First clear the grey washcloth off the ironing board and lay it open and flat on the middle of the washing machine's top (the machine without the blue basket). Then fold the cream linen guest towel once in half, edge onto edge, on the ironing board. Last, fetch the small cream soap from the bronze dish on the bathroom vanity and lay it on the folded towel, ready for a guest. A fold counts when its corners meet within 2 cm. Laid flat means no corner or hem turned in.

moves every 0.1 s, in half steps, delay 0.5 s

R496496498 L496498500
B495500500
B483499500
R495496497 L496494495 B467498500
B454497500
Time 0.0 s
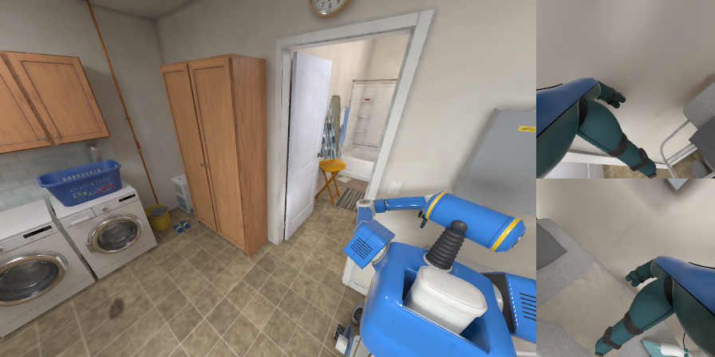C527 R793673358500600500560500580096t515488623i521606624m504606625e722606282 L736689469500600500440500420096t515512623i521394624m504394625e644667474

B448497500
B447497499
B451497499
B464498500
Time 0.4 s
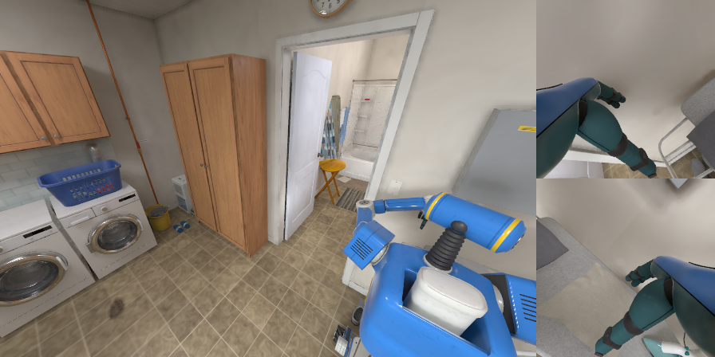C527 R791674354499600499560501580096t515488623i521606624m504606625e718606276 L733691466499600499440499420096t515512623i521394624m504394625e640667468

B480499500
hold
hold
hold
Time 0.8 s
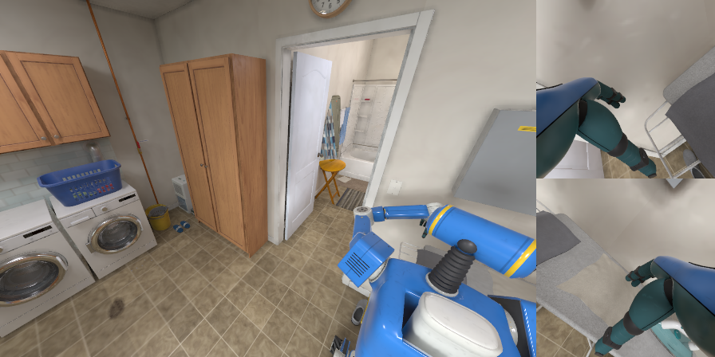C527 R777673333500600500561500580096t515488623i521606624m504606625e707606258 L720688445500600500439500420096t515512623i521394624m504394625e629666450

hold
hold
hold
R496496498
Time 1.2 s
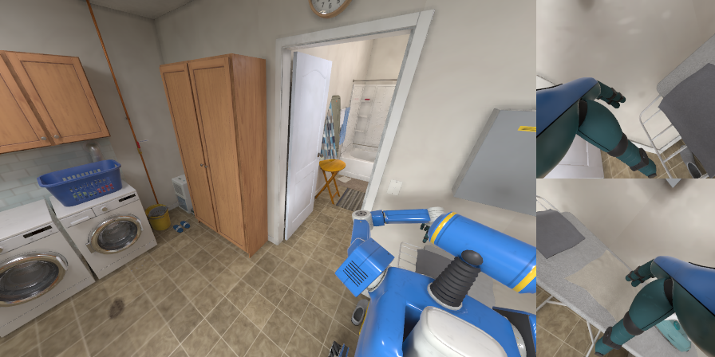C527 R775674330500600500561500580096t515488623i521606624m504606625e704606254 L718689442500600500440500420096t515512623i521394624m504394625e626667446

hold
hold
hold
hold
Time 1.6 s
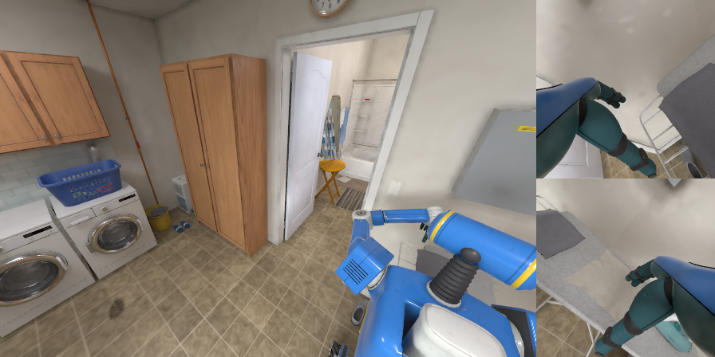C527 R775673330500600500561500580096t515488623i521606624m504606625e704606254 L717689441500600500440500420096t515512623i521394624m504394625e626667446

R496494498 L496494498
R496486500e504490502 L497486501e501490498
R497470501e504472502 L497470501e501472498
R497452501e502458501 L496452500e501456498
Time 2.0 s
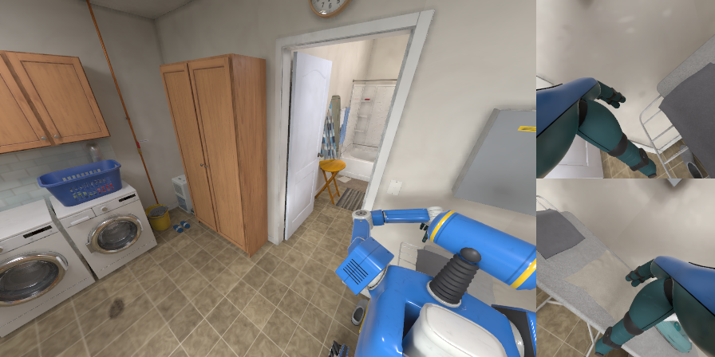C527 R775673330500600500561500580096t515488623i521606624m504606625e704606254 L718689442500600500440500420096t515512623i521394624m504394625e626667446

R496440498e502452501 L496440498e503448499
R495438497e500452500 L496440498e503448499
R496442498e502452501 L496444498e503450499
R496452500e504454502 L496452500e500454500
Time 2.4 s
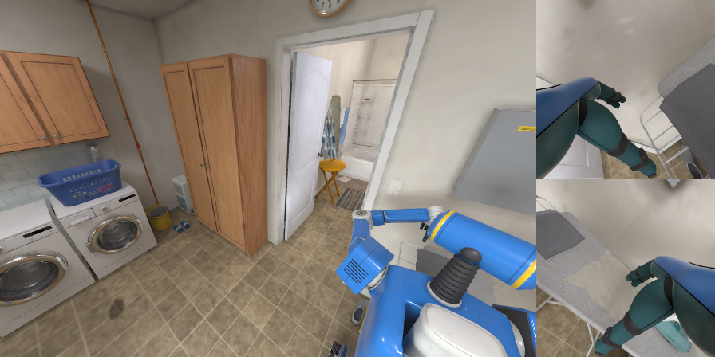C527 R775671330500600500561500580096t515488623i521606624m504606625e704604254 L718687442500600500440500420096t515512623i521394624m504394625e626664446

R497462501e506456501 L497462501e500460500
Re508468502 L497478501e500472500
hold
hold
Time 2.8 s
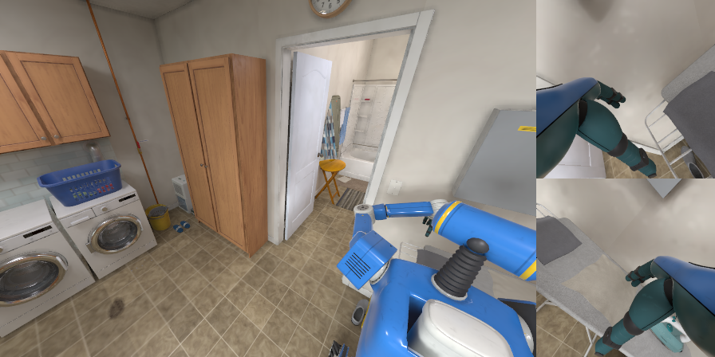C527 R775660330500600500561500580096t515488623i521606624m504606625e703595254 L718676442500600500440500420096t515512623i521394624m504394625e626654446

hold
hold
hold
R496494500
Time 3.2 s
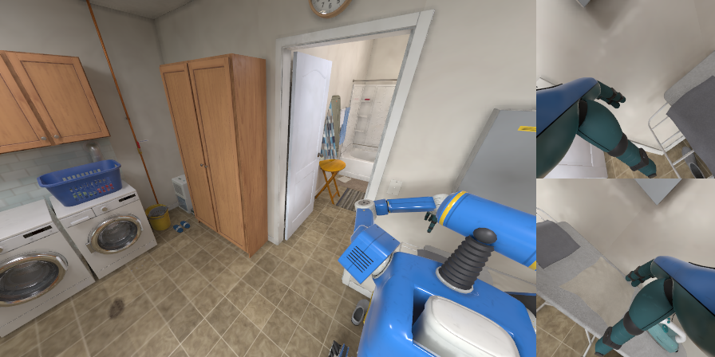C527 R775656330500600500561500580096t515488623i521606624m504606625e704588254 L718672442500600500440500420096t515512623i521394624m504394625e626649446

R495496509503496499500
R492500525507490499500e516504504
R490504546514484498500e527508505
R485506569520476497500e537512507
R483506586528472494500e547520508
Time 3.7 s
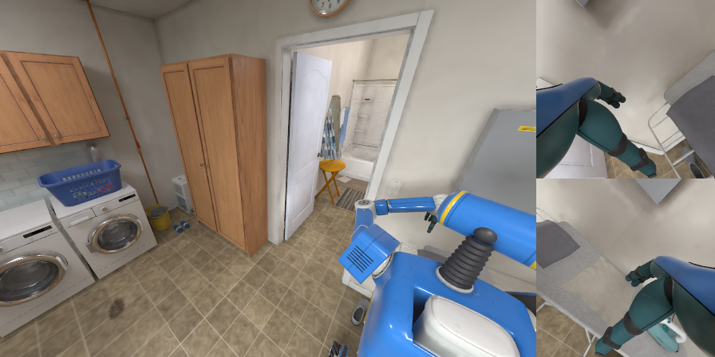C527 R775656330500600500561500580096t515488623i521606624m504606625e704588254 L718672442500600500440500420096t515512623i521394624m504394625e626649446

R481504600534470490500e555524510
R480502609539472489500e563532509
R482500610540478487500e571540511
R486500607541484485500e574548513
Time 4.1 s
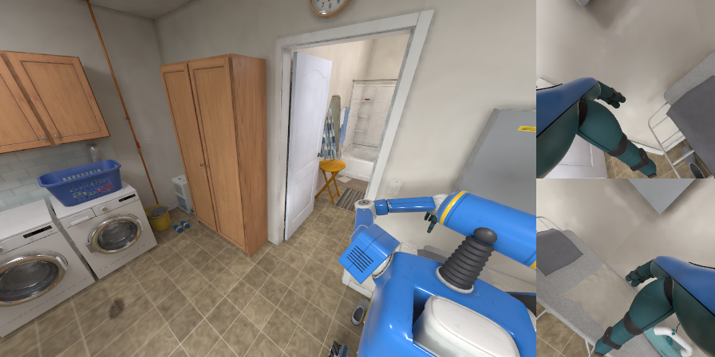C527 R774657339500600508553493585096t515488623i521606624m504606625e708590255 L718672442500600500440500420096t515512623i521394624m504394625e626649446

R490502603542492483500e576556514
R498510593537502485500
R505522579527512487500e574574517
R509536563517518488500e571580520
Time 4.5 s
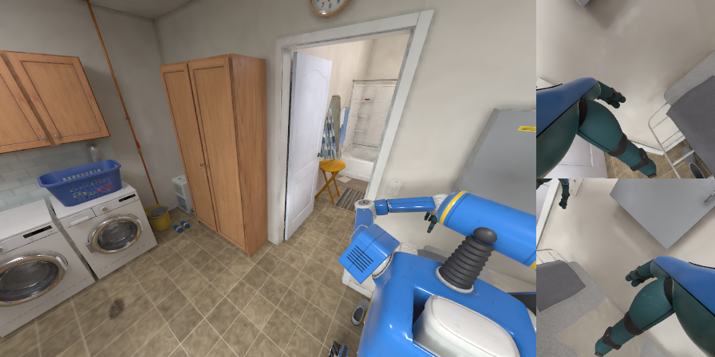C527 R771658359503595531536470589096t515488623i521606624m504606625e719595257 L718672442500600500440500420096t515512623i521394624m504394625e626649446

R508554542504522493500e564586519
R500570527492522498500e558588518
R489584512479520503500e550588521
R476598499469516509500e542590519
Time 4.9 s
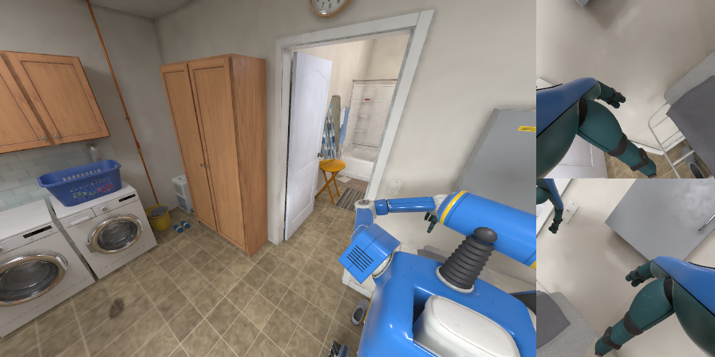C527 R771660378512584552531447579096t515488623i521606624m504606625e733606260 L718672442500600500440500420096t515512623i521394624m504394625e626649446

R461600489461508511500e535590515
R447596480457500514500e527582514
R438588475459492515500e520574514
R432576474461486516500e515568514
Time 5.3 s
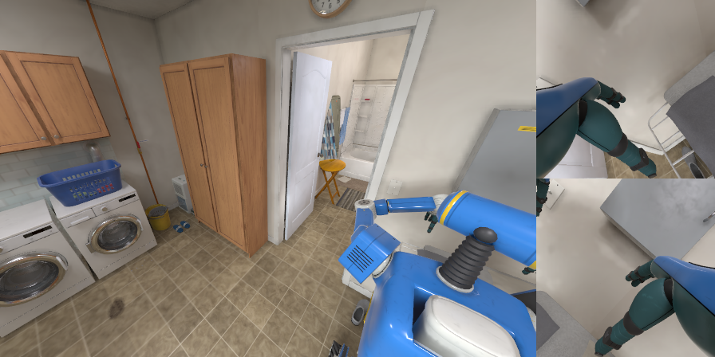C527 R772673384520586547541449576096t515488623i521606624m504606625e743622263 L718672442500600500440500420096t515512623i521394624m504394625e626649446

R432562474465482516500e511562510
R440546476470482514500e508548511
R452532480478484511500e504540506
R464520486487488509500e502530505
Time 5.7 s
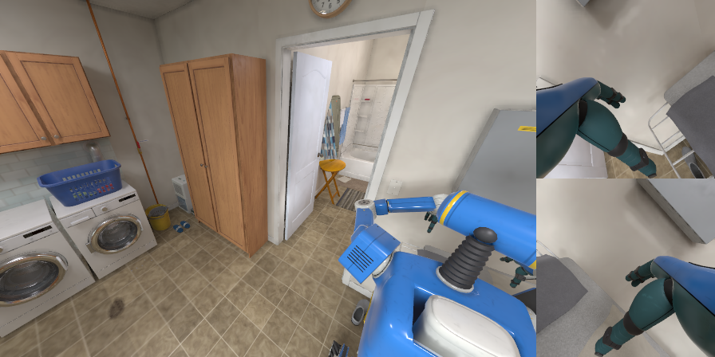C527 R764692381513597522546474585096t515488623i521606624m504606625e749637266 L718672442500600500440500420096t515512623i521394624m504394625e626649446

R478510491493492505500
hold
hold
hold
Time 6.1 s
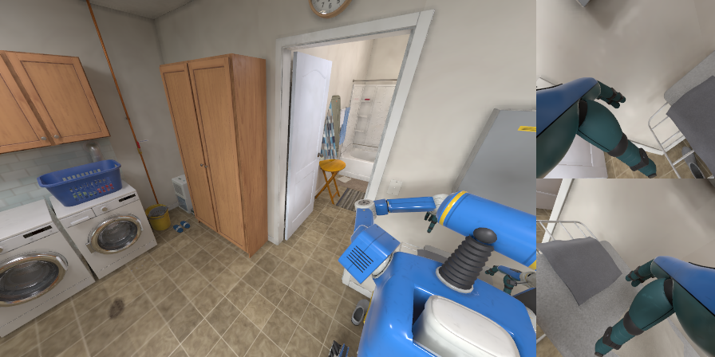C527 R752703375502600503537496593096t515488623i521606624m504606625e750647268 L718672442500600500440500420096t515512623i521394624m504394625e626649446

hold
hold
R496494500
R494492499
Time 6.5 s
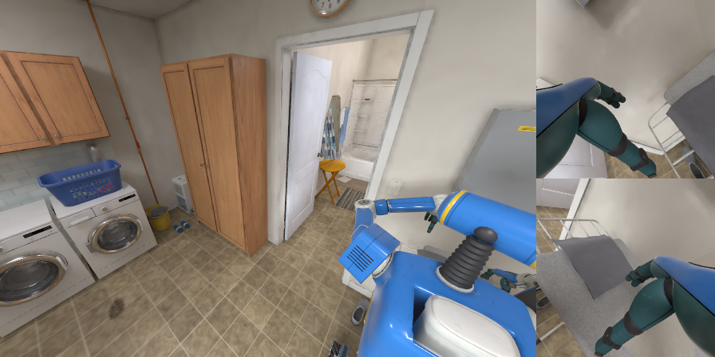C527 R750705374500600500534500594096t515488623i521606624m504606625e750648268 L718672442500600500440500420096t515512623i521394624m504394625e626649446

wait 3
Rt500508501i500493501m500492500 L472528475500508500500t500492501i500507501m500508500
Rt500512501i500488501m500488500 L449560450500516500500t500489501i500512501m500512500
Rt500513501i500486501m500488500 L432582434500522500500t500487501i500514501m500512500
Rt500512500i500489500m500488500 L432582434501522498500t500488500i500511500m500512500
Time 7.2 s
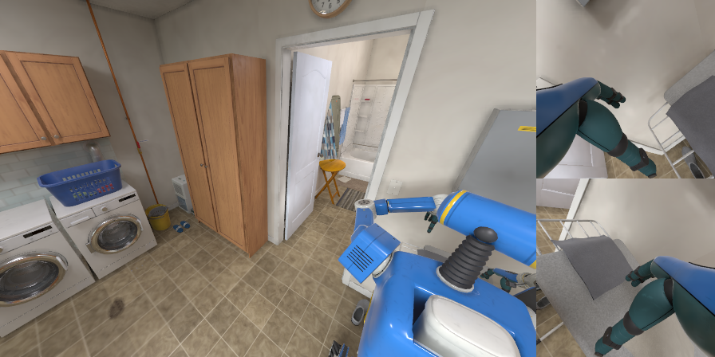C527 R749704374500600500534500594096t515488623i521606624m504606625e750648268 L718672442500600500440500420096t515512623i521394624m504394625e626649446

Rt500511500i500490500m500488500 L432582434500522500500t500489500i500510500m500512500
R498498499498502499500t500511500i500494500m500497500 L433584432500522500500t500490500i500506500m500504500
Rt500504500m500497500 L435582433497524501500t500496500m500503500
Rt500511499i500493499m500495499 L438580437497522501500t500488499i500507499m500504499
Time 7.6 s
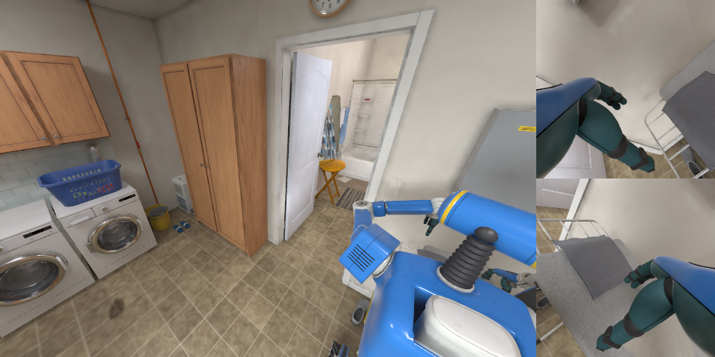C527 R750704374500600500534500594084t515497624i521596626m504597625e750648268 L712679436500600500434500424084t515503624i521404626m504403625e619656448

Rt501523496i500485498m500490498 L456552458499514502500t501476496i500516498m500510498
Rt500497500i500501500m500499500 L479522480500506500500t500502500i500499500m500501500
hold
hold
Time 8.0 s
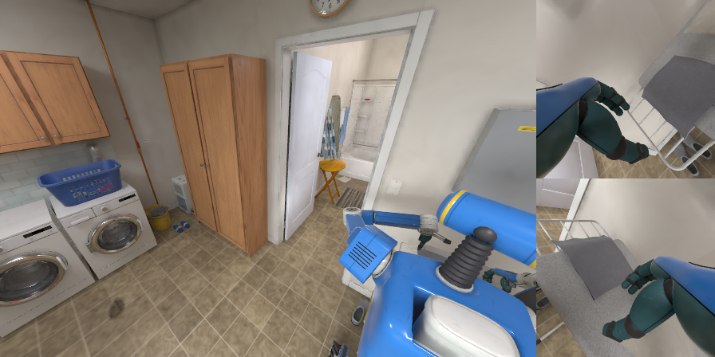C527 R749704374500600500534500594060t515511624i521584626m504587625e750648268 L700695423500600501424501435060t515490625i521416626m504414625e609667448

hold
hold
Lt500501500
L496494500
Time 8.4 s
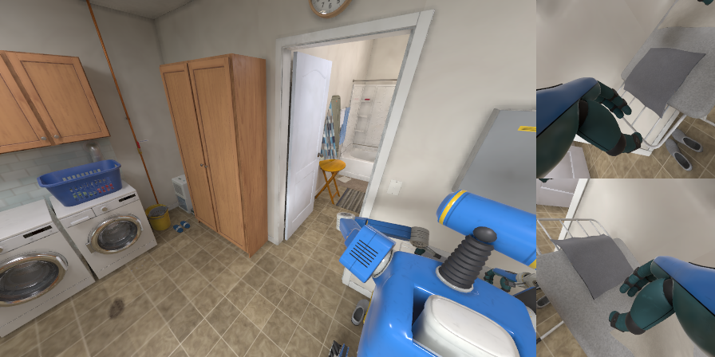C527 R749704374500600499535500594045t515520624i521578625m504581625e750648268 L693704416500600500419500442044t516480624i521422625m504419625e604671448

L495494502
hold
L496498500
hold
hold
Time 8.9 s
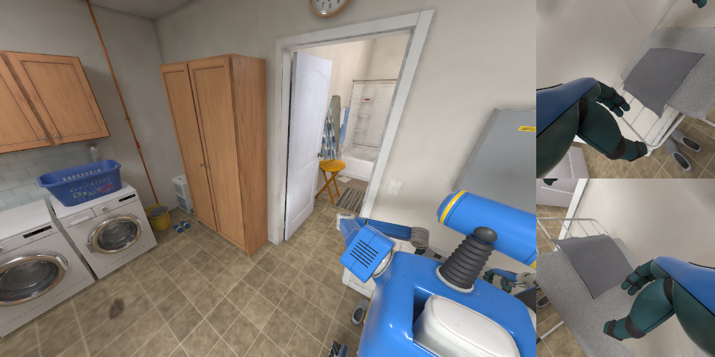C527 R749704374500600499535501594058t515510624i521583625m504583625e750648268 L694704416500600500419500442058t515489624i521417625m504417625e604671448

R496520516 L526520497499500502500e525504495
R498542535497500501500 L554542496e548514486
R501558547 L574558495498500504500e561522477
R504558549496500503500 L578560497498500504500e558522474
R501558546497500501500 L573560497498500504500
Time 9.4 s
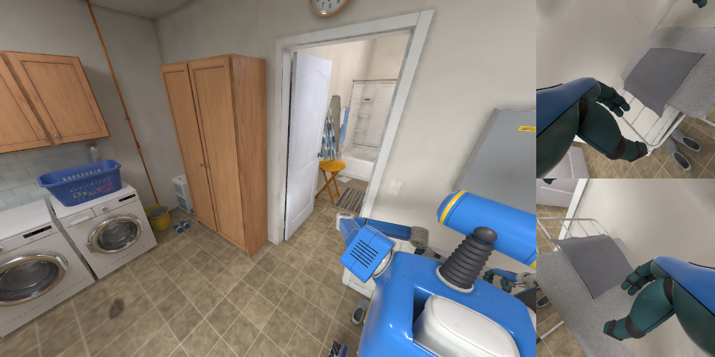C527 R749704374500600499535501594058t515510624i521583625m504583625e750648268 L693704416500600500419500442058t515489624i521417625m504417625e604671448

R498554544497498501500 L568558494498500504500
R495552540497498501500 L564556494497500501500
R497552537497500501500 L558554496497500501500
R498550526 L541550498
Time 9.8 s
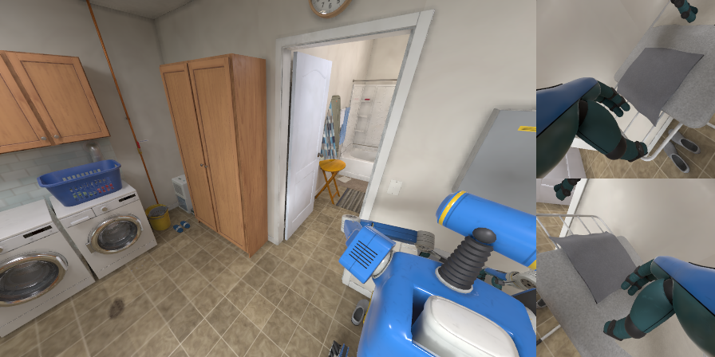C527 R750714382499600497535503594058t515510624i521583625m504584625e752661277 L706714416497600499419497442058t515489624i521417625m504417625e614674444

R498546517 L525546499
R496542507 L509542500
R496536503 L500538500
R496522500 L496524500
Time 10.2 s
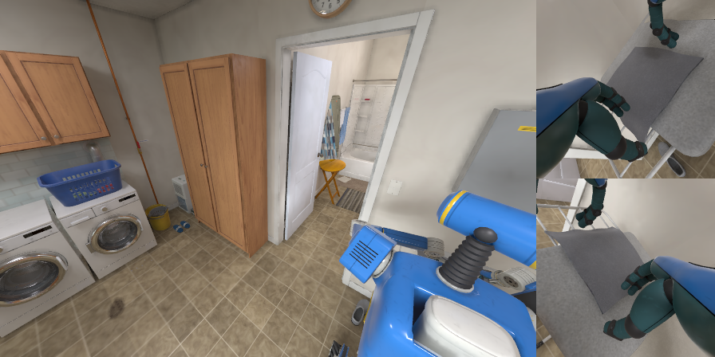C527 R750725389498600495534505594058t515510624i521583625m504584625e752672286 L718725415495600497419494442058t515489624i521417625m504417625e624678438

hold
hold
hold
L498502499
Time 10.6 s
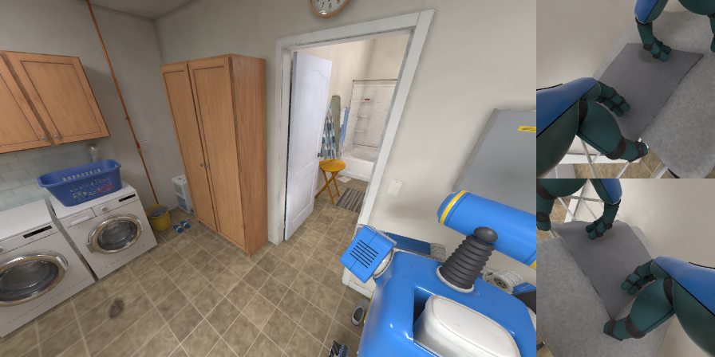C527 R750734392498600495534506594058t515510624i521583625m504584625e751677288 L722734415495600497419494442058t515489624i521417625m504417625e626682435

R496500498 L497502496m500500501
R490500484 L489502481
R481500466m500500501 L480502465e501504498
R477500452m500499501 L473502451
R475500447 L472502445i501502500
R475500447i500498500m500497500 L472502445m501503500
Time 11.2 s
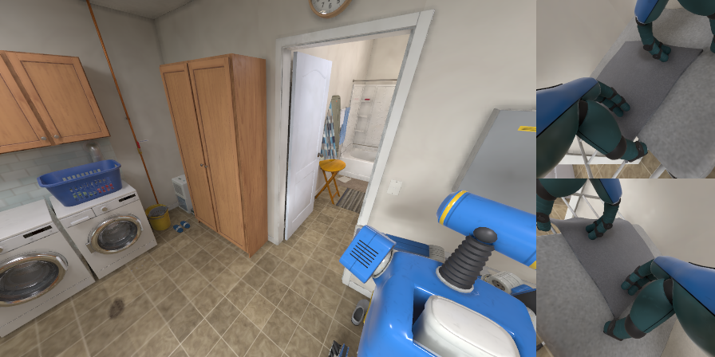C527 R750735392498600496534505594058t515510624i521583625m504584625e750678288 L722735415496600497419495442058t515489624i521417625m504416625e626683434

R476500450m500496500 L474502446m501504500
R475502452497500501500 L473502448i500502500
R475502452m500496500 L473502448i500502500m500504500
R475502452 L473502448i500502500
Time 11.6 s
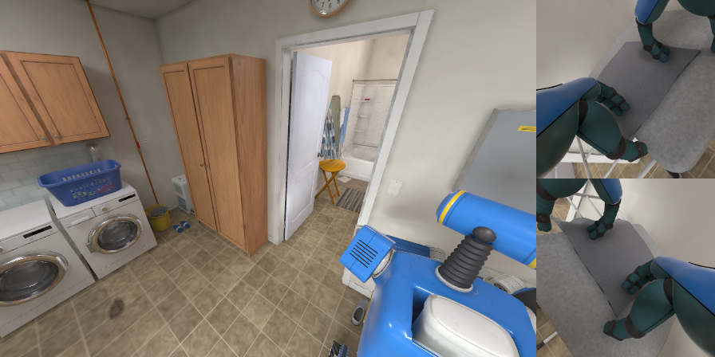C527 R747735386498600496534504594060t515510624i521584625m504586626e749676281 L719735409496600498419496441060t515489624i521415625m504414626e626684434

R476502450m500496499 L471502447e505510489
R476502450 L471502447i500502500m500504499
R477502452i501499500 L473502451
R483500467m500497500 L481502466i500502500
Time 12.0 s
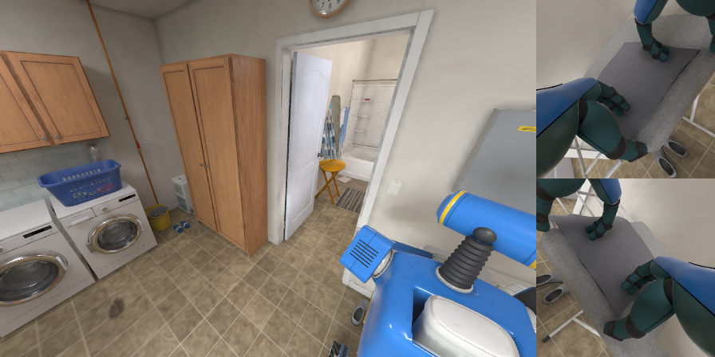C527 R743735377498600496534504594059t515510624i521583625m504585626e748672274 L715735400496600498419496441059t515490624i521416625m504415626e626687432

hold
hold
Ri500499500
Rm500499500 Lm501501501
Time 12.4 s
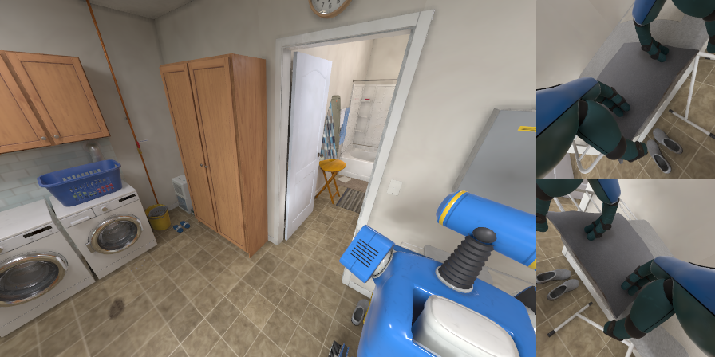C527 R739735369498600496534504594058t515510624i521583625m504583625e746668266 L711735391496600498419495441058t515490624i521416625m504417625e627689430

R497500496
Lm500500501
R497500496500500500500
R497498496512500495500m501500501 L493500496507500490500m500499500
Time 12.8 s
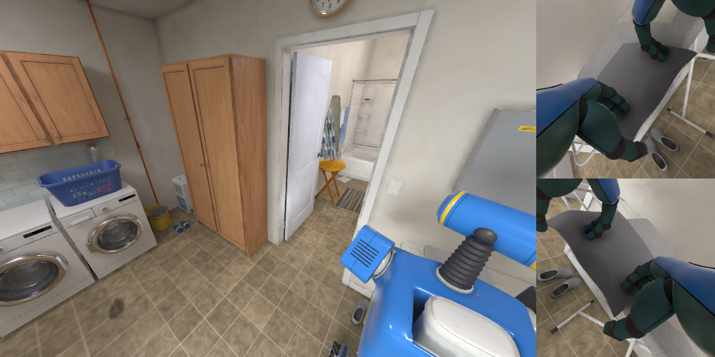C527 R738735366498600496534505594058t515510624i522583625m504582625e745666265 L710735388496600497419495441057t515490624i521417625m504418625e627689429

R496496495525500490500i499499500e478498464 L490498497515500479500
R493498496536500487500 L486500502523502469500
R492502498541500485500m500501500 L483504507524502465500m500499500
R493510501543500486500i500501500m499501500 L480510512525500463500i500499500e469514509
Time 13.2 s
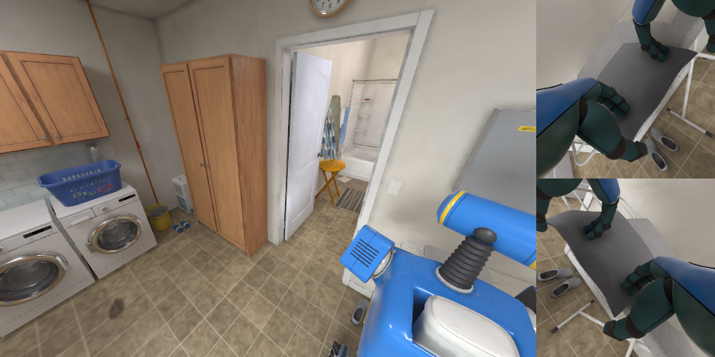C527 R738735366498600496534505594058t515510624i522583625m504582625e745666265 L709735388496600497419495441057t515490624i521417625m504418625e627689429

R495512502541500485500 L478512511525500463500e470514505
R496514503542500483500 L479514514525500463500e472516502
R495514502542500483500 L480514512524500465500i500499500e472518497
R495514502542502483500 L482514513524500465500e476520494
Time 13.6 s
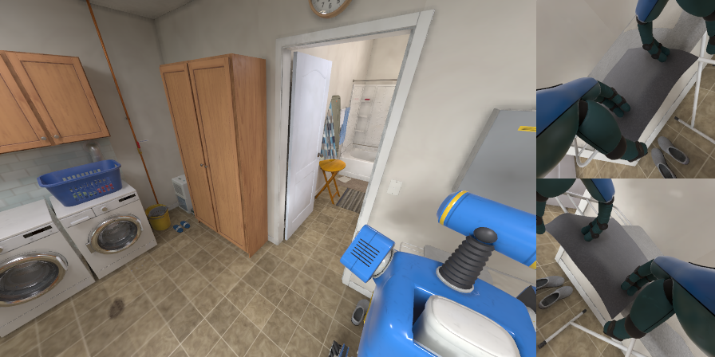C527 R738735366504599512534487593057t515510624i521582625m505582626e739669256 L709735388510599508419513442057t515490624i521418625m504417625e623691430

R496514503539502484500 L485514512525500463500e480518490
R500514504537502485500 L492512512524500465500
R502512505534500486500 L497512510523500469500
R501512507533500488500 L501510507521500472500
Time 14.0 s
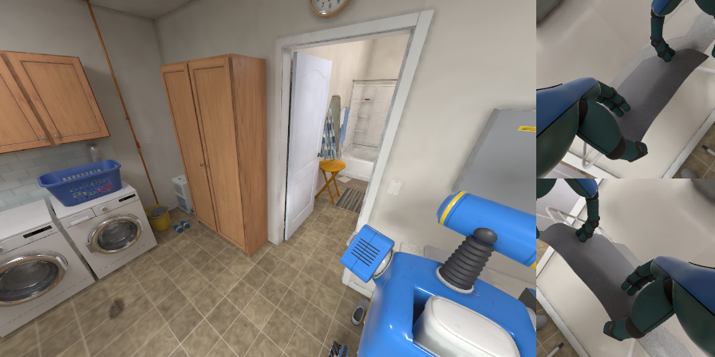C527 R738738368513591539531459586058t515510624i521583625m504583626e721684247 L706738391533591524426541447058t515490624i521417625m504417625e617694431

R503510508533500488500 L504510506521500472500
R503510508533500488500 L506510505519500472500e510516480
R503508508530500489500t500505500i500495500m500495499 L506510505518500473500t500495500i500505500m500505500
R500502504522500493500m500494499 L503504504514500482500
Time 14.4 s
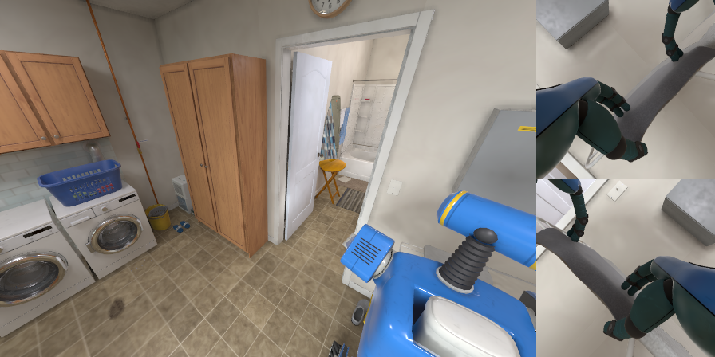C527 R738740369522576561526435572058t515510624i521583625m504583626e696701247 L705740394552576538438565455058t515490624i521417625m504417625e614698428

R499496502t500505500i500495500 L497496501506500492500t500495500i500505500m500505500
R496490498t500504500i500495500m500495500 L495490497t500496500i500505500m500505500
R497488496t500504500i500495500m500496500 L493490496t500496500i500505500m500505500
R496490495t500504500i500495500m500496500 L495490497t500496500i500505500m500505500
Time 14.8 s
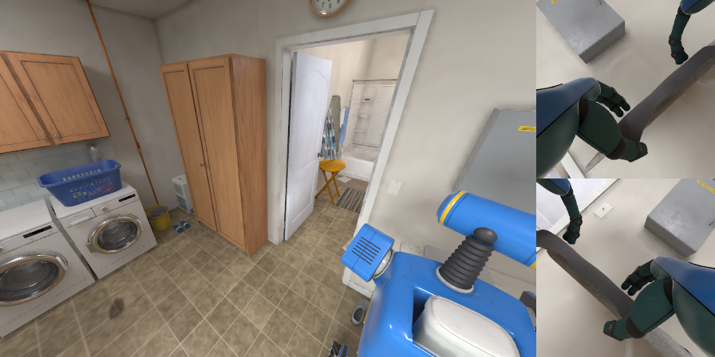C527 R739742371527560576520420556058t515510624i521583625m504583626e679712256 L707742396565560547451580465058t515489624i521417625m504417625e615701425

R497490496t500504500i500495500m500496500 L494490499t500496500i500505500m500505500
R496490495t500504500i500495500m500496500 L496490498t500496500i500505500m500505500
R496490495t500504500i500495500m500496500 L495490497t500496500i500505500m500505500
R496492495t500504500i500495500m500496500 L495492497t500496500i500505500m500505500
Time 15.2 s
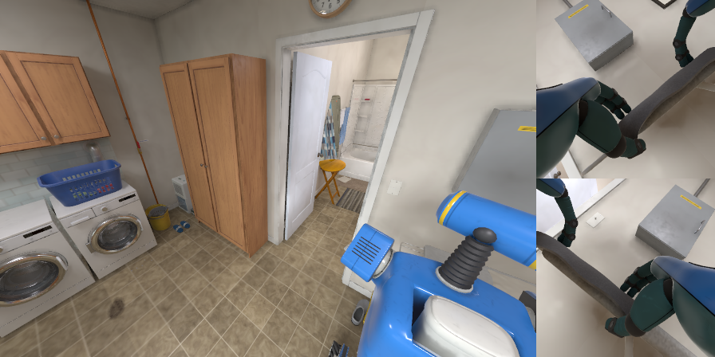C527 R739741372528554580519416550045t515516624i521576625m504576625e677713257 L707741396568554549456584469045t515484624i521424625m504424625e615702424

R497492496t500504500i500495500m500496500 L495492497t500496500i500505500m500505500
R497492496t500505500i500495500m500496500 L495492497t500495500i500505500m500505500
R497492496t500505500i500495500m500496500 L495492497t500495500i500505500m500505500
R496492495t500505500i500495500m500496500 L495494497t500495500i500505500m500505500
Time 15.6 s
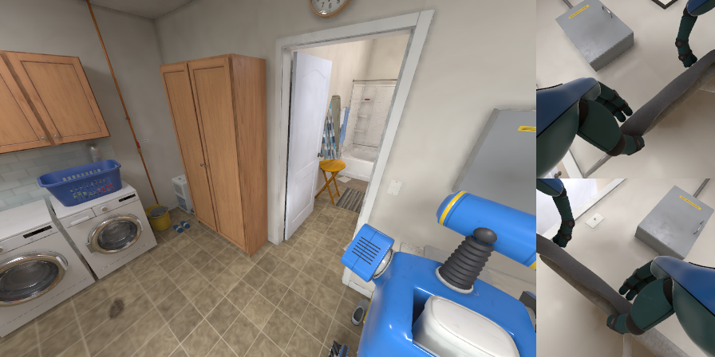C527 R739740371528554579519416551035t515520624i521570625m504571625e677712256 L706740396568554549456584468034t515479624i521430625m504430625e615701425

R496492495t500505500i500495500m500496500 L495494497t500495500i500505500m500505500
Rt499505500i500494500m500496500 L495494497t499495500i500505500m500505500
R497494496t499505500i500494500m500496500 L494494499t499495500i500506500m500505500
R496496495t500505500i500494500m500496500 L494496499t500495500i500506500m500506500
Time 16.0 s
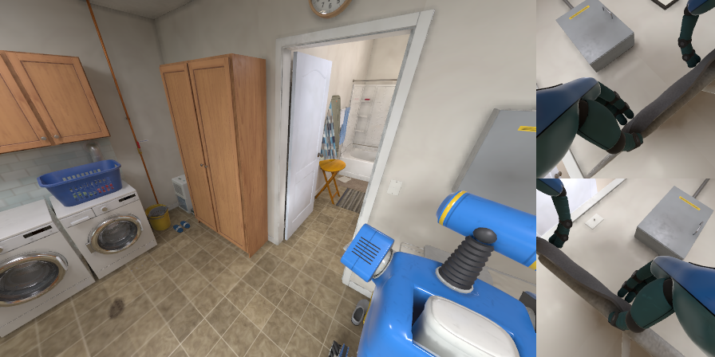C527 R739739370528554579519416551024t516525624i521564625m504566625e677712255 L706739395568554549456584469023t516474625i521436625m504437625e615701425

R496496495t500505500i500493500m500496501 L495498497t500494500i500507500m500506500
R496498495t500505500i500493499m500495500 L493498496t500494500i500507499m500506500
Rt500505500i500492498m500495500 Lt500493499i500509497m500507499
R497500496t500506500m500494500 L495500497t500491499i499505499
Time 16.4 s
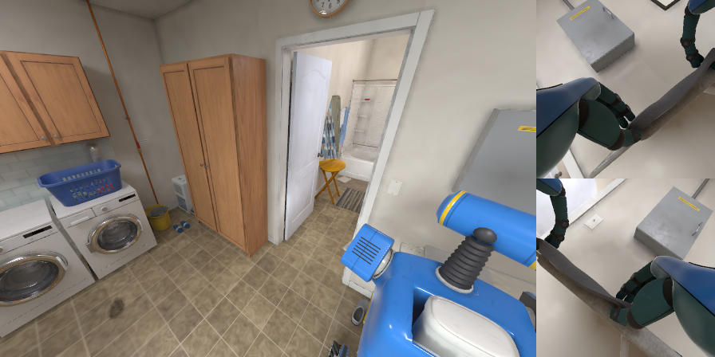C527 R738738370528554579519416551012t515531625i521557626m504561625e677711255 L705738395568554549456584469011t515468625i521442626m504443626e614701425

R497500496t500507500i500496499m500494500 Lt501482494i498513495m500507496
R496502495t500505499m500493499 L495500497t504466485i497523490m501512493
R497500496t501518494i498487495m501492496 L496498498t506455474i496533482m502518489
R501486503495500502500t504533484i497476489m501487492 L501482503498500504500
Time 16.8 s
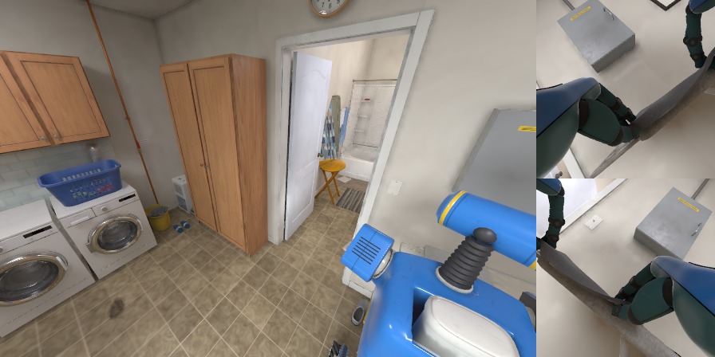C527 R738738369528554580518416550003t515536625i521553626m504556626e676711254 L704738394568554549456584468003t515465626i522447627m504448627e614701425

R506466510489500504500t506545474i496468482m502482489 L507462508494500508500e506476523
R509448513487500504500 L511446514492500512500t507455474m502517490e506466532
R508444515487500504500m502486492 L511444514492500512500i496531482e505466530
R504460509 L506460510
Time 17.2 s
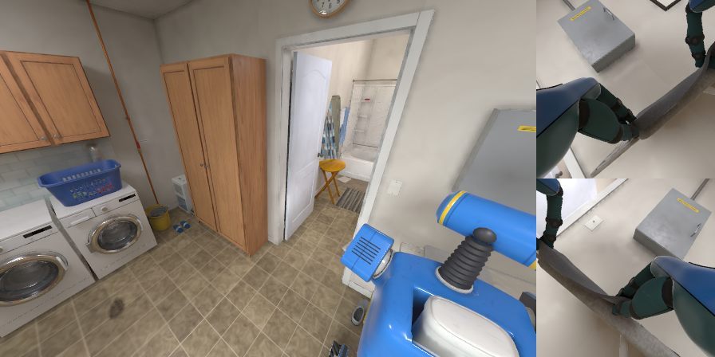C527 R738738368528553580518415550000t515538626i522552626m503554628e676711254 L704738394568554549456584469000t515464626i521449626m505449627e614702425

R500480504
hold
hold
hold
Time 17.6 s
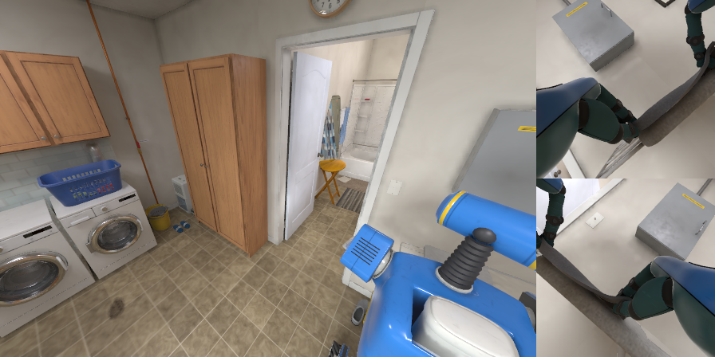C527 R739732370527559576520420556000t515539625i522550626m503549625e685706249 L705732396565560547451580465000t515463625i521449626m503450626e615697429

hold
R512458517492500503500 L510460516494500508500
R526418533484500505500 L523420534488500514500e506448541
R533392546477500506500 L533394546485502517500e510428550
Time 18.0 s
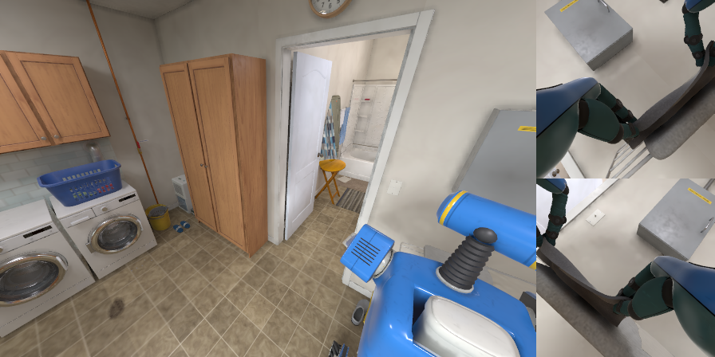C527 R740729371526562574521421558000t515540625i522550626m504550625e688705248 L706729397564562546450579464000t515463625i522449626m504450626e615695430

R534396544476502508500 L534396544486502518500e510428546
R530398542481502506500 L530398542488500514500e510432537
R526400538487502504500 L526400538492500512500e511436530
R522402536489500504500 L522404536494500508500e511438528
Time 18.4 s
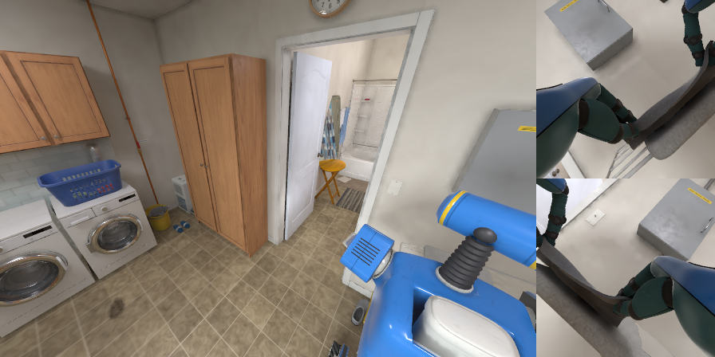C527 R741725373526564573522423560000t515540625i522550626m504550625e699701247 L707725398562565545448576462000t515463625i522449626m504450626e615691434

R521404533489500504500 L522404536494500508500e510438525
R523408534489500504500 L522408536494500508500e509438522
R523408534489500504500 L525406535493500510500e514438516
R523408534489500504500 L523408534493500510500e512438515
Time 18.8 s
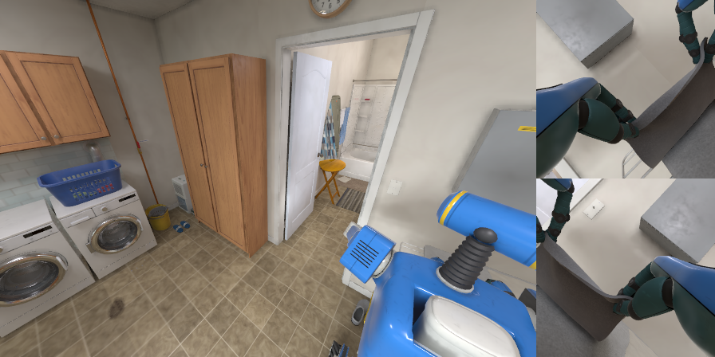C527 R748706381523574563526433570000t515540625i522550626m504550625e729681251 L714706406555575538440567456000t515463625i522450626m504450626e617678441

R522412531490500502500 L522412531494500508500e512440513
R514440521495500502500 L512442520e508462506
R504470509 L503472508
hold
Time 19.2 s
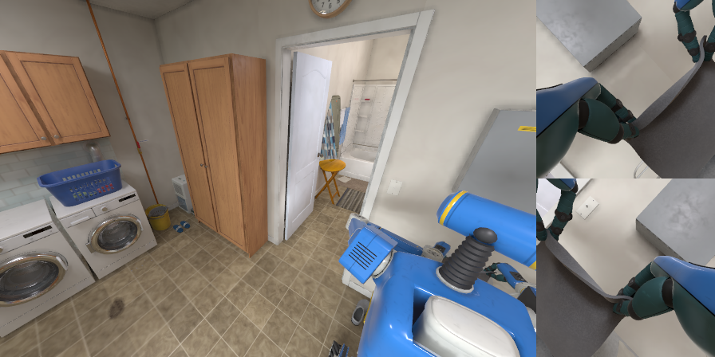C527 R752689387521579557527439574000t515540625i522550626m504550625e744660259 L718689413550579535436561454000t515463625i522450626m504450626e619666445

hold
hold
R496498498
hold
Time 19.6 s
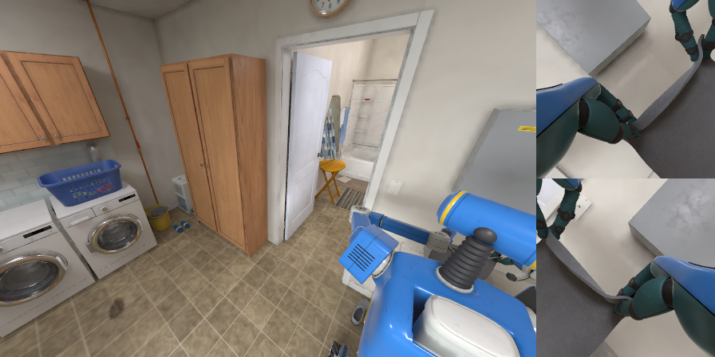C527 R756676393520583553529444578000t515540625i522550626m504550625e749646265 L722676418546583532433556452000t515463625i522450626m504450626e621658447

L496500503
hold
hold
hold
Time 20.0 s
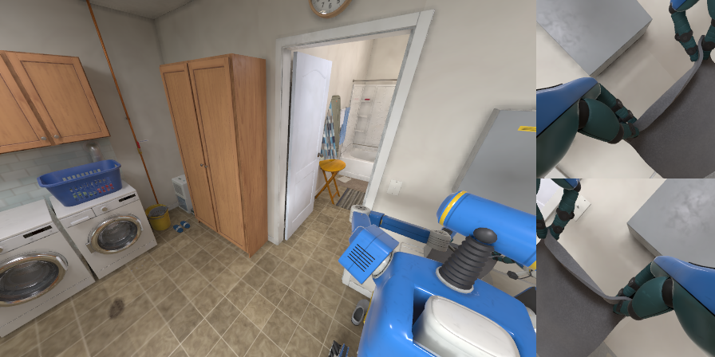C527 R756675393519583553529444577000t515540625i522550626m504550625e749646265 L722675418546583532433556452000t515463625i522450626m504450626e621658447

hold
hold
B499504502
B498509505
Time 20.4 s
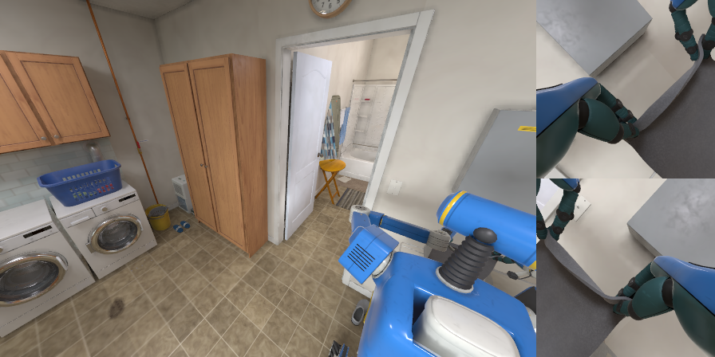C527 R756675393519582553529443577000t515540625i522550626m504550625e748646265 L722676418546583532433556452000t515463625i522450626m504450626e620659447

L493496501500500500500 B497516508
B496522511
B495529514
B494534518
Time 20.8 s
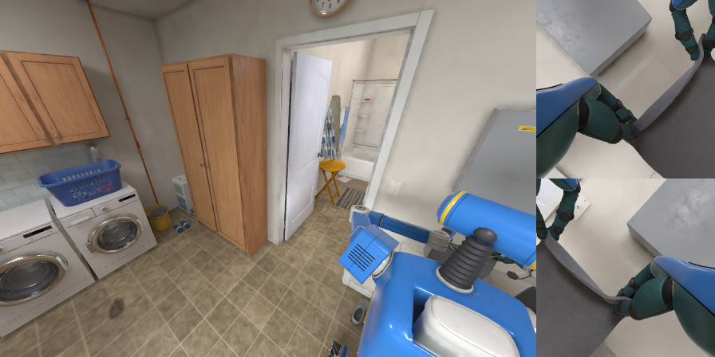C527 R756675393519582553529443577000t515540625i522550626m504550625e748646265 L722676419546583532433556452000t515463625i522450626m504450626e620659447

B493540521
B492545523
L494496499 B490549526
B489553529
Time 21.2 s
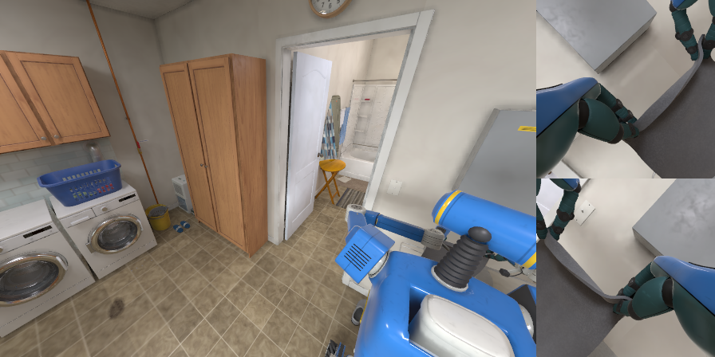C527 R748676399518582554527443578000t515540625i522550626m504550625e742647274 L714676424545583534434556450000t515463625i522450626m504450626e607659451

B488559531
B488563532
B487566535
B486568536
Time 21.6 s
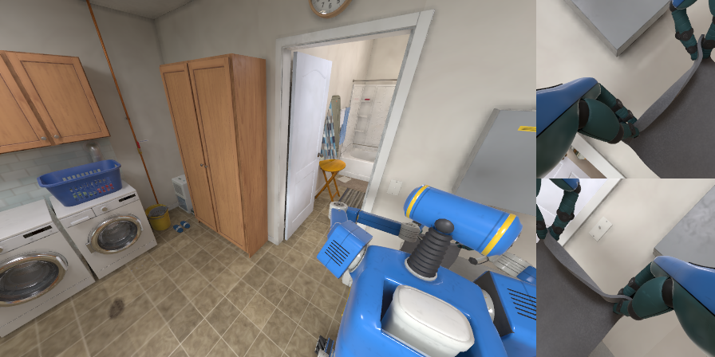C527 R727676415514583555522444580000t515540625i522550626m504550625e728647290 L691676438543583536437556446000t515463625i522450626m504450626e582659458

B485570537
B485572538
B485573539
B485574539
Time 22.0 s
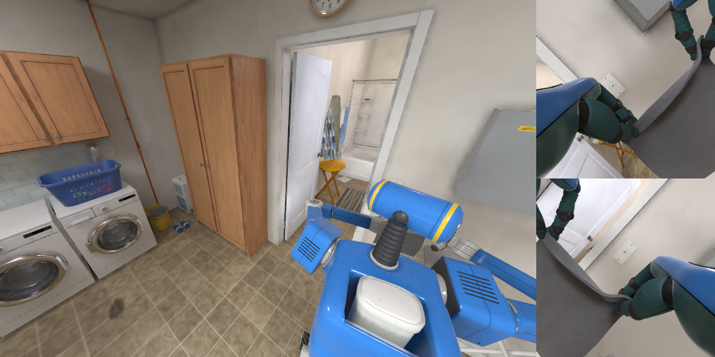C527 R695676435509582556514443581000t515540625i522550626m504550625e707647311 L657676454539583540443556441000t515463625i522450626m504450626e545659465

B485575539
B485575539
Lt507455474 B485572538
B485572538
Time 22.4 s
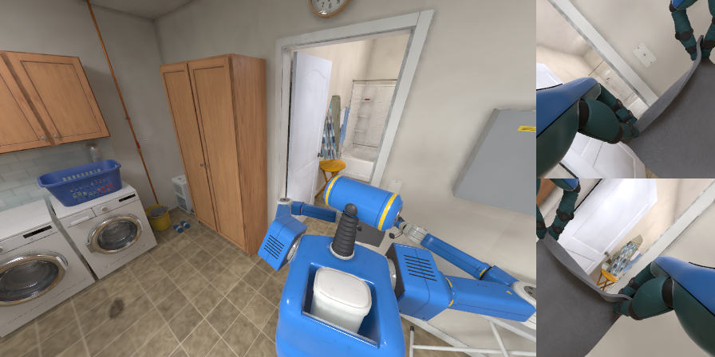C527 R654675455503583556505444582000t515540625i522550626m504550625e680646333 L614676470535583544450556435000t514463625i522450626m504450626e502659468

B485570537
B486567535
B487564534
B488562532
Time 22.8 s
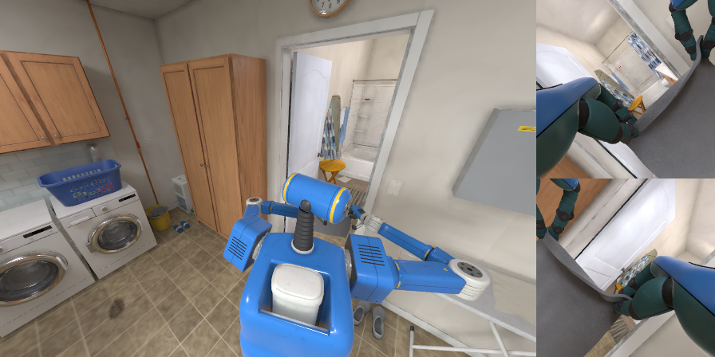C527 R609675471497583556496444582000t515540625i522550626m504550625e649646353 L568676482530583548457556429000t514463625i522450626m504450626e458659467

B489557530
B490552528
B491548525
B492543522
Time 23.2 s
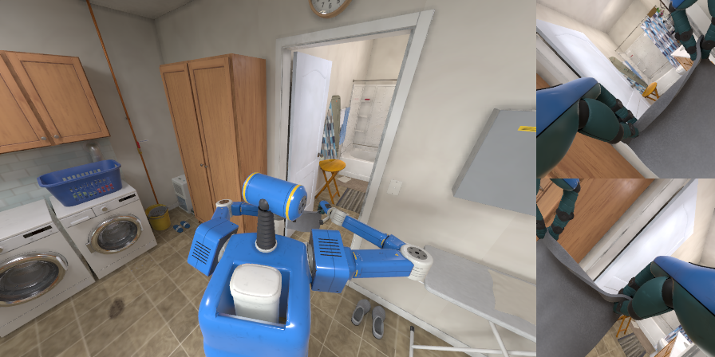C527 R567675481491583556487444581000t515540625i522550626m504550625e619646367 L524676487525583551465556425000t514463625i522450625m504450626e417659461

B493537519
B494530516
B495524513
B496519510
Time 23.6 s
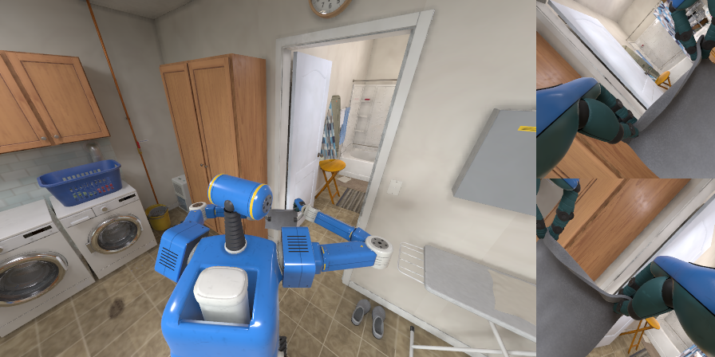C527 R531675486486583555480444580000t515540625i522550626m504550625e595646377 L488676488520583553472556422000t514463625i521450625m504450626e386659453

B498513507
hold
B501503502
B503506503
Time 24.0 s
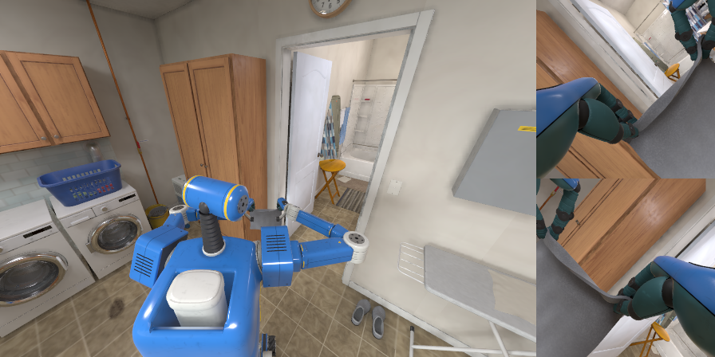C527 R509675487484583554475444579000t515540625i522550626m504550625e580646381 L466676487518583554476556421000t514463625i521450625m504450626e367659448

B506512506
B509517510
B513523513
B515528516
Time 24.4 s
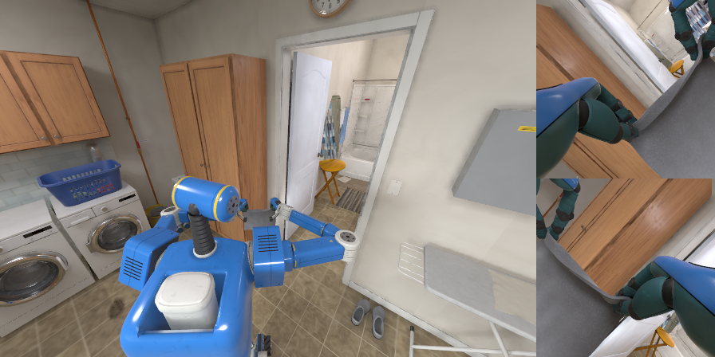C527 R502675487483583554474444578000t515540625i522550626m504550625e576646383 L459676487517583554477556421000t514463625i521450625m504450626e362659446

B518533519
B521539523
B523543525
B524547527
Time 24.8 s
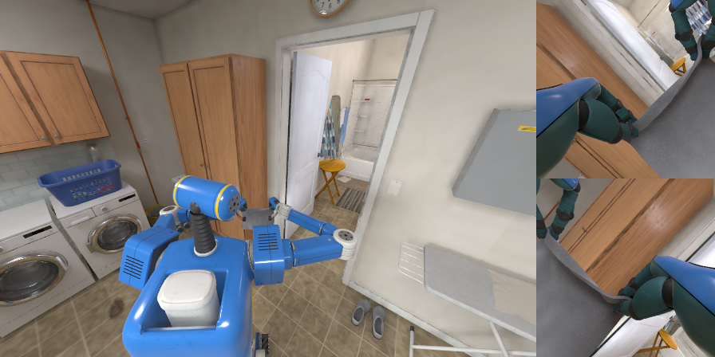C527 R496676491481582553473443578000t515540625i522550626m504550625e568647390 L453676490514583554479556420000t514463625i521450625m504450626e352659447

B526550529
B529555532
B531559534
B532562535
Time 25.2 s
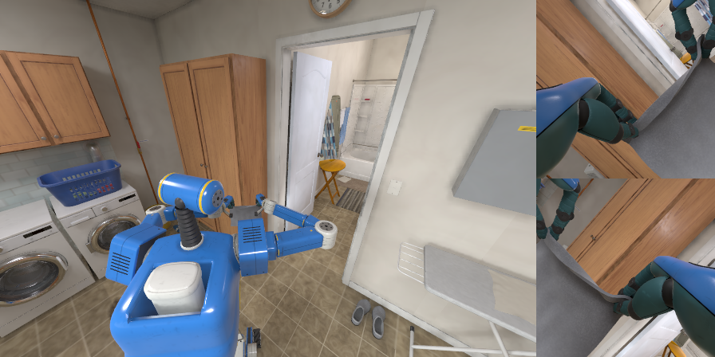C527 R471675502478582552468443576000t515540625i522550626m504550625e549647407 L428676498511583555484556419000t514463625i521450625m504450626e330659449

B532563537
B533566538
B534566538
B535568539
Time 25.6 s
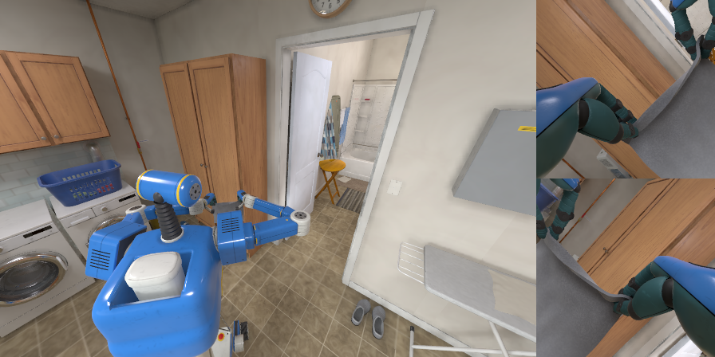C527 R435675515473582550462443573000t515540625i522550626m504550625e520647427 L393676506507583556491556418000t514463625i521450625m504450626e298659449

Rt506542475 B535568539
B534567539
B534566539
B534566538
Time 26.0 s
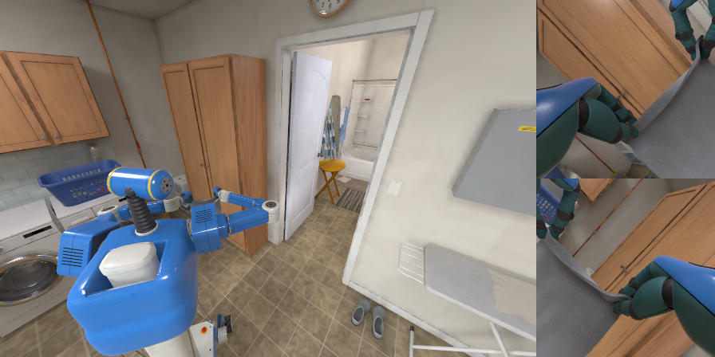C527 R389676526468583547454444568000t515540625i522550626m504550625e483647448 L348676513501583556500556417000t514463625i521450625m504450626e260659446

B532563536
B532563536
B530559534
B529556532
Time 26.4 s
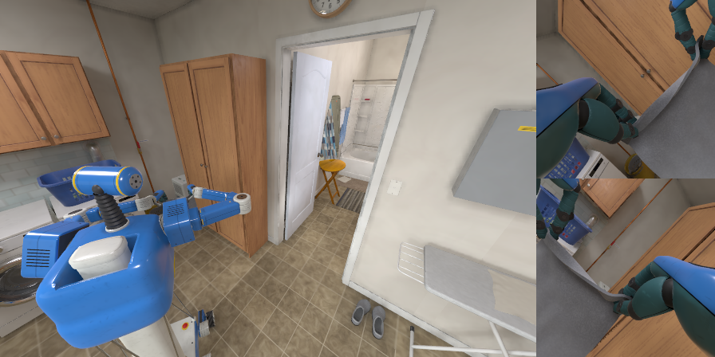C527 R340676532463583543446444563000t515540625i522550626m504550625e443647466 L301676515494583556510556418000t514463625i521450625m504450626e221659438

B527552531
B526549529
B523544526
B521540523
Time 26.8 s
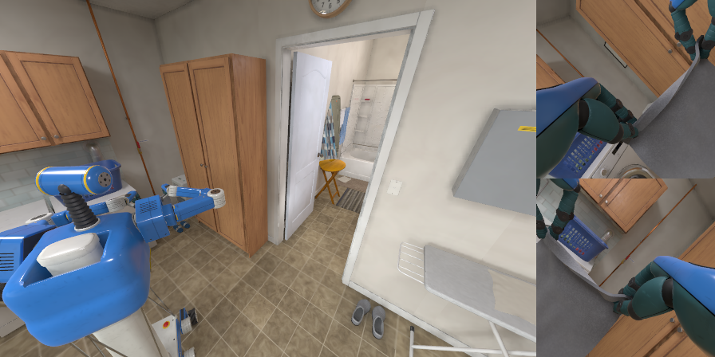C527 R294675533459583538440444556000t515541625i522550626m504550625e404646477 L257676511488583555518556419000t514463625i521451625m504450626e187659427

B519535520
B517531518
B513525515
B510519511
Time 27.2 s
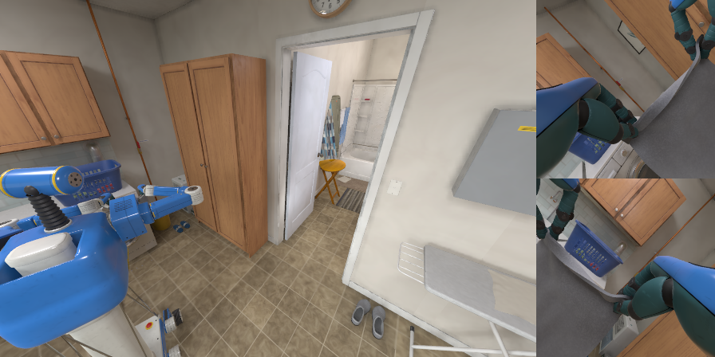C527 R255675530456583535435444551000t515541625i522550626m504550625e372646484 L220676505484583554525556421000t514463625i521451625m504450626e160659416

B507513508
B505508505
hold
B503503501
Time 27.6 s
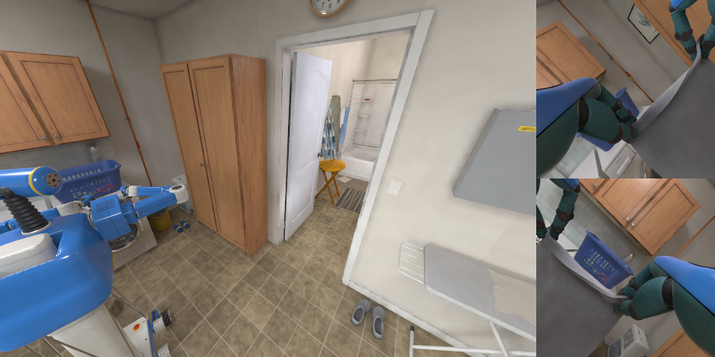C527 R231675526454583532432444547000t515541625i522550626m504550625e351646486 L197676499481583553530556423000t514463625i521451625m504450626e143659407

B508506502
B514510503
B519513503
B524517505
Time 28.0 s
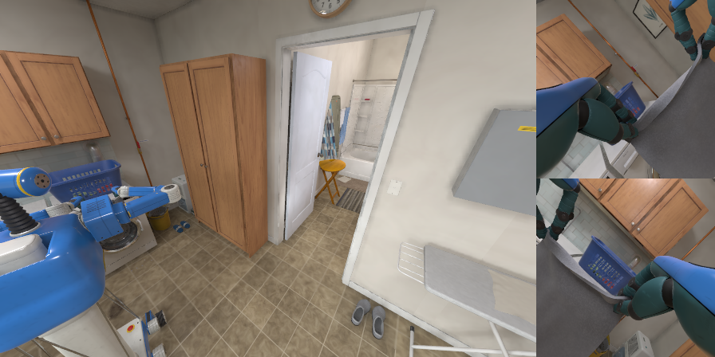C527 R222675524453583531431444546000t515541625i522550626m504550625e345646487 L189676496479583553532556424000t514463625i521451625m504450626e138659404

B529521506
B534524507
B538526508
B542530509
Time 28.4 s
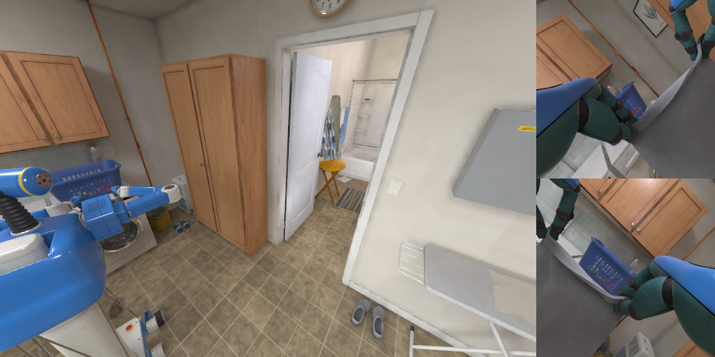C527 R218675525452582531431443545000t515541625i522550626m504550625e338647490 L186676498478583552532556424000t514463625i521451625m504450626e132659405

B546533510
B549535511
B552537511
B555540512
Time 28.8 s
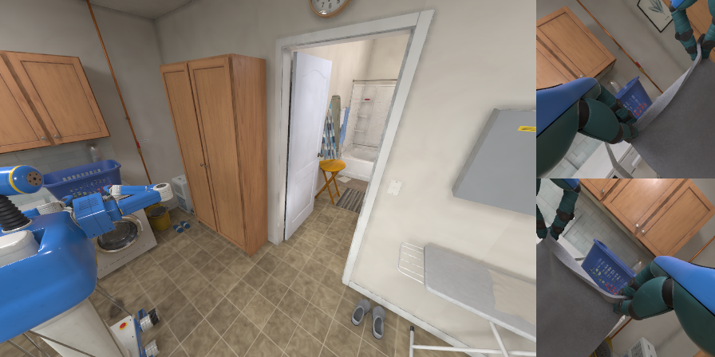C527 R199675528452582530430443544000t515541625i522550626m504550625e319647496 L167676500478583552533556424000t514463625i521451625m504450626e115659406

B557541512
B560542513
B560543513
B561544513
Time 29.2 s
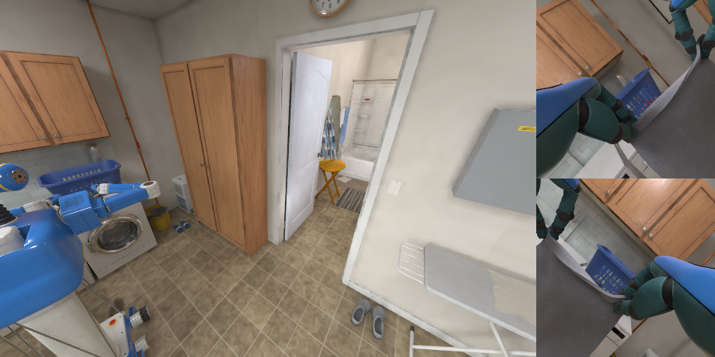C527 R171675533451582528429443542000t515541625i522550626m504550625e291647504 L140676504476583551536556425000t513463625i521451625m504450626e090659408

B561544513
B561544514
B562545514
B561544513
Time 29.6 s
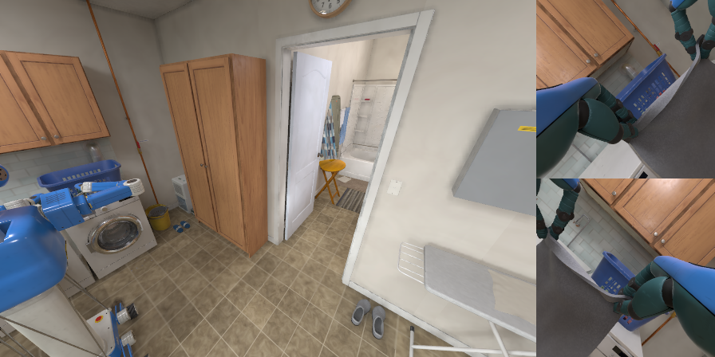C527 R137675537450583527427444539000t515541625i522550625m504550625e257647512 L106676507475583550538556427000t513463625i521451625m504450626e059659409

B558541512
B556540512
B555540512
B551537511
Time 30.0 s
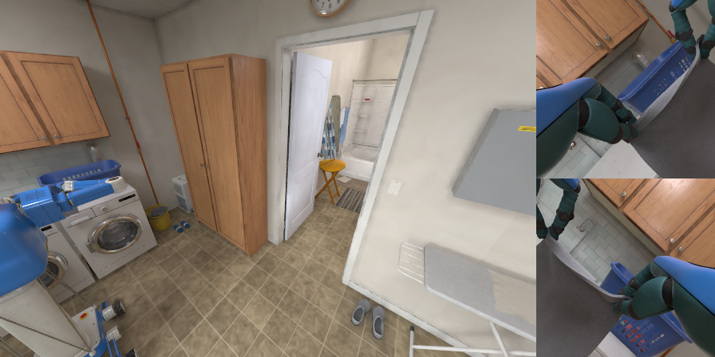C527 R100675539449582525426443536000t515541625i522550625m504550625e221647520 L071676508472583549541556428000t513463625i521451625m504450626e027659409

B549535511
B546533510
B542530509
B537527508
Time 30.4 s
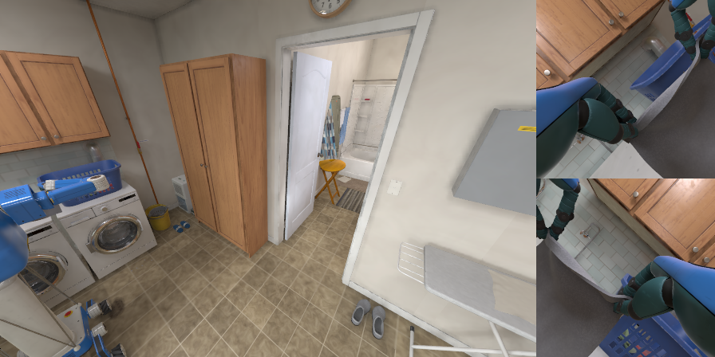C527 R064675541448583523425444534000t515541625i522550625m504550625e188646526 L036676509471583548544556430000t513463625i521451625m504450626e000659409

B533523507
B529520506
B524516505
B518513504
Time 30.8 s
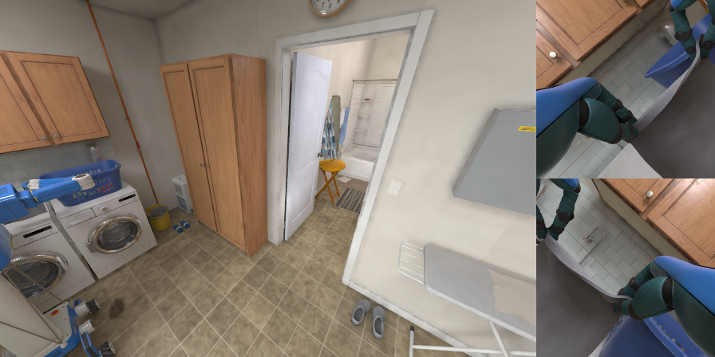C527 R035675541448583521424444531000t515541625i522550625m504550625e160646529 L008676508469583547546556431000t513463625i521451625m504450626e000659407

B512509503
B508506502
hold
hold
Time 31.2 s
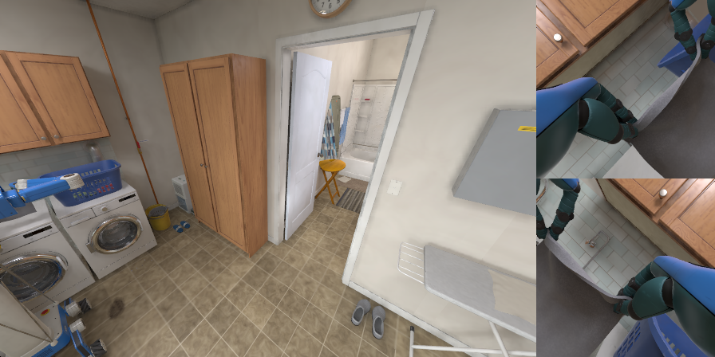C527 R016675541447583520423444530000t515541625i522550625m504550625e142646532 L000676507469583547547556432000t513463625i521451625m504450626e000659406

hold
hold
hold
hold
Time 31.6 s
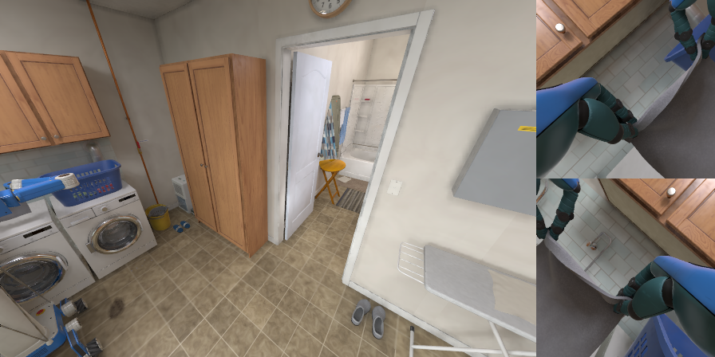C527 R009675540447583520423444529000t515541625i522550625m504550625e137646532 L000676506468583546548556433000t513463625i521451625m504450626e000659405

hold
hold
hold
hold
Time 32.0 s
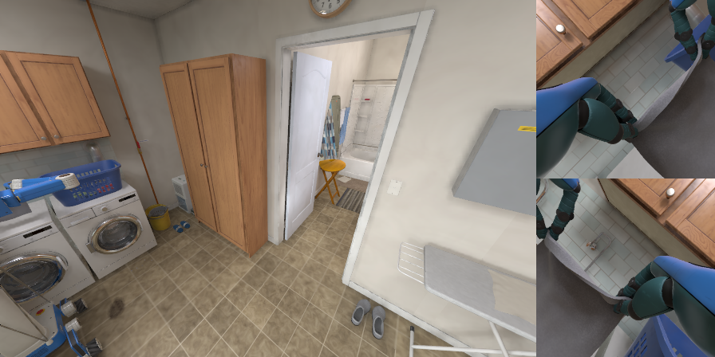C527 R010675541447582520423443529000t515541625i522550625m504550625e137646532 L000676507468583546548556432000t513463625i521451625m504450626e000659405

hold
hold
hold
R461500511 L459502510
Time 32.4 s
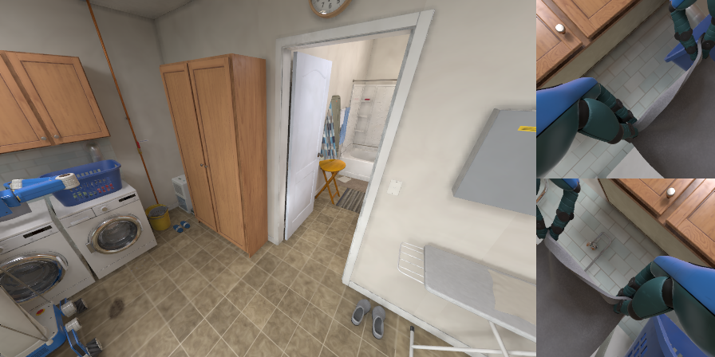C527 R009675541447582520423443529000t515541625i522550626m504550625e137646532 L000676507468583546548556433000t513463625i521451625m504450626e000659405

R418506525 L417506523
R384510533 L383510532e485492463
R379514535 L377512534e487488469
R381510531 L380510533e491490478
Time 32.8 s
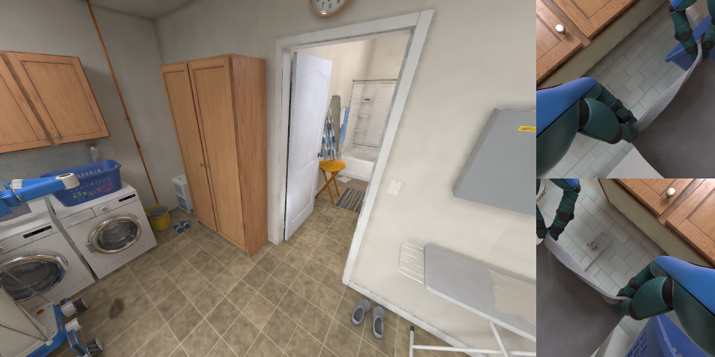C527 R009675541447582520423443529000t515541625i522550626m504550625e137646532 L000676507468583546548556432000t513463625i521451625m504450626e000659405

R385508531 L384506531e496496487
R388506531 L388506531e497492496
R388508531 L388508531
R387510532 L385508531
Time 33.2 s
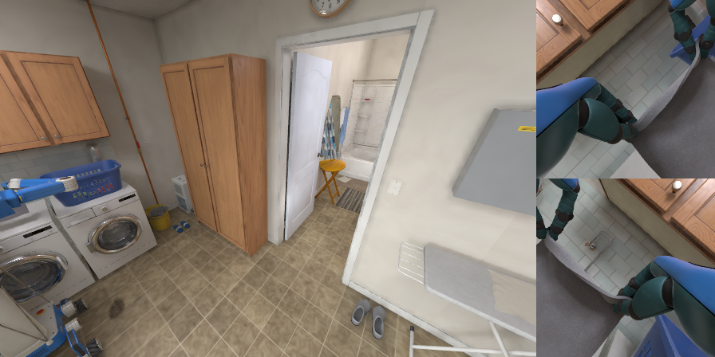C527 R000677546447583520423444529000t515541625i522550626m504550625e119659539 L000678512468583546548556432000t513463625i521451625m504450626e000658400

R386510534 L383508532
R386510534502498501500 L384508533502498501500e509490531
R387508532 L385508531e512486542
R386508534 L385506531
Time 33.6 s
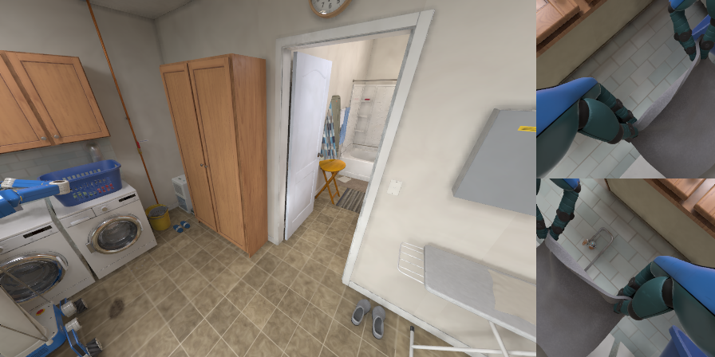C527 R000680552447583519423444529000t515541625i522550625m504550625e097665541 L000680518468583546548556432000t513463625i521451625m504450626e000656398

R387510532 L387508532
R395518530 L395516530
R411526524 L410528524
R440540517 L439540514i496529483
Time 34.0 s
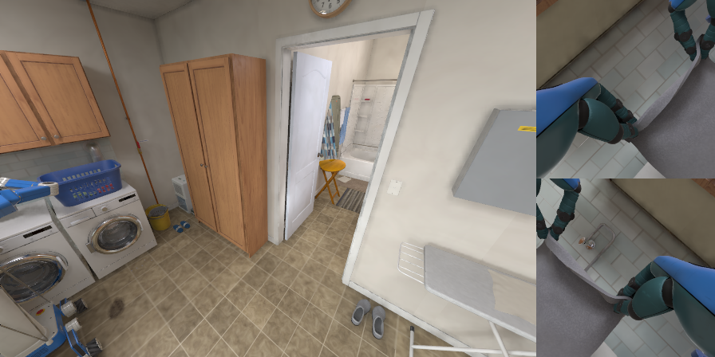C527 R000682559447583519422444529000t515541625i522550625m504550625e075666538 L000683525468583546548556433000t513463625i521451625m504450626e000654403

R467552508 L466550505
R498562495 L496560494
R517566484 L515566483
R531566475500500500500 L531566475
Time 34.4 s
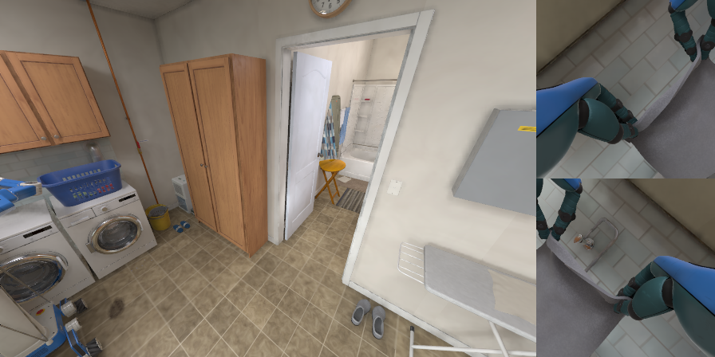C527 R000686565447583519422444528000t515541625i522550625m504550625e053661530 L000686532468583546548556433000t513463625i521451625m504450626e000652415

R538560470 L536560469
R545558465 L542558465
R549560462 L547558461e495558448
R551560461 L550560458e499558450
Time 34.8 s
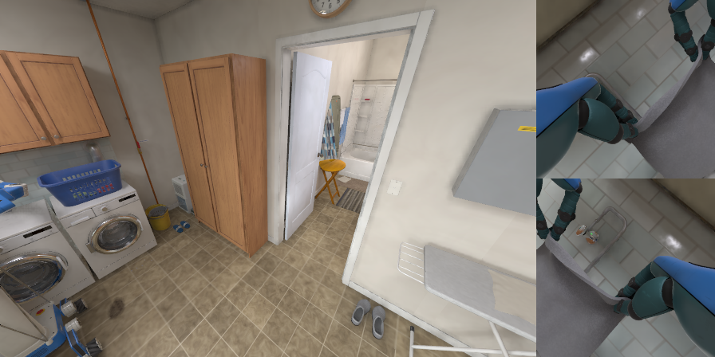C527 R000697567447583519422444528000t515541625i522550625m504550625e047665524 L000697533468583546548556433000t513463625i521451625m504450626e000659420

R552560459 L552560459e505560451
R553560457 L552560459
R553558457 L551556457
R555552458 L553552457
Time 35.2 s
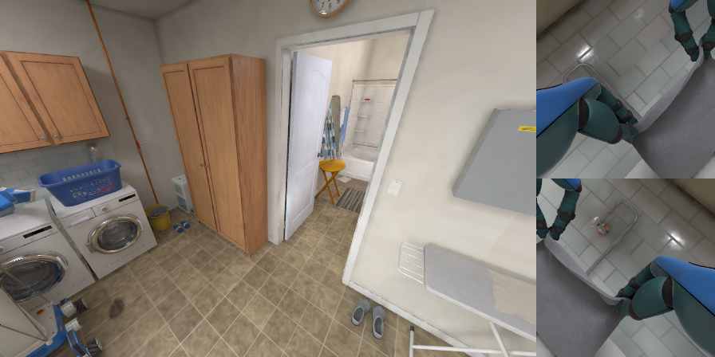C527 R000709561447583519422444528000t515541625i522550625m504550625e056678525 L000709528467583546548556433000t513463625i521451625m504450626e000671410

R555548458501500503500 L553550457
R555546458 L553546457501500503500
R552544459 L553542457
R551538461502500501500 L550538458
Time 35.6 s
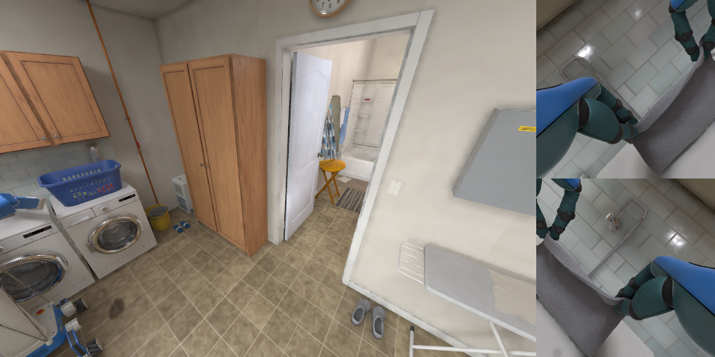C527 R000721554447583519422444528000t515541625i522550625m504550625e067692522 L000721520467582546548557433000t513463625i521451625m504450626e000683400

R551536461 L549536460502500501500e524538461
R548530464 L546532463e523532464
R543524468 L542526465
R540522471 L539522468
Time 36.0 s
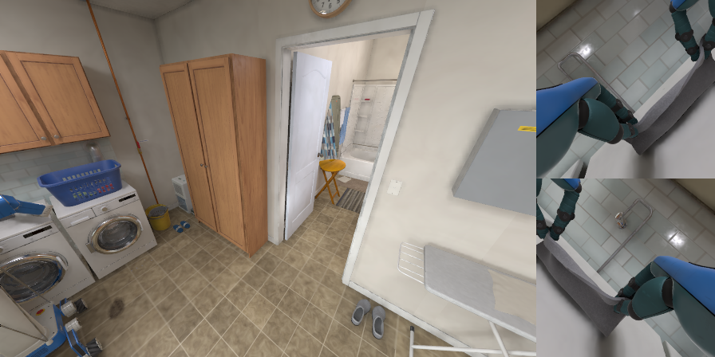C527 R000731546446582520423443528000t515541625i522550625m504550625e078703516 L000731513467582546548557433000t513463625i521451625m504450626e000694391

R536518473i495471483 L534518473
R525510481 L523510480
L512502490
hold
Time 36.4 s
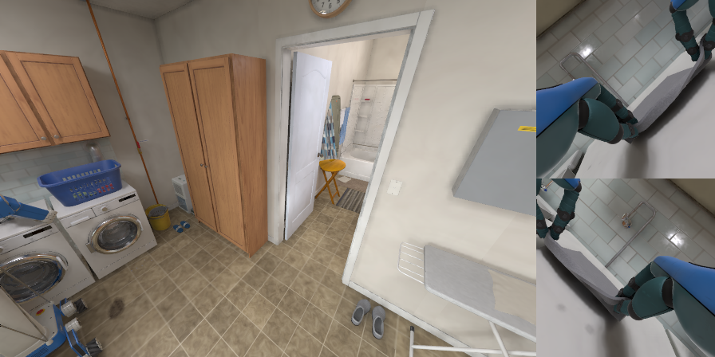C527 R000738539446582520423442528000t515541625i522550625m504550625e087710510 L000738506466581547547558434000t513463625i521451625m504450626e000700383

hold
R500498500
Rt506541476m501487492 Lt507456475i496528483
Rt504529484i497482490m500495495 Lt505468484i497518490m501508493
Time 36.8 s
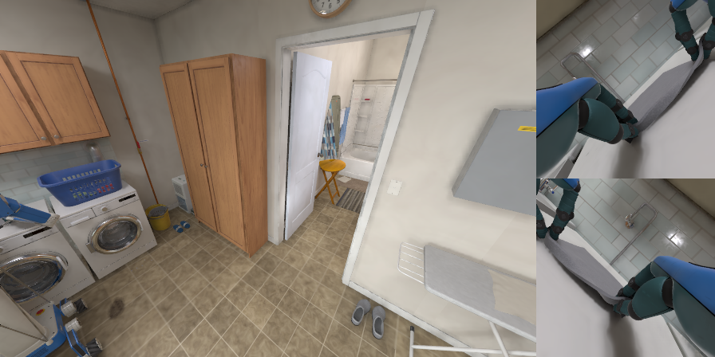C527 R000741535446582520423442528000t515541625i522550625m504550625e092713507 L000741501466581547547558434000t513463625i521451625m504450626e000704379

R503494499501498503500t501504496i499504500m500508499 L501496498t503492496i500495500m500492499
R503492499t500486499i499512499m501518500 L504494497t502511499i499487499m500486500
R504492497t500482500i499519499m501518501 L504492497t501514500i499481500m500484500
R507490495t501482501i499518499m500513501 L507490495t501517500i499483499m500486499
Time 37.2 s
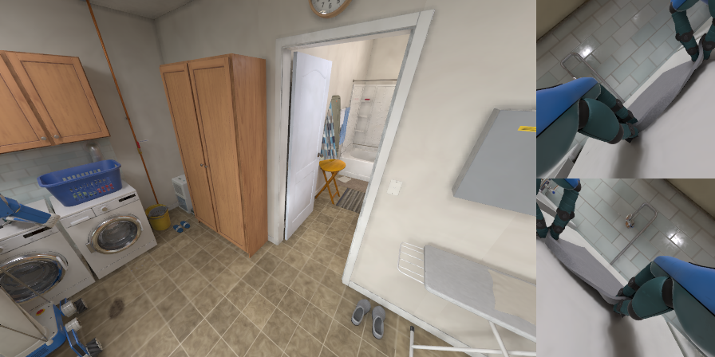C527 R000741535446582520423442528000t515541625i522550625m504550625e092713507 L000741501466581547547558434000t513463625i521451625m504450626e000704379

R512490490t500494501i500508501m500503501 L513490493t500505500i500494500m500496499
R518488487t500495500i500505500m500504500 L521488486t500507500i500495500m500495500
R525484481t500498500i500502500e525500504 L526484480
R535476480i500502500e536498505 L529476470t500503500i500497500
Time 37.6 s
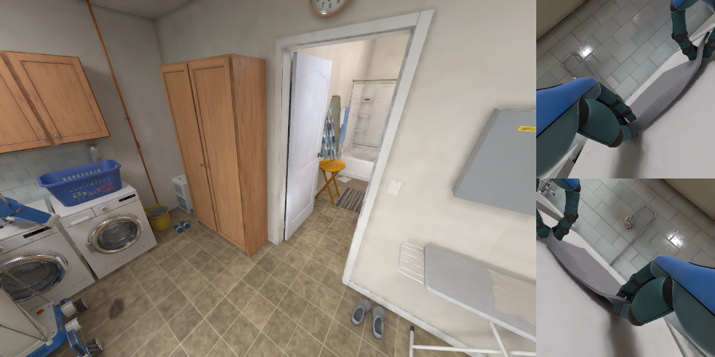C527 R000741535445581520424441527017t515531623i521561625m504565625e092712507 L000741501466582547548558434017t515469624i521438625m504437626e000703379

R542466479499500497500t500494500i500505500m500505500 L530466464498502499500t500505500i500495500m500494500
R548450489495500488500t500488500i500511500m500511500 L521448455490500493500t500510500i500489500m500489500e463458463
R553432498491500478500 L515432449480500486500m500490500e440430467
R559418508489500470500 L507418443474500480500e428410470
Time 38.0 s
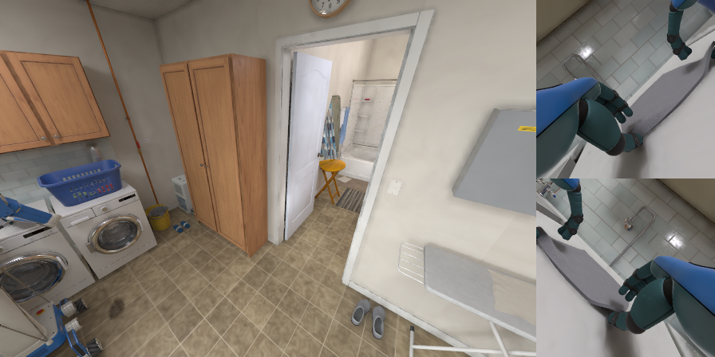C527 R000739533445581520424441527035t515522624i521572625m504572625e096713507 L000739499466582547548558434035t515479624i521428625m504429625e000704376

R562412511489498465500t500498500 L505412437471500478500
R565408513487498464500 L502406434469500477500
R565404513487500464500 L503402432468500479500
R565406513486500466500 L503404432470502480500
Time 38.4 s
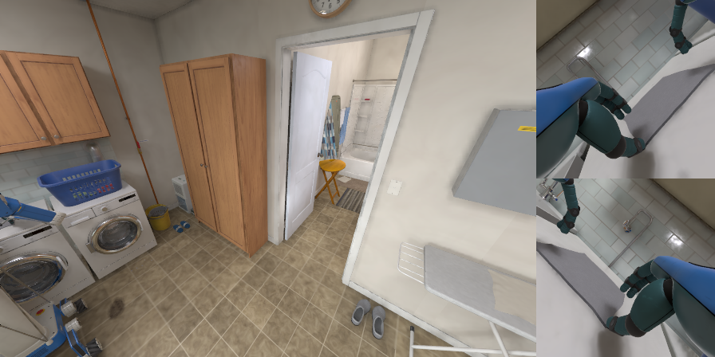C527 R000731531450585518420447529054t515512624i521582625m504582625e104708513 L000731491470585543550552431054t515487624i521418625m504419625e000697369

R561410513489500470500 L503408437472502481500
R541438507493500478500 L503438459480500486500
R519470503496500489500 L503470481
hold
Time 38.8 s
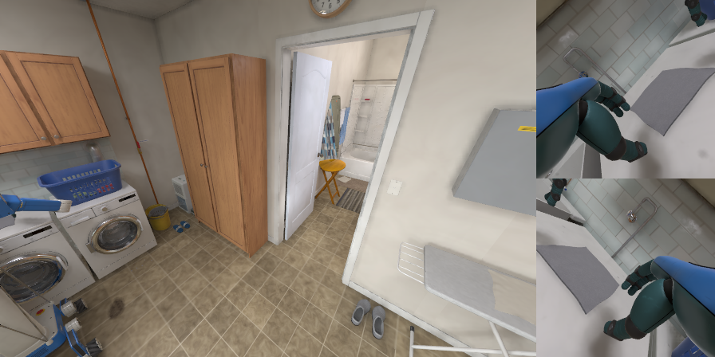C527 R000715533471595510411469532058t515510624i521583625m504584625e108690528 L000715478482595525556531423058t515489624i521416625m504417625e000680364

L498496499
hold
hold
hold
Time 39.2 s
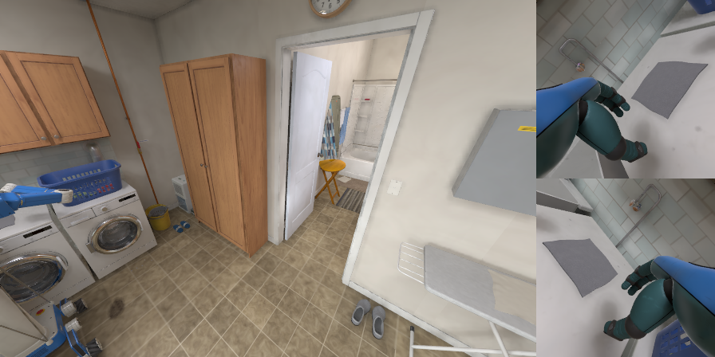C527 R000703535485599506407484533058t515510624i521583625m504584625e109679535 L000703469491599512557515419058t515489624i521416625m504417625e000668361

R501496498 L503496499
L502496501
hold
hold
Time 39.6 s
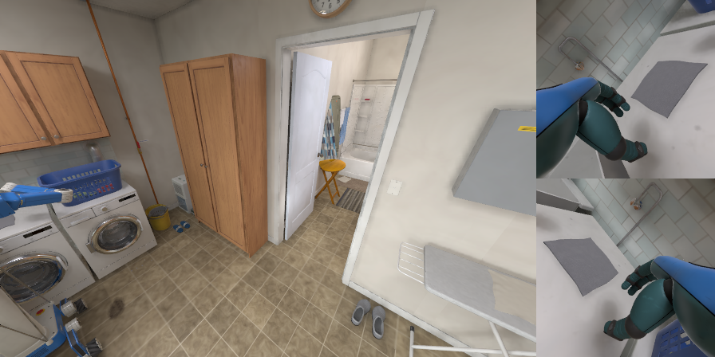C527 R000703535486599505407485533058t515510624i521583625m504584625e109679535 L000703469491599512557515419058t515489624i521416625m504417625e000668361

hold
hold
B497498499
B493495499
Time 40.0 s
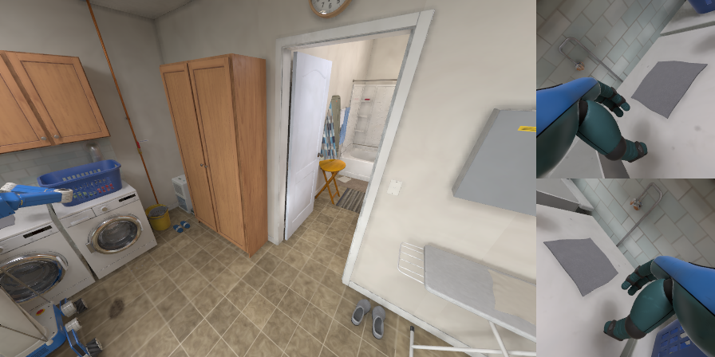C527 R000703535486599505407485533058t515510624i521583625m504584625e109679535 L000703470491599512557515420058t515489624i521416625m504417625e000668361

B487491498
B482488496
B477484495
B472481494
B467478493
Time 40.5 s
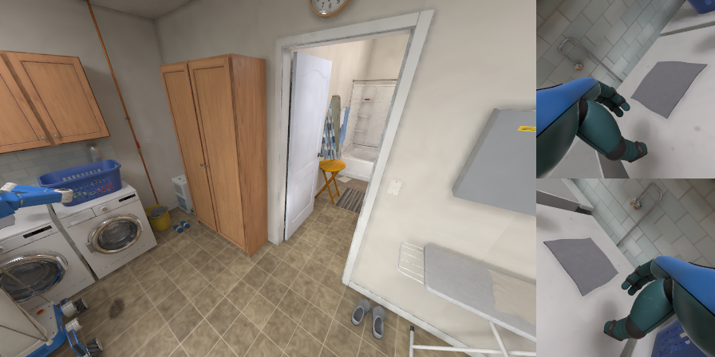C527 R000703535486599505407485534058t515510624i521583625m504584625e111679535 L000703470492599512557515419058t515489624i521416625m504417625e000668361

B463475492
B458471492
B454469491
B450467490
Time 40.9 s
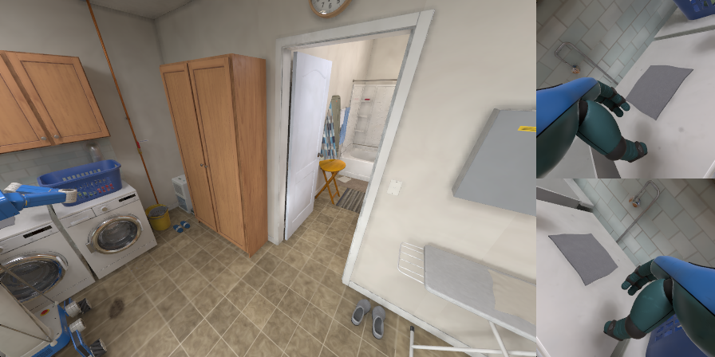C527 R013703535486599506408485535058t515510624i521583625m504584625e124679534 L000703470492599512556515419058t515489624i521416625m504417625e000668362

B448465489
B445462488
B443461488
B440460488
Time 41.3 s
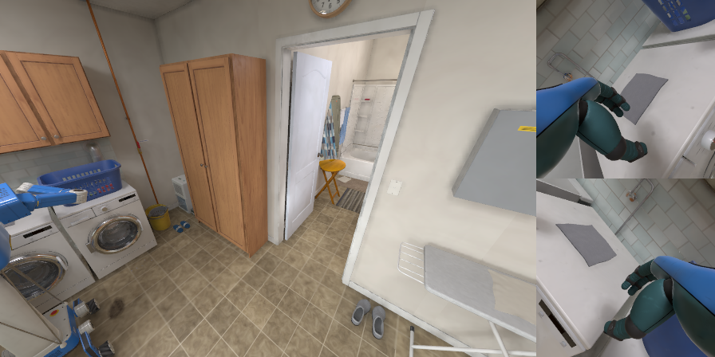C527 R037703536486599506408485537058t515510624i521583625m504584625e148679531 L000703472492599512554515417058t515489624i521416625m504417625e000668364

B438458487
B437458487
B438458487
B438458487
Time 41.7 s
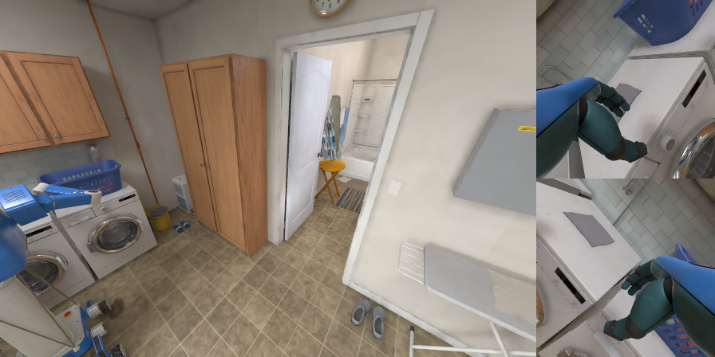C527 R069703535486599506410485540058t515510624i521583625m504584625e179679527 L014703473492599513551515416058t515489624i521416625m504417625e010668365

B438458487
B439459487
B440460488
B440460488
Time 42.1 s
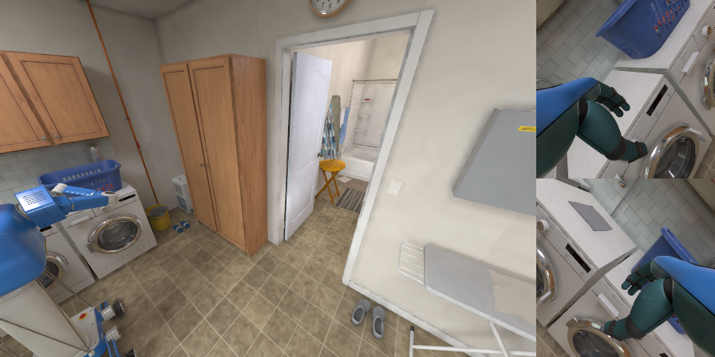C527 R106703533486599507411484544058t515510624i521583625m504584625e215679521 L049702474493599513548515414058t515489624i521416625m504417625e040668366

B444462488
B446463489
B449465490
B452468490
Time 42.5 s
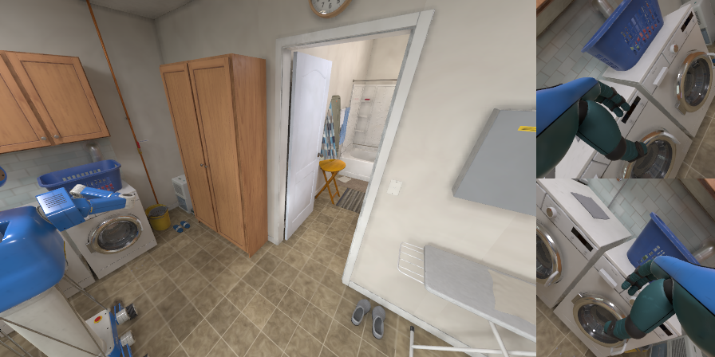C527 R142703530486599507413485547058t515510624i521583625m504584625e251679513 L082703473493599513545515412058t515489624i521416625m504417625e070668365

B456471490
B461474492
B466476493
B469479494
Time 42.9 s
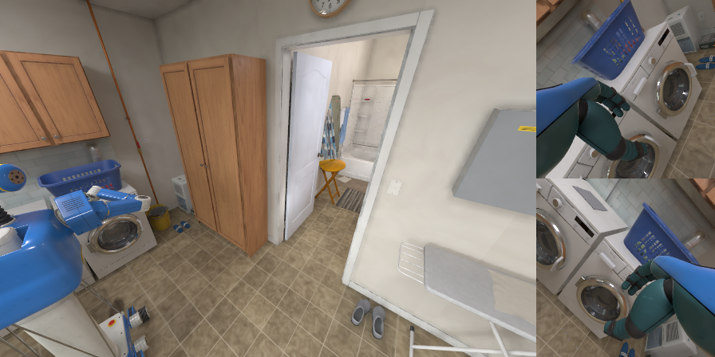C527 R174703526486599508415484550058t515510624i521583625m504584625e282679506 L113703471493599513542515410058t515489624i521416625m504417625e096668363

B474482495
B480486496
B485490496
B490494497
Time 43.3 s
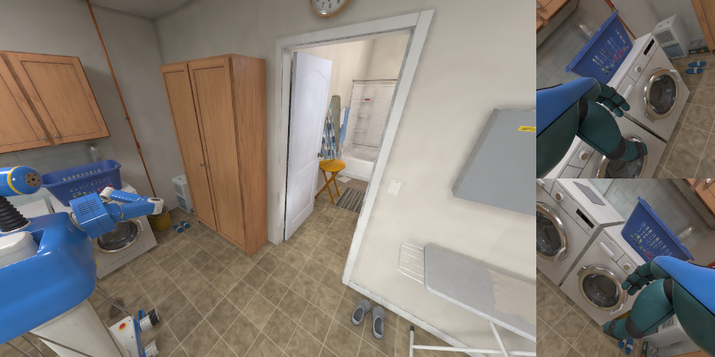C527 R197703522487599508416484552058t515510624i521583625m504584625e305679499 L135702468494599514540515409058t515489624i521416625m504417625e115668362

B495497499
B498497499
B497494496
B494488493
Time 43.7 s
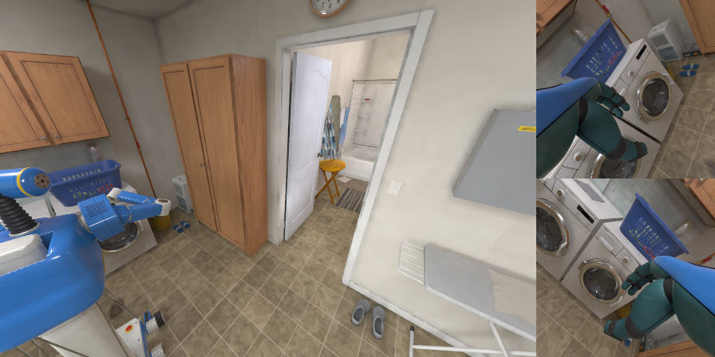C527 R210703520487599508417484553058t515510624i521583625m504584625e317679496 L147702467494599514538515409058t515489624i521416625m504417625e126668360

B490482490
B487476487
B484472483
B480467480
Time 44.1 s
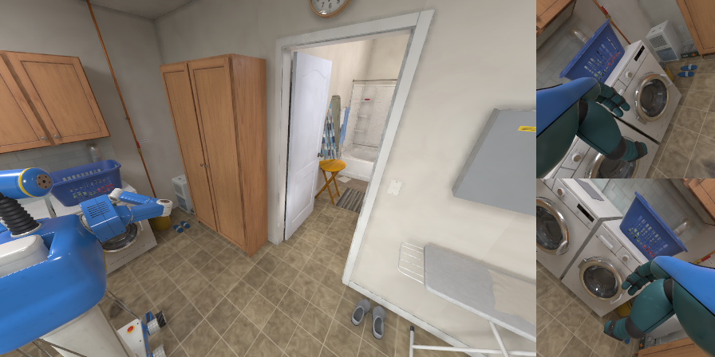C527 R212703520487599508417485554058t515510624i521583625m504584625e320679495 L149703467495599514538515409058t515489624i521416625m504417625e128668361

B477462477
B475458475
B473454473
B470450470
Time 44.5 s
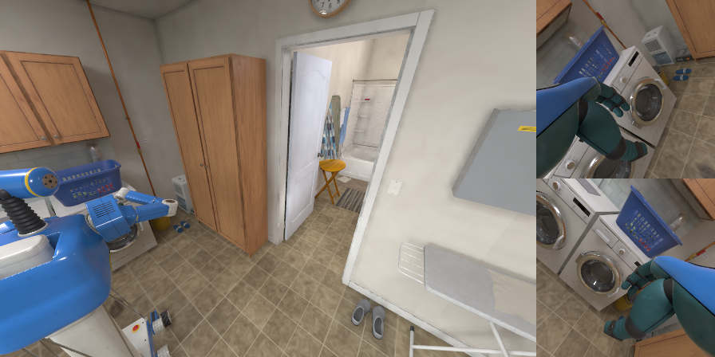C527 R228703523488599509419485557058t515510624i521583625m504584625e336678495 L163703473495599514534515407058t515489624i521416625m504417625e138668368

B468447468
B467444466
B465441464
B463439463
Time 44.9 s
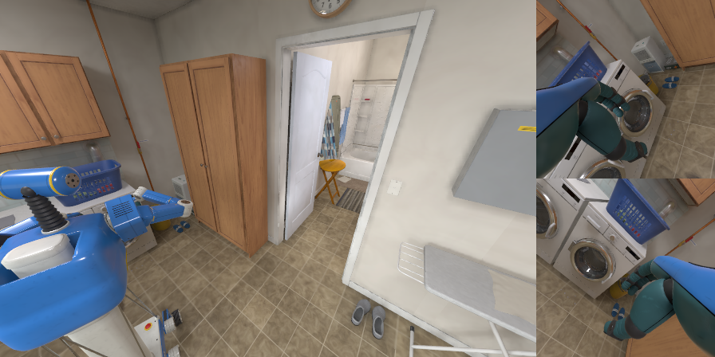C527 R259703528488599510423485562058t515510624i521583625m504584625e364679492 L190703483496599514528515405058t515489624i521416625m504417625e158668380

B462438462
B461436461
B461435461
B460435460
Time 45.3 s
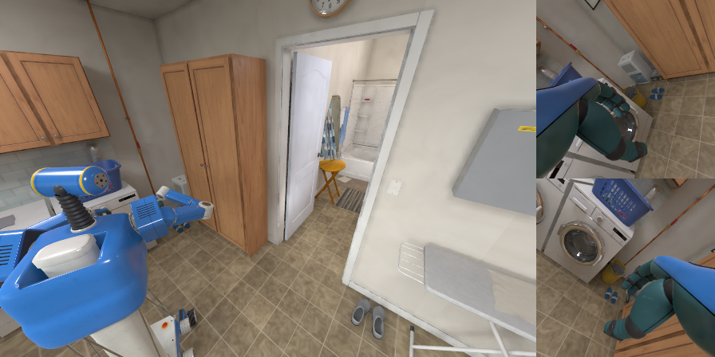C527 R301703532489599511430485570058t515510624i521583625m504584625e402679485 L228703493498599515518515403058t515489624i521416625m504417625e186668394

B461436461
B461435461
B461436462
B463439463
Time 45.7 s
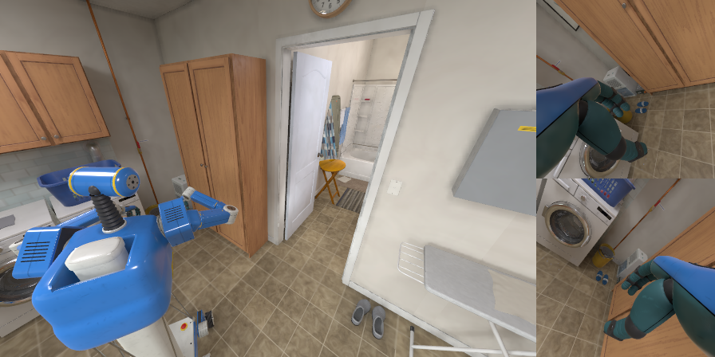C527 R350703530490599512438485577058t515510624i521583625m504584625e445679472 L273703500499599515507515401058t515489624i521416625m504417625e220668406

B463440463
B465442465
B467445467
B470449469
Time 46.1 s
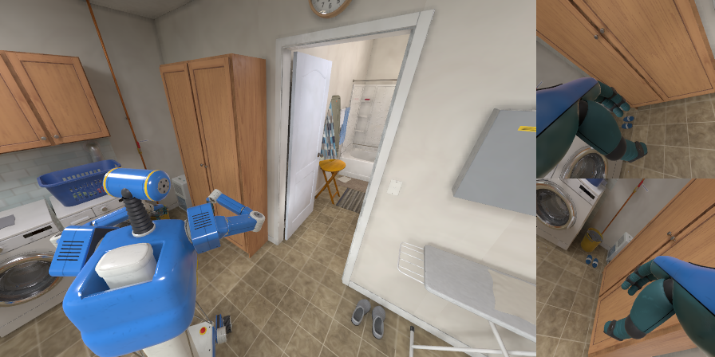C527 R399703523491599513447484584058t515510624i521583625m504584625e485679454 L319703502500599515496515401058t515489624i521416625m504417625e255668414

B472453471
B474456473
B477461476
B480466479
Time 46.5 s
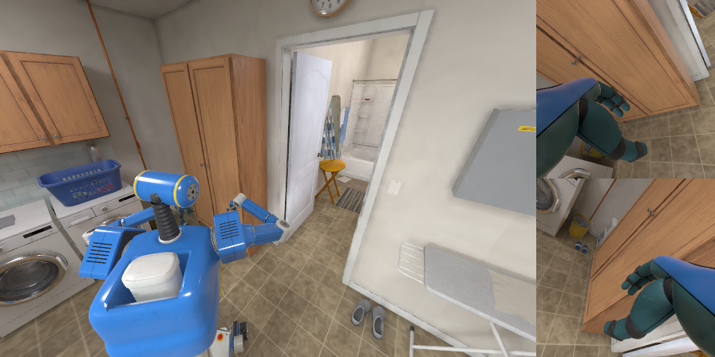C527 R442703511493599514456484589058t515510624i521583625m504584625e521679434 L360703499502599515485515402058t515489624i521416625m504417625e287668419

B482470482
B485475485
B488480488
B492485491
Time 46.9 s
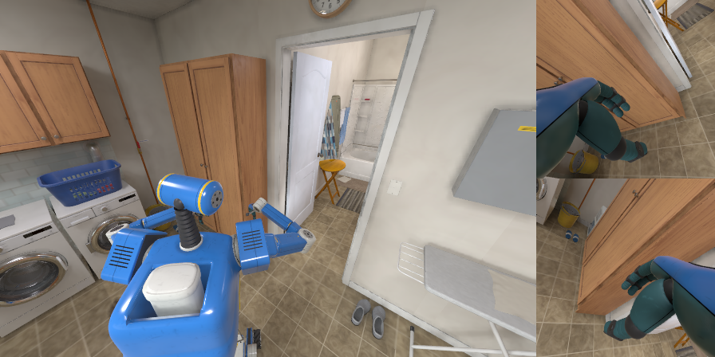C527 R474703500494599514464484592058t515510624i521583625m504584625e546679417 L391703494503599514478515404058t515489624i521416625m504417625e312668419

B495491495
hold
B500496498
B502491495
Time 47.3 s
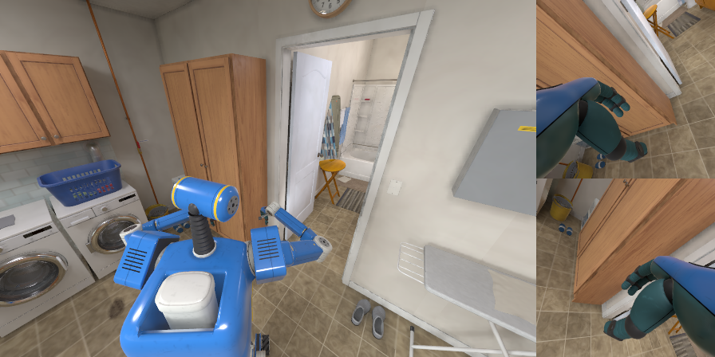C527 R492703492495599515468484593058t515510624i521583625m504584625e560679406 L409703489504599514473515405058t515489624i521416625m504417625e326668419

B503484492
B504478489
B504472486
B505466482
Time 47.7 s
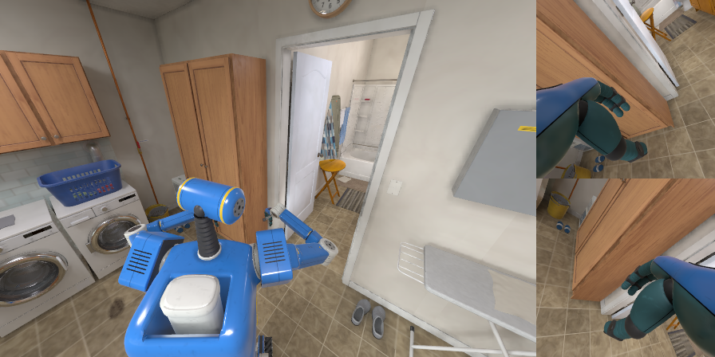C527 R495703490495599515469485594058t515510624i521583625m504584625e563679403 L413703489504599514472515405058t515489624i521416625m504417625e330668419

B506461479
B506455477
B507451474
B507446471
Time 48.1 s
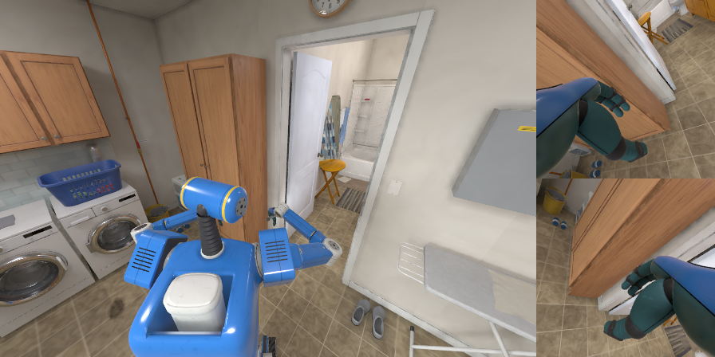C527 R507703490496599515472485595058t515510624i521583625m504584625e574679401 L425703491505599514469515406058t515489624i521416625m504417625e341668424

B508442469
B508437467
B509435465
B509431463
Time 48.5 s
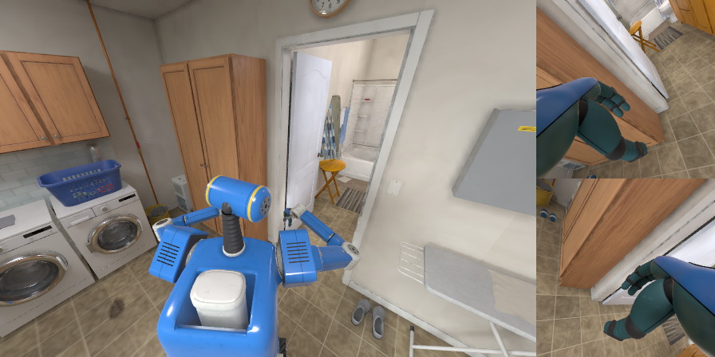C527 R536703488497599515478485596058t515510624i521583625m504584625e596679394 L454703495506599514463515408058t515489624i521416625m504417625e365668434

B509428462
B509427462
B509425460
B509425460
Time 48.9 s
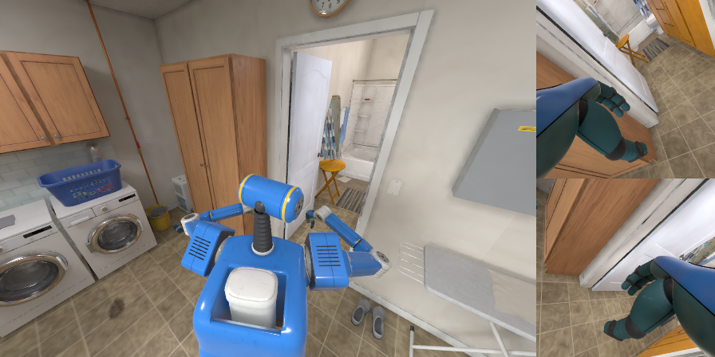C527 R575703482498599515488485598058t515510624i521583625m504584625e625679383 L494703496507599513454515412058t515489624i521416625m504417625e399668444

B509425460
B510426461
B510426461
B509427462
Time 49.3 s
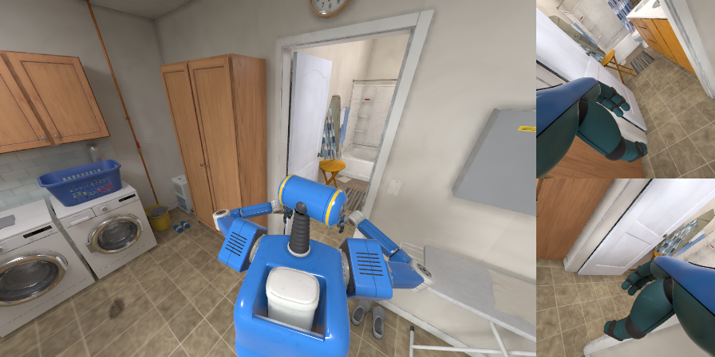C527 R620703469500599515499485599058t515510624i521583625m504584625e659679365 L541703493508599512445515418058t515489624i521416625m504417625e441668452

B509429463
B509432464
B508435465
B508438467
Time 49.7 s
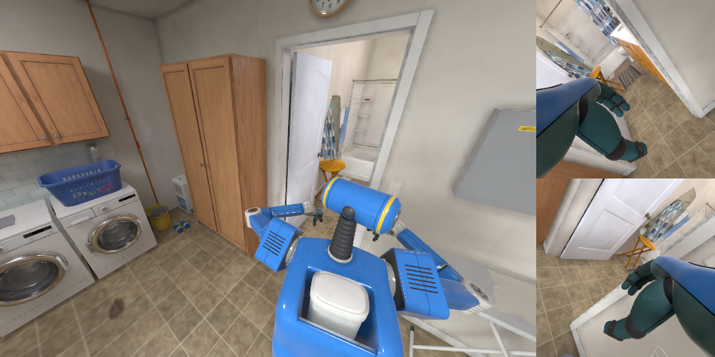C527 R665703451501599515510485598058t515510624i521583625m504584625e691679344 L589703484510599511435515425058t515489624i521416625m504417625e485668455

B507443470
B507446471
B507451473
B506457477
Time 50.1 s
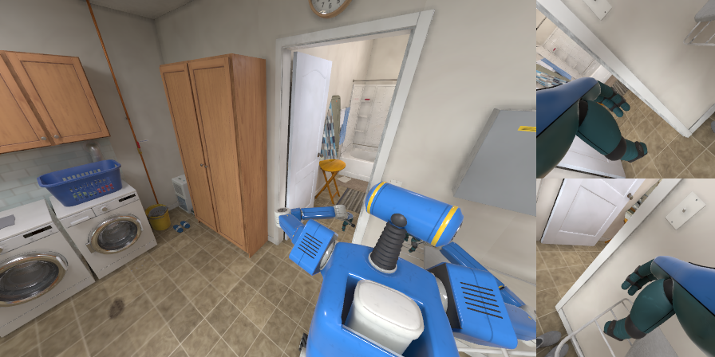C527 R704703430503599515521485597058t515510624i521583625m504584625e718679321 L633703471511599510428515432058t515489624i521416625m504417625e526668453

B505461480
B505468483
B504473485
B503480489
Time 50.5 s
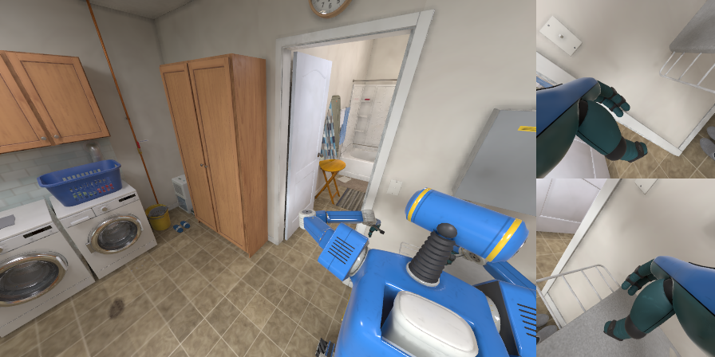C527 R733703411504599515529484594058t515510624i521583625m504584625e738679301 L665703457511599509422515439058t515489624i521416625m504417625e557668449

B502485493
B501492496
hold
hold
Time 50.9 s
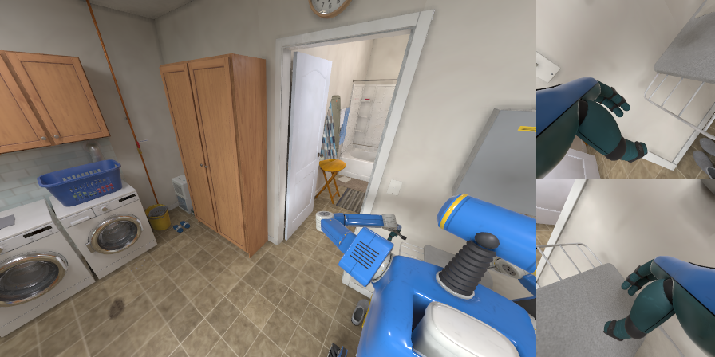C527 R751703397505599515534484593058t515510624i521583625m504584625e749679287 L685703447512599509419515443058t515489624i521416625m504417625e576668445

hold
hold
hold
hold
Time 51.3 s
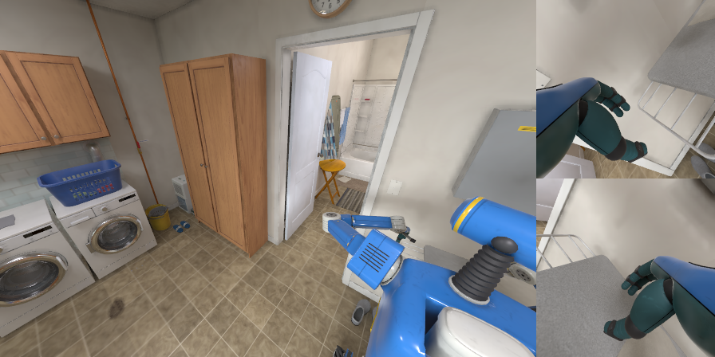C527 R755703393505599515535485592058t515510624i521583625m504584625e753679283 L691703444512599509418515444058t515489624i521416625m504417625e581668443

R536520491495506502500
R571542484488510505500
R595556481486514506500
R598558480487514507500
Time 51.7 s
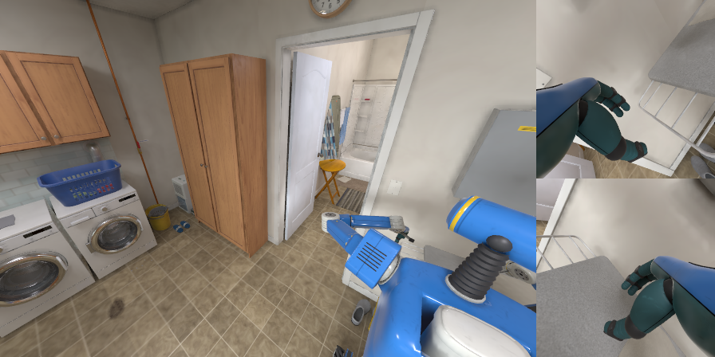C527 R755703394506599514535485592058t515510624i521583625m504584625e752679283 L690703445512599508418515444058t515489624i521416625m504417625e582668443

R598558480487514507500 L498498499
R596558479485514508500
R589554480486514506500
R576552483487514504500
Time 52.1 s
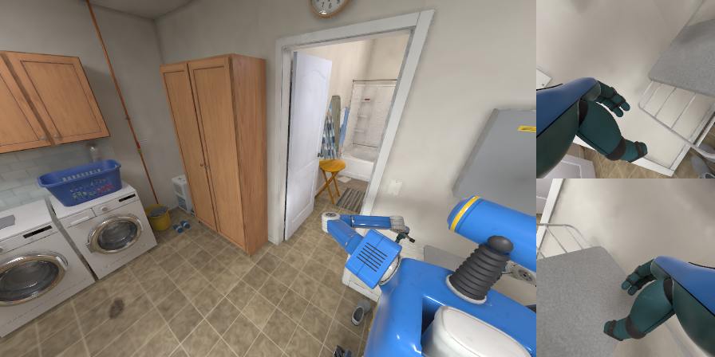C527 R765710391503600508540491591058t515510624i521583625m504584625e753678283 L690703445512599508418515444058t515489624i521416625m504417625e582668443

R556546486492508503500
R540542487
R523536489
R512532490
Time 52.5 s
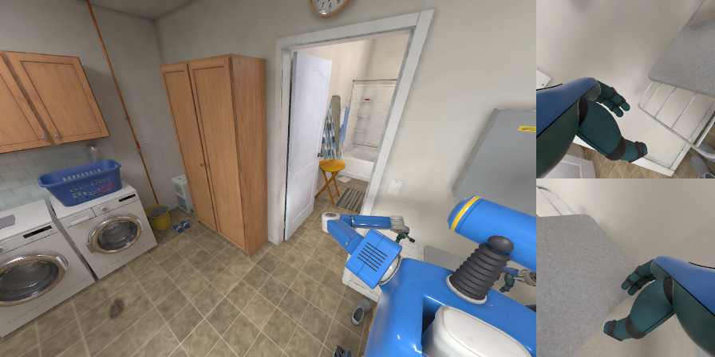C527 R784721387498600499549502587058t515510624i521583625m504584625e753679286 L690703445512599508418515444058t515489624i521416625m504417625e582668443

R506530492
R503528495
R490518506
R473506518
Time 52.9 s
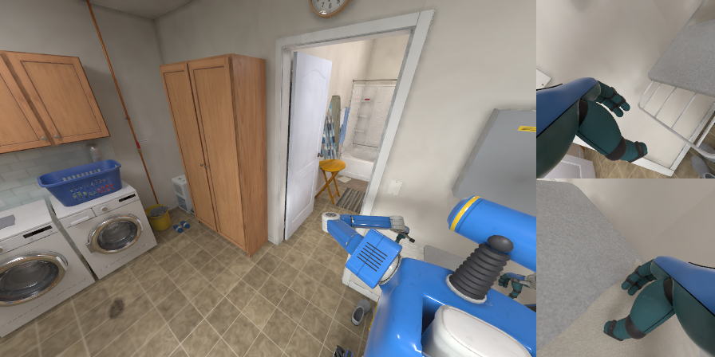C527 R793730385496600495552506585058t515510624i521583625m504584625e752680289 L690703445512599508418515444058t515489624i521416625m504417625e582668443

R454502528
R445500537
R438500543i501500501m500501501
R432500546
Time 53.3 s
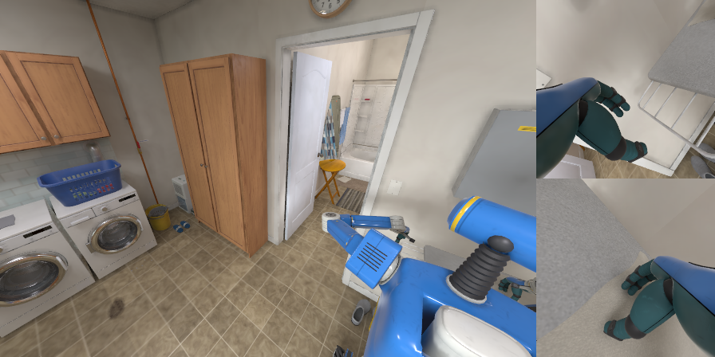C527 R794736384497600495552505585058t515510624i521583625m504583625e751682289 L690703445512599508418515444058t515489624i521416625m504417625e582668443

R431502548
R429502547
R428502549
R428502549
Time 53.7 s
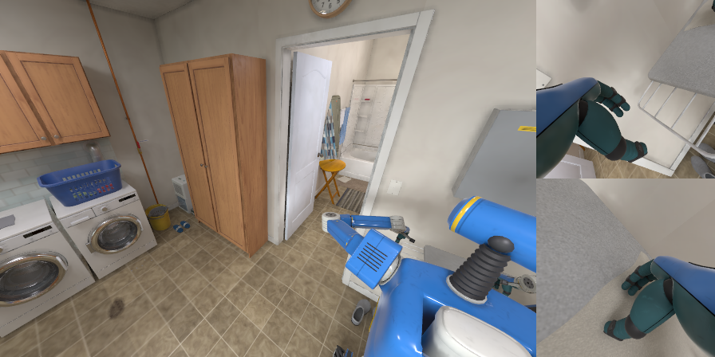C527 R786736391497600496552505585058t515510624i520583625m504583625e750685292 L690703445512599509418515444058t515489624i521416625m504417625e582668443

R428502549m501500500
R428502549i502501499
R429502547e489510548
R429502547
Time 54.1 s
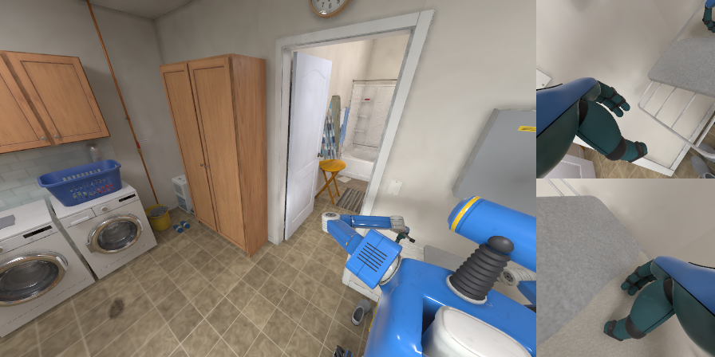C527 R773736399498600496552505585058t515510624i521583626m504584625e749688298 L690703445512599509418515444058t515489624i521416625m504417625e582668443

R433502544
R436500542i500501500m500501501
R447500534
R457500527i499501501
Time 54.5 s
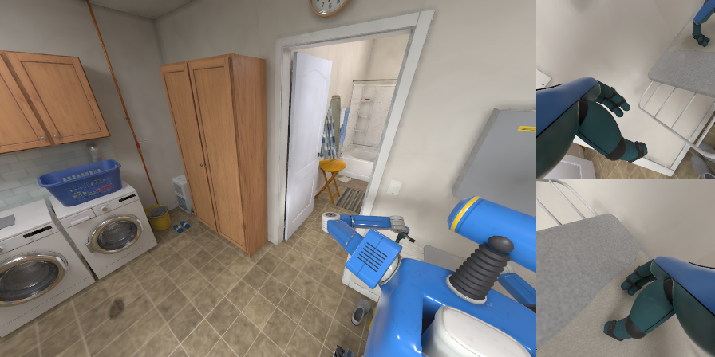C527 R761736408498600496552505585058t515510624i522583625m504583625e746691306 L690703445512599509418515444058t515489624i521416625m504417625e582668443

R472502515i499500500
R486502506499500502500i499499500m501502500
R493502501
hold
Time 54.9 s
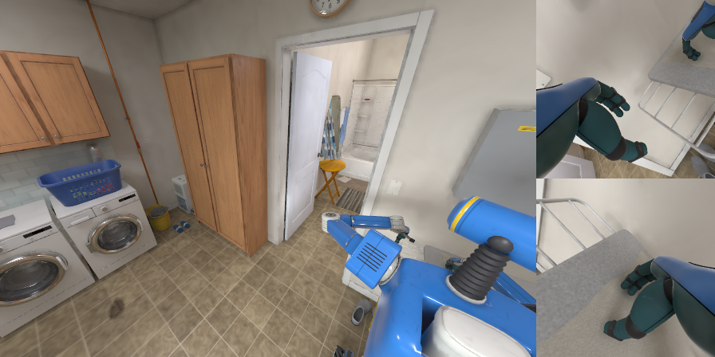C527 R750736416498600496552505585058t515510624i522584625m504583625e743693314 L690703445512599508418515444058t515489624i521416625m504417625e582668443

Rm501502501
hold
R499486493 L500498496
R504458484i500499501 L503498490
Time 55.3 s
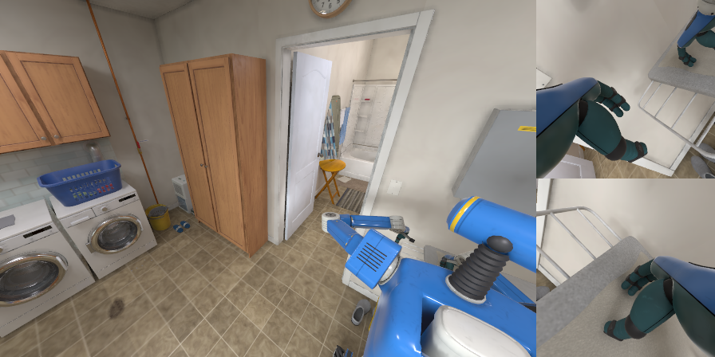C527 R747736418498600496552505585058t515510624i521584625m504583625e742694316 L690703445512599508418515444058t515489624i521416625m504417625e582668443

R515436467500498500500 L508496479
R524434445500494500500m499499499 L515496465498500504500
R535444419500492500500i500500499 L521494450497500505500
R543452403503492499500 L526494439497498505500
R547458394503492499500 L529494434497498505500
R548458392503492499500 L530496432495498504500
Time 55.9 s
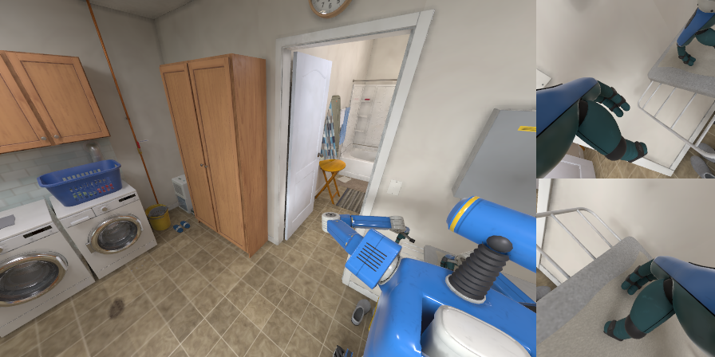C527 R747732417497600495552506585059t515510624i521583626m505585626e744692314 L690703444512599508418515444058t515489624i521416625m504417625e583668444

R547458394502492501500e516450394 L529494434495500504500
R546458396500492500500 L528496436497500505500
R546458396501492498500 L526496435497500505500
R546460396501490498500 L526496435497498505500
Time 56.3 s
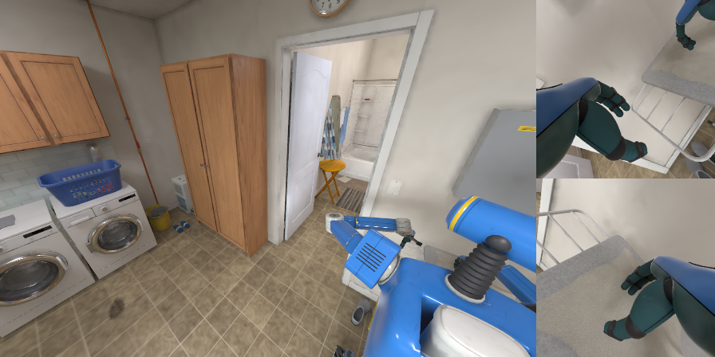C527 R754721402498600496548504588058t515510624i521583625m504584625e750687297 L694702435509599507418511443058t515489624i521416625m504417625e592671444

R546460396503490499500 L526496435495500504500e565500486
R545458393502492501500 L528496436495500504500
R545458393502492501500 L527496438495500504500
R545458395501492498500e466442417 L525496437497498505500
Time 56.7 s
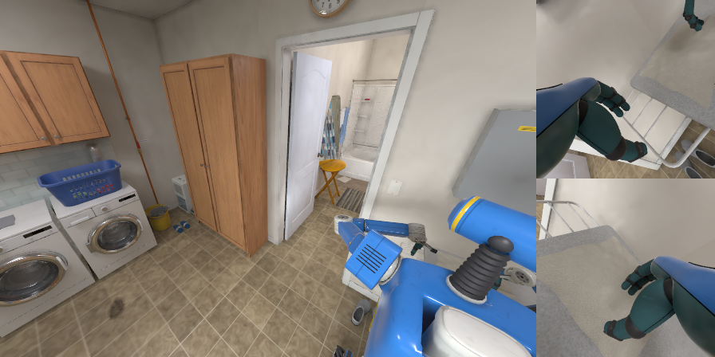C527 R764714382499600498543503590058t515510624i521583625m504584625e751677276 L700702422506600504418507443058t515489624i521416625m504417625e604673442

R535466417501494498500e470460440 L519496449497498505500
R518480455 L510496471
hold
hold
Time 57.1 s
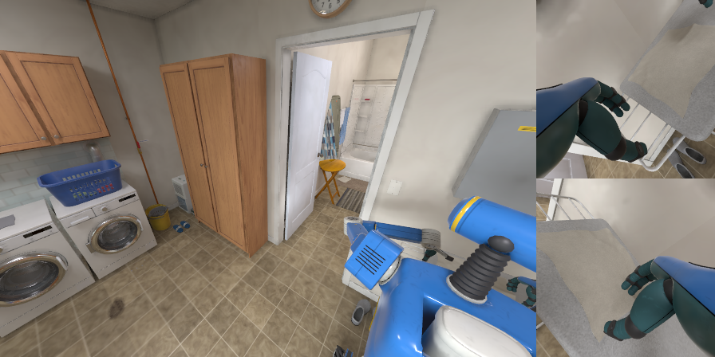C527 R773707362499600499538501593058t515510624i521583625m504584625e748664256 L706702410502600502418503442058t515489624i521416625m504417625e617673439

hold
R496496500
hold
hold
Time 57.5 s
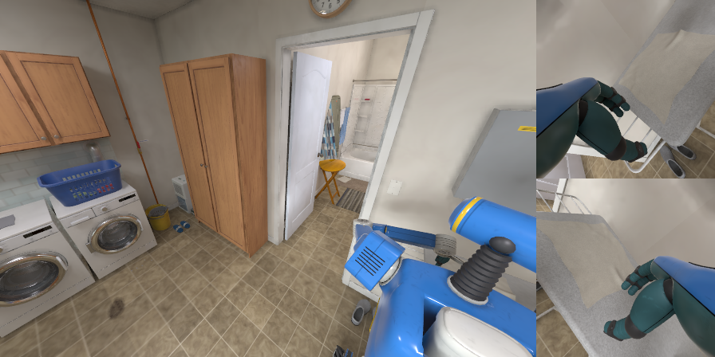C527 R779702348500600501534499594058t515510624i521583625m504584625e743658248 L710702401499600500419500441058t515489624i521416625m504417625e624673436

L496498498
L496498498
hold
hold
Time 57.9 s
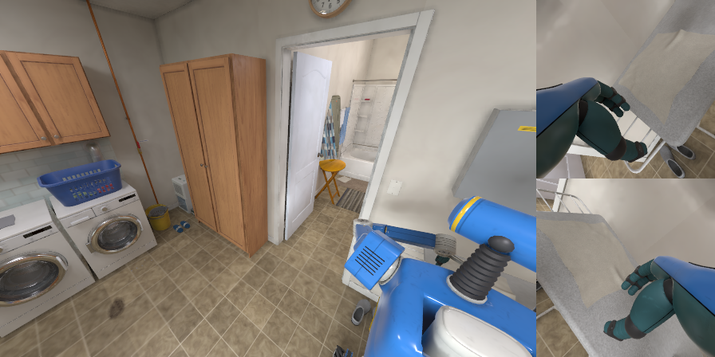C527 R779702349500600500535500594058t515510624i521583625m504584625e743658248 L709702402500600500419500441058t515489624i521416625m504417625e624673437

R495530515497502501500 L518530500497498501500
R492566534496506500500 L539564502496494503500
R490590546495510502500 L554590505495490504500
R493590548495510502500 L555590506498490504500
R492586543495510502500 L549586505496490503500e530526468
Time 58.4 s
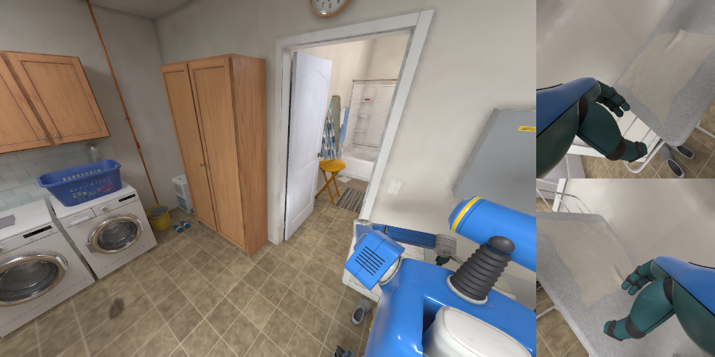C527 R779702349500600500535500594058t515510624i521583625m504584625e744658248 L709702402500600500419500441058t515489624i521416625m504417625e624673436

R491576536497508501500 L539578502496492503500
R489566526497506501500 L527568500497494501500
R492556516 L516558499
R495546509 L506546501
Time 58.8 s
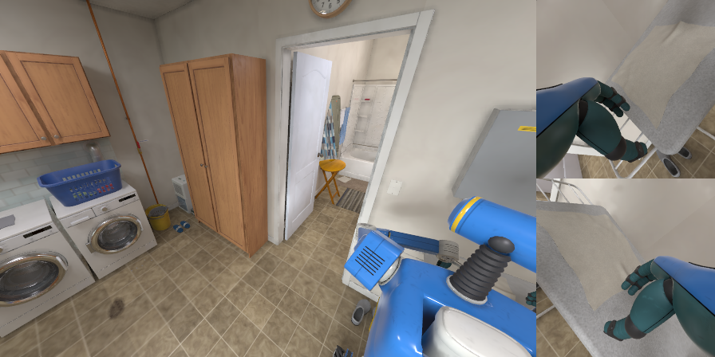C527 R778717356498600497539504592058t515510624i521583625m504584625e746667256 L718716402497600498422496437058t515489624i521416625m504417625e629679431

R495540502 L498542499
R486524484 L487524482
R475508465 L473508464
R466502451 L465502451
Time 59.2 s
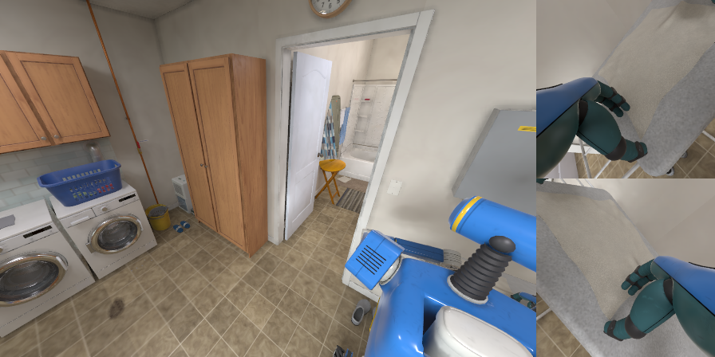C527 R777730361497600494543507590058t515510624i521583625m504584625e746677262 L725730403495600496425494434058t515489624i521416625m504417625e632684426

R465500449m500498501 L461502449e496512495
R466500451m500497501 L465502451
R466502451 L465502451m501503500
R466502451m501496500 L465502451
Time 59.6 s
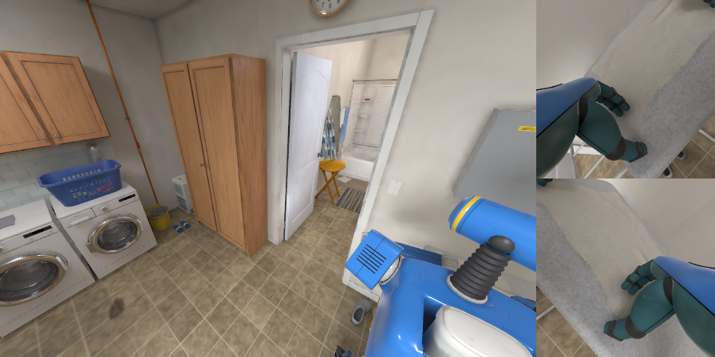C527 R776736360498600495543506590059t515510624i521583625m504585625e744678260 L724735400496600496425495434059t515489624i521416625m504415625e631687425

R467502454 L464502452
R476502468m501495500 L474502467m500504500
Li500501500
Lm500503501
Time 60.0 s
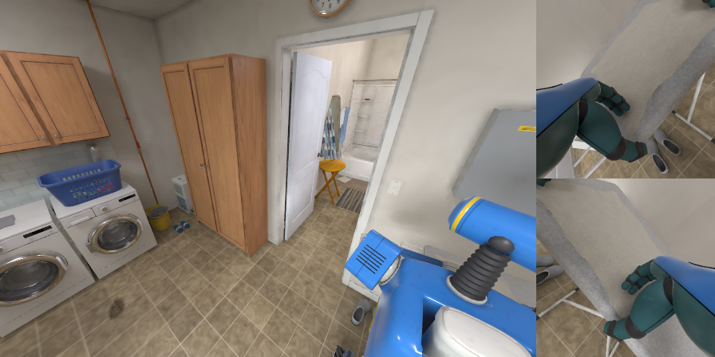C527 R770736351498600495543505590059t515510624i521583625m504586625e741674251 L717736391497600497425495434059t515490624i521416625m504415625e630689424

hold
hold
R496498494513500493500 L496500495510500489500i500501501
R495496493527500487500m499498500 L494498495520500479500
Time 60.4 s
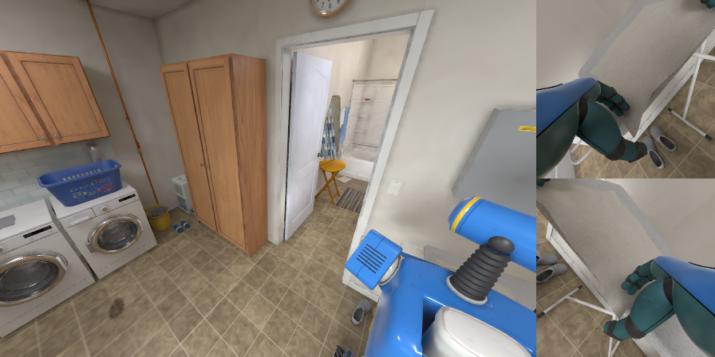C527 R766736345498600495543505590058t515510624i521583625m505583625e738671246 L713736385497600496425495434058t515490624i521416625m504417625e630692422

R492500494538500483500m499499500 L495500493527500469500e491506500
R492502498539500481500m499501500 L496502494528500467500i500500499m500499500e495506497
R493510501539500481500m500502500 L499508497528500467500m500498499
R494512504539500480500m500502500 L500514500528500467500
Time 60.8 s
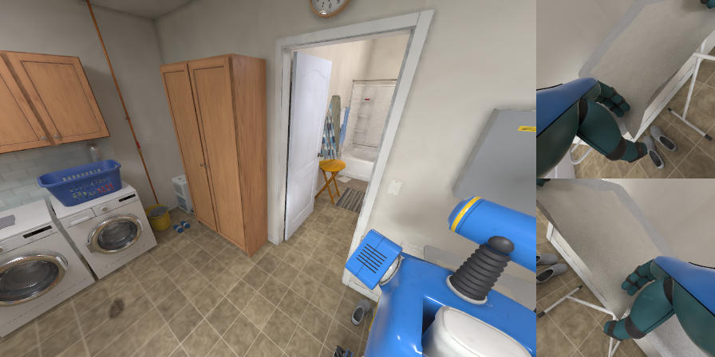C527 R766736345499600497543503590057t515510624i521583625m505582625e737671245 L713736385498600498425497434057t515490624i521417625m504418625e629692422

R496512503539500480500 L501514498528500467500i500499500
R495514502539500480500m500501500 L501514498528500467500e501514485
R495514502539500480500 L501514498529500465500e505514482
R495514504539500481500 L502514501528500467500e505514480
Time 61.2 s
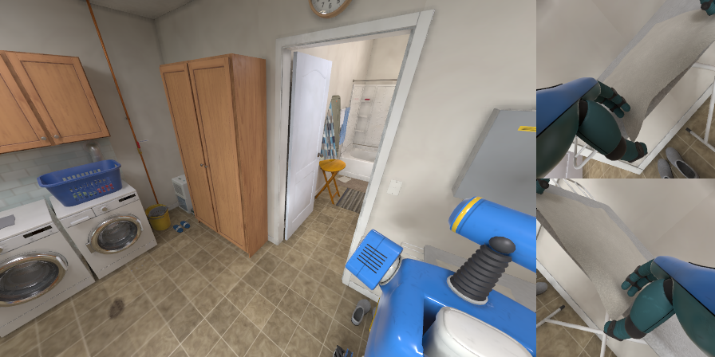C527 R765737345510597522542476588057t515510624i521583625m504582625e725678237 L714737384519597516427525436057t515490624i521417625m504418626e628693422

R500512504536500482500 L501514503526500471500e505516480
R504512506533500483500 L502510505523500472500e505514480
R505510507532500485500 L503510508523500473500e505514480
R505508507530500486500 L503510508523500473500
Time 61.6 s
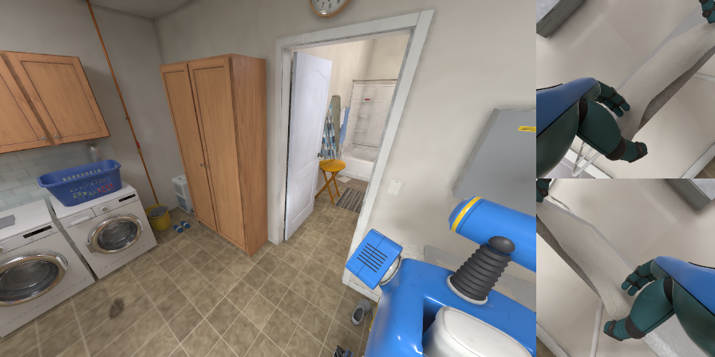C527 R765739347522586546537449577058t515510624i521583625m504583625e712688234 L715739385539586534435551444058t515490624i521416625m504417625e628696419

R505508507530500486500 L502510510522500475500e497524476
R504508506530500486500t500506500i500494500m500495500 L501508507521500477500t500494500i500505500m500505500e489528474
R503502504521500490500 L499502506514500485500e488522480
R497494501m500495500 L497496501506500492500i500505500m500505500
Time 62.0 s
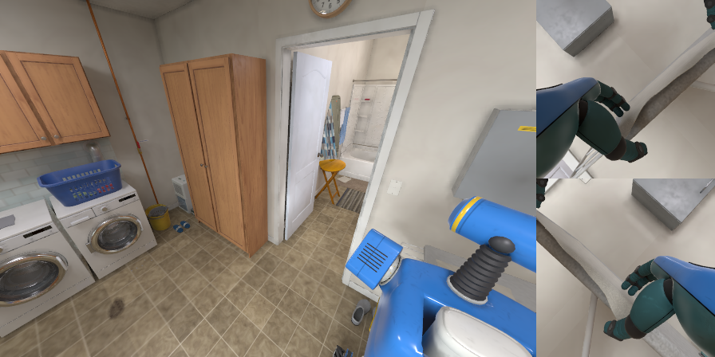C527 R766742349531570564530429563058t515510624i521583625m504583625e707694236 L717741387554570547447571454058t515490624i521416625m504417625e628699415

R496490498t500504500i500496500m500495500 L496490500t500496500i500505500m500504500
R496490495t500504500i500496500m500495500 L495490497t500496500i500505500m500504500
R497488496t500504500i500496500m500495500 L495490497i500505500m500504500
R497488496t500504500i500496500m500495500 L495490497t500497500i500504500m500504500e491506500
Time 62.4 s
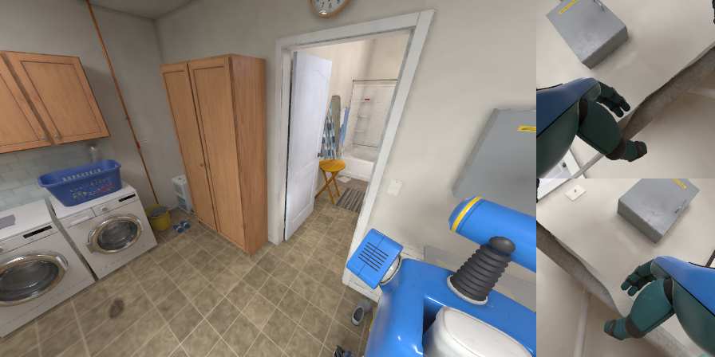C527 R768743350536554576523416549050t515514624i521579625m504580625e706700241 L718743388563555555458584464051t515486624i521420625m504420625e627704411

R497490496t500504500i500496500m500495500 L495490497t500497500i500504500m500504500e486512497
R496490495t500504500i500496500m500495500 L495490497t500497500i500504500m500504500e484512496
R496490495t500504500i500496500m500495500 L495490497t500496500i500504500m500504500e490508497
R495490497t500504500i500497500m500495500 L495492497i500504500m500504500
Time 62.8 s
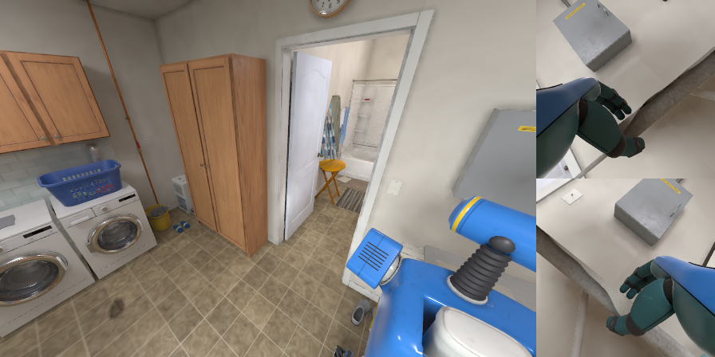C527 R768741350536554576523416549040t515519624i521574625m504574625e706699240 L718741388563554555459584464041t515481624i521426625m504425625e626704411

R495492497t500504500i500497500m500495500 L495494497t500496500i500504500m500504500
R495492497t500504500i500497500m500495500 L495492497t500496500i500504500m500504500
R496494495t500504500i500497500m500495500 L495492497t500496500i500504500m500504500
R496494495t500504500i500497500m500495500 L493492496t500496500i500504500m500504500
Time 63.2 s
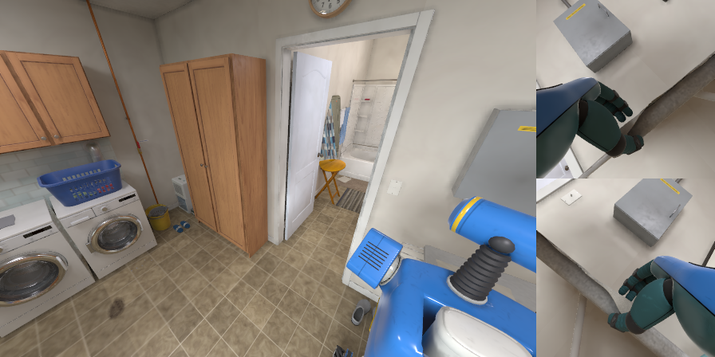C527 R767740349536554576523416549030t515523624i521569625m504567625e706699239 L717740388563554555459584464032t515478624i521431625m505430625e624706411

R496494495t500504500i500497500m500495500 Lt500496500i500504500m500504500
R496494495t500504500i500497500m500495500 L495496497t500496500i500505500m500504500
Rt500504500i500501500m500495500 L495496497t500496500i500505500m500504500
R497496496t500504500m500495500 L495496497t500496500i500505500m500504500
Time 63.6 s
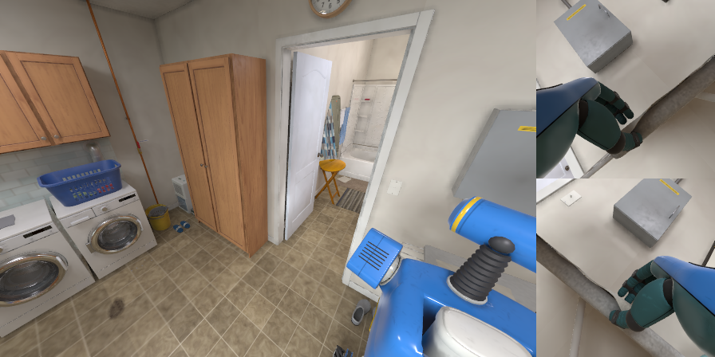C527 R767739349536554576523416549020t515528624i521565625m504561625e705698238 L716739387563554555459584464023t515474624i521436625m505435625e623706411

Rt499504500m500494499 L495498497t499496500i500505500m500504500
R496498495t499504500m500493499 Lt499496500i500505500m500504500
R496500495t500505500i500501500m500493499 L495498497t500496500i500505500m500504500
Rt500505500m501498498 L495500497t500496500i500506499m500505500
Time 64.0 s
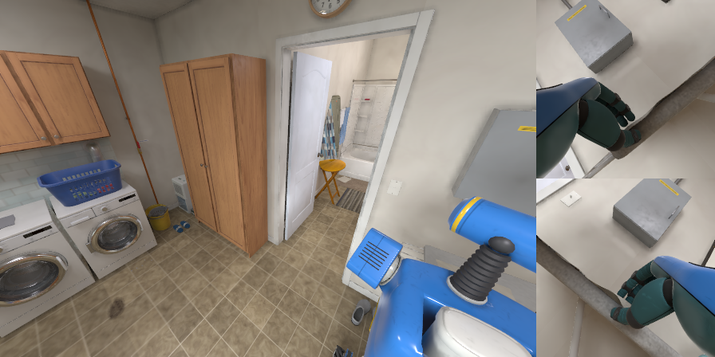C527 R767739348536554576523416549011t516532624i521563625m504556626e705698238 L716739387563554555459584464013t516469624i521441625m505440625e623706411

R497502496t500505500 Lt500495500i500508498m500505500
R497500496t500505500 L496498498t500495500i500504499m500505500
R501480503495500502500t500505500i500501501 L501480503495500504500t500494500m500501499
R506458510491500504500t500505500m500497499 L506460510493500510500t500492499
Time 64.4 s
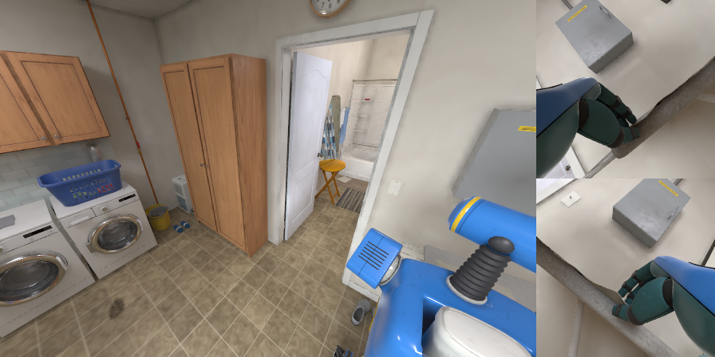C527 R766738347536554576523416548007t515537624i521565625m503554628e705697237 L715738386563554555460584464004t515464624i521445626m505445625e623706411

R508442515487500507500i500501500m500498499 L511444514490500511500t500491499e505474530
R508442515487500507500t500508497i500494499m500496499 L509444513491500509500t500492499e506472528
R504460511t500510496i500491498m500494498 L504462509495500506500t501490496i499509497m500503499
R500480504496500500500t500510496m500493498 Lt503475488i497520492m500509496
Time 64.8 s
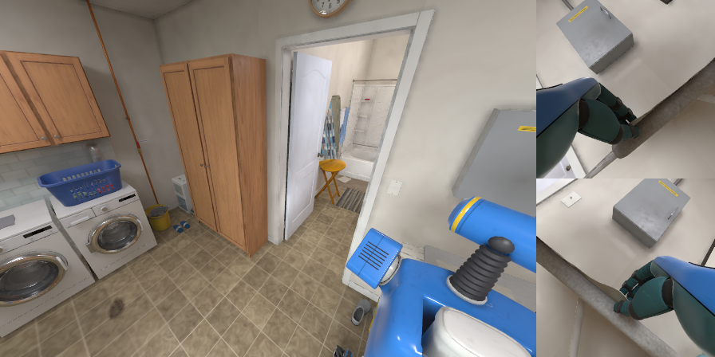C527 R766738347536555576524416549002t515543625i521566625m504555626e705697237 L715738386563555555459584464001t515463625i522446627m504447626e623706411

Ri500494499 L497496501t506459478i496531485m501516493
Rt500511496i500494498 Lt507456475i494531483m501516492
Rt500512496m501495497 Li494528484m502514492
Rt499513495i499493497m501495497 L497498501500500500500
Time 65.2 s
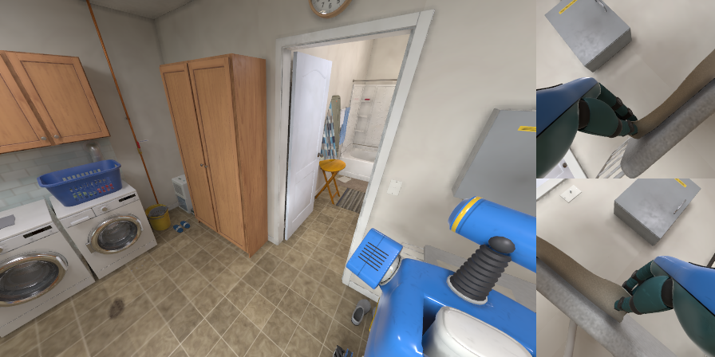C527 R768729350533562571527421556000t516546624i521562625m504553626e707693235 L717729388559562552454579459000t514458626i522446627m504447625e623701416

Rt499513495
R504492502497502501500t499514494i499491497m500494497 L499494506499500502500
R520474522486502506500t499515494 L516476526489498512500
R540454545473502513500t500516494i500490497m500493497 L537454550479498523500
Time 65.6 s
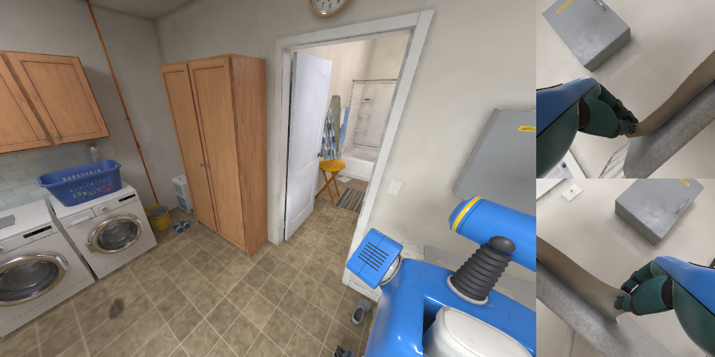C527 R768729350534562571527422556000t517547624i521561625m504551626e707693235 L717729388559562552453579459000t513455624i522451625m503451625e623701416

R556442562464500518500t500517493 L551442567473498531500e518450540
R560444567461500520500t500519492i499488496m501493496 L554446570472500533500e525444540
R562450568461500520500t499519492i499487496m501493497 L557452569471500535500e530442533
R560458567459502519500t500520491i499486495m501493496 L557460569471500535500e530446524
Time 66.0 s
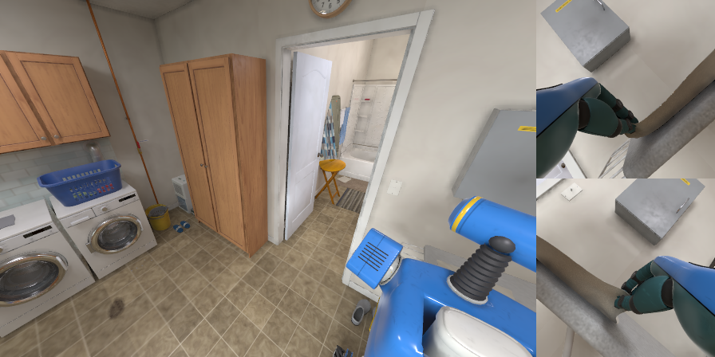C527 R769728351533565569528424558000t517548624i521561625m504551625e708693235 L718728389558565550451576458000t513455624i522451625m504450625e623700417

R563470566460502518500t500521490i499485495m500492496e613436591 L557472569471500535500e534448517
R563484566460502518500t500522490e598448604 L556488571470500532500e537452510
R563504566459500519500t500522489i498484494 L558506572469500534500
R561520565459500519500t500523489i498483494m501493496 L556522571471500535500
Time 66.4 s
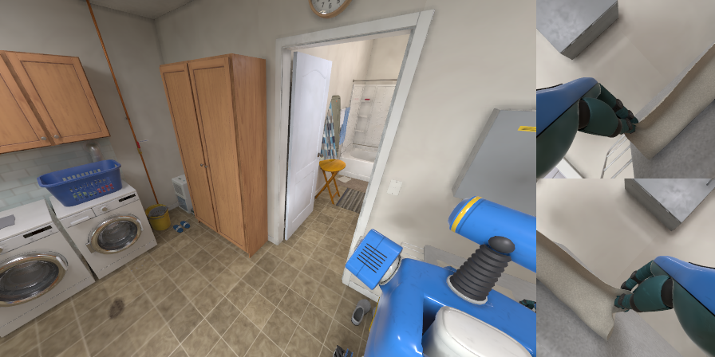C527 R780719363524583551536444575000t518549624i521562625m504549625e728686244 L728719401542583537438556445000t513454624i522451625m504450625e628691424

R557536560460500518500t500524488i498482493m502493496 L551538564472500533500
R553544554462502517500t500524488i499481493 L544546558473500531500
R543546544469502513500t500525487m501493496 L535550549477500527500
R534546535475500510500t500526486i499480492m500492495 L527548540483500520500
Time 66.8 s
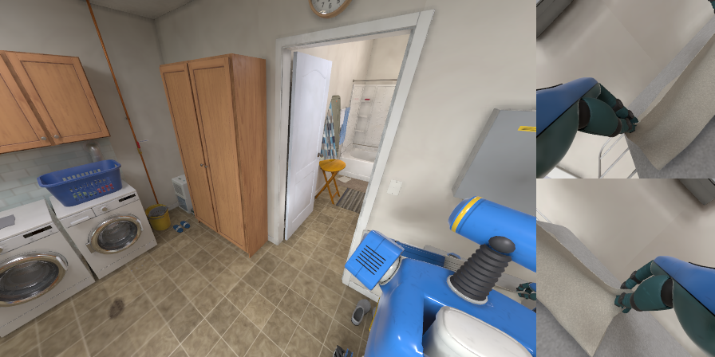C527 R791717375513595527542470586000t519551624i522562625m503547624e747676263 L739717413522596519428529437000t513454624i522450625m504449626e635682426

R527544527478500507500t499527486m500491495 L519548532487500516500
R521540520483500507500t499527485i497479491 L513542527488498514500
R512524511489500504500t498528484 L506528519
R507510504t499529484i497478491
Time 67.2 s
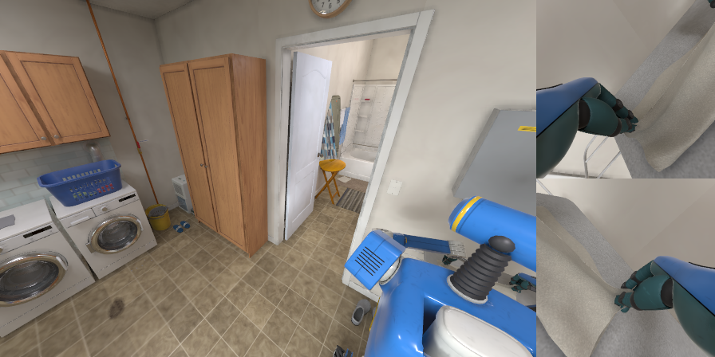C527 R800726385500600503544497590000t520551623i522562626m505547624e754676287 L749726423502600501424503435000t513453624i522450626m504449626e645676421

Rt499530483i498477490m499491495
Rt499531482
Ri497476489m500492495
Rt501532481i499475489
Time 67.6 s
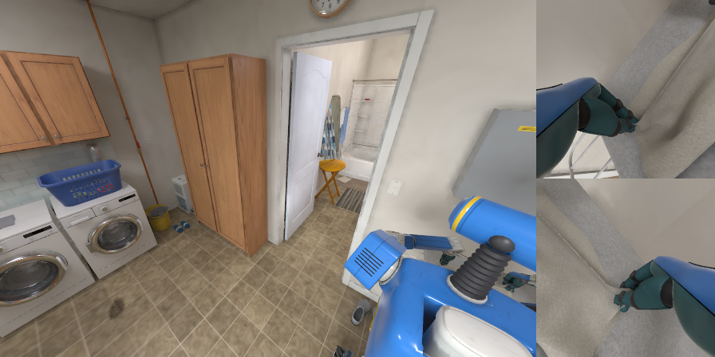C527 R804734390495600492543509590000t521552623i522561625m506546624e754677301 L753733428493600493425490434000t513453624i522451625m504449626e653674414

R503498495t501529483i501476490m501495497 Lt507463479i495526485m501514492
R504498493496502498500t499511493i502484494m500508501 L491504504501500503500t505481490i498510495m501503496
R503496495t495484501i500500499m499524505 Lt502510500i499491500m500489499
Rt494476502i497507500m499528505 L490504502t502522501i500482500m499484500
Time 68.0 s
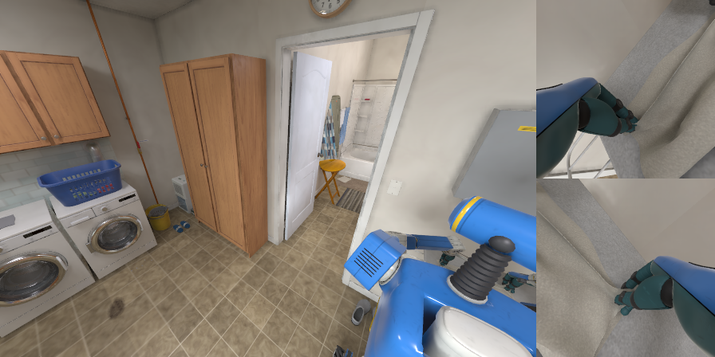C527 R804734390495600492543509590000t519552623i519562625m504542622e754677301 L753733428494600493425491434000t513453624i522451625m504449626e653674414

R502494496t494470501i499509500m499524504 L489502504t502526501i498479500m499483500
R498492499499500497500m500514501 L493496501502502501500t501519500i498485499
R498490499t499491500i500503500m500505500 L496492500t500507500i499495500m500496500
R497486501t500499500 L497488501502500501500t499500500i500501500
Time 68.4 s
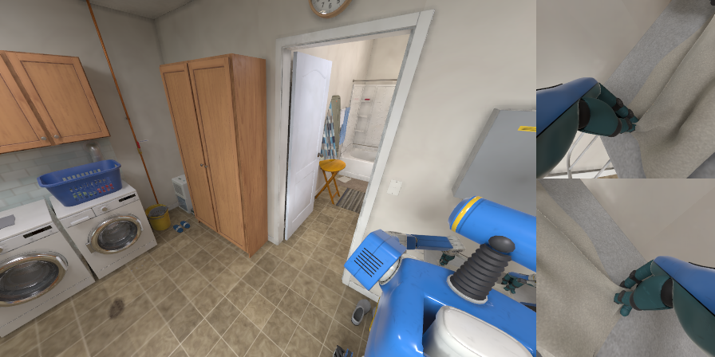C527 R804734390495599491543510589000t520550623i522562625m505547621e754677301 L753734428493599493425490434000t514453623i523447626m505445625e653674414

R499480502m500499500 L499480502m500501500
R498468504i500499500 L499470502t500499500m500501500
R496456498503500499500 L494458499501500498500
R492442489506500496500 L486442493505500494500
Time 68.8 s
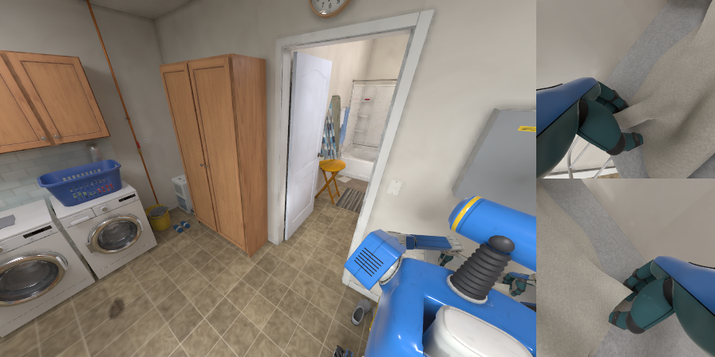C527 R805734389496599490544510589034t515522624i521571625m504571625e755677301 L752734429492599494425490435035t516478624i521428625m504429625e652674414

R487432473509500496500 L474430485506502492500e470488541
R482426457509496496500 L459426475505504494500
R478426442506494496500 L447428468505506496500
R475432431503492499500 L438434464502508496500
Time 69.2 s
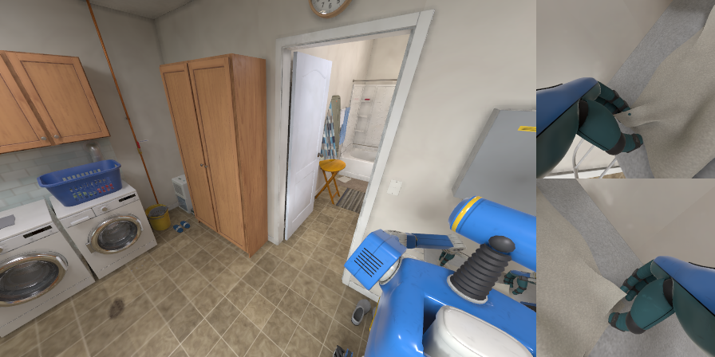C527 R805729390497600491544510589032t515523624i521570625m504571625e755675301 L752730429492600494425490434032t515477624i521430625m504430625e652673415

R475436425503492499500 L432438461501508498500
R474438424503492499500 L431438460501508498500
R475438422503492499500 L430438457501506498500
R473438421503494499500 L429438459501508498500e463488528
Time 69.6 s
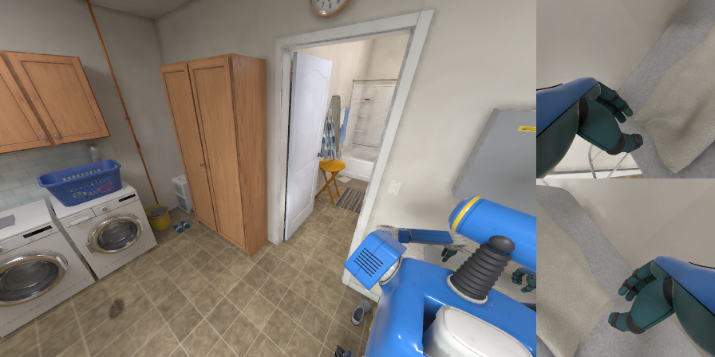C527 R803716383500600496542504591031t515523624i521570625m504570625e756670288 L746717425497600499423496436032t515477624i521430625m504430625e645671424

R476446432502494501500 L439446465501506498500e473486522
R484466461 L462468478
L484488492
hold
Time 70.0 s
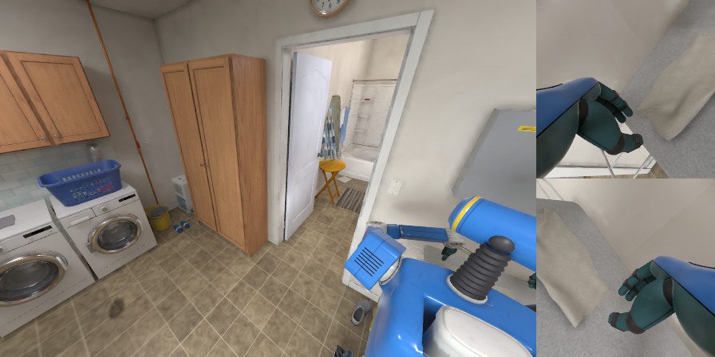C527 R799704369501600498538501593031t515523624i521570625m504570625e755663272 L733705418499600500420499440032t515477624i521430625m504430625e636671431

R499500502500500500500
hold
hold
hold
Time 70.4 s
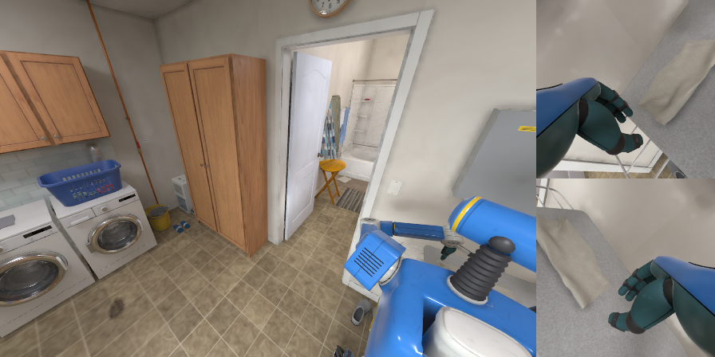C527 R795697359501600499535500594031t515523624i521570625m504570625e752656263 L725698413500600501419501442032t515477624i521430625m504430625e631670434

hold
R502526528499502502500t500490500i500511500m500510500
R503554555497506501500t500487500i500514500m500513500
R503574573496506503500
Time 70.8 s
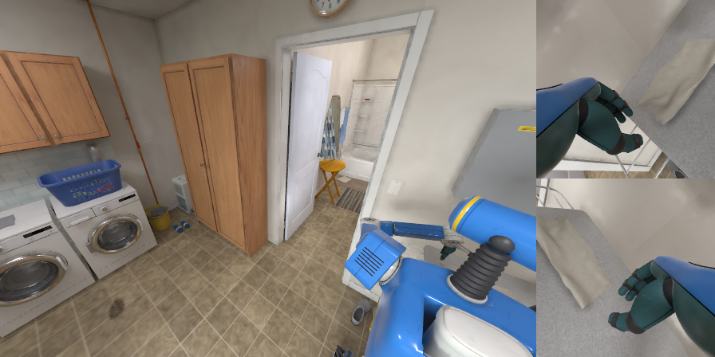C527 R796698360501600499535500594031t515523624i521570625m504570625e752656263 L726699413499600501419500442032t515477624i521430625m504430625e631670434

R502574575496506503500
R500576574496508503500
R500572570497508501500
R500570565497508501500
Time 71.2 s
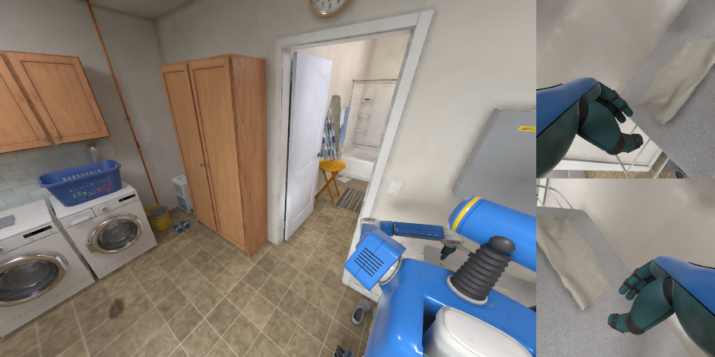C527 R796703364500600499536501593047t515516624i521578625m504579625e754660268 L726698413500600501419500442032t515477624i521430625m504430625e631670434

R501566556497506501500 L496496498
R502558541498504499500
R501550525
R499542511
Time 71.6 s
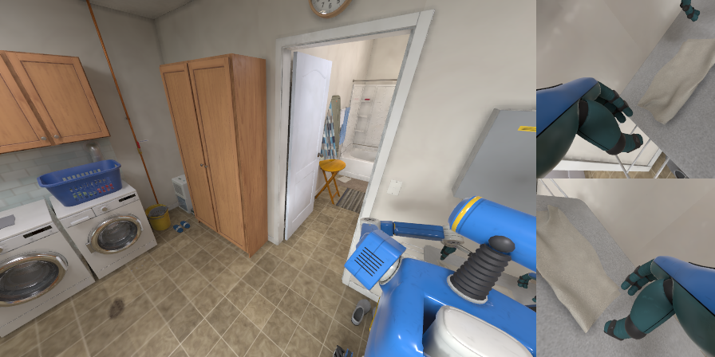C527 R797718378497600496541505591058t515511624i521583625m504583625e755671282 L726699413499600501419500442032t515477624i521430625m504430625e632670434

R496538503
R499524493
R503508490
R505498487
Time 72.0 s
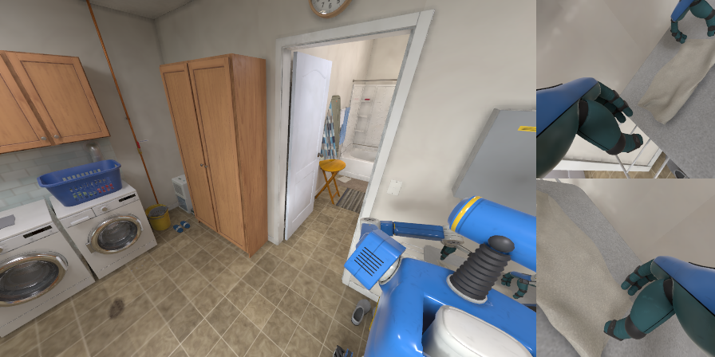C527 R798730387497600494543507590058t515511624i521583625m504583625e754677293 L726699413500600500419500442032t515477624i521430625m504430625e632670434

R505498485
R505498485
R505492485
R500462482
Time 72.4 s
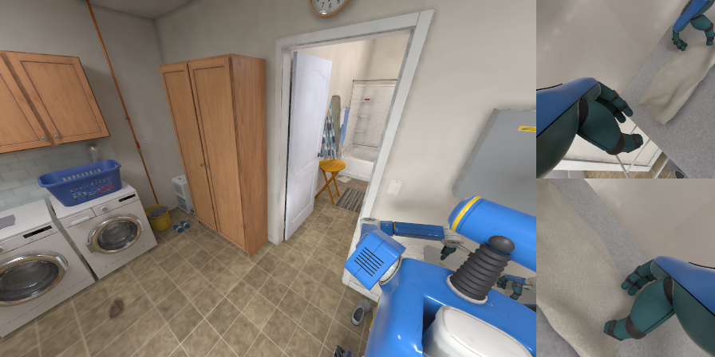C527 R798735387497600495543506590058t515511624i521584625m504583625e753680293 L726699413500600501419500442032t515477624i521430625m504430625e632669434

R495426479e514462473
R487400469503496499500
R479396453504492497500
R474396437505490498500
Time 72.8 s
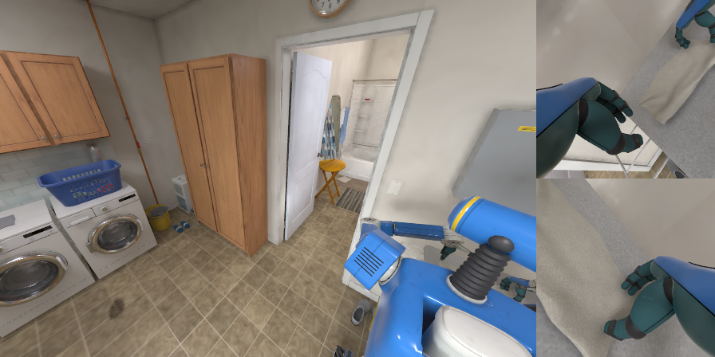C527 R799735384497600495543506590058t515511624i521584625m504583625e753679291 L726699413500600501419500442032t515477624i521430625m504430625e632669434

R472396427505490498500
R472396423505490498500
R474404428504490500500
R482434452
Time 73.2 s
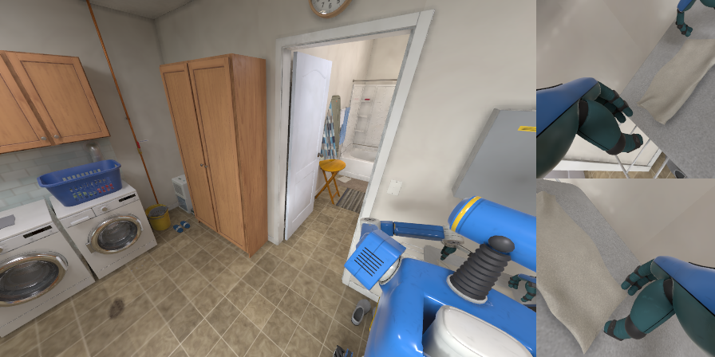C527 R798720379498600496541504591058t515511624i521584625m504583625e755671283 L726699413499600500419500442032t515477624i521430625m504430625e632670434

hold
R497492496500500500500
R499498502
hold
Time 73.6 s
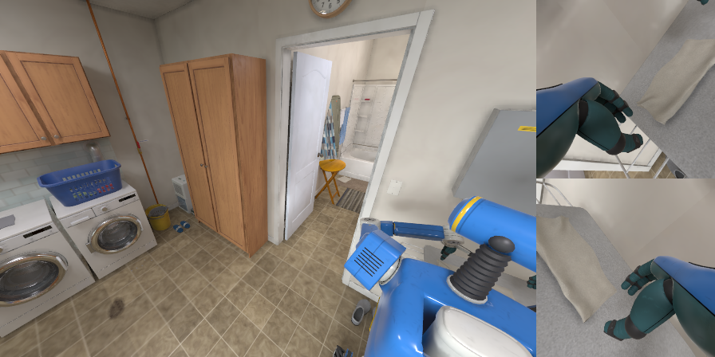C527 R794701365500600500536500593058t515511624i521584625m504583625e754659266 L726699413500600500419500442032t515477624i521430625m504430625e632670434

hold
hold
hold
R496496500
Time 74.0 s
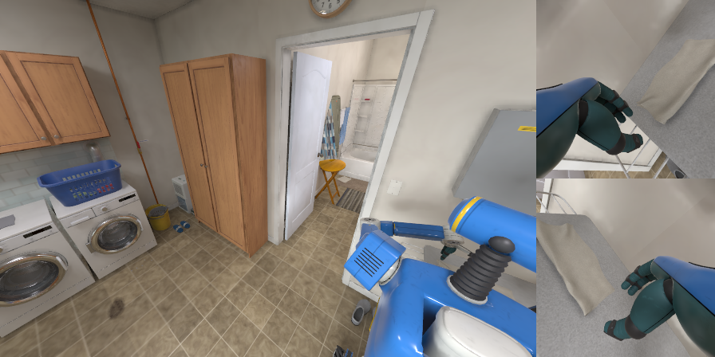C527 R793698362500600500534500594058t515511624i521584625m504583625e753656264 L726699413499600500419500442032t515477624i521430625m504430625e632670434

hold
hold
R496496498
hold
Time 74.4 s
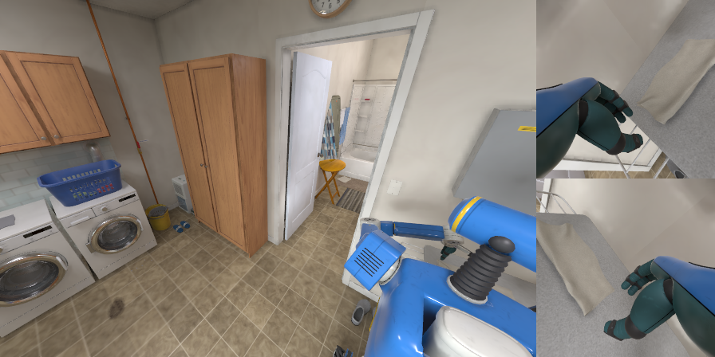C527 R793698362500600500535500594058t515511624i521584625m504583625e753656264 L726699413500600501419500442032t515477624i521430625m504430625e632670434

hold
R461506527509504496500 L471492521506498492500t500512500i500488500m500488500
R424514556519510489500 L447486543514496482500t500513500i500487500m500487500
R398518574525512486500 L426482557519496476500
R393514578528512485500 L423480559519496476500
R396518577528512485500 L425482559519494476500e401504526
R401522575527512487500 L431484557518494478500
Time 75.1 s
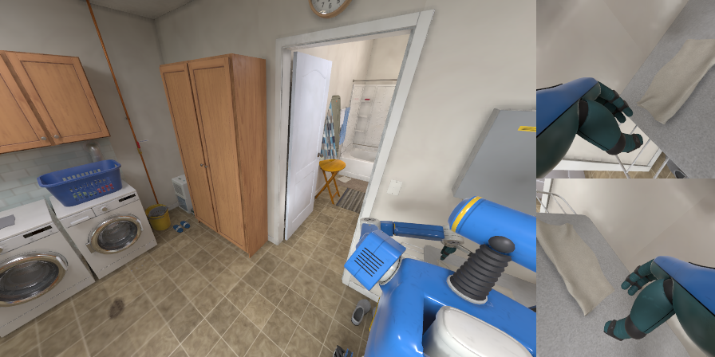C527 R791698363501600502535498594058t515511624i521584625m504583625e753657263 L725698414501600502419502442037t515479624i521427626m504427626e630670435

R404522574528512485500 L431484557518494478500
R404520574528512485500 L432484555518494478500
R399520574528512485500 L429484556519494476500
R399518574528514485500 L428484558519494476500
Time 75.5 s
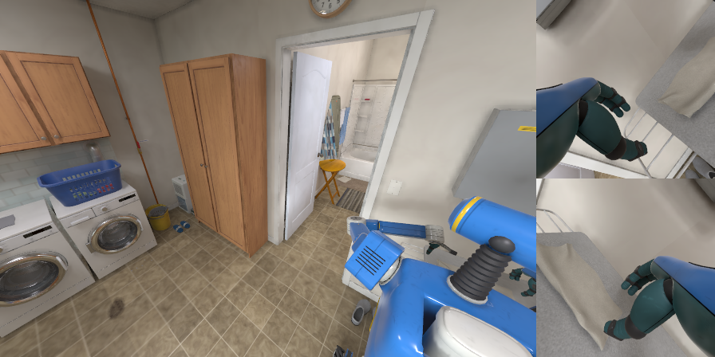C527 R772702378511598518542479589058t515511624i521584625m504583625e751667265 L712695426516598514423522440057t515489624i521417625m504417625e611672441

R401518575526514484500 L427486559519494476500e391492489
R405518573525512486500 L433486556516496477500
R435510548516508490500 L455490535513498484500
R471504521
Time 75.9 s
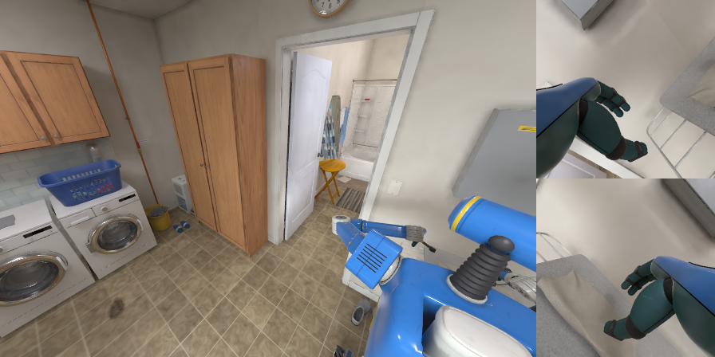C527 R755707393521592534546460579058t515511624i521584625m504583625e745689276 L700692437530592527430540441058t515489624i521417625m504417625e591673443

L498496499
hold
hold
R500496496
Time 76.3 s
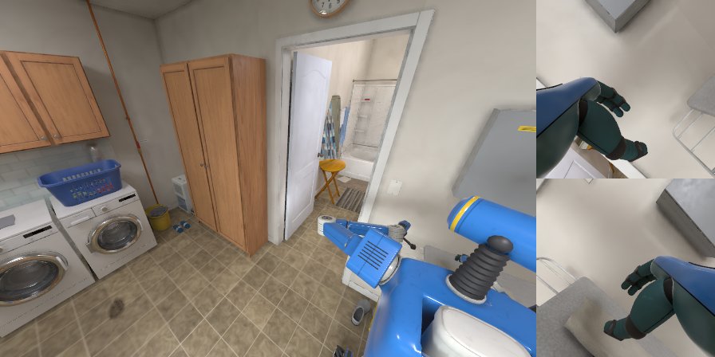C527 R738710407531583545548445568058t515511624i521584625m504583625e731708290 L688690448542583537438556445058t515489624i521417625m504417625e572671440

hold
L499498497
hold
hold
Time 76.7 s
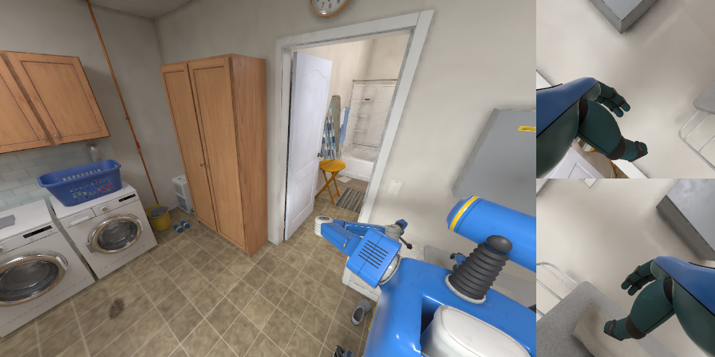C527 R738710408532583546548444568058t515511624i521584625m504583625e731708291 L688690448542582538439557445058t515489624i521417625m504417625e572671440

hold
hold
Le502534487
Le506570471
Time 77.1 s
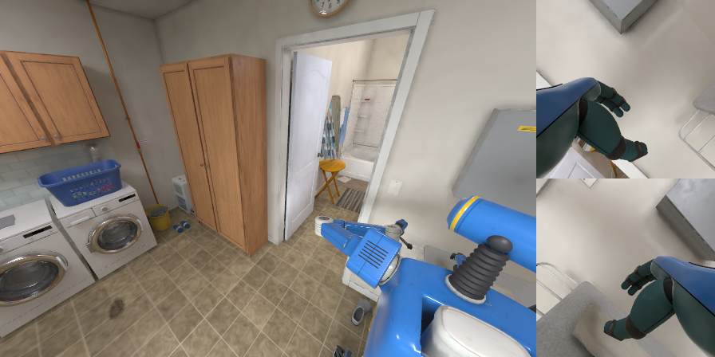C527 R737710408532583546548444568058t515511624i521584625m504583625e731708291 L688690448542582538439557445058t515489624i521417625m504417625e572672440

Le508594457
Le515596449
Le521598441
Le528596436
Le535592430
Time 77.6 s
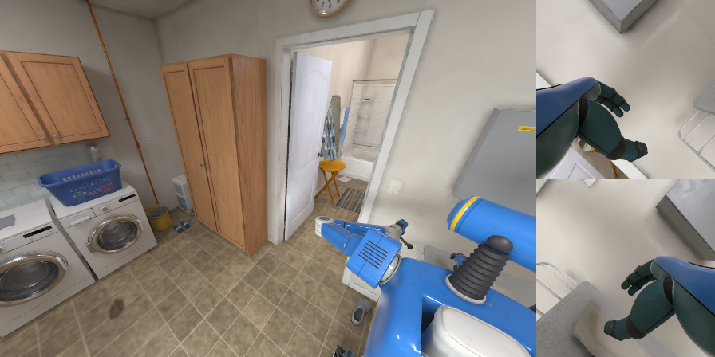C527 R737710407532583546548444568058t515511624i521584625m504583625e731708291 L688690448542582538438557445058t515489624i521417625m504417625e572677438

Le543588425
Le548580419
Le554574415
Le561566412
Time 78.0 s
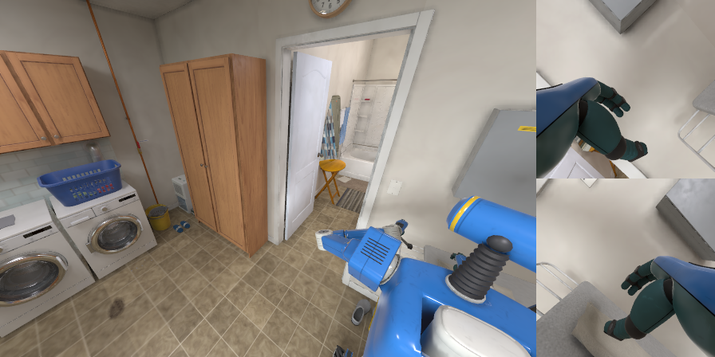C527 R737710407532583546548444568058t515511624i521584625m504583625e731708291 L688690448542583538438556445058t515489624i521417625m504417625e576696427

Le567558408
Le570546406
Le576538404
Le574526412
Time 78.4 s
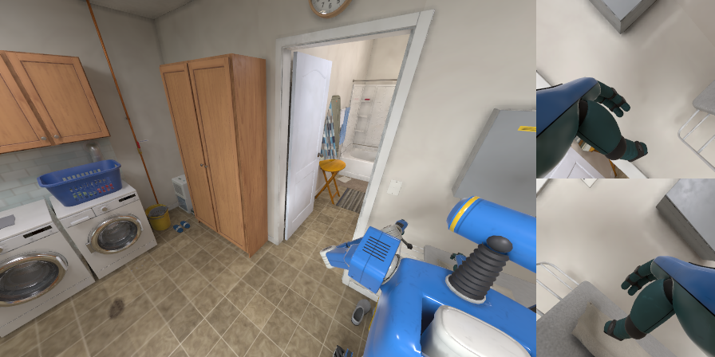C527 R737710407532583546548444568058t515511624i521584625m504583625e731708291 L688690448542583538438556445058t515489624i521417625m504417625e584711412

Le552514441
hold
hold
hold
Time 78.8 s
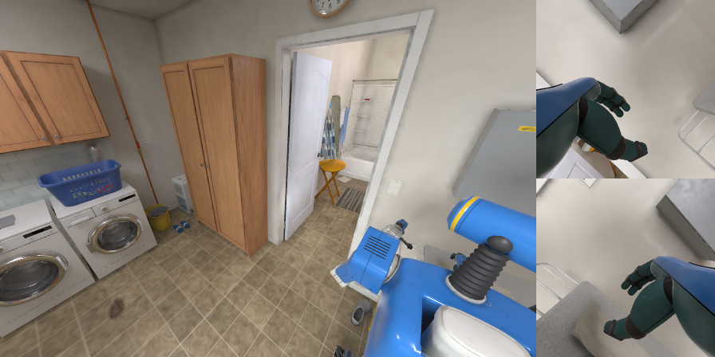C527 R738710407532583546548444568058t515511624i521584625m504583625e731708291 L688690448542582538438557445058t515489624i521417625m504417625e597721395

hold
Re466524501
Re435546505
Re412558509
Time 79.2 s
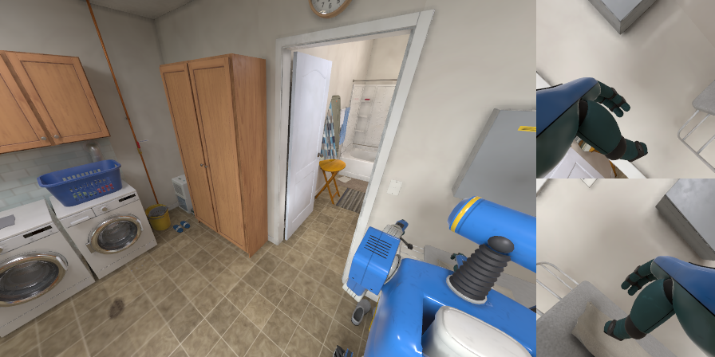C527 R738710407532583546548444568058t515511624i521584625m504583625e731708291 L688690448542582538438557445058t515489624i521417625m504417625e603723387

R498496499501500498500e412552514
Re408548518
R498498499e406542522
Re403536527
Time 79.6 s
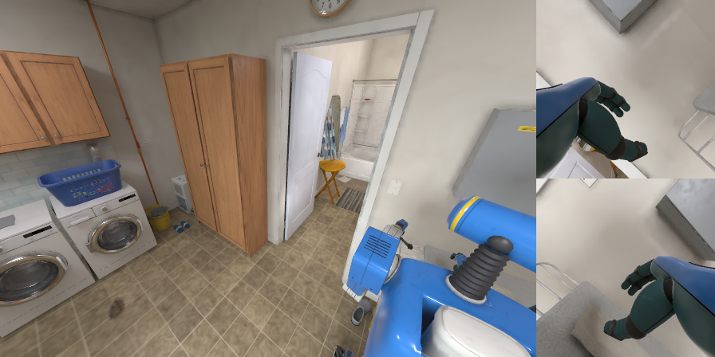C527 R738710407532583546548444568058t515511624i521584625m504583625e725712291 L688690448542582538439557445058t515489624i521417625m504417625e603723387

Re426522523
hold
hold
hold
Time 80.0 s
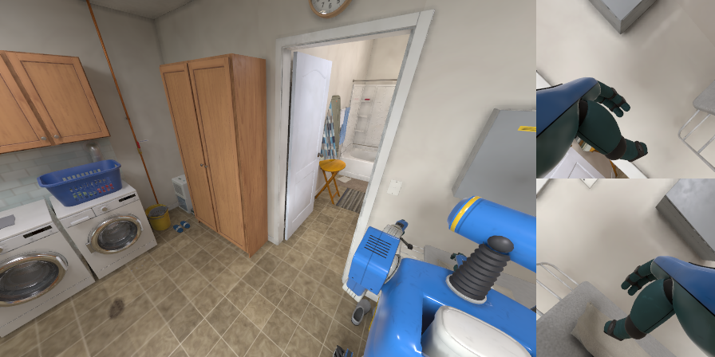C527 R738710407532583546547444568058t515511624i521584625m504583625e708722294 L688690448542582538439557445058t515489624i521417625m504417625e603723387

hold
hold
Re491502504
Re471506512
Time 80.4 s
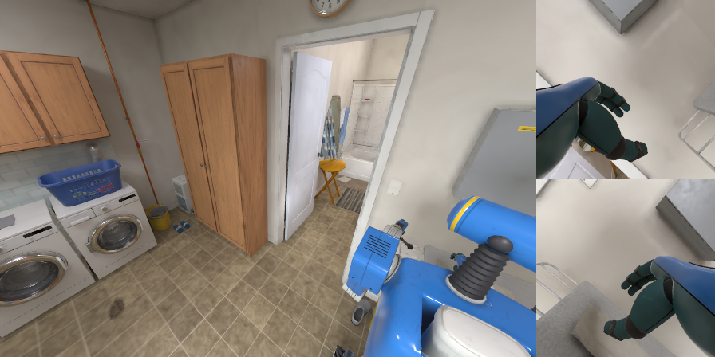C527 R737710407532583546547444568058t515511624i521584625m504583625e698724297 L688690448542582538439557445058t515489624i521417625m504417625e603723387

Re454510519
Re454508519
hold
hold
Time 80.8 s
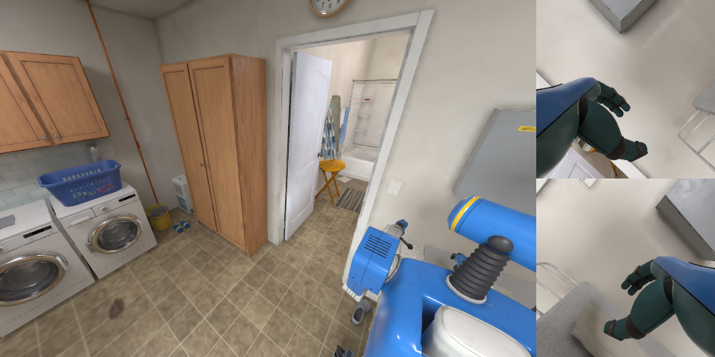C527 R738710407532583546547444568058t515511624i521584625m504583625e698724297 L688690448542582538439557445058t515489624i521417625m504417625e603723387

hold
hold
B501503500
B502507500
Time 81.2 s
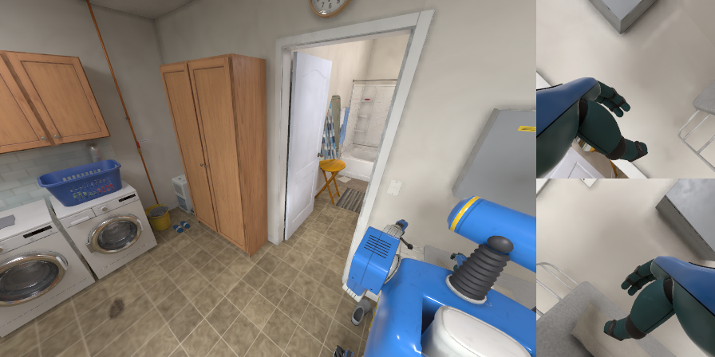C527 R737710407532583546547444568058t515511624i521584625m504583625e691726300 L688690448542582538439557445058t515489624i521417625m504417625e603723387

B504513500
B506520500
B507526501
L492500507498500499500 B509531501
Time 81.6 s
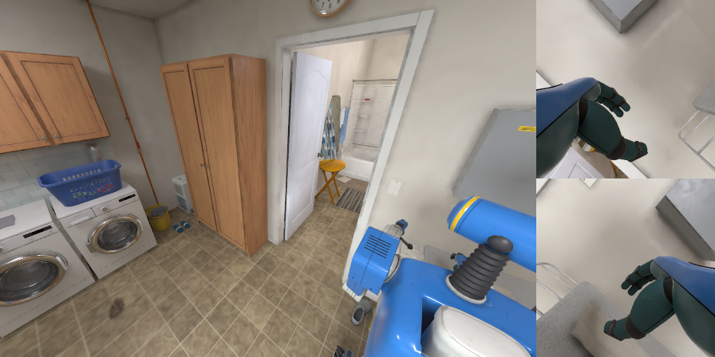C527 R738710407532583546547444568058t515511624i521584625m504583625e690726300 L688690448542582538439557445058t515489624i521417625m504417625e603723387

B511537501
B512542501
B513546501
B515550501
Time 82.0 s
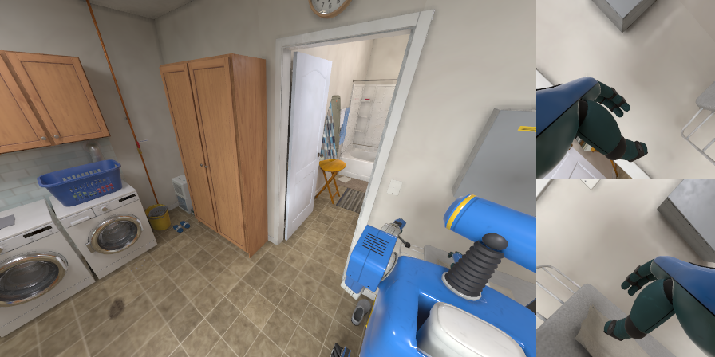C527 R735710412532583546547444568058t515511624i521584625m504583625e686726307 L685689452542582538438557445058t515489624i521417625m504417625e598723394

B516556501
B517559502
B518563502
B519565502
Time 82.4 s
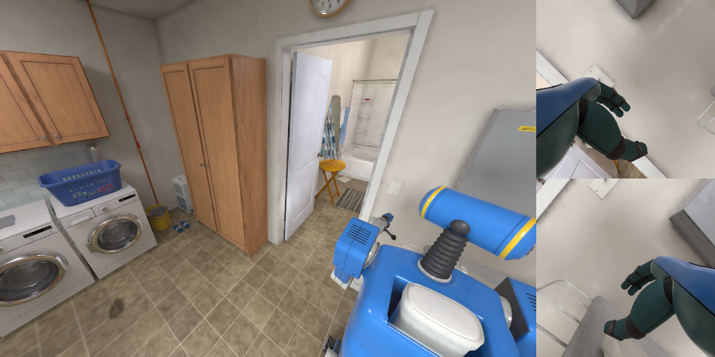C527 R724710427532583546547444568058t515511624i521584625m504583625e675726321 L674690467542583538439556445058t515489624i521417625m504417625e588723408

B519568502
B520571502
B521572501
B521573501
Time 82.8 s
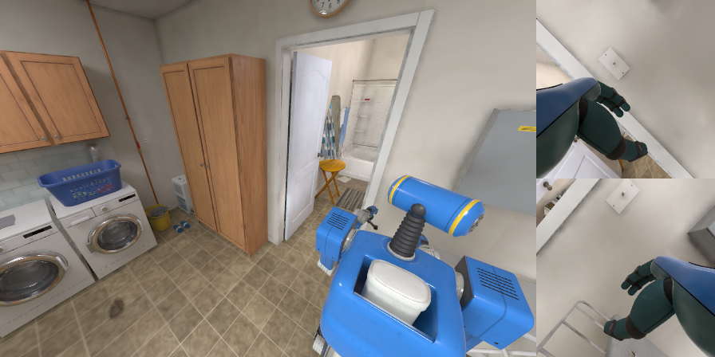C527 R709710447532583546547444568058t515511624i521584625m504583625e661726342 L660690487542583538439556444058t515489624i521417625m504417625e573723429

B521574502
B521573502
B521572502
B521571502
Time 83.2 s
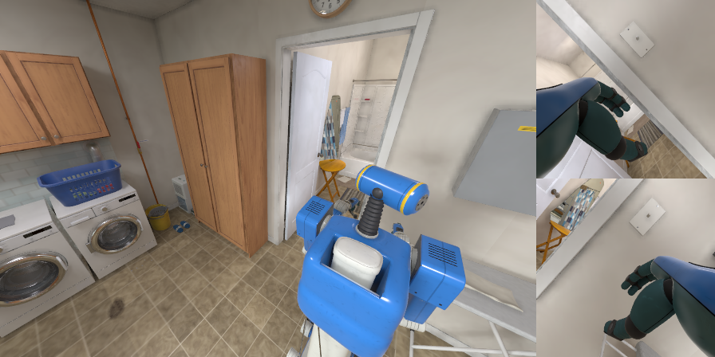C527 R691710472532583546546444569058t515511624i521584625m504583625e643726367 L641690512541583538439556444058t515489624i521417625m504417625e555723453

B520570502
B520568502
B519567502
B518563501
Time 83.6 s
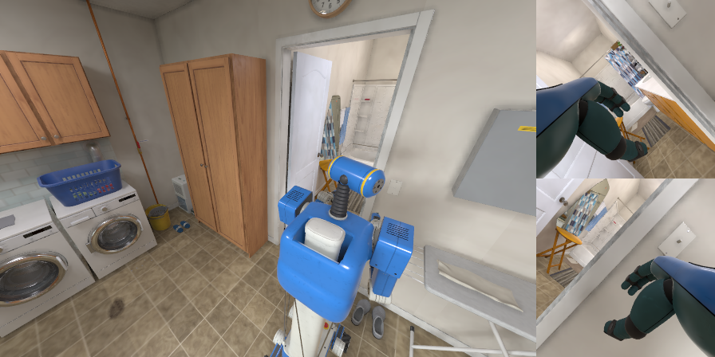C527 R671710499531583547546444569058t515511624i521584625m504583625e624726393 L621690538541583538440556444058t515489624i521417625m504417625e535723479

L500496496 B517561501
B516556501
B515551502
B514548502
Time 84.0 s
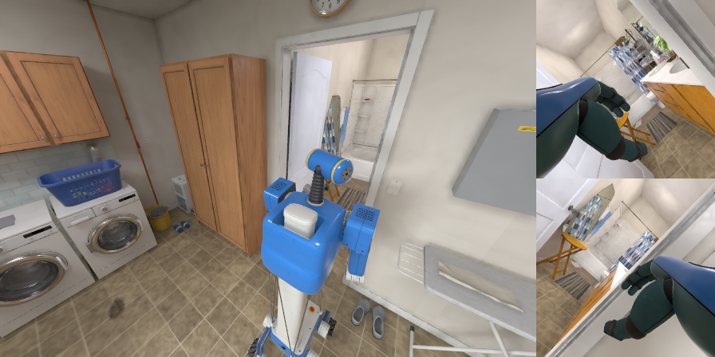C527 R653710524531583547546444569058t515511624i521584625m504583625e606726418 L602690563541583539440556443058t515489624i521417625m504417625e517723503

B512543501
B511538501
B510532501
B508527500
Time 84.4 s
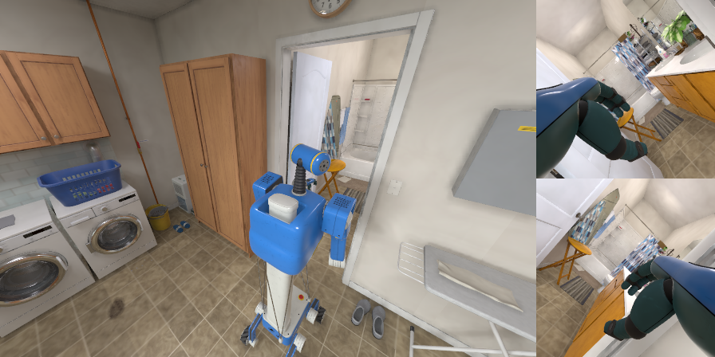C527 R637710546531583547545444569058t515511624i521584625m504583625e591726438 L586690585541583539440556443058t515489624i521417625m504417625e502723523

B506521500
B504516501
B503510501
hold
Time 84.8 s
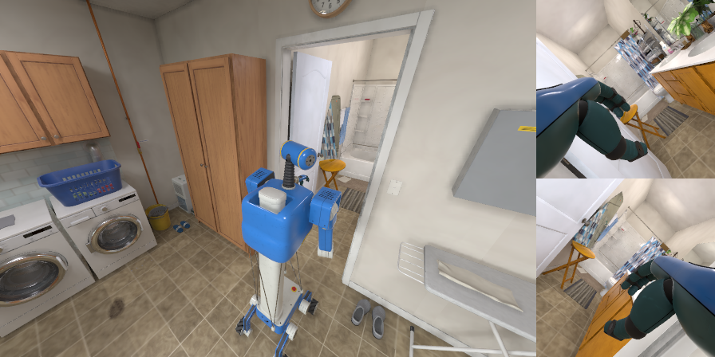C527 R625710561531583547545444569058t515511624i521584625m504583625e581726452 L574690599541583539440556443058t515489624i521417625m504417625e491723537

hold
hold
hold
hold
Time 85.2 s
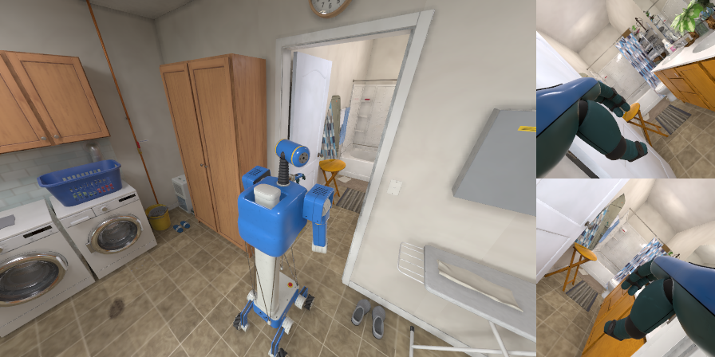C527 R620710568531583547545444570058t515511624i521584625m504583625e577726458 L569690606541583539440556443058t515489624i521417625m504417625e487723543

hold
hold
B502500500
B505500500
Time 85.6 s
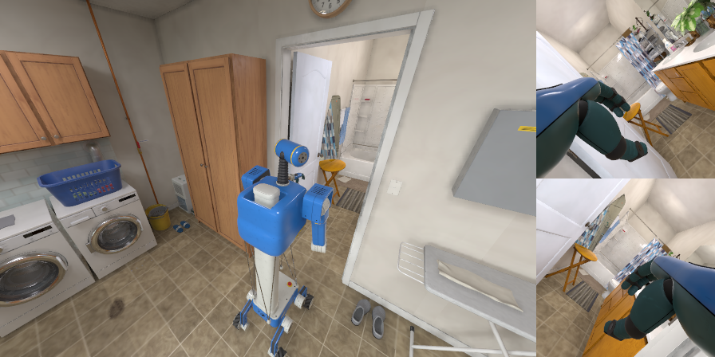C527 R620710568531583547545444569058t515511624i521584625m504583625e577726458 L570690606541583539440556443058t515489624i521417625m504417625e487723543

R501498498 L501498498 B509499500
B512499500
B516499500
B519500500
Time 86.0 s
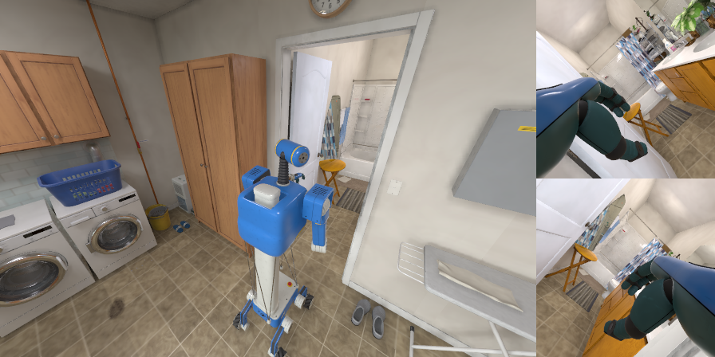C527 R620710568531583547545444570058t515511624i521584625m504583625e577726459 L569690607541583539440556443058t515489624i521417625m504417625e487723543

B522499500
B525499500
B529499500
B533499500
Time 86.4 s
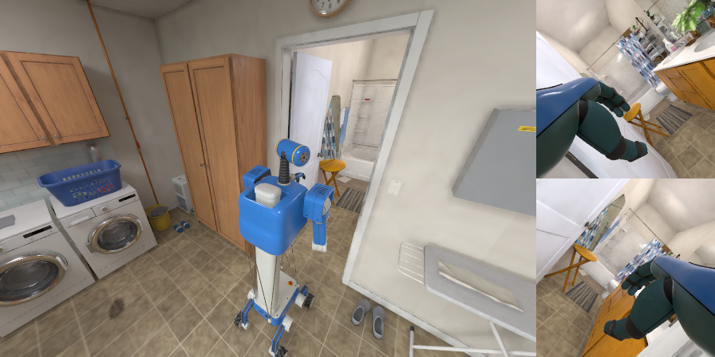C527 R623710571531583547545444569058t515511624i521584625m504583625e580726462 L572690609541583539440556443058t515489624i521417625m504417625e490723547

B536499500
B538499500
B541499499
B545498499
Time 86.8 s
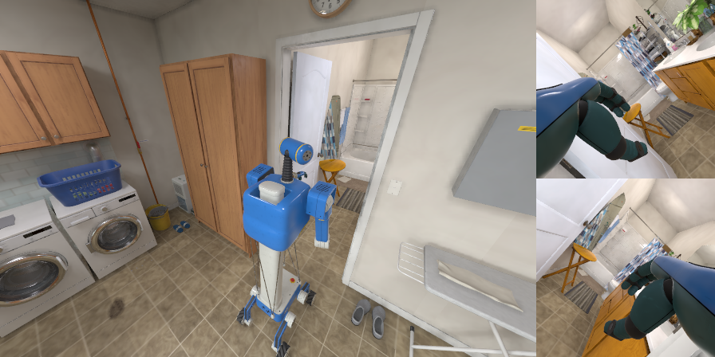C527 R629710578531583547545444569058t515511624i521584625m504583625e587726471 L578690617541582539441557443058t515489624i521417625m504417625e496723555

B548498500
B550498500
B553498500
B555498500
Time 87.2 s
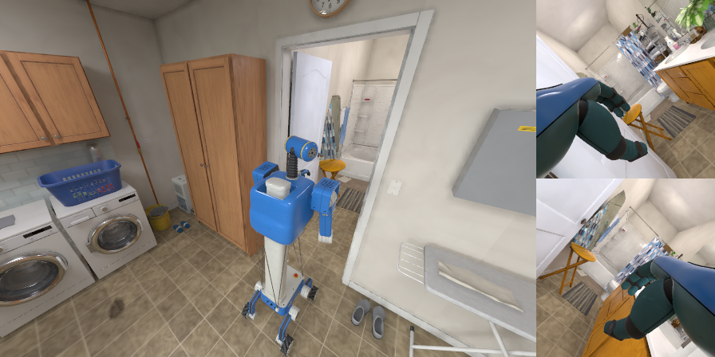C527 R638710591531583547545444569058t515511624i521584625m504583625e596726483 L588690629541583539440556443058t515489624i521417625m504417625e506723568

B558498500
B561498500
B562498500
B564498499
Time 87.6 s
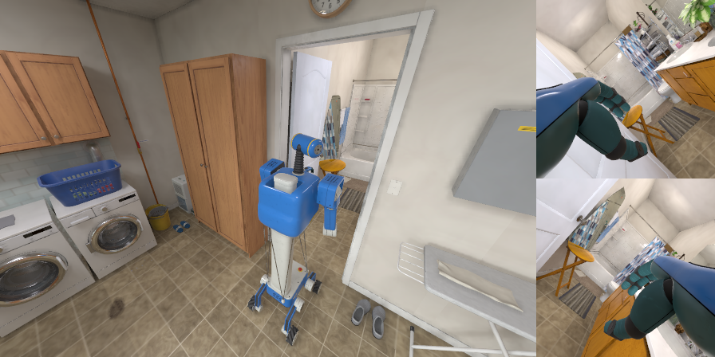C527 R652710606531583547545444569058t515511624i521584625m504583625e610726499 L601690645541583539440556443058t515489624i521417625m504417625e520723584

B566498499
B569498500
B570497500
B571497500
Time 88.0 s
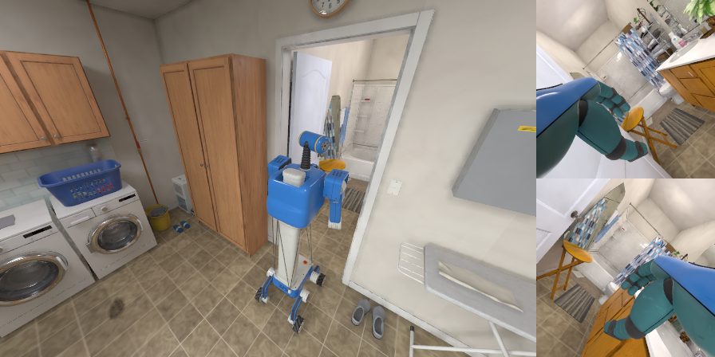C527 R667710626531583547545444569058t515511624i521584625m504583625e626726519 L616690664541583539440557443058t515489624i521417625m504417625e536723604

B573497500
B574498500
B575497499
B576497499
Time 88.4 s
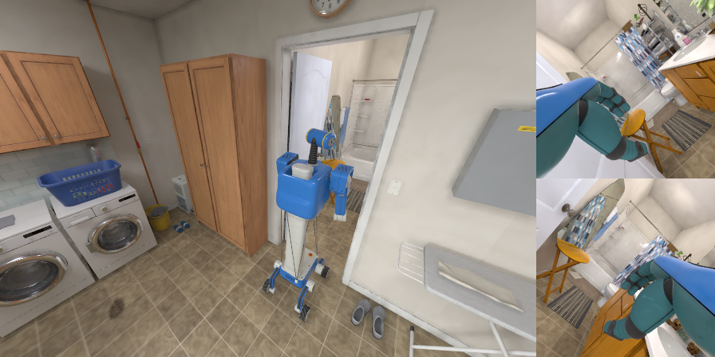C527 R685710648531583547545444569058t515511624i521584625m504583625e644726541 L634690686541583539440557443058t515489624i521417625m504417625e554723626

B578497500
B579498500
B579498500
B580497500
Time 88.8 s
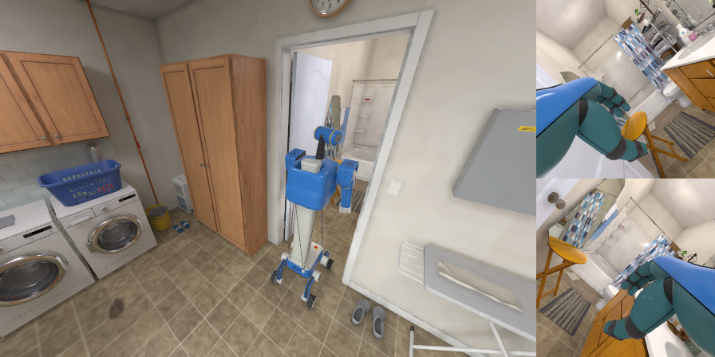C527 R704710672531583547545444569058t515511624i521584625m504583625e663726566 L654690710541583539440556443058t515489624i521417625m504417625e573723651

B578497500
B579497499
B578497499
B579497500
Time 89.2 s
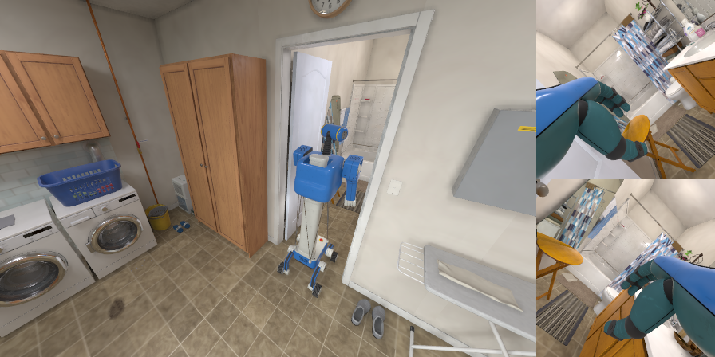C527 R725710697531583547545444569058t515511624i521584625m504583625e684726591 L675690736541583539440556443058t515489624i521417625m504417625e594723676

B578497500
B579497500
B577498500
B577498500
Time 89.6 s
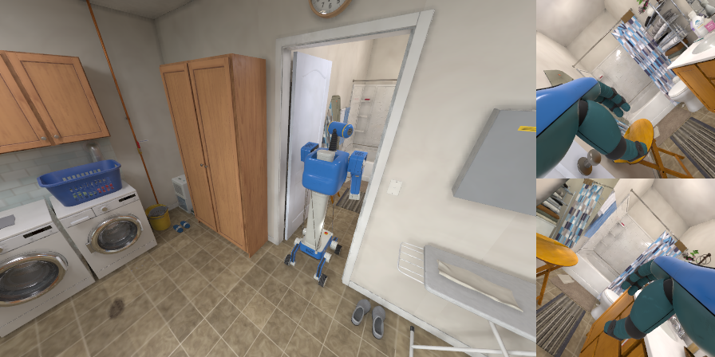C527 R746710723531583547545444569058t515511624i521584625m504583625e705726617 L696690762541583539440556443058t515489624i521417625m504417625e616723702

B574497499
B573497499
B574498500
B571498500
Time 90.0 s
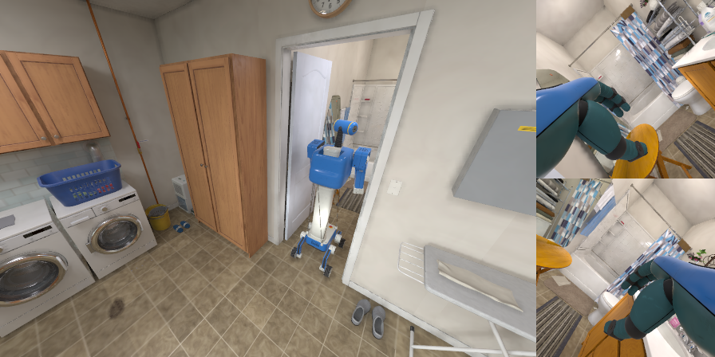C527 R767710749531583547545444569058t515511624i521584625m504583625e726726643 L717690788541583539440556443058t515489624i521417625m504417625e636723728

B571497500
B567497500
B566498500
B564498499
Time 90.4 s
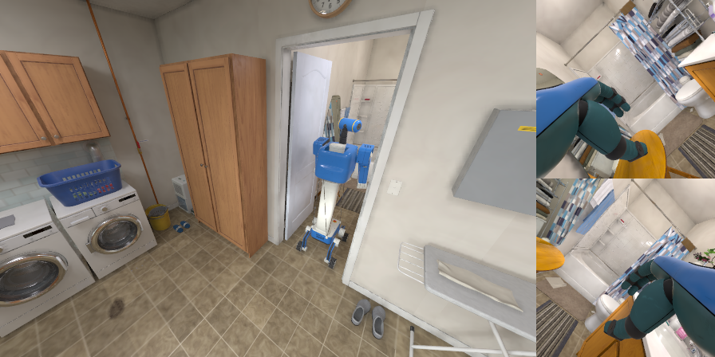C527 R787710773531583547545444569058t515511624i521584625m504583625e745726667 L737690812541583539440556443058t515489624i521417625m504417625e656723752

B563498499
B559498500
B558498500
B555498500
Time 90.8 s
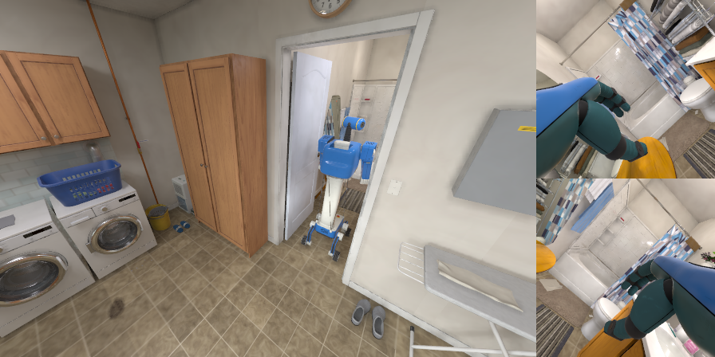C527 R806710796531583547545444569058t515511624i521584625m504583625e764726689 L756690835541583539440556443058t515489624i521417625m504417625e674723775

B552498500
B549498500
B547498500
B544499500
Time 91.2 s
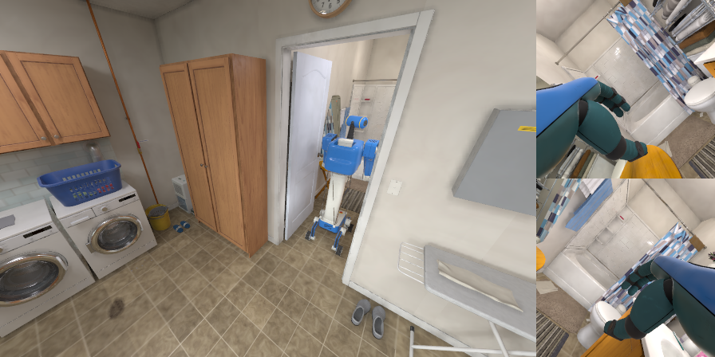C527 R822710816531583547545444569058t515511624i521584625m504583625e780726709 L772690855541583539440556443058t515489624i521417625m504417625e691723795

B541499500
B538499500
B534499500
B532499499
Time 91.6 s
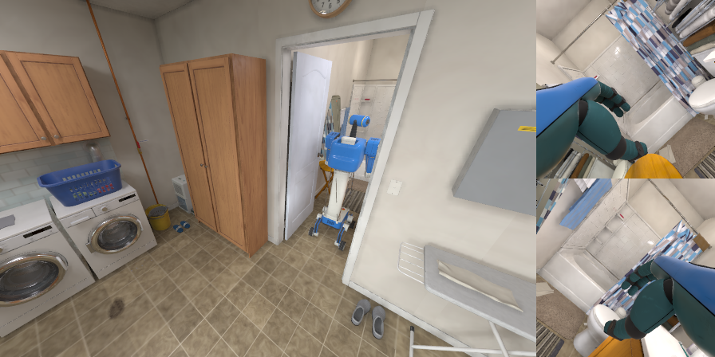C527 R836710833531583547546444569058t515511624i521584625m504583625e793726726 L786690872541583539440556443058t515489624i521417625m504417625e704723811

B529499499
B525499500
B522499500
B518499500
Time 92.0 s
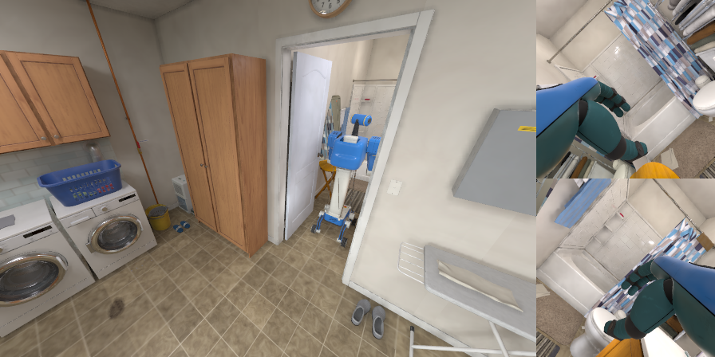C527 R847710846531583547546444569058t515511624i521584625m504583625e804726738 L797690885541583539440556443058t515489624i521417625m504417625e714723824

B515499500
B511499500
B508500500
B504500500
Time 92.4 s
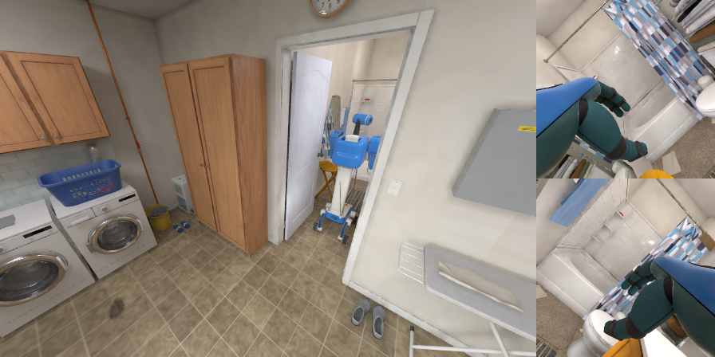C527 R854710855531583547546444569058t515511624i521584625m504583625e811726747 L804690894541583539440556443058t515489624i521417625m504417625e721723832

hold
hold
hold
hold
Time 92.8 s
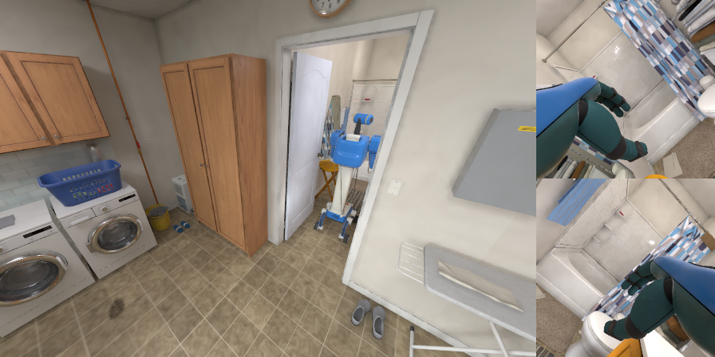C527 R858710859531583547546444569058t515511624i521584625m504583625e814726750 L808690898541583539440556443058t515489624i521417625m504417625e725723836

hold
R512500463501516503500t500498500i500502500m500502500e506500474
R522500426502532505500e516498447
R529500403501542507500t500498500e518496433
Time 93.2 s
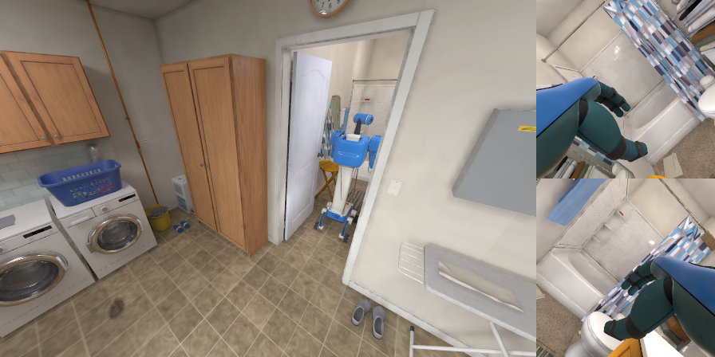C527 R858710860531583547546444569058t515511624i521584625m504583625e814726751 L808690899541583539440556443058t515489624i521417625m504417625e725723836

R530500401501544507500e515494440
R532502402501544507500e502496447
R531502404502544505500e480500461
R532502402501544507500e467502468
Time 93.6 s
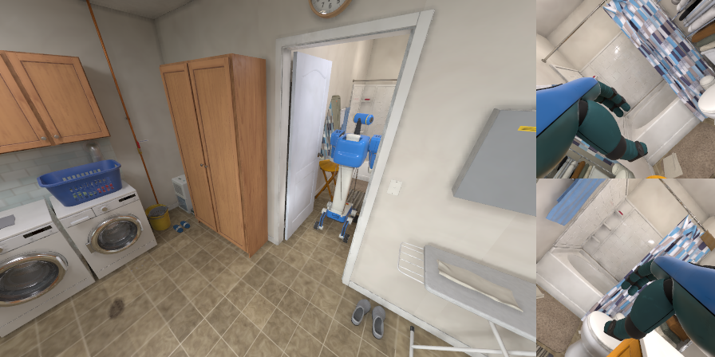C527 R860710856533583545550444566060t515510624i521585625m504584625e815726746 L808690899541583539440556443058t515489624i521417625m504417625e725723836

R531502404501544507500e471500474
R533502405501544507500e485496472
R534502403499544506500e486498475
R534500403499544506500e480498483
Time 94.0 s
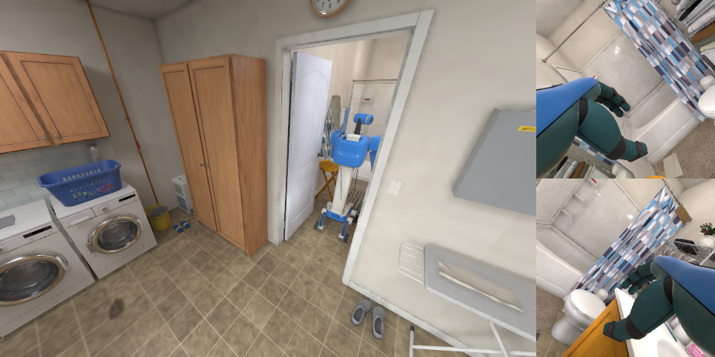C527 R866711837541584535569446548062t515509624i521585625m504585625e816725735 L808690899541583539440556443058t515489624i521417625m504417625e725723836

R533502405501544507500e480500487
R533502405501544507500e489498486
R533502405501544507500e505496482
R533500405499544506500e505496485
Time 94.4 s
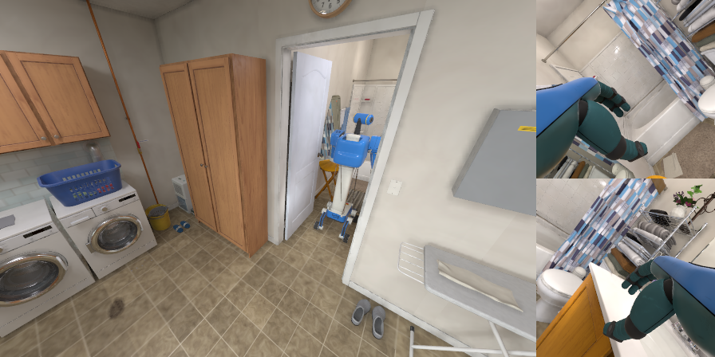C527 R873712818545586524582450526062t515508624i521585625m504585625e811725729 L808690899541583539440556443058t515489624i521417625m504417625e725723836

R533500405499544506500e499498493
R534500403501544507500e495502502
R534502403501544507500e495504504
R534502403501544507500e501504507
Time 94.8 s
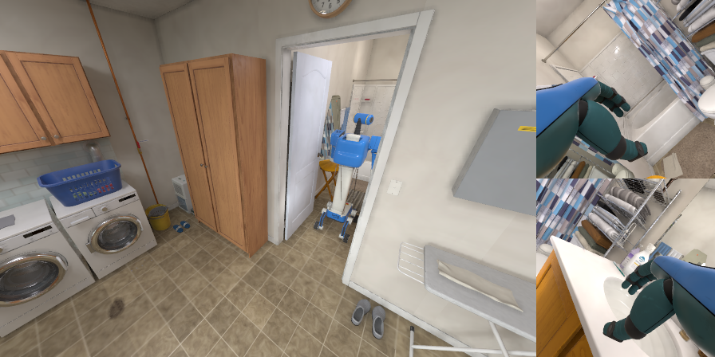C527 R880713799546588511589454501062t515508624i521585625m504585625e809724726 L808690899541583539440556443058t515489624i521417625m504417625e725723836

R535502405499544506500e506502510
R535500405499544506500e512502511
R536500404499544506500e518500509
R534500403502544505500e522500509
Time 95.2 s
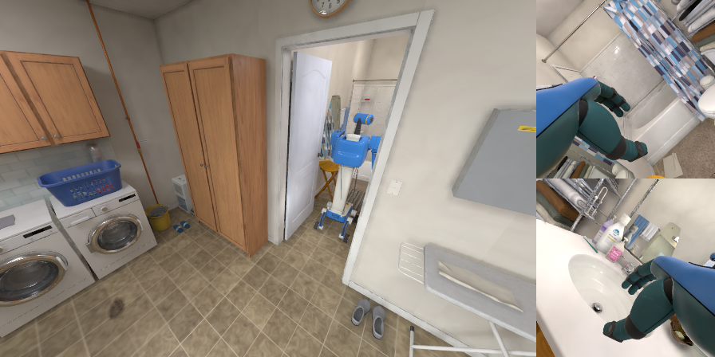C527 R887713780543590499587458475062t515508624i521585625m504585625e808724725 L808690899541583539440556443058t515489624i521417625m504417625e725723836

R535502401502544505500e529498508
R536500404501544507500e530502520
R536500404499544506500e534500522
R536500404501544507500e537498524
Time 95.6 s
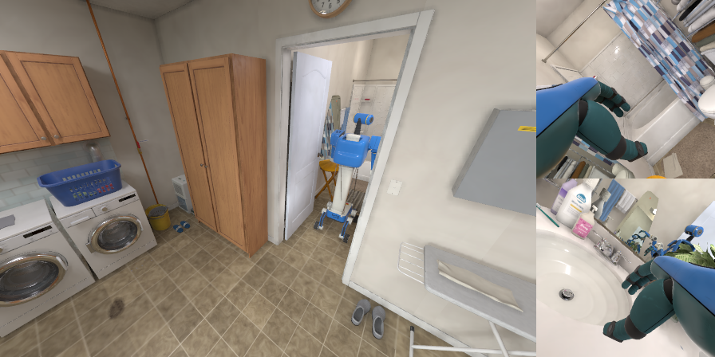C527 R893714762537592488578462451062t515508624i521585625m504585625e810724727 L808690899541583539440556443058t515489624i521417625m504417625e725723836

R536500402499544506500e539498533
R534500403501542507500e544496536
R534500403499542506500e547494549
R535500401500544504500e555490559
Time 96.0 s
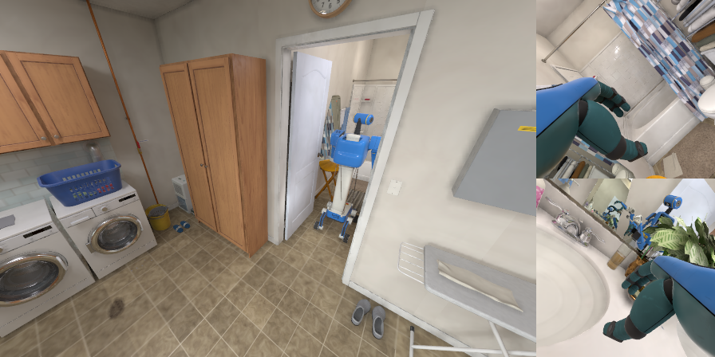C527 R900715743528594480562466430062t515508624i521585625m504585625e815724730 L808690899541583539440556443058t515489624i521417625m504417625e725723836

R533500409500542504500e559486568
R522500439500528504500e543488549
R508498475e520494522
hold
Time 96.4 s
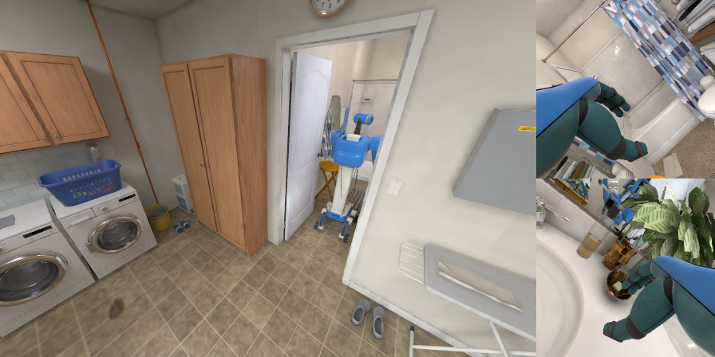C527 R907716724516595474541470414062t515508624i521585625m504585625e824723736 L808690899541583539440556443058t515489624i521417625m504417625e725723836

hold
hold
hold
hold
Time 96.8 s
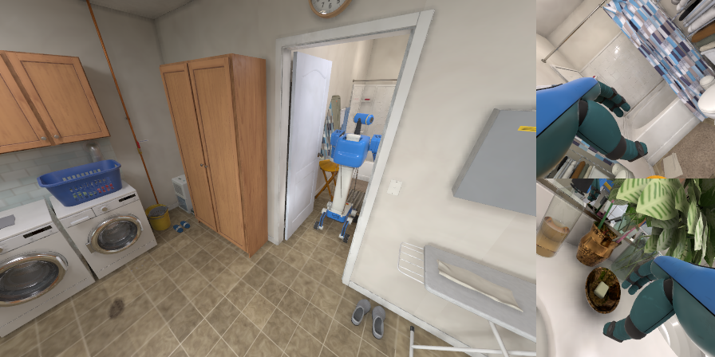C527 R912717710506596472522472407062t515508624i521585625m504585625e832721746 L809690899541583539440556443058t515489624i521417625m504417625e725723836

R499498502
R499498502
hold
hold
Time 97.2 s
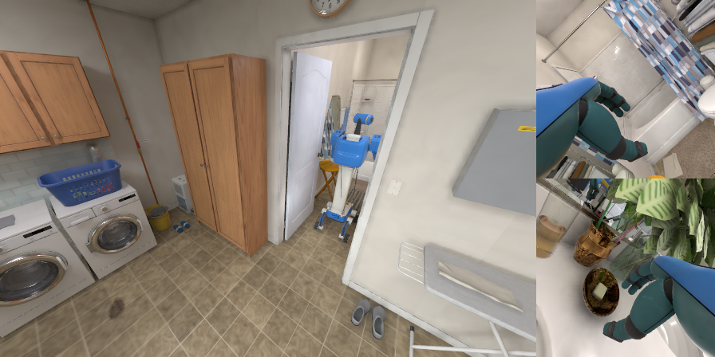C527 R912717709507596472522471407062t515508624i521585625m504585625e832721746 L808690899541583539440556443058t515489624i521417625m504417625e725723836

R517514466511500501500e519492516
R534532434522500505500e538482508
R543542416530500506500
R539542423530500506500
R529538438525500504500
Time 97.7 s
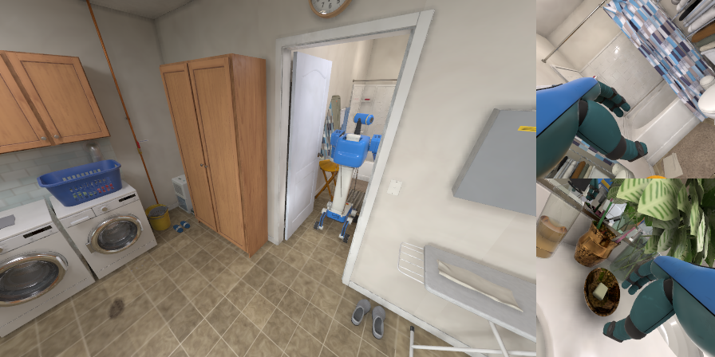C527 R913717710507596472522471407062t515508624i521585625m504585625e832721746 L808690899541583539440556443058t515489624i521417625m504417625e725723836

R518534455519500503500
R508530471513500502500
R503530481511500501500
R499530488
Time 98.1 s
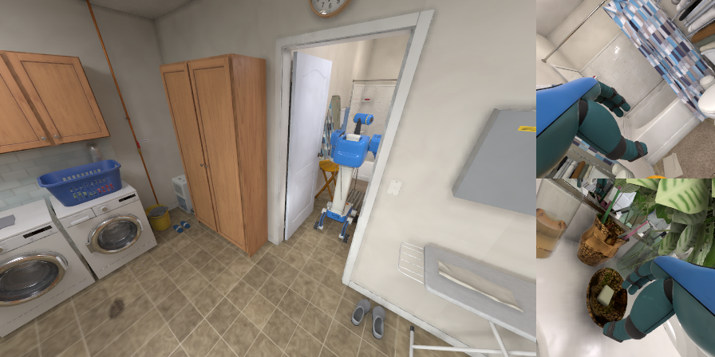C527 R919723699503599485522485404062t515508624i521585625m504585625e840717745 L808690899541583539440556443058t515489624i521417625m504417625e725723836

R499526493
R496516498
R497506501500500500500
R497502501
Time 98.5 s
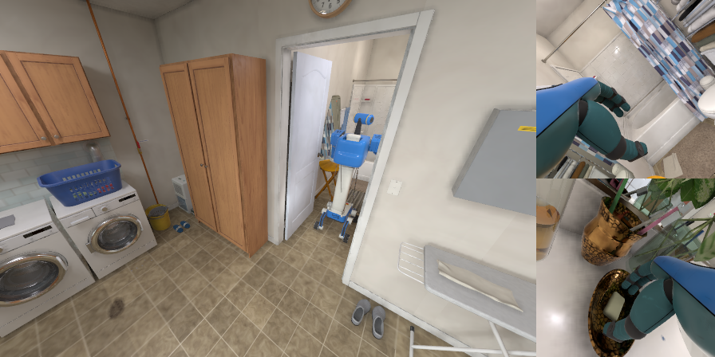C527 R923731691500600498522498403062t515508624i521585625m504585625e844715741 L808690899541583539440556444058t515489624i521417625m504417625e725723836

Rt501497501
Rt502496501m500501501
Rt501505500i500495500m500495500
Rt501503500
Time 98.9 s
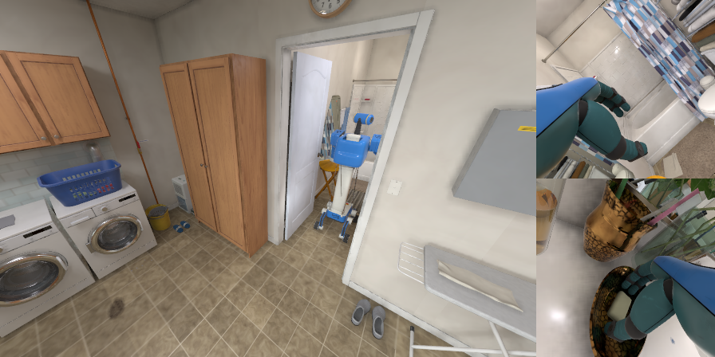C527 R923735690500600500522500403060t514510624i521585625m504585625e843716741 L808690899541583539440556443058t515489624i521417625m504417625e725723836

Rt501503500i500495500m500495500
Rt501504500i500495500m500495500
Ri500495500m500496500
Rt501504500i500495500m500495500
Rt500504500i500495500m500496500
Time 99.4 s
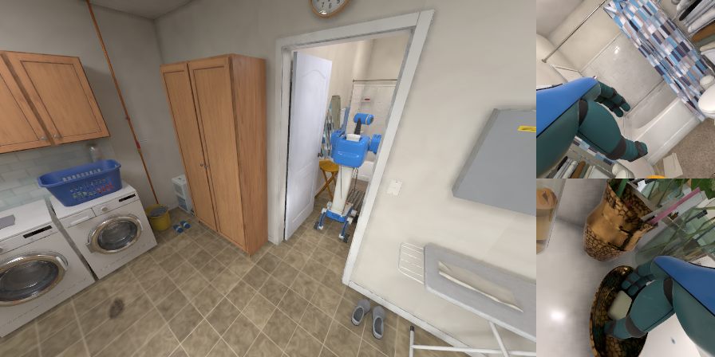C527 R923735690500600500522500403056t514511625i521583625m504582625e843716741 L808690899541583539440556443058t515489624i521417625m504417625e725723836

Rt500505500i500495500m500496500
Rt501500500i500495500m500501500
Rt501504500i500499500m500499500
Rt501506499i500498499
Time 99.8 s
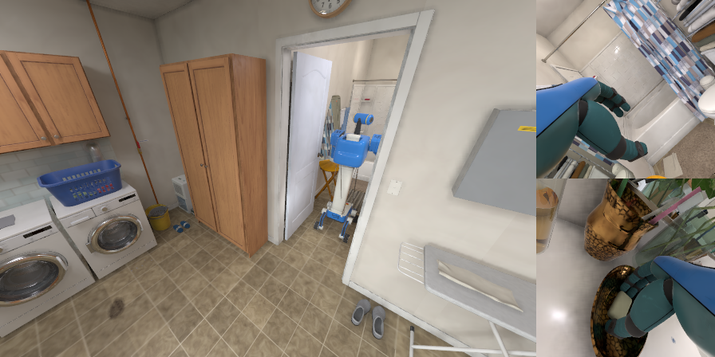C527 R923735690500600500522500403048t515514625i521577625m504576625e843716741 L808690899541583539440556443058t515489624i521417625m504417625e725723836

Rt501507499
Ri500497499m500498499
Ri500496500
hold
hold
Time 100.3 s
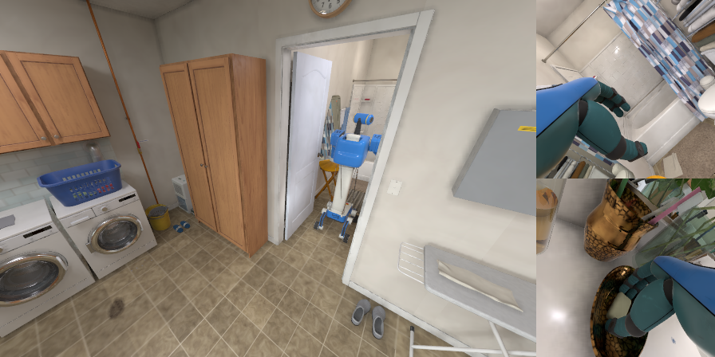C527 R923735690500600500522500403045t515514625i521574625m504574625e843716741 L808690899541583539440556443058t515489624i521417625m504417625e725723836

R497490501
R496480503
R497470505496500498500
R496462507494500499500
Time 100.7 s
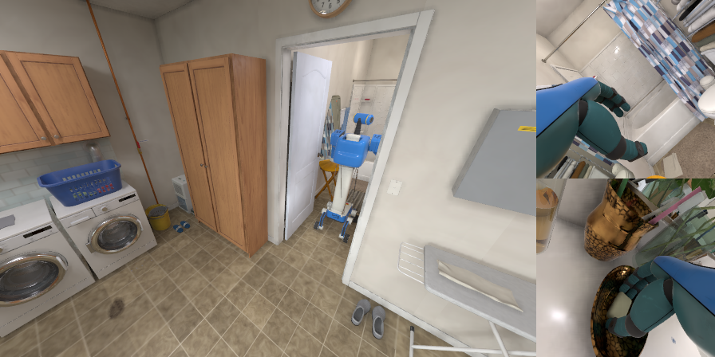C527 R923735690500600500522500403044t515515624i521574625m504574625e843716741 L808690899541583539440556443058t515489624i521417625m504417625e725723836

R492460516492500498500
R492456525490500497500
R488458541486500497500
R486456554482500495500
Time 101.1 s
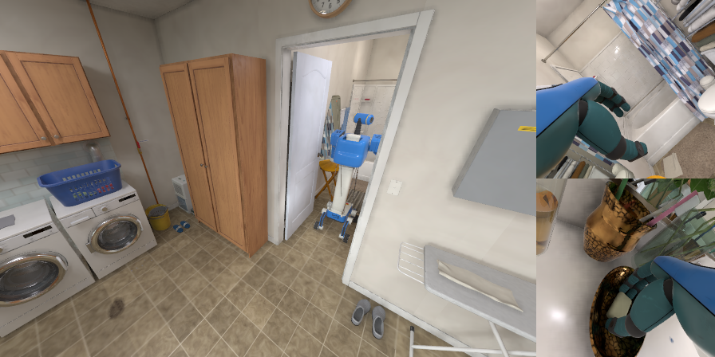C527 R923733691500600499522499402044t515515624i521574625m504574625e843716741 L809690899541583539440556443058t515489624i521417625m504417625e725723836

R483458565478500495500
R481458573476500494500
R477462580476500494500
R474466581478498495500
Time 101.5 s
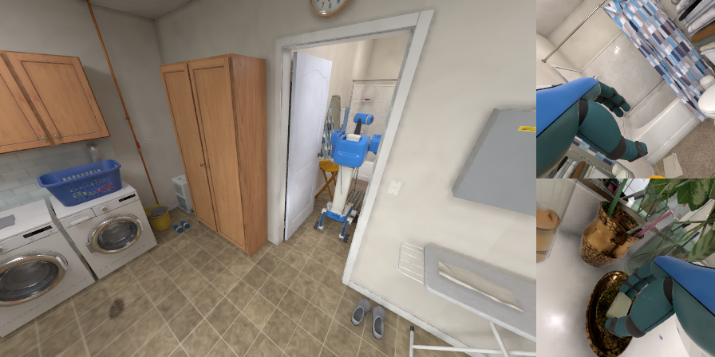C527 R922725695502600492522492403044t515515624i521574625m504574625e843716744 L808690899541583539440556443058t515489624i521417625m504417625e725723836

R469474583485484495500
R465480586494470495500
R459488589499460493500
R458492591499458493500t499506499m500498500
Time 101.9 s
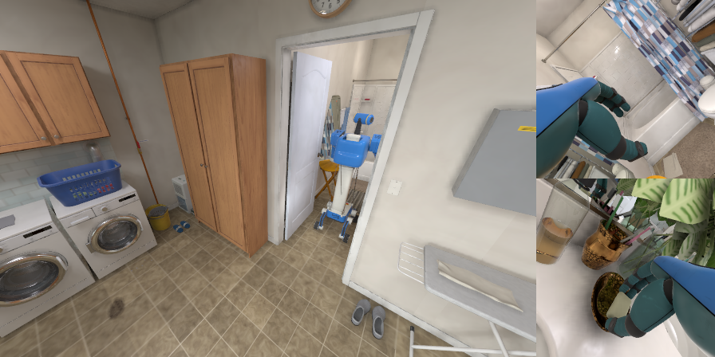C527 R919718708506597477522476405044t515515624i521574625m504574625e838718750 L808690899541583539440556443058t515489624i521417625m504417625e725723836

R455494594499456493500
R457494593499456493500e424516495
R457494593499456493500e436516463
R457496593499458493500e451512437
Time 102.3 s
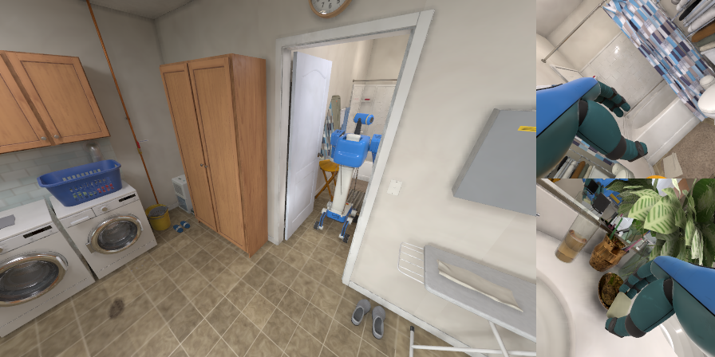C527 R913714724514595472535469412044t515515624i521574625m504574625e828722756 L808690899541583539440556443058t515489624i521417625m504417625e725723836

R456496590501458494500e469508419
R458496591501456494500e488500409
R458496591498456495500e507494403
R458496591498456495500t501506500e527486404
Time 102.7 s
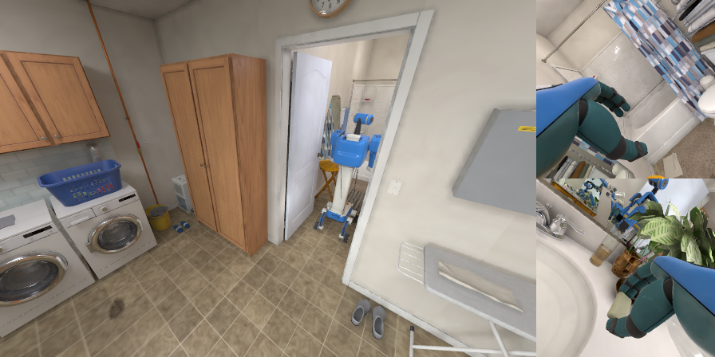C527 R906714743526594477558465426044t514515624i521574626m504574625e813726755 L808690899541583539440556443058t515489624i521417625m504417625e725723836

R458496591498456495500e528486422
R459496589500456496500e515490454
R458496591501456494500e502496479
R460496592501456494500e498498490
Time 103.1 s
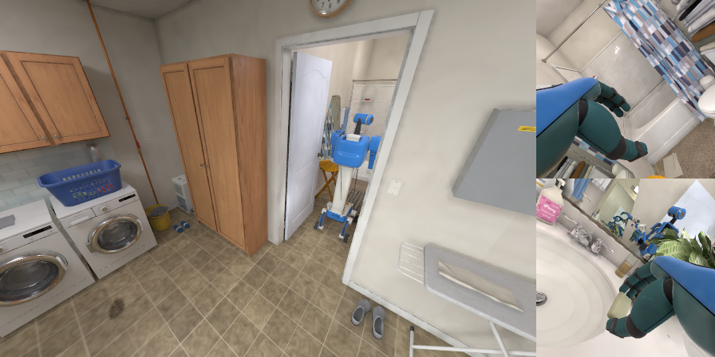C527 R898713761536592485574462445044t514515624i521574626m504574625e809726738 L808690899541583539440556443058t515489624i521417625m504417625e725723836

R459496594499456493500e497500496
R460494592499456493500e493502505
R459494589499456493500
R458494591499456493500
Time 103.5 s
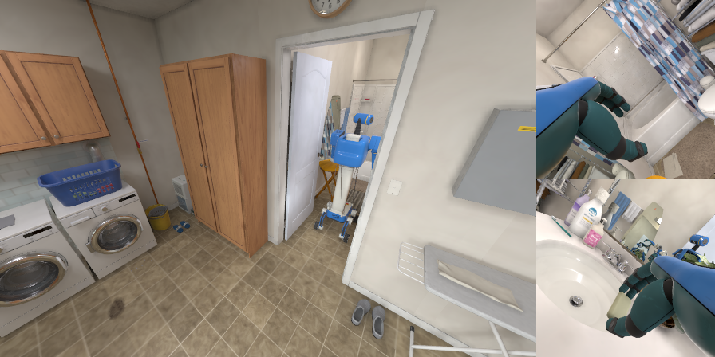C527 R890713778542590495585458469044t514515624i521574626m504574625e812724728 L808690899541583539440556443058t515489624i521417625m504417625e725723836

R460494592499456493500
R460496592501456494500
R461496590501456494500e530496506
R460496592499456493500e537494510
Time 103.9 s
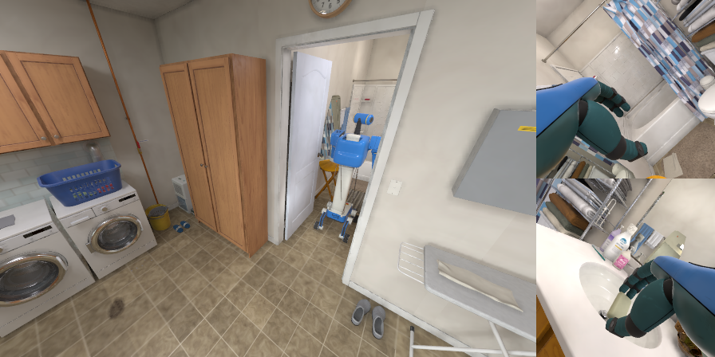C527 R883712797546588507589454494044t514515624i521574626m504574625e811725728 L808690899541583539440556443058t515489624i521417625m504417625e725723836

R461496590499456493500e542494515
R461494590499456493500e542494519
R461494590498456495500
R461494590498456495500
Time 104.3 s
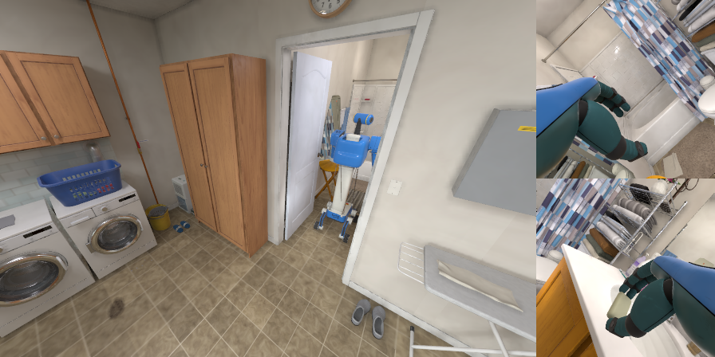C527 R876712815546586520584450520044t514515624i521574626m504574625e814724730 L808690899541583539440556443058t515489624i521417625m504417625e725723836

R462496593501456494500
R463494591501456494500
R463494591501456494500
R465494583499458493500e560480537
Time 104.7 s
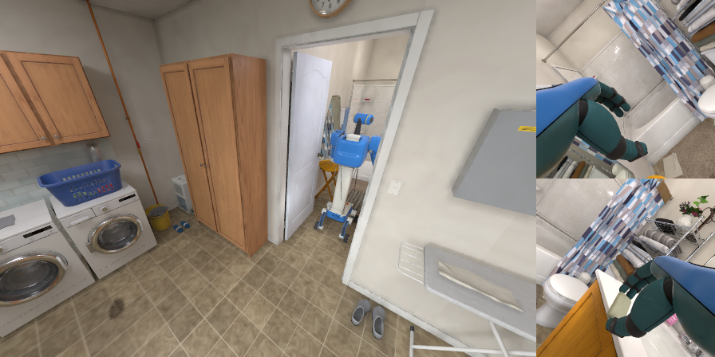C527 R868711833543585532573447543044t514515624i521574626m504574625e822723733 L808690899541583539440556443058t515489624i521417625m504417625e725723836

R476496555500472496500e544484524
hold
Rt502506499
hold
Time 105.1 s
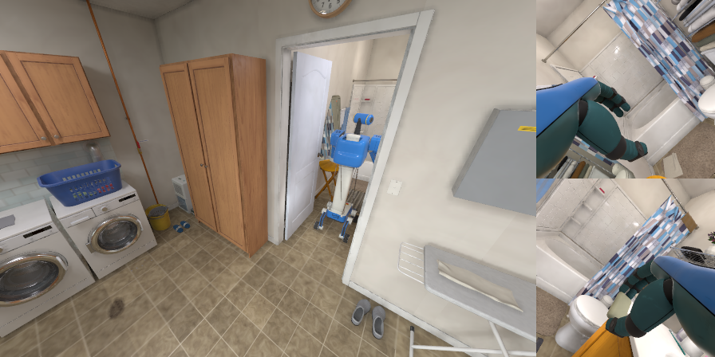C527 R861711851536583543555444562044t514515624i521574626m504574625e831721740 L808690899541583539440556443058t515489624i521417625m504417625e725723836

hold
hold
hold
R497498501e470512510
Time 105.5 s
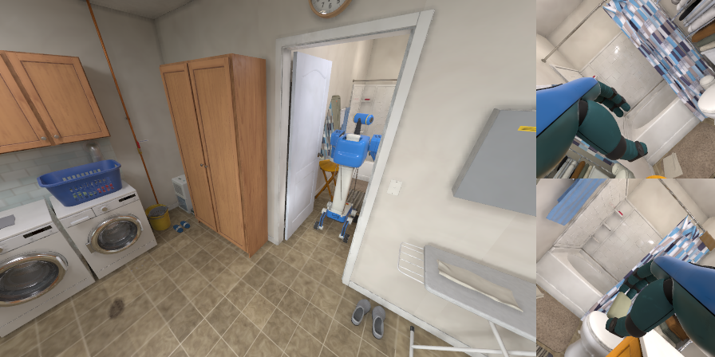C527 R858711859532583547546444569044t515515624i521574626m504574625e836719743 L808690899541583539440556443058t515489624i521417625m504417625e725723836

Rt500506500e440524517
Re419528522
Re416524524
R499496497e415520526
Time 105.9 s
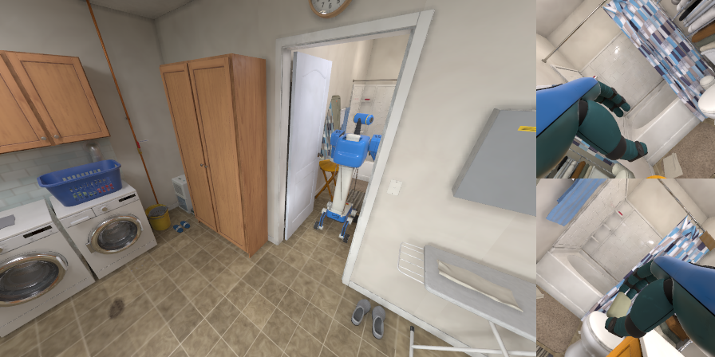C527 R858710859532582547546443568044t516515624i521574626m504574625e836719743 L808690899541583539440556443058t515489624i521417625m504417625e725723836

Re421514527
hold
Re477502511
hold
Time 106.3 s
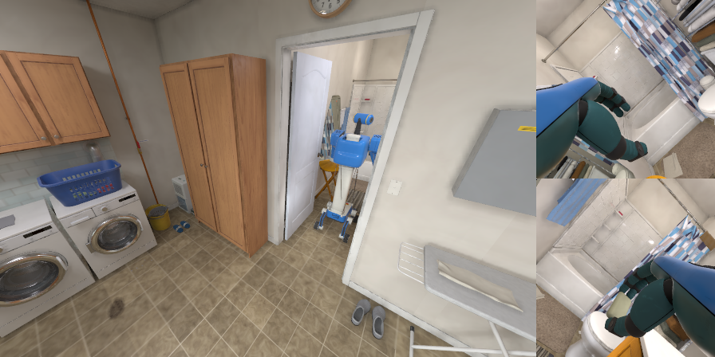C527 R857711859531583547546444569044t516515624i521574626m504574625e823724746 L808690899541583539440556443058t515489624i521417625m504417625e725723836

hold
hold
Rt499506499 B499500500
B494500500
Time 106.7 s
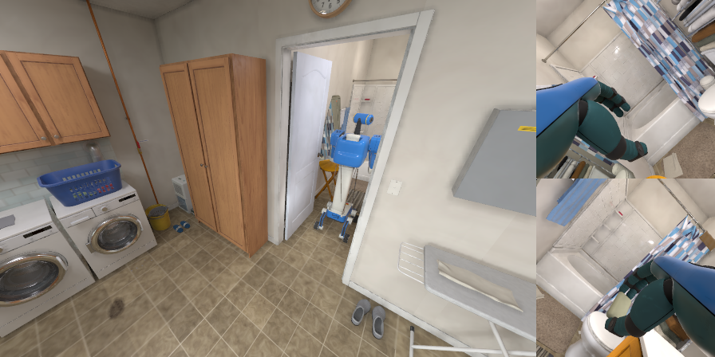C527 R858710859532582547546443569044t516515624i521574626m504574625e813726750 L808690899541583539440556443058t515489624i521417625m504417625e725723836

B488501500
B481501500
B475501500
B468501499
B463502499
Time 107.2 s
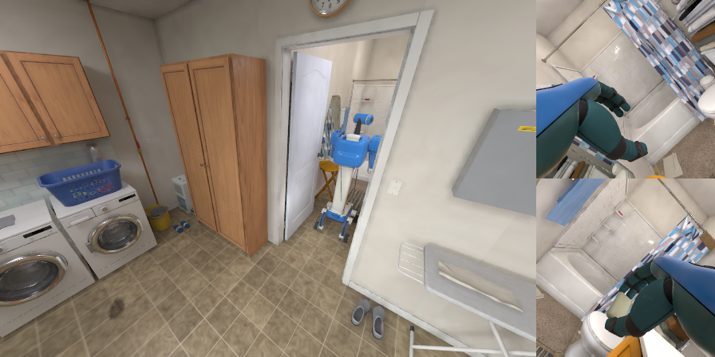C527 R858711859532583547546444569044t515515624i521574626m504574625e812726749 L808690899541583539440556443058t515489624i521417625m504417625e724723836

B458502500
B453502500
B447502499
B442502499
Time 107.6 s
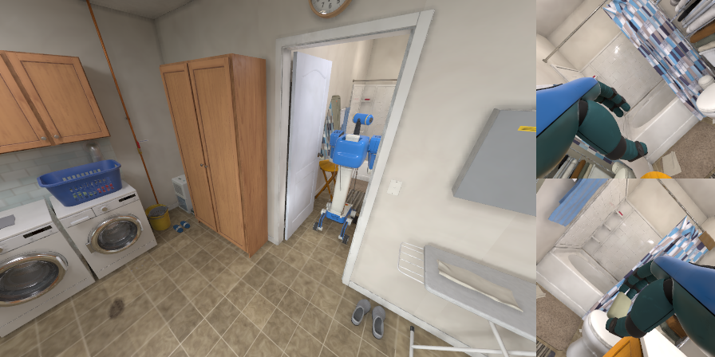C527 R852711852532583547546444569044t515515624i521574626m504574625e805726741 L803690892541583539440556443058t515489624i521417625m504417625e718723828

B440502499
B436502500
B431503500
B429503499
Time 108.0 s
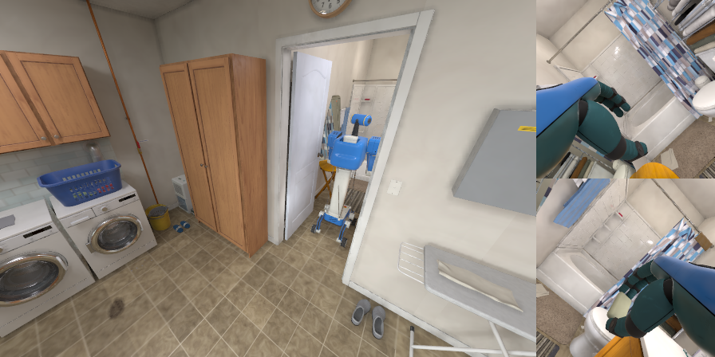C527 R840711838532583547546444569044t515515624i521574626m504574625e793726726 L791690878541583538440556443058t515489624i521417625m504417625e705723813

B428503499
B425503499
B425503499
B425503499
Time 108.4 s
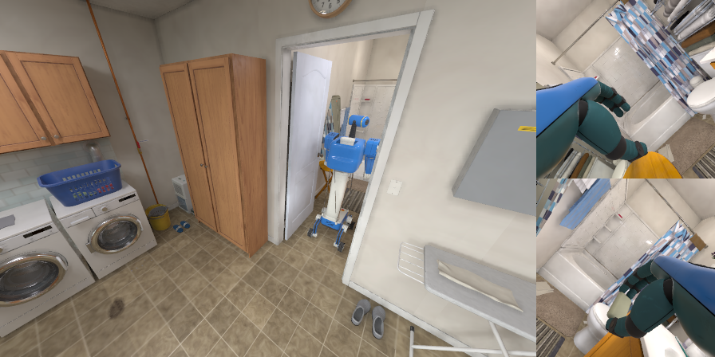C527 R824711817532583547546444568044t515515624i521574626m504574625e776726705 L775690857541583538440556444058t515489624i521417625m504417625e688723792

B423503499
B425504499
B425503499
B428503499
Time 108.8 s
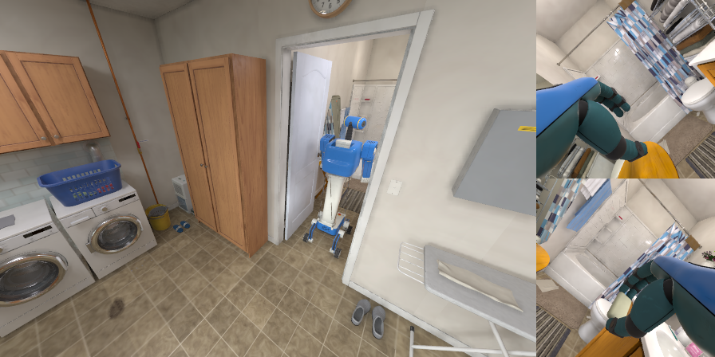C527 R804710793532582547546443568044t515515624i521574626m504574625e756726681 L755690833541583538439556444058t515489624i521417625m504417625e669723768

B428503500
B433503500
B435502499
B438502499
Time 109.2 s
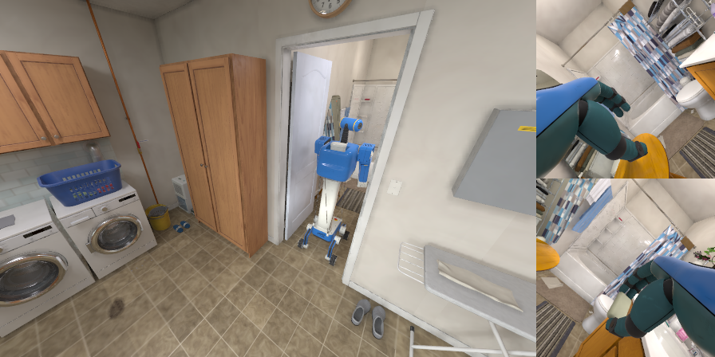C527 R784710768532582547547443568044t515515624i521574626m504574625e735726657 L735690809541582538439557444058t515489624i521417625m504417625e648723744

B442502499
B448503499
B452502500
B457502500
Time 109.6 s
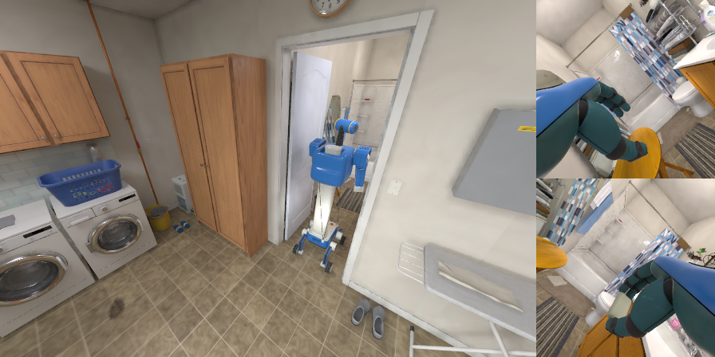C527 R765710745532582547547443568044t515515624i521574626m504574625e716726635 L716690786542582538439557444058t515489624i521417625m504417625e630723722

B463501500
B468502499
B474501499
B480501500
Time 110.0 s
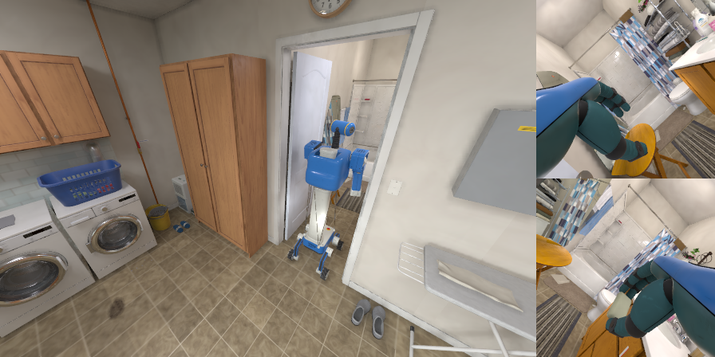C527 R750710727532582547547443568044t515515624i521574626m504574625e702726617 L701689768542582538439557444058t515489624i521417625m504417625e615723705

B487500500
B493500500
Rt501506500m500497499 B496500500
B494501500
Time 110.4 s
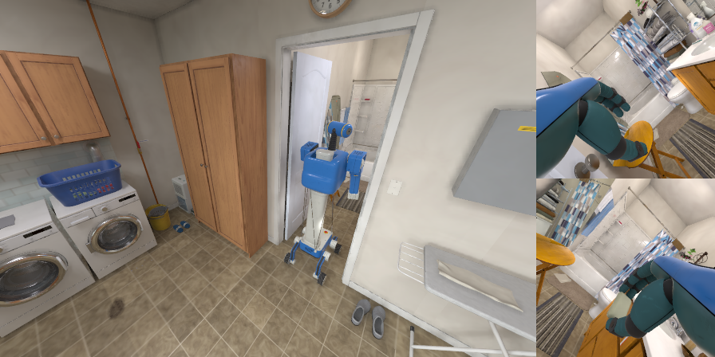C527 R740710715532582547547443568044t515515624i521574626m504574625e693726606 L691689756542582538439557444058t515489624i521417625m504417625e606723694

B489501500
B482501500
B475501500
B468501499
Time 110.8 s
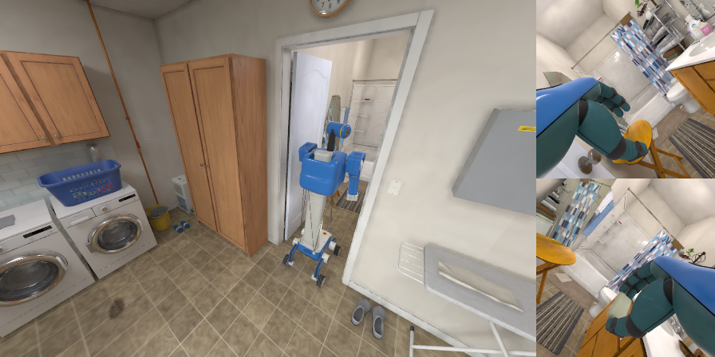C527 R737710712532582546547443568044t515515624i521574626m504574625e690726603 L688690752542582538439557444058t515489624i521417625m504417625e604723691

B462501499
B457502499
B452502499
B447502499
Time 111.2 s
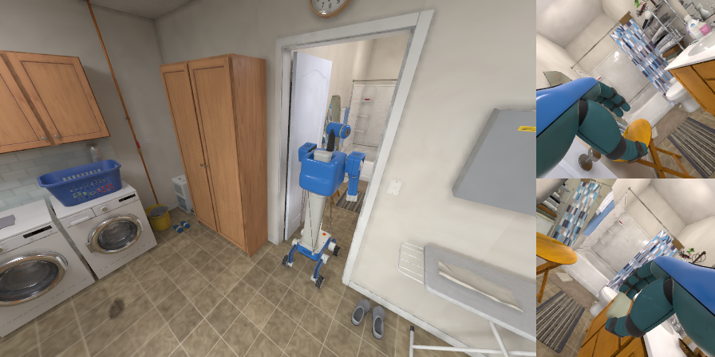C527 R733711708532583546547444568044t515515624i521574626m504574625e685726598 L685690749542583538439556444058t515489624i521417625m504417625e599723686

B442502499
B439503499
B434503499
B432503499
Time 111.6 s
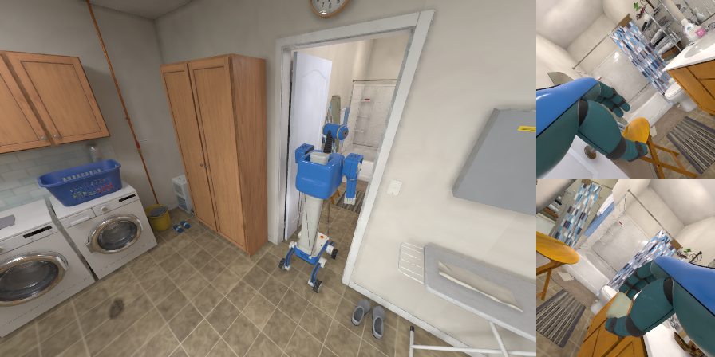C527 R723711695532583546547444568044t515515624i521574626m504574625e674726584 L674690736542583538439556444058t515489624i521417625m504417625e588723672

B429503499
B427503499
B425503499
B426503499
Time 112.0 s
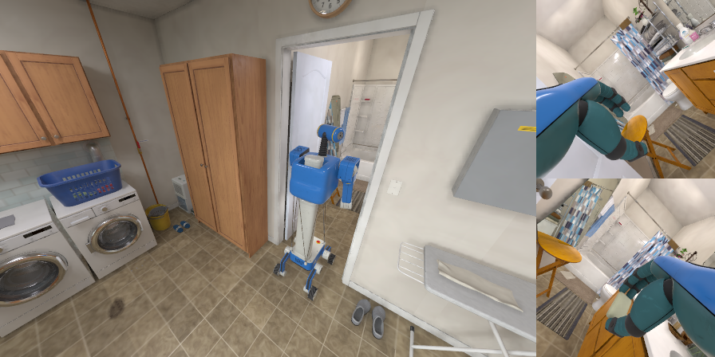C527 R707711676533583546547444568044t515515624i521574626m504574625e657726565 L658690717542583538439556445058t515489624i521417625m504417625e571723653

B425503499
B423503499
B424503499
B427503499
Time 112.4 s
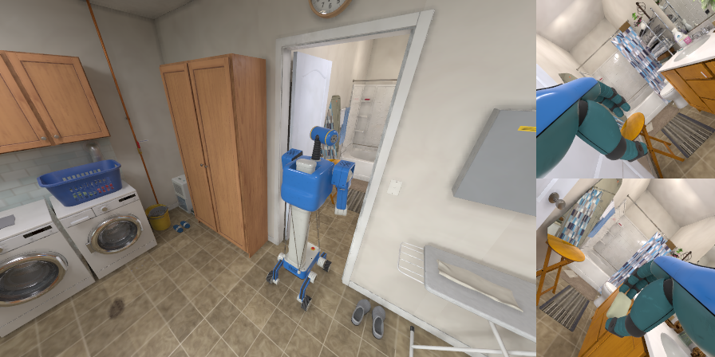C527 R687711652533583546548444567044t515515624i521574626m504574625e637726541 L639690694542583538439556445058t515489624i521417625m504417625e551723630

B429503499
B430503499
B433503499
B436502499
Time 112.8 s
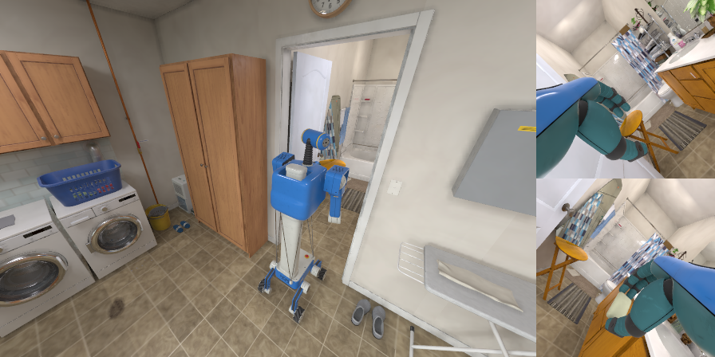C527 R667711628533583546548444567044t515515624i521574626m504574625e616726517 L618690669542583537438556445058t515489624i521417625m504417625e531723606

B441502499
B445502499
B450503499
B454502499
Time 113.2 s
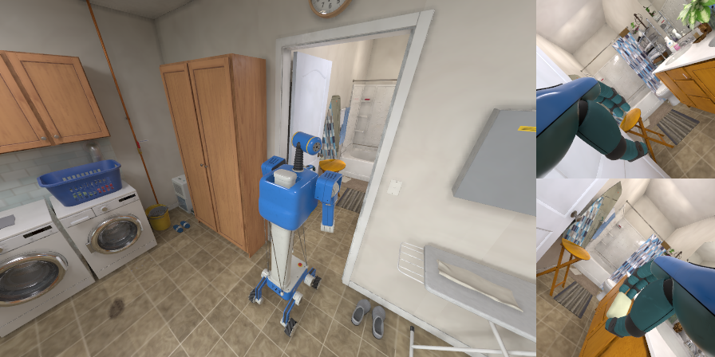C527 R647710605533582546548443567044t515515624i521574626m504574625e597726495 L599690647542583537438556445058t515489624i521417625m504417625e512723584

B460502499
B467501500
B472501500
B479501499
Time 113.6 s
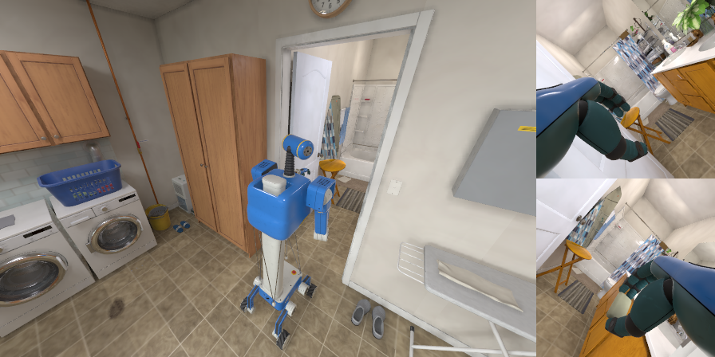C527 R631710586533582546548443567044t515515624i521574626m504574625e581726477 L583689628542582537438557445058t515489624i521417625m504417625e496723566

B485501499
B491500500
hold
B498495500
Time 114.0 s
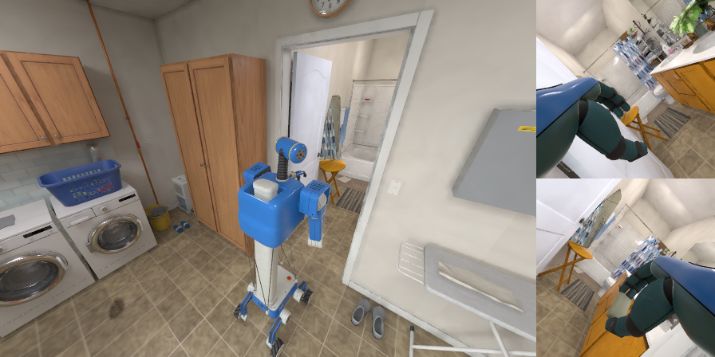C527 R620710574533582546548443567044t515515624i521574626m504574625e571726466 L572689616543582537438557446058t515489624i521417625m504417625e486723555

B497488500
B494479500
B491472500
B488464500
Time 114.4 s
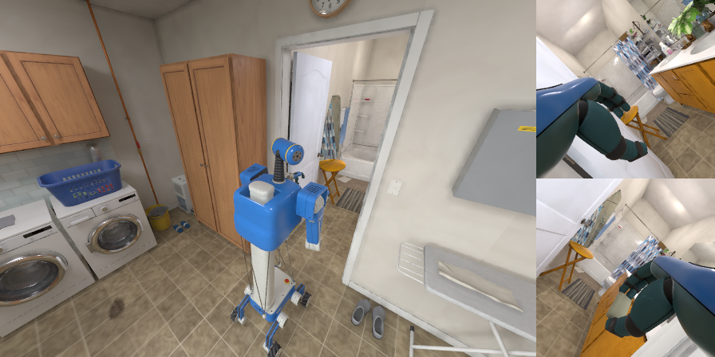C527 R617710570533582546548443567044t515515624i521574626m504574625e568726463 L569690611543582537438557446058t515489624i521417625m504417625e484723552

B486458500
B484452501
B483447501
B482443500
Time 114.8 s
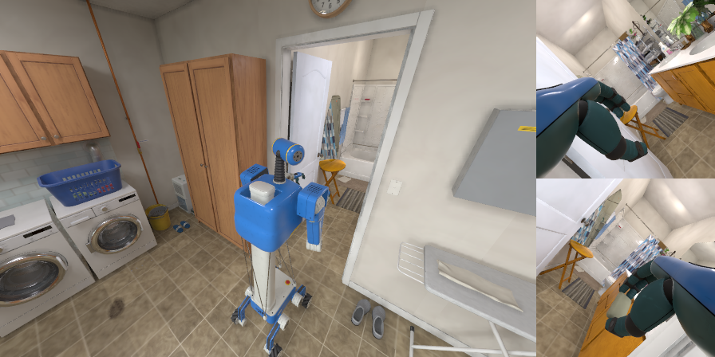C527 R620710566534583545548444567044t515515624i521574626m504574625e573726455 L572690608543583537438556445058t515489624i521417625m504417625e488723545

B480439500
B478436500
B477432500
B477430500
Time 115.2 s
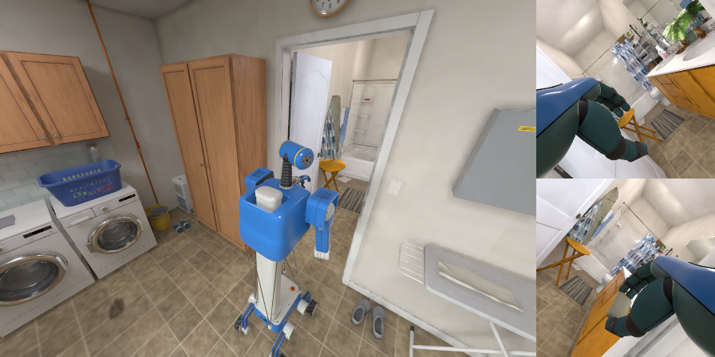C527 R631710548533583546548444567044t515515624i521574626m504574625e584726438 L583690590543583537438556445058t515489624i521417625m504417625e499723528

B477430500
Rt499506500m500498500 B477429500
B477431500
B477431501
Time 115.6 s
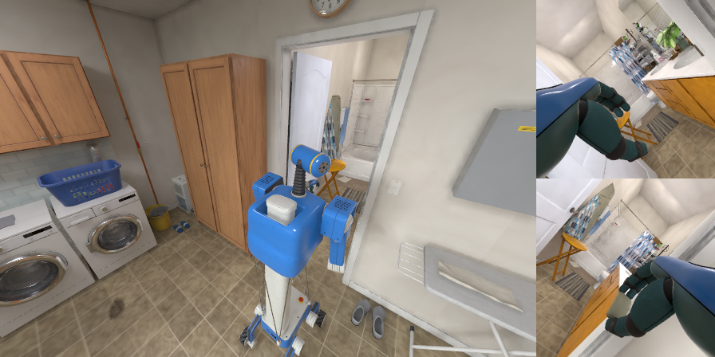C527 R645710525533583546548444567044t515515624i521574626m504574625e599726414 L597690567543583537438556445058t515489624i521417625m504417625e514723504

B478435501
B480440500
R496498503 B481443500
B483448500
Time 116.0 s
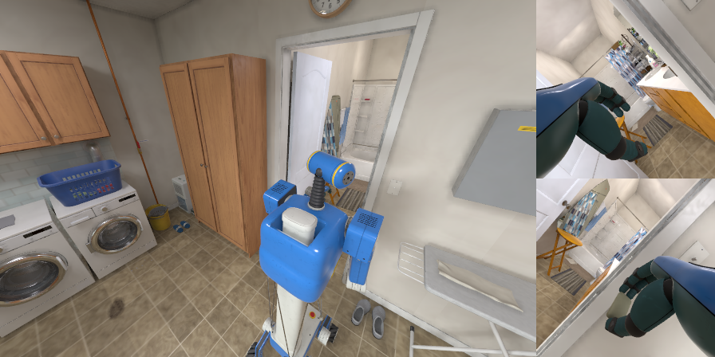C527 R662710499533582546548443567044t515515625i521574626m504574625e616726388 L614690541542583537438556446058t515489624i521417625m504417625e531723478

B485453500
B487459500
B489466500
B491473500
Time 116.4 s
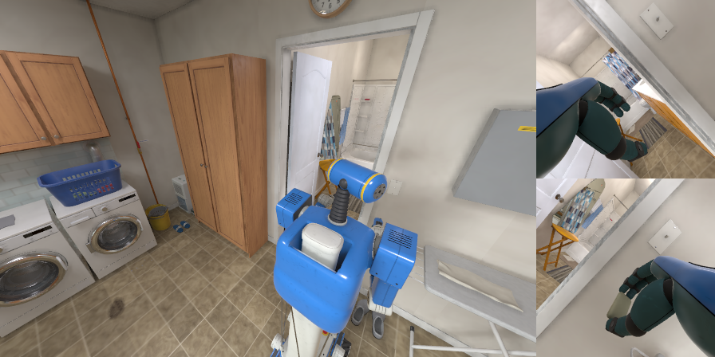C527 R678710474533582546548443567044t514515625i521574626m504574625e630726365 L630689516542583538438556446058t515489624i521417625m504417625e545723454

Rt501506499 B493480500
B496488500
hold
hold
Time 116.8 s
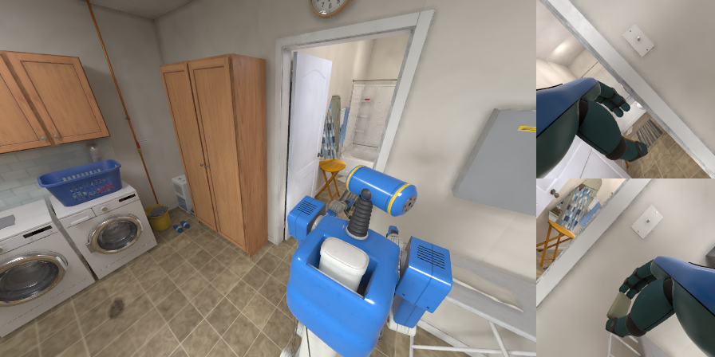C527 R689710458533582546548443567044t514515625i521574626m504574625e640726350 L641689499542583538438556446058t515489624i521417625m504417625e555723439

R499498502500502500500
R522500487499514506500e519498498
R550502467498528513500e538494497
R570502459496538516500e554490500
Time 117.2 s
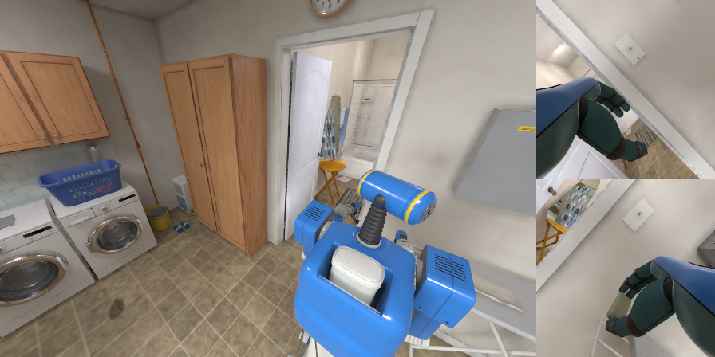C527 R693710451533582546548443567044t514515624i521574626m504574625e644726345 L645689493542583538438556446058t515489624i521417625m504417625e559723434

R575504458495540518500e559486503
R574504461495540518500e565484504
R571504462496540516500e551486510
R569502461496540516500e530490524
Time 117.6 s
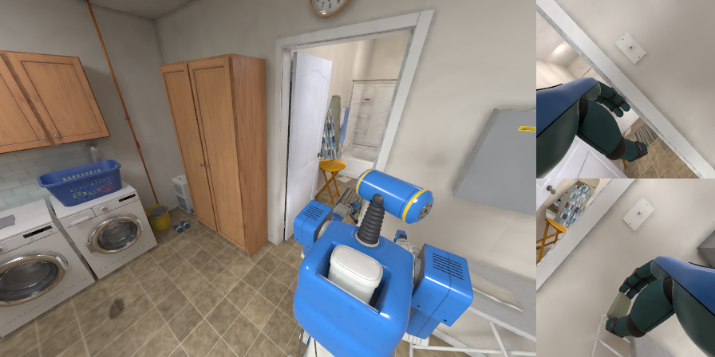C527 R695711451533583544553445565044t514515624i521574626m504574625e646726344 L644690494542583537438556445058t515489624i521417625m504417625e559723434

R569504461495540518500e518492531
R569502461495538518500e527488531
R571504462495538518500e531486532
R572504460496538516500e527486534
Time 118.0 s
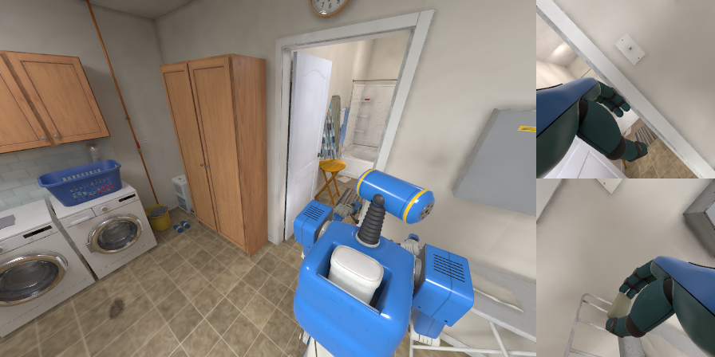C527 R709712443533588533574454549044t514515624i521574626m504574625e658723345 L644690493542583537438556445058t515489624i521417625m504417625e559723434

R572504460496540516500e526484538
R571502462496540516500
R572502460496540516500
R571504462496538516500
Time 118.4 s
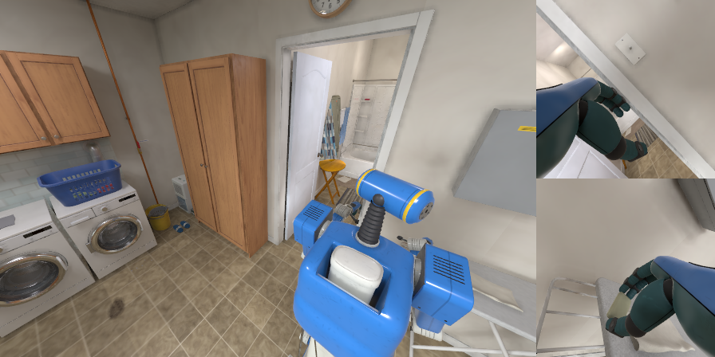C527 R723714435530593522589465529044t514515624i521574626m504574625e662721350 L644690493542583537438556445058t515489624i521417625m504417625e559723434

R572504460496538516500
R572504460496540516500
R572504460495540518500
R572504460495540518500
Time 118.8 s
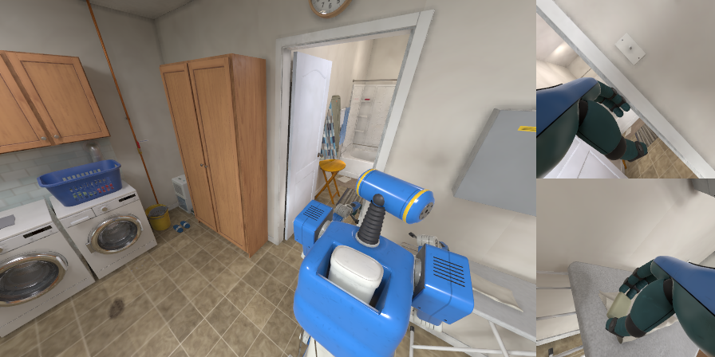C527 R737715427523596513597476505044t514515624i521574626m504574625e667718358 L644690493542583537438556445058t515489624i521417625m504417625e559723434

R572504460496540516500
R569508461496538516500
R566510464497536514500
R555518467497524510500
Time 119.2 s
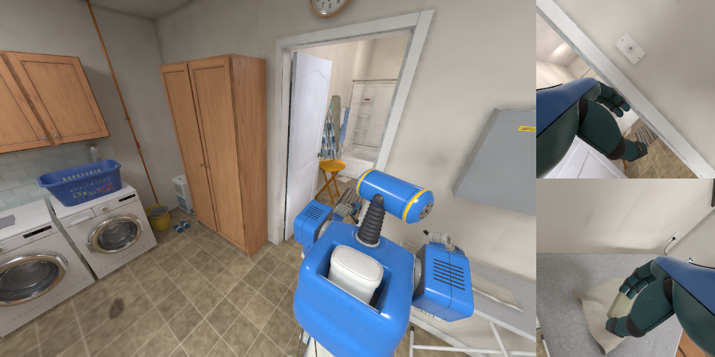C527 R750717420514599506597487480044t514515624i521574626m504574625e674712365 L644690493542583537438556445058t515489624i521417625m504417625e559723434

R545526473
R540536475
R532536481
R521524486
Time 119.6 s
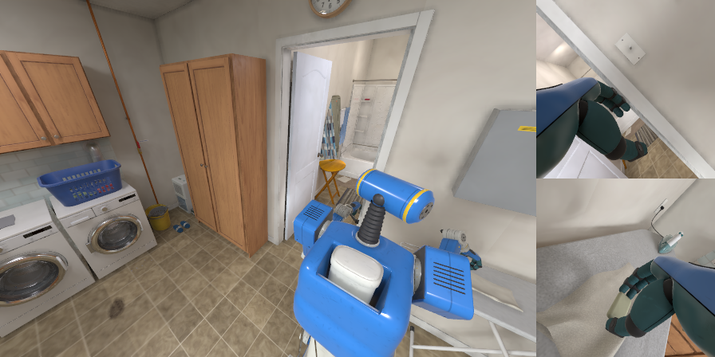C527 R764719412503600501590497456044t514515624i521574626m504574625e684703372 L644690493542583537438556445058t515489624i521417625m504417625e559723434

hold
Rt502506500m500497499
R496496500
hold
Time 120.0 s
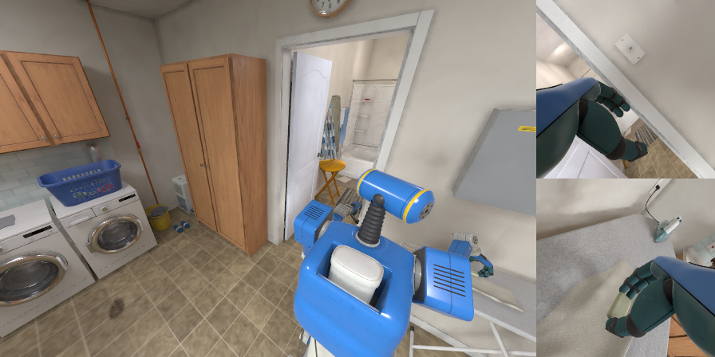C527 R773725407500600500586500449044t514515624i521574626m504574625e687700371 L644690493542583537438556445058t515489624i521417625m504417625e559723434

hold
hold
hold
R496494498
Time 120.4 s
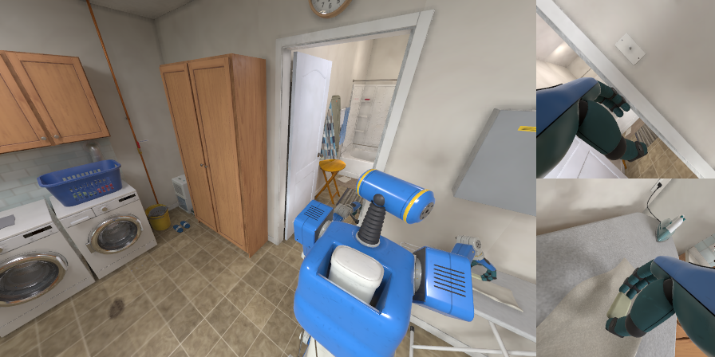C527 R775728406500600500586500449044t515515624i521574626m504574625e687700370 L644690493542583537438556445058t515489624i521417625m504417625e559723434

Rt499506499
hold
hold
R498506499
R498516499
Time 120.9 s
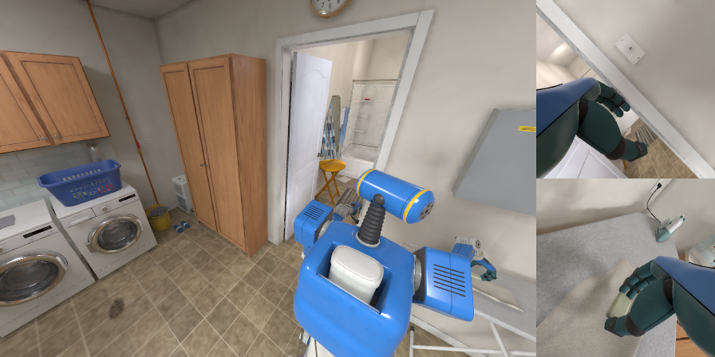C527 R775728406500600500586500450044t516515625i521574626m504574625e687700370 L644690493542583537438556445058t515489624i521417625m504417625e559723434

R499524497
R499524497
R499524497
R498522499502500501500t500505500m500498500
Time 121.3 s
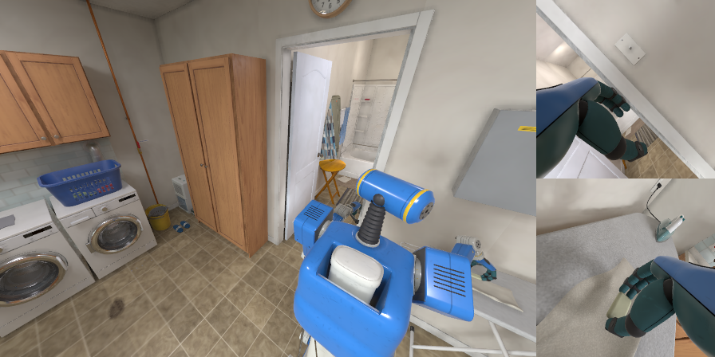C527 R775728406500600500586500450044t515515624i521574626m504574625e687700370 L644690493542583537438556445058t515489624i521417625m504417625e559723434

R498512499t500502500i500499500m500499500
Rt500499500i500501500m500501500
Rt500497500i500504500m500503500
Rt500495500i500505500m500505500
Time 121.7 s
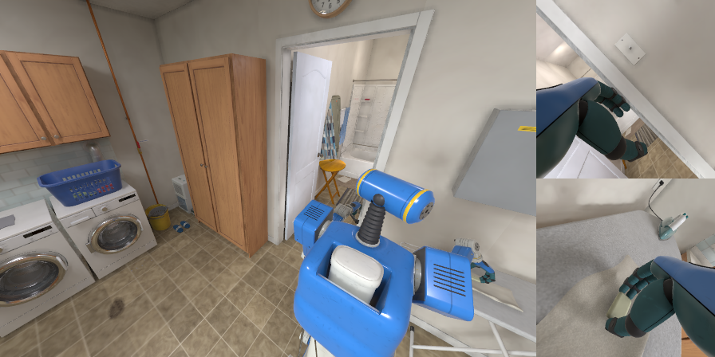C527 R776733406500600500586500450044t515515624i521574626m504574625e687701370 L644690493542583537438556445058t515489624i521417625m504417625e559723434

Rt500495500i500507500m500507500
Rt500499500
Rt500501500
hold
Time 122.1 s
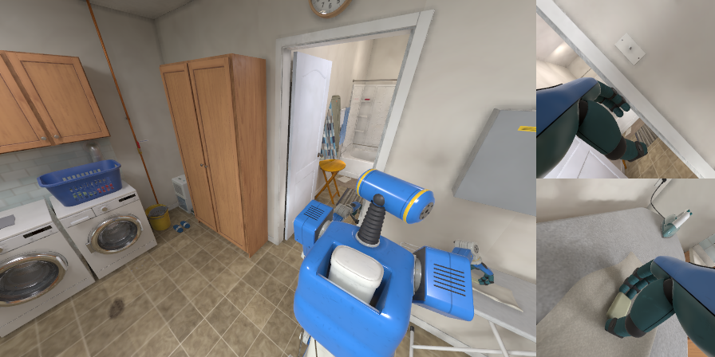C527 R776735406500600500586500450047t515513624i521576626m504575625e686701370 L644690493542583537438556445058t515489624i521417625m504417625e559723434

hold
Rt500501500
hold
hold
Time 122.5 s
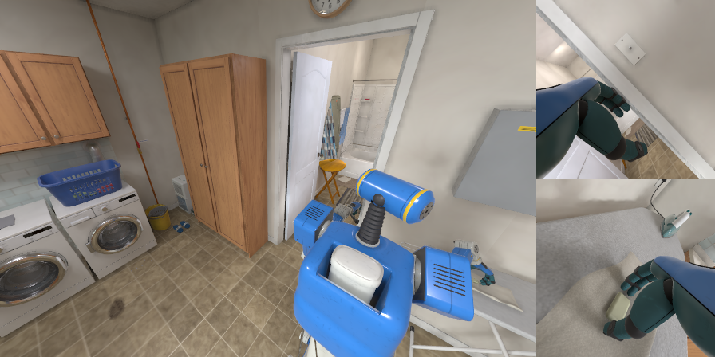C527 R776735406500600500586500450056t515511624i521583626m504582625e686701370 L644690493542583537438556445058t515489624i521417625m504417625e559723434

R490462502498500499500
R479428505e506494501
R461410511497490496500
R441418515498482495500
R422428521498476495500
R414432524498474495500
R410436526496472494500
R409436528496474494500
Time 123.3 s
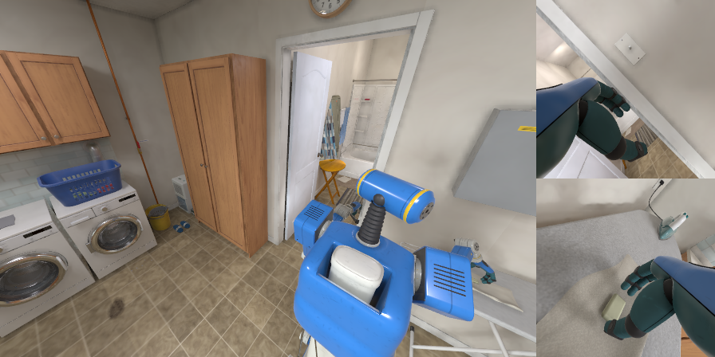C527 R774727406500600500587499450056t515511624i521583626m504582625e687701369 L644690493542583537438556445058t515489624i521417625m504417625e559723434

R409436528496474494500
R413440525496476494500
R441458515497482496500
hold
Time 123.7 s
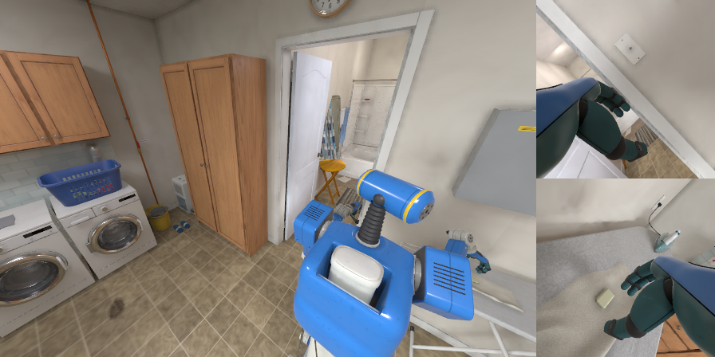C527 R760714410505600499593495464056t515511624i521583626m504582625e681707367 L644690493542583537438556445058t515489624i521417625m504417625e559723434

hold
R500498500
hold
hold
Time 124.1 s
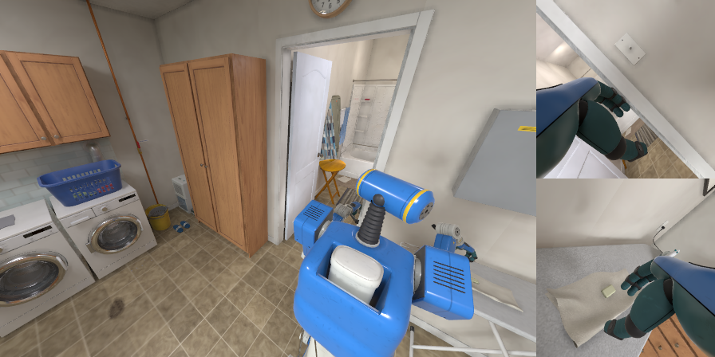C527 R744703415510599498598489481056t515511624i521583626m504582625e677709367 L644690493542583537438556445058t515489624i521417625m504417625e559723434

hold
hold
hold
hold
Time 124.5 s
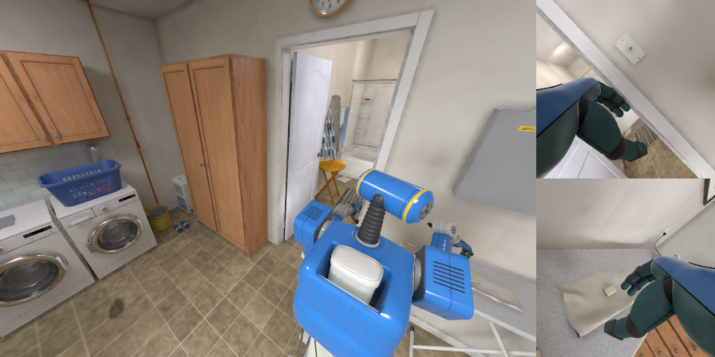C527 R742702415510599498598490482056t515511624i521583626m504582625e677709367 L644690493542583537438556445058t515489624i521417625m504417625e559723434

hold
hold
hold
hold
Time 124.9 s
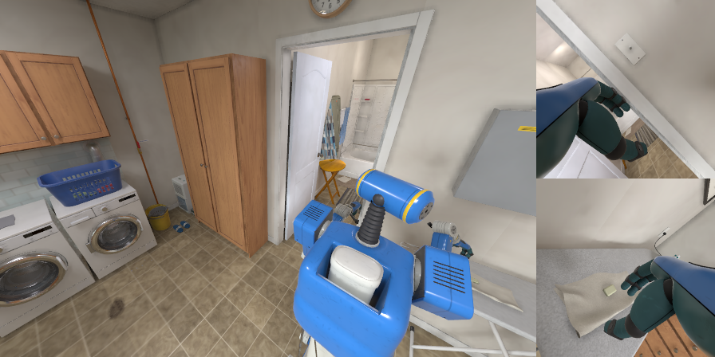C527 R742702416510599498598490482056t515511624i521583626m504582625e677709368 L644690493542583537438556445058t515489624i521417625m504417625e559723434

hold
hold
hold
hold
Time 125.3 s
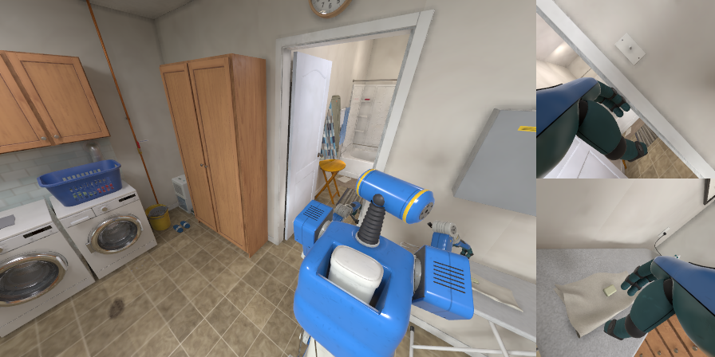C527 R742702416510599498598490482056t515511624i521583626m504582625e677709368 L644690493542583537438556445058t515489624i521417625m504417625e559723434

done
